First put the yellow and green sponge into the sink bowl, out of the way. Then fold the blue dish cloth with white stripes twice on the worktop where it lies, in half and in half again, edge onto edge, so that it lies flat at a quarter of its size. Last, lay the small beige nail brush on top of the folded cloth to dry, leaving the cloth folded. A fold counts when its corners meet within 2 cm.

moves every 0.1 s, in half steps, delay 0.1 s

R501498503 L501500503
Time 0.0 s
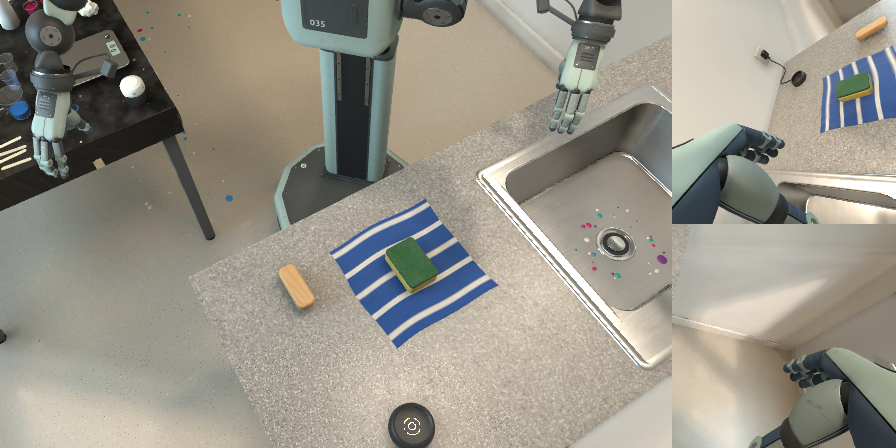C559 R383698404500600500476500403081t513490603i518589604m503590605r489590602e395647497 L594689421500600501525499597081t513510603i518411604m503411605r489410602e551621474

L494502499500502500500t500497501i500503501m500504500r500504500
R501498503 L486508487500506500500t500496501i500502501m500501500r500505500
L474518472500512500500t500485503i500508502m500504500
L461526461500518500500t500498500i500503500
L451534450500522500500t500492502i500503501
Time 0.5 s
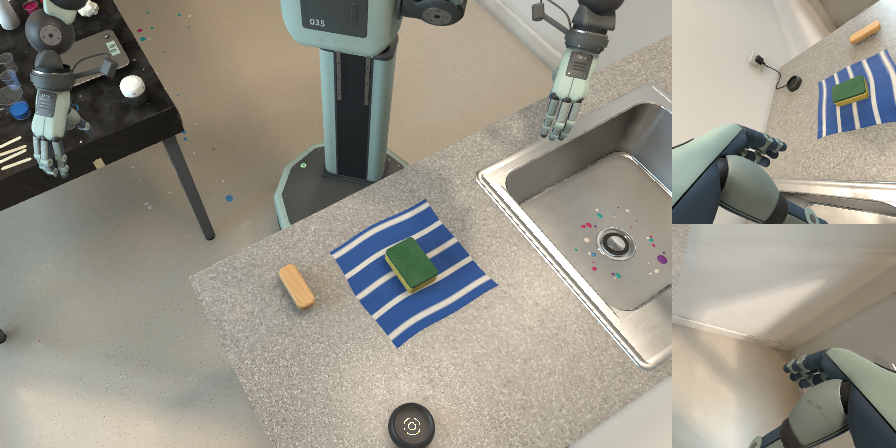C559 R383698404500600500476500403081t513490603i518589604m503590605r489590602e395647497 L589692417500600501531499595073t513502605i518418606m503414605r489415602e550622472

L440540440498526499500t500505499i500496499
L431544436497530501500
L429546435499532502500i500497499
L430548433500532500500e501528452
L429548430500530500500e504530455
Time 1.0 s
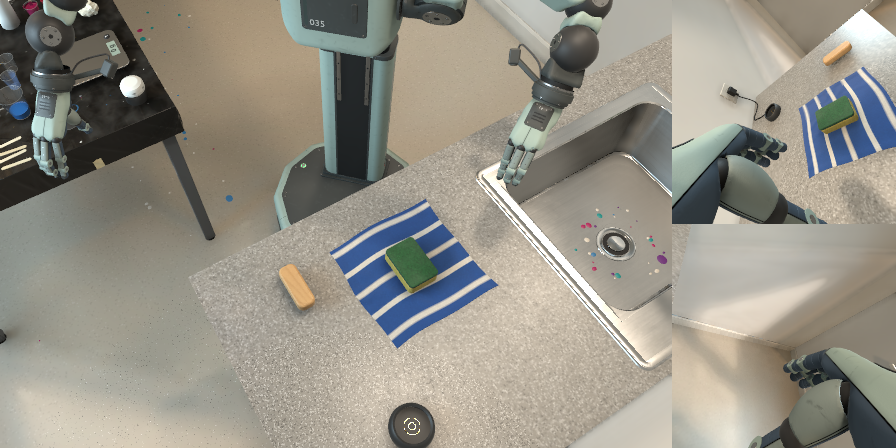C559 R383698404500600500476500403081t513490603i518589604m503590605r489590602e395647497 L573703400500600501554499584077t513505605i518417606m503415605r489415602e549627461

L429546430497530501500
L429546430497530501500
L430546433498530499500
L432546434500530500500
L436540440499528502500
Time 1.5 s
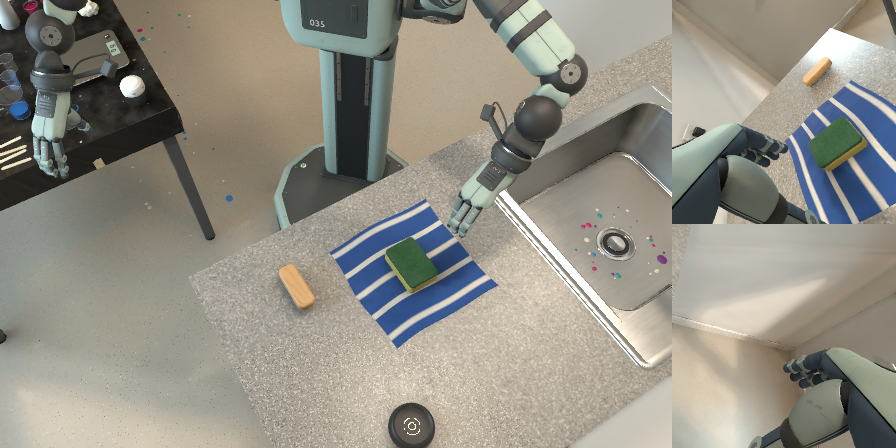C559 R383698404500600500476500403081t513490603i518589604m503590605r489590602e395647497 L554716382500600501575499566076t513506605i518418606m503415605r489415602e549637448

L445536449497524501500
L458526462497518501500
L471518473498514499500
L483510485
hold
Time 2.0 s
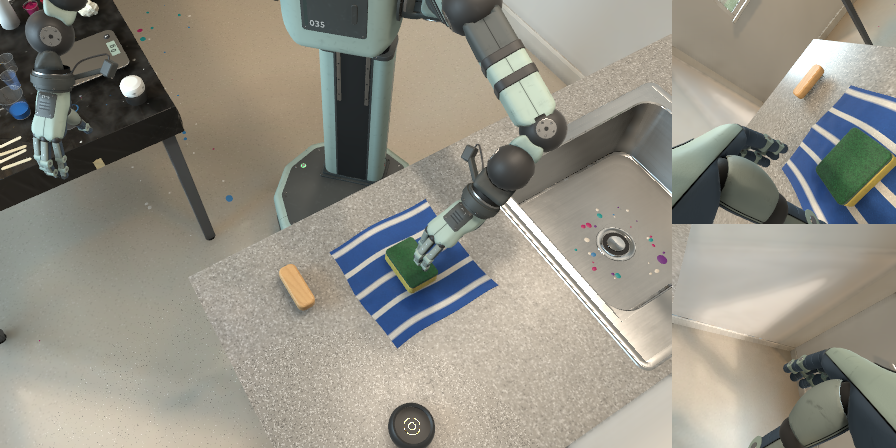C559 R383698404500600500476500403081t513490603i518589604m503590605r489590602e395647497 L542724370500600500586500551076t513506605i518418606m503415605r489415602e551649438

L499500502499500502500
hold
hold
L498506504
L492518507
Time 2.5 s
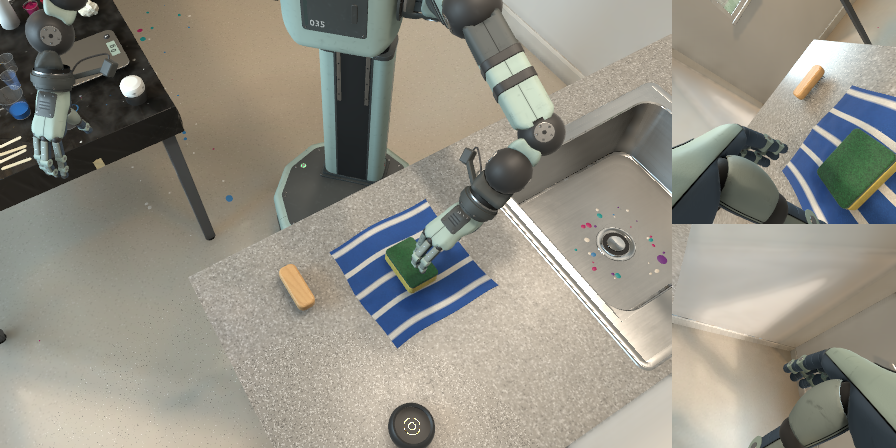C559 R383698404500600500476500403081t513490603i518589604m503590605r489590602e395647497 L542724370500600500586500551076t513506605i518418606m503415605r489415602e551650437

L483534512
L476550517
L471560519
L471564519
L479562516
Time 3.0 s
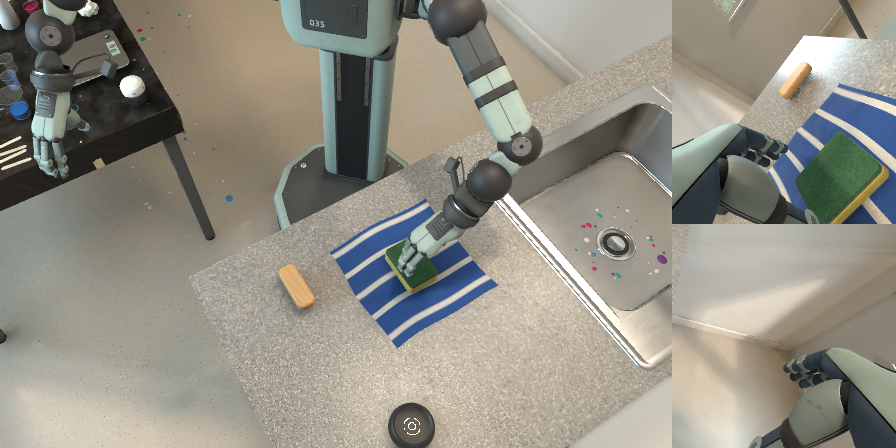C559 R383698404500600500476500403081t513490603i518589604m503590605r489590602e395647497 L536736373500600500586500551076t513506605i517418606m503415605r489415602e546652436

L489558510
L496548505
L498538504
L501524503
L503512504
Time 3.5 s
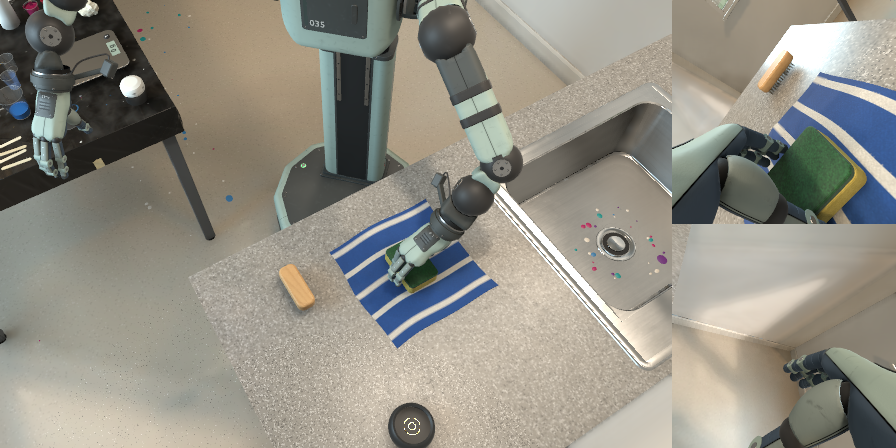C559 R383698404500600500476500403081t513490603i518589604m503590605r489590602e395647497 L533749375500600500586500551076t513506605i517418606m503415605r489415602e542658432

hold
L501498503i500496499
Lt500496500i500498499m500504500r500504500
Lt500493500i500502499m500507500r500507500
Lt500490500i500507499m500510500r500510500
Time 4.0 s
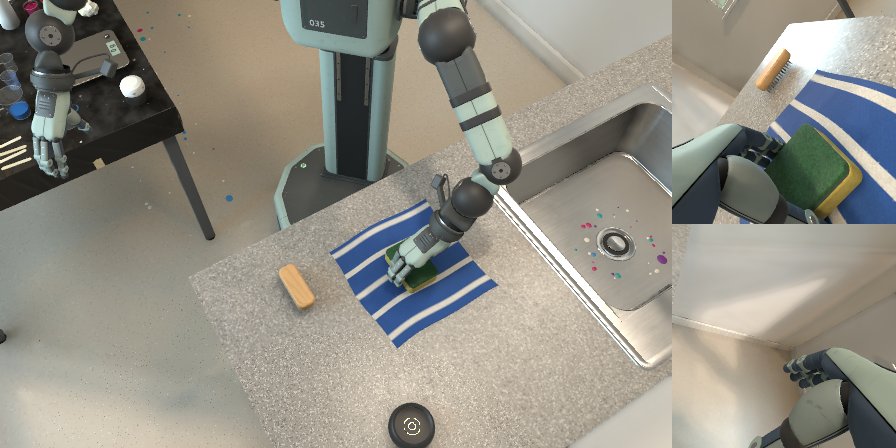C559 R383698404500600500476500403081t513490603i518589604m503590605r489590602e395647497 L534750375500600500586500552074t513503605i518417606m503417605r490417602e542659432

Lt500490500i500509500m500510500r500510500
Lt500496500i500504500m500505500r500505500
Lt500496500i500505500m500505500r500504500
hold
Li500504500
Lt499499500i500501500m500501500r500503500
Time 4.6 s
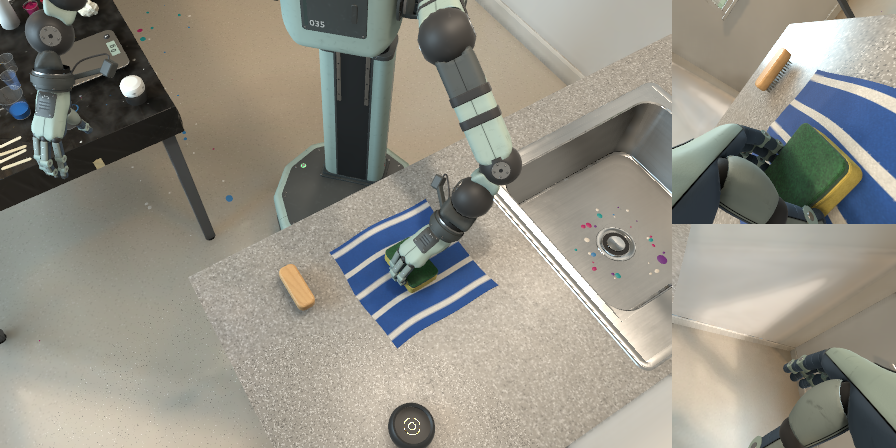C559 R383698404500600500476500403081t513490603i518589604m503590605r489590602e395647497 L534750375500600500586500552056t513496605i517427605m503428605r490428602e542659432

Lt500493500i500504500m500502500r500505500
Lt500487500i500507500m500504500
Lt500484499i500508500m500505499
Lt500485499i500508500m500505499r500504500
Lt500487498i500508499m500506499r500506500
Lt500491499i500506499r500507500
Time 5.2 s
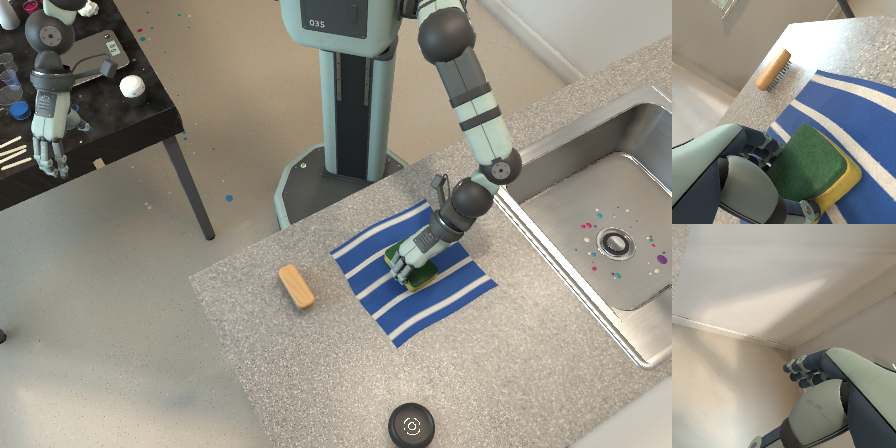C559 R383698404500600500476500403081t513490603i518589604m503590605r489590602e395647497 L534750375500600500586500552045t514489605i517431606m503431605r489431602e542659432

Lt499494500m500505500r500507500
Lt499496500i500503500r500506500
Lt499497500i500502500
Lm500502500
L503498504t499497500i500501500m500501500
hold
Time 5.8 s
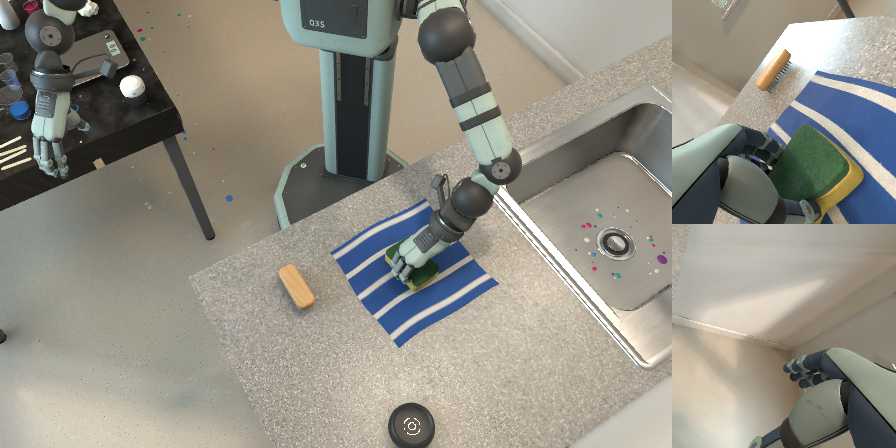C559 R383698404500600500476500403081t513490603i518589604m503590605r489590602e395647497 L534750375500600500586500552044t514491605i517434605m503435605r489437603e542659432

L503498504
Lt499496500
hold
L501496503
L505484504
L509470504
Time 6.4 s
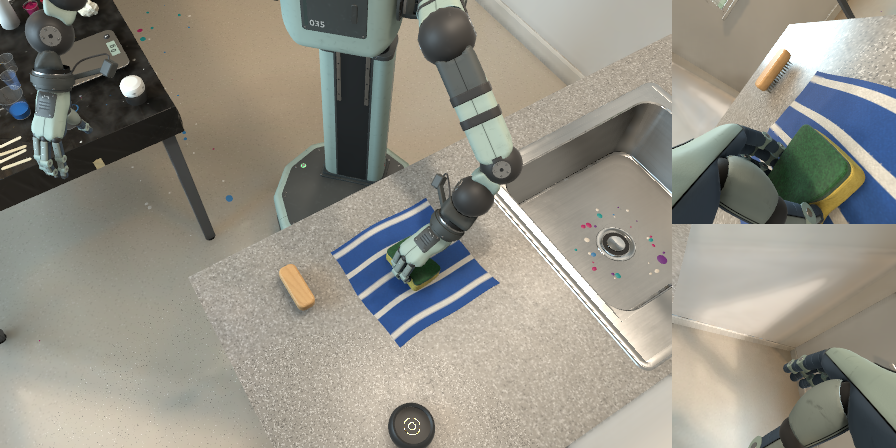C559 R383698404500600500476500403081t513490603i518589604m503590605r489590602e395647497 L534750375500600500586500552047t513493605i517433605m503435605r489437603e542659432

L516452508
L526440510500498500500i500501500
L552444521500488500500
L578458531500478500500e520466518
L595478537502472501500
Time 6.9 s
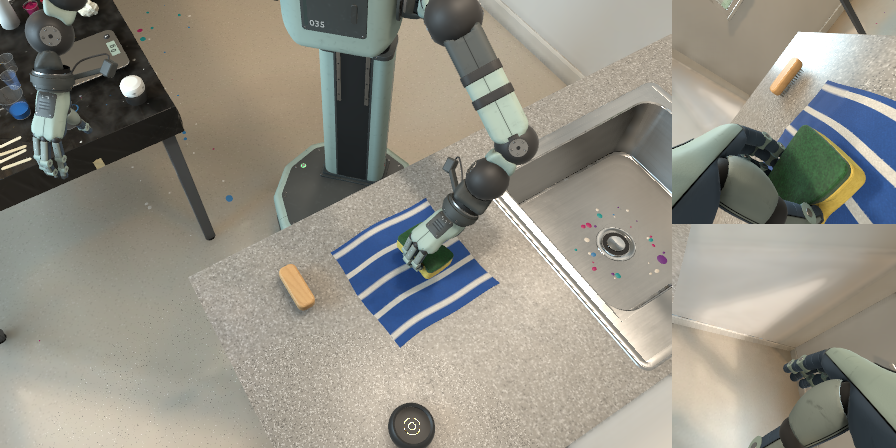C559 R383698404500600500476500403081t513490603i518589604m503590605r489590602e395647497 L540738377500600500584500554047t513493605i517433605m503435605r489437603e545651436

L602494538500468500500
L603504539500466500500
L603502539500466500500
L603502540500468500500
L603502540500468500500
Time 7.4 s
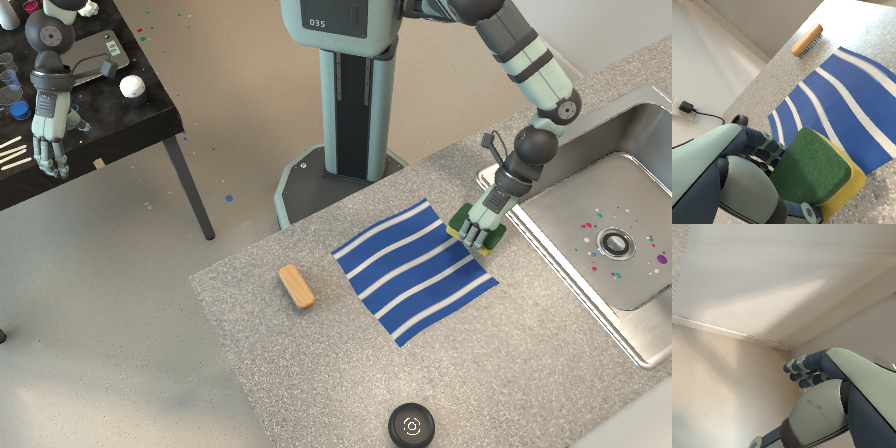C559 R383698404500600500476500403081t513490603i518589604m503590605r489590602e395647497 L566736386500600500565500576047t513493605i517433605m503435605r489437603e554645440

L603502540500466500500
L603502539500466500500
L603502540500466500500e547504509
L603502540500466500500
L603502540500466500500
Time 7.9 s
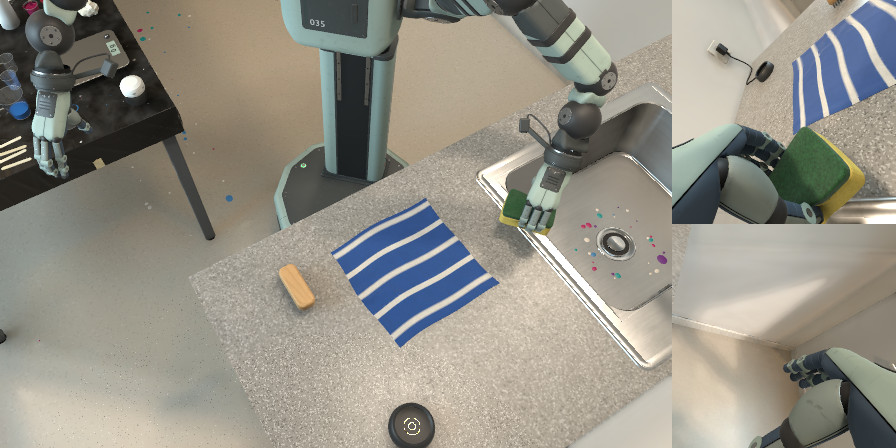C559 R383698404500600500476500403081t513490603i518589604m503590605r489590602e395647497 L592737397500600500540500592047t513493605i517433605m503435605r489437603e567644444

L602502538500466500500
L601500540500468500500
L599506539500468500500
L594526534500470500500
L581550526500474500500
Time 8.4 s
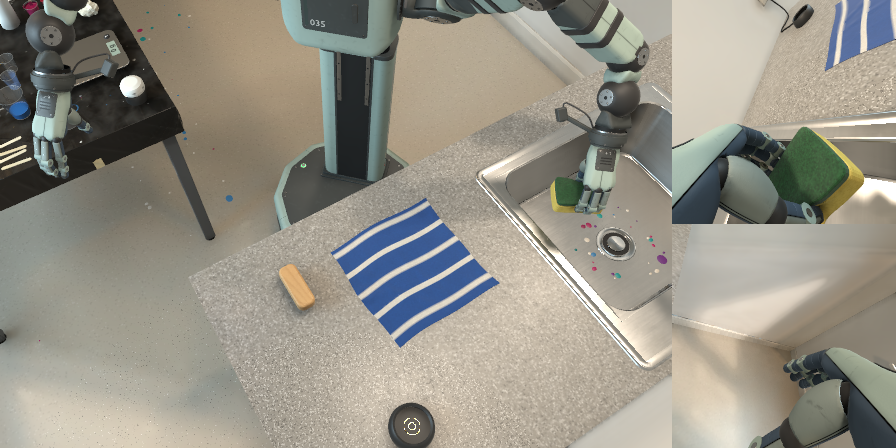C559 R383697404500600500476500403081t513490603i518589604m503590605r489590602e395647497 L619738407499600500510500599047t513493605i517433605m503435605r489437603e581646448

L554578513501484498500
L527596500501492498500
L511604492
L506604492
L503604493498500499500
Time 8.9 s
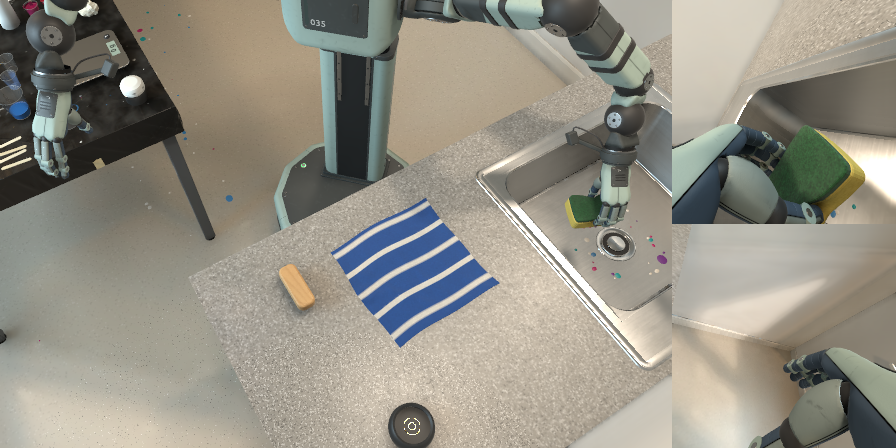C559 R383698404500600500476500403081t513490603i518589604m503590605r489590602e395647497 L632758409500600501497499600047t513493605i517433605m503434605r489437603e594660447

L503598493
L503584493
L503570495
L499556497
L497546501
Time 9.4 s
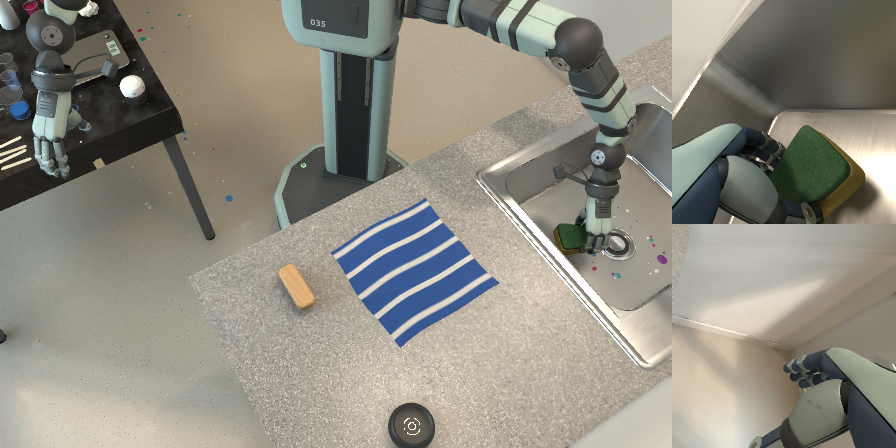C559 R383697404500600500476500403081t513490603i518589604m503590605r489590602e395647497 L633783407500600500497500600047t513493605i517433605m503434605r489437603e602679446

L497538501
L499530502
L499514502
hold
hold
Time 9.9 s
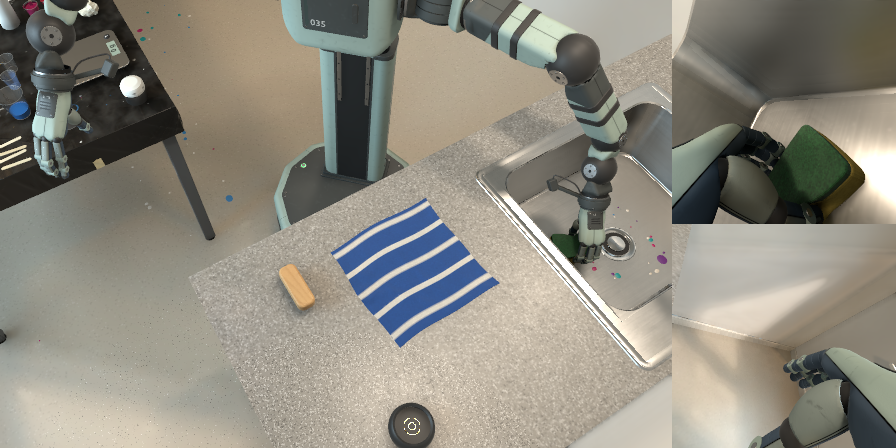C559 R383697404500600500476500403081t513490603i518589604m503590605r489590602e395647497 L633792407500600500497500600047t513493605i517433605m503434605r489437603e604687447

hold
hold
L496498503
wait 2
R501500503
R511504501500494500500t500503501i500497501m500496500r500496500 L497498501t499497500i501500500m500499500r500501500
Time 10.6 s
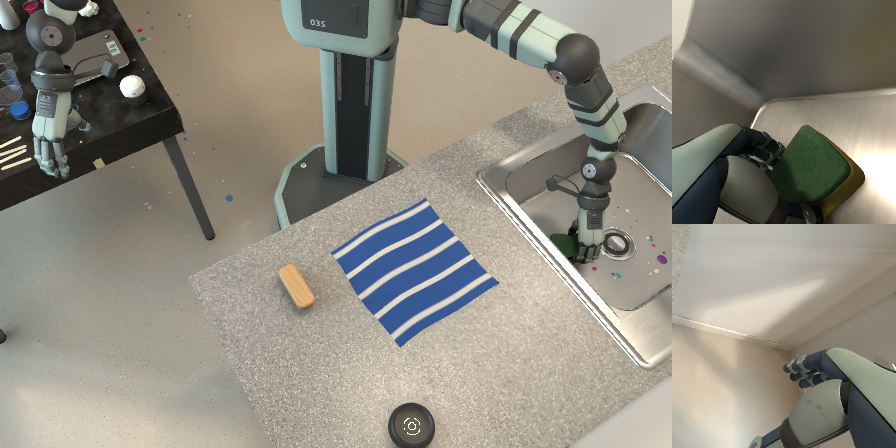C559 R383698404500600500476500403081t513490603i518589604m503590605r489590602e395647497 L633792407500600500497500600047t513493605i517433605m503434605r489437603e604687447

R525506499499488502500t500507501i500493501m500493500r500493500 Lt499502500i500494500m500492500r500492500
R537510498497482501500t500510501i500490501m500490500r500490500 Lt499507500i500488500m500486500r501486500
R546512497497478501500t500511500i500490500m500489500r500490500 Lt500508500i500488500m500487500r501486500
R557516496497474501500t500511500i500490500m500489500r500490500 Lt500506500i500492500m500491500r501487498
R570518494497468501500t500511500i500490500m500489500r500489500 L499494502m500496500r500493499
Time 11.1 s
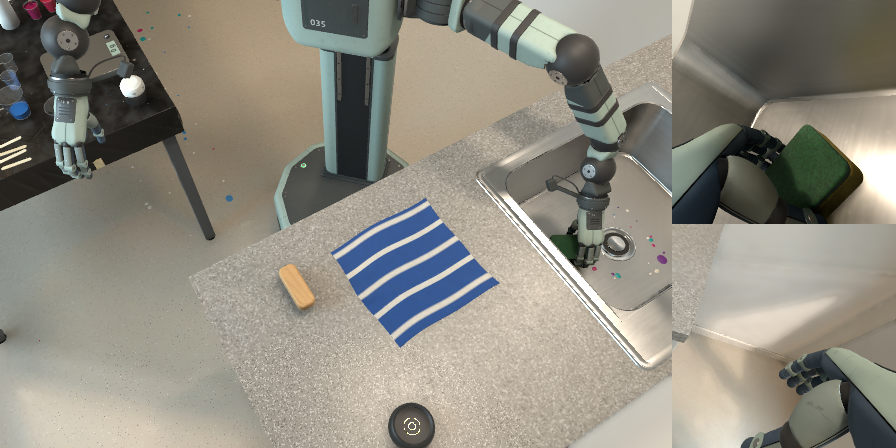C559 R392700403499600499490499401063t513502605i518577606m503577605r490578602e394648497 L633792406500600500497500600069t513502605i518420606m503420606r490422603e604687447

R577520493497464501500t500511500i500489500m500489500r500489500 L501484503r500497499
R579522492497464501500t500511500i500489500m500489500r500489500 L499468502t500499500
R579522492497464501500t500504500i500499500m500499500r500495500 L498446504i500501500r500501500
R579522492497462501500t501514498i500493499m500496499r500496500 L497428505
R579522492497462501500t500499500i500497500m500497500 L497408507
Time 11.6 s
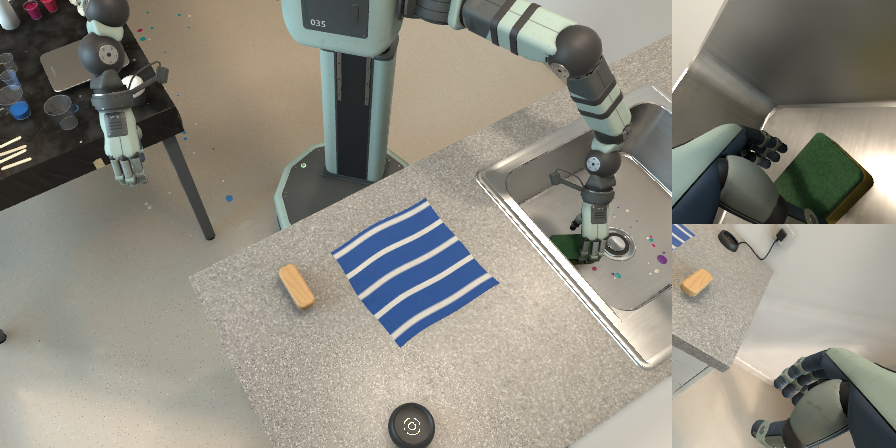C559 R412705400498600496522496402037t513515605i518564606m503565605r490564602e395649495 L633784407500600500497500600072t513503605i518418606m503418606r490418602e603681447

R579522492497464501500t500501500i500497500r500498500e511512468 L493396510
R579522493497464501500t500508499i500495499m500497500 L494388513
R579522493497464501500t499500500i500500499m500499500 L493388514
R579520492497462501500t500498500i500501500 L493386514
R579520492497462501500 L490388511i500501500m500501500r500502500
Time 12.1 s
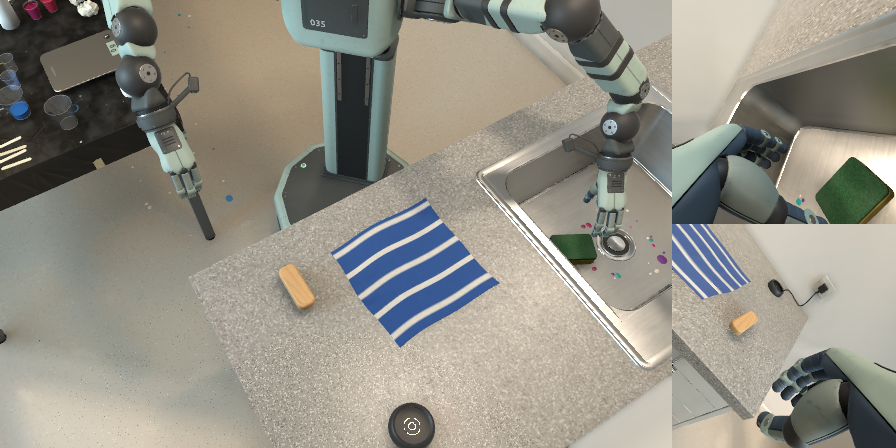C559 R434712397498600494553495415025t513522604i518559605m503560605r490561602e398650487 L631757409500600500497500600072t513503605i518419606m503418606r490418602e595661447

R579520492497464501500 L476396499500508500500t500496500i500504500m500504500r500506500
R579522492497464501500 L457408484500516500500t500493500i500508500m500508500r500509500
R578522491497464501500 L437436465500526500500t500490500i500510500m500510500r500510500
R578522491497464501500 L420466450502534501500t500491500i500510500m500511500r500510500
R579522492497464501500 L413486441500538500500t500491500i500510500m500511500r500511500
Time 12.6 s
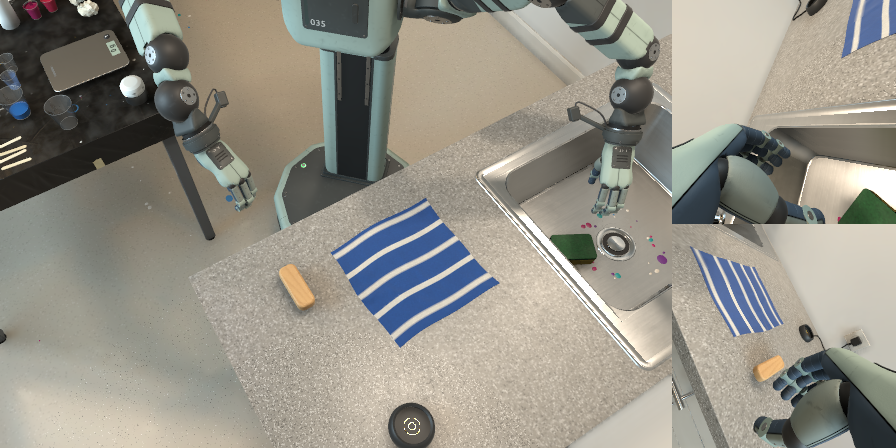C559 R455717394500600491578495437030t513518604i518560605m503560605r490561602e406652477 L621735404500600500511500599054t513494605i517428606m503427606r490429602e583645450

R579522492496464503500 L414494439500538500500t500491500i500509500m500510500r500505500
R579520492496462503500e548526454 L413494441500538500500t500492500i500505500m500505500r500505500
R579518492497462501500 L412492442499538502500t500498500i500503500m500504500
R579522493497464501500 L412492442497538501500t500497500
R579520492497464501500 L412494442500538500500t500496499i500503499m500503499
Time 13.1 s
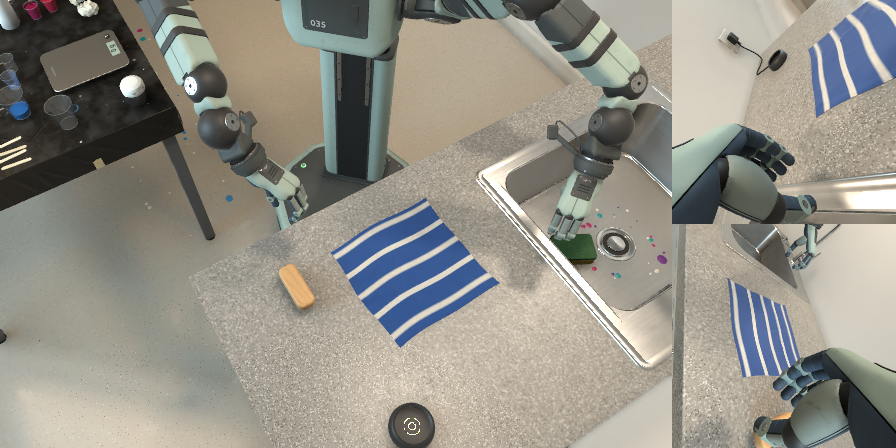C559 R476723391501599489594495467030t513518604i518560605m503560605r490561602e419657465 L599734387499600500544500590033t513484605i517438606m503439606r490438602e574647444

R579522492497464501500 L411494440500538500500t500498500i500501500m500500499
R578520491497464501500 L413494441500536500500t500499500
R577520493497464501500 L414494443497536501500m500499500
R574518493497466501500 L416494444497536501500
R562516496497472501500 L426494451498532499500
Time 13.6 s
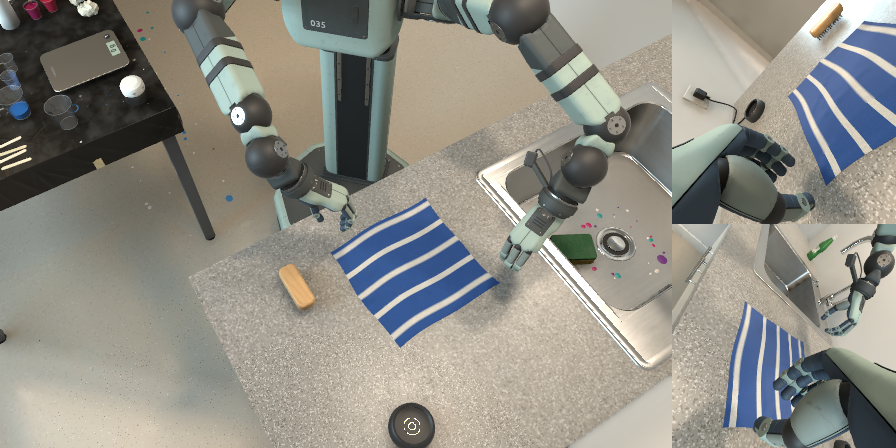C559 R497729388504599488600496500030t513518604i518560605m503560605r490561602e438665456 L576733371499600500571501570030t513482605i517440606m503439605r490438602e570653438

R550512497497476501500 L439494460500526500500
R540510499497480501500 L453494473500520500500
R531508500497486501500 L467496482499512502500
R517504502498492499500 L481496493497506501500
hold
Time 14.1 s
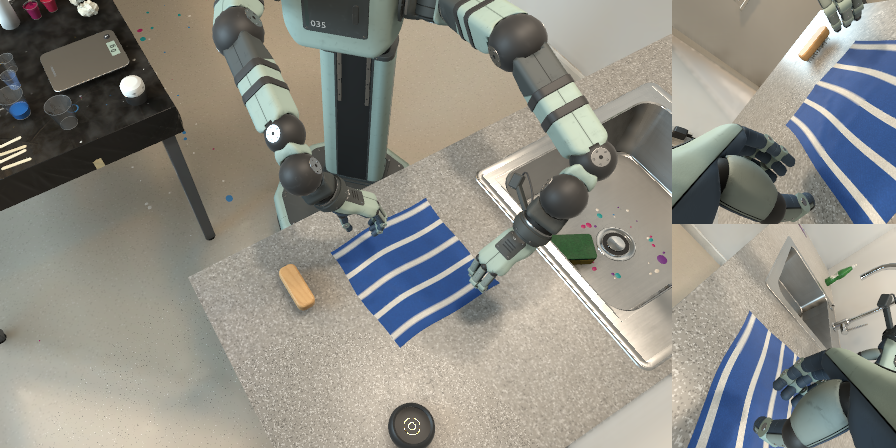C559 R509732386505599487598498518030t513518604i518560605m503560605r490561602e454674453 L564732362499600500583501555030t513482605i517440606m503439605r490438602e571663433

hold
L496498505500500500500
hold
hold
hold
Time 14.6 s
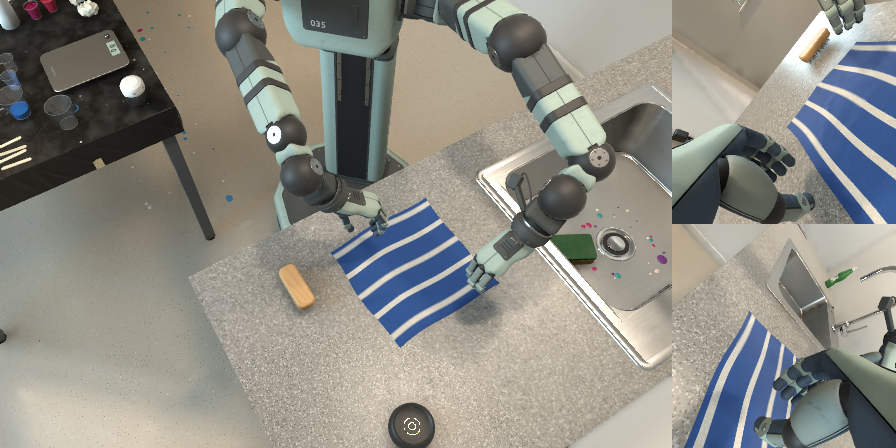C559 R509732386506599487598497519030t513518604i518560605m503560605r490561602e455676452 L563732362499600499584501555030t513482605i517440606m503439605r490438602e571663433

hold
R497496507
R496496509 L497498507
R496496509
hold
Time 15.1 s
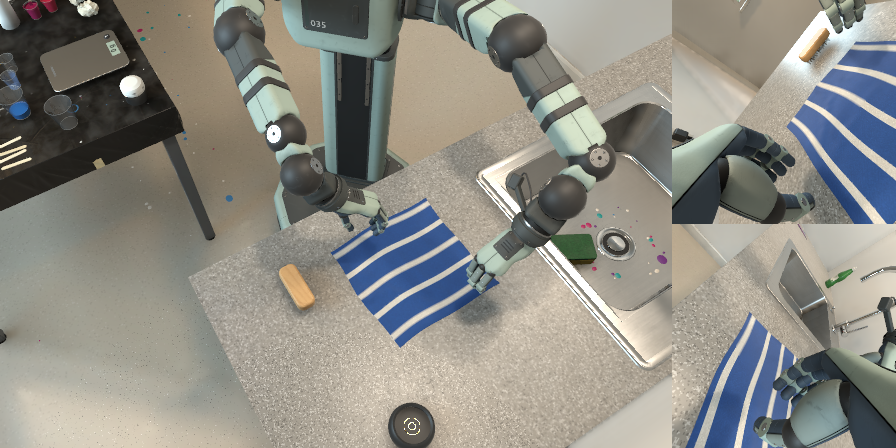C559 R509732387505599487598497518030t513518604i518560605m503560605r490561602e454675453 L564732362499600499583501555030t513482605i517440606m503439605r490438602e571663433

hold
R499500506
R501500507 L497500505
R506506512 L490506502
R513512519 L479512497
R522522528 L468522489
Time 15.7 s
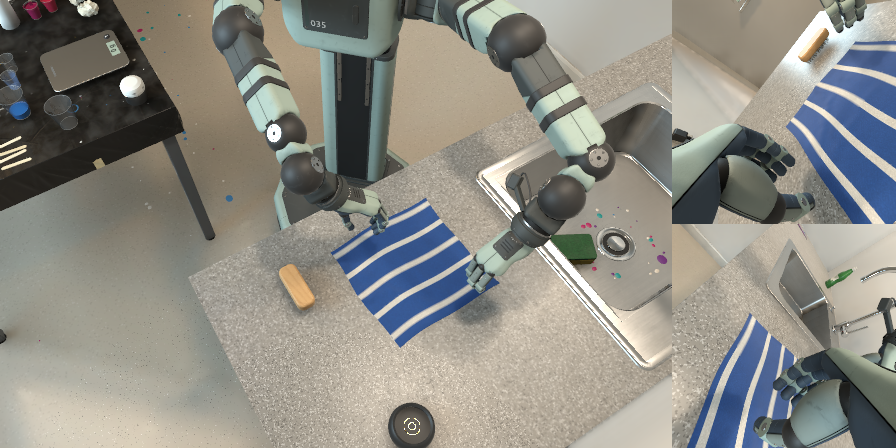C559 R510733388505599487598497519030t513518604i518560605m503560605r490561602e453674453 L563733362499600499584501555030t513482605i517440606m503439605r490438602e570663433

R531530537 L459530485
R538540545 L451540483
R538544545 L449546482
R530546534 L460548487
R520546523 L475548492
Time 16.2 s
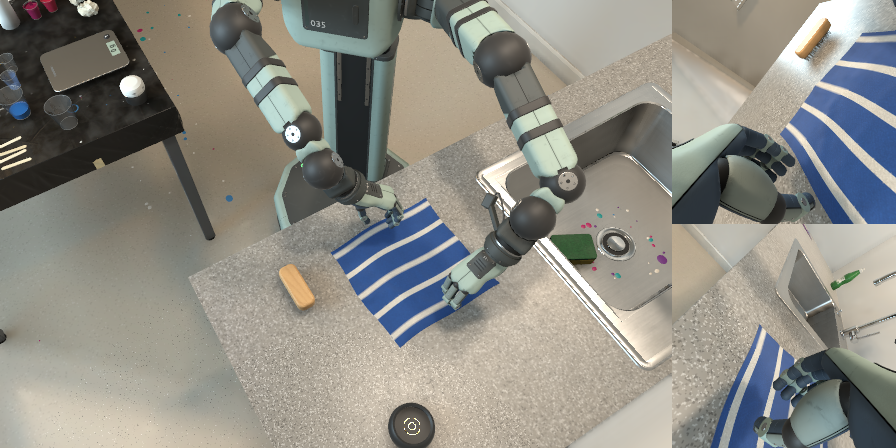C559 R518742397505599487598497518030t513518604i518560605m503560605r490561602e453673453 L553742357499600500584501555030t513482605i517440606m503439605r490438602e565670429

R509542513 L487540498
R501534507 L495532502
R497526505 L497526505
R497522505 L497522505
R498512504 L497512505
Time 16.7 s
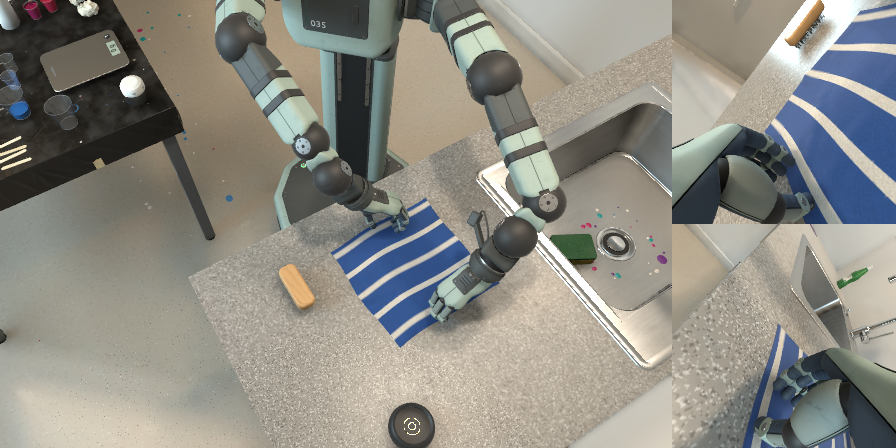C559 R521752399505599487598497518030t513518604i518560605m503560605r490561602e454678452 L550752355499600499583501555030t513482605i517440606m503439605r490438602e564677427

hold
hold
Rt501500501 L499502502
hold
L499508502t500500499
R496512503 L499512502
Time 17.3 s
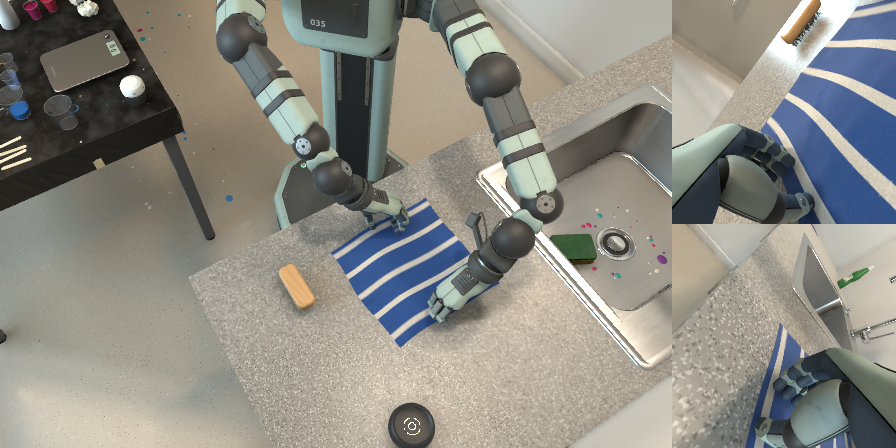C559 R521752399505599486598497518030t512518604i517560605m503560605r490561602e455678452 L549754356499600499583501555030t513482605i517440606m503439605r490438602e564678427

Ri500501500 L499514502
hold
hold
R497510501t502502500i500499500m500498500r500498500 L501510503i500502500m500501501r500501500
R498508499t501505500i500496500m500495500r500495500 L501506503t500496501i500505500m500504501r500505500
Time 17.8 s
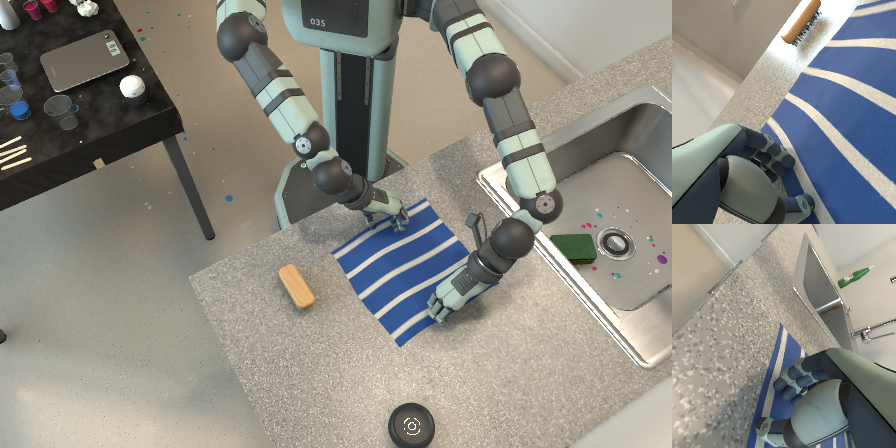C559 R521752400505599486598497518029t512518605i517561605m503560605r490561602e455679452 L549754356499600499583502555031t512483604i517440605m503440605r490438602e564679426

Rr500495500 Lm500504500
Rt500505500i500496500m500495500r500495500 Lt500496501i500506500m500505500r500505500
Rt500505500i500496500m500495500r500495500 Lt500495500i500506500m500505500r500505500
Rt501505500i500496500m500495500r500495500 Lt500494500i500506500m500505500r500505500
Rt501505500i500495500m500495500r500495500 Lt500493500i500506500m500505500r500505500
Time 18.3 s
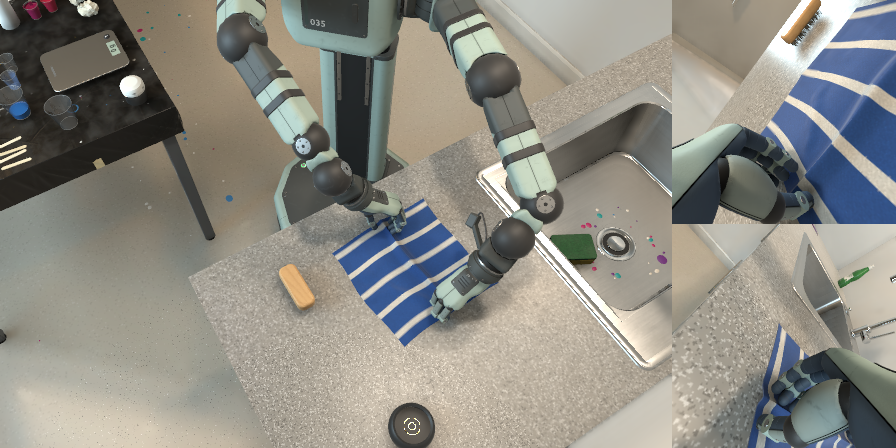C559 R521752399505599486598497518020t511522605i517556605m503553605r490554602e455679452 L549754356499600499583501555020t513480605i517448606m503446605r490446602e564679426

R499508502t501506500i500495500m500495500r500495500 Li500506500m500505500r500505500
Rt501507500i500495500m500495500r500494500 Lt500493500i500507500m500505500r500505500
Rt501507500i500495500m500495500r500494500 Lt500492499i500507499m500505500r500505500
R501508503t501507500i501495500m500495500r500494500 Lt500492499i500508498m500505500r500505500
Rt501508500i501494500m500494500r500494500 Lt499492499m500505500r500505500
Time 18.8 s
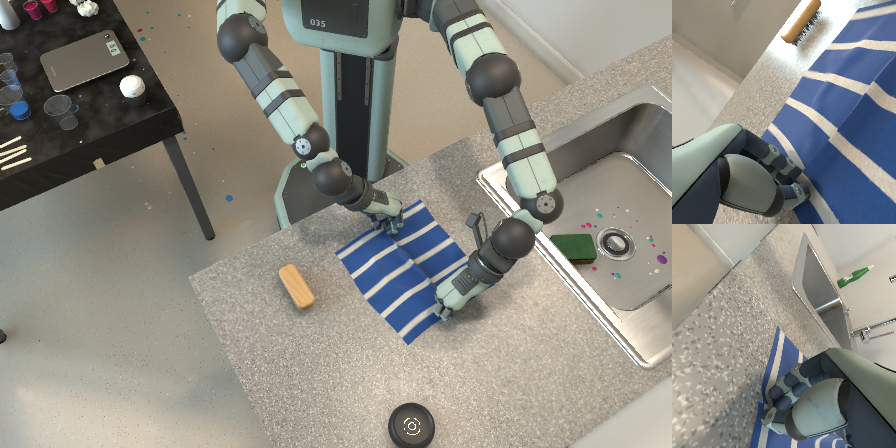C559 R521752399505599486598497518007t511528605i517549606m503545606r490545603e455679452 L549754355499600499583501555004t513472605i517457606m503454605r490453602e564679426

Rt501508500i500494500m500494500r500494500 Lm500505500r500505500
R496508503t501508499i500493499m500495499 Lt499499500m500506500r500505500
Rt501508499i500493498 Lt500493498i500504498m500502499r500505500
Rt502511497 Lt501482493i499511495m501504497
Rt504524490i498486494m501493496 Lt503471487i498516492m501506496
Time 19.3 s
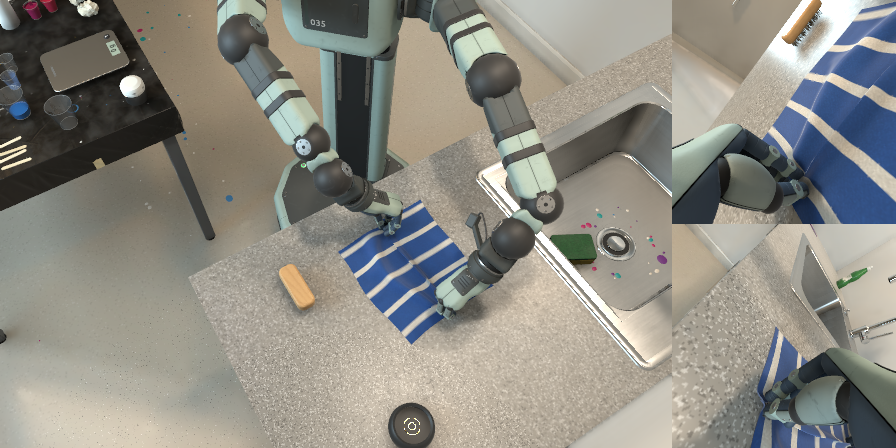C559 R522752399506599486598497518000t511534606i518544606m503540606r489538603e455679452 L549754355499600499583501555000t513471605i518459605m503460605r490461603e564679426

Rt505535483i497479490m501490495 Lt503466482i495519490m501508495
Rt506536481i498477489m501489494
Li496520489
Ri498480490
hold
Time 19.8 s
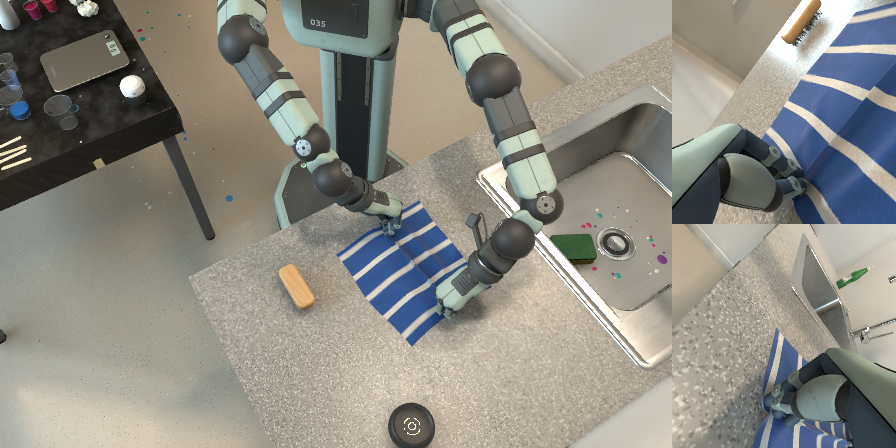C559 R522752399506599487598497518000t512543604i518540605m503538605r490538603e455679452 L549754355499600499583501555000t513468604i518459605m504460604r490462602e564679426

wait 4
R489506513m501490494 L492506512t503471485i497519490
R483506521t504518490i499492496m500497497r499504500 L485504522t502476489i497516492m500506497
R475504528t502497499i500504500m500508500r500510500e470490499 L480504528t501480492i498514494m500504498
R474506532t502486501i500513501m500513500r500516500 L479504530t501483493i498512494
R475506530t501480502i499514500m501514500 L481504531t501485494i498511495m501503499e470486499
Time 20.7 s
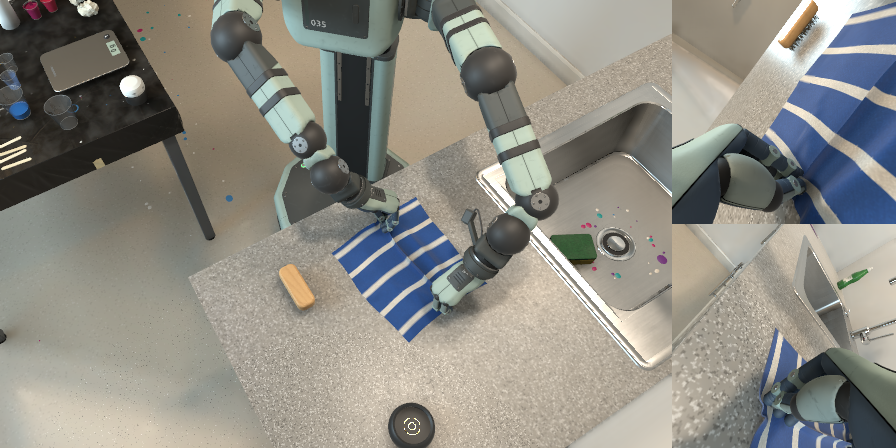C559 R520752401506599487598497518000t512544603i519541605m503541605r489542602e451677452 L547754358499600499583502555000t513467604i518458605m503460604r490462602e560674427

R476506531t501480503i499515501m500511501r500509500 L481504531t501486495
R479504530i499514500m500506500 L481504531t501487496i500511496m501502499
R479504530t501491501i499511500m500504500 L481506531t502488496i502510496
R477504529t502491501 L480506528
R479504525i500504501 L482506524t501488496
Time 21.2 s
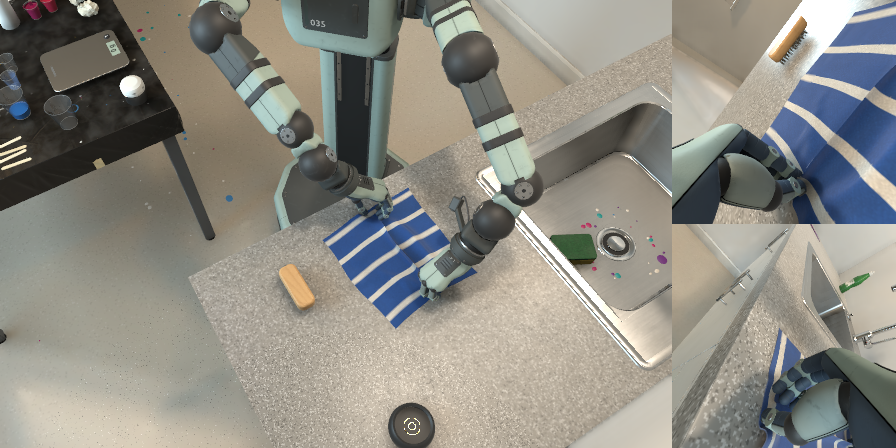C559 R514752408506599486598497518017t511527604i517559604m503555605r489556602e443672453 L542754365499600499583502555000t513468605i517458605m503459605r490462602e552668428

R486504515t502497501i501506501r500499500 L488506516i498509497
Rt502505500i501500501m500499500r500498500 L495506511t500489497
Rt502509499i501497500m500497500 L499506506
R498504504 Lt501489496
R498494504i500496499 Li500508497
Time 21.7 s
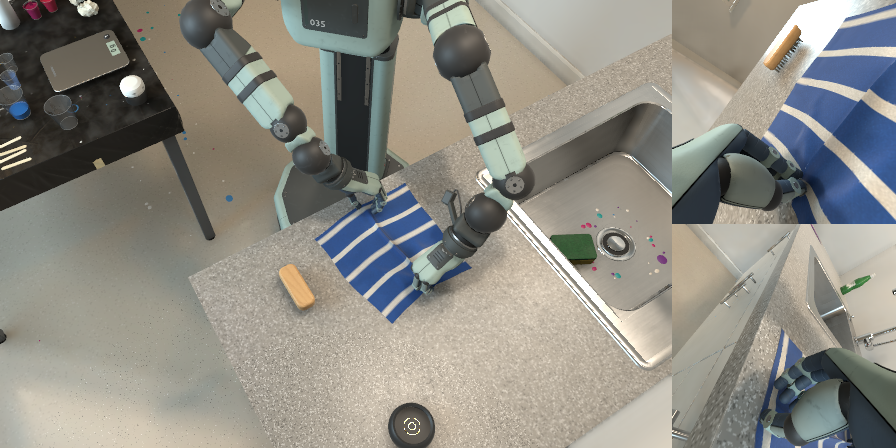C559 R512752411506599487598497518018t512528604i517562605m503555605r489555602e440670454 L539754368499600499583501555000t513468605i517459605m504459605r490462602e549665429

R496482503501498503500t501503499m500499499r500499500
R497476501503492504500t500498500i500498500m500501500r500501500 Lm500503499
R497476501505484503500t500491501i500501500m500505500r500504500
R496482500507476503500t499486502i500502501m500507501r500507500
R496486498509472504500t499488502
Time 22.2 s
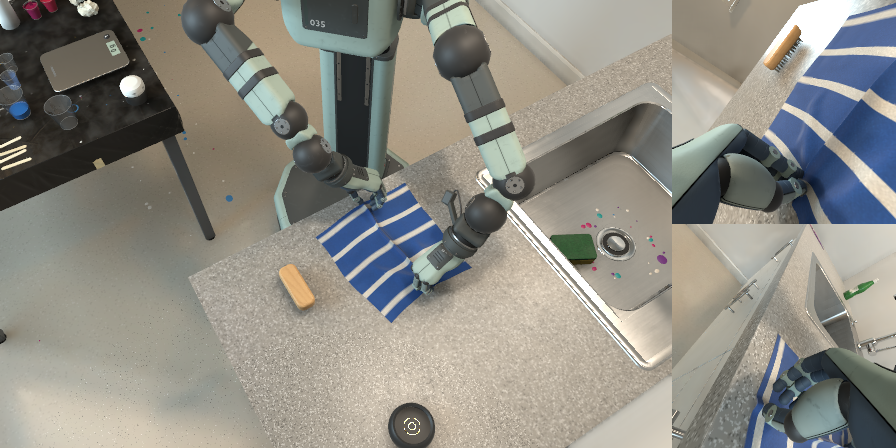C559 R511748412505599489597498524014t513530603i517558604m503555605r489556602e442668454 L539754368499600499584501555000t513469605i518459605m504459605r490462602e549665429

R496490498509470504500t500493501
R496494498509472504500t500497500
R496494500509476504500
R497494501506478505500
R497494501505484503500
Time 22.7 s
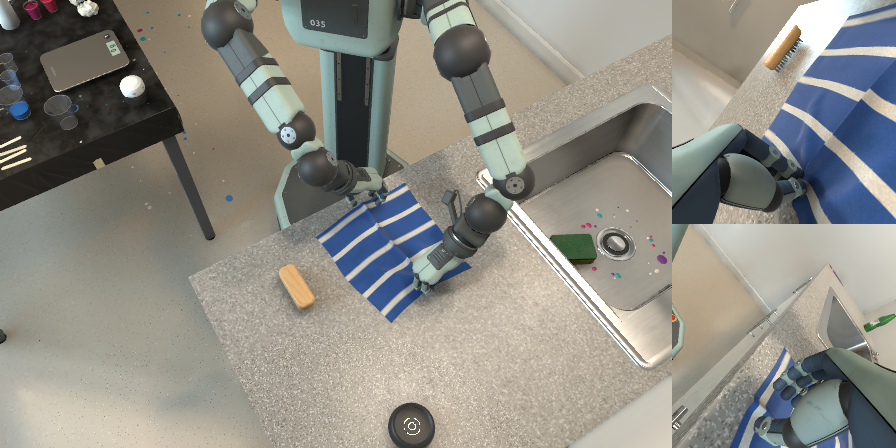C559 R511746411503600498588499547029t512518604i517560605m503560605r489561602e450672453 L539754368499600499584502555000t513469605i519459605m504459605r490462602e549665429

R497496501504490502500
hold
R498500504500498500500
hold
hold
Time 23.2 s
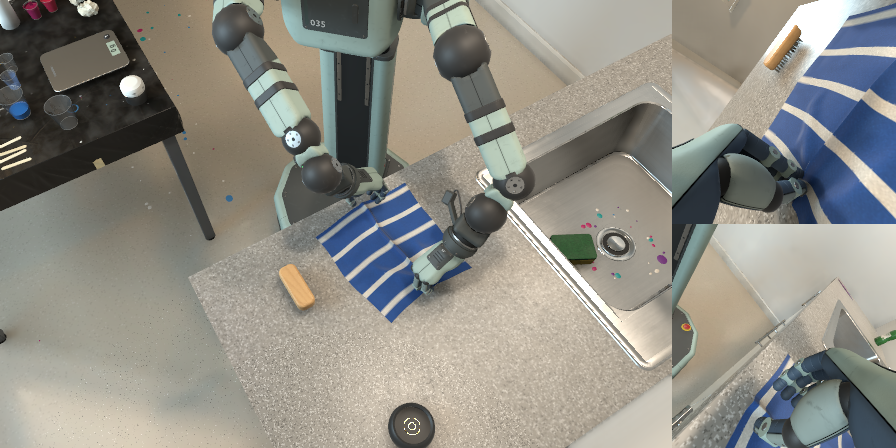C559 R510745411501600501584499555030t512518604i517560605m503560605r489561602e454674453 L539754368499600499583501555000t513469605i519459605m504459605r490462602e549665429

hold
hold
R500500500
R501500498
R500500500
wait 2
R497510496
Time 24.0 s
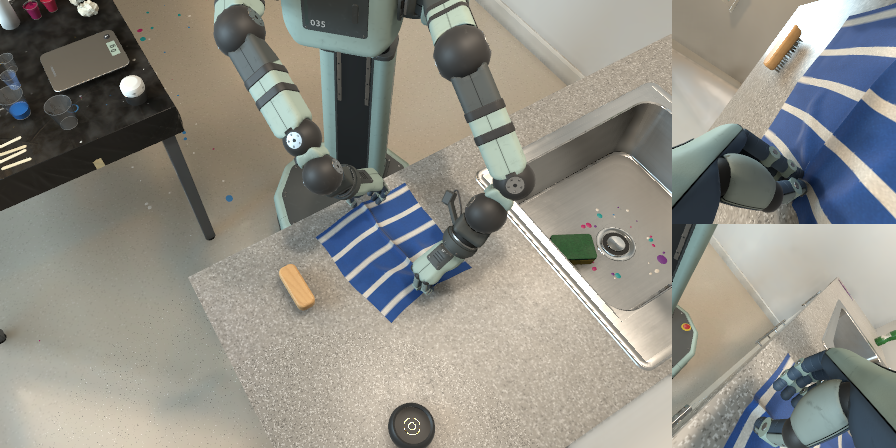C559 R510746410501600501584499555030t512518604i517560605m503560605r489561602e454674453 L539754368499600499584501555000t513469605i519459605m504459605r490462602e549665429

R498520490
R501528489
R500528491
R499526497
R497522501
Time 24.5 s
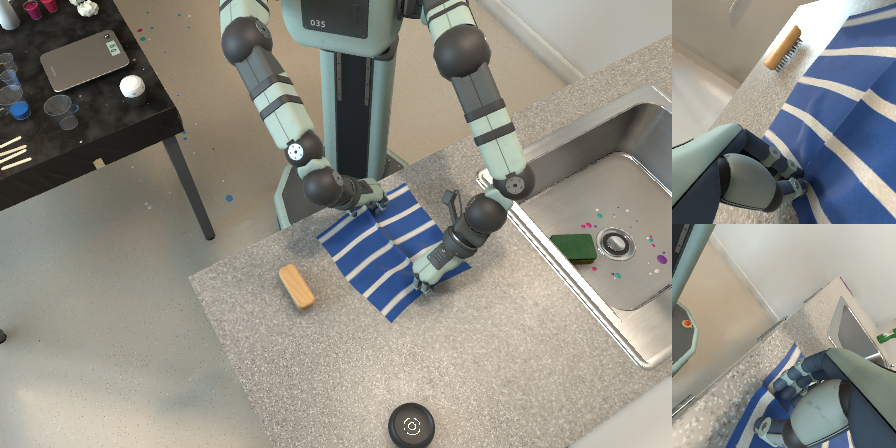C559 R511752408501600501584498555030t512518604i517560605m503560605r489561602e457680452 L539754368499600499584501555000t513469605i519459605m504459605r490462602e549665429

R498512504
R498512504
Ri501500500
hold
Rt500501500i500499500m500499500r500497500
R498510504t500504500i500496500m500495500r500494500
R498508504
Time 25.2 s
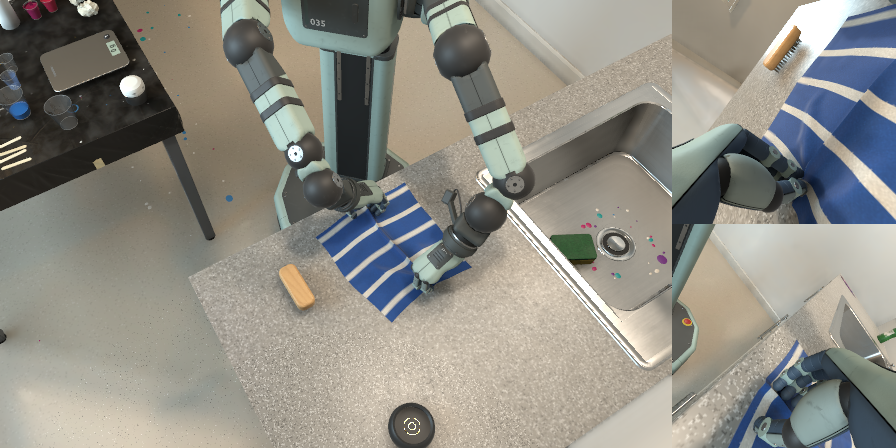C559 R511752408501600500584499555029t513518604i518560605m503560605r489561602e457681452 L539754368499600499584501555000t513469605i519459605m504459605r490462602e549665429

Ri500496500m500495500r500494500
Rt500504500i500496500m500495500r500494500
Ri500496500m500495500r500494500
Rt500504500i500496500m500495500r500494500
Rt500504500i500496500m500495500r500494500
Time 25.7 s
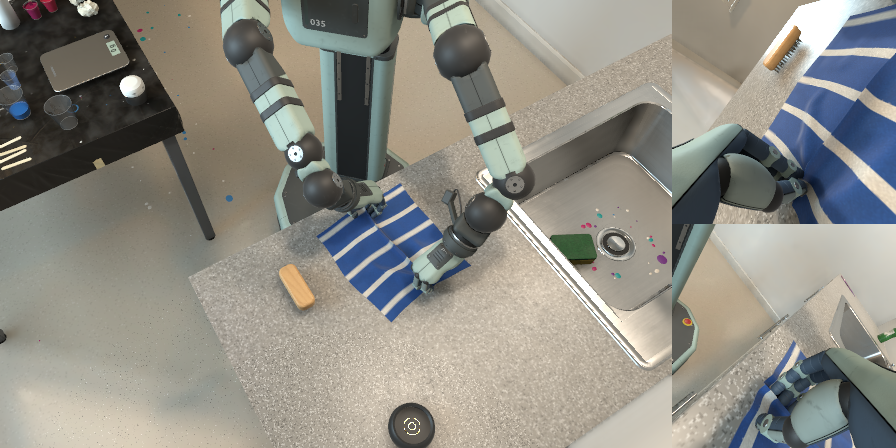C559 R510752407501600500584499555019t513522604i517554605m503552605r489551603e457681452 L539754368499600499583501555000t513469605i519459605m504459605r490462602e549665429

Rt500505500i500496500m500495500r500494499
Rt500505500i500496500m500495500r500494499
Rt500505500i500496500m500495500r500494500
Rt500505500i500496500m500495500r500495500
Rt500506500i500496500m500495500
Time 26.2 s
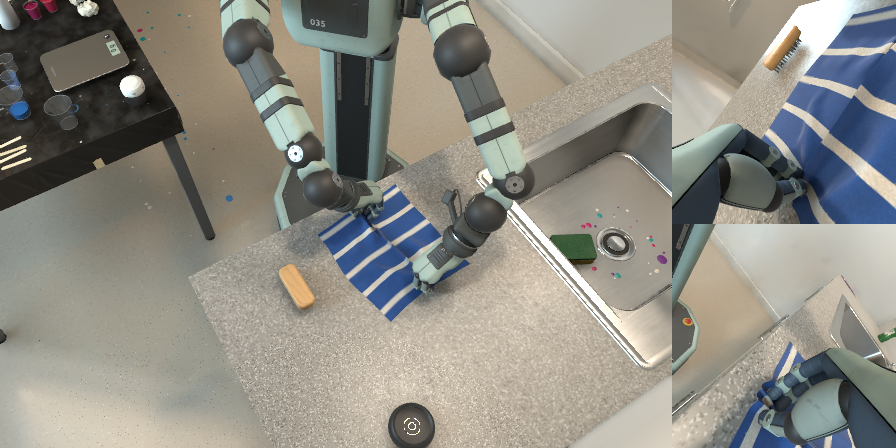C559 R510752407501600500584499555008t512526605i517548605m504545605r489542602e457681452 L539754368499600499583501555000t513469605i519459605m504459605r490462602e549665429

R500508504t500506500i500496501m500495500
Rt500507500i500496500m500496500
Rt500507499i500495499
Rt500505498i500497499m500499499
Rt502517494i499492497m500495497
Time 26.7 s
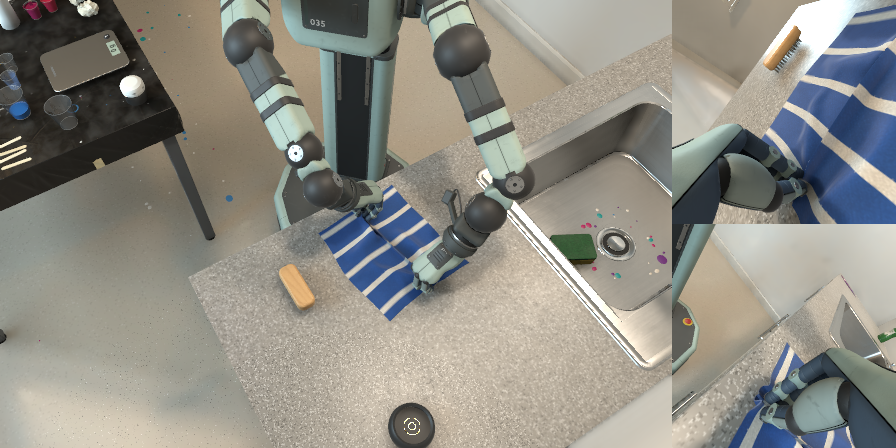C559 R510752407501600500584499555000t512529606i518542606m503540606r489539602e457681452 L539754368499600499583501555000t513469605i519459605m504459605r490462602e549665429

Rt503529487i499486493m501491495
Rt505536481i498481490m502489494
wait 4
R498494504t504531484i498484492m502491495 L499494502
R497480505t504526488i498487494m502493496 L499478502
R496460505500500500500t503522491i499490495 L496458503
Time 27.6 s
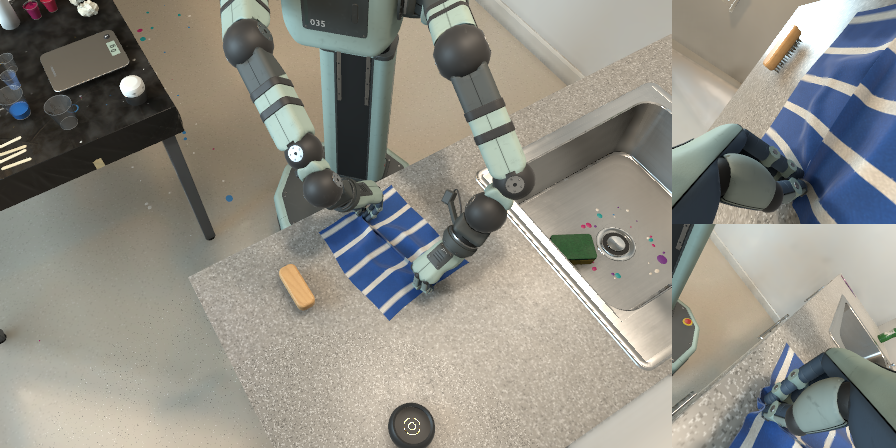C559 R510752407501600501584499555000t512532605i518541605m503539605r489539602e457681452 L539753368499600499583501555000t513469605i519459605m504459605r490462602e549665429

R494442504t503519493i499491496m500494497 L496442505
R488436506t502518494i497493497m500494497 L490436506
R487436505t501516495i496494498 L488436503
R480438499t502515495m502495498 L480436499
R473436496t502514495 L473436496
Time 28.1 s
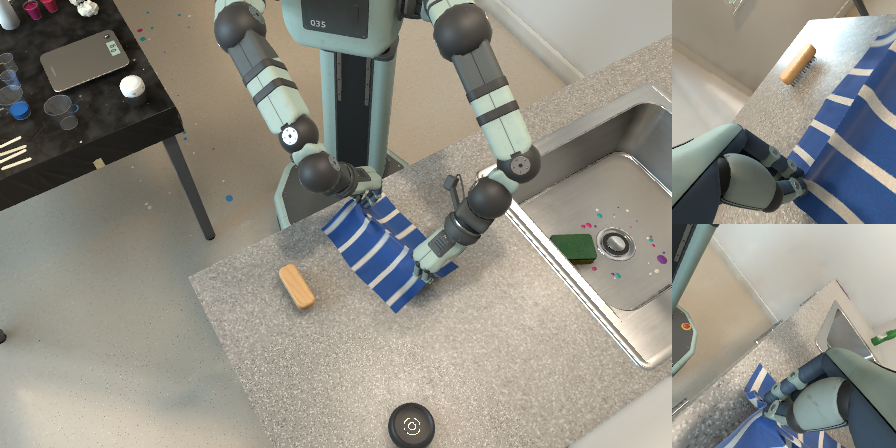C559 R509739408501600500584499555000t512533605i518541605m503540606r489539602e454672453 L538740368499600499583501555000t513469605i519459605m504459605r490462602e548657433

R467438495t502513495 L467436495
R468442498m500495497 L468442498
R487468509t501513496i499494498 L487468509
R510498520 L510498520
R527526526 L528524525
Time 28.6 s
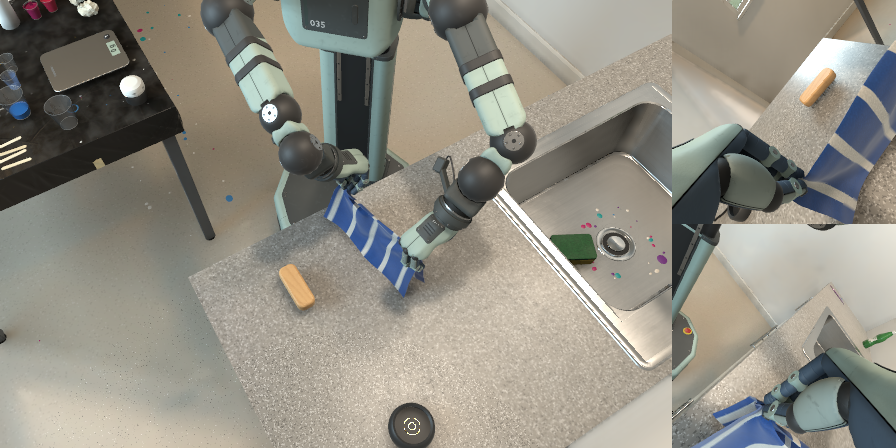C559 R503724406501600500584499555000t512532605i518541605m504540606r489539602e450665455 L532726367499600499584501555000t513469605i519459605m504459605r490462602e545650437

R534538525 L534538525
R533546525 L535546524
R530548525t501512496 L531548524
R530548525 L530548525
R532546526 L530546525
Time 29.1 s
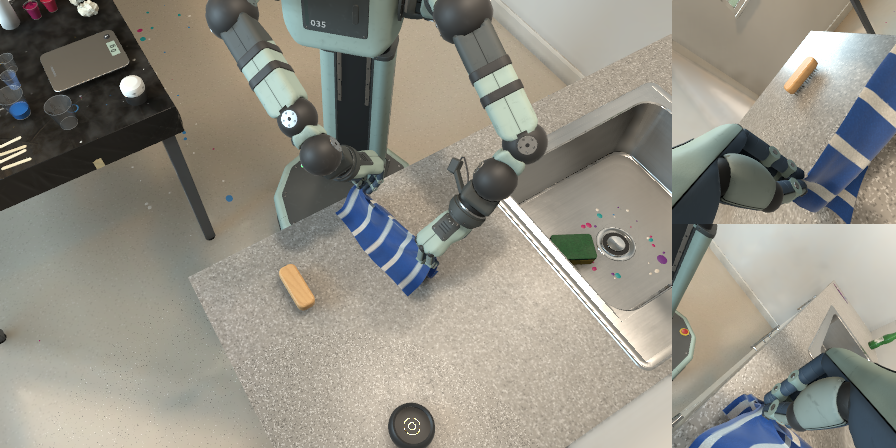C559 R511734412501600501584499555000t512533605i518541605m503541606r489539602e452666455 L540736373499600499583501555000t513469605i519459605m504459605r490462602e547652436

R532546526 L533546525
R530544525 L531544524
R527538522 L528538520
R524532520 L524532518
R520524518 L520524518
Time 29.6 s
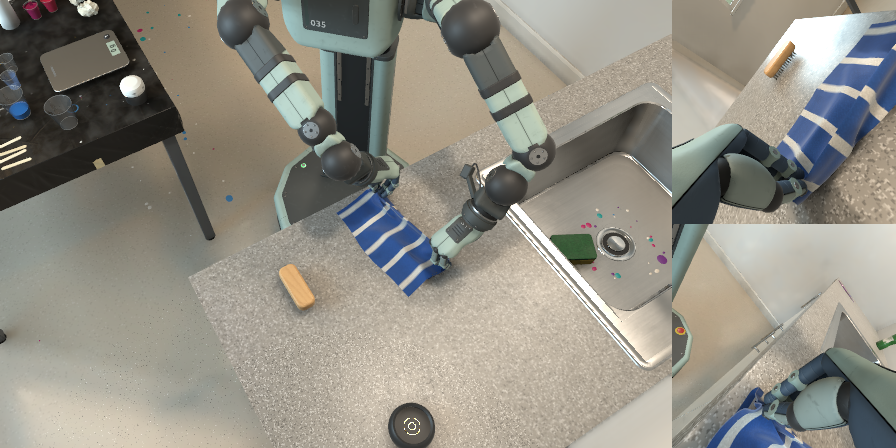C559 R519746418501600501584499555000t512533605i518541605m503540606r489539602e457671454 L548748378499600499583501555000t513469605i519459605m504459605r490462602e551656433

R515518514 L518518518
R510510511 L510508511
hold
L499498502
hold
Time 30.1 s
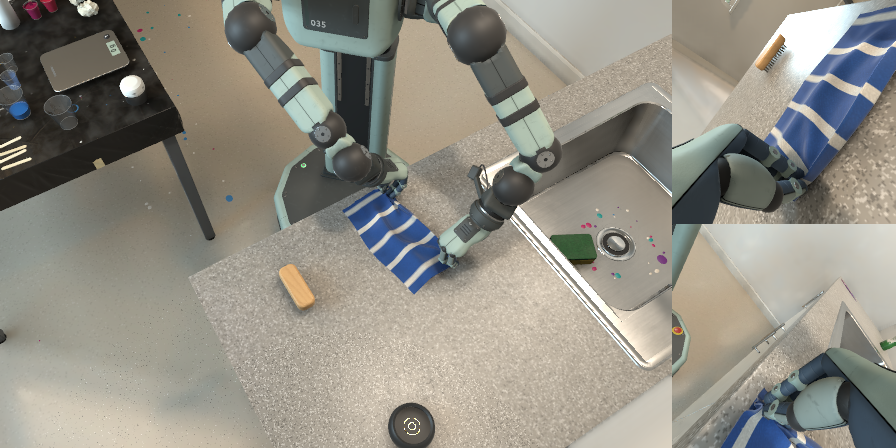C559 R523750420501600501584499555000t512533605i518541605m503540606r489539602e459673454 L552752381499600499583501555000t513469605i519459605m504459605r490462602e553658432

hold
hold
L499498502
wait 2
R500500504t501511496i499494498m500495498 L501498503t500489497m500502499r500499500
R502500505t501504498i500501500m500502499r499507501 L503498504t500496498i499499500m500495500r499493501
R504498506t501490500i500515502m500512500r499516502 L504498506t500509500i500485502m500484501r498482501
R504498506t501480500i500521501m500523500r499522501 L504498506t500518499i500478501m500474501r499477500
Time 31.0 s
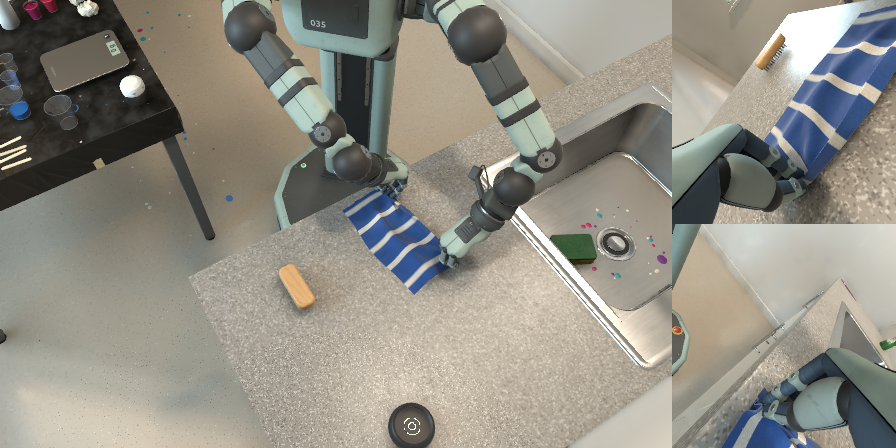C559 R523750421501600501584499555000t512533605i518541605m503541606r489540602e459673454 L553752381499600499583501555000t513469605i518459605m503458605r490460603e554659432

R504498506t500480499i499523499r500518500 L504498506t500519500i500476500m500481500r500478500
R504498506t500487499i499515498m500511499r502510499 L504498506t500512500m500489499r501488499
R504498506m500507499r502508499 L504498506r501494499
R503498508i500503500r501505499 L504498506
R503498508 L504498506
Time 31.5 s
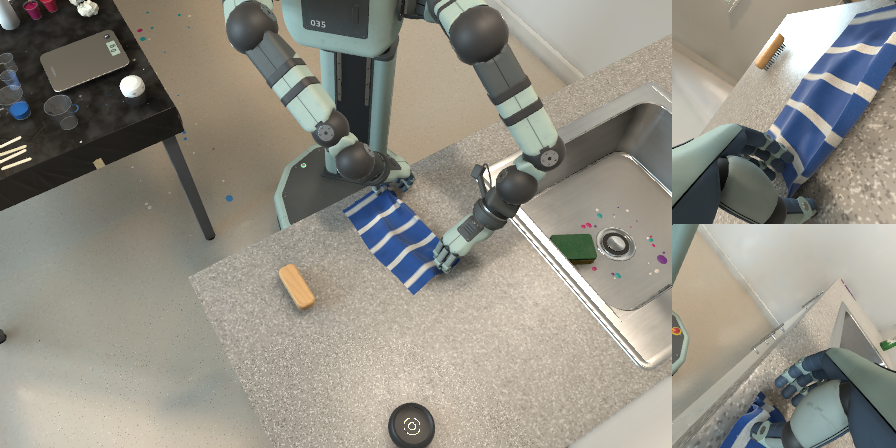C559 R525750421501600501584499555039t513513604i517566606m503564605r489564603e460673454 L554752382499600499583501555041t513488605i518434606m503434605r489434602e554658432

R504498506 L504498506
R504500506 L504498506
R504500506e499512497 L505498507
R510498511498500495500 L512498512
R517496515497500492500 L519498516
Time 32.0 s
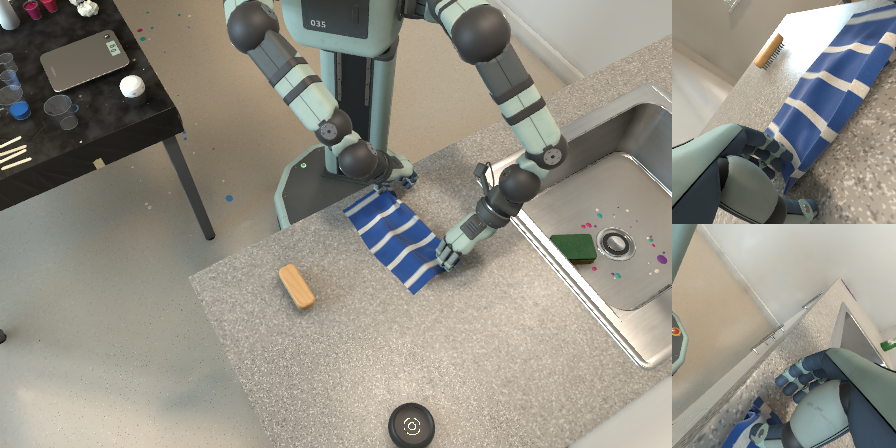C559 R526750422501600501584499555042t513512604i517567606m503567605r490567602e460673454 L556752383499600499583501555042t513488605i518433606m503433605r490433602e555658432

R522496519496500489500 L524498520
R525496523496500489500 L529498523
R525494523495500487500 L529494523
R524490520495500487500 L524486520
R515472514 L515466514e515478514
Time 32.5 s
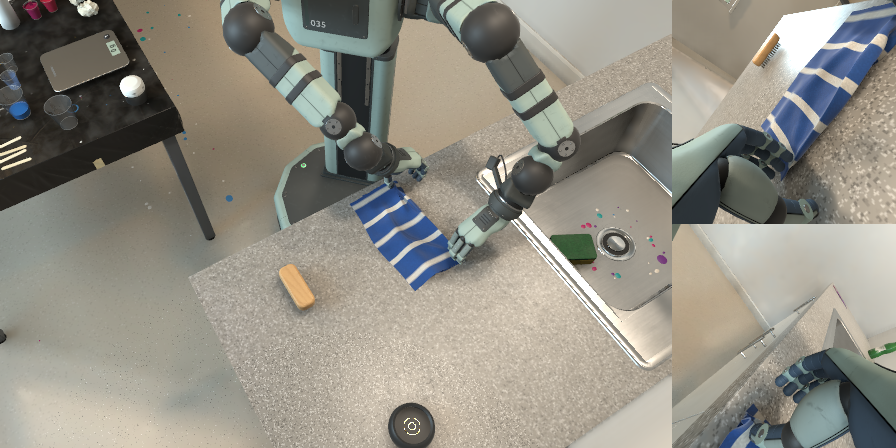C559 R533750427510599498583493555042t513512604i517567606m503567605r490567602e458673453 L562752387499600499583501555042t513488605i518433606m503433605r490433602e559657433

R505454507t500503500i500498500m500498500r500498500 L501448507t500501500i500499500m500499500r500498500e510464520
R489444499500508500500t500506500i500495500m500495500r500495500 L477444511500502500500t500505500i500495500m500495500r500495500
R478444490502516501500i500495500 L451450519501504498500t500508500i500492500m500492500r500492500
R464456478504524502500t500502500i500498500m500499500r500494500 L424464524501506498500t500510500i500490500m500490500r500490500
R456470472503530504500t500507499i500496499m500498499 L408474525500508500500
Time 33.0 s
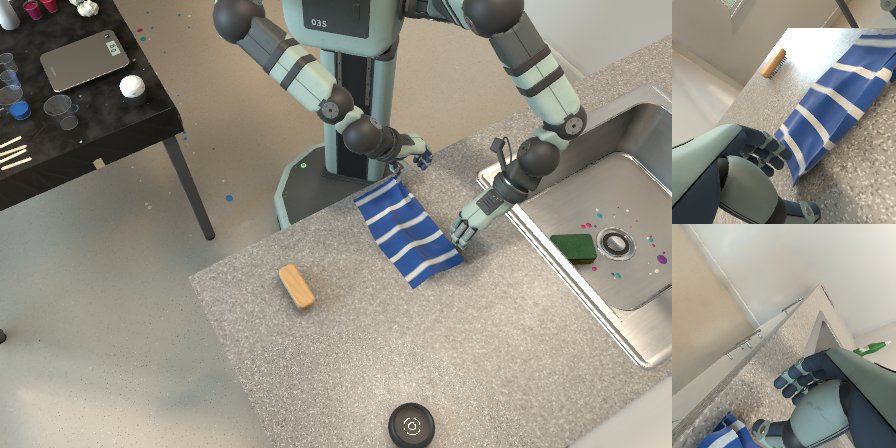C559 R533739427513599496586491550034t513516604i517563606m503563605r490563602e454667455 L560741390499600499584501554051t513492605i518429606m503429605r489428602e557648438

R452478470505534504500t500501500i500499500m500498500r500499500 L413484525500508500500
R453478469505536504500t500502500i500497500r500501500 L427486523500506500500
R454478471505536504500t500498500i500501500 L445490518500504500500
R454478471502536505500t500499500 L463490513500504500500
R453478469502536505500i500501500 L479494507
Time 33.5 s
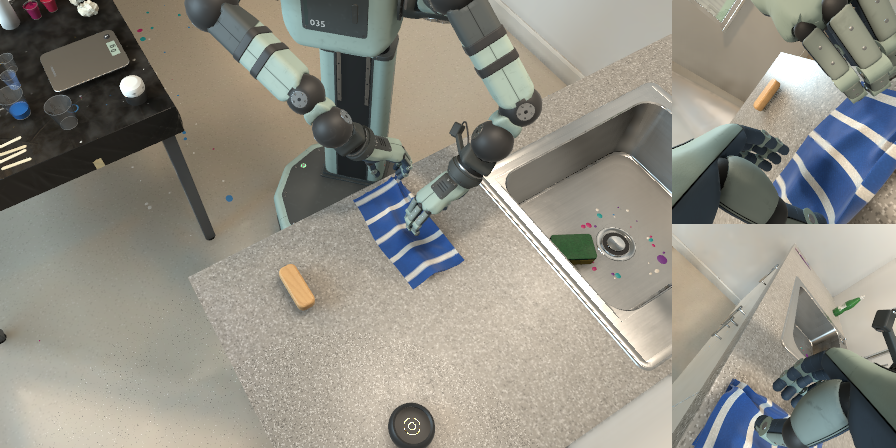C559 R521733418508600497597492522028t513519604i517560605m503561605r490561602e443662457 L540736395499600499587501549065t513499605i518422606m503422605r489421602e542642443

R451478468505534504500
R451478468505534504500e470494508
R454478471503534504500
R460482476503530504500
R467484480503524504500
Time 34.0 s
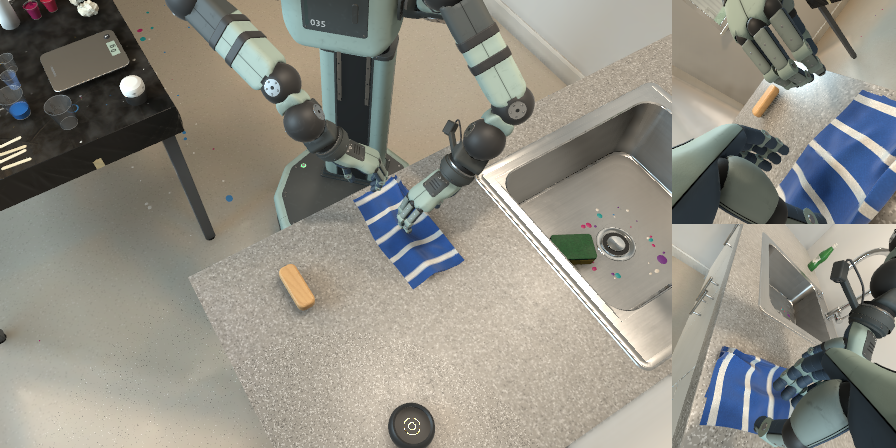C559 R509727410503600498599496490029t513519604i517561605m503560605r490561602e435658459 L537736395499600500588501548065t513500605i518422606m503422605r489421602e540642444

R474488485501518503500 L500498504
R483490490501512503500
R490494497
R496498500500502500500
hold
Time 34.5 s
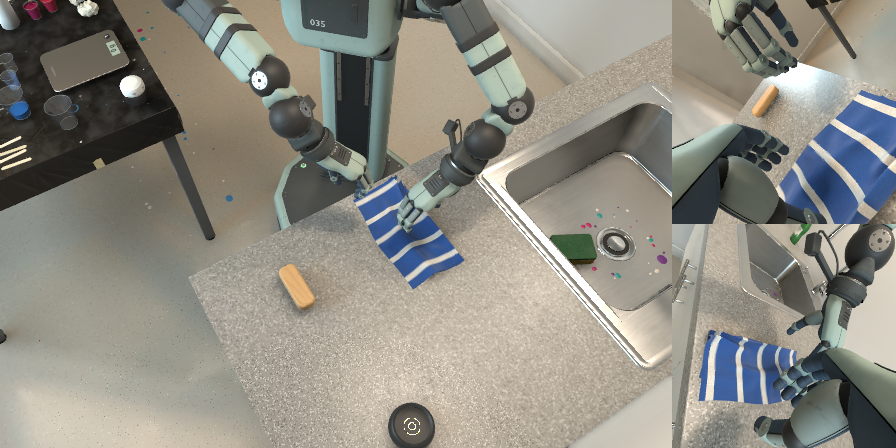C559 R503724406501600500597499476029t513519604i517561605m503560605r490561602e433656461 L537736396499600500588501548065t513500605i518422606m503422605r489421602e540642444

hold
R494498504500504500500t500498500i500501500m500501500r500501500 L495510502t500499500m500502500r500502500
R487498505500510500500 L494522499t500496500i500503500m500505500r500505500
R476498504500516500500 L491536496500502500500t500492500i500507500r500505500
R467500504500520500500 L489546495t500491500i500509500m500505500r500505500
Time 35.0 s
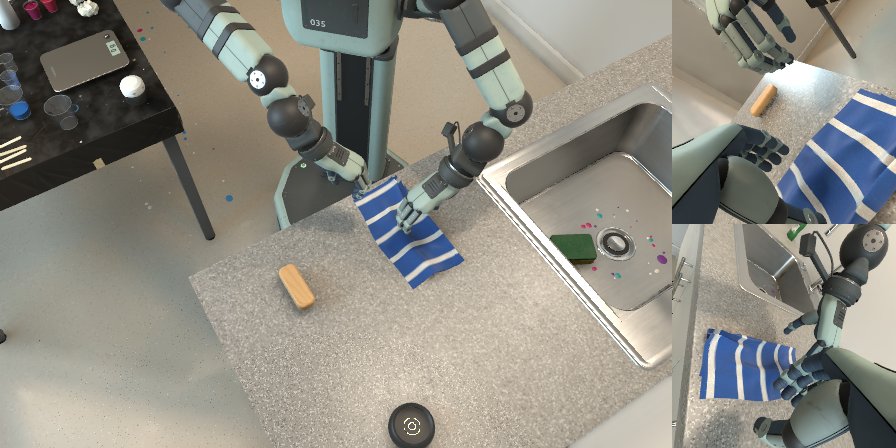C559 R502725406501600500596499472031t513517604i517561605m503561605r490562602e432656461 L537738395499600500588501548062t513498605i518423606m503424605r489423602e540643443

R459500502500526500500 L490550497500502500500t500496500i500503500m500505500r500505500
R454500504499532502500 L494548499t500497500i500503500m500505500r500505500
R449500504499534502500 L497540501t500498500i500501500m500501500
R448500506500534500500 L499530502t500493499i500504499m500501499
R449500504500534500500 L498524504t500499500i500502500m500501500
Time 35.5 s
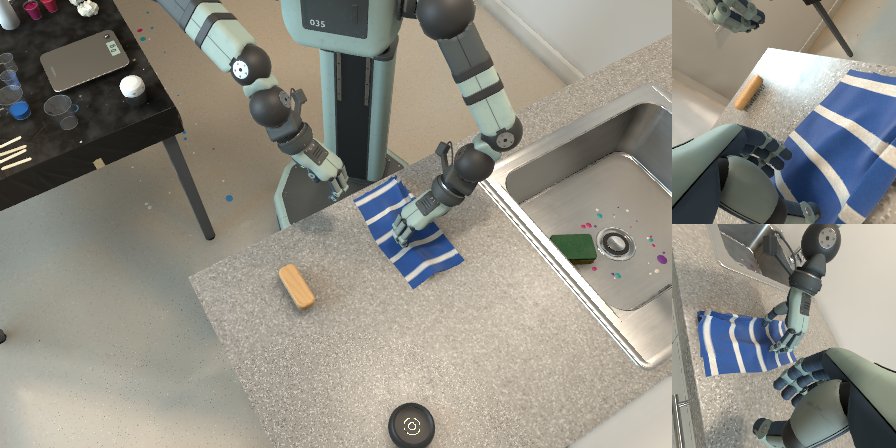C559 R492725406500600500586500450032t512517604i517562605m503561605r490562602e423653466 L535750394499600500588501547047t513490605i518430606m503431605r490431602e541651437

R452502503500532500500e471502515 L498520504t500498500i500502500m500503500r500503500
R456502503499528502500e476502513 L499510502t500502500i500499500m500501500r500500501
R463500502500524500500 Lt500502500r500499500
R473500500500518500500 Lm500499500
R482500500502512501500 Lt500502500m500499501
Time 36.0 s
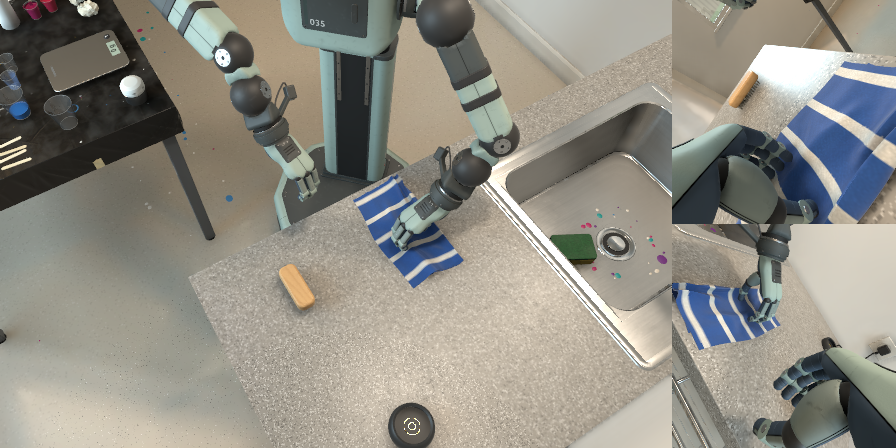C559 R480725406500600499570499428032t512517604i517562605m503561605r490562602e416652470 L535753394499600499588501547043t512488604i518433605m503433605r490432603e541653435

Li500498500
R499500502500502500500 Lm500498501
hold
Lt500502501
R500498500
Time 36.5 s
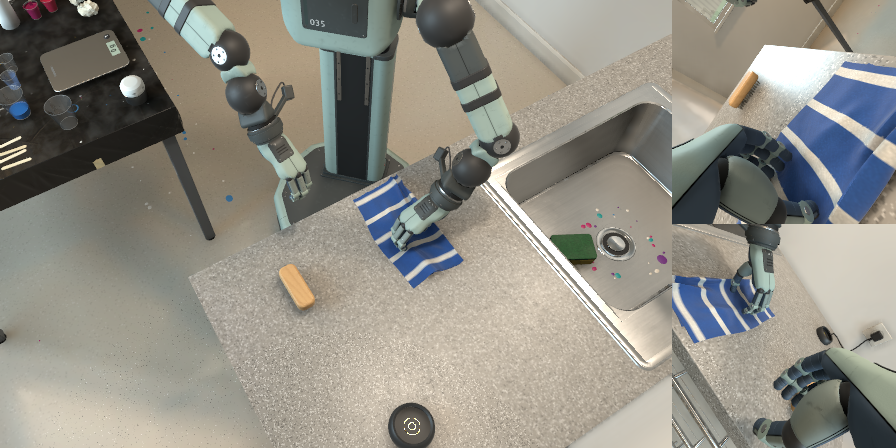C559 R477726406500600500565500424032t512517604i517562605m503561605r490562602e414652471 L535753394499600499588501547044t513489604i518432605m503433605r489431602e541653435

hold
L503510504
R502500501500502500500 L501508503500498500500m500498501
R500500500500506500500 L502504501500494500500i499499501m500497501
R497502501499512502500 L499504497500486500500t500503500
R495502502499518502500 L496504494499480502500
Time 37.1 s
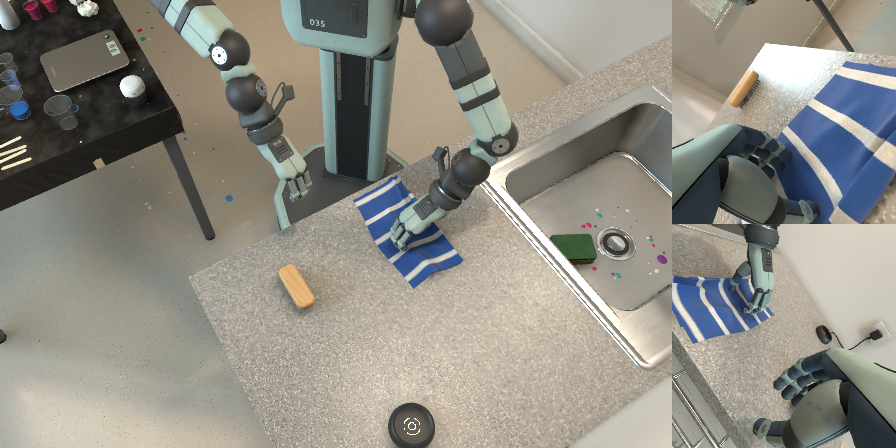C559 R477726406500600500564500423032t512517604i517562605m503561605r490562602e415652471 L535753394500600499588501548045t512489605i518431605m503432605r489431602e540653436

R492504503500524500500 L495504491500472500500i500499500m500498500
R491504500498530499500 L494504490502466501500t500501500i500500499m500500499r500501500
R489506499498532499500 L490504489500464500500t501495499i500503499m500502499r500505500e467498509
R488506501500534500500 L489502486500462500500t501491499i500504499m500503500r500506500e463500509
R488506501500534500500 L489502486499462502500r500505500e462500510
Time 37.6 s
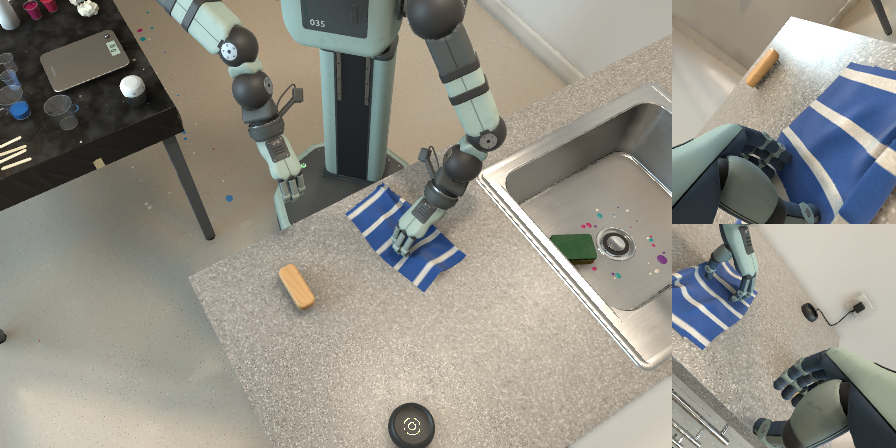C559 R475727406500600499545499411032t512517604i517562605m503561605r490562602e416650471 L534753391499600499573501569046t512491605i517434605m504432605r490433602e536651438

R488506501500534500500 L491502487499460502500i500503500m500503500r500505500e463500513
R488506501497534501500 L491502487500460500500m500502500r500504500
R490504502497534501500 L489502486500460500500t500499500m500502500r500504500
R490506502500534500500 L491502487499462502500r500503500e477492516
R491506500500534500500 L491502487499462502500e489488513
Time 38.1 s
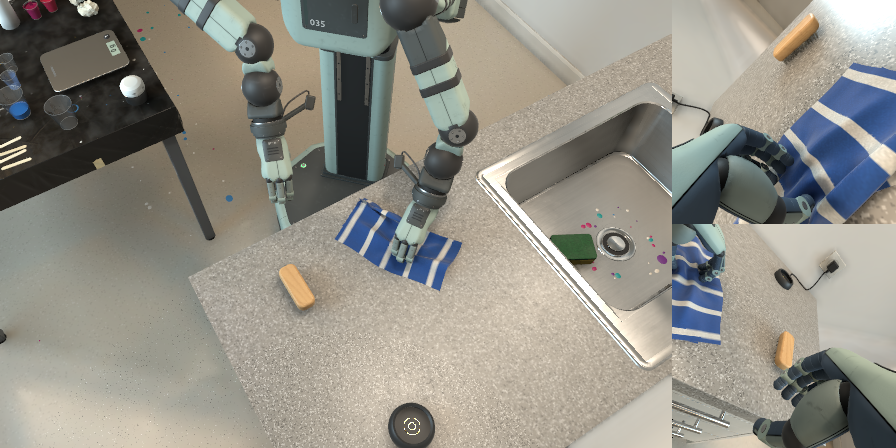C559 R472729406500600499515499401032t512517604i517562605m503561605r490562602e421648470 L531753387500600500545501589033t512484604i517439605m504437605r490440602e526650442

R491506500500532500500 L493502488500464500500r500502500e495488511
R493504501499526502500 L492502489500468500500t501500501e496492509
R493504501499520502500 L493500492498474499500e500496504
R493502501500514500500 L495500496500482500500e502498501
R497500501500510500500 L498494499500488500500m500501501
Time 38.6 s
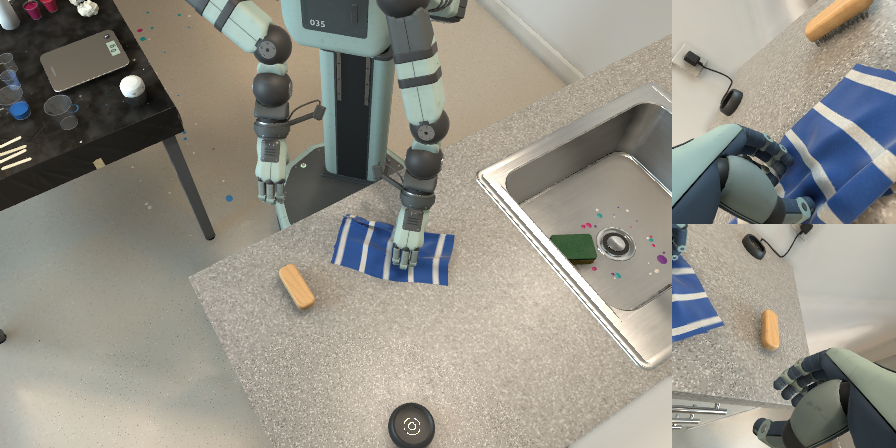C559 R470730406500600499490499401032t512517604i517562605m503561605r490562602e428648468 L529753384500600499518501598034t511485604i517439605m504438605r490443602e525647445

R499500502 L500482500
L504468502498502499500r500501500
L508460502498512499500t500499500i501501501m500501500
L511464501500522500500t500495499i500503500m500502499r500501500
L514474498500530500500t500498500i500501500m500501500r500495500
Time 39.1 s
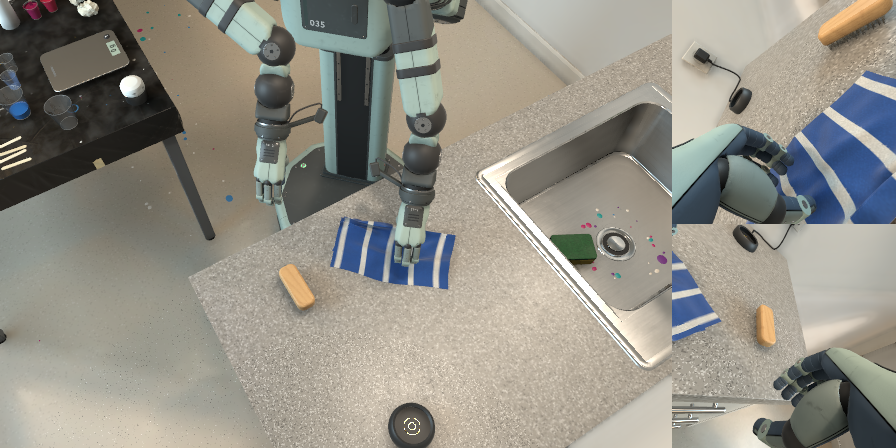C559 R469731406500600499485499401032t512517604i517562605m503561605r490562602e429648468 L529748383500600499516501599033t513484605i517438605m504439606r490444602e526643448

L516482494500534500500t500499500
L517488493500536500500
L516492494500536500500
L516494494500536500500
L516494494500536500500
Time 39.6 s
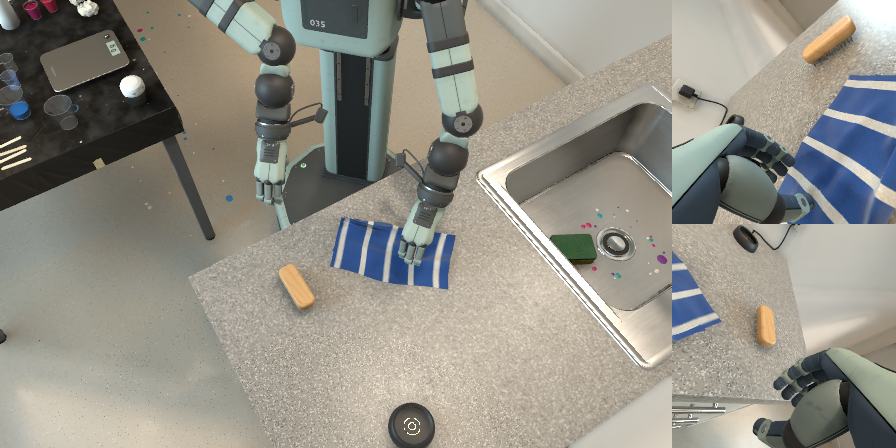C559 R470731405499600499485499401032t512517604i517562605m503561605r490562602e429648468 L533744381500600499545501589030t513482605i517440605m504440605r490439602e537642445

L513494495500536500500
R504500500 L514494494500536500500
R515504496 L514494494500538500500
R531508491 L514494494500536500500
R547510485 L515494496500536500500
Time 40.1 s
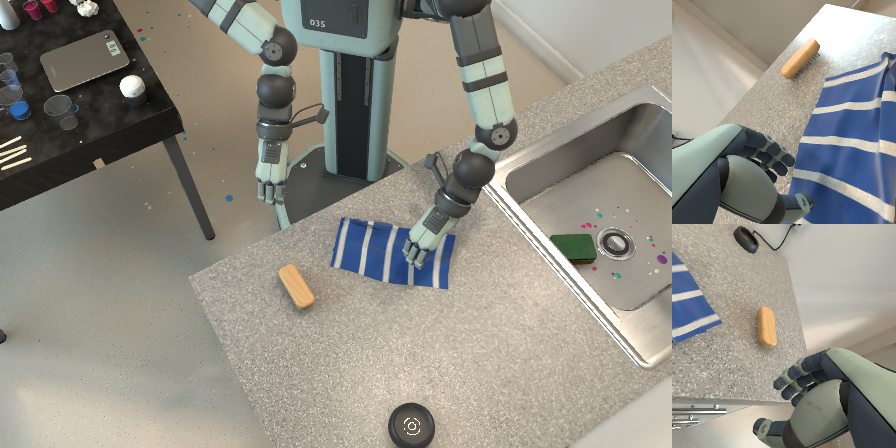C559 R471731405500600499485499401032t512517604i517562605m503561605r490562602e430648467 L537743379499600499572501570030t513482605i517440605m504440605r490439602e548645440

R557512483e551524473 L513494495500536500500
R562514481 L514494494500536500500
R561516480 L513494495500536500500
R558514481 L513494495500536500500
R550512484 L513494495500536500500
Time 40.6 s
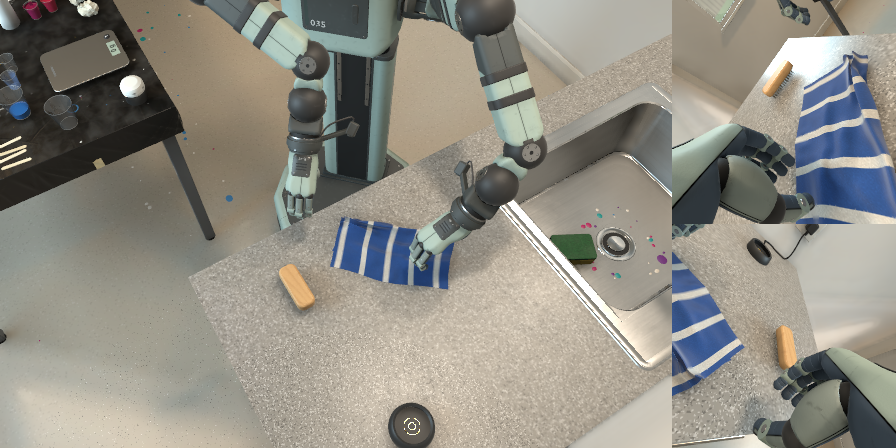C559 R486735400499600499485499401032t512517604i517562605m503561605r490562602e444653461 L541742377499600500590501543030t513482605i517440605m504440605r490439602e557652436

R538508490 L513494495500536500500
R522504495 L513494495500538500500
R509500500 L511494496500538500500
L511494496500536500500
L511494496500534500500
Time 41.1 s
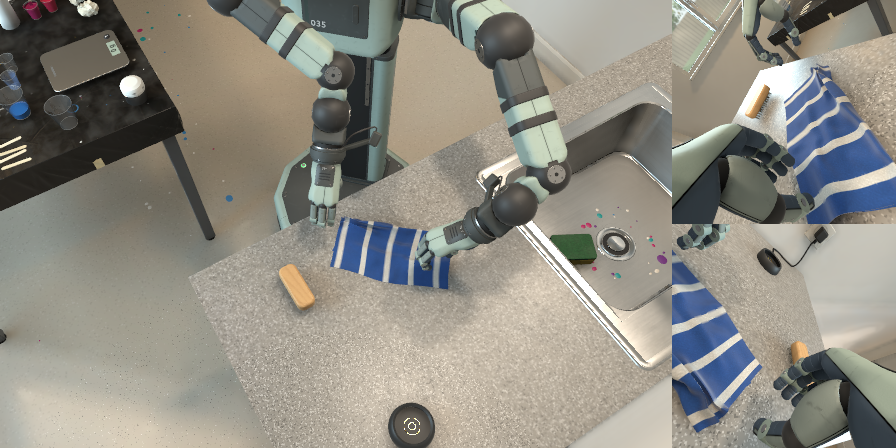C559 R495737397499600499485499401032t512517604i517562605m503561605r490562602e453656459 L545740375498600500599502510030t513482605i517440605m504440605r490439602e566663432

L512494497499530497500e541568489
L512496497498526499500e533556496
L509494500500522500500
L505496503500516500500
L502496505500510500500
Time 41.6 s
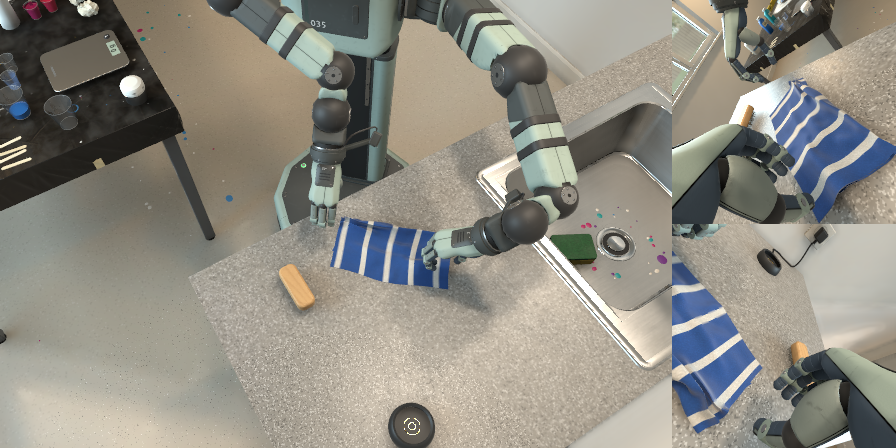C559 R495737397499600499485499401032t512517604i517562605m503561605r490562602e453656460 L549739373499600500599501484030t513482605i517440605m504440605r490439602e575677430

hold
L497498505500502500500
hold
hold
hold
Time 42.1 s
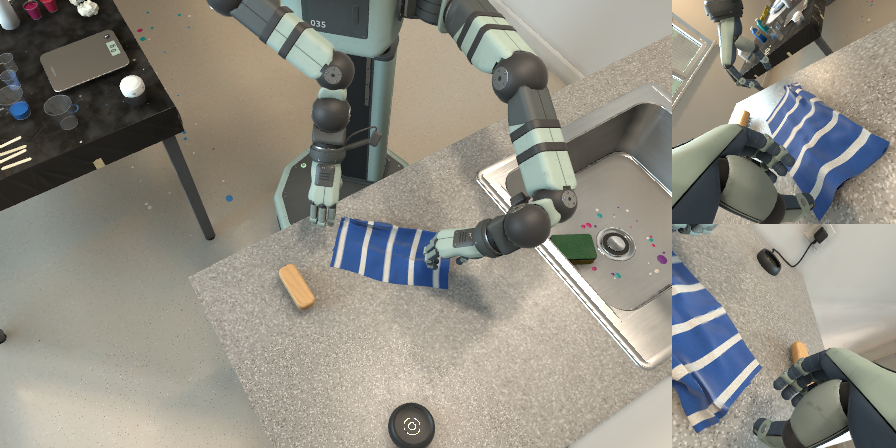C559 R494737397499600499485499401032t512517604i517562605m503561605r490562602e453656460 L549739372498600501598502479030t513482605i517440605m504440605r490439602e576680429

hold
hold
L495498506
hold
L497498507
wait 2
R509506504496500500500t500501501i500498500m500498500r500498500 L497498507498494499500t500498500i500501500m500502500r500502500
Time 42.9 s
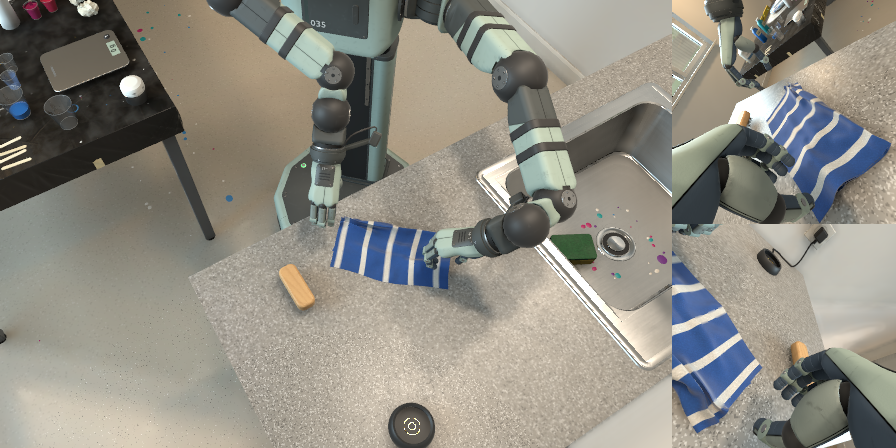C559 R494737397499600499485499401032t512517604i517562605m503561605r490562602e453656460 L549739373498600501598502479030t513482605i517440605m504440605r490439602e575679429

R521514508493500501500t500501500i500499500m500499500r500497500 L497500510500488500500t500496500m500501500
R534524512488500501500t500506499i500496499m500498499 L498500513500484500500t501492498i500504499m500502499
R541528511486500502500t500502500i500498500m500499500r500499500 L499502515500478500500t500499500i500499500m500501500e486454506
R539526512488500501500t500501500 L498502517500472500500t500502500i500500501
R529518509491500500500t500504500i500497500m500498500e524528492 L499502520500466500500i500500501
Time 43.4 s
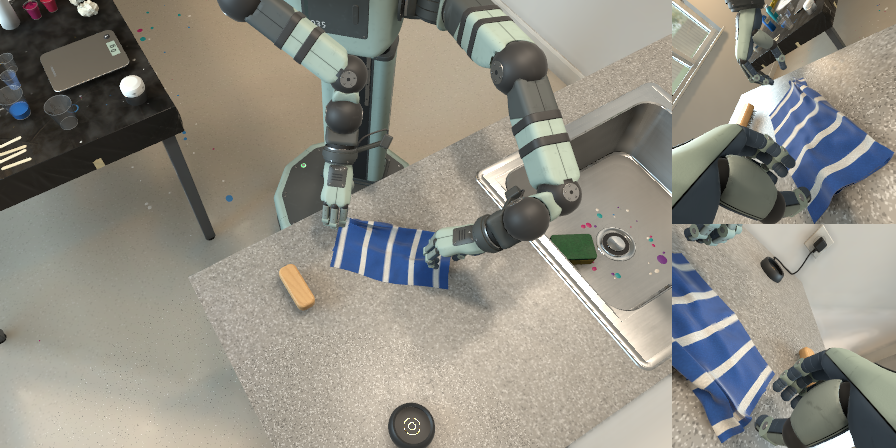C559 R501741398498600492485492401026t513520604i517558605m503559605r490559602e459659459 L549740374498600500600502490022t513476604i517442605m504442605r490441602e573672430

R513508506t501500500i500499500m501500500e509522491 L499502520499464502500
Rt500499500i500501500 L500502518497462501500
L500502518498462499500
L502502519500462500500
Rm499499500 L502504519500464500500
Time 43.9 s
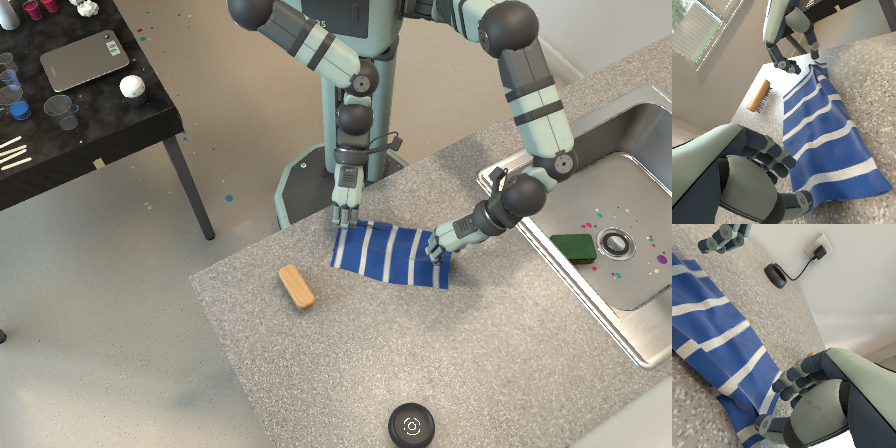C559 R505744398498599488485488402026t513520604i517558605m504559605r490559602e462662458 L549741378498600499597502523025t513480604i517442606m504442605r490441602e565656434

L500504518499464502500
L500502518499462502500
L500502518500462500500
R498498504 L499504520500462500500
L499504520500462500500
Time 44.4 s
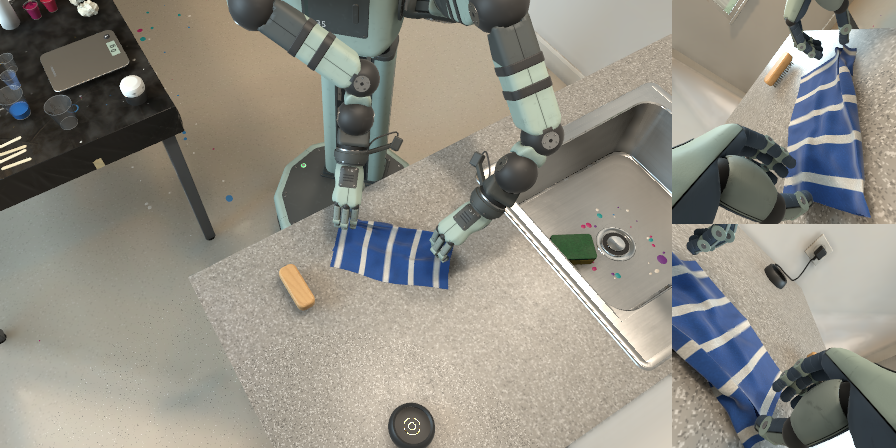C559 R505744398498599488485488402026t513520604i517559605m503558605r490559602e462662458 L550742382498600499584502555025t513480604i517442606m504442605r490441602e560647439

L500504518500462500500
L500502518498464499500
L500502518497464501500
L500504518499462502500
L500504518499462502500
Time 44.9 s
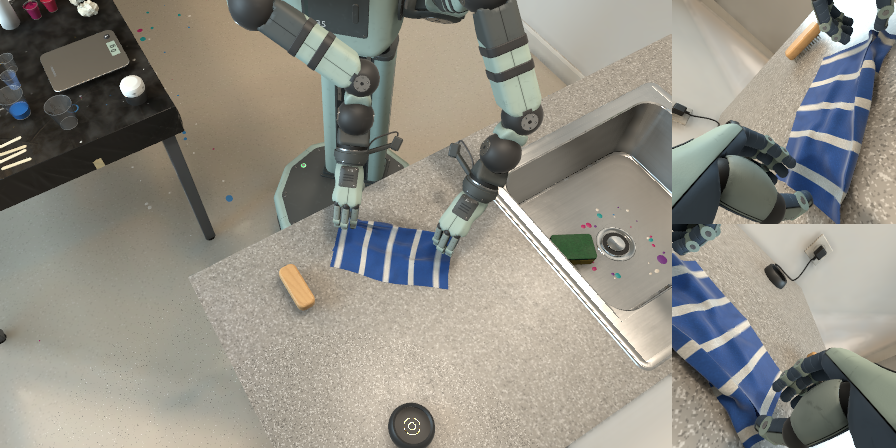C559 R505744399498599488485488402026t513520604i517559605m503558605r490559602e462662458 L551744386499600497561503579025t513480604i517442606m504442605r490441602e554642443

L500504518500464500500
L500504518500464500500
L499502515500464500500
L499502515500468500500
L498502513500474500500
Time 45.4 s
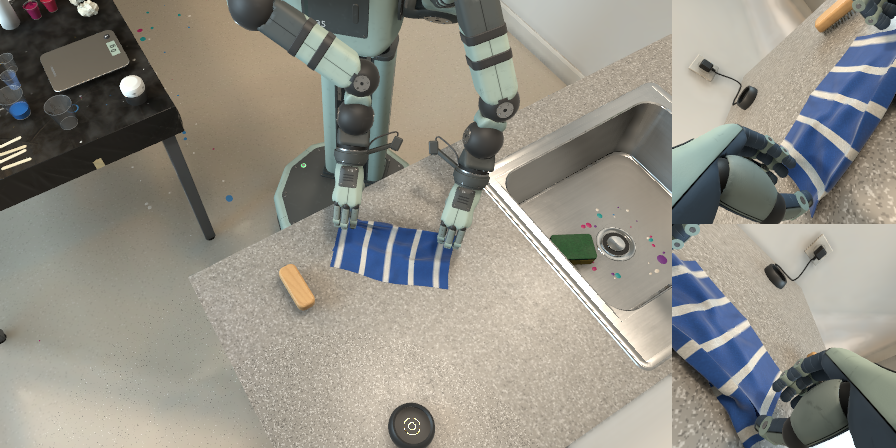C559 R505744399498599488485488402026t513520604i517559605m503558605r490559602e462662458 L551745390499600497531503595025t513480604i517442606m504442605r490441602e547638446

L499502511500480500500
L500500509500486500500
L499500506500492500500
hold
hold
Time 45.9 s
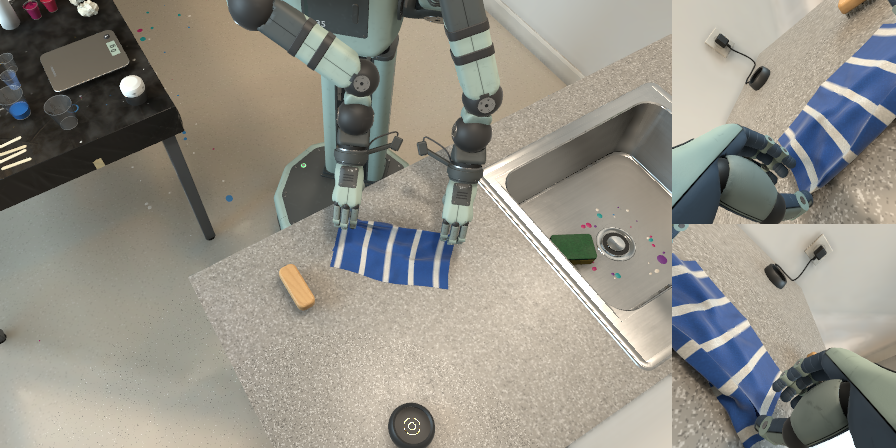C559 R505744399498599488485488402026t513520604i517559605m503558605r490559602e462662458 L551746392499600497515503599025t513480604i517442606m504442605r490441602e542637448

L499498502
hold
hold
L499498502
L500498500
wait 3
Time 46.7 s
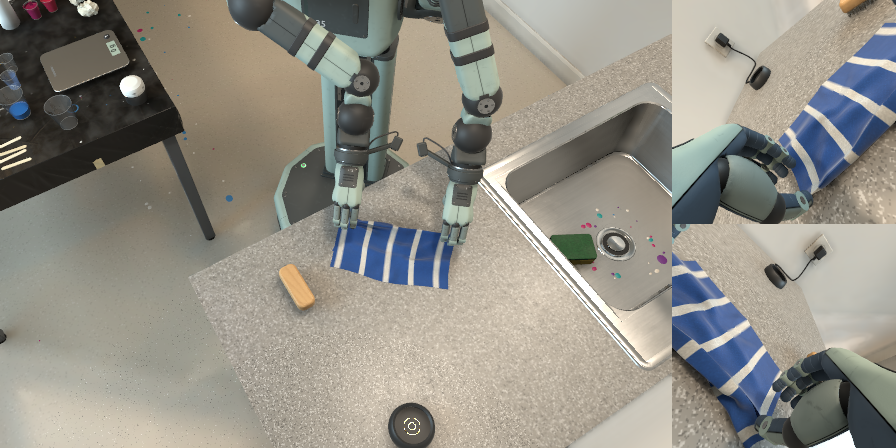C559 R505744399498599488485488402026t513520604i517559605m503558605r490559602e462662458 L551746392499600497515503599025t513480604i517442606m504442605r490441602e542638448

R500510504 L500510504
R499522506e498524490 L499522506
R499528506e494534486 L499528506
R498528504e493532488 L498528504
R498526504e498528490 L498524504
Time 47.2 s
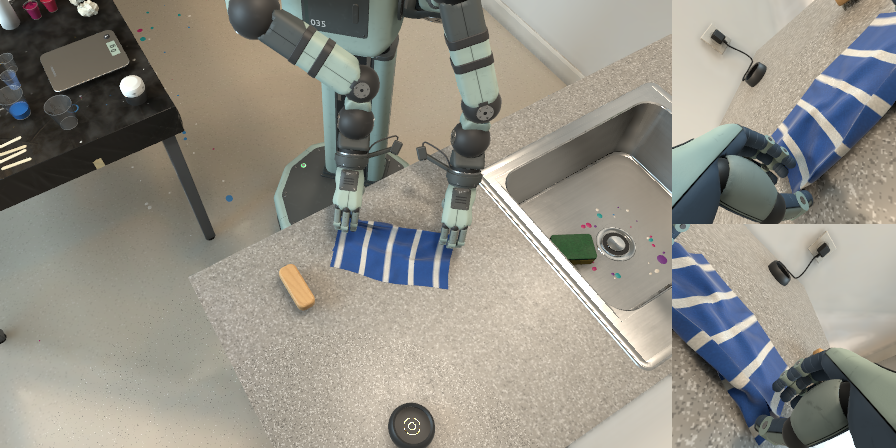C559 R505749399498599488485488402026t513520604i517559605m503558605r490559602e462666456 L552751392499600497515503599025t513480604i517442606m504442605r490441602e542640445

R498522504e497524492 L498520504
Re498516495
R498502504 L500506504m500499500
hold
hold
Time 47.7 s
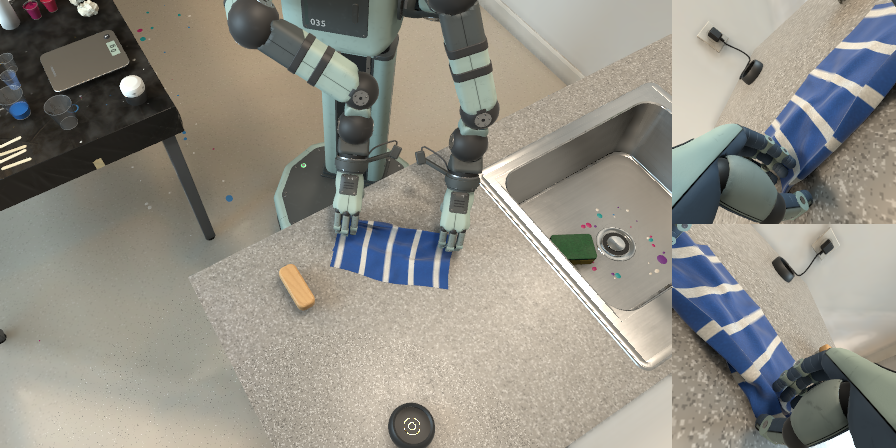C559 R505752399499599488485488402025t513521604i517559605m503558605r490559602e461670455 L552753393499600497515503599025t513479604i517442606m504442605r490441602e543643443

R497508501t500499501 Lt500501501i501499500
R497512501
R497514501 Lm499499501
hold
Lt500503500
hold
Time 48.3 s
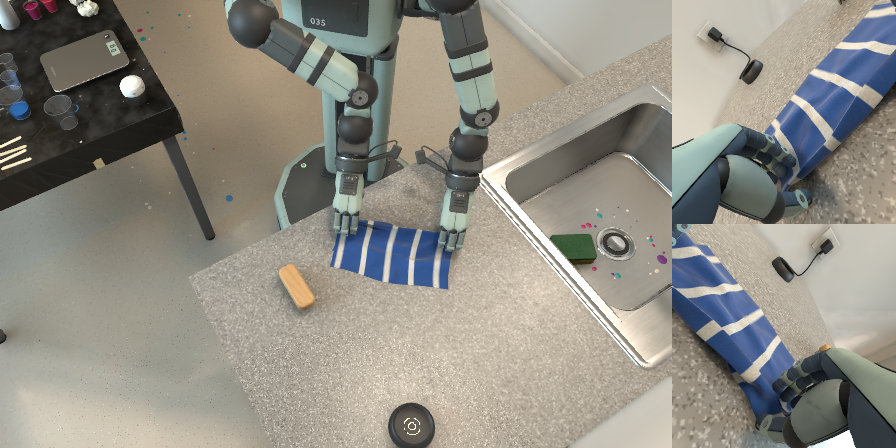C559 R505752399499599488485488402025t513521604i517559605m503558605r490559602e461671455 L552753393499600497515503599025t513478604i518441606m503441605r490441602e543643442

Rt500500501i500498500m500499500r500498500 Lt500499500i499503500m500502500r500502500
R497508501t500503500i500495500m500495500r500495500 L499504502t500497501i499506500m500505500r500505500
R497504501t500504500 Lt500496500i500506500m500505500r500505500
Rt500504500i500495500m500495500r500495500 Lt500495500i500507500m500505500r500505500
R498502499t500505500i500495500m500495500r500495500 Lt500494500i500506500m500505500r500505500
Ri500495500m500495500r500495500 Li500507500m500505500r500505500
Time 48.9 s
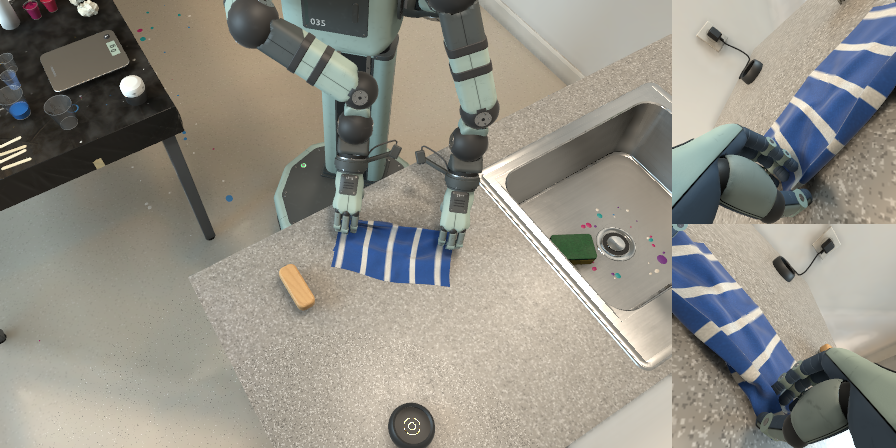C559 R505752399499599489485489402018t513523605i517554605m503553605r490554602e461671455 L551753393499600497515503599018t512478605i518447606m503447605r490446602e542643443

Rt500505500i500495500m500495500r500495500 Lt500493499i500507499m500505500r500505500
Rt500505500i500494500m500495500r500495500 Lt500491499i500507499m500505500r500505500
Rt500505500i500494500m500495500r500495500 Lt500491499i500506499m500505500r500505500
Rt500506500i500494500m500495500r500495500 Lt500492499i500505499m500505500r500505500
Rt500506500i500494499m500494500r500495500 Lt500493499i500504499m500505500r500506500
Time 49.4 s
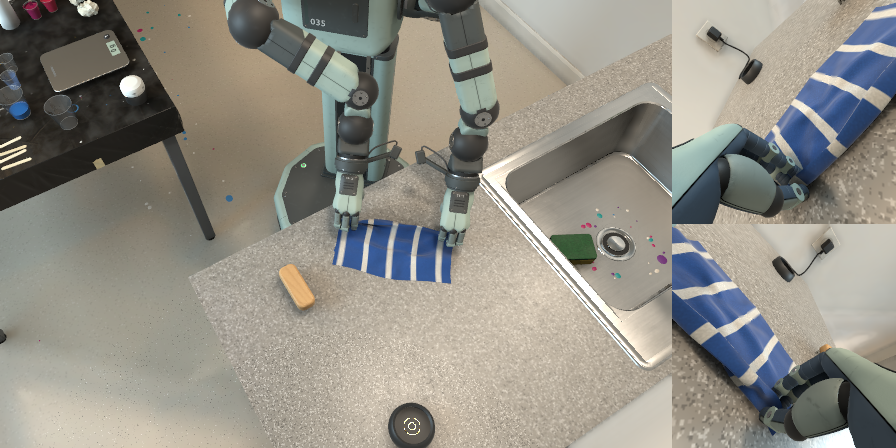C559 R505752399499599488485488402005t513529605i517546606m503546605r489546602e461671455 L551753393499600497515503599004t512472605i518457605m503455605r490454602e542643443

Rt500507499i500494498m501494499r500494500 Lt500492499i500504499m500505500r500506500
Rt500509499m501494499r500495500 Lt500492499m500505500
Rt500511497i500495498m501496498
Rt502523491i499488495m501493496 Lt502482494i499507497m501505498
Rt503534483i498481491m501489494 Lt503470487i498514493m502508495
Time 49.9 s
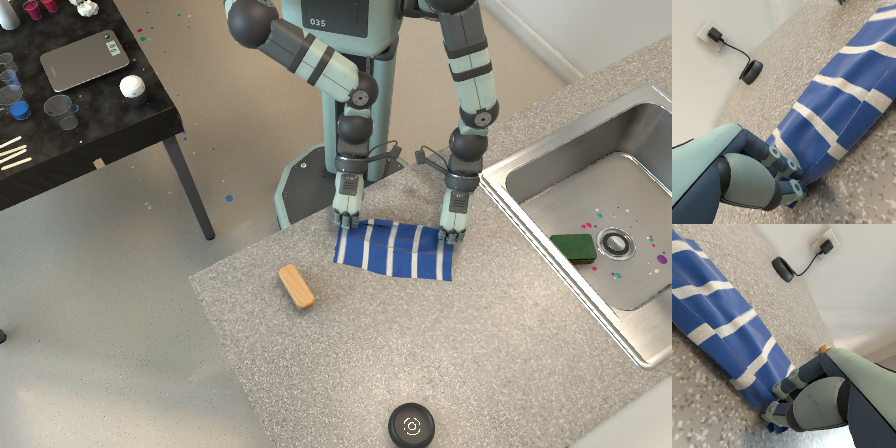C559 R505752399498599488485488402000t513531606i519543606m504542606r489538603e461670455 L551753393499600497515503599000t512471606i518459605m503461606r490461602e542643443

Rt504536480i496479489m501488493 Lt505462480i497519490m502511494
Ri496480490
hold
hold
Ri497480490
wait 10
R496490498t505533484i497482491m502489495 L499492497500500500500t505465483i498517491m501509495
R495474491499500502500t504528488i498485493m502491496 L497476492497500501500t504471487i498514493m501507496
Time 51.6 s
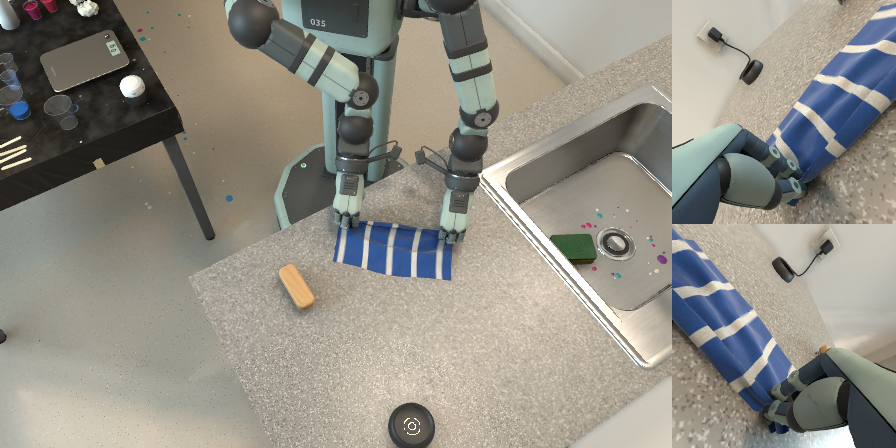C559 R505752399498599488485488402000t512532605i518541605m502541606r489538602e461671455 L551753393499600497515503599000t512470606i518460605m503462605r490461602e542643443

R494456484497502501500t503524490i498487494m501492496 L497456483496502500500t503474489i498512494m501506496
R493442481t503521492i498489495 L495442482496502500500t502478492i498511495m500506497e490476526
R493438479497502501500t503519493m502493497 L493436477496502500500t501480493i498510496m499506497
R491440473496502500500t503517494i501489496 L491438472t500481493i496508496m498506497
R490442464496502500500t504517494i503490496 L491442463497502501500t500483494i495507497
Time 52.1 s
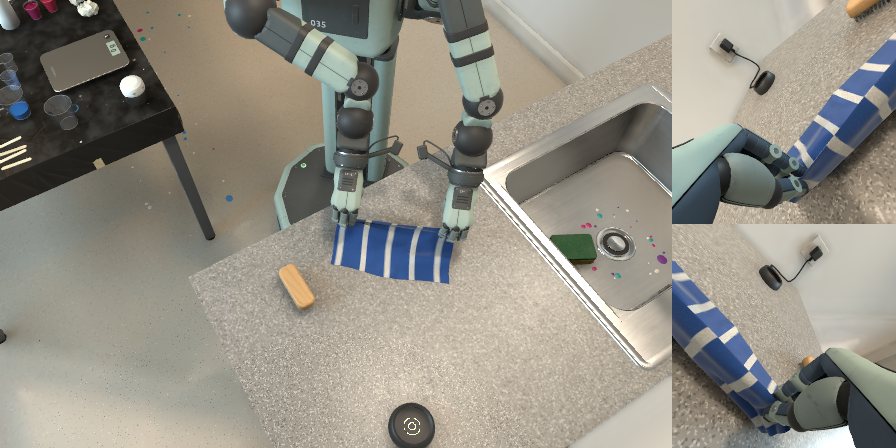C559 R504741394497599487484486402000t510532605i514542605m502542606r489538602e460665456 L551743388499600494516506599000t514469606i522460605m505460606r490461602e541637449

R488444456495502502500t503516495m501494497 L490444455496502500500m500505497
R487446454495502502500i499492497 L488446450t501484495
R487448454493500501500t502515495i498492497 L487448449497500501500t501485495i497508497
R486450455493500501500 L484448450497502501500m500505498
R485454457493502501500 L485452453496502500500
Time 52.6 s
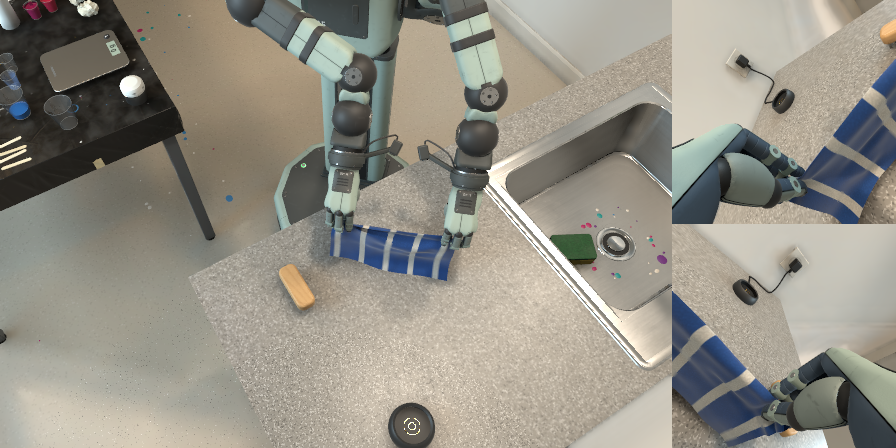C559 R502727383496598482483482403000t512532606i519541605m504542607r489538602e461661458 L548729375498600492517508598000t512469606i520459605m504460606r490461602e540634452

R488462465 L490460462t501486495
R492472476496500500500 L493472472m501504498
R494484488 L495484487
hold
hold
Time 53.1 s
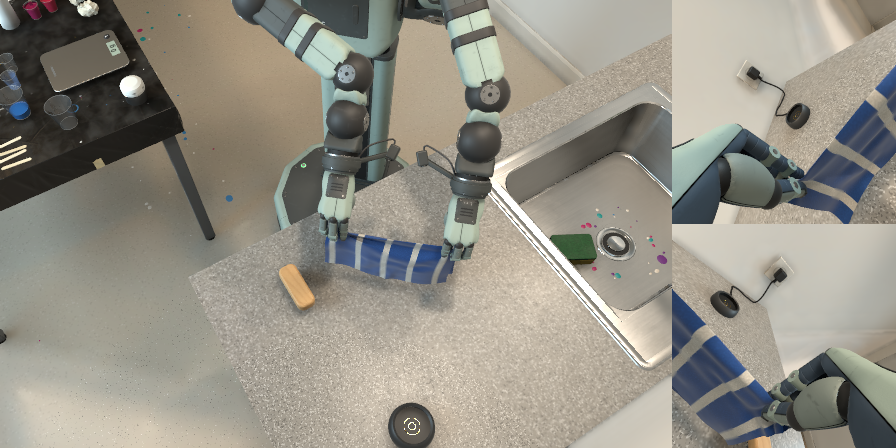C559 R499718374496598478483478404000t512532606i518541605m504541607r489538602e464660459 L546720365498600490518510598000t512469606i519459605m503461606r490461602e540635452

Rt502515495
hold
hold
hold
hold
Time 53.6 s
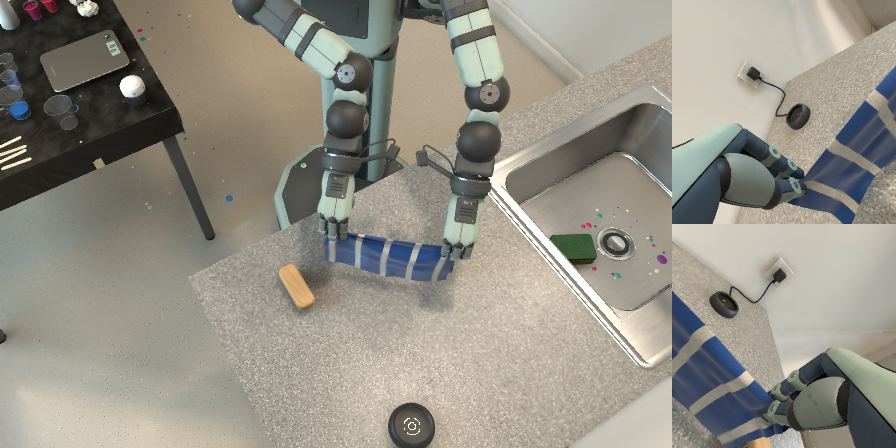C559 R499718374496597478483478404000t512532606i518541605m504541607r489538602e464660459 L546720366498599490518510598000t512469606i519459605m504461606r490461602e540635452

hold
hold
hold
hold
hold
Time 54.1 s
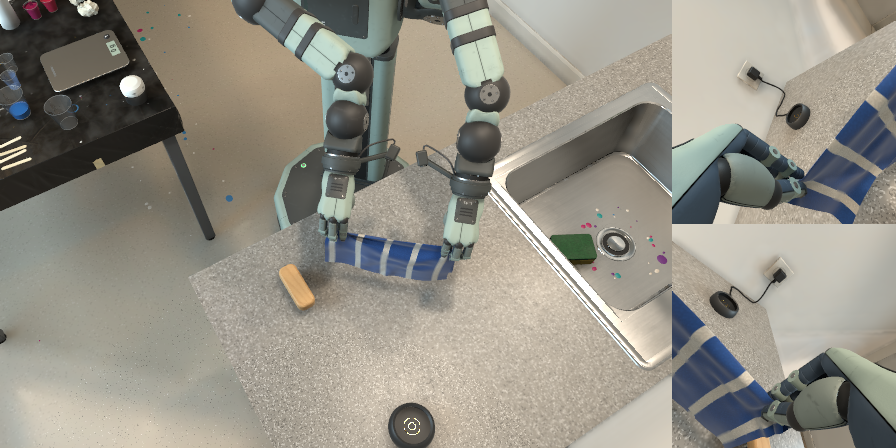C559 R499718374496597478483478404000t512532606i518541605m504541607r489538602e464660459 L546720366498599490518510598000t512469606i519459605m504461606r490461602e540635452

R502500519 L504498515
R506500534504502500500 L508498530500502500500
R512500554508504497500 L513498551503504499500
R519502571511504496500 L520500565505504498500
R521504581512504497500e493486505 L523500577505504498500
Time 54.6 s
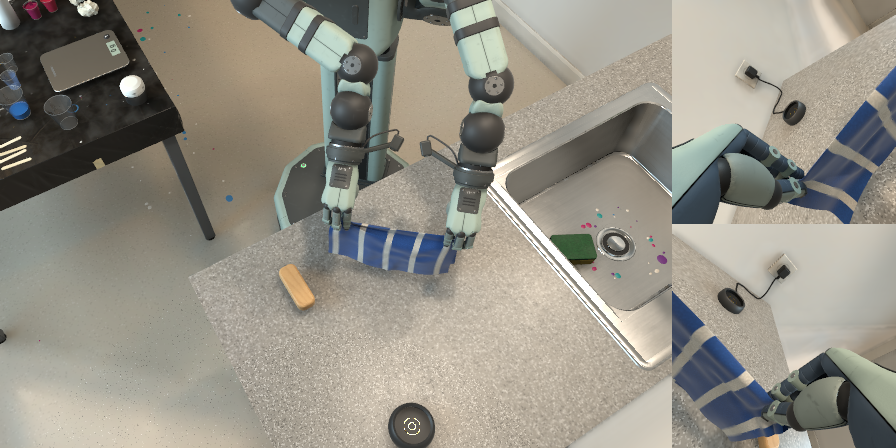C559 R501719382497598482481482404000t512531606i518541605m504541607r489538602e463658460 L548720373498600492519509598000t512469606i519459605m504461606r490461602e541632454

R522506588514504498500e496488505 L523502582507504499500
R523504591515504496500e504482511 L524502585507504499500
R526504590515504496500e507482512 L525502583508504497500
R524506585514504498500e506494505 L524502580505504498500
R519510576512504497500 L521504572505504498500
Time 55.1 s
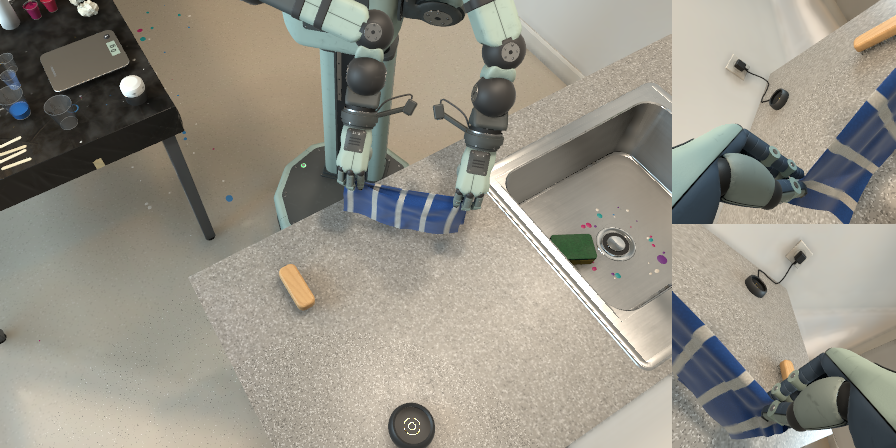C559 R508720404499600494477494403000t512531606i518541605m504541607r489538602e462653463 L554721394499600497523503597000t512469606i519459605m504461606r490461602e543626464

R513522555510504498500 L514514553
R507532532e504518491 L508522530504502500500
R499538506e503522488 L500530504
R494538486 L494534484
R488530470 L490530466
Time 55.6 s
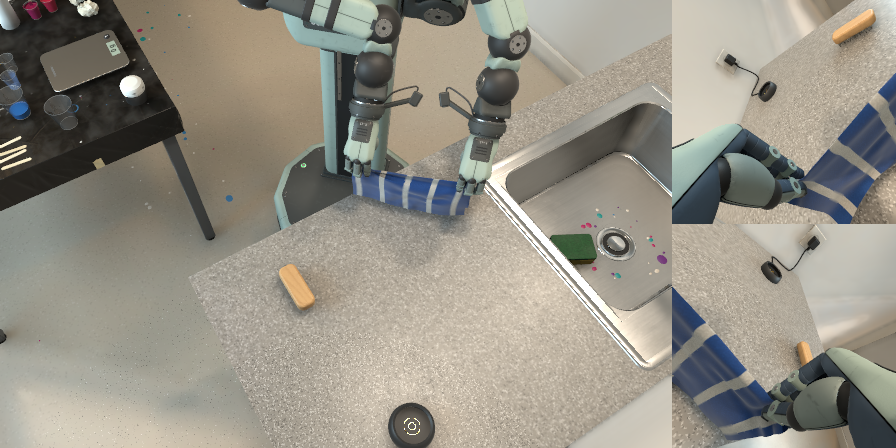C559 R511728413500600500475500403000t512532606i518541605m504541607r489538602e464655462 L557726402499600500525500597000t512469606i519459605m504461606r490461602e546624467

R487524463 L488524456
R488520461 L487522454
R487522463 L486524455
R489526464 L488528456
R488528465 L487532458
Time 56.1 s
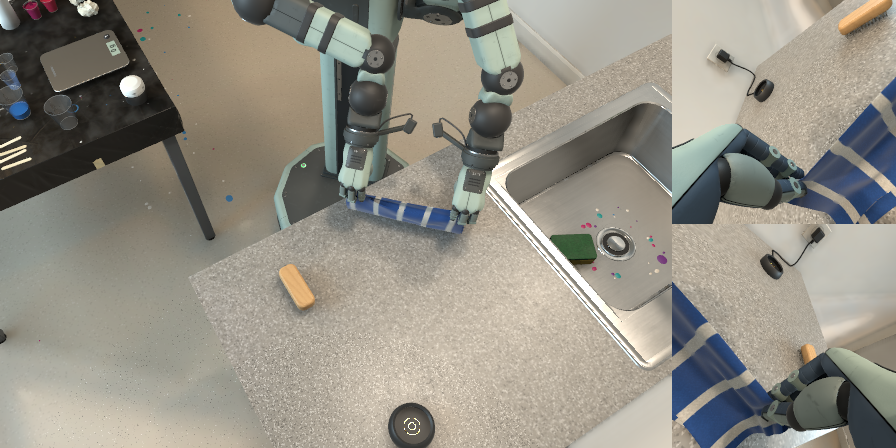C559 R508735403500600500475500403000t512532606i518541605m504541607r489538602e464660459 L554734391500600501525500597000t512469606i519459605m504461606r490461602e546631456

R488530465500500500500 L488534461
R489530468 L489536464
R490530471e502538487 L490536466
R490532475e498544486 L490536471
R491532478e501538489 L491534473
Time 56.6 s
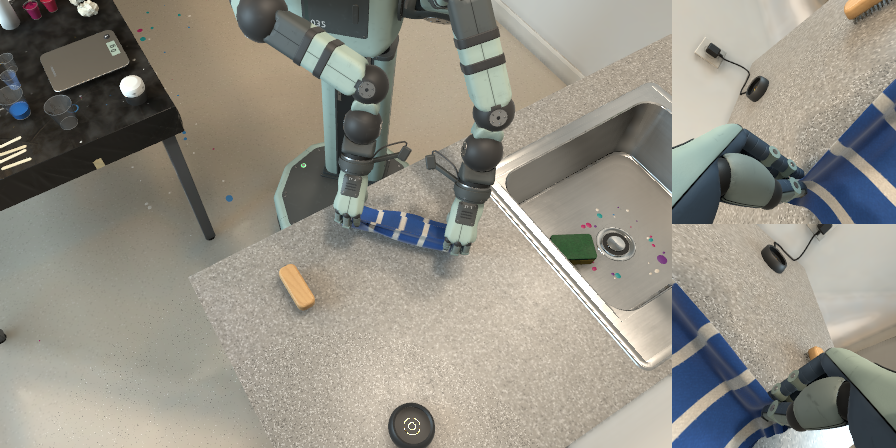C559 R506743394500600500475500403000t512532606i518541605m504541607r489538602e465668456 L551744380500600500524500597000t512469606i519459605m504461606r490461602e545640445

R492528480e506532492 L491532478
R494524484e505530494 L493528481
R494520486e502526496 L495522487
Re501516498 L496512494
R497502501
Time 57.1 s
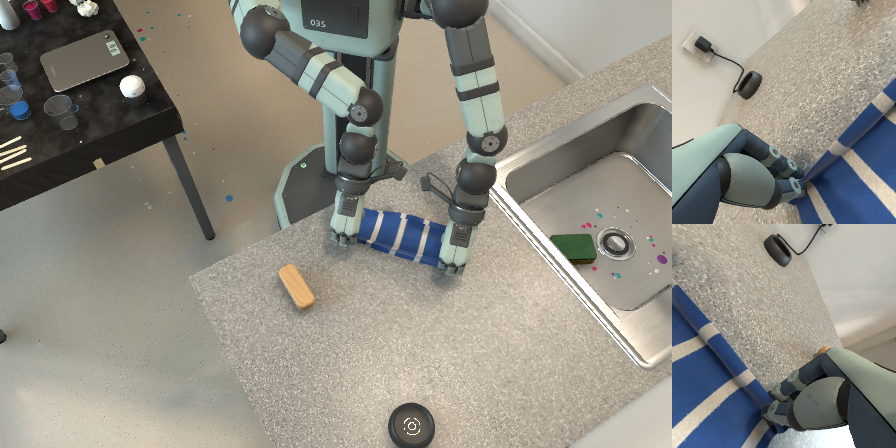C559 R504750388500600500475500403000t512532606i518541605m504541607r489538602e465676454 L550752374500600500524500597000t512469606i519459605m504461606r490461602e545647439

hold
hold
hold
hold
R497500501t501512496i499495498m500496498r500502500 L498498499t501488496i499504498m500501498r500498500
R496498498t501501498i500507501m499506499r499509501 L499498497t501501499i500491502m499490501r499491501
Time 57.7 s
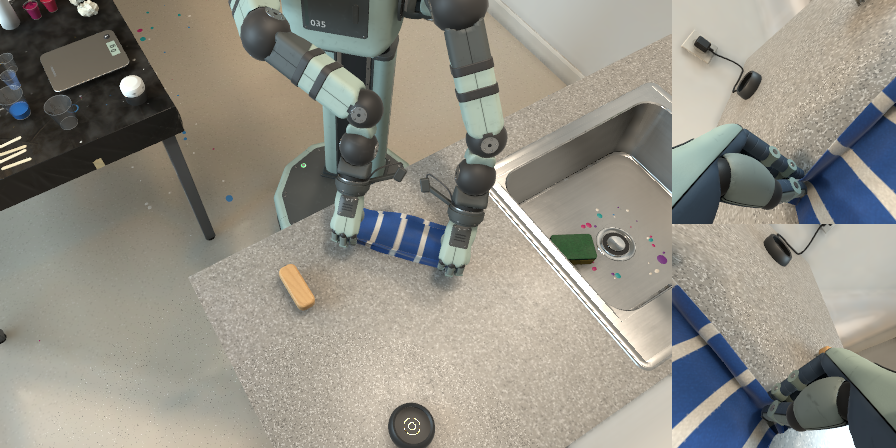C559 R504750388500600500475500403000t512531606i518541605m504541607r489538602e466677454 L550752374500600500524500597000t512469606i519459605m504461606r490461602e545648439

R496498498t501489499i500517501m499515499r498523502 L497498496t501514499i500480501m499477500r499477501
R496498498t501485499i500520500m500519499r499521500 L497498496t501519499i500477501m500475500r499478500
R496498498i499516498m500512499r501513499 L496498498i499482499r501485499
R496498498i499509499m500508500r502506498 L496498498i499489498r501492499
R498498499m500504500r501503499e499516497 L496498498r501494499
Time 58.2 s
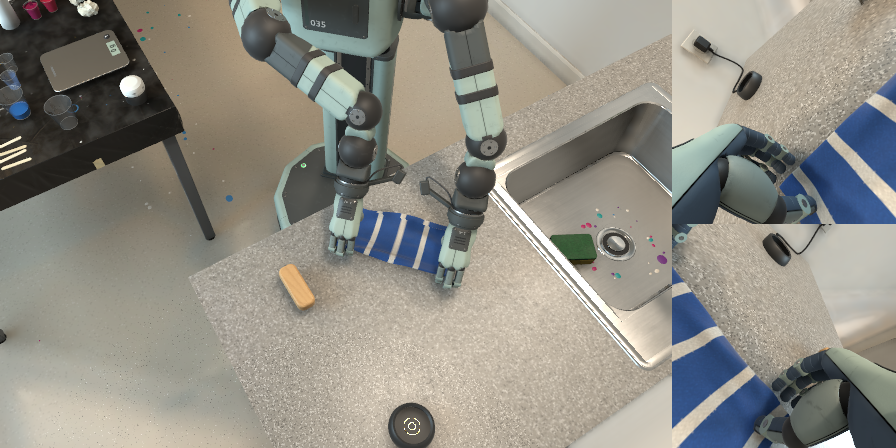C559 R504750387500600500475500403029t513518605i518561605m503559605r489561603e466677454 L549752373500600500524500597038t513486605i518436606m503435606r489437603e545648438

R498498499i500501500e499516497 L496496498
R497492501498500499500e499506497 L498490499498500499500
R498482504496500500500e498496499 L498480504496500500500r500499500
R499470506493500501500 L501470507493500501500
R498466508492500503500 L500466509492500503500
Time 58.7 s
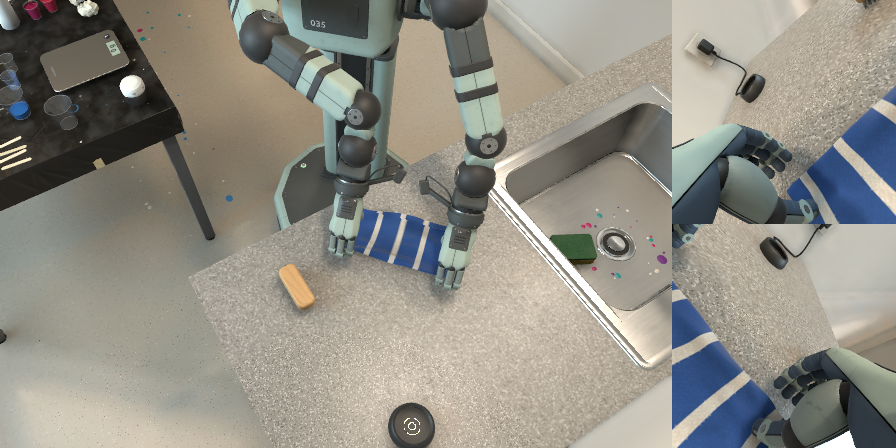C559 R504748386500600498475498403034t513516604i518563605m503562605r489563602e465678454 L549749372500600498524502597043t513488604i517433605m503433606r490432602e545647439

R498470508492500503500 L501468507492500503500
R499476506 L500476504
R498486504497500501500 L498486504497500501500
hold
hold
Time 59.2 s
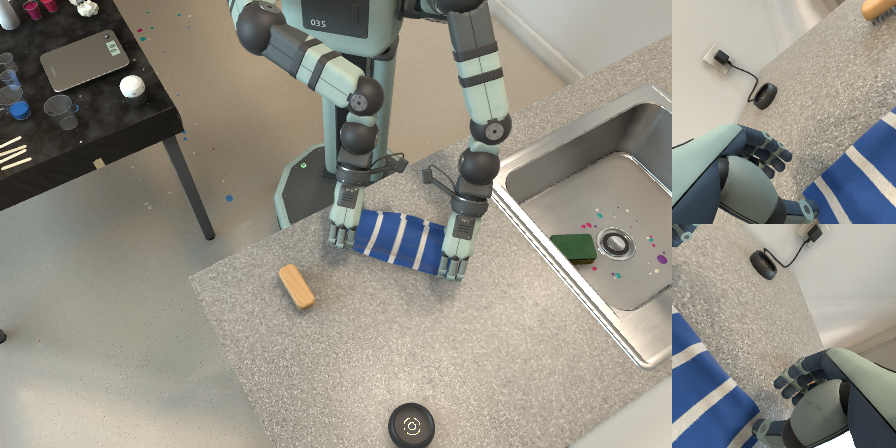C559 R504742387498600493475493403034t513516604i518563605m503562605r489563602e464674454 L549744373498600494524507597043t513488604i517433605m503433606r490432602e546643442

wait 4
R500498504
hold
hold
hold
R497496505500494500500t500501500r500498500 L500498504500506500500t500496500i500503500m500504499r500503500
R496496509500490500500t500506500i500497500m500498500 L499498506499512497500t500495500i500505500m500506499r500505500
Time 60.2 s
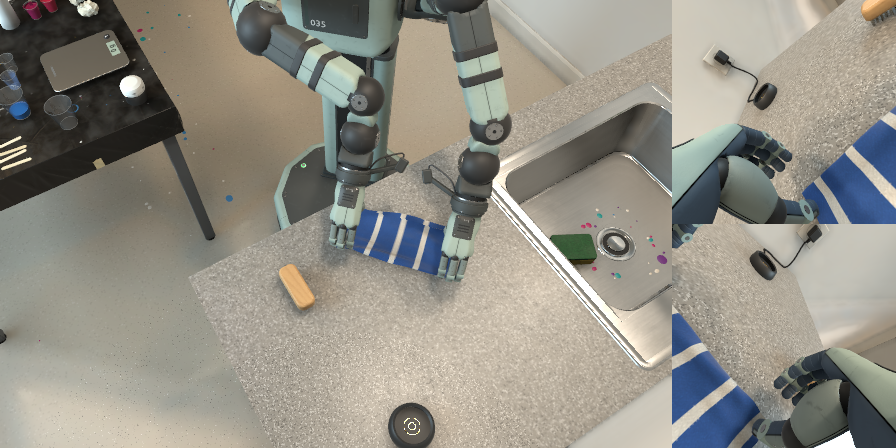C559 R504742387498600493475493403034t513516604i518563605m503562605r489563602e464674454 L549744373498600494525507597043t513488604i517433605m503433606r490432602e546643442

R494494513503484499500t500502500i500499500r500499500 L500498509499518497500t500495500m500505500r500505500
R495494515503478499500t500502500i500499500r500499500 L500498513501522498500t500499500i500502500m500500501r500504500
R496492518503472499500t500499500 L503498517500528500500t500496500i500502500m500501500
R496492522502468501500t500499500 L502498519500534500500t499500500i500501500r500501500
R495490524504466502500 L502498519501538498500t500499500
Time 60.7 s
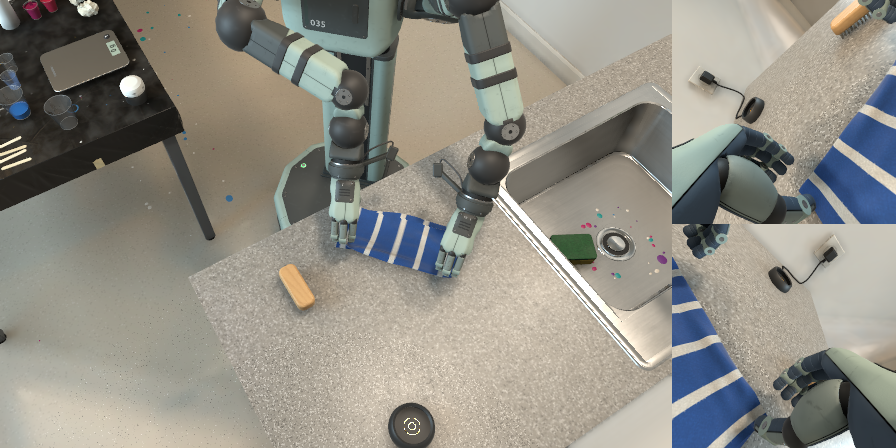C559 R504741390499600495494495400029t513519605i518561605m503561605r489561602e456670454 L550744376498600494543507590032t513483604i517438605m503438605r490439602e550644441

R493490523504464500500 L502498519501538498500t500495499i500503500m500502500e521516488
R494490522504464500500 L502498519501538498500t501500500i500499500m500499500
R495490520503464499500 L500496518501538498500t500496500i500501500m500501500
R497492521503464499500 L502498519501538498500t500502500m500499500
R499494520504464500500 L502498519501536498500
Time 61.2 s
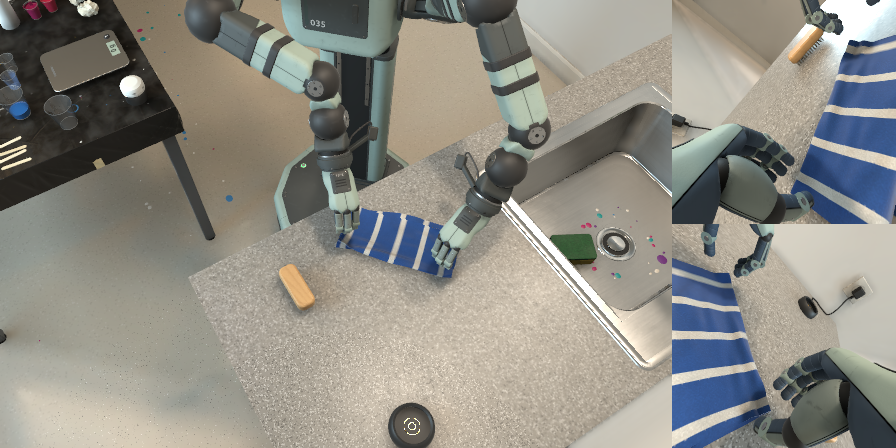C559 R503738395500600497527497404030t513518605i518561605m503561605r489561602e443666455 L550743380497600496572505570028t513480604i517439605m503440605r490439602e556646440

R502494519504462502500 L502498519501536498500
R503496517502462501500e471508501 L502498519501538498500
R501496516501464498500 L502498519501538498500
R504498515503464499500 L500498518501538498500
R505498513503464499500 L499498520501538498500
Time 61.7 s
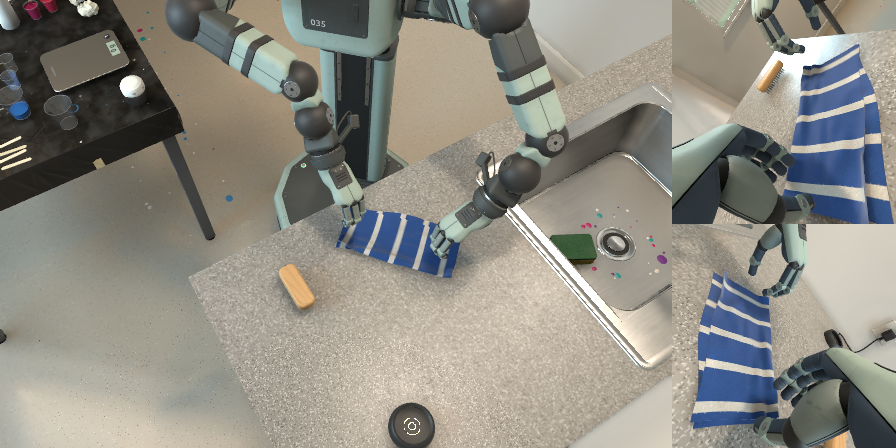C559 R503737400500600499557499418030t513518605i518561605m503561605r489561602e434667456 L551743384497600497591504542030t513482604i517440605m503439605r490439602e561650437

R508498511500464500500 L501498521503538499500
R509500509500464500500 L502498519501536498500
R511502510500464500500 L502498519501536498500
R511502510501464498500 L501500521501538498500
R512502508501464498500 L501502521501538498500
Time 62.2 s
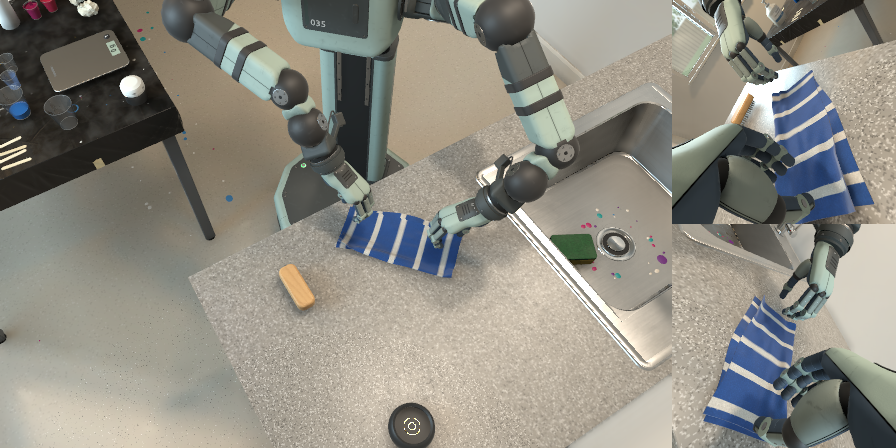C559 R506738402500600499581500441030t513518605i518561605m503561605r489561602e433667456 L552743388498600499600502509031t513482604i517440605m503439605r490439602e564654435

R513502506501464498500 L501504521501536498500e518518495
R512504508500466500500 L501506521501534498500e523514498
R510502507500470500500 L502512523501528498500e517514497
R508502506500476500500 L501520525501522498500e505516494
R505500504500482500500 L502530523501512498500
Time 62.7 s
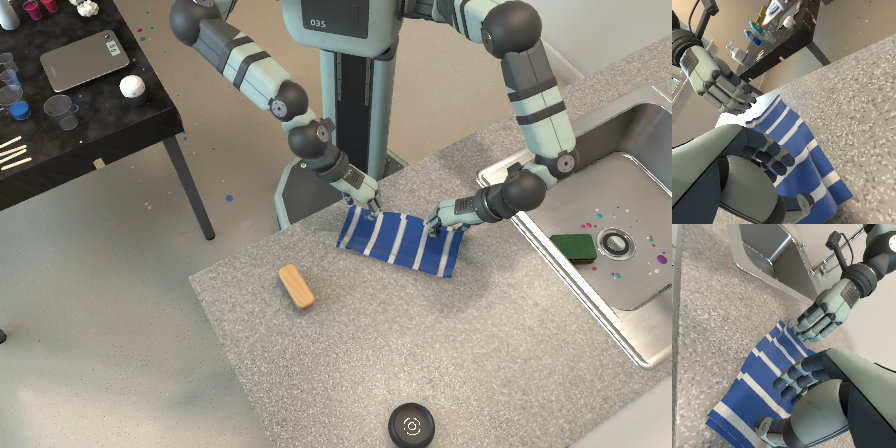C559 R509739403501600500595499468030t513518605i518561605m503561605r489561602e436669455 L553746393499600500598501479031t513482604i517440605m503439605r490439602e567658434

R502500505500486500500 L500534518500506500500
L500532513
L501526507
L500514504
hold
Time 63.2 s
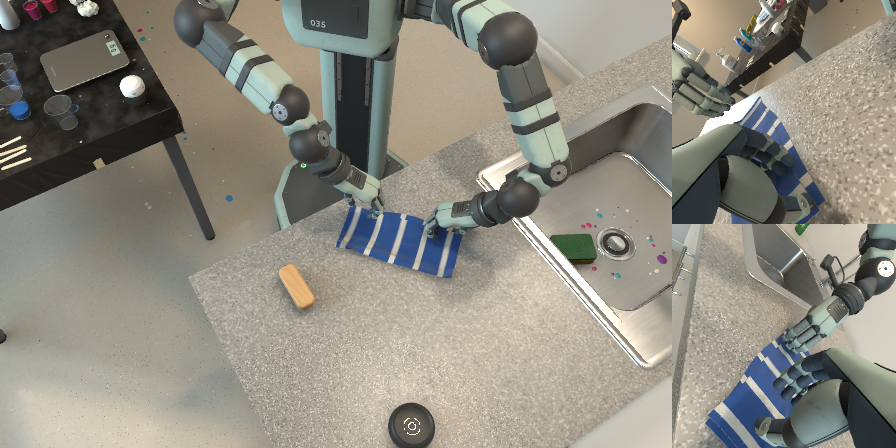C559 R510739403501600500597500475030t513518605i518561605m503561605r489561602e438669454 L553753396499600500597501475030t513482604i517440605m503439605r490439602e567662432

Lt500498500i500501500r500503500
L499502502t501493500i500503500m500502500r500505500
L499490502t501492499i500504500
L497476501m500502500r500503500
L493456497m500502500r500503500
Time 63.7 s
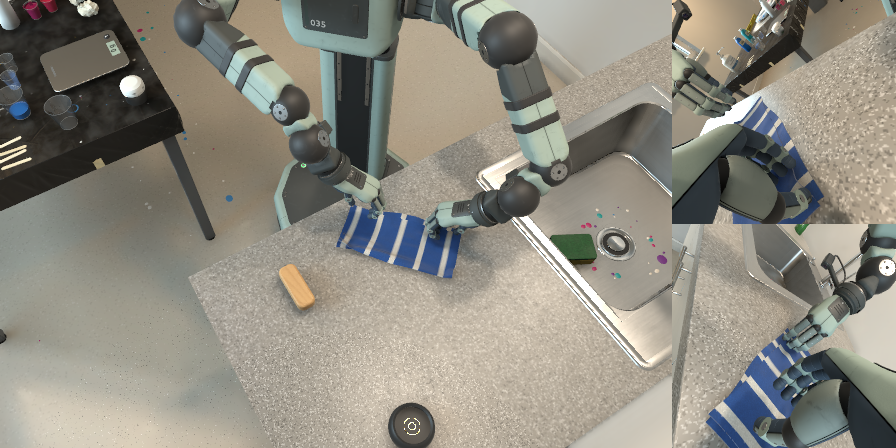C559 R510739403500600500597500475030t513518605i518561605m503561605r489561602e438670454 L553752396499600500597501475022t513476603i517443605m503441605r490443602e567661432

L485448486t499506501i500496500m500499500r500496500
L467458462m500498500r500495500
L463478453t499506501r500495500
L478492472
L495498493
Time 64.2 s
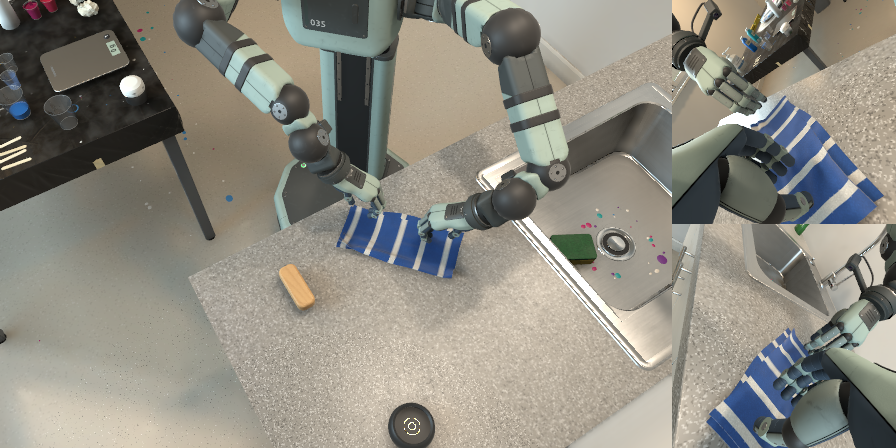C559 R510739403501600500597499475030t513518605i518561605m503561605r489561602e437669454 L548743388499600501597501475029t513481604i517440605m503440605r490439602e568661433

R500498504 L498498504
hold
hold
hold
R511502501 L489500499
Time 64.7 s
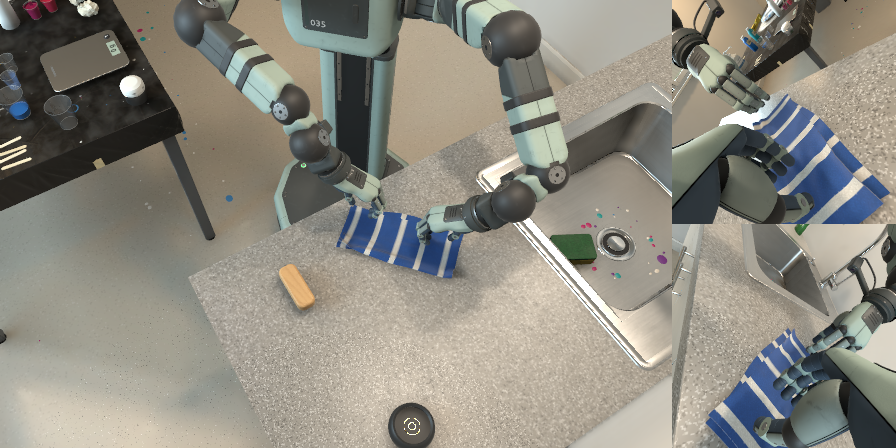C559 R510739403501600500597499475030t513518605i518561605m503561605r489561602e438669454 L547743388499600500597501475030t512482604i517439605m503439605r490439602e568661433

R526504497500502500500 L478502496
R543508494 L462502491500502500500
R555512491500504500500 L449504487500504500500
R568514488 L435506482
R573518486498504499500 L430510480498504499500
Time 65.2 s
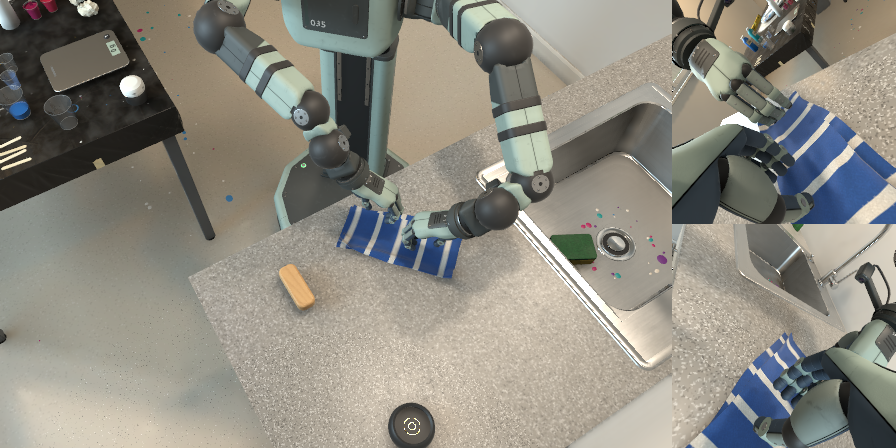C559 R520741401500600501596500473030t513518605i518561605m503561605r489561602e446672453 L539745384499600501596501473030t512482604i517439605m503439605r490439602e565664431

R565524489 L440518482
R546530493498502499500 L454526489
R521532497 L475530497
R505532503 L490530502
R498526504 L498526504
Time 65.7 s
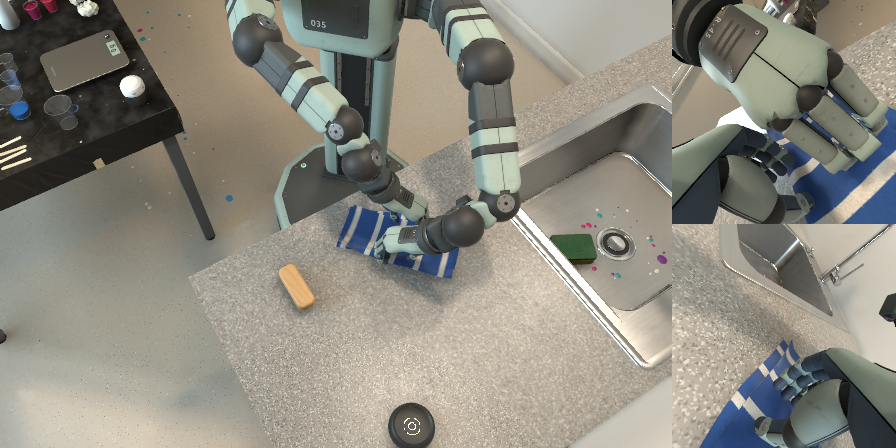C559 R533749398501600500596500472030t513518605i518561605m503561605r489561602e462679453 L528751380499600500596501472030t512482604i517439605m503439605r490439602e559671428

R497522505 L498520504500502500500
R498512504 L498512504
L500510504500500500500
Lm500499501
Li501499501
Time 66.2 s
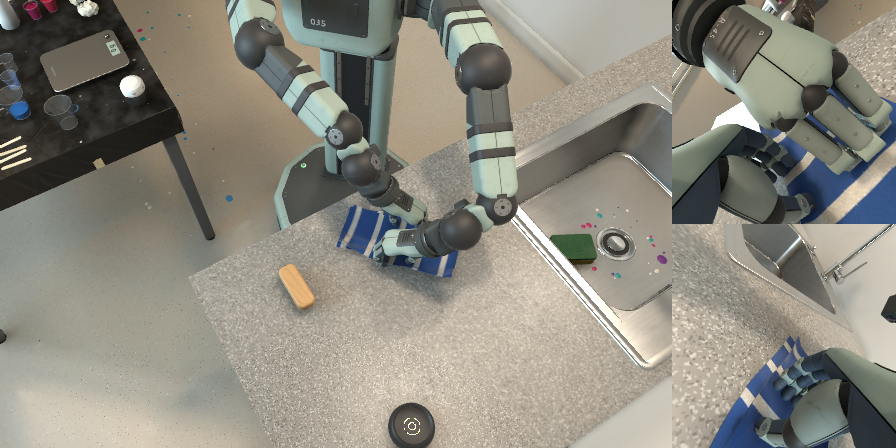C559 R533752398501600499596499472030t512518604i518561605m503560605r489561602e462682452 L527753380499600500596501471030t513482604i517440605m503440605r490439602e559674427

Rt500502500i500499500m500498500r500498500 Lt500499501i500500501m500500501r500502500
R496506503t500505500i500496500m500495500r500495500 Lt500496500i500504500m500504500r500505500
L501508503t500495500i500505500m500505500
Rt501505500i500496500m500495500r500495500 Lt500494500i500505500m500505500r500505500
Rt501505500i500496500m500495500r500495500 Li500505500m500505500r500505500
Rt500505500i500496500m500495500r500495500 Lt500495500i500505500m500505500r500505500
Rt500505500i500496500m500495500r500495500 Lt500495500i500505500m500505500r500505500
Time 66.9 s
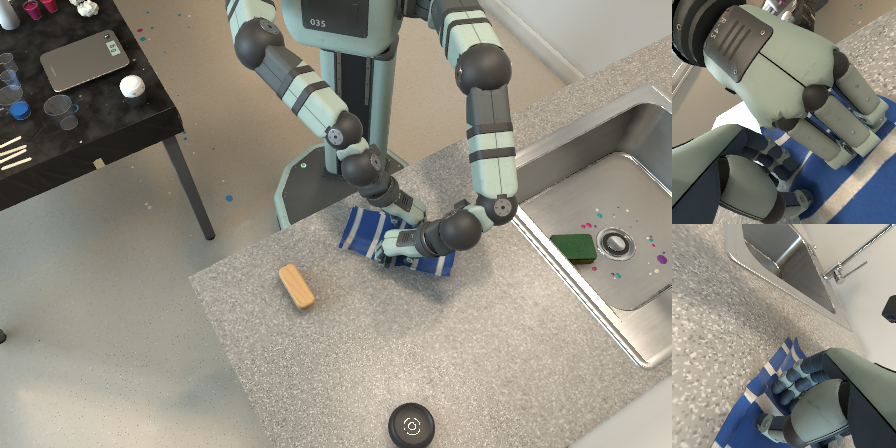C559 R533752398501600499596499472020t512522605i518556605m503554605r489554602e462682452 L527753380499600500596501471020t513478605i518445605m503446605r490446602e559674427

Rt500505500i500496500m500495500r500495500 Lt500495500i500505500m500505500r500505500
Rt500505500i500496500m500495500r500495500 Lt500494500i500505500m500505500r500505500
Rt500506500i500496500m500495500r500495500 Lt500494500i500505500m500505500r500505500
Rt500506500i500496500m500495500r500495500 Lt500493500i500505500m500505500r500505500
Rt501506500i500496500m500494500r500495500 Lt500493500i500506500m500505500r500505500
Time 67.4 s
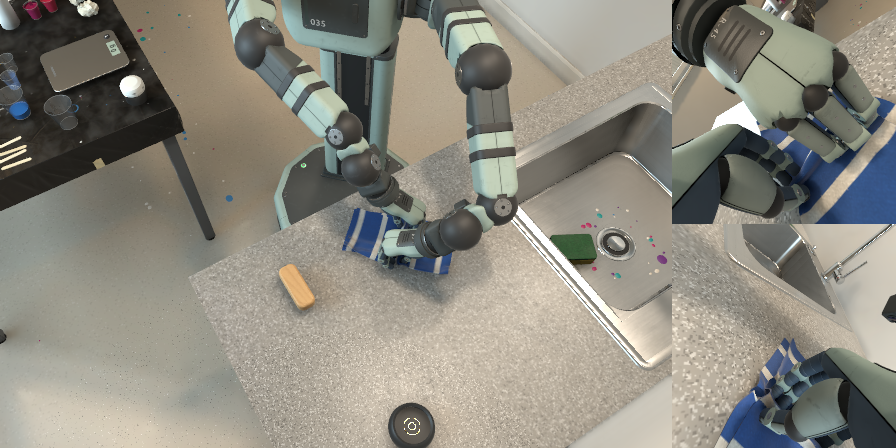C559 R533752398501600499596499472008t512528605i517550605m503547606r489546602e462682452 L527753380499600500596501471008t513473605i518453606m503453605r490453602e559674427

Rt501504499i500495500m500494499r500495500 Lt500498499i500506499m500506499r500505500
Rt501503499i500495500m501498499r500495500 L500510504i500507498m500506499r500505500
Ri500495500 Lt501488497m500502499
Ri500494499 Lt502476492i499511495m500504497
Ri500494498 Lt504466484i498517491m501507495
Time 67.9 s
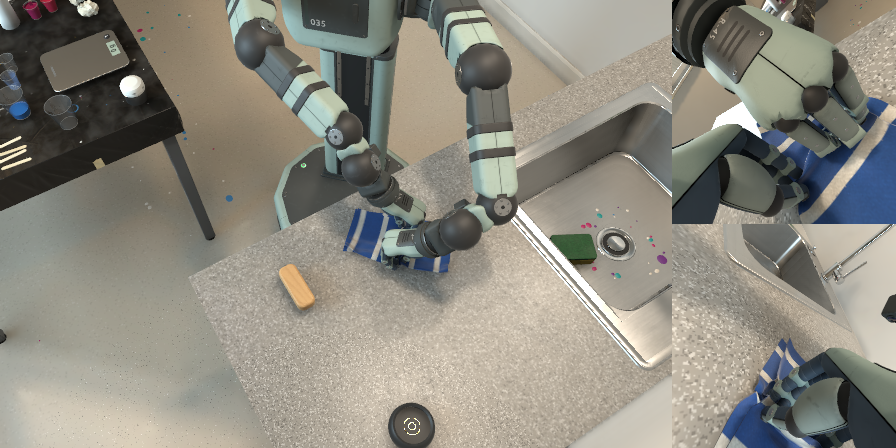C559 R533752398501600499596499472001t512530605i518544606m503543605r489540603e462682452 L527753380499600500596501471001t513472605i518457606m503459606r489461602e559673427

Rt502514495i499493497m500496498 Lt505466482i497519490m501509494
Rt503526489i498487494m500493497
Rt505534483i498482491m500490495 Lm501509495
hold
Rt505532483
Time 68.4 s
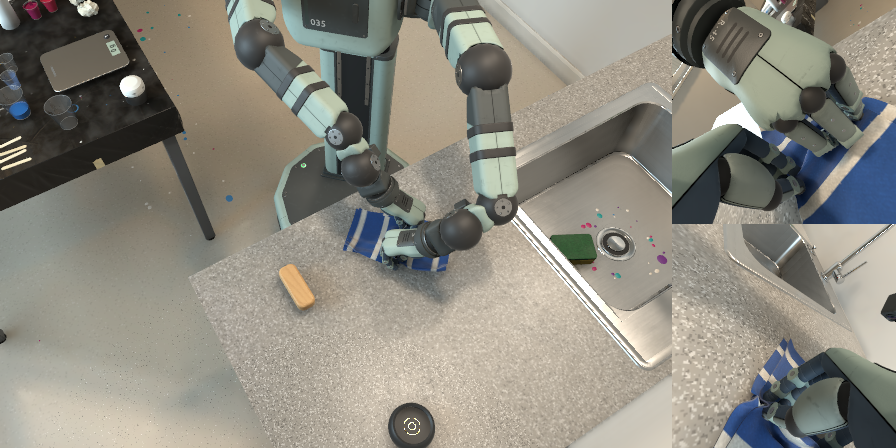C559 R533752398501600499596499472000t512532604i520541605m502542605r489539603e462682452 L527753380499600500596501471000t512466604i518456606m504457605r490461602e559674427

Ri497481490
Rm503491495
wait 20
R498494504t505529485i498482491m503492496 L501496503t503471485i497518491m497509495
R496478503499500497500t504524489i498485493m502493497 L501482503t502476489i498515493m497507496
R497460501496500494500t503520492i499487495m501494498 L499462502t502480492i498513495m498506497
R496444503496500494500t503517493i499489495m500494497 L496444503t502484493i498512495
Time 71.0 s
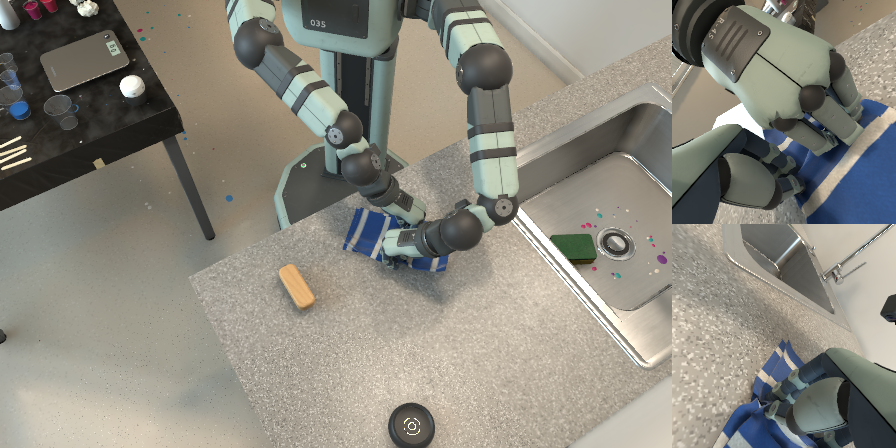C559 R533750398501600499596499472000t512533604i518542606m504542605r489539603e461681452 L528752380499600501596501471000t512466604i518456606m504457605r490461602e559673427

R496438505496502494500t503515494i500490496m501495497 L496438503t502485494i499511496m500505498
R496438503t503514495m501495497 L497438501t502487495i498510496
R497436496497500496500t502513496i499491497m501496498e498480504 L499436497t502487496i499509497
R497432492t502512496 L496432494t502488496m501504498
R496432494i499492497 L496432494
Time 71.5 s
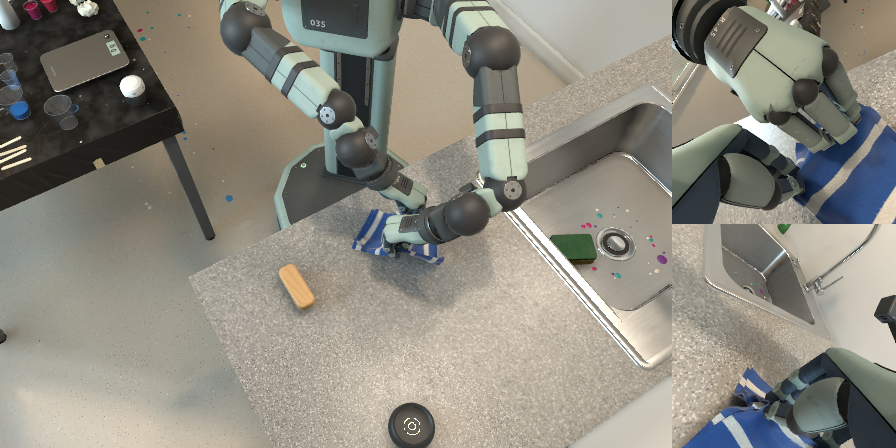C559 R532735397506600496596493471000t511533605i518543606m503542606r489539603e457673453 L527737379499600500596501471000t512466605i517456606m503458605r490461602e561665430

R495436496 L495434496
R496448498 L496446498t502489496i500508497
R496462498t502512496 L497462501
R497480501 L497480501
R497492501
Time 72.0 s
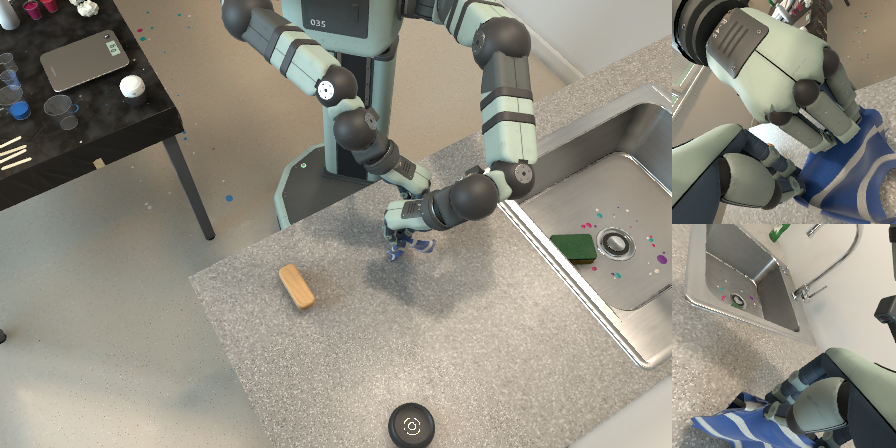C559 R532721395506600496596493471000t511533605i517542605m504542606r489539603e459666456 L527722377499600500596501471000t512467605i518457606m504457605r490461602e564663431

hold
Lm500504499
hold
hold
L497500507
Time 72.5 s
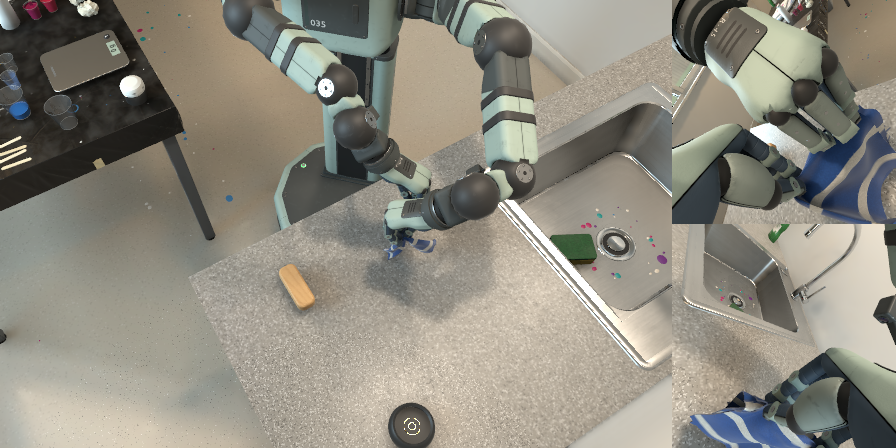C559 R532720394506600496596493471000t511533605i517542605m504542606r489539603e459666456 L527722377499600500596501471000t512467605i518457606m504458606r490461602e565663431

L497500507
Lm500503498
hold
hold
hold
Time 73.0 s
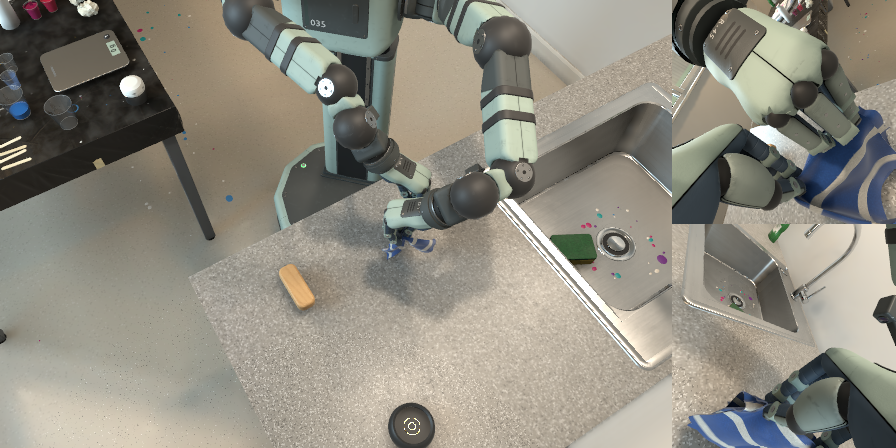C559 R532720394506600496596493471000t511533605i517542605m504542606r489539603e459666456 L526722377499600500596501471000t512468605i518458605m503458606r490461602e564663431

hold
hold
hold
hold
hold
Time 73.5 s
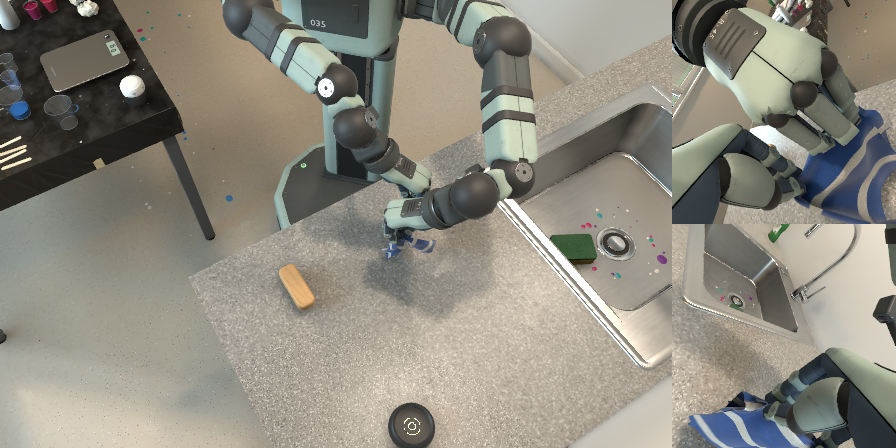C559 R532720394506600496596493471000t511533605i517542605m504542606r489539603e459666456 L526722377499600500596501471000t512468605i518458606m503458606r490461602e564663431

hold
hold
hold
hold
L499498506
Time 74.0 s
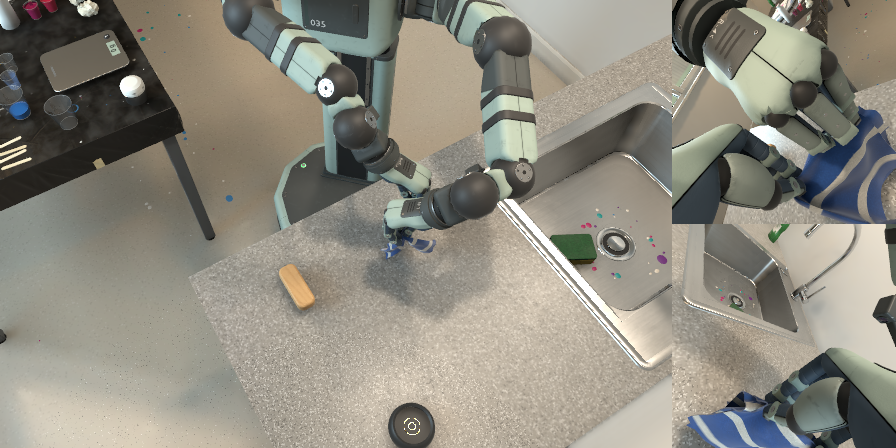C559 R532720394506600496596493471000t511533605i517542605m504542606r489539603e459666456 L526722377499600500596501471000t512468605i518458605m503458606r490461602e564663431

hold
hold
hold
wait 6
R498500504499500497500 L498500504497500496500
R502500501497500492500 L502500501497500492500
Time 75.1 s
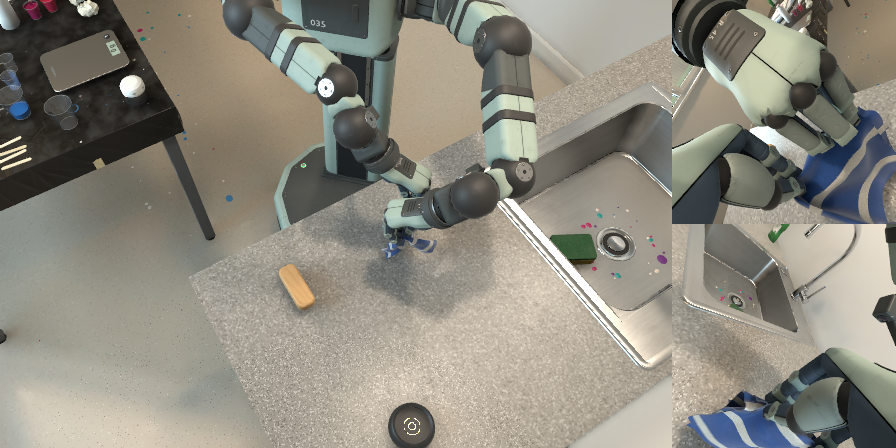C559 R532720394506600496596493471000t511533605i517542605m504542606r489539603e459666456 L527722377499600500596501471000t512468605i518458606m503458606r490461602e564662431

R504502500497500488500 L504502500496500485500
R505504498497500483500 L505504498494500480500
R509506495494500480500 L508504497492500474500
R510508494494500475500 L511506496491500472500
R512510494494500475500 L509506495490500471500
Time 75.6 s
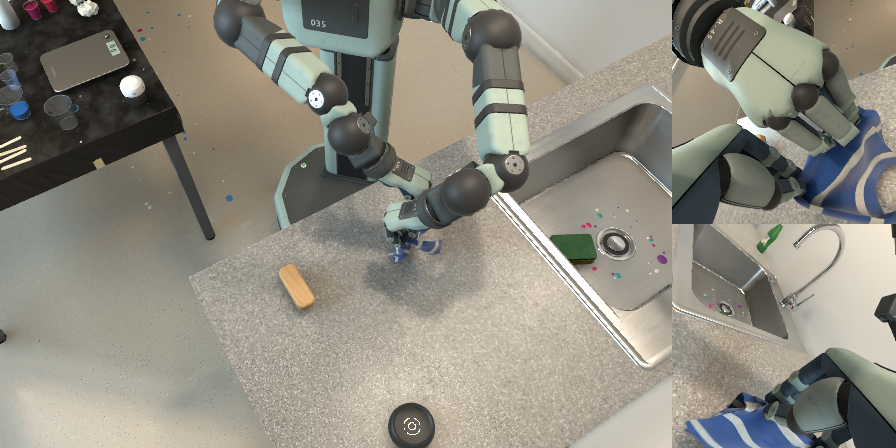C559 R534721393518598493594481472000t511532605i517542605m504542606r489539603e454670454 L529723376513599496595486471000t512467605i518458606m503458606r490461602e558659432

R509510495495500478500 L507508495491500473500
R503512499495500482500 L503510499493500479500
R496514503495500487500 L496516503494500484500
R486516506497500492500 L486516506
R472518511 L472518511
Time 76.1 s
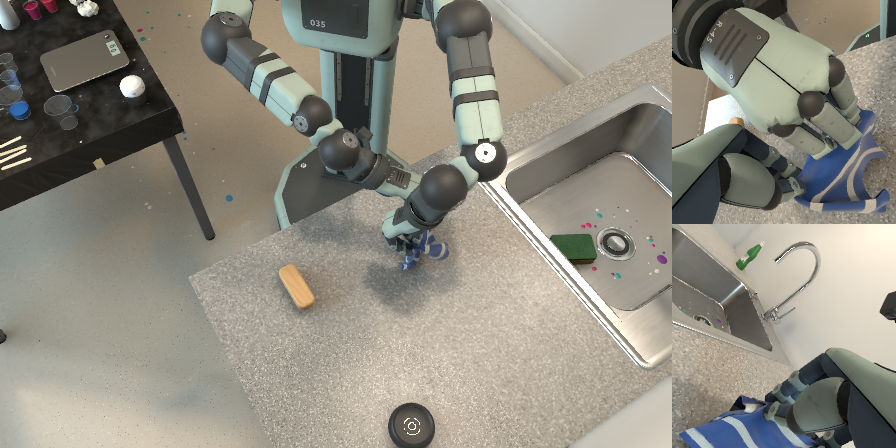C559 R536724391535593489589463473000t511532605i517542605m504542606r489539603e448678452 L531726374534594490590465473000t512467605i518458606m503458606r490461602e547655433

R463514513 L464514516
R456510517 L456510517
R454506518e454510504 L454506518
R454504518e455510505 L454506518
R460506514 L461504517
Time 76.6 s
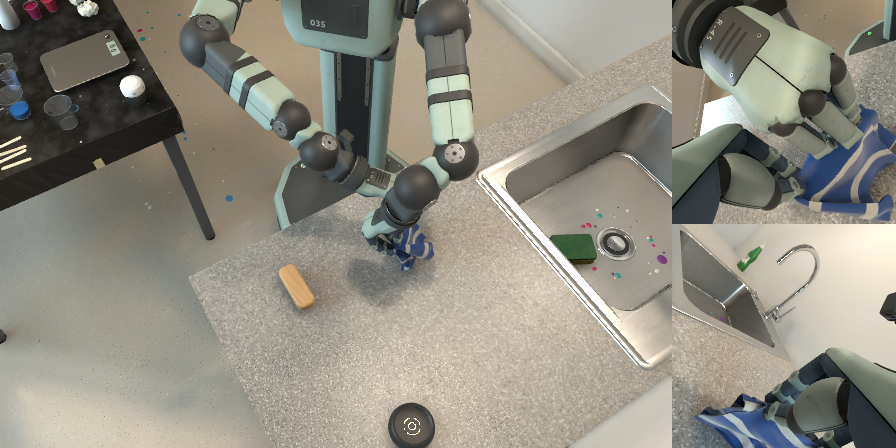C559 R527727394536592488588462473000t511532605i517542605m504542606r489539603e437679452 L522730376535593489589464473000t512467605i518458606m503458606r490461602e539655435

R468504511502498501500 L470502512
R482502509 L483502507
hold
hold
L500498504
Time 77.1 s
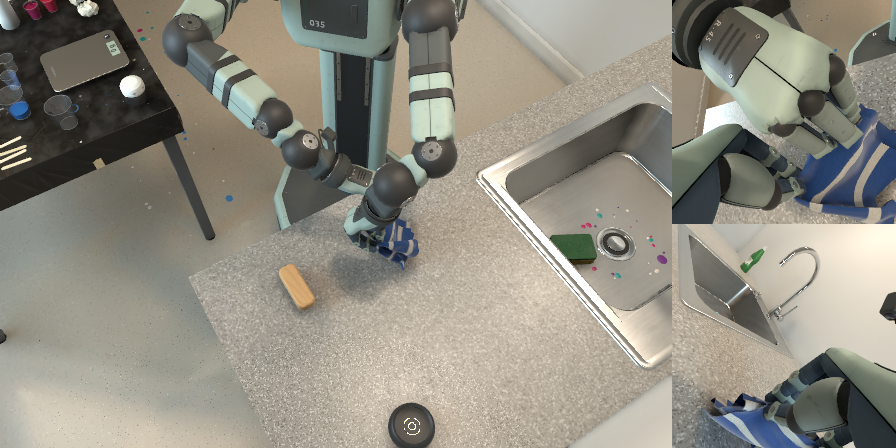C559 R521729396536593490589462473000t511532605i517542605m504542606r489539603e430679453 L515731378535593489589464473000t512467605i518458606m503458606r490461602e535655436

hold
hold
hold
hold
hold
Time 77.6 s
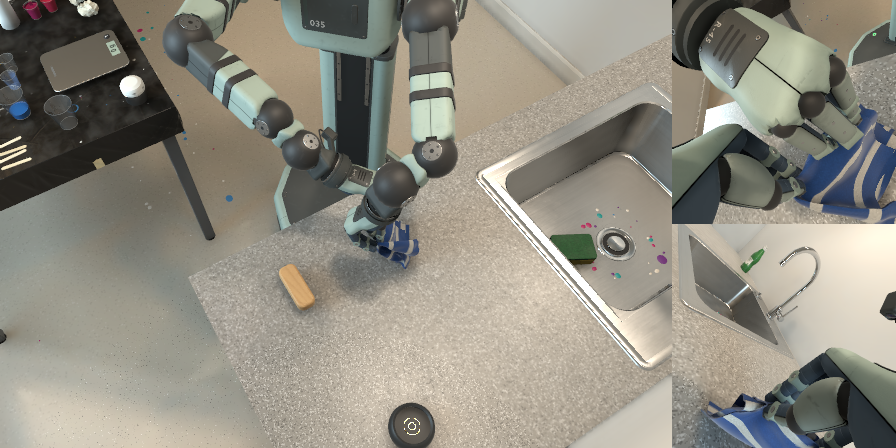C559 R521729396536593490589462473000t511532605i517542605m504542606r489539603e430679453 L515731378535593489589464473000t512467605i518458606m503458606r490461602e535654436

hold
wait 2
R486504506 L486504506
R472508511 L472508511
R460514514 L459514516
R452516517 L452518517
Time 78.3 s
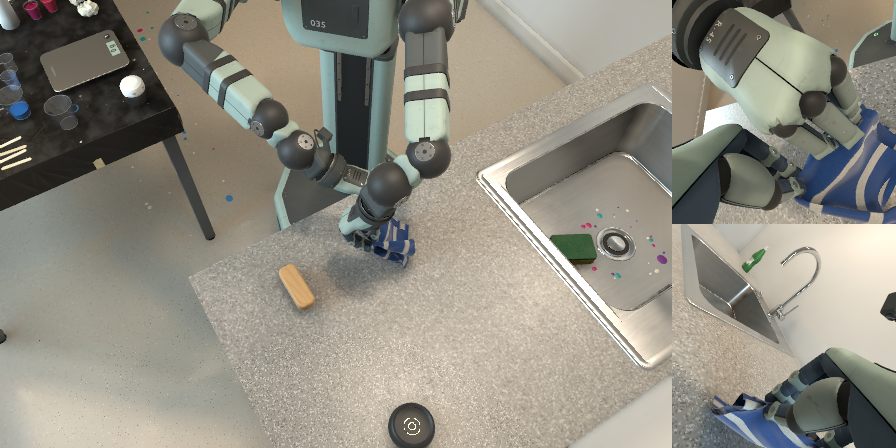C559 R518730397536593490589462473000t511532605i517542605m504542606r489539603e428680454 L512732379535593489589464473000t512467605i518458606m503458606r490461602e533655436

R451522519 L451522519
R455526516499500502500 L455526516501500503500
R460532514500500504500 L462532515502500505500
R465536512502500505500 L465538512501500507500
R470538512504500506500 L472540511501500507500
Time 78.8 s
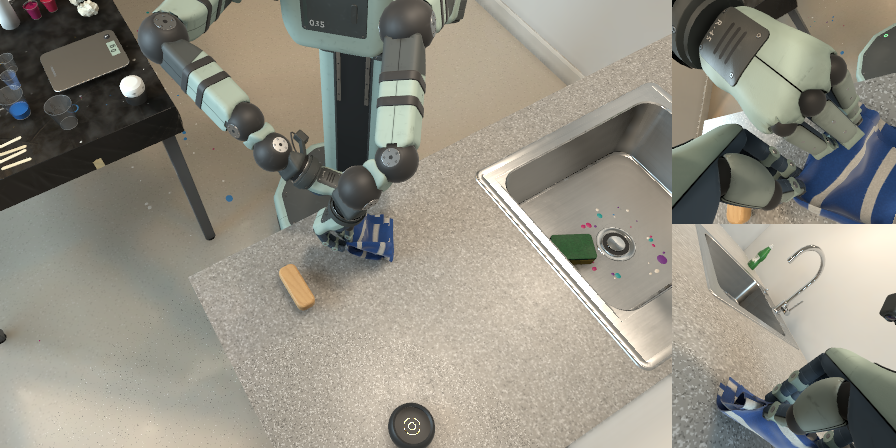C559 R506737400534593489589464473000t511532605i517542605m504542606r489539603e418681457 L500739383533594490590466473000t512467605i518458606m503458606r490461602e527658437

R474538512503500508500 L475536510501500507500
R478536509502500510500 L478534509503500508500
R480532508503500508500 L480532508503500508500
R483526507503500508500 L485528508502500510500
R485520508503500508500 L488520507501500507500
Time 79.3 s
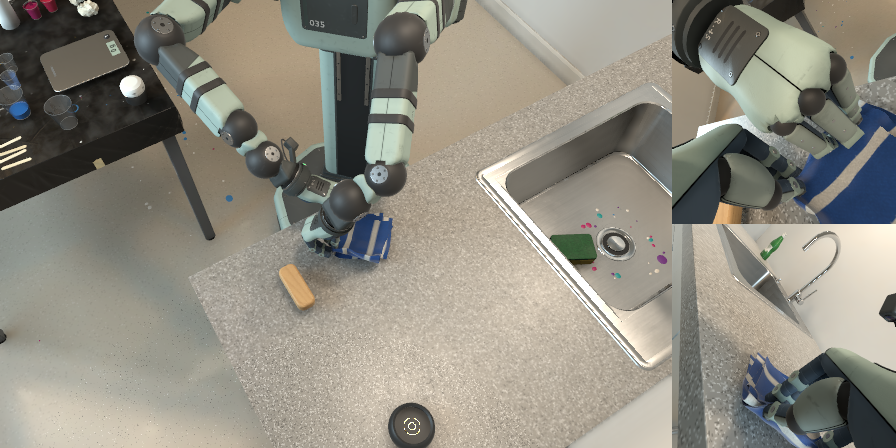C559 R499747402528596492592471473000t511532605i517542605m504542606r489539603e416683458 L494749385526596493592473472000t512467605i518458606m503458606r490461602e525663435

R492510507 L493510505500500504500
L496502505
R501500503
L501498503
hold
hold
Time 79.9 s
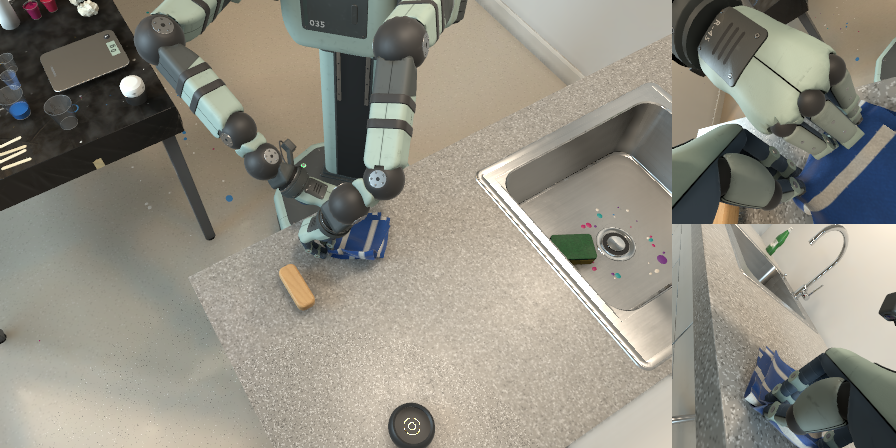C559 R498749403525596493592474472000t511532605i517542605m504542606r489539603e416683458 L492751385524597493593475472000t512467605i518458606m503458606r490461602e525665434

L502498501
R502498501 L504498500
hold
hold
hold
R498500504498500495500 L499500502499500497500
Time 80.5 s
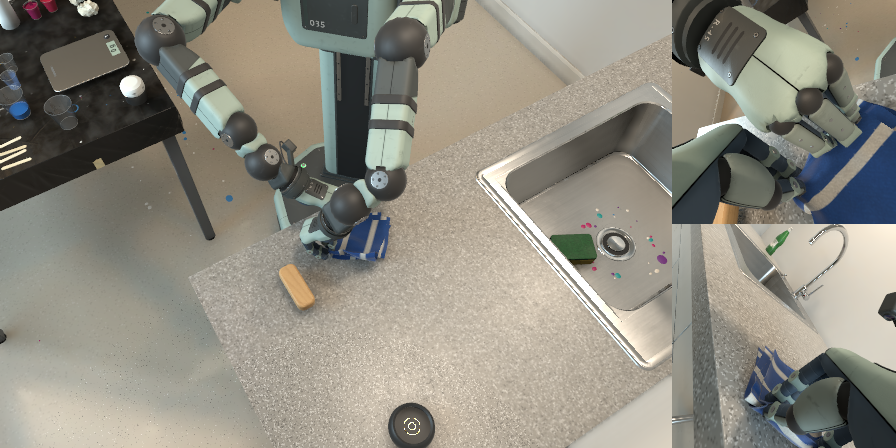C559 R498749402525596493592474472000t511532605i517542605m504542606r489539603e416683458 L493751385524597493593475472000t512467605i518458606m503458606r490461602e525665434

R496500505496498489500 L499500502497498492500
R490500506494496484500e475532510 L496500503496496485500
R486500506494494480500e470540512 L494498504495494482500
R485502508494492475500 L493500505494492475500
R486502506493492472500 L491500505491492472500
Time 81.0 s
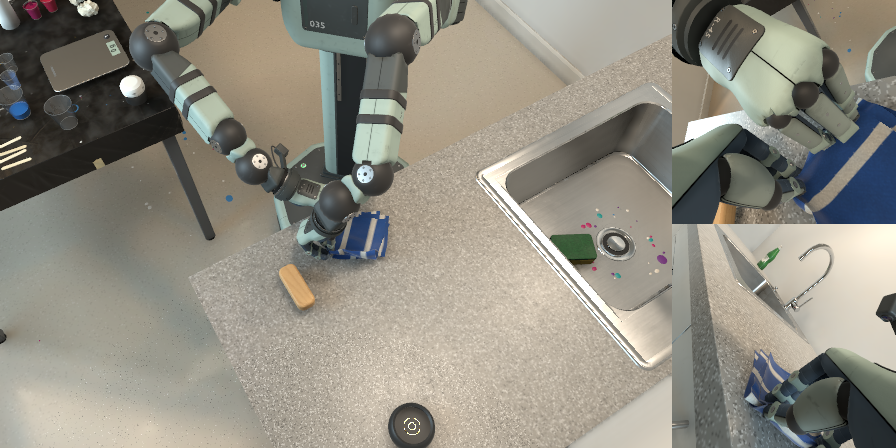C559 R496749403538592490589461477000t511532605i517542605m504542606r489540603e411688460 L492751385534594491590465476000t512467605i518457606m503458606r490461602e521665436

R484508506493492472500 L491506505491492472500
R485506504494494475500 L494506504492492474500
R490506506497494483500 L496506505496494480500
R493504505497496488500 L498504504497496488500
R498502504 L502502501497498492500
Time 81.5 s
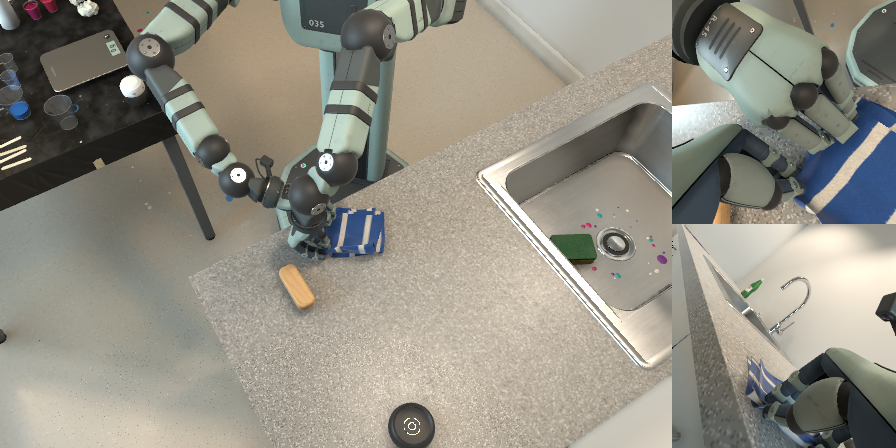C559 R493750404556582489580443484000t511532605i517542605m504542606r489540603e406699463 L491752385555583489581444484000t512467605i518457606m503458606r490461602e511667441

L504500502
L503498504500500500500
hold
hold
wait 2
L502498501t501490497i499505498m500502499r500499500
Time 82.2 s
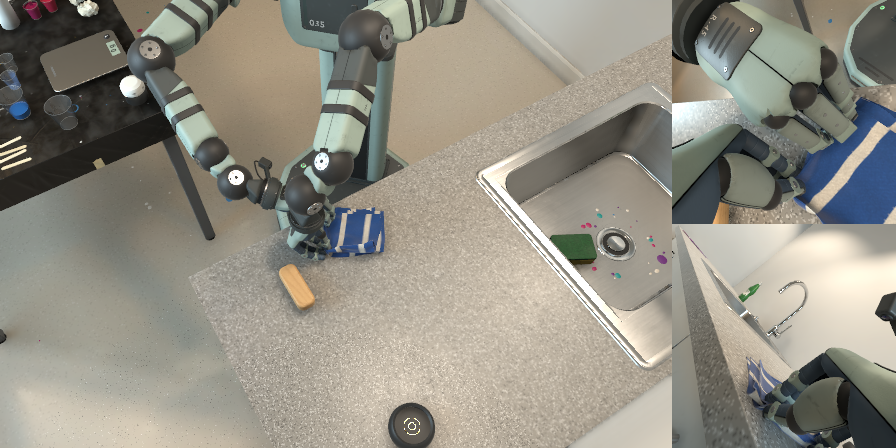C559 R493750404558581489579441485000t511532605i517542605m504542606r489540603e406700464 L491753385557582489580442485000t512467605i518457606m503458606r490461602e510667441

L502496501t501498499i500496501m500496500r499493500
L501494503t501508499i500489500m500487500r499485500
L499494502t501512500i500486500m500489499r499484500
L498494504t500512500i500487499m500489500r501489500
Lt500506500i500493499m500494500r501493500
L500496504
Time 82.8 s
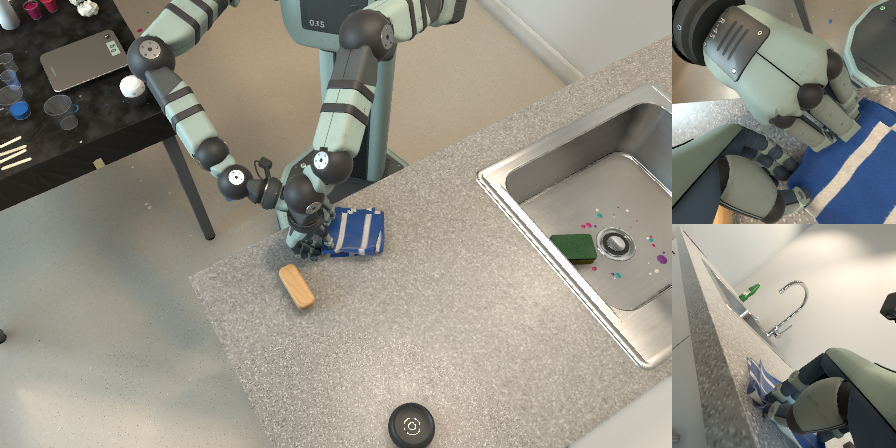C559 R493750404558581489579441485000t511532605i517542605m504542606r489539603e406700464 L490752385557582489580442485022t513478605i518443606m503444605r489444602e510667441

L498494504
L491486505
L484476506
L485464508
L495454506t500502500i500498500m500498500r500498500
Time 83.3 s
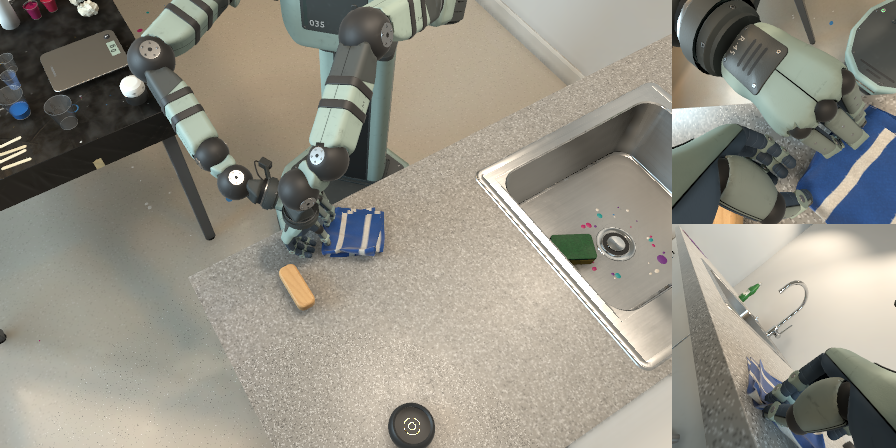C559 R493750404558581489579441485000t511532605i517542605m504542606r489539603e406700464 L488748386557582489580442485024t513479604i518442605m503442605r489442602e510666442

L513452504501498507500t500505500i500495500m500495500r500495500
L530458503501496516500t500508500i500493500m500492500r500493500
L542472505500492527500i500494500m500494500e542452500
L548484505500492531500e550454497
L549490508501492536500
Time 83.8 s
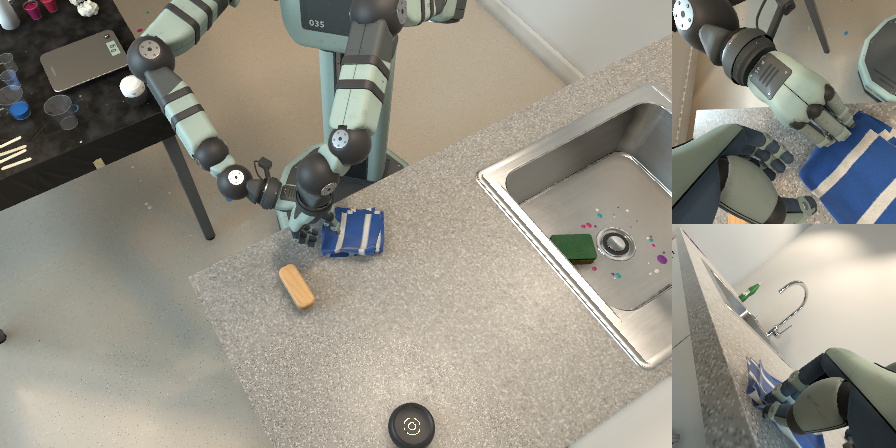C559 R493750404558581489579441485000t511532605i517542605m504542606r489539603e406700464 L493739386545589491588454488038t513486604i518435605m503435605r489435602e515656443

L548494510502490537500
L546496511502490537500
L544498515501490536500
L538500523501490536500
L533502529502490537500
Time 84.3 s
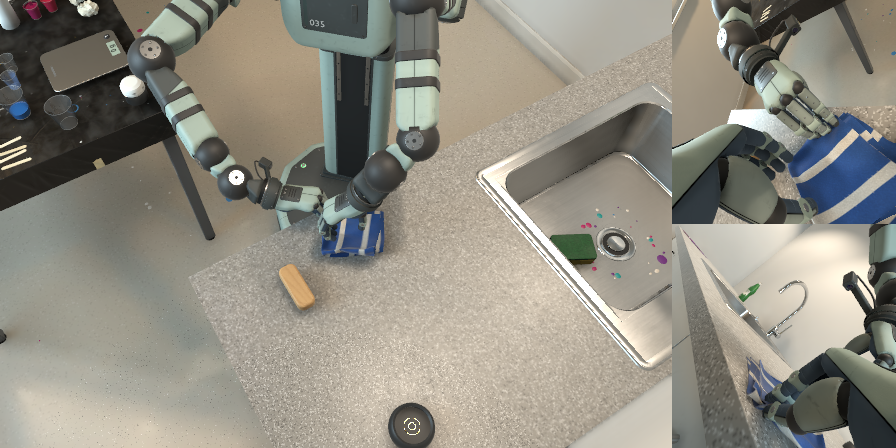C559 R493750404558581489579441485000t511532605i517542605m504542606r489539603e406700464 L503738389515599495599485496040t513487604i518434605m503434605r489434602e530647442

L529504532502492537500
L527506537500492538500
L521508543500492538500
L517508548502490537500
L514510549503490535500
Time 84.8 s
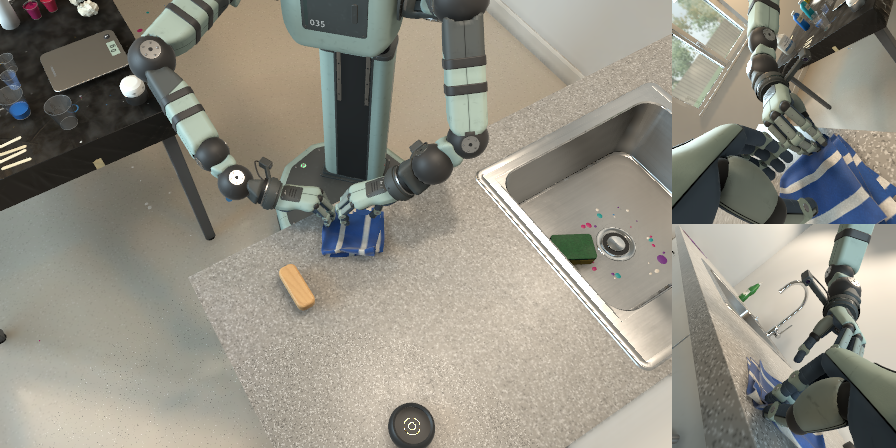C559 R493750404558581489579441485000t511532605i517542605m504542606r489539603e406700464 L509739398482598495598518505040t513487604i518434605m503434605r489434602e546646440

L513512546501492534500
L510514540500492529500
L509518531500494522500
L504526520500498513500
L501530512501500507500
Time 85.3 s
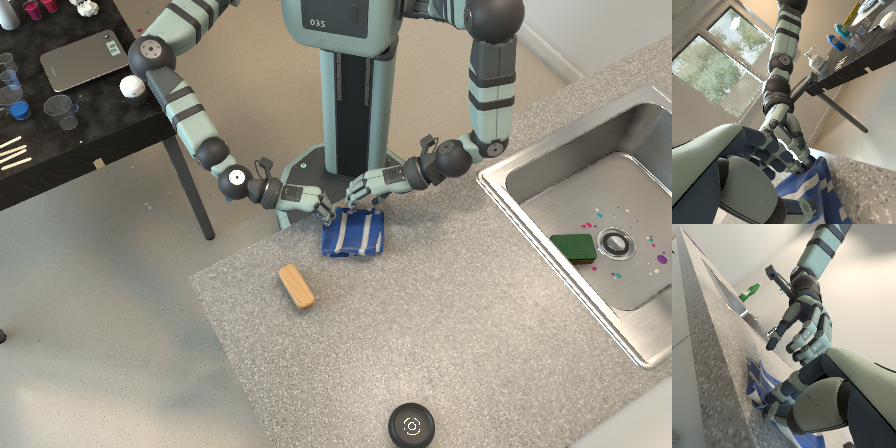C559 R493750404558581489579441485000t511532605i517542605m504542606r489539603e406700464 L511743408458591494590542512040t513487604i518434605m503434605r489434602e560652436

L498518504
L499506502
hold
hold
hold
hold
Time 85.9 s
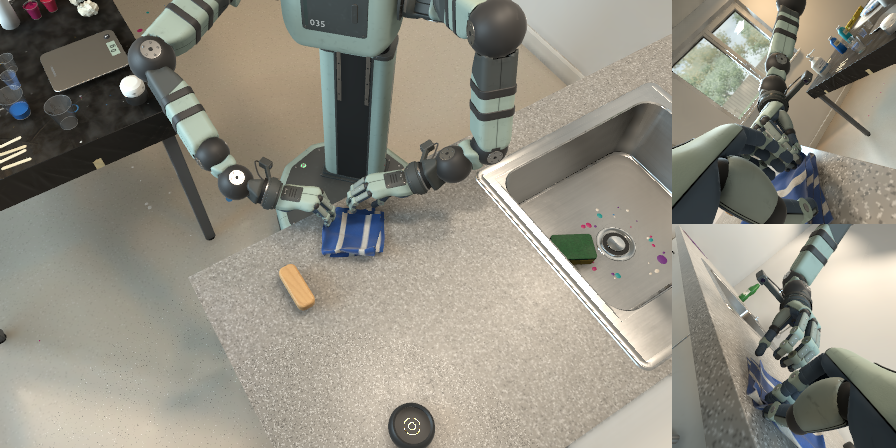C559 R493750404558581489579441485000t511532605i517542605m504542606r489539603e406700464 L511747408456590494589544512040t513487604i518434605m503434605r489434602e561656434

hold
L496498503
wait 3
L499508502
L498518504
L498520504
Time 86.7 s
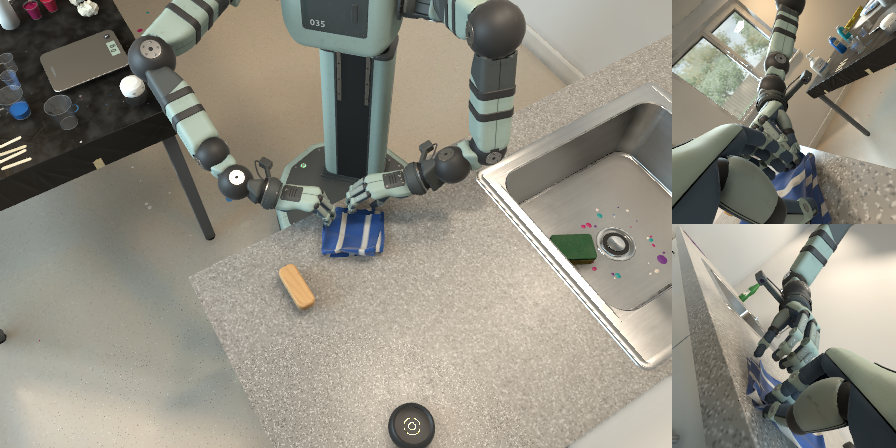C559 R493750404558581489579441485000t511532605i517542605m504542606r489539603e406700464 L510748409457590494589544512040t513487604i518434605m503434605r489434602e561657433

L499518502
L501516503
L500516504
Lt500503501
Lt500505501
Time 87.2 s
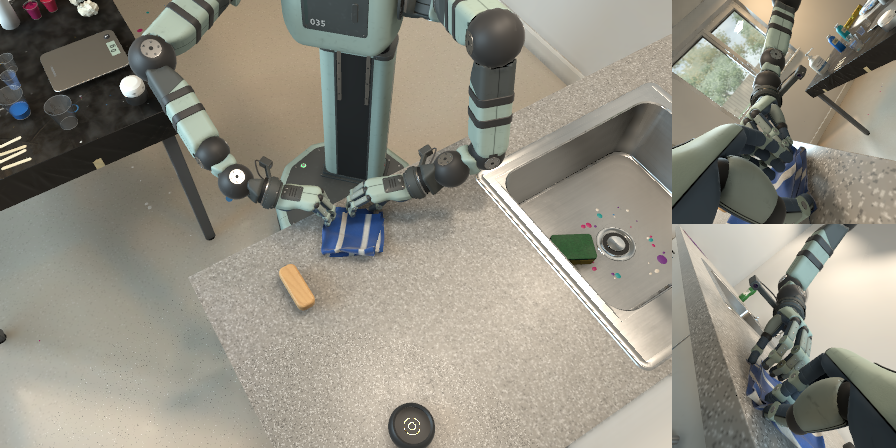C559 R493750404558581489579441485000t511532605i517542605m504542606r489539603e406700464 L511751409456590494589544512035t512482603i518434605m503434605r489434602e561660432

Lt500507501
L497510501t500509501
L499510502t500510501
L504508502t500511502
L510508503t500512502
L513506504t500513501
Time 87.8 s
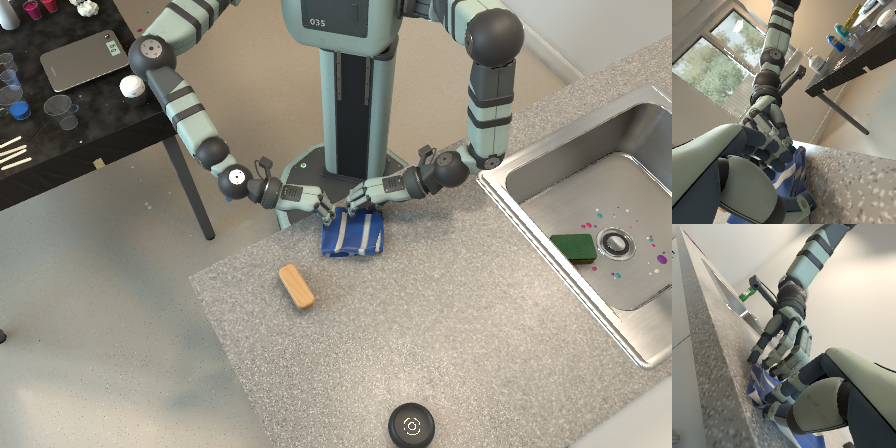C559 R493750404558581489579441485000t511532605i517542605m504542606r489539603e406700464 L511751409457590494589544512035t513482604i518434605m503434605r489434602e561660432

L516508503t500515501
L518508504t500516501
L518508504t500517500
L518508504t500518500
L518510504t500518500
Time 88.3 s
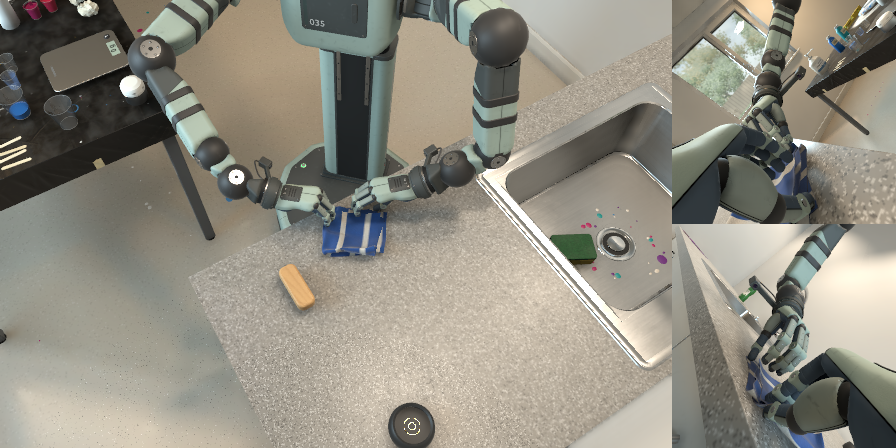C559 R493750404558581489579441485000t511532605i517542605m504542606r489539603e406700464 L513751409456590494589544512035t513482604i518434605m503434605r489434602e563660432

L518510504t500518500
L518508504t500519500
L518498504
R497500501500500500500 L515486505t500520499
L510476507
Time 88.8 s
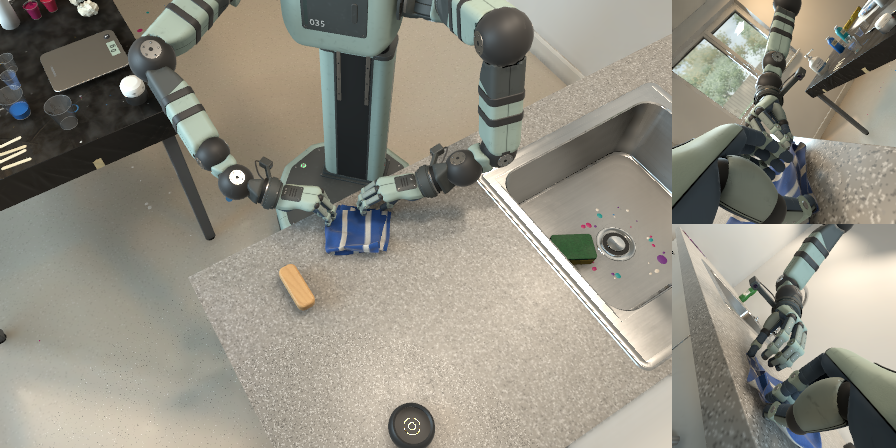C559 R493750404558581489579441485000t511532605i517542605m504542606r489539603e406700464 L517750409456590494589544512039t513486605i518434605m503434605r489434602e565660433

L504472506
L500478504t499491500
R501498503 L500490504t500486501
R501498503 Lt500487501
Lt500493500
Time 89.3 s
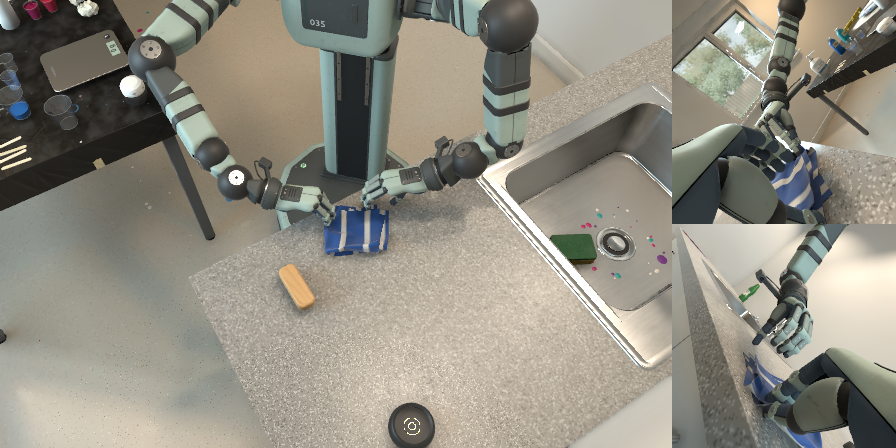C559 R493751404558581489579441485000t511532605i517542605m504542606r489539603e406700464 L518745410457590494589544512048t513494604i518434605m503434605r489434602e566655435

Rt502511496
R499498502t502506498i500498499m500501499r500504500
R499496502t501496499i501509500m499510500r499511501 Lt500499500
R501494503t501489500i500514500m500514500r500518500
R501494503t501487500i500516500m500511500r500513500
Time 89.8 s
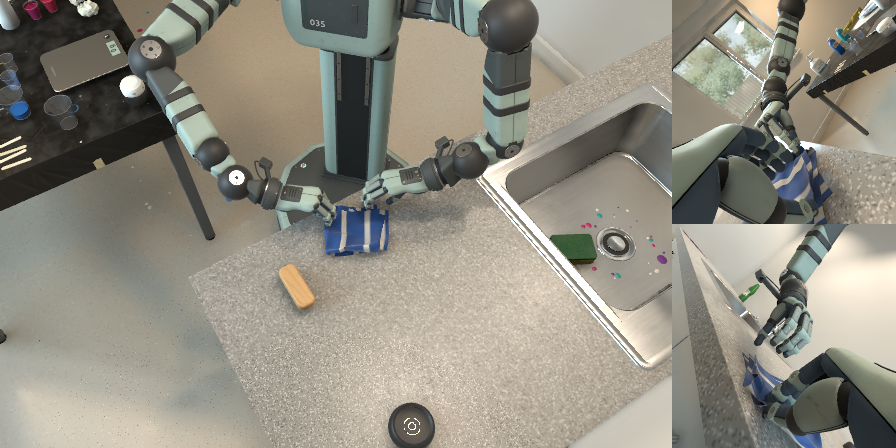C559 R493750404558581489579441485000t511532605i518544606m504544605r489543603e406700464 L518746410456590494589544512041t513487604i518434605m503434605r489434602e566655435

R499494502t501491500i500511500m500509500r501507499
Rt500495500r501505499
R498496504t500496500i500501500
R498494504r500503500
R494486504t500498500
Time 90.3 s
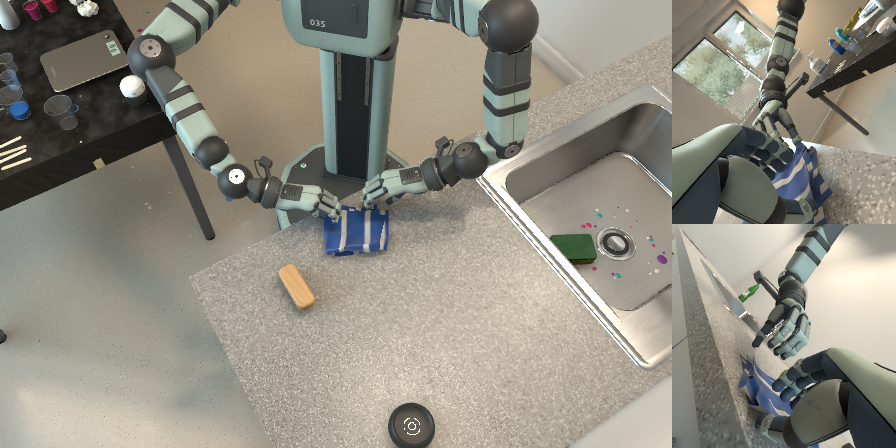C559 R493749404558581489579441485026t513521604i518559606m503559605r490558602e406699464 L518746410456590494589544512040t513487604i518434605m503434605r489434602e566655435

R489476504t500501500
R486468506500504500500
R489468508502510501500 L498498504t500498500i500501500m500502500r500502500
R498476508501520503500 L494500504499496502500t500495500i500505500m500505500r500505500
R505486507501526503500 L489502504498494504500m500505500r500505500
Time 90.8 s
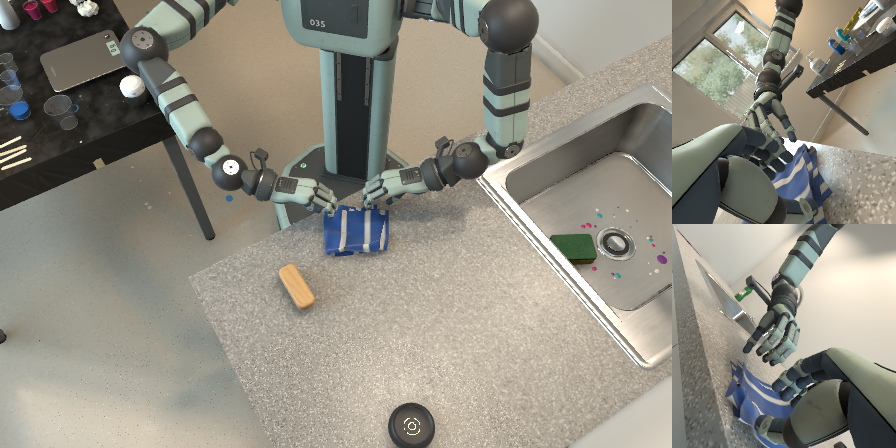C559 R491744404557581488579441482026t513520604i518559606m503559605r490559602e403696466 L518746410456590494589544512040t513487604i518434605m503435605r489435602e566655435

R514494509503530504500e485502513 L485506504498490508500t500496500i500504500m500505500r500505500
R518498509502532505500e492506507 L482506505499488511500i500501500m500501500e516520494
R519500507502534505500 L485506504497488510500t501487497i500506499m500503499r500501500e524520496
R519500507502534505500 L489504504497492507500t500498500i500502500m500501500e521516497
R521500508502534505500 L494502504498496504500t500494499i500504500m500503500e512512497
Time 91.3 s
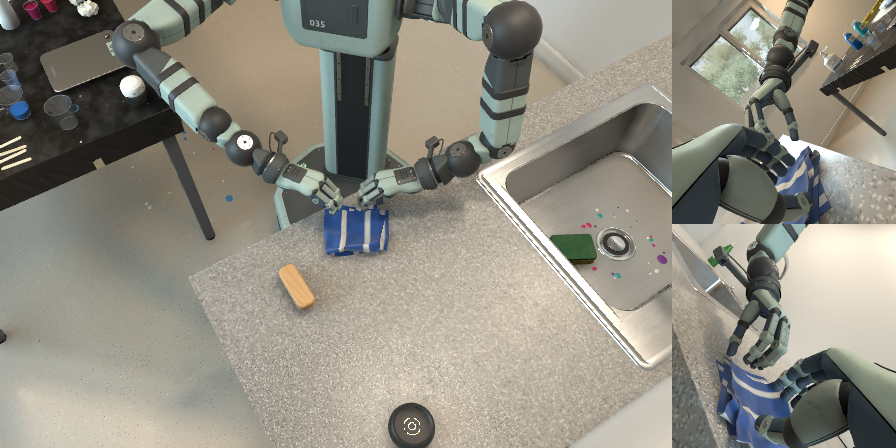C559 R494742405549583475573445460026t513520604i518559606m503559605r490559602e399695469 L514747410451587489585550519026t513479604i518441605m503440605r489441602e569658434

R521500508502534505500 Lt499505501i500499500m500500501
R519500507503534504500 Li500499500
R517500506501534503500 Lm500499500
R515500505500528504500
R513500504500524504500
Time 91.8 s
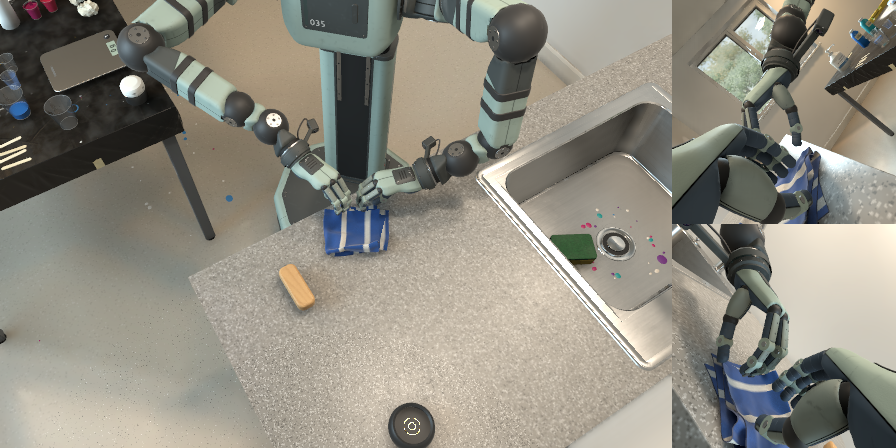C559 R499742406536586464559448438026t513520604i518559606m503559605r490559602e402695466 L514747410450586488583551520025t513480604i518442605m503442606r489441602e571659434

R510498503501518503500
R506498505501512503500
R503498504
R501498503500502500500
hold
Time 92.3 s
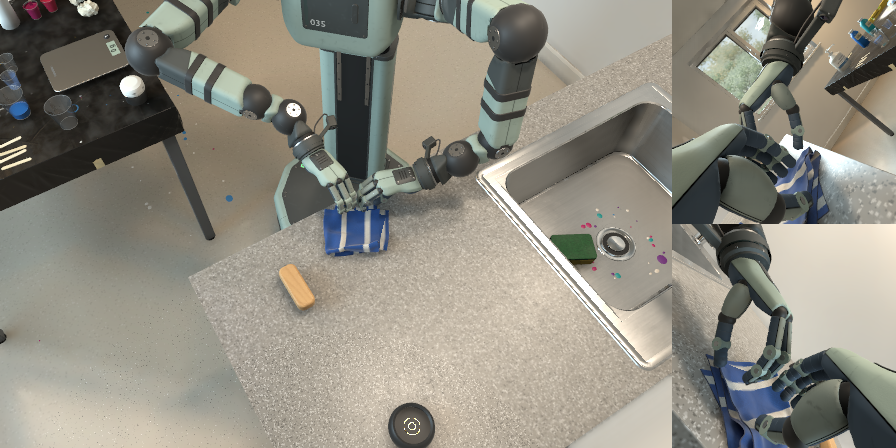C559 R501743407529587460551451430026t513520604i518559606m503559605r490559602e407694463 L514747410450586488583551520026t512480604i518442605m503441605r489441602e571659434

hold
hold
hold
R496500503
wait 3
R498508504 L499504502
R500520504 L497508501
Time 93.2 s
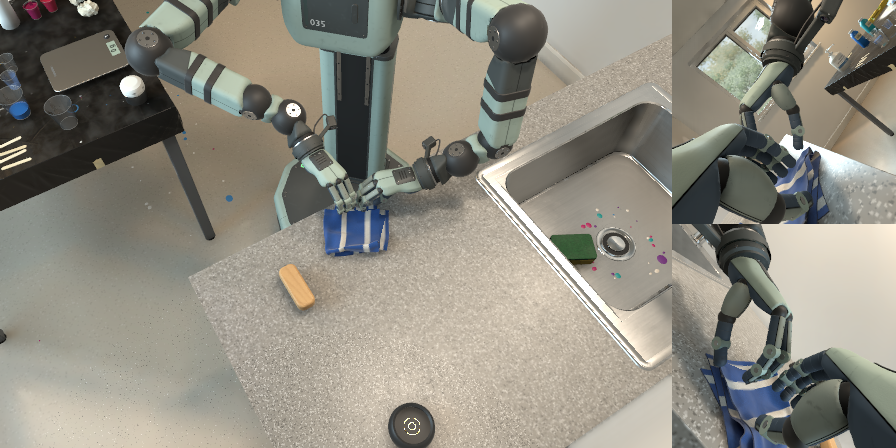C559 R501743406529587460551451429026t513520604i518559606m503559605r490559602e407694463 L514747410450586488583551520026t512480604i518442605m503441605r489441602e571659434

R500528504 L497512501
R500526504e502524501 L496514503
R498522504e501526503 L498516504
R498518504e502516501 L498514504
Re500504500 L499508502
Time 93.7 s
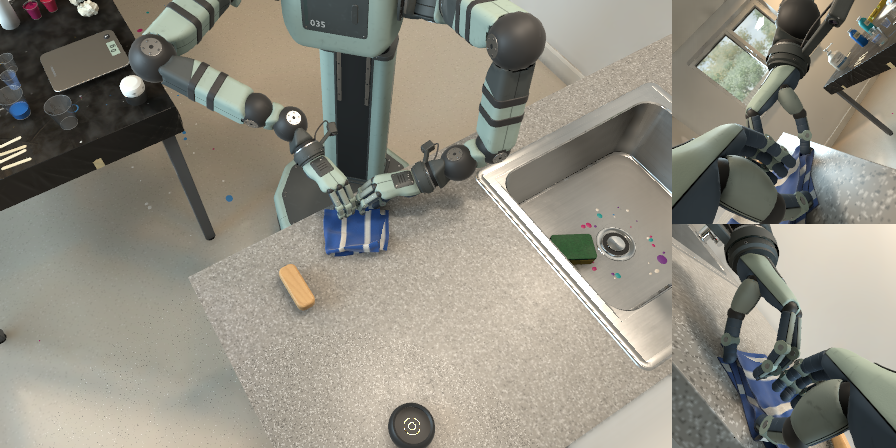C559 R501749407529587460551451429026t513520604i518559606m503559605r490559602e407699463 L513751410450586488583551520025t512480604i518442605m503441605r489441602e570663433

hold
Rt500498501
Rt500497501 Lt500505501
L499504502
Rt501496501 L504504502t500506502
Rt501495501 L510504503t500507502
L513504502t500508502
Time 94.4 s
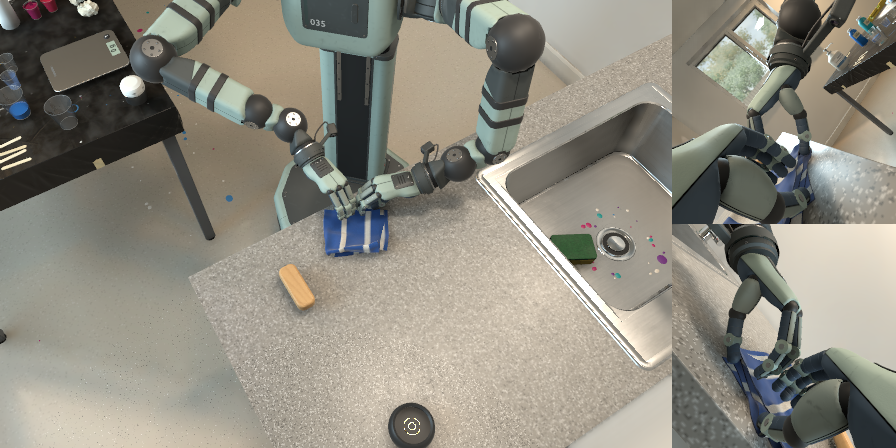C559 R501750407529587460551450430024t512522604i518559606m503559605r490559602e407700463 L513751410450586488583551520022t513476604i518442605m503441605r489441602e571663433

R499504502t500494501 L515504501t500510502
hold
Lt500512501
Rt500493501 Lt499513501
Lt499514501
Rt499493501 Lt499514501
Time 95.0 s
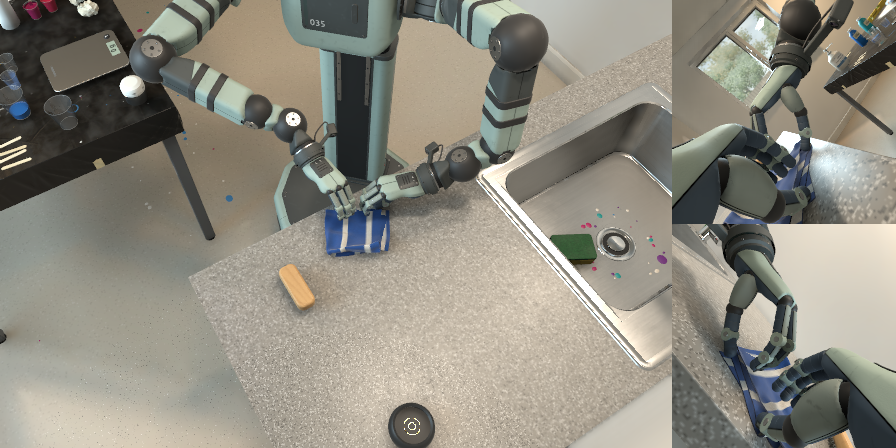C559 R501749407529587459551450430024t513522604i518559606m503559605r490559602e407700463 L515751410450586487583552520022t513476604i518442605m503441605r489441602e572664433

Rt499492501 L507506503t499514501
L513506504t499514501
L516506503t499515501
Rt499491500 L514506502
L514506502t499515501
L514508502
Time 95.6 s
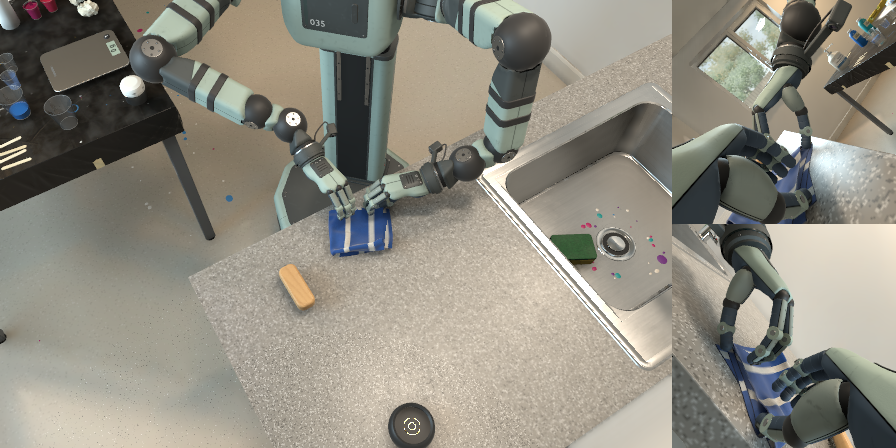C559 R501749407529587459551450430025t513521604i518559606m503559605r490559602e407700463 L518751410450585487583552520024t513478604i518442605m503441605r489441602e573664433

Rt499492501
Lt499515501
L505508503
hold
Rt498492501 L504508502t498516502
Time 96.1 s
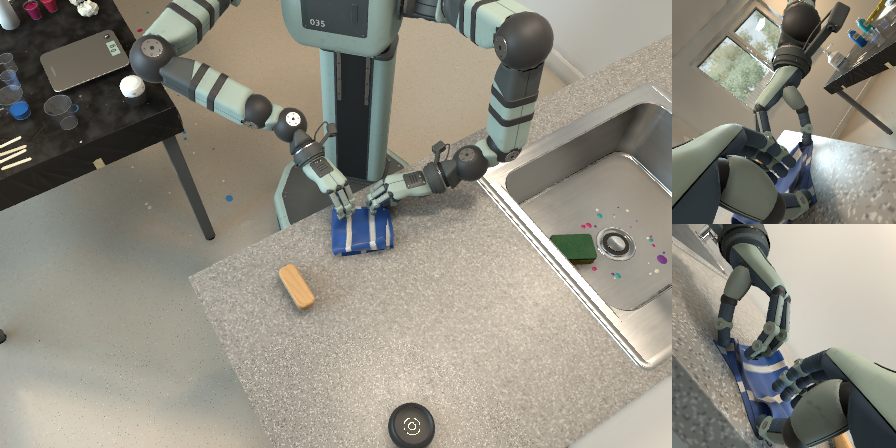C559 R501749407529587459551450430026t513520604i518559606m503559605r490559602e407700463 L519751410450585487583552520025t513479604i518442605m503441605r489441602e574664434

hold
hold
Rt499493501 L505498503
L508486502t498518500i500498501m500498500r500499500
L507474495t499520499i500495501m500495500r500495500
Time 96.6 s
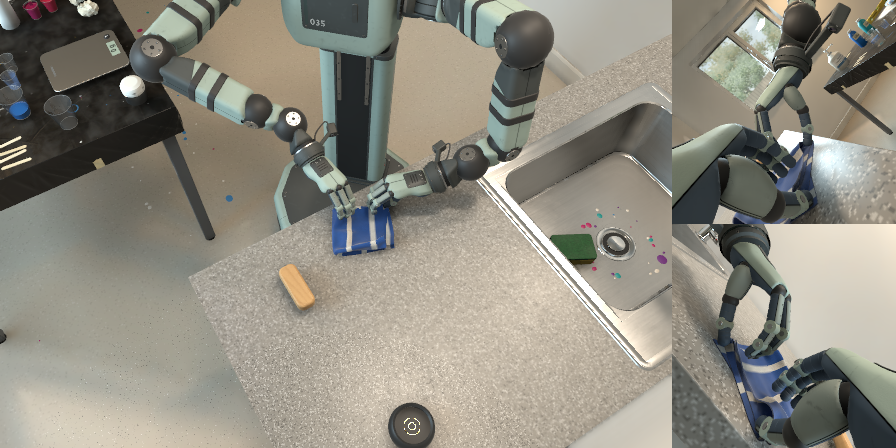C559 R501749407529587459550450430027t512520604i518559606m503559605r490559602e407700463 L519750410450586487583552520027t512481606i518442605m503441605r489441602e574663434

R499504502 L506466483t500518497i500492500m500492500r500492500
R496494503 L500472462t501503499i500493500m500493500r500493500
R497480505 L496486443t501492500
R500464504t500496501 L493496432t501489501i500498500
R509456504t501502500 L492498429t501492500
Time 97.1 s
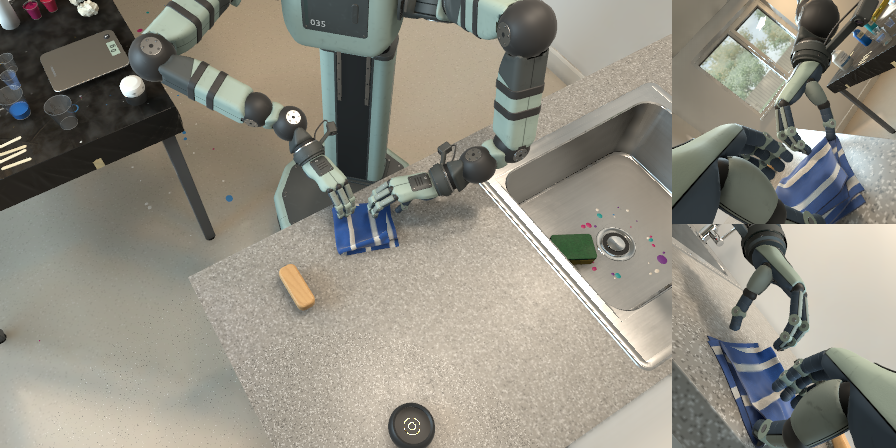C559 R501748407529587460551451429031t511515605i518559606m503559605r490559602e407698463 L521745403450586488583551520052t512498604i518433606m503433605r489433602e574659436

R530466501t501506500 L494498435
R553484496t501506499e546498473 L496500443t500498500
R566496492e558508468 L501504456t500499500
R567502490e561510470 L503504470
R565502489e560510473 L500502487
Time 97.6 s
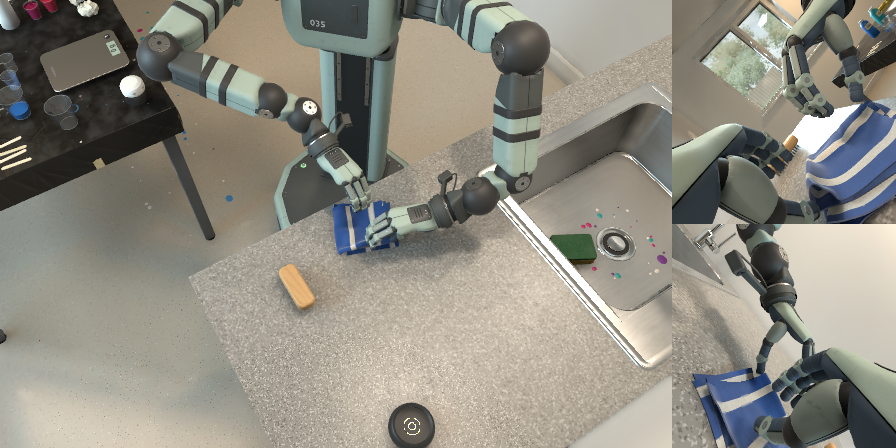C559 R510742406529587460551451429027t513520605i518559606m503559605r490559602e415694458 L520745386450586488583551520044t513489605i518432606m503432605r489432602e573667432

R560502491e557512479
R546500496
R534500499 L498498504
R518500500
R506500501
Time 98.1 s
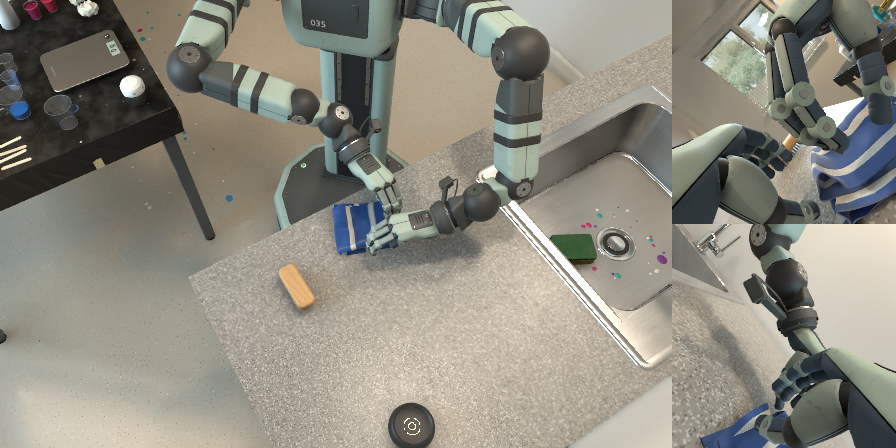C559 R524742403529587460551451429026t513520604i518559606m503559605r490559602e428696453 L520746384450586488583551520044t513489605i518432606m503432605r489432602e573668432

hold
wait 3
L498498504
hold
hold
R484498506 L496488503
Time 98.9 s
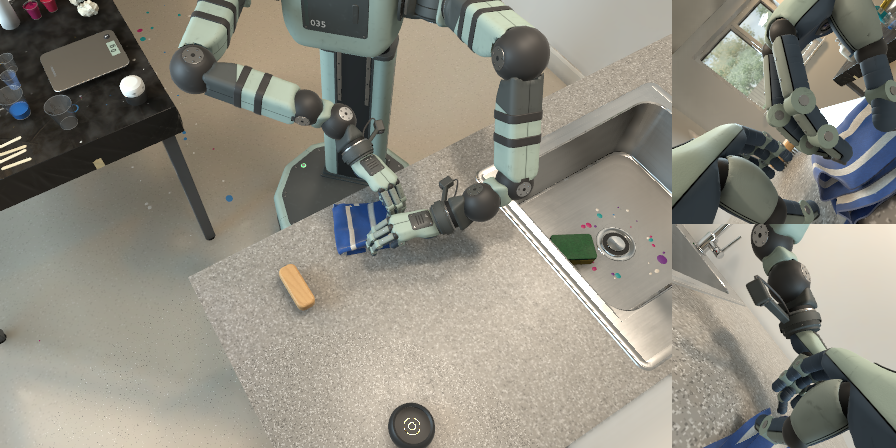C559 R525742403529587460551451429026t513520604i518559606m503559605r490559602e429696453 L520746384450586488583551520044t513489605i518432606m503432605r489432602e573668432

R470498508 L497478501
R454498509 L499466502
R446500512 L497464505
R452510512e456508517 L490472515
R468520511 L483486527
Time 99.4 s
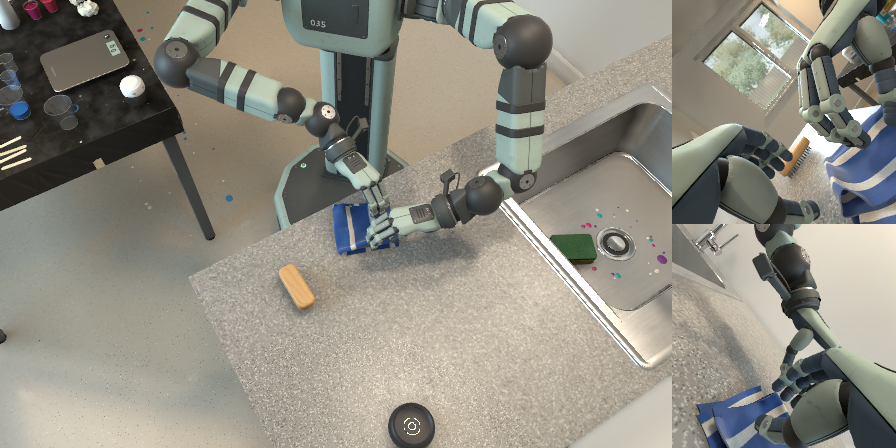C559 R516743405529587460551451429026t513520604i518559606m503559605r490559602e421695455 L519739384450586488583551520044t513489605i518432606m503432605r489432602e573664433

R490522511 L482494529
R506516510 L486498524
R517510510 L494500517
R522504510
R521500512 L498498504
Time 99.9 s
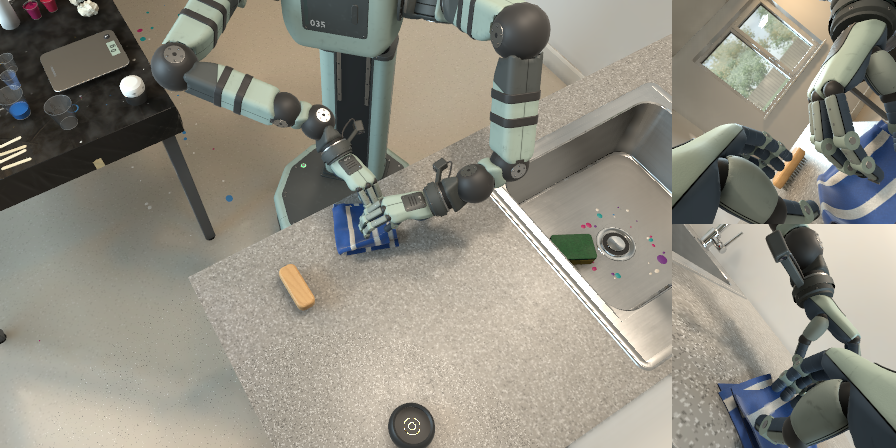C559 R516747407529587460551451429026t513520604i518559606m503559605r490559602e419698456 L516738389450586488583551520044t513489605i518432606m503432605r489432602e572659435

R519500511
R519500511
R517500510
R513504511
R505508507
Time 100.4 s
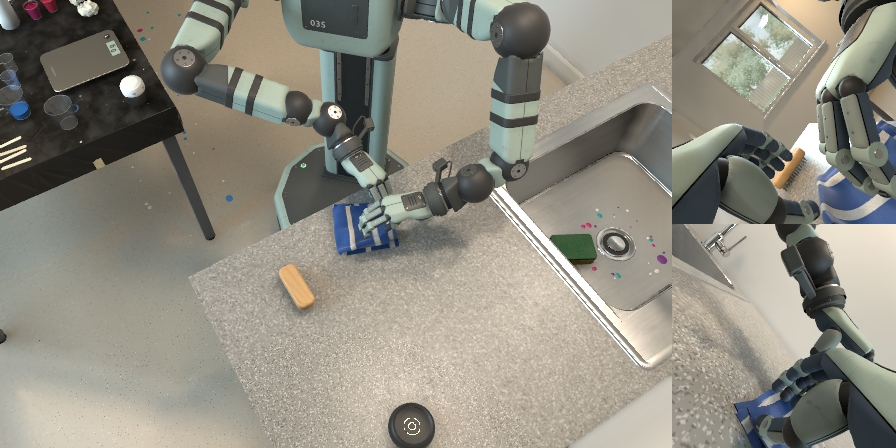C559 R521748409529587460551451429026t513520604i518559606m503559605r490559602e424699455 L516738389450586488583551520044t513489605i518432606m503432605r489432602e572659435

R501506503
hold
hold
hold
L499508506
L498518508
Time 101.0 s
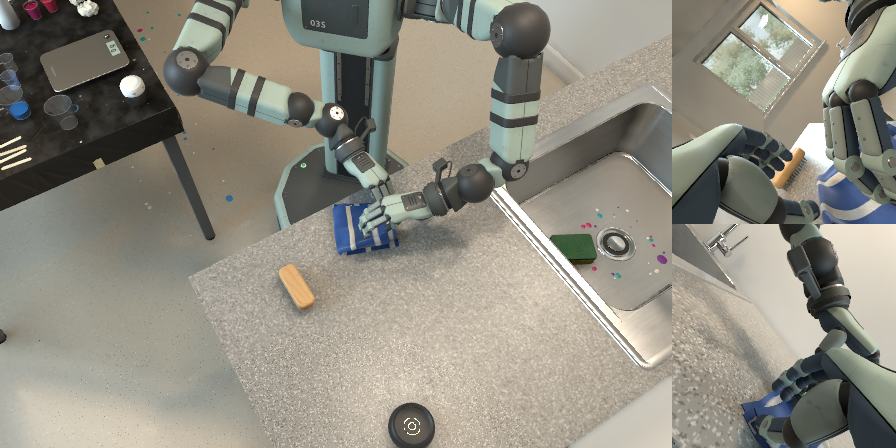C559 R521749409529587460551451429026t513520604i518559606m503559605r490559602e425700454 L516738389450586488583551520044t513489605i518432606m503432605r489432602e572659435

L498524504
L498524499
L499524497
L500522496
L498520495
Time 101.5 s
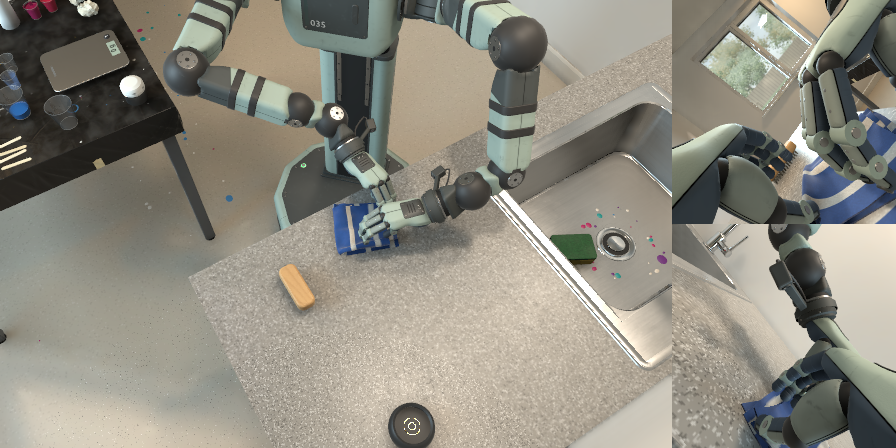C559 R521749409529587460551451429026t513520604i518559606m503559605r490559602e425700454 L516745389450586488583551520044t513489605i518432606m503432605r489432602e571664433

L497518496
L498516499
L499514502
hold
L498506504
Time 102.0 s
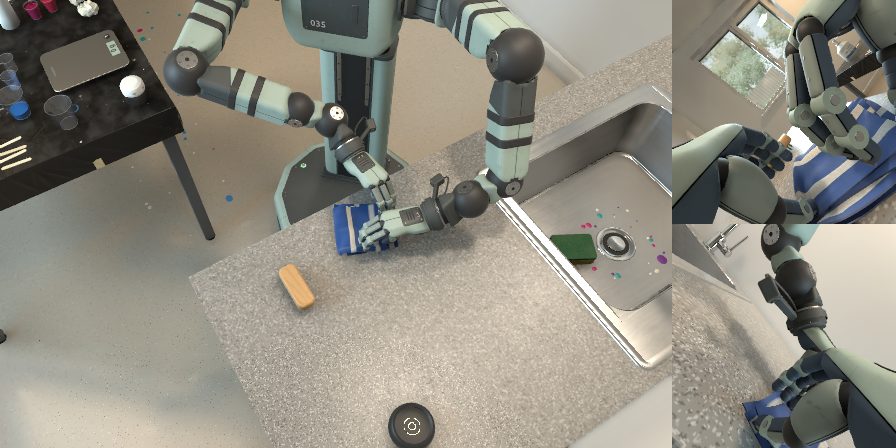C559 R521749410529587460551451429026t513520604i518559606m503559605r490559602e425700454 L516749388450586488583552520042t513487604i518432606m503432605r489432602e571669431

Lt500503500
Lt500504500
L499502502t500505500
L498492504
L498480504t500506501
L498466504
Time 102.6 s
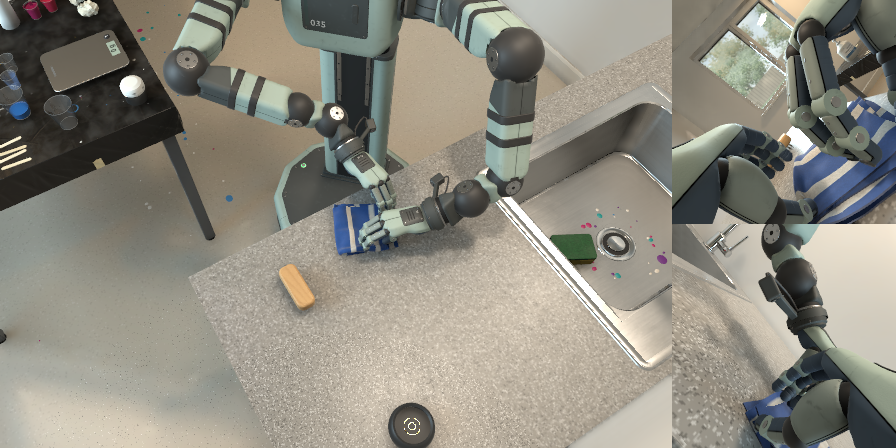C559 R521749409529587460551451429026t513520604i518559606m503559605r490559602e425700454 L516748388450586488583551520043t512488604i518432606m503432605r489432602e571668431

L498458504t500501500
L498462504t500498500
R498498504 L498470504
L499482502t500498500
L499492502
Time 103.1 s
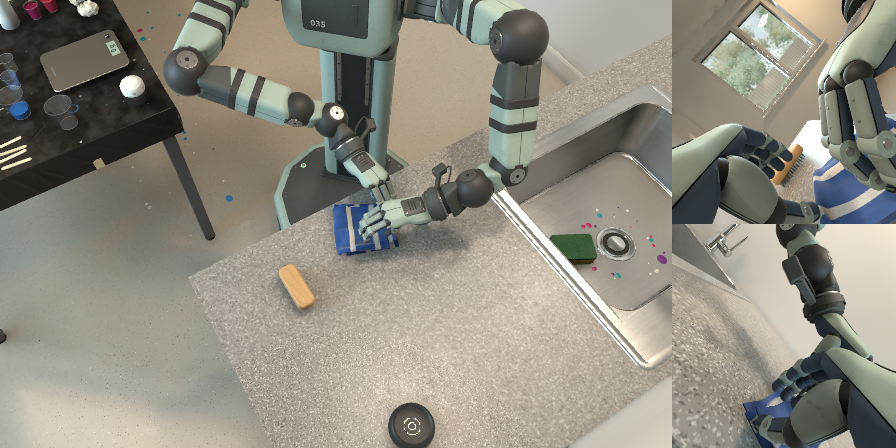C559 R521749410529587460551451429026t513520604i518559606m503559605r490559602e425700454 L516740388450586488583551520045t512490605i518432606m503432605r489432602e571662434

hold
hold
R498486504 Lt500499500i500502500m500502500r500502500
R498472504e497492501 Lt500495500i500505500m500505500r500505500
R493462501500502500500e493488501 Li500505500m500505500r500505500
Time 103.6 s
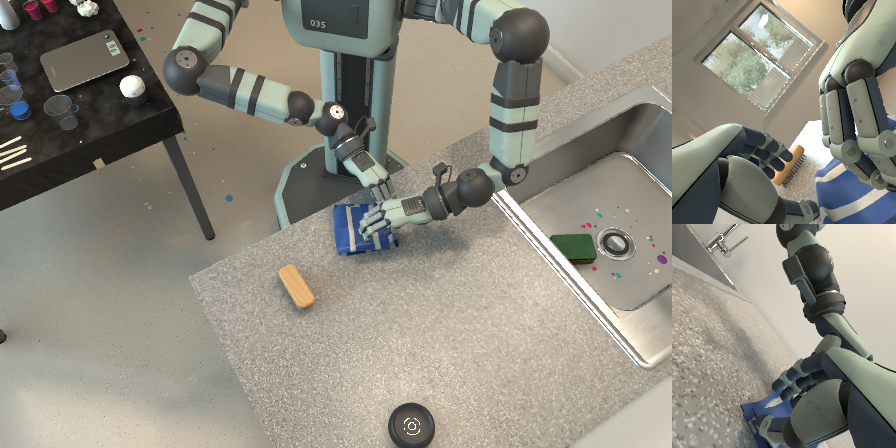C559 R521747410529587460551451429026t513520604i518559606m503559605r490559602e425699454 L516740388450586488583551520043t513489605i518433606m503433605r489433602e572661434

R485462499500504500500e488488503 Lt500495500i500506500m500505500r500505500
R465476494500510500500 Lt500495500i500505500m500505500r500505500
R447492490500514500500 L497498505t500496500
R435504489500516500500 L501500516t500496499i500503499m500501499
R436504489498518499500 L503498530t501489498i500507499m500503499
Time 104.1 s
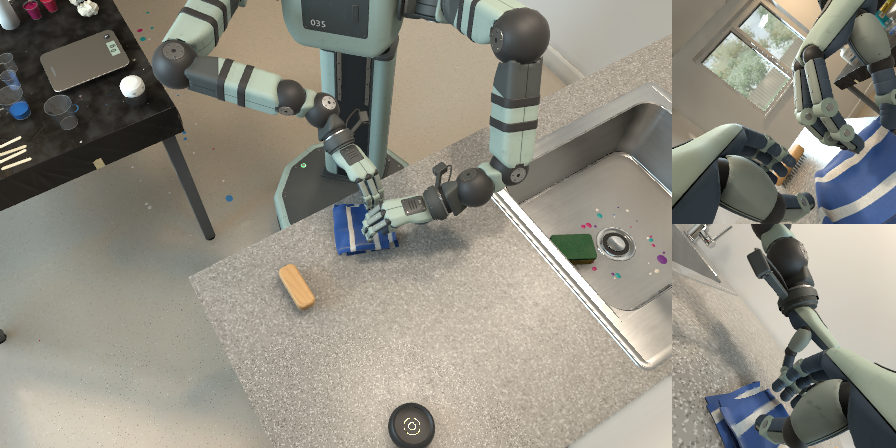C559 R513742408525587458545451426026t513520604i518559606m503559605r490559602e420696456 L516740388450586488583551520028t513481605i518441606m503441605r489441602e572661434

R449504491498514499500 L507500546t500499500i499500500m500501500
R465502494500510500500e480508510 L510502558i500498501m500500501
R480500499 L512504563
L507504563i500499500
R497498501 L499512557
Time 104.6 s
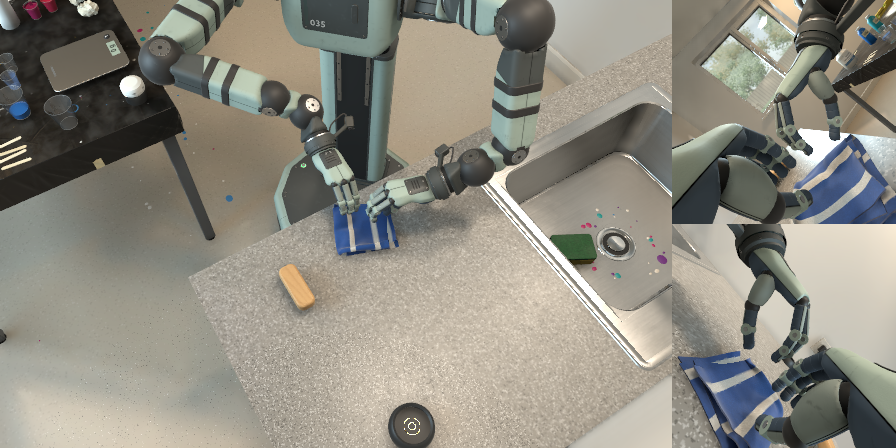C559 R503743405522587456538451422026t513520604i518559606m503559605r490559602e413697459 L519740401450586487583552520025t513479604i518442606m503441606r489441602e573657437

L492520549
L490524540
L489520528
L492512516
hold
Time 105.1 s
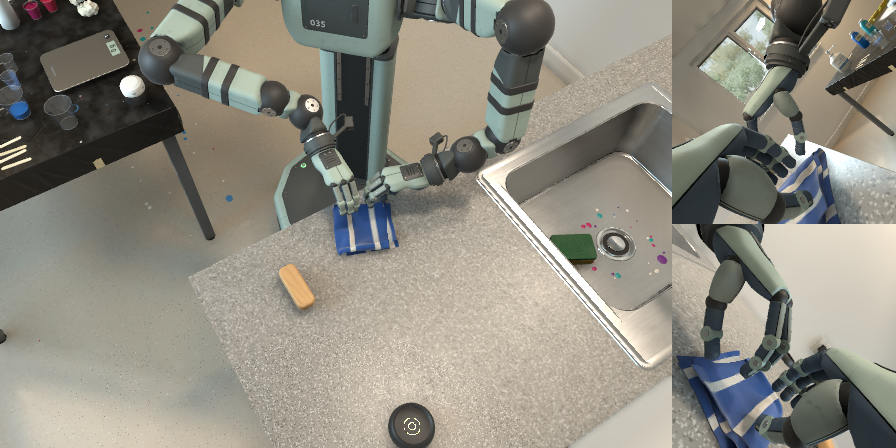C559 R503743405522587456538451422026t513520604i518559606m503559605r490559602e413697459 L517745411450586488583551520025t513479605i517442605m503441606r489441602e573657436

L498498504
hold
R498500504
R499510511 L499504502
R498518517 L497510501
R498522517 L497516501
R498522513 L497520501
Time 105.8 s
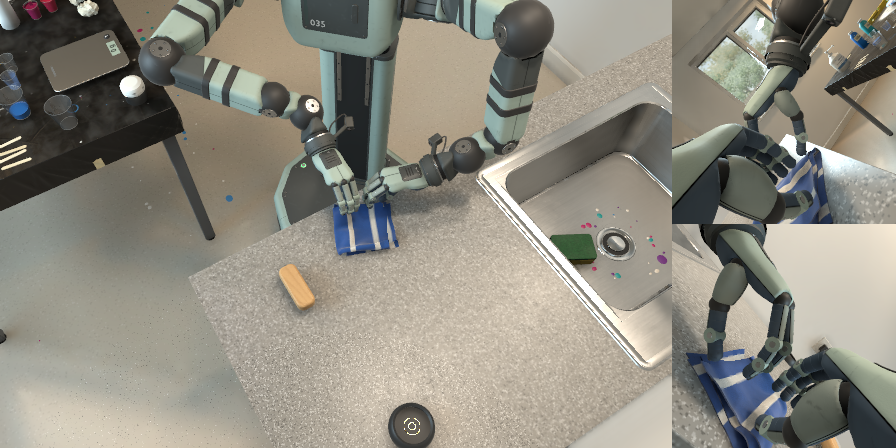C559 R503745407522587456538451422026t513520604i518559606m503559605r490559602e413698459 L517747411450586488583551520025t513479605i517442605m503441606r489441602e573659435

R498522508 L499520502
R498520504 L499516502
R499512502 L498508504
L498506504
Lt500504501
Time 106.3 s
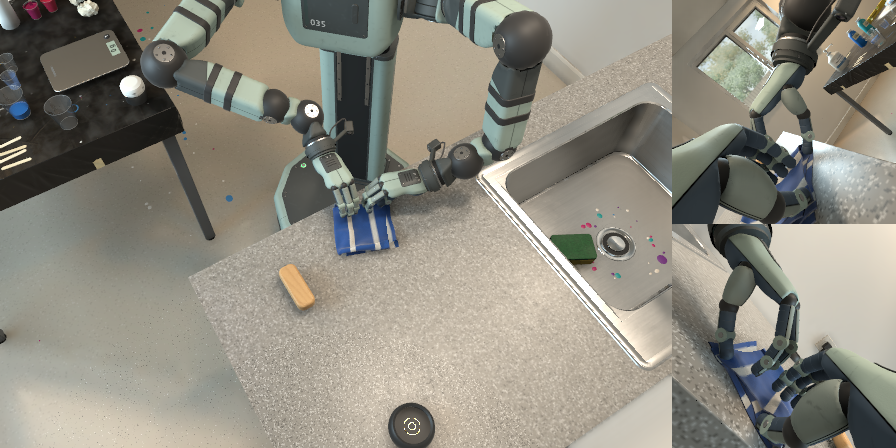C559 R503750408522587455538451422025t512521604i518559606m503559605r490559602e413699459 L517751411450586487583552520023t513477604i517442605m503441606r489441602e573663434

Lt500505501
Rt500497501 Lt500506501
L504502502t500507501
L510502503t500508501
L513504502t500508501
Rt501496501 L513504504t500509501
hold
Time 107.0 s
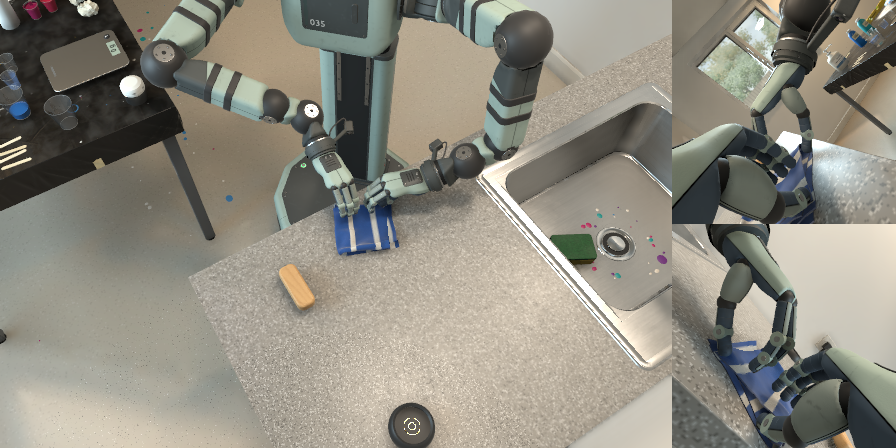C559 R503750408522587456538451422024t513522604i518559606m503559605r490559602e413699459 L518751411450586487583552520022t513477604i517442605m503441606r489441602e574663434

Rt500495501 Lt500510502
Lt499511502
hold
Rt499494500 L504504502t499512501
L508504502t499512501
L511504501t499513501
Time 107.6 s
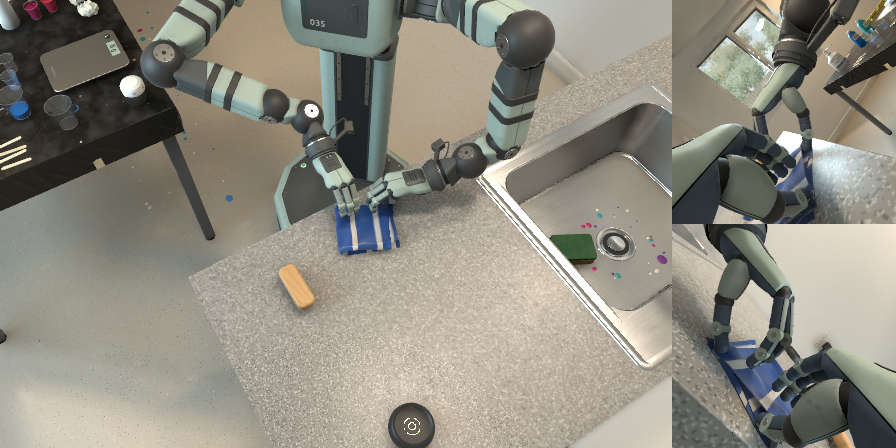C559 R503749408522587455538450422025t513521604i518559606m503559605r490559602e413699459 L519751411450586487583552520023t513477604i517442605m503441606r489441602e575663434

R499502502499502502500t498494501 L508498502t499513501
Rt498494501 L504490502t499513501
L503482504t499512501
Rt498494501 L501474503
L501468503t499500500
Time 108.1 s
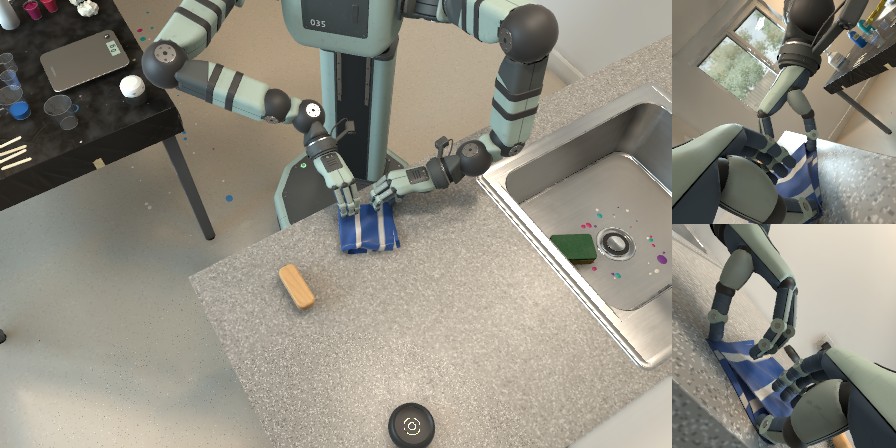C559 R503749408521587455538450422026t513520604i518559606m503559605r490559602e414700459 L521748411450586488583551520035t512489605i517442605m503441606r489441602e575661435

L501470503t500492499
L501480503t500490499
Rt499494500 Lt501493499
hold
hold
R496490503t500494501 Lt500501500i500497500m500498500r500497500
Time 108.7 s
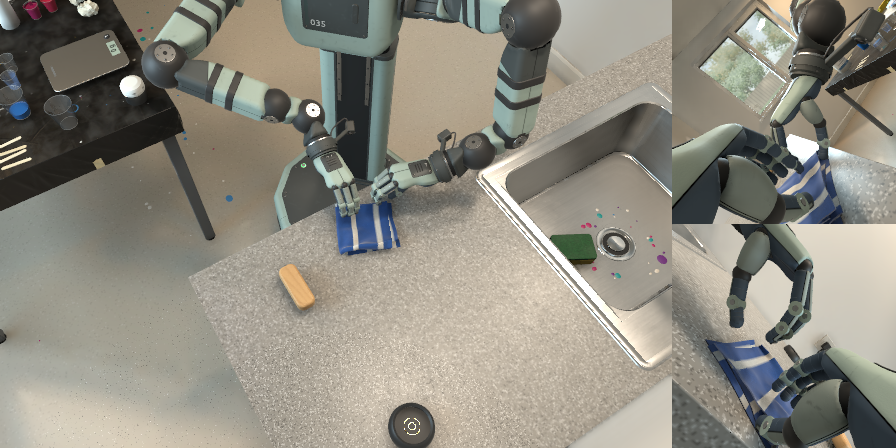C559 R503749408521587455537450422026t512520604i518559606m503559605r490559602e414699459 L521743411450586488583551520027t513481604i517442605m503441606r489441602e575656438

R496476503 L497498501t500505500i500494500m500494500r500494500
R499460502500498500500 L495492493t500508500i500491500m500491500r500491500
R497452505t501503500 L493482481t500511500i500490500m500490500r500490500
R487450514505496503500t501505500e488482507 L489472468t500511500i500489500m500489500r500489500
R475454524508492506500 L484462455t500511500i500489500m500489500r500489500
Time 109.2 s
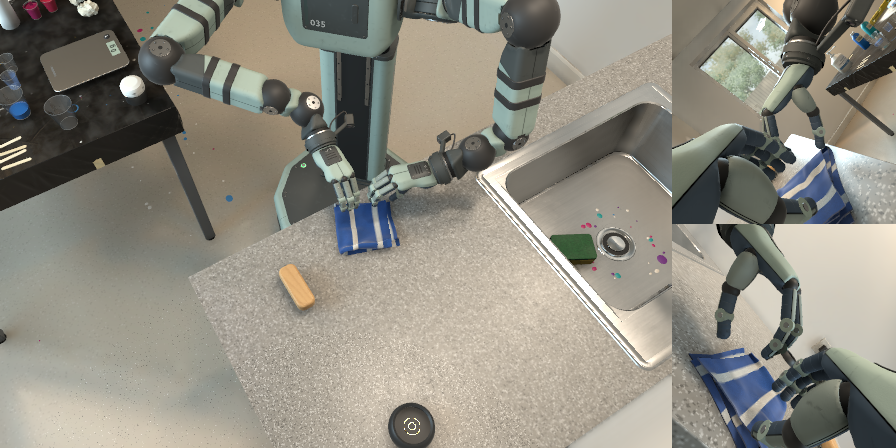C559 R503743408521587455538451422031t512515605i518559606m503559605r490559602e413696459 L520742409450586488583551520043t513488604i517433605m503433606r489432602e575655438

R460458536513486511500 L480454439501498498500t500508500
R452462545518482513500 L473450427502496496500
R446464552521480517500 L460456421503494490500
R442464556523480518500 L450466420506490483500
R441464558523478518500e458454542 L442480423509486476500
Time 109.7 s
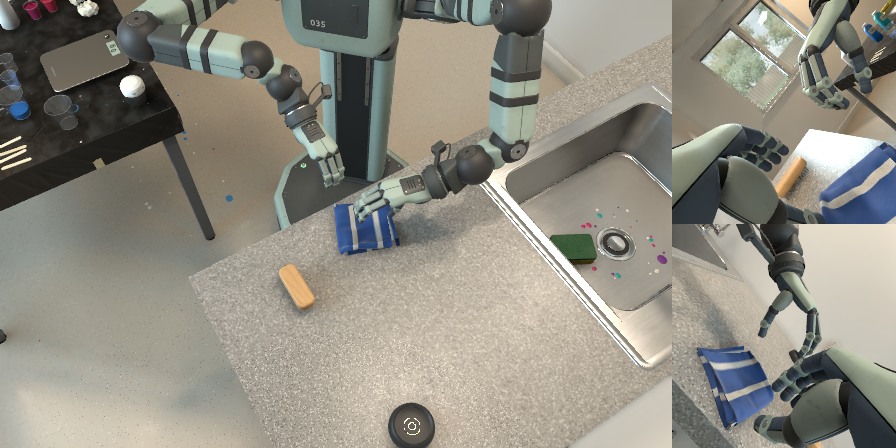C559 R493733418517594469553465423027t513520605i518559606m503559605r490559602e404685465 L514731392453588488585548523065t512499604i517422605m503422606r489421602e569651439

R441464558524478516500 L435490427509484471500
R445464555524478516500 L434494429509482471500
R448464553521480517500 L435496431509482471500
R457470548517482515500 L439498433511484472500
R465474541514484511500 L443498435511484472500
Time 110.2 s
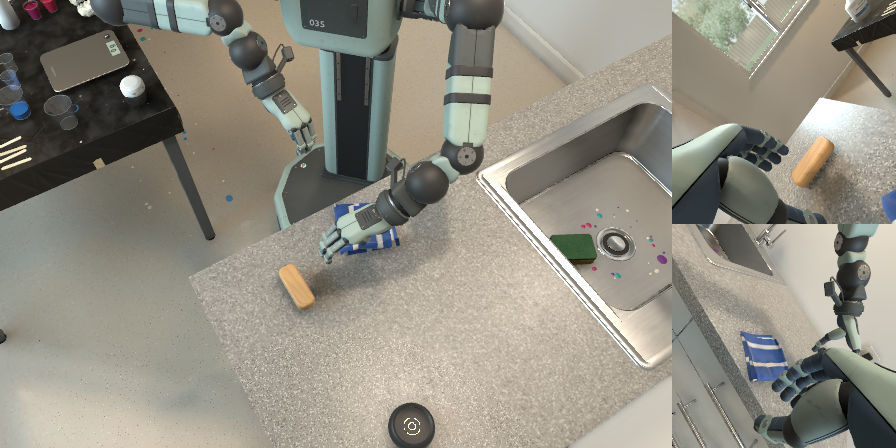C559 R478724433506599491570489430027t513520605i518559606m503559605r490559602e394673476 L499729372477597493589524538065t512500604i517422605m503422606r489421602e550650437

R473480529512488508500 L450498443508486475500
R482486520510492507500 L456498452505488480500
R492494512 L468498465504492487500
R500496504502498501500 L480498477503494490500
hold
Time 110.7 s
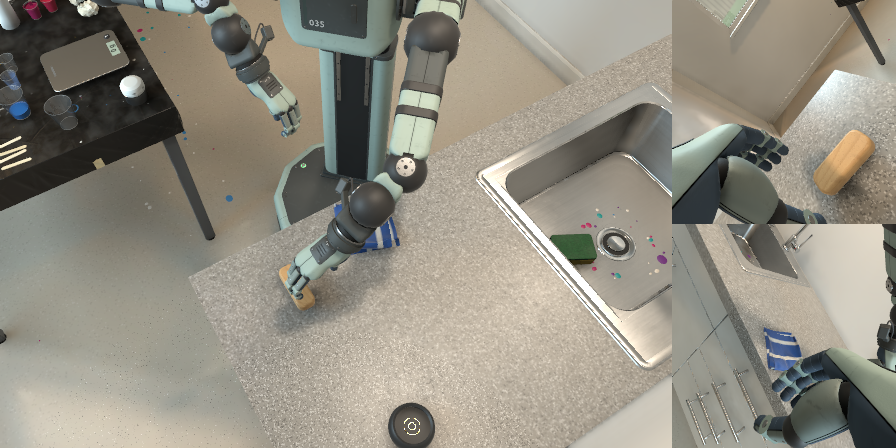C559 R471720440499600500577500436027t513520605i518559606m503559605r490559602e391669482 L487729358498600499588502548065t512500604i517422605m503422606r489421602e536662432

hold
R501500503 L503498504
L501498503500500500500
hold
hold
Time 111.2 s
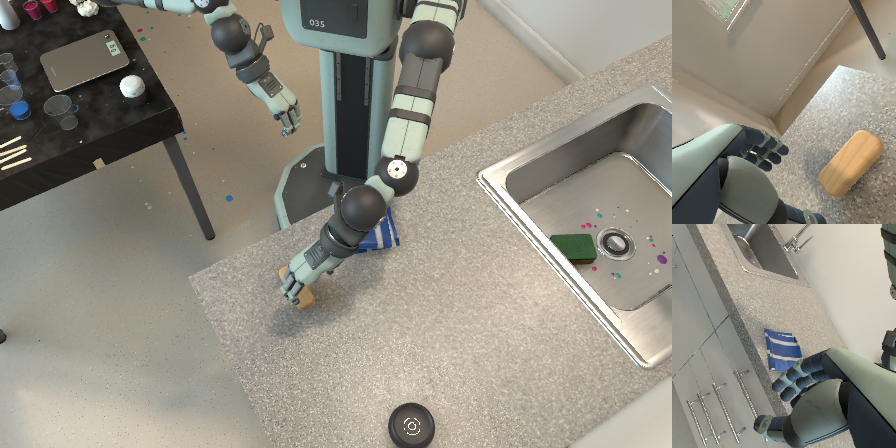C559 R471720440500600500577500437027t513520605i518559606m503559605r490559602e391669482 L486729356500600500587500550065t512500604i517422605m503422606r489421602e535665431

hold
hold
R503498504 L505498504
L506498505
R504500502
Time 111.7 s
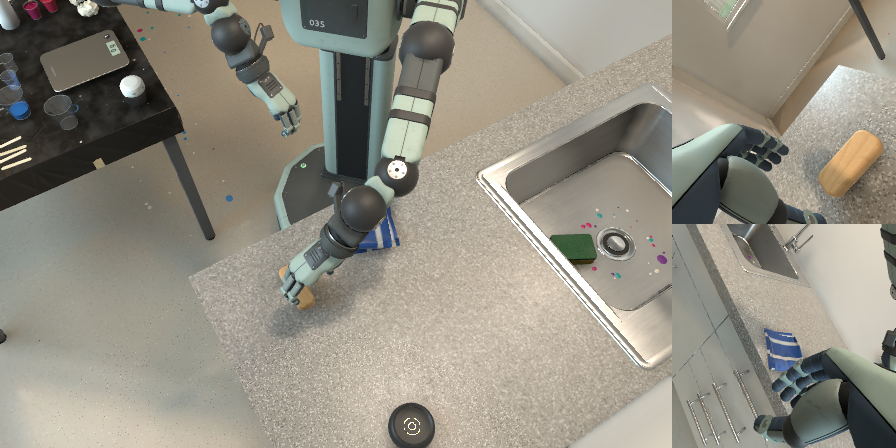C559 R471720440500600500577500437027t513520605i518559606m503559605r490559602e391669482 L486729356500600500587500550065t512500604i517422605m503422606r489421602e535665431

hold
hold
hold
L496506509
L489516514
L479530521
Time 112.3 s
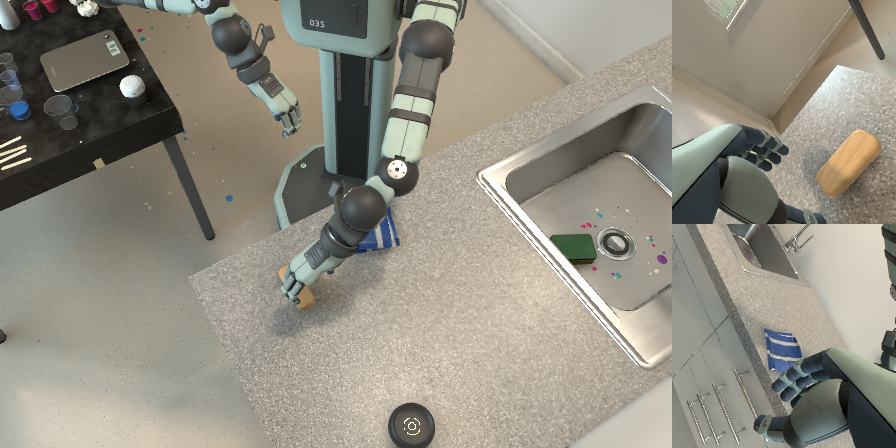C559 R471720440500600500577500437027t513520605i518559606m503559605r490559602e391669482 L486730357500600500587500550065t512500604i517422605m503422606r489421602e535664431

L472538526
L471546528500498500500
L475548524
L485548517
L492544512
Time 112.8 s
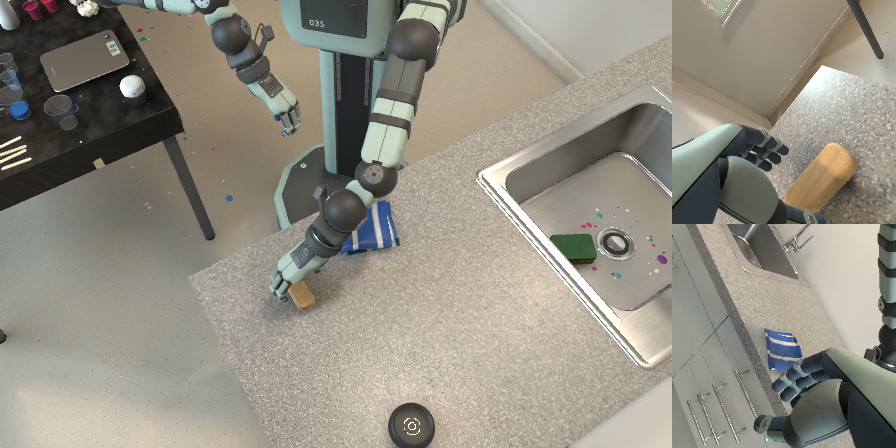C559 R471720440500600500577500437027t513520605i518559606m503559605r490559602e391669482 L479742362500600500586500550065t512500604i517422605m503422606r489421602e529665432

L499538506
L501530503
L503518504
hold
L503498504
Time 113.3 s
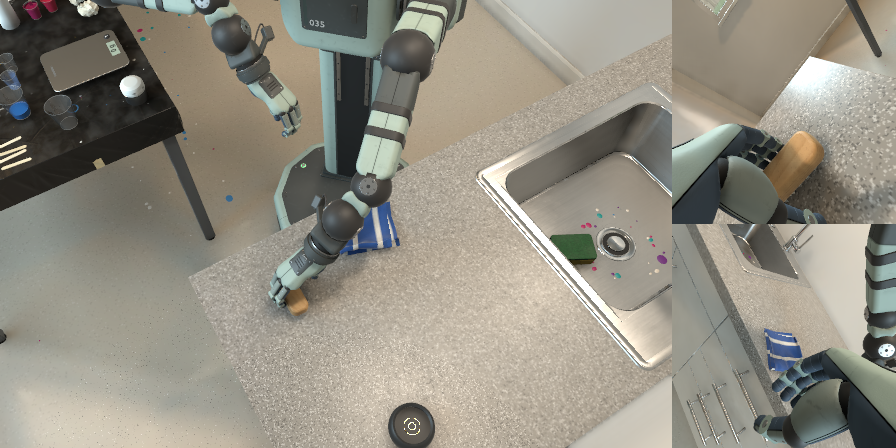C559 R471720440500600500577500437027t513520605i518559606m503559605r490559602e391669482 L478749363500600500586500550066t512500604i517421605m503421606r489421602e528669431

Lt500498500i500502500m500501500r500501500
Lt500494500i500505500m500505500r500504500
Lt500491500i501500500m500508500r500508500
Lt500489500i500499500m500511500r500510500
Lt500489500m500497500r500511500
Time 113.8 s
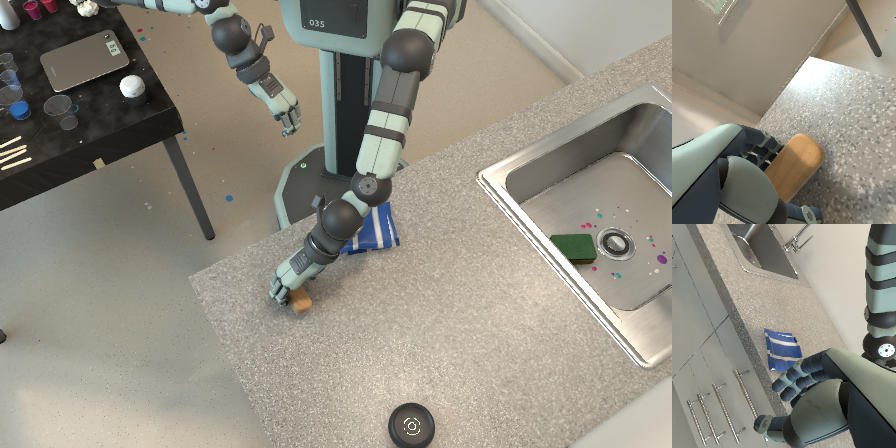C559 R471720440500600500577500437027t513520605i518559606m503559605r490559602e391669482 L478749363500600500586500550056t513493604i518423605m503426606r489427602e528669431

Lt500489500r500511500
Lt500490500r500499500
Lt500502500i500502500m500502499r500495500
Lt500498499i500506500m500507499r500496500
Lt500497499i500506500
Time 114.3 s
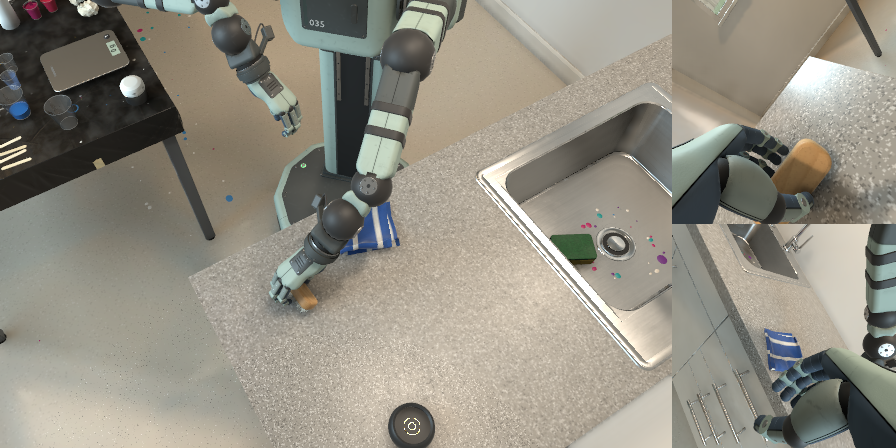C559 R471720440500600500577500437027t513520605i518559606m503559605r490559602e391669482 L479749363500600500586500550046t512483605i517423605m503425605r489431603e528669431

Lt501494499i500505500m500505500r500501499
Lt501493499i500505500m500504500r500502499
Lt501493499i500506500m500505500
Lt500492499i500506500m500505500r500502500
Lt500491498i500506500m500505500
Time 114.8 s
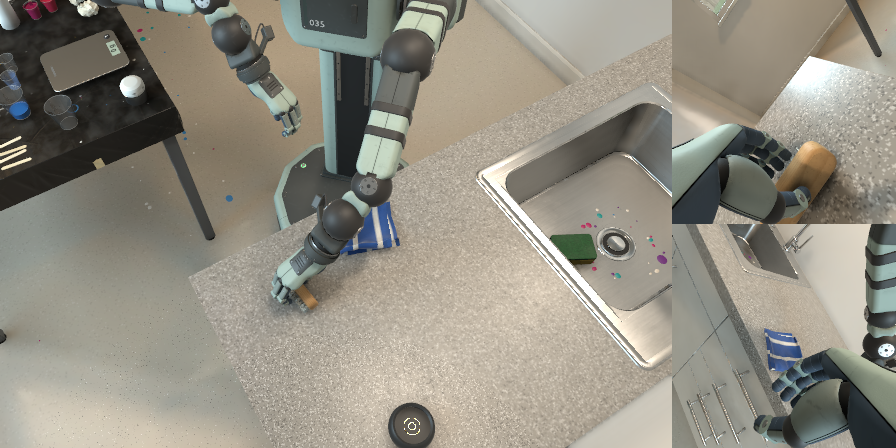C559 R471720440500600500577500437027t513520605i518559606m503559605r490559602e391669482 L478749363500600500586500550032t513476603i517431605m503432605r489433602e528669431

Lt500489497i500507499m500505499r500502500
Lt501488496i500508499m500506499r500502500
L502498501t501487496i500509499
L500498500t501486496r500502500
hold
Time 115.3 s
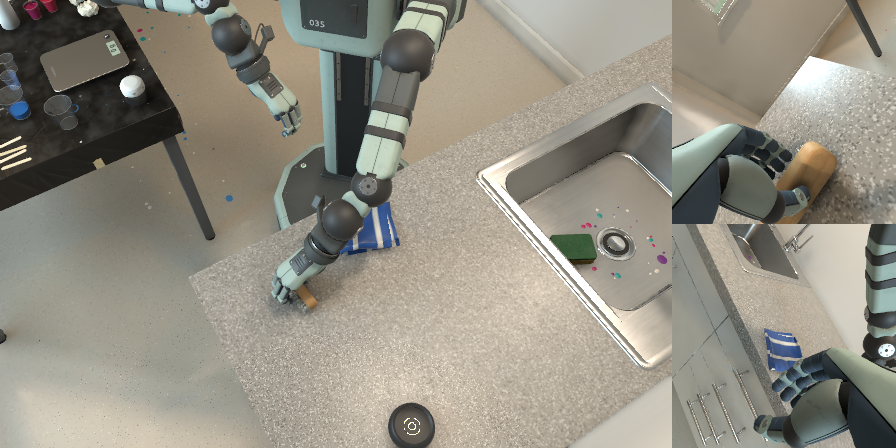C559 R471720440500600500577500437027t513520605i518559606m503559605r490559602e391669482 L478749363500600500586500550030t513476604i517433605m503434605r489435602e528669431

hold
hold
L499498502499500502500
L496498503
L496498500498500504500t500488496i500507499
L496498500498498504500t500491498i500505500m500503500
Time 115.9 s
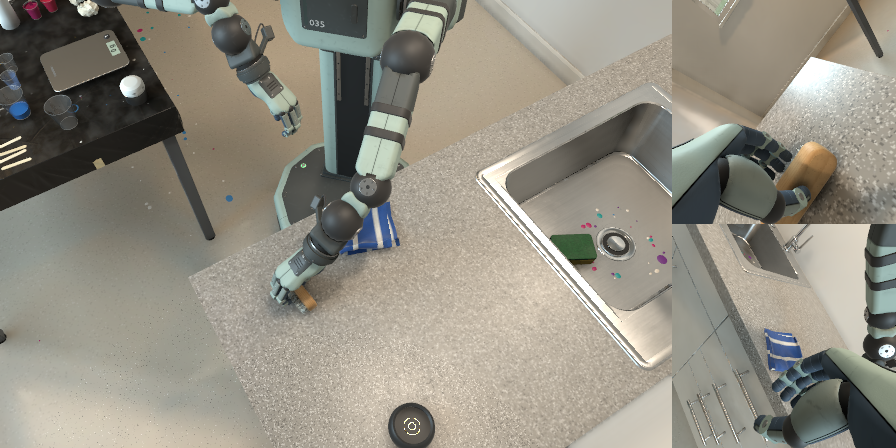C559 R471720440500600500577500437027t513520605i518559606m503559605r490559602e391669482 L478749363499600500586501550030t513476604i517433605m503434605r489435602e528670431

L498498499498498504500t500497499i500502500m500501500r500501500
L497498501498498504500t500501500i500499500m500499500r500499500
L496498500498498504500
L496496498498496504500t500499500
L493494497t500499500r500499500
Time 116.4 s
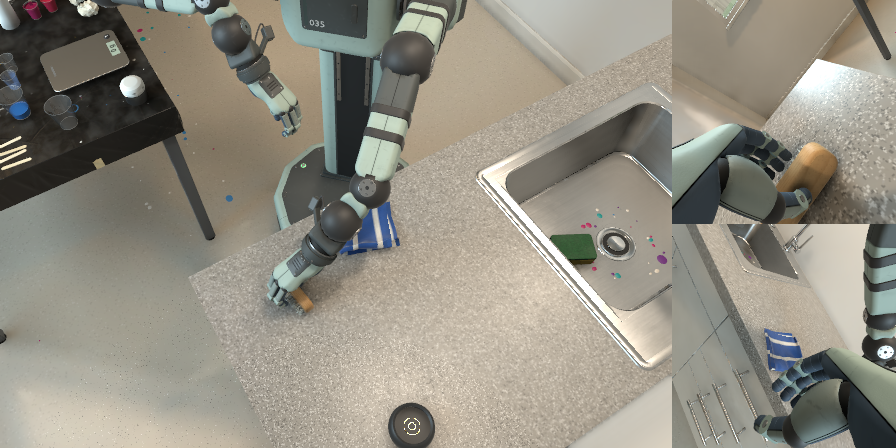C559 R471720440500600500577500437027t513520605i518559606m503559605r490559602e391669482 L476749362496600498585504552033t513478604i518431605m503433605r489434602e528670431

L490490493496498503500t500501500i500498500m500498500r500498500
L486488491496498503500t500506500i500495500m500495500r500494500
L486488491i500499500m500499500r500498500
L486488491499498502500t500510500i500497500m500497500r500497500
L486488491498496504500t500507500i500499500
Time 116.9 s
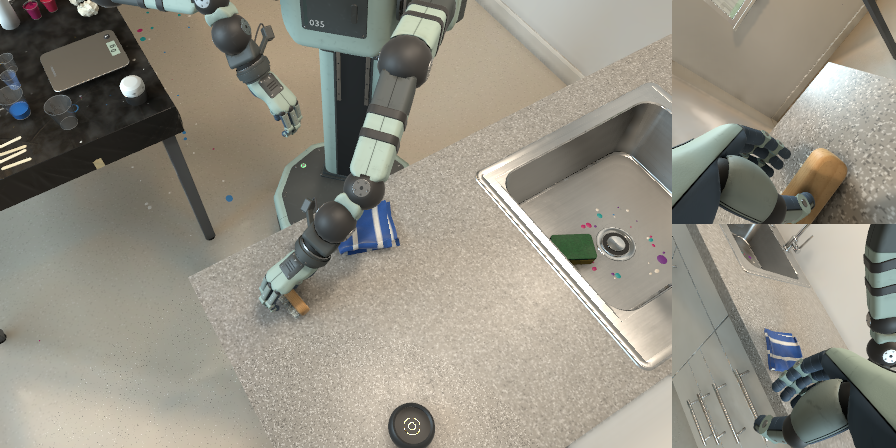C559 R471720440500600500577500437027t513520605i518559606m503559605r490559602e391669482 L473747359495600496584507554041t513483604i518428605m503430605r489430602e527672431

L486488491t499508500i500495500m500495500r500495500
L486488491498498504500t500509500i500493500m501493500r500492500
L488490492496498503500t500509500i500492500m501492500r500492500
L490492493496498503500t500507500i500495500m500495500
L491494496498498504500i500499500m500499500r500499500
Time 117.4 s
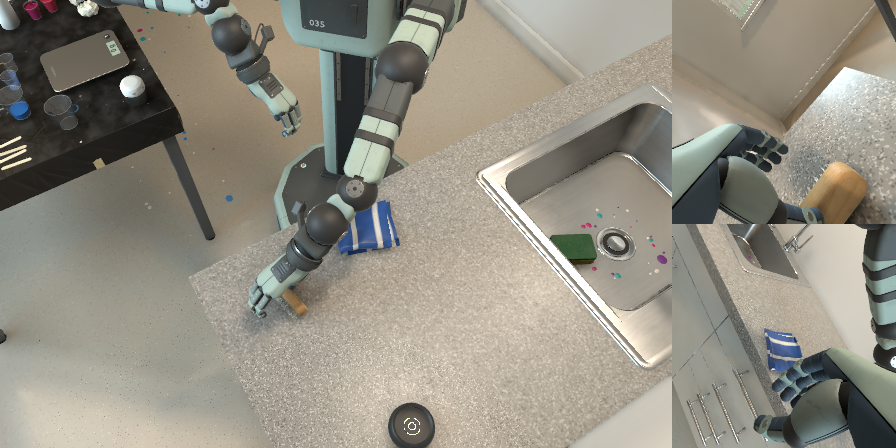C559 R471720440500600500577500437027t513520605i518559606m503559605r490559602e391669482 L469745356492600494582510556064t513497604i518419605m504421605r489421602e526675430

L492494494498498504500i500502500m500501500r500501500
L492496494498498504500m500502500
L490496493498498504500i500502500
L490496493496496503500i500502500
L492498494
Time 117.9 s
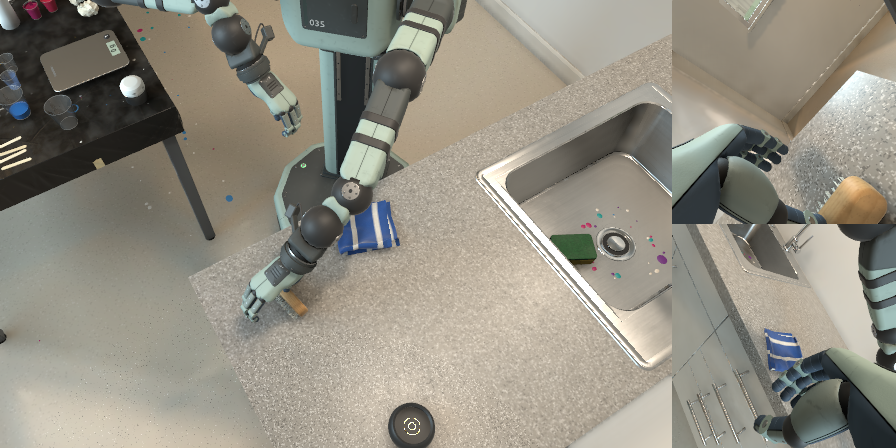C559 R471720440500600500577500437027t513520605i518559606m503559605r490559602e391669482 L466743353489599493581513557066t513500604i518421605m503422605r489422602e525679430

L496492498
L501488503499500502500
L503488504
hold
hold
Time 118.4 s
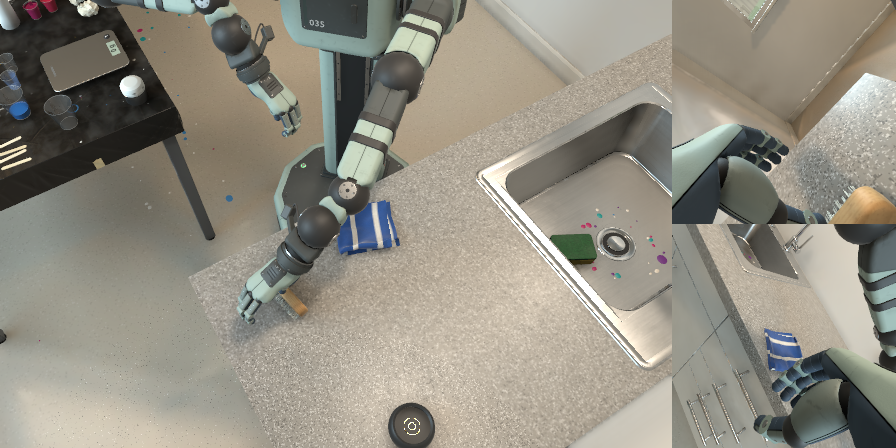C559 R471720440500600500577500437027t513520605i518559606m503559605r490559602e391669482 L465742352489599492580514558065t513500604i518422605m503422605r489422602e524680430

hold
hold
hold
L504498506
hold
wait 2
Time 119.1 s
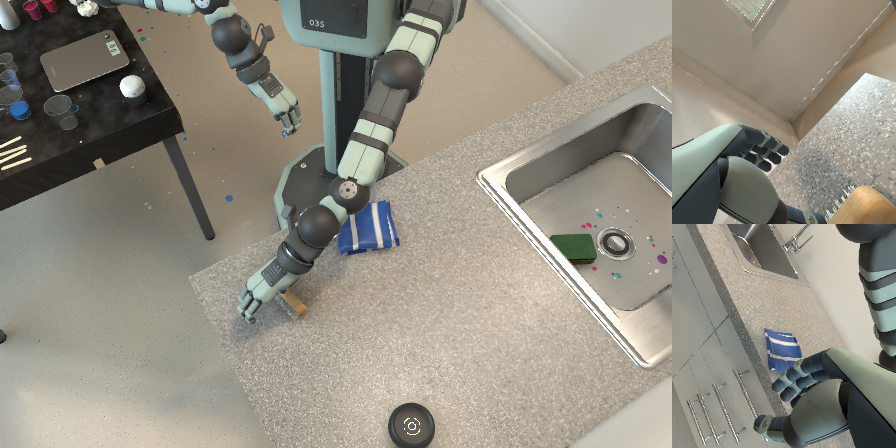C559 R471720440500600500577500437027t513520605i518559606m503559605r490559602e391669482 L465742352489599492580514558065t513500604i518422605m503422605r489422602e524680430

Rt500499500i500503500
Rt499487501i500516499m500509500r500503501
Rt498470498i500534494m500524499r500513501
Rt500457488i500541488m500539492r500531497
Rt499464485i500534486m500541486r500540490
Rt501477486i500519489r500535486
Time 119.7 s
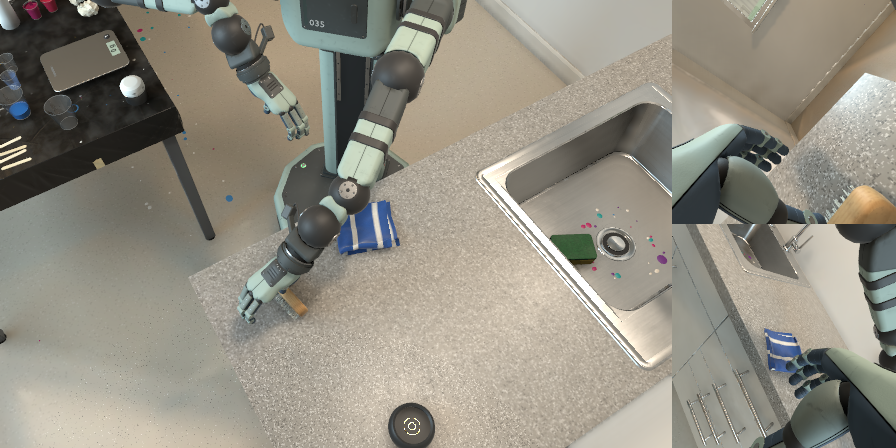C559 R471720440500600500577500437081t512484601i518597598m503590602r489582602e391669482 L465742352489599492580514558065t513500604i518422605m503422605r489422602e524680430

Ri500508494m500514492r500521489
Rt501496496r500510493
hold
Rt500503502i500496503m500495503r500495504 L505492507
Rt500505504i500495504m500494504r500495504 L513482511
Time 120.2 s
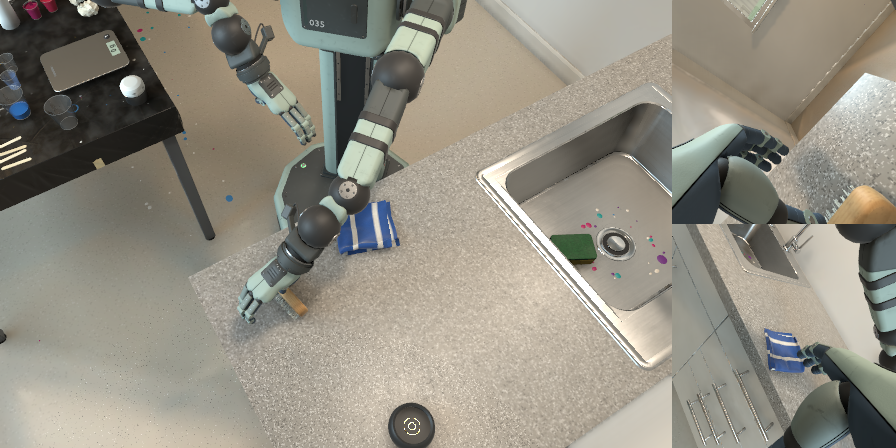C559 R471720440500600500577500437081t513469589i518610590m503611591r489610588e391669482 L465742352489599492580514558065t513500604i518422605m503422605r489422602e524680430

Ri500495504m500495504r500495504 L521466517
Ri500496503m500497503 L531450524
Rt500502502i500498502 L543440530500498500500
L559434535500496500500
R503500495499500502500t500502501i500497502m500498501 L573440537500494500500
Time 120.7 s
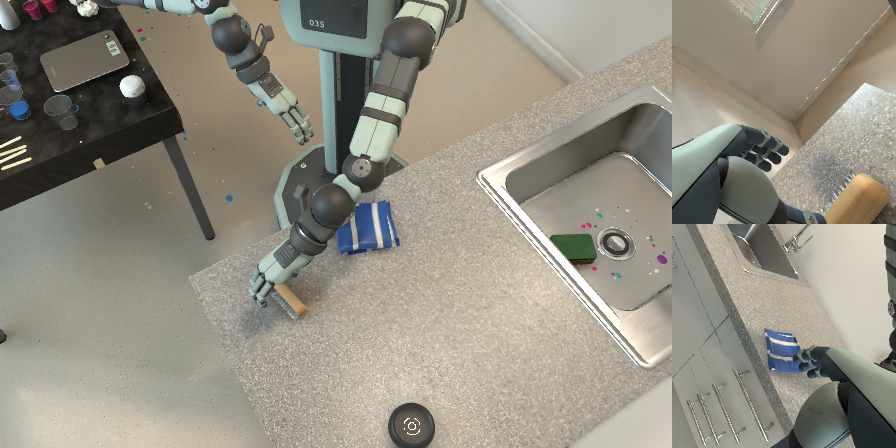C559 R471720440500600500577500437081t513474594i518603595m503604597r490604593e391669482 L472731357489599491580514559065t513500604i518422605m503422605r489422602e527664433

R506502483496502505500t500499499i500499500m501500500 L589454536500490500500
R509506467492502507500t500501500m500500499 L599470534500486500500
R514510449490502511500m500501499e531500464 L604480532500484500500
R515514432487504514500t500501501i500501500e542502454 L605486531500482500500
R517518417483506516500i500501500e551502449 L605488531500482500500
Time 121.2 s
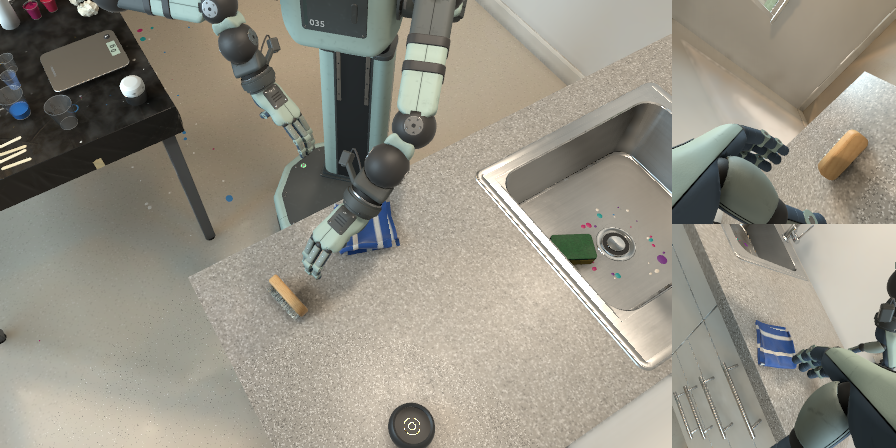C559 R473721431494600495576502435081t513476595i518602595m503604596r490604593e395668477 L496722366489599489573515567065t513500604i518422605m503422605r489422602e538643443

R520520408481506517500 L605486531500482500500
R520520403480506519500 L605484531500482500500
R521520401480506519500 L605484531499482502500
R519520400478506518500 L604486532499482502500e541476531
R519522400478506518500 L604486532500482500500
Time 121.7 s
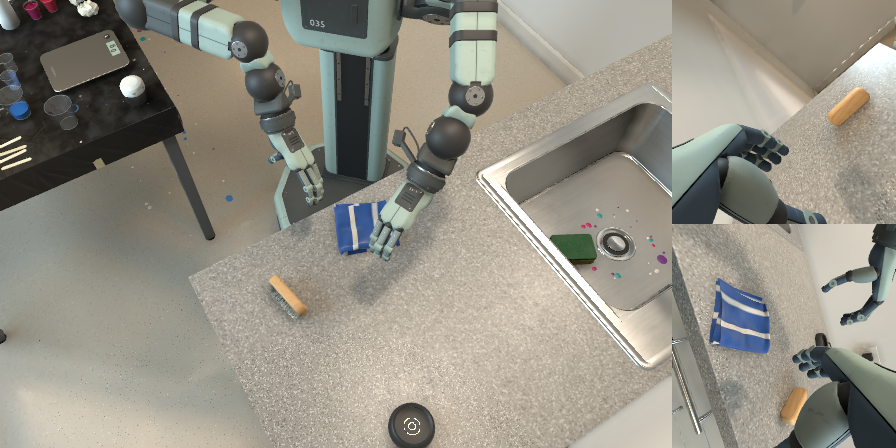C559 R477727405477595480572503431081t513476595i518603595m503604596r490604593e411668465 L523718373490599487560517578065t513500604i518422605m503422605r489422602e550633452

R519522400480506519500 L602486531500482500500
R518520402480506519500e580522463 L601486531500482500500
R519518405478506518500e580528467 L600486532500484500500
R517518413480506515500 L592486531500486500500
R515516423482504514500 L578488526500486500500
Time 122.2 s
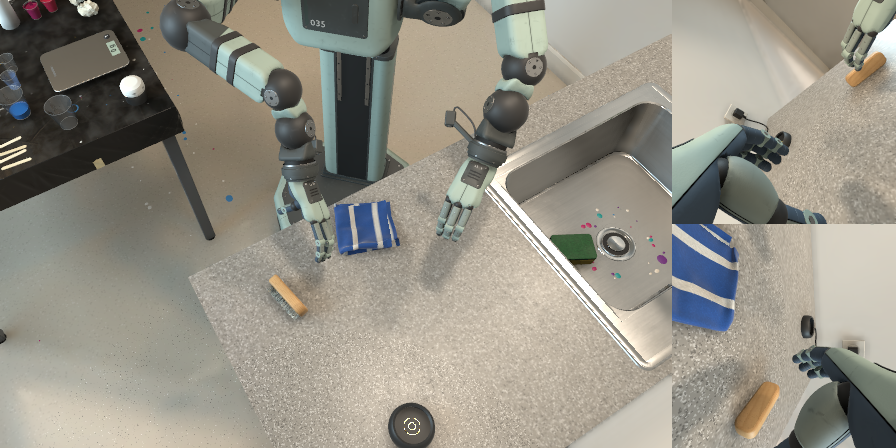C559 R482733379460585466568502426081t513476595i518603595m503604596r490604593e431672455 L550715381492598485547517586065t513500604i518422605m503422605r489422602e562628462

R509512440486502511500 L561490520500488500500
R506508456489502508500 L541492515500492500500
R501504474493502505500 L523494511
hold
hold
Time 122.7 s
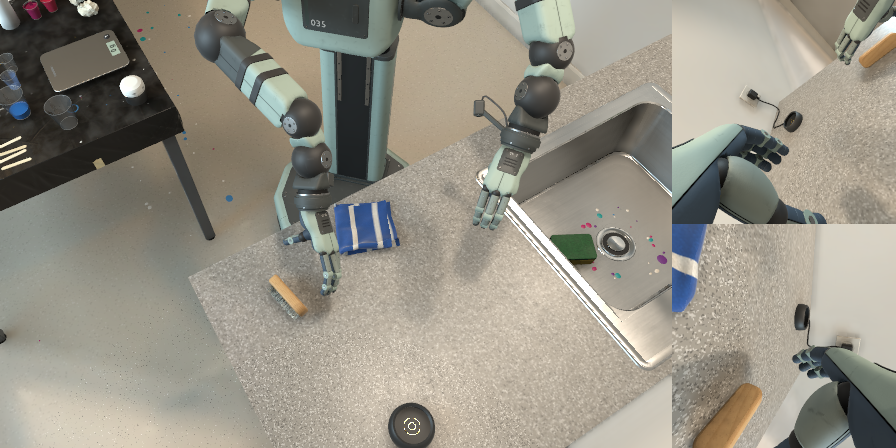C559 R484735366453579460566501425081t513476595i518603595m503604596r490604593e445676452 L563713385492598484541518590065t513500604i518422605m503422605r489422602e569626467

R498498504 L498498504
hold
R497502501
R493512497 L499498502
R484524492
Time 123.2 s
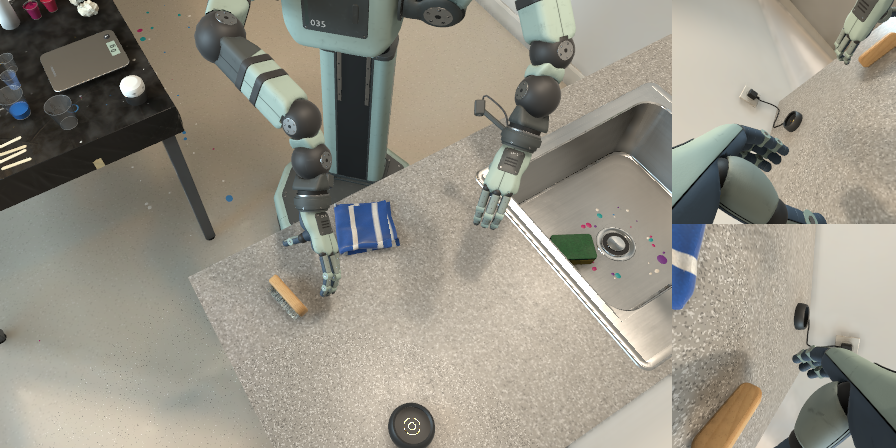C559 R484736365453578460566501425081t513476595i518603595m503604596r490604593e445676452 L563713385492598484541517590065t513500604i518422605m503422605r489422602e569626467

R476536486
R472540484500498500500
R476534486
R481528489
R483524490
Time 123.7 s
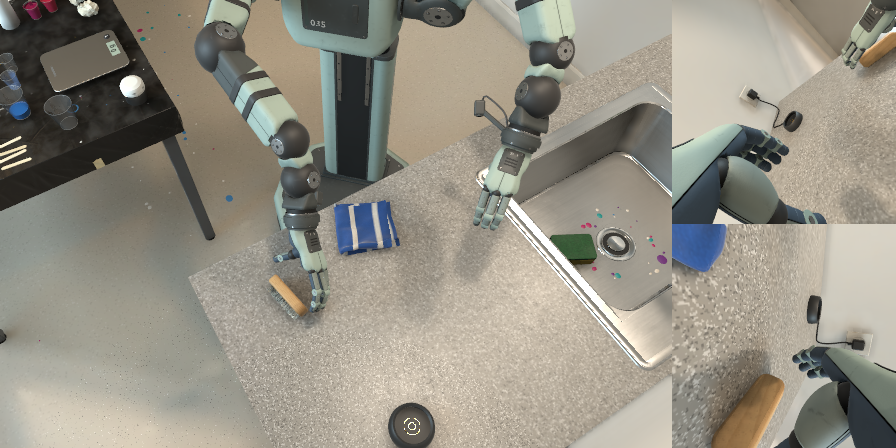C559 R478745361453579459566501425081t513476595i518603595m503604596r490604593e444682451 L563713385492598484541517590065t513500604i518422605m503422605r489422602e569626467

R484524492
R486522493
R489516495
R494506499
hold
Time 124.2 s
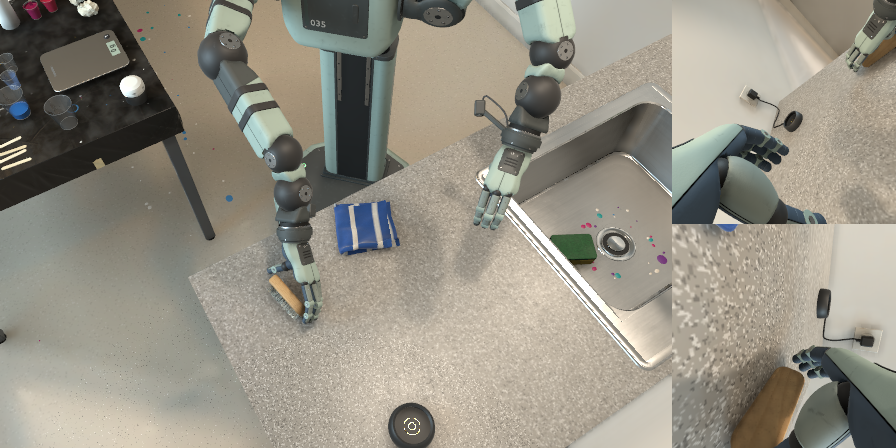C559 R475751358453579460566501425081t513476595i518603595m503604596r490604593e445686451 L563713385492598484541517590065t513500604i518422605m503422605r489422602e569626467

hold
Rt500503502i500496503m500497502r500497503
Rt500507504i500492505m500493505r500493505
Rt500510506i500490507m500490507r500490506
Rt500509505i500489506m500489506r500489506
Rt500501501i500493503m500489504r500494503
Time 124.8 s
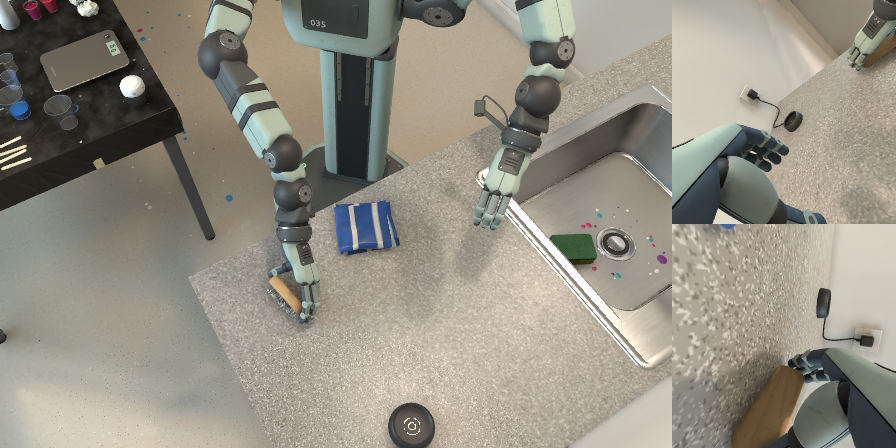C559 R475750358453578459566501425081t513483600i518595601m503596602r490596599e445686451 L563713385492598484541517590065t513500604i518422605m503422605r489422602e569626467

Rt500492494i500497501m500495502r500495502
Rt500497498i500498501m500502500r500495501
Rt500504501i500496501m500501499
Rt500513505i500491503m500498500
Rt500512505m500496501r500498500
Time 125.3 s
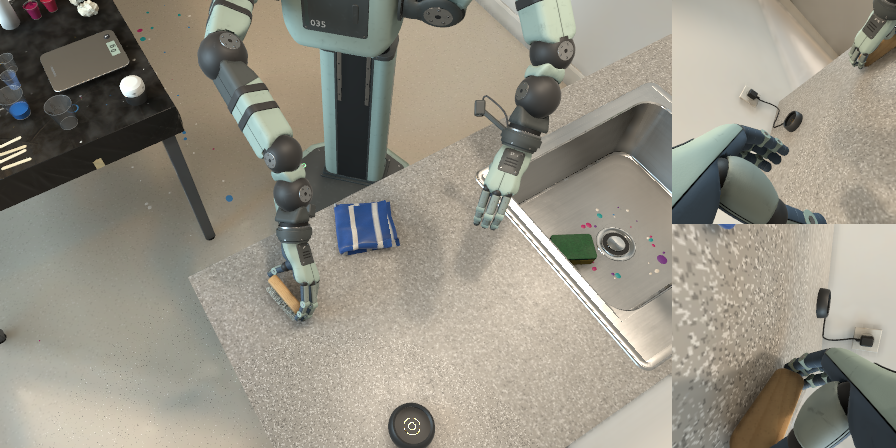C559 R475750358453578459566501425081t513483599i518589604m503591604r490588602e445686451 L563713385492598484541517590065t513500604i518422605m503422605r489422602e569626467

Rt500509503i500492503
Rt500507502i499490503
Rt500510502i499486503m500493501r500496500
Ri499486504
hold
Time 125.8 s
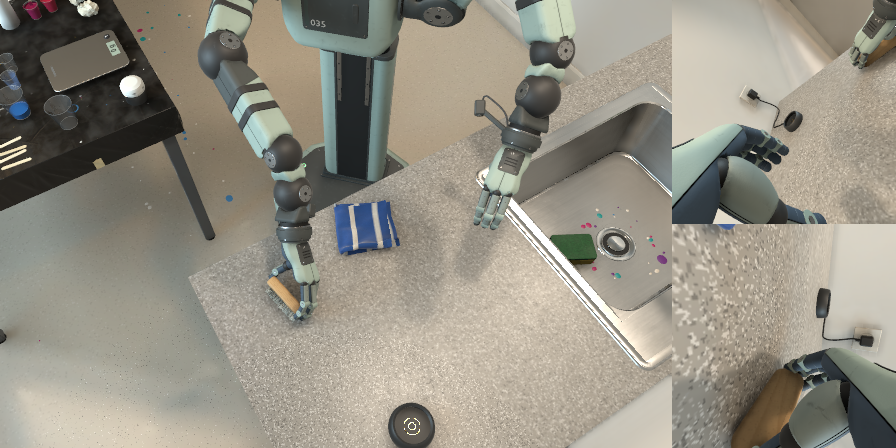C559 R475750358453578459566501425081t513487602i518589604m503590605r490584602e445686451 L563713385492598484541517590065t513500604i518422605m503422605r489422602e569626467

Rt499509502r500497501
hold
R494500504
hold
hold
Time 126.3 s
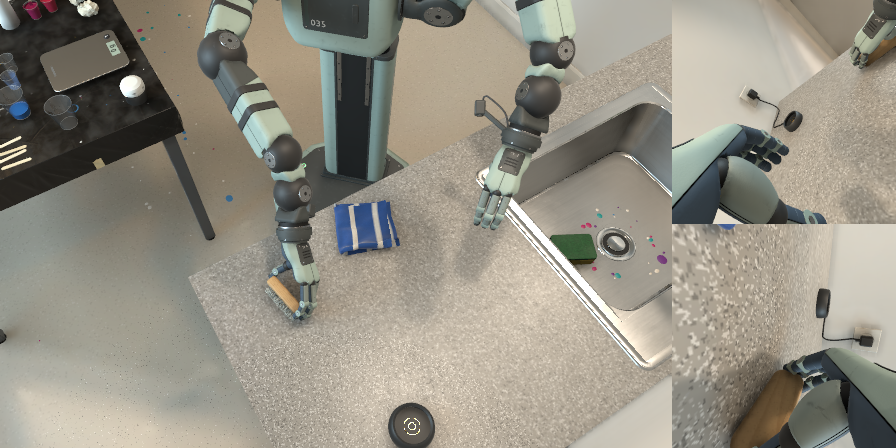C559 R475750358453578459566501425081t513486601i518589604m503588605r489583602e445686451 L563713385492598484541517590065t513500604i518422605m503422605r489422602e569626467

Rt498510502m501495501r501499500
hold
R498498504501500498500
R500490504504500495500t497509502i499489503
R499478506506500492500e496496500
R503462508511500487500i499487503e497488501
R504452511515500483500e502480501
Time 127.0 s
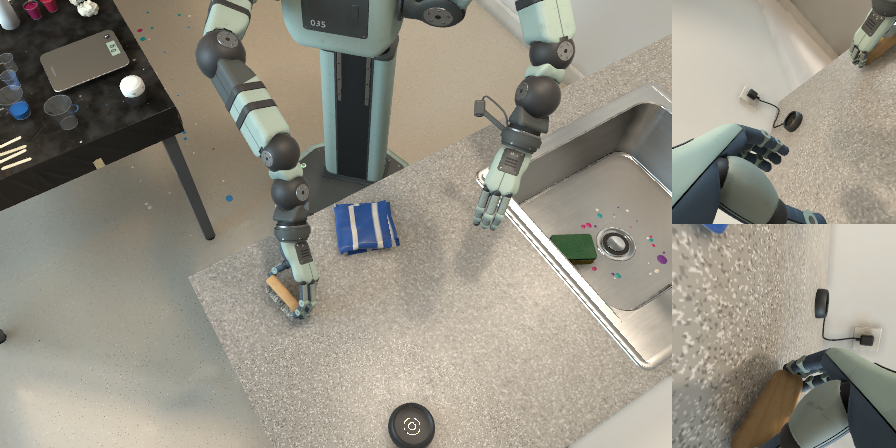C559 R475749359456581461566500425081t512486601i518588604m503589605r490584602e443686451 L563714385492598484541517590065t513500604i518422605m503422605r489422602e569626467

R510444516519500478500e508474502
R516446521524502474500e514478502
R522456528525502472500t500509502i499488503r500498500
R527468535525500472500
R530480539525500472500
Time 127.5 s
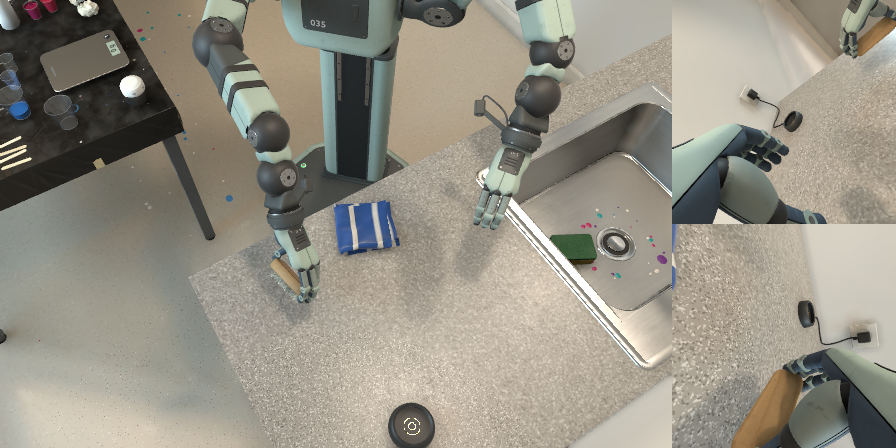C559 R479737363473594477566501425081t512486601i518588605m504589605r490583602e444679451 L563713385492598484541517590065t513500604i518422605m503422605r489422602e569626467

R533486542525500470500
R534492545525500470500
R534494545525500472500
R534494545525500472500i499487503r501497501
R534494545525500472500
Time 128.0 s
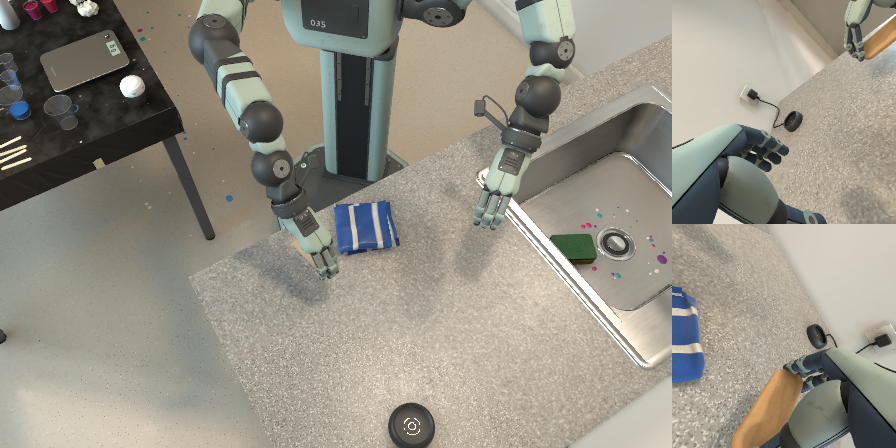C559 R489734374499600499566500425081t513486601i518588604m504589605r489583602e442679452 L563713385492598484541517590065t513500604i518422605m503422605r489422602e569626467

R536494546525500472500
R536494546526500473500r501499500
R534496545527500471500
R535496543525500470500e495532496
R534500545525500472500
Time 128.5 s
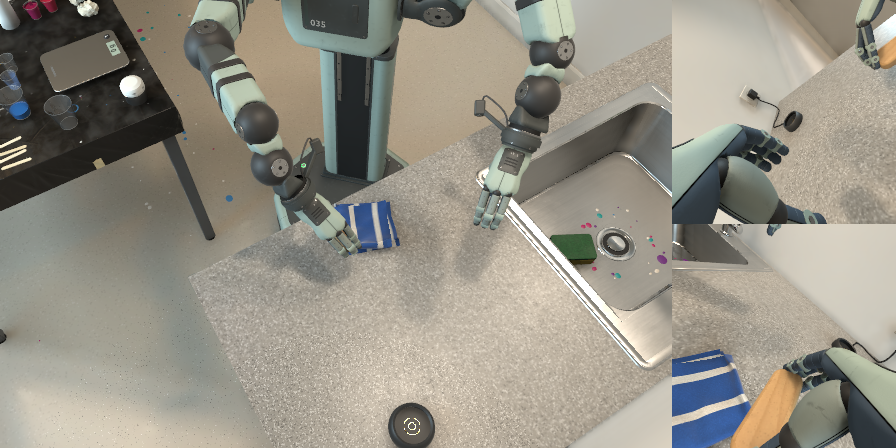C559 R499732385523595522566501425081t513486601i518588605m504589605r490583602e439682451 L563713385492598484541517590065t513500604i518422605m503422605r489422602e569626467

R534506545524500474500
R533518542520500476500
R529530536516500481500
R522534528511500486500
R515528520507500490500
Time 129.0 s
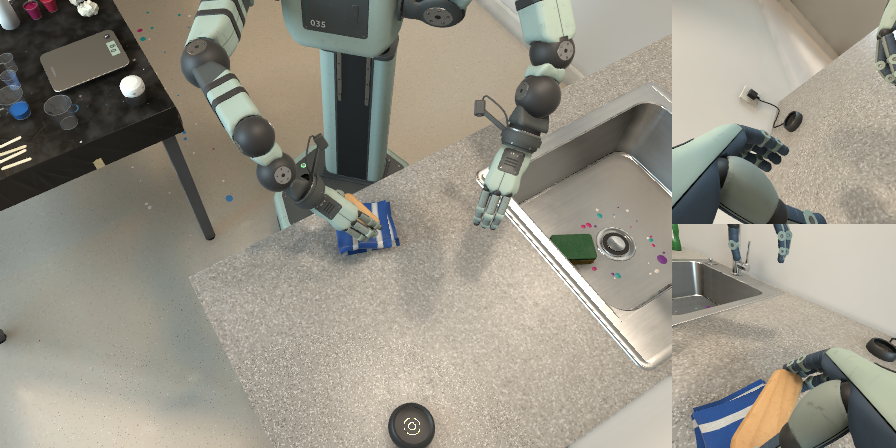C559 R509735396543581539567501425081t513486601i518588605m504589605r490583602e435693451 L563713385492598484541517590065t513500604i518422605m503422605r489422602e569627467

R507516512
R501504507501500498500
hold
hold
R498508504
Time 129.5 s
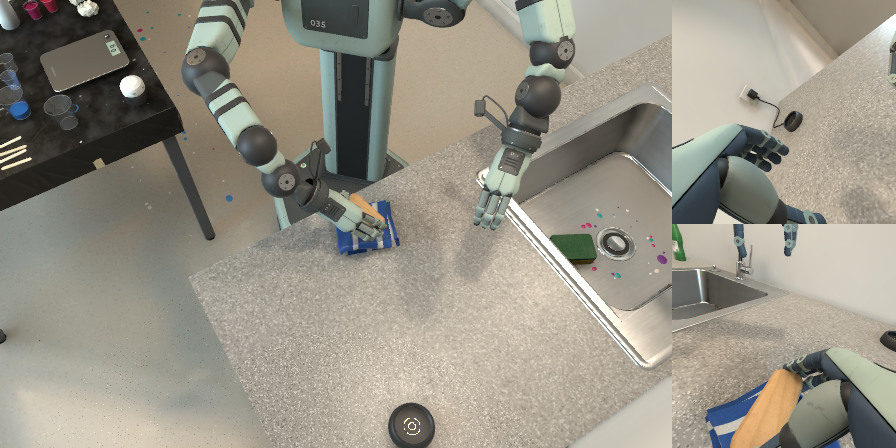C559 R511739398547578542567500425081t513486601i518588605m504589605r490583602e434697452 L563713385492598484541517590065t513500604i518422605m503422605r489422602e569627467

R498518504
R500524504
R498522504
R498520504
R498516504t500514503i499488502m500493500r500498500
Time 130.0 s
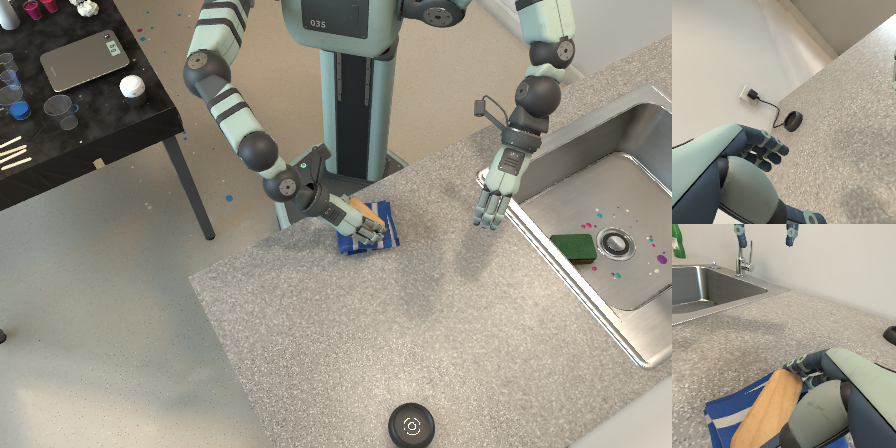C559 R511744398547578542567500425081t513486601i518588605m504589605r490583602e435700452 L563713385492598484541517590065t513500604i518422605m503422605r489422602e569627467

hold
hold
Rt499515504i499488503m500493501r500498500
hold
R498500504
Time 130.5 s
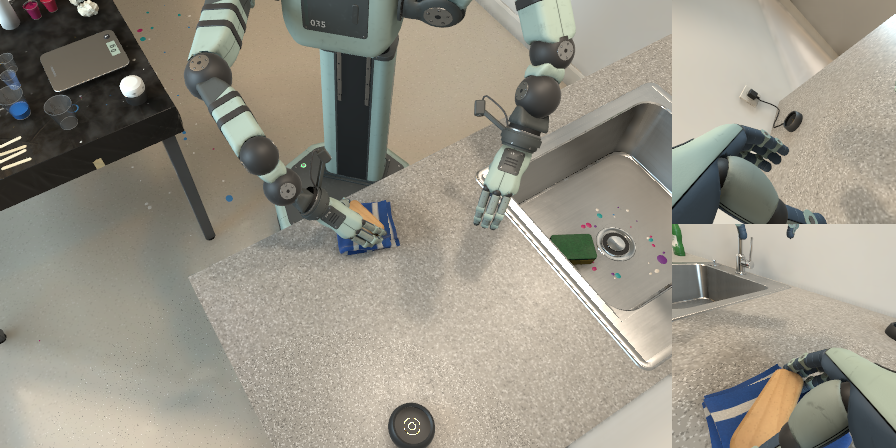C559 R511746398547578542567500425081t514486601i518588604m504588605r489583602e435701452 L563713385492598484541517590065t513500604i518422605m503422605r489422602e569627467

Rt499510503i500495501m500499499r500504499
Rt504499499i500507496m500508496r500514496
Rt503492495i500511494m500510495r501518493
Rt502490493i499511493m500513493r501515494
Rt497493495i500509494m500508495r500509496
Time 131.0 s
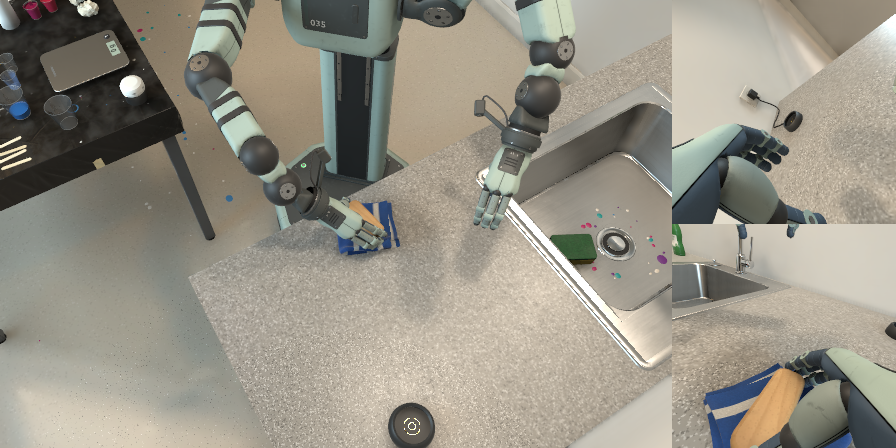C559 R511746398547578542567500425081t516483600i518593601m503594602r489594598e435701452 L563713385492598484541517590065t513500604i518422605m503422605r489422602e569627467

Rt496498498i500505497
Ri500502499
hold
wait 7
R498496504
R496484500
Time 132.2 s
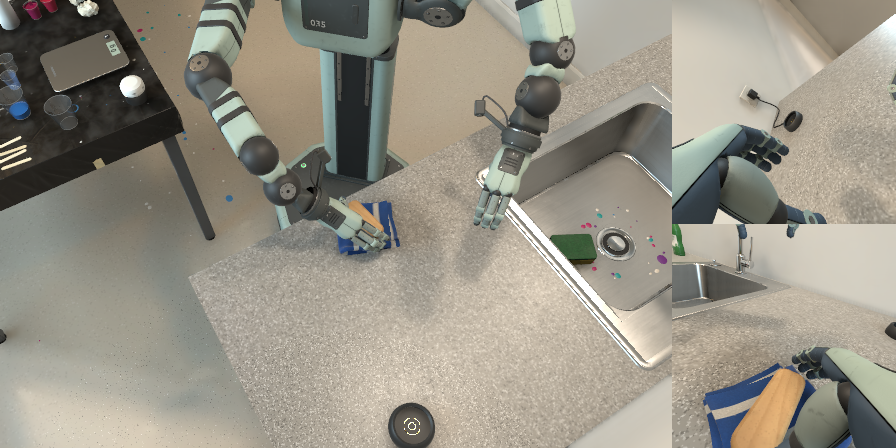C559 R511746398547578542567500425081t513477596i518602596m503602597r489603595e435701452 L563713385492598484541517590065t513500604i518422605m503422605r489422602e569627467

R492470498
R489454495
R485446495
R479440499499502502500
R468444507497502505500e481472502
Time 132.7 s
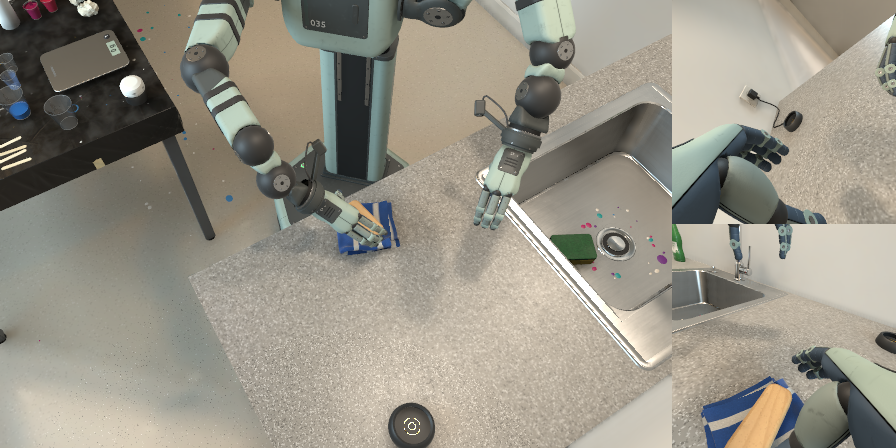C559 R509737396546578542567500425081t513477596i518602596m503602597r489603595e434695452 L563713385492598484541517590065t513500604i518422605m503422605r489422602e569627467

R453450524494504508500
R438458541490506511500
R423464554489506514500
R417468562487508518500
R415468566486508520500e414488545
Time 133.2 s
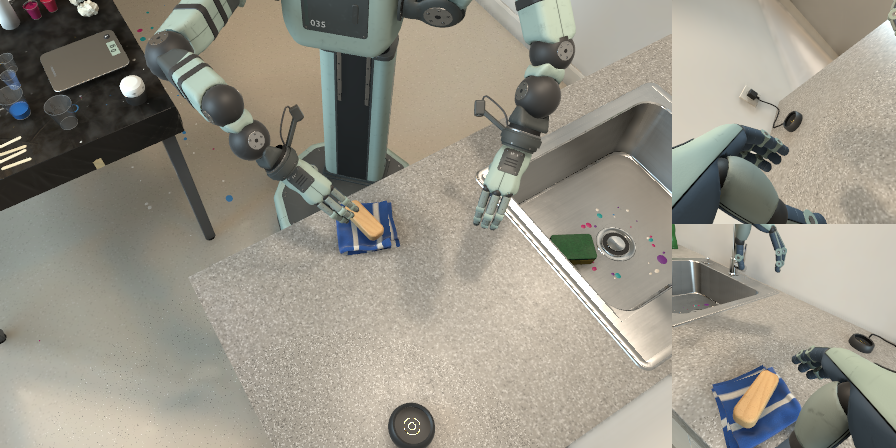C559 R493726404540585533563501422081t513477596i518602596m503602597r489603595e418691456 L562713385492598484541517590065t513500604i518422605m503422605r489422602e569626467

R414470568488508521500e418476551
R415468566489508519500e423464558
R415468566487508518500e429458566
R415472566487506518500e435458571
R417470562487506518500e442456574
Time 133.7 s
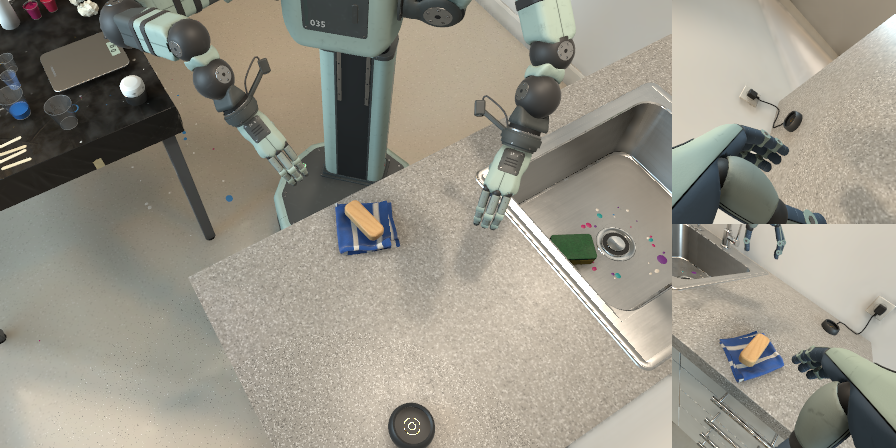C559 R471718421527595519556501417081t513477596i518602596m503602597r489603595e396684471 L563713385492598484541517590065t513500604i518422605m503422605r489422602e569627467

R428474554490506515500e455458570
R440478547491506514500e468472558
R457484535495504511500
R471488524497502507500
R485494513498502504500
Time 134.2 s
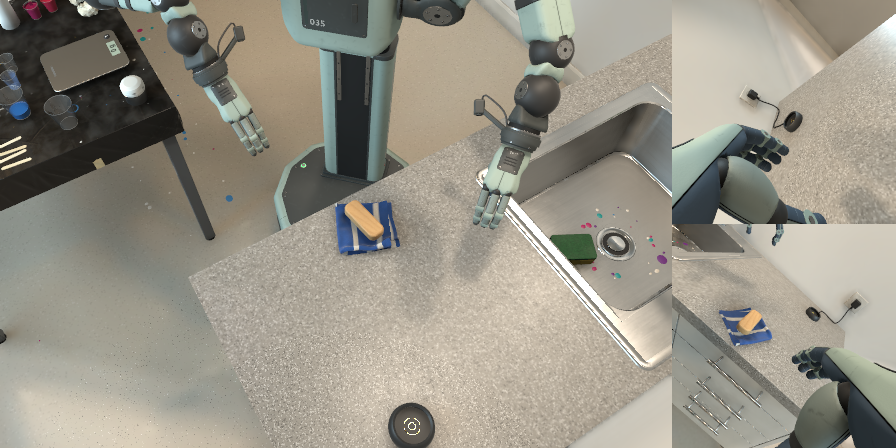C559 R454713432516598510551501414081t513477596i518602596m503602597r489603595e385676488 L562713385492598484541517590065t513500604i518422605m503422605r489422602e569626467

hold
hold
R501498503
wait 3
R502498501
hold
hold
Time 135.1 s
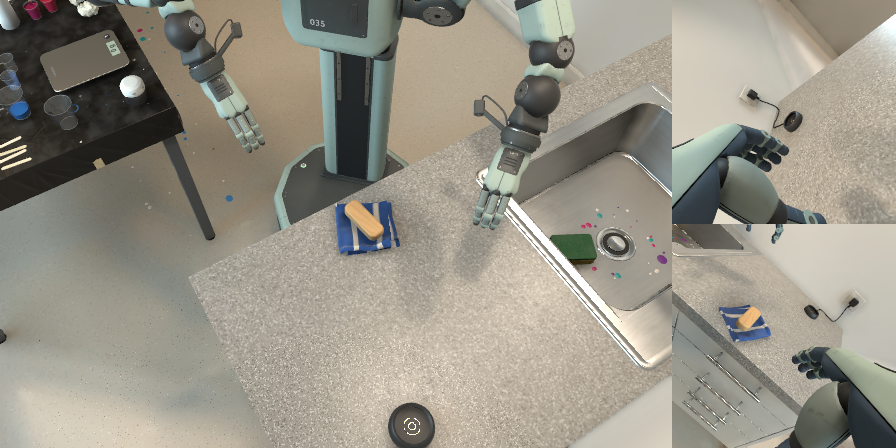C559 R453712433515598509551501414081t513477596i518602596m503602597r489603595e384675490 L562713385492598484541517590065t513500604i518422605m503422605r489422602e569626467

hold
hold
hold
hold
hold
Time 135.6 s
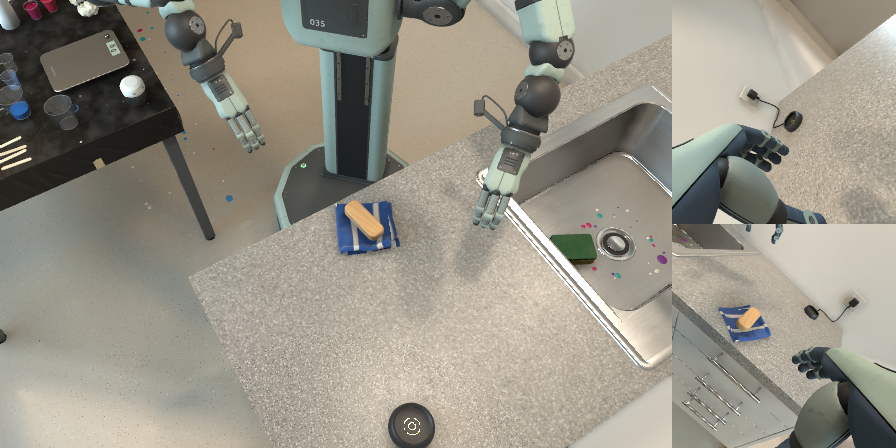C559 R453712433515598509551501414081t513477596i518602596m503602597r489603595e384675490 L562713385492598484541517590065t513500604i518422605m503422605r489422602e569626467

hold
hold
hold
hold
hold
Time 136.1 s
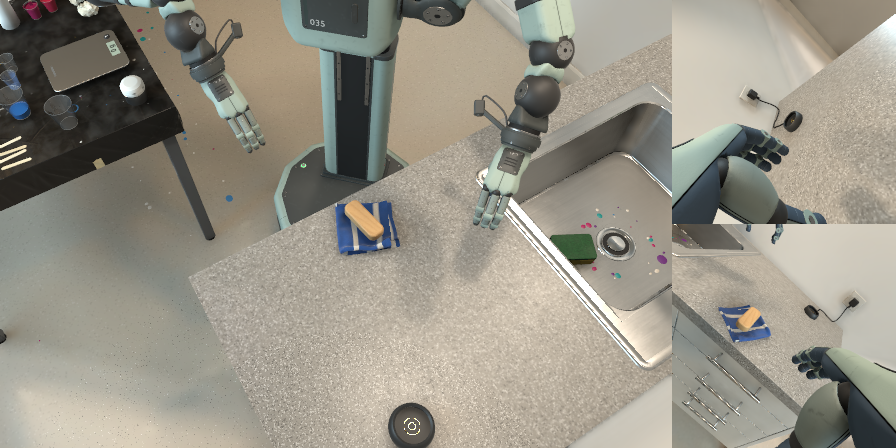C559 R453712433515598509551501414081t513477596i518602596m503602597r489603595e384675490 L562713385492598484541517590065t513500604i518422605m503422605r489422602e569626467

done
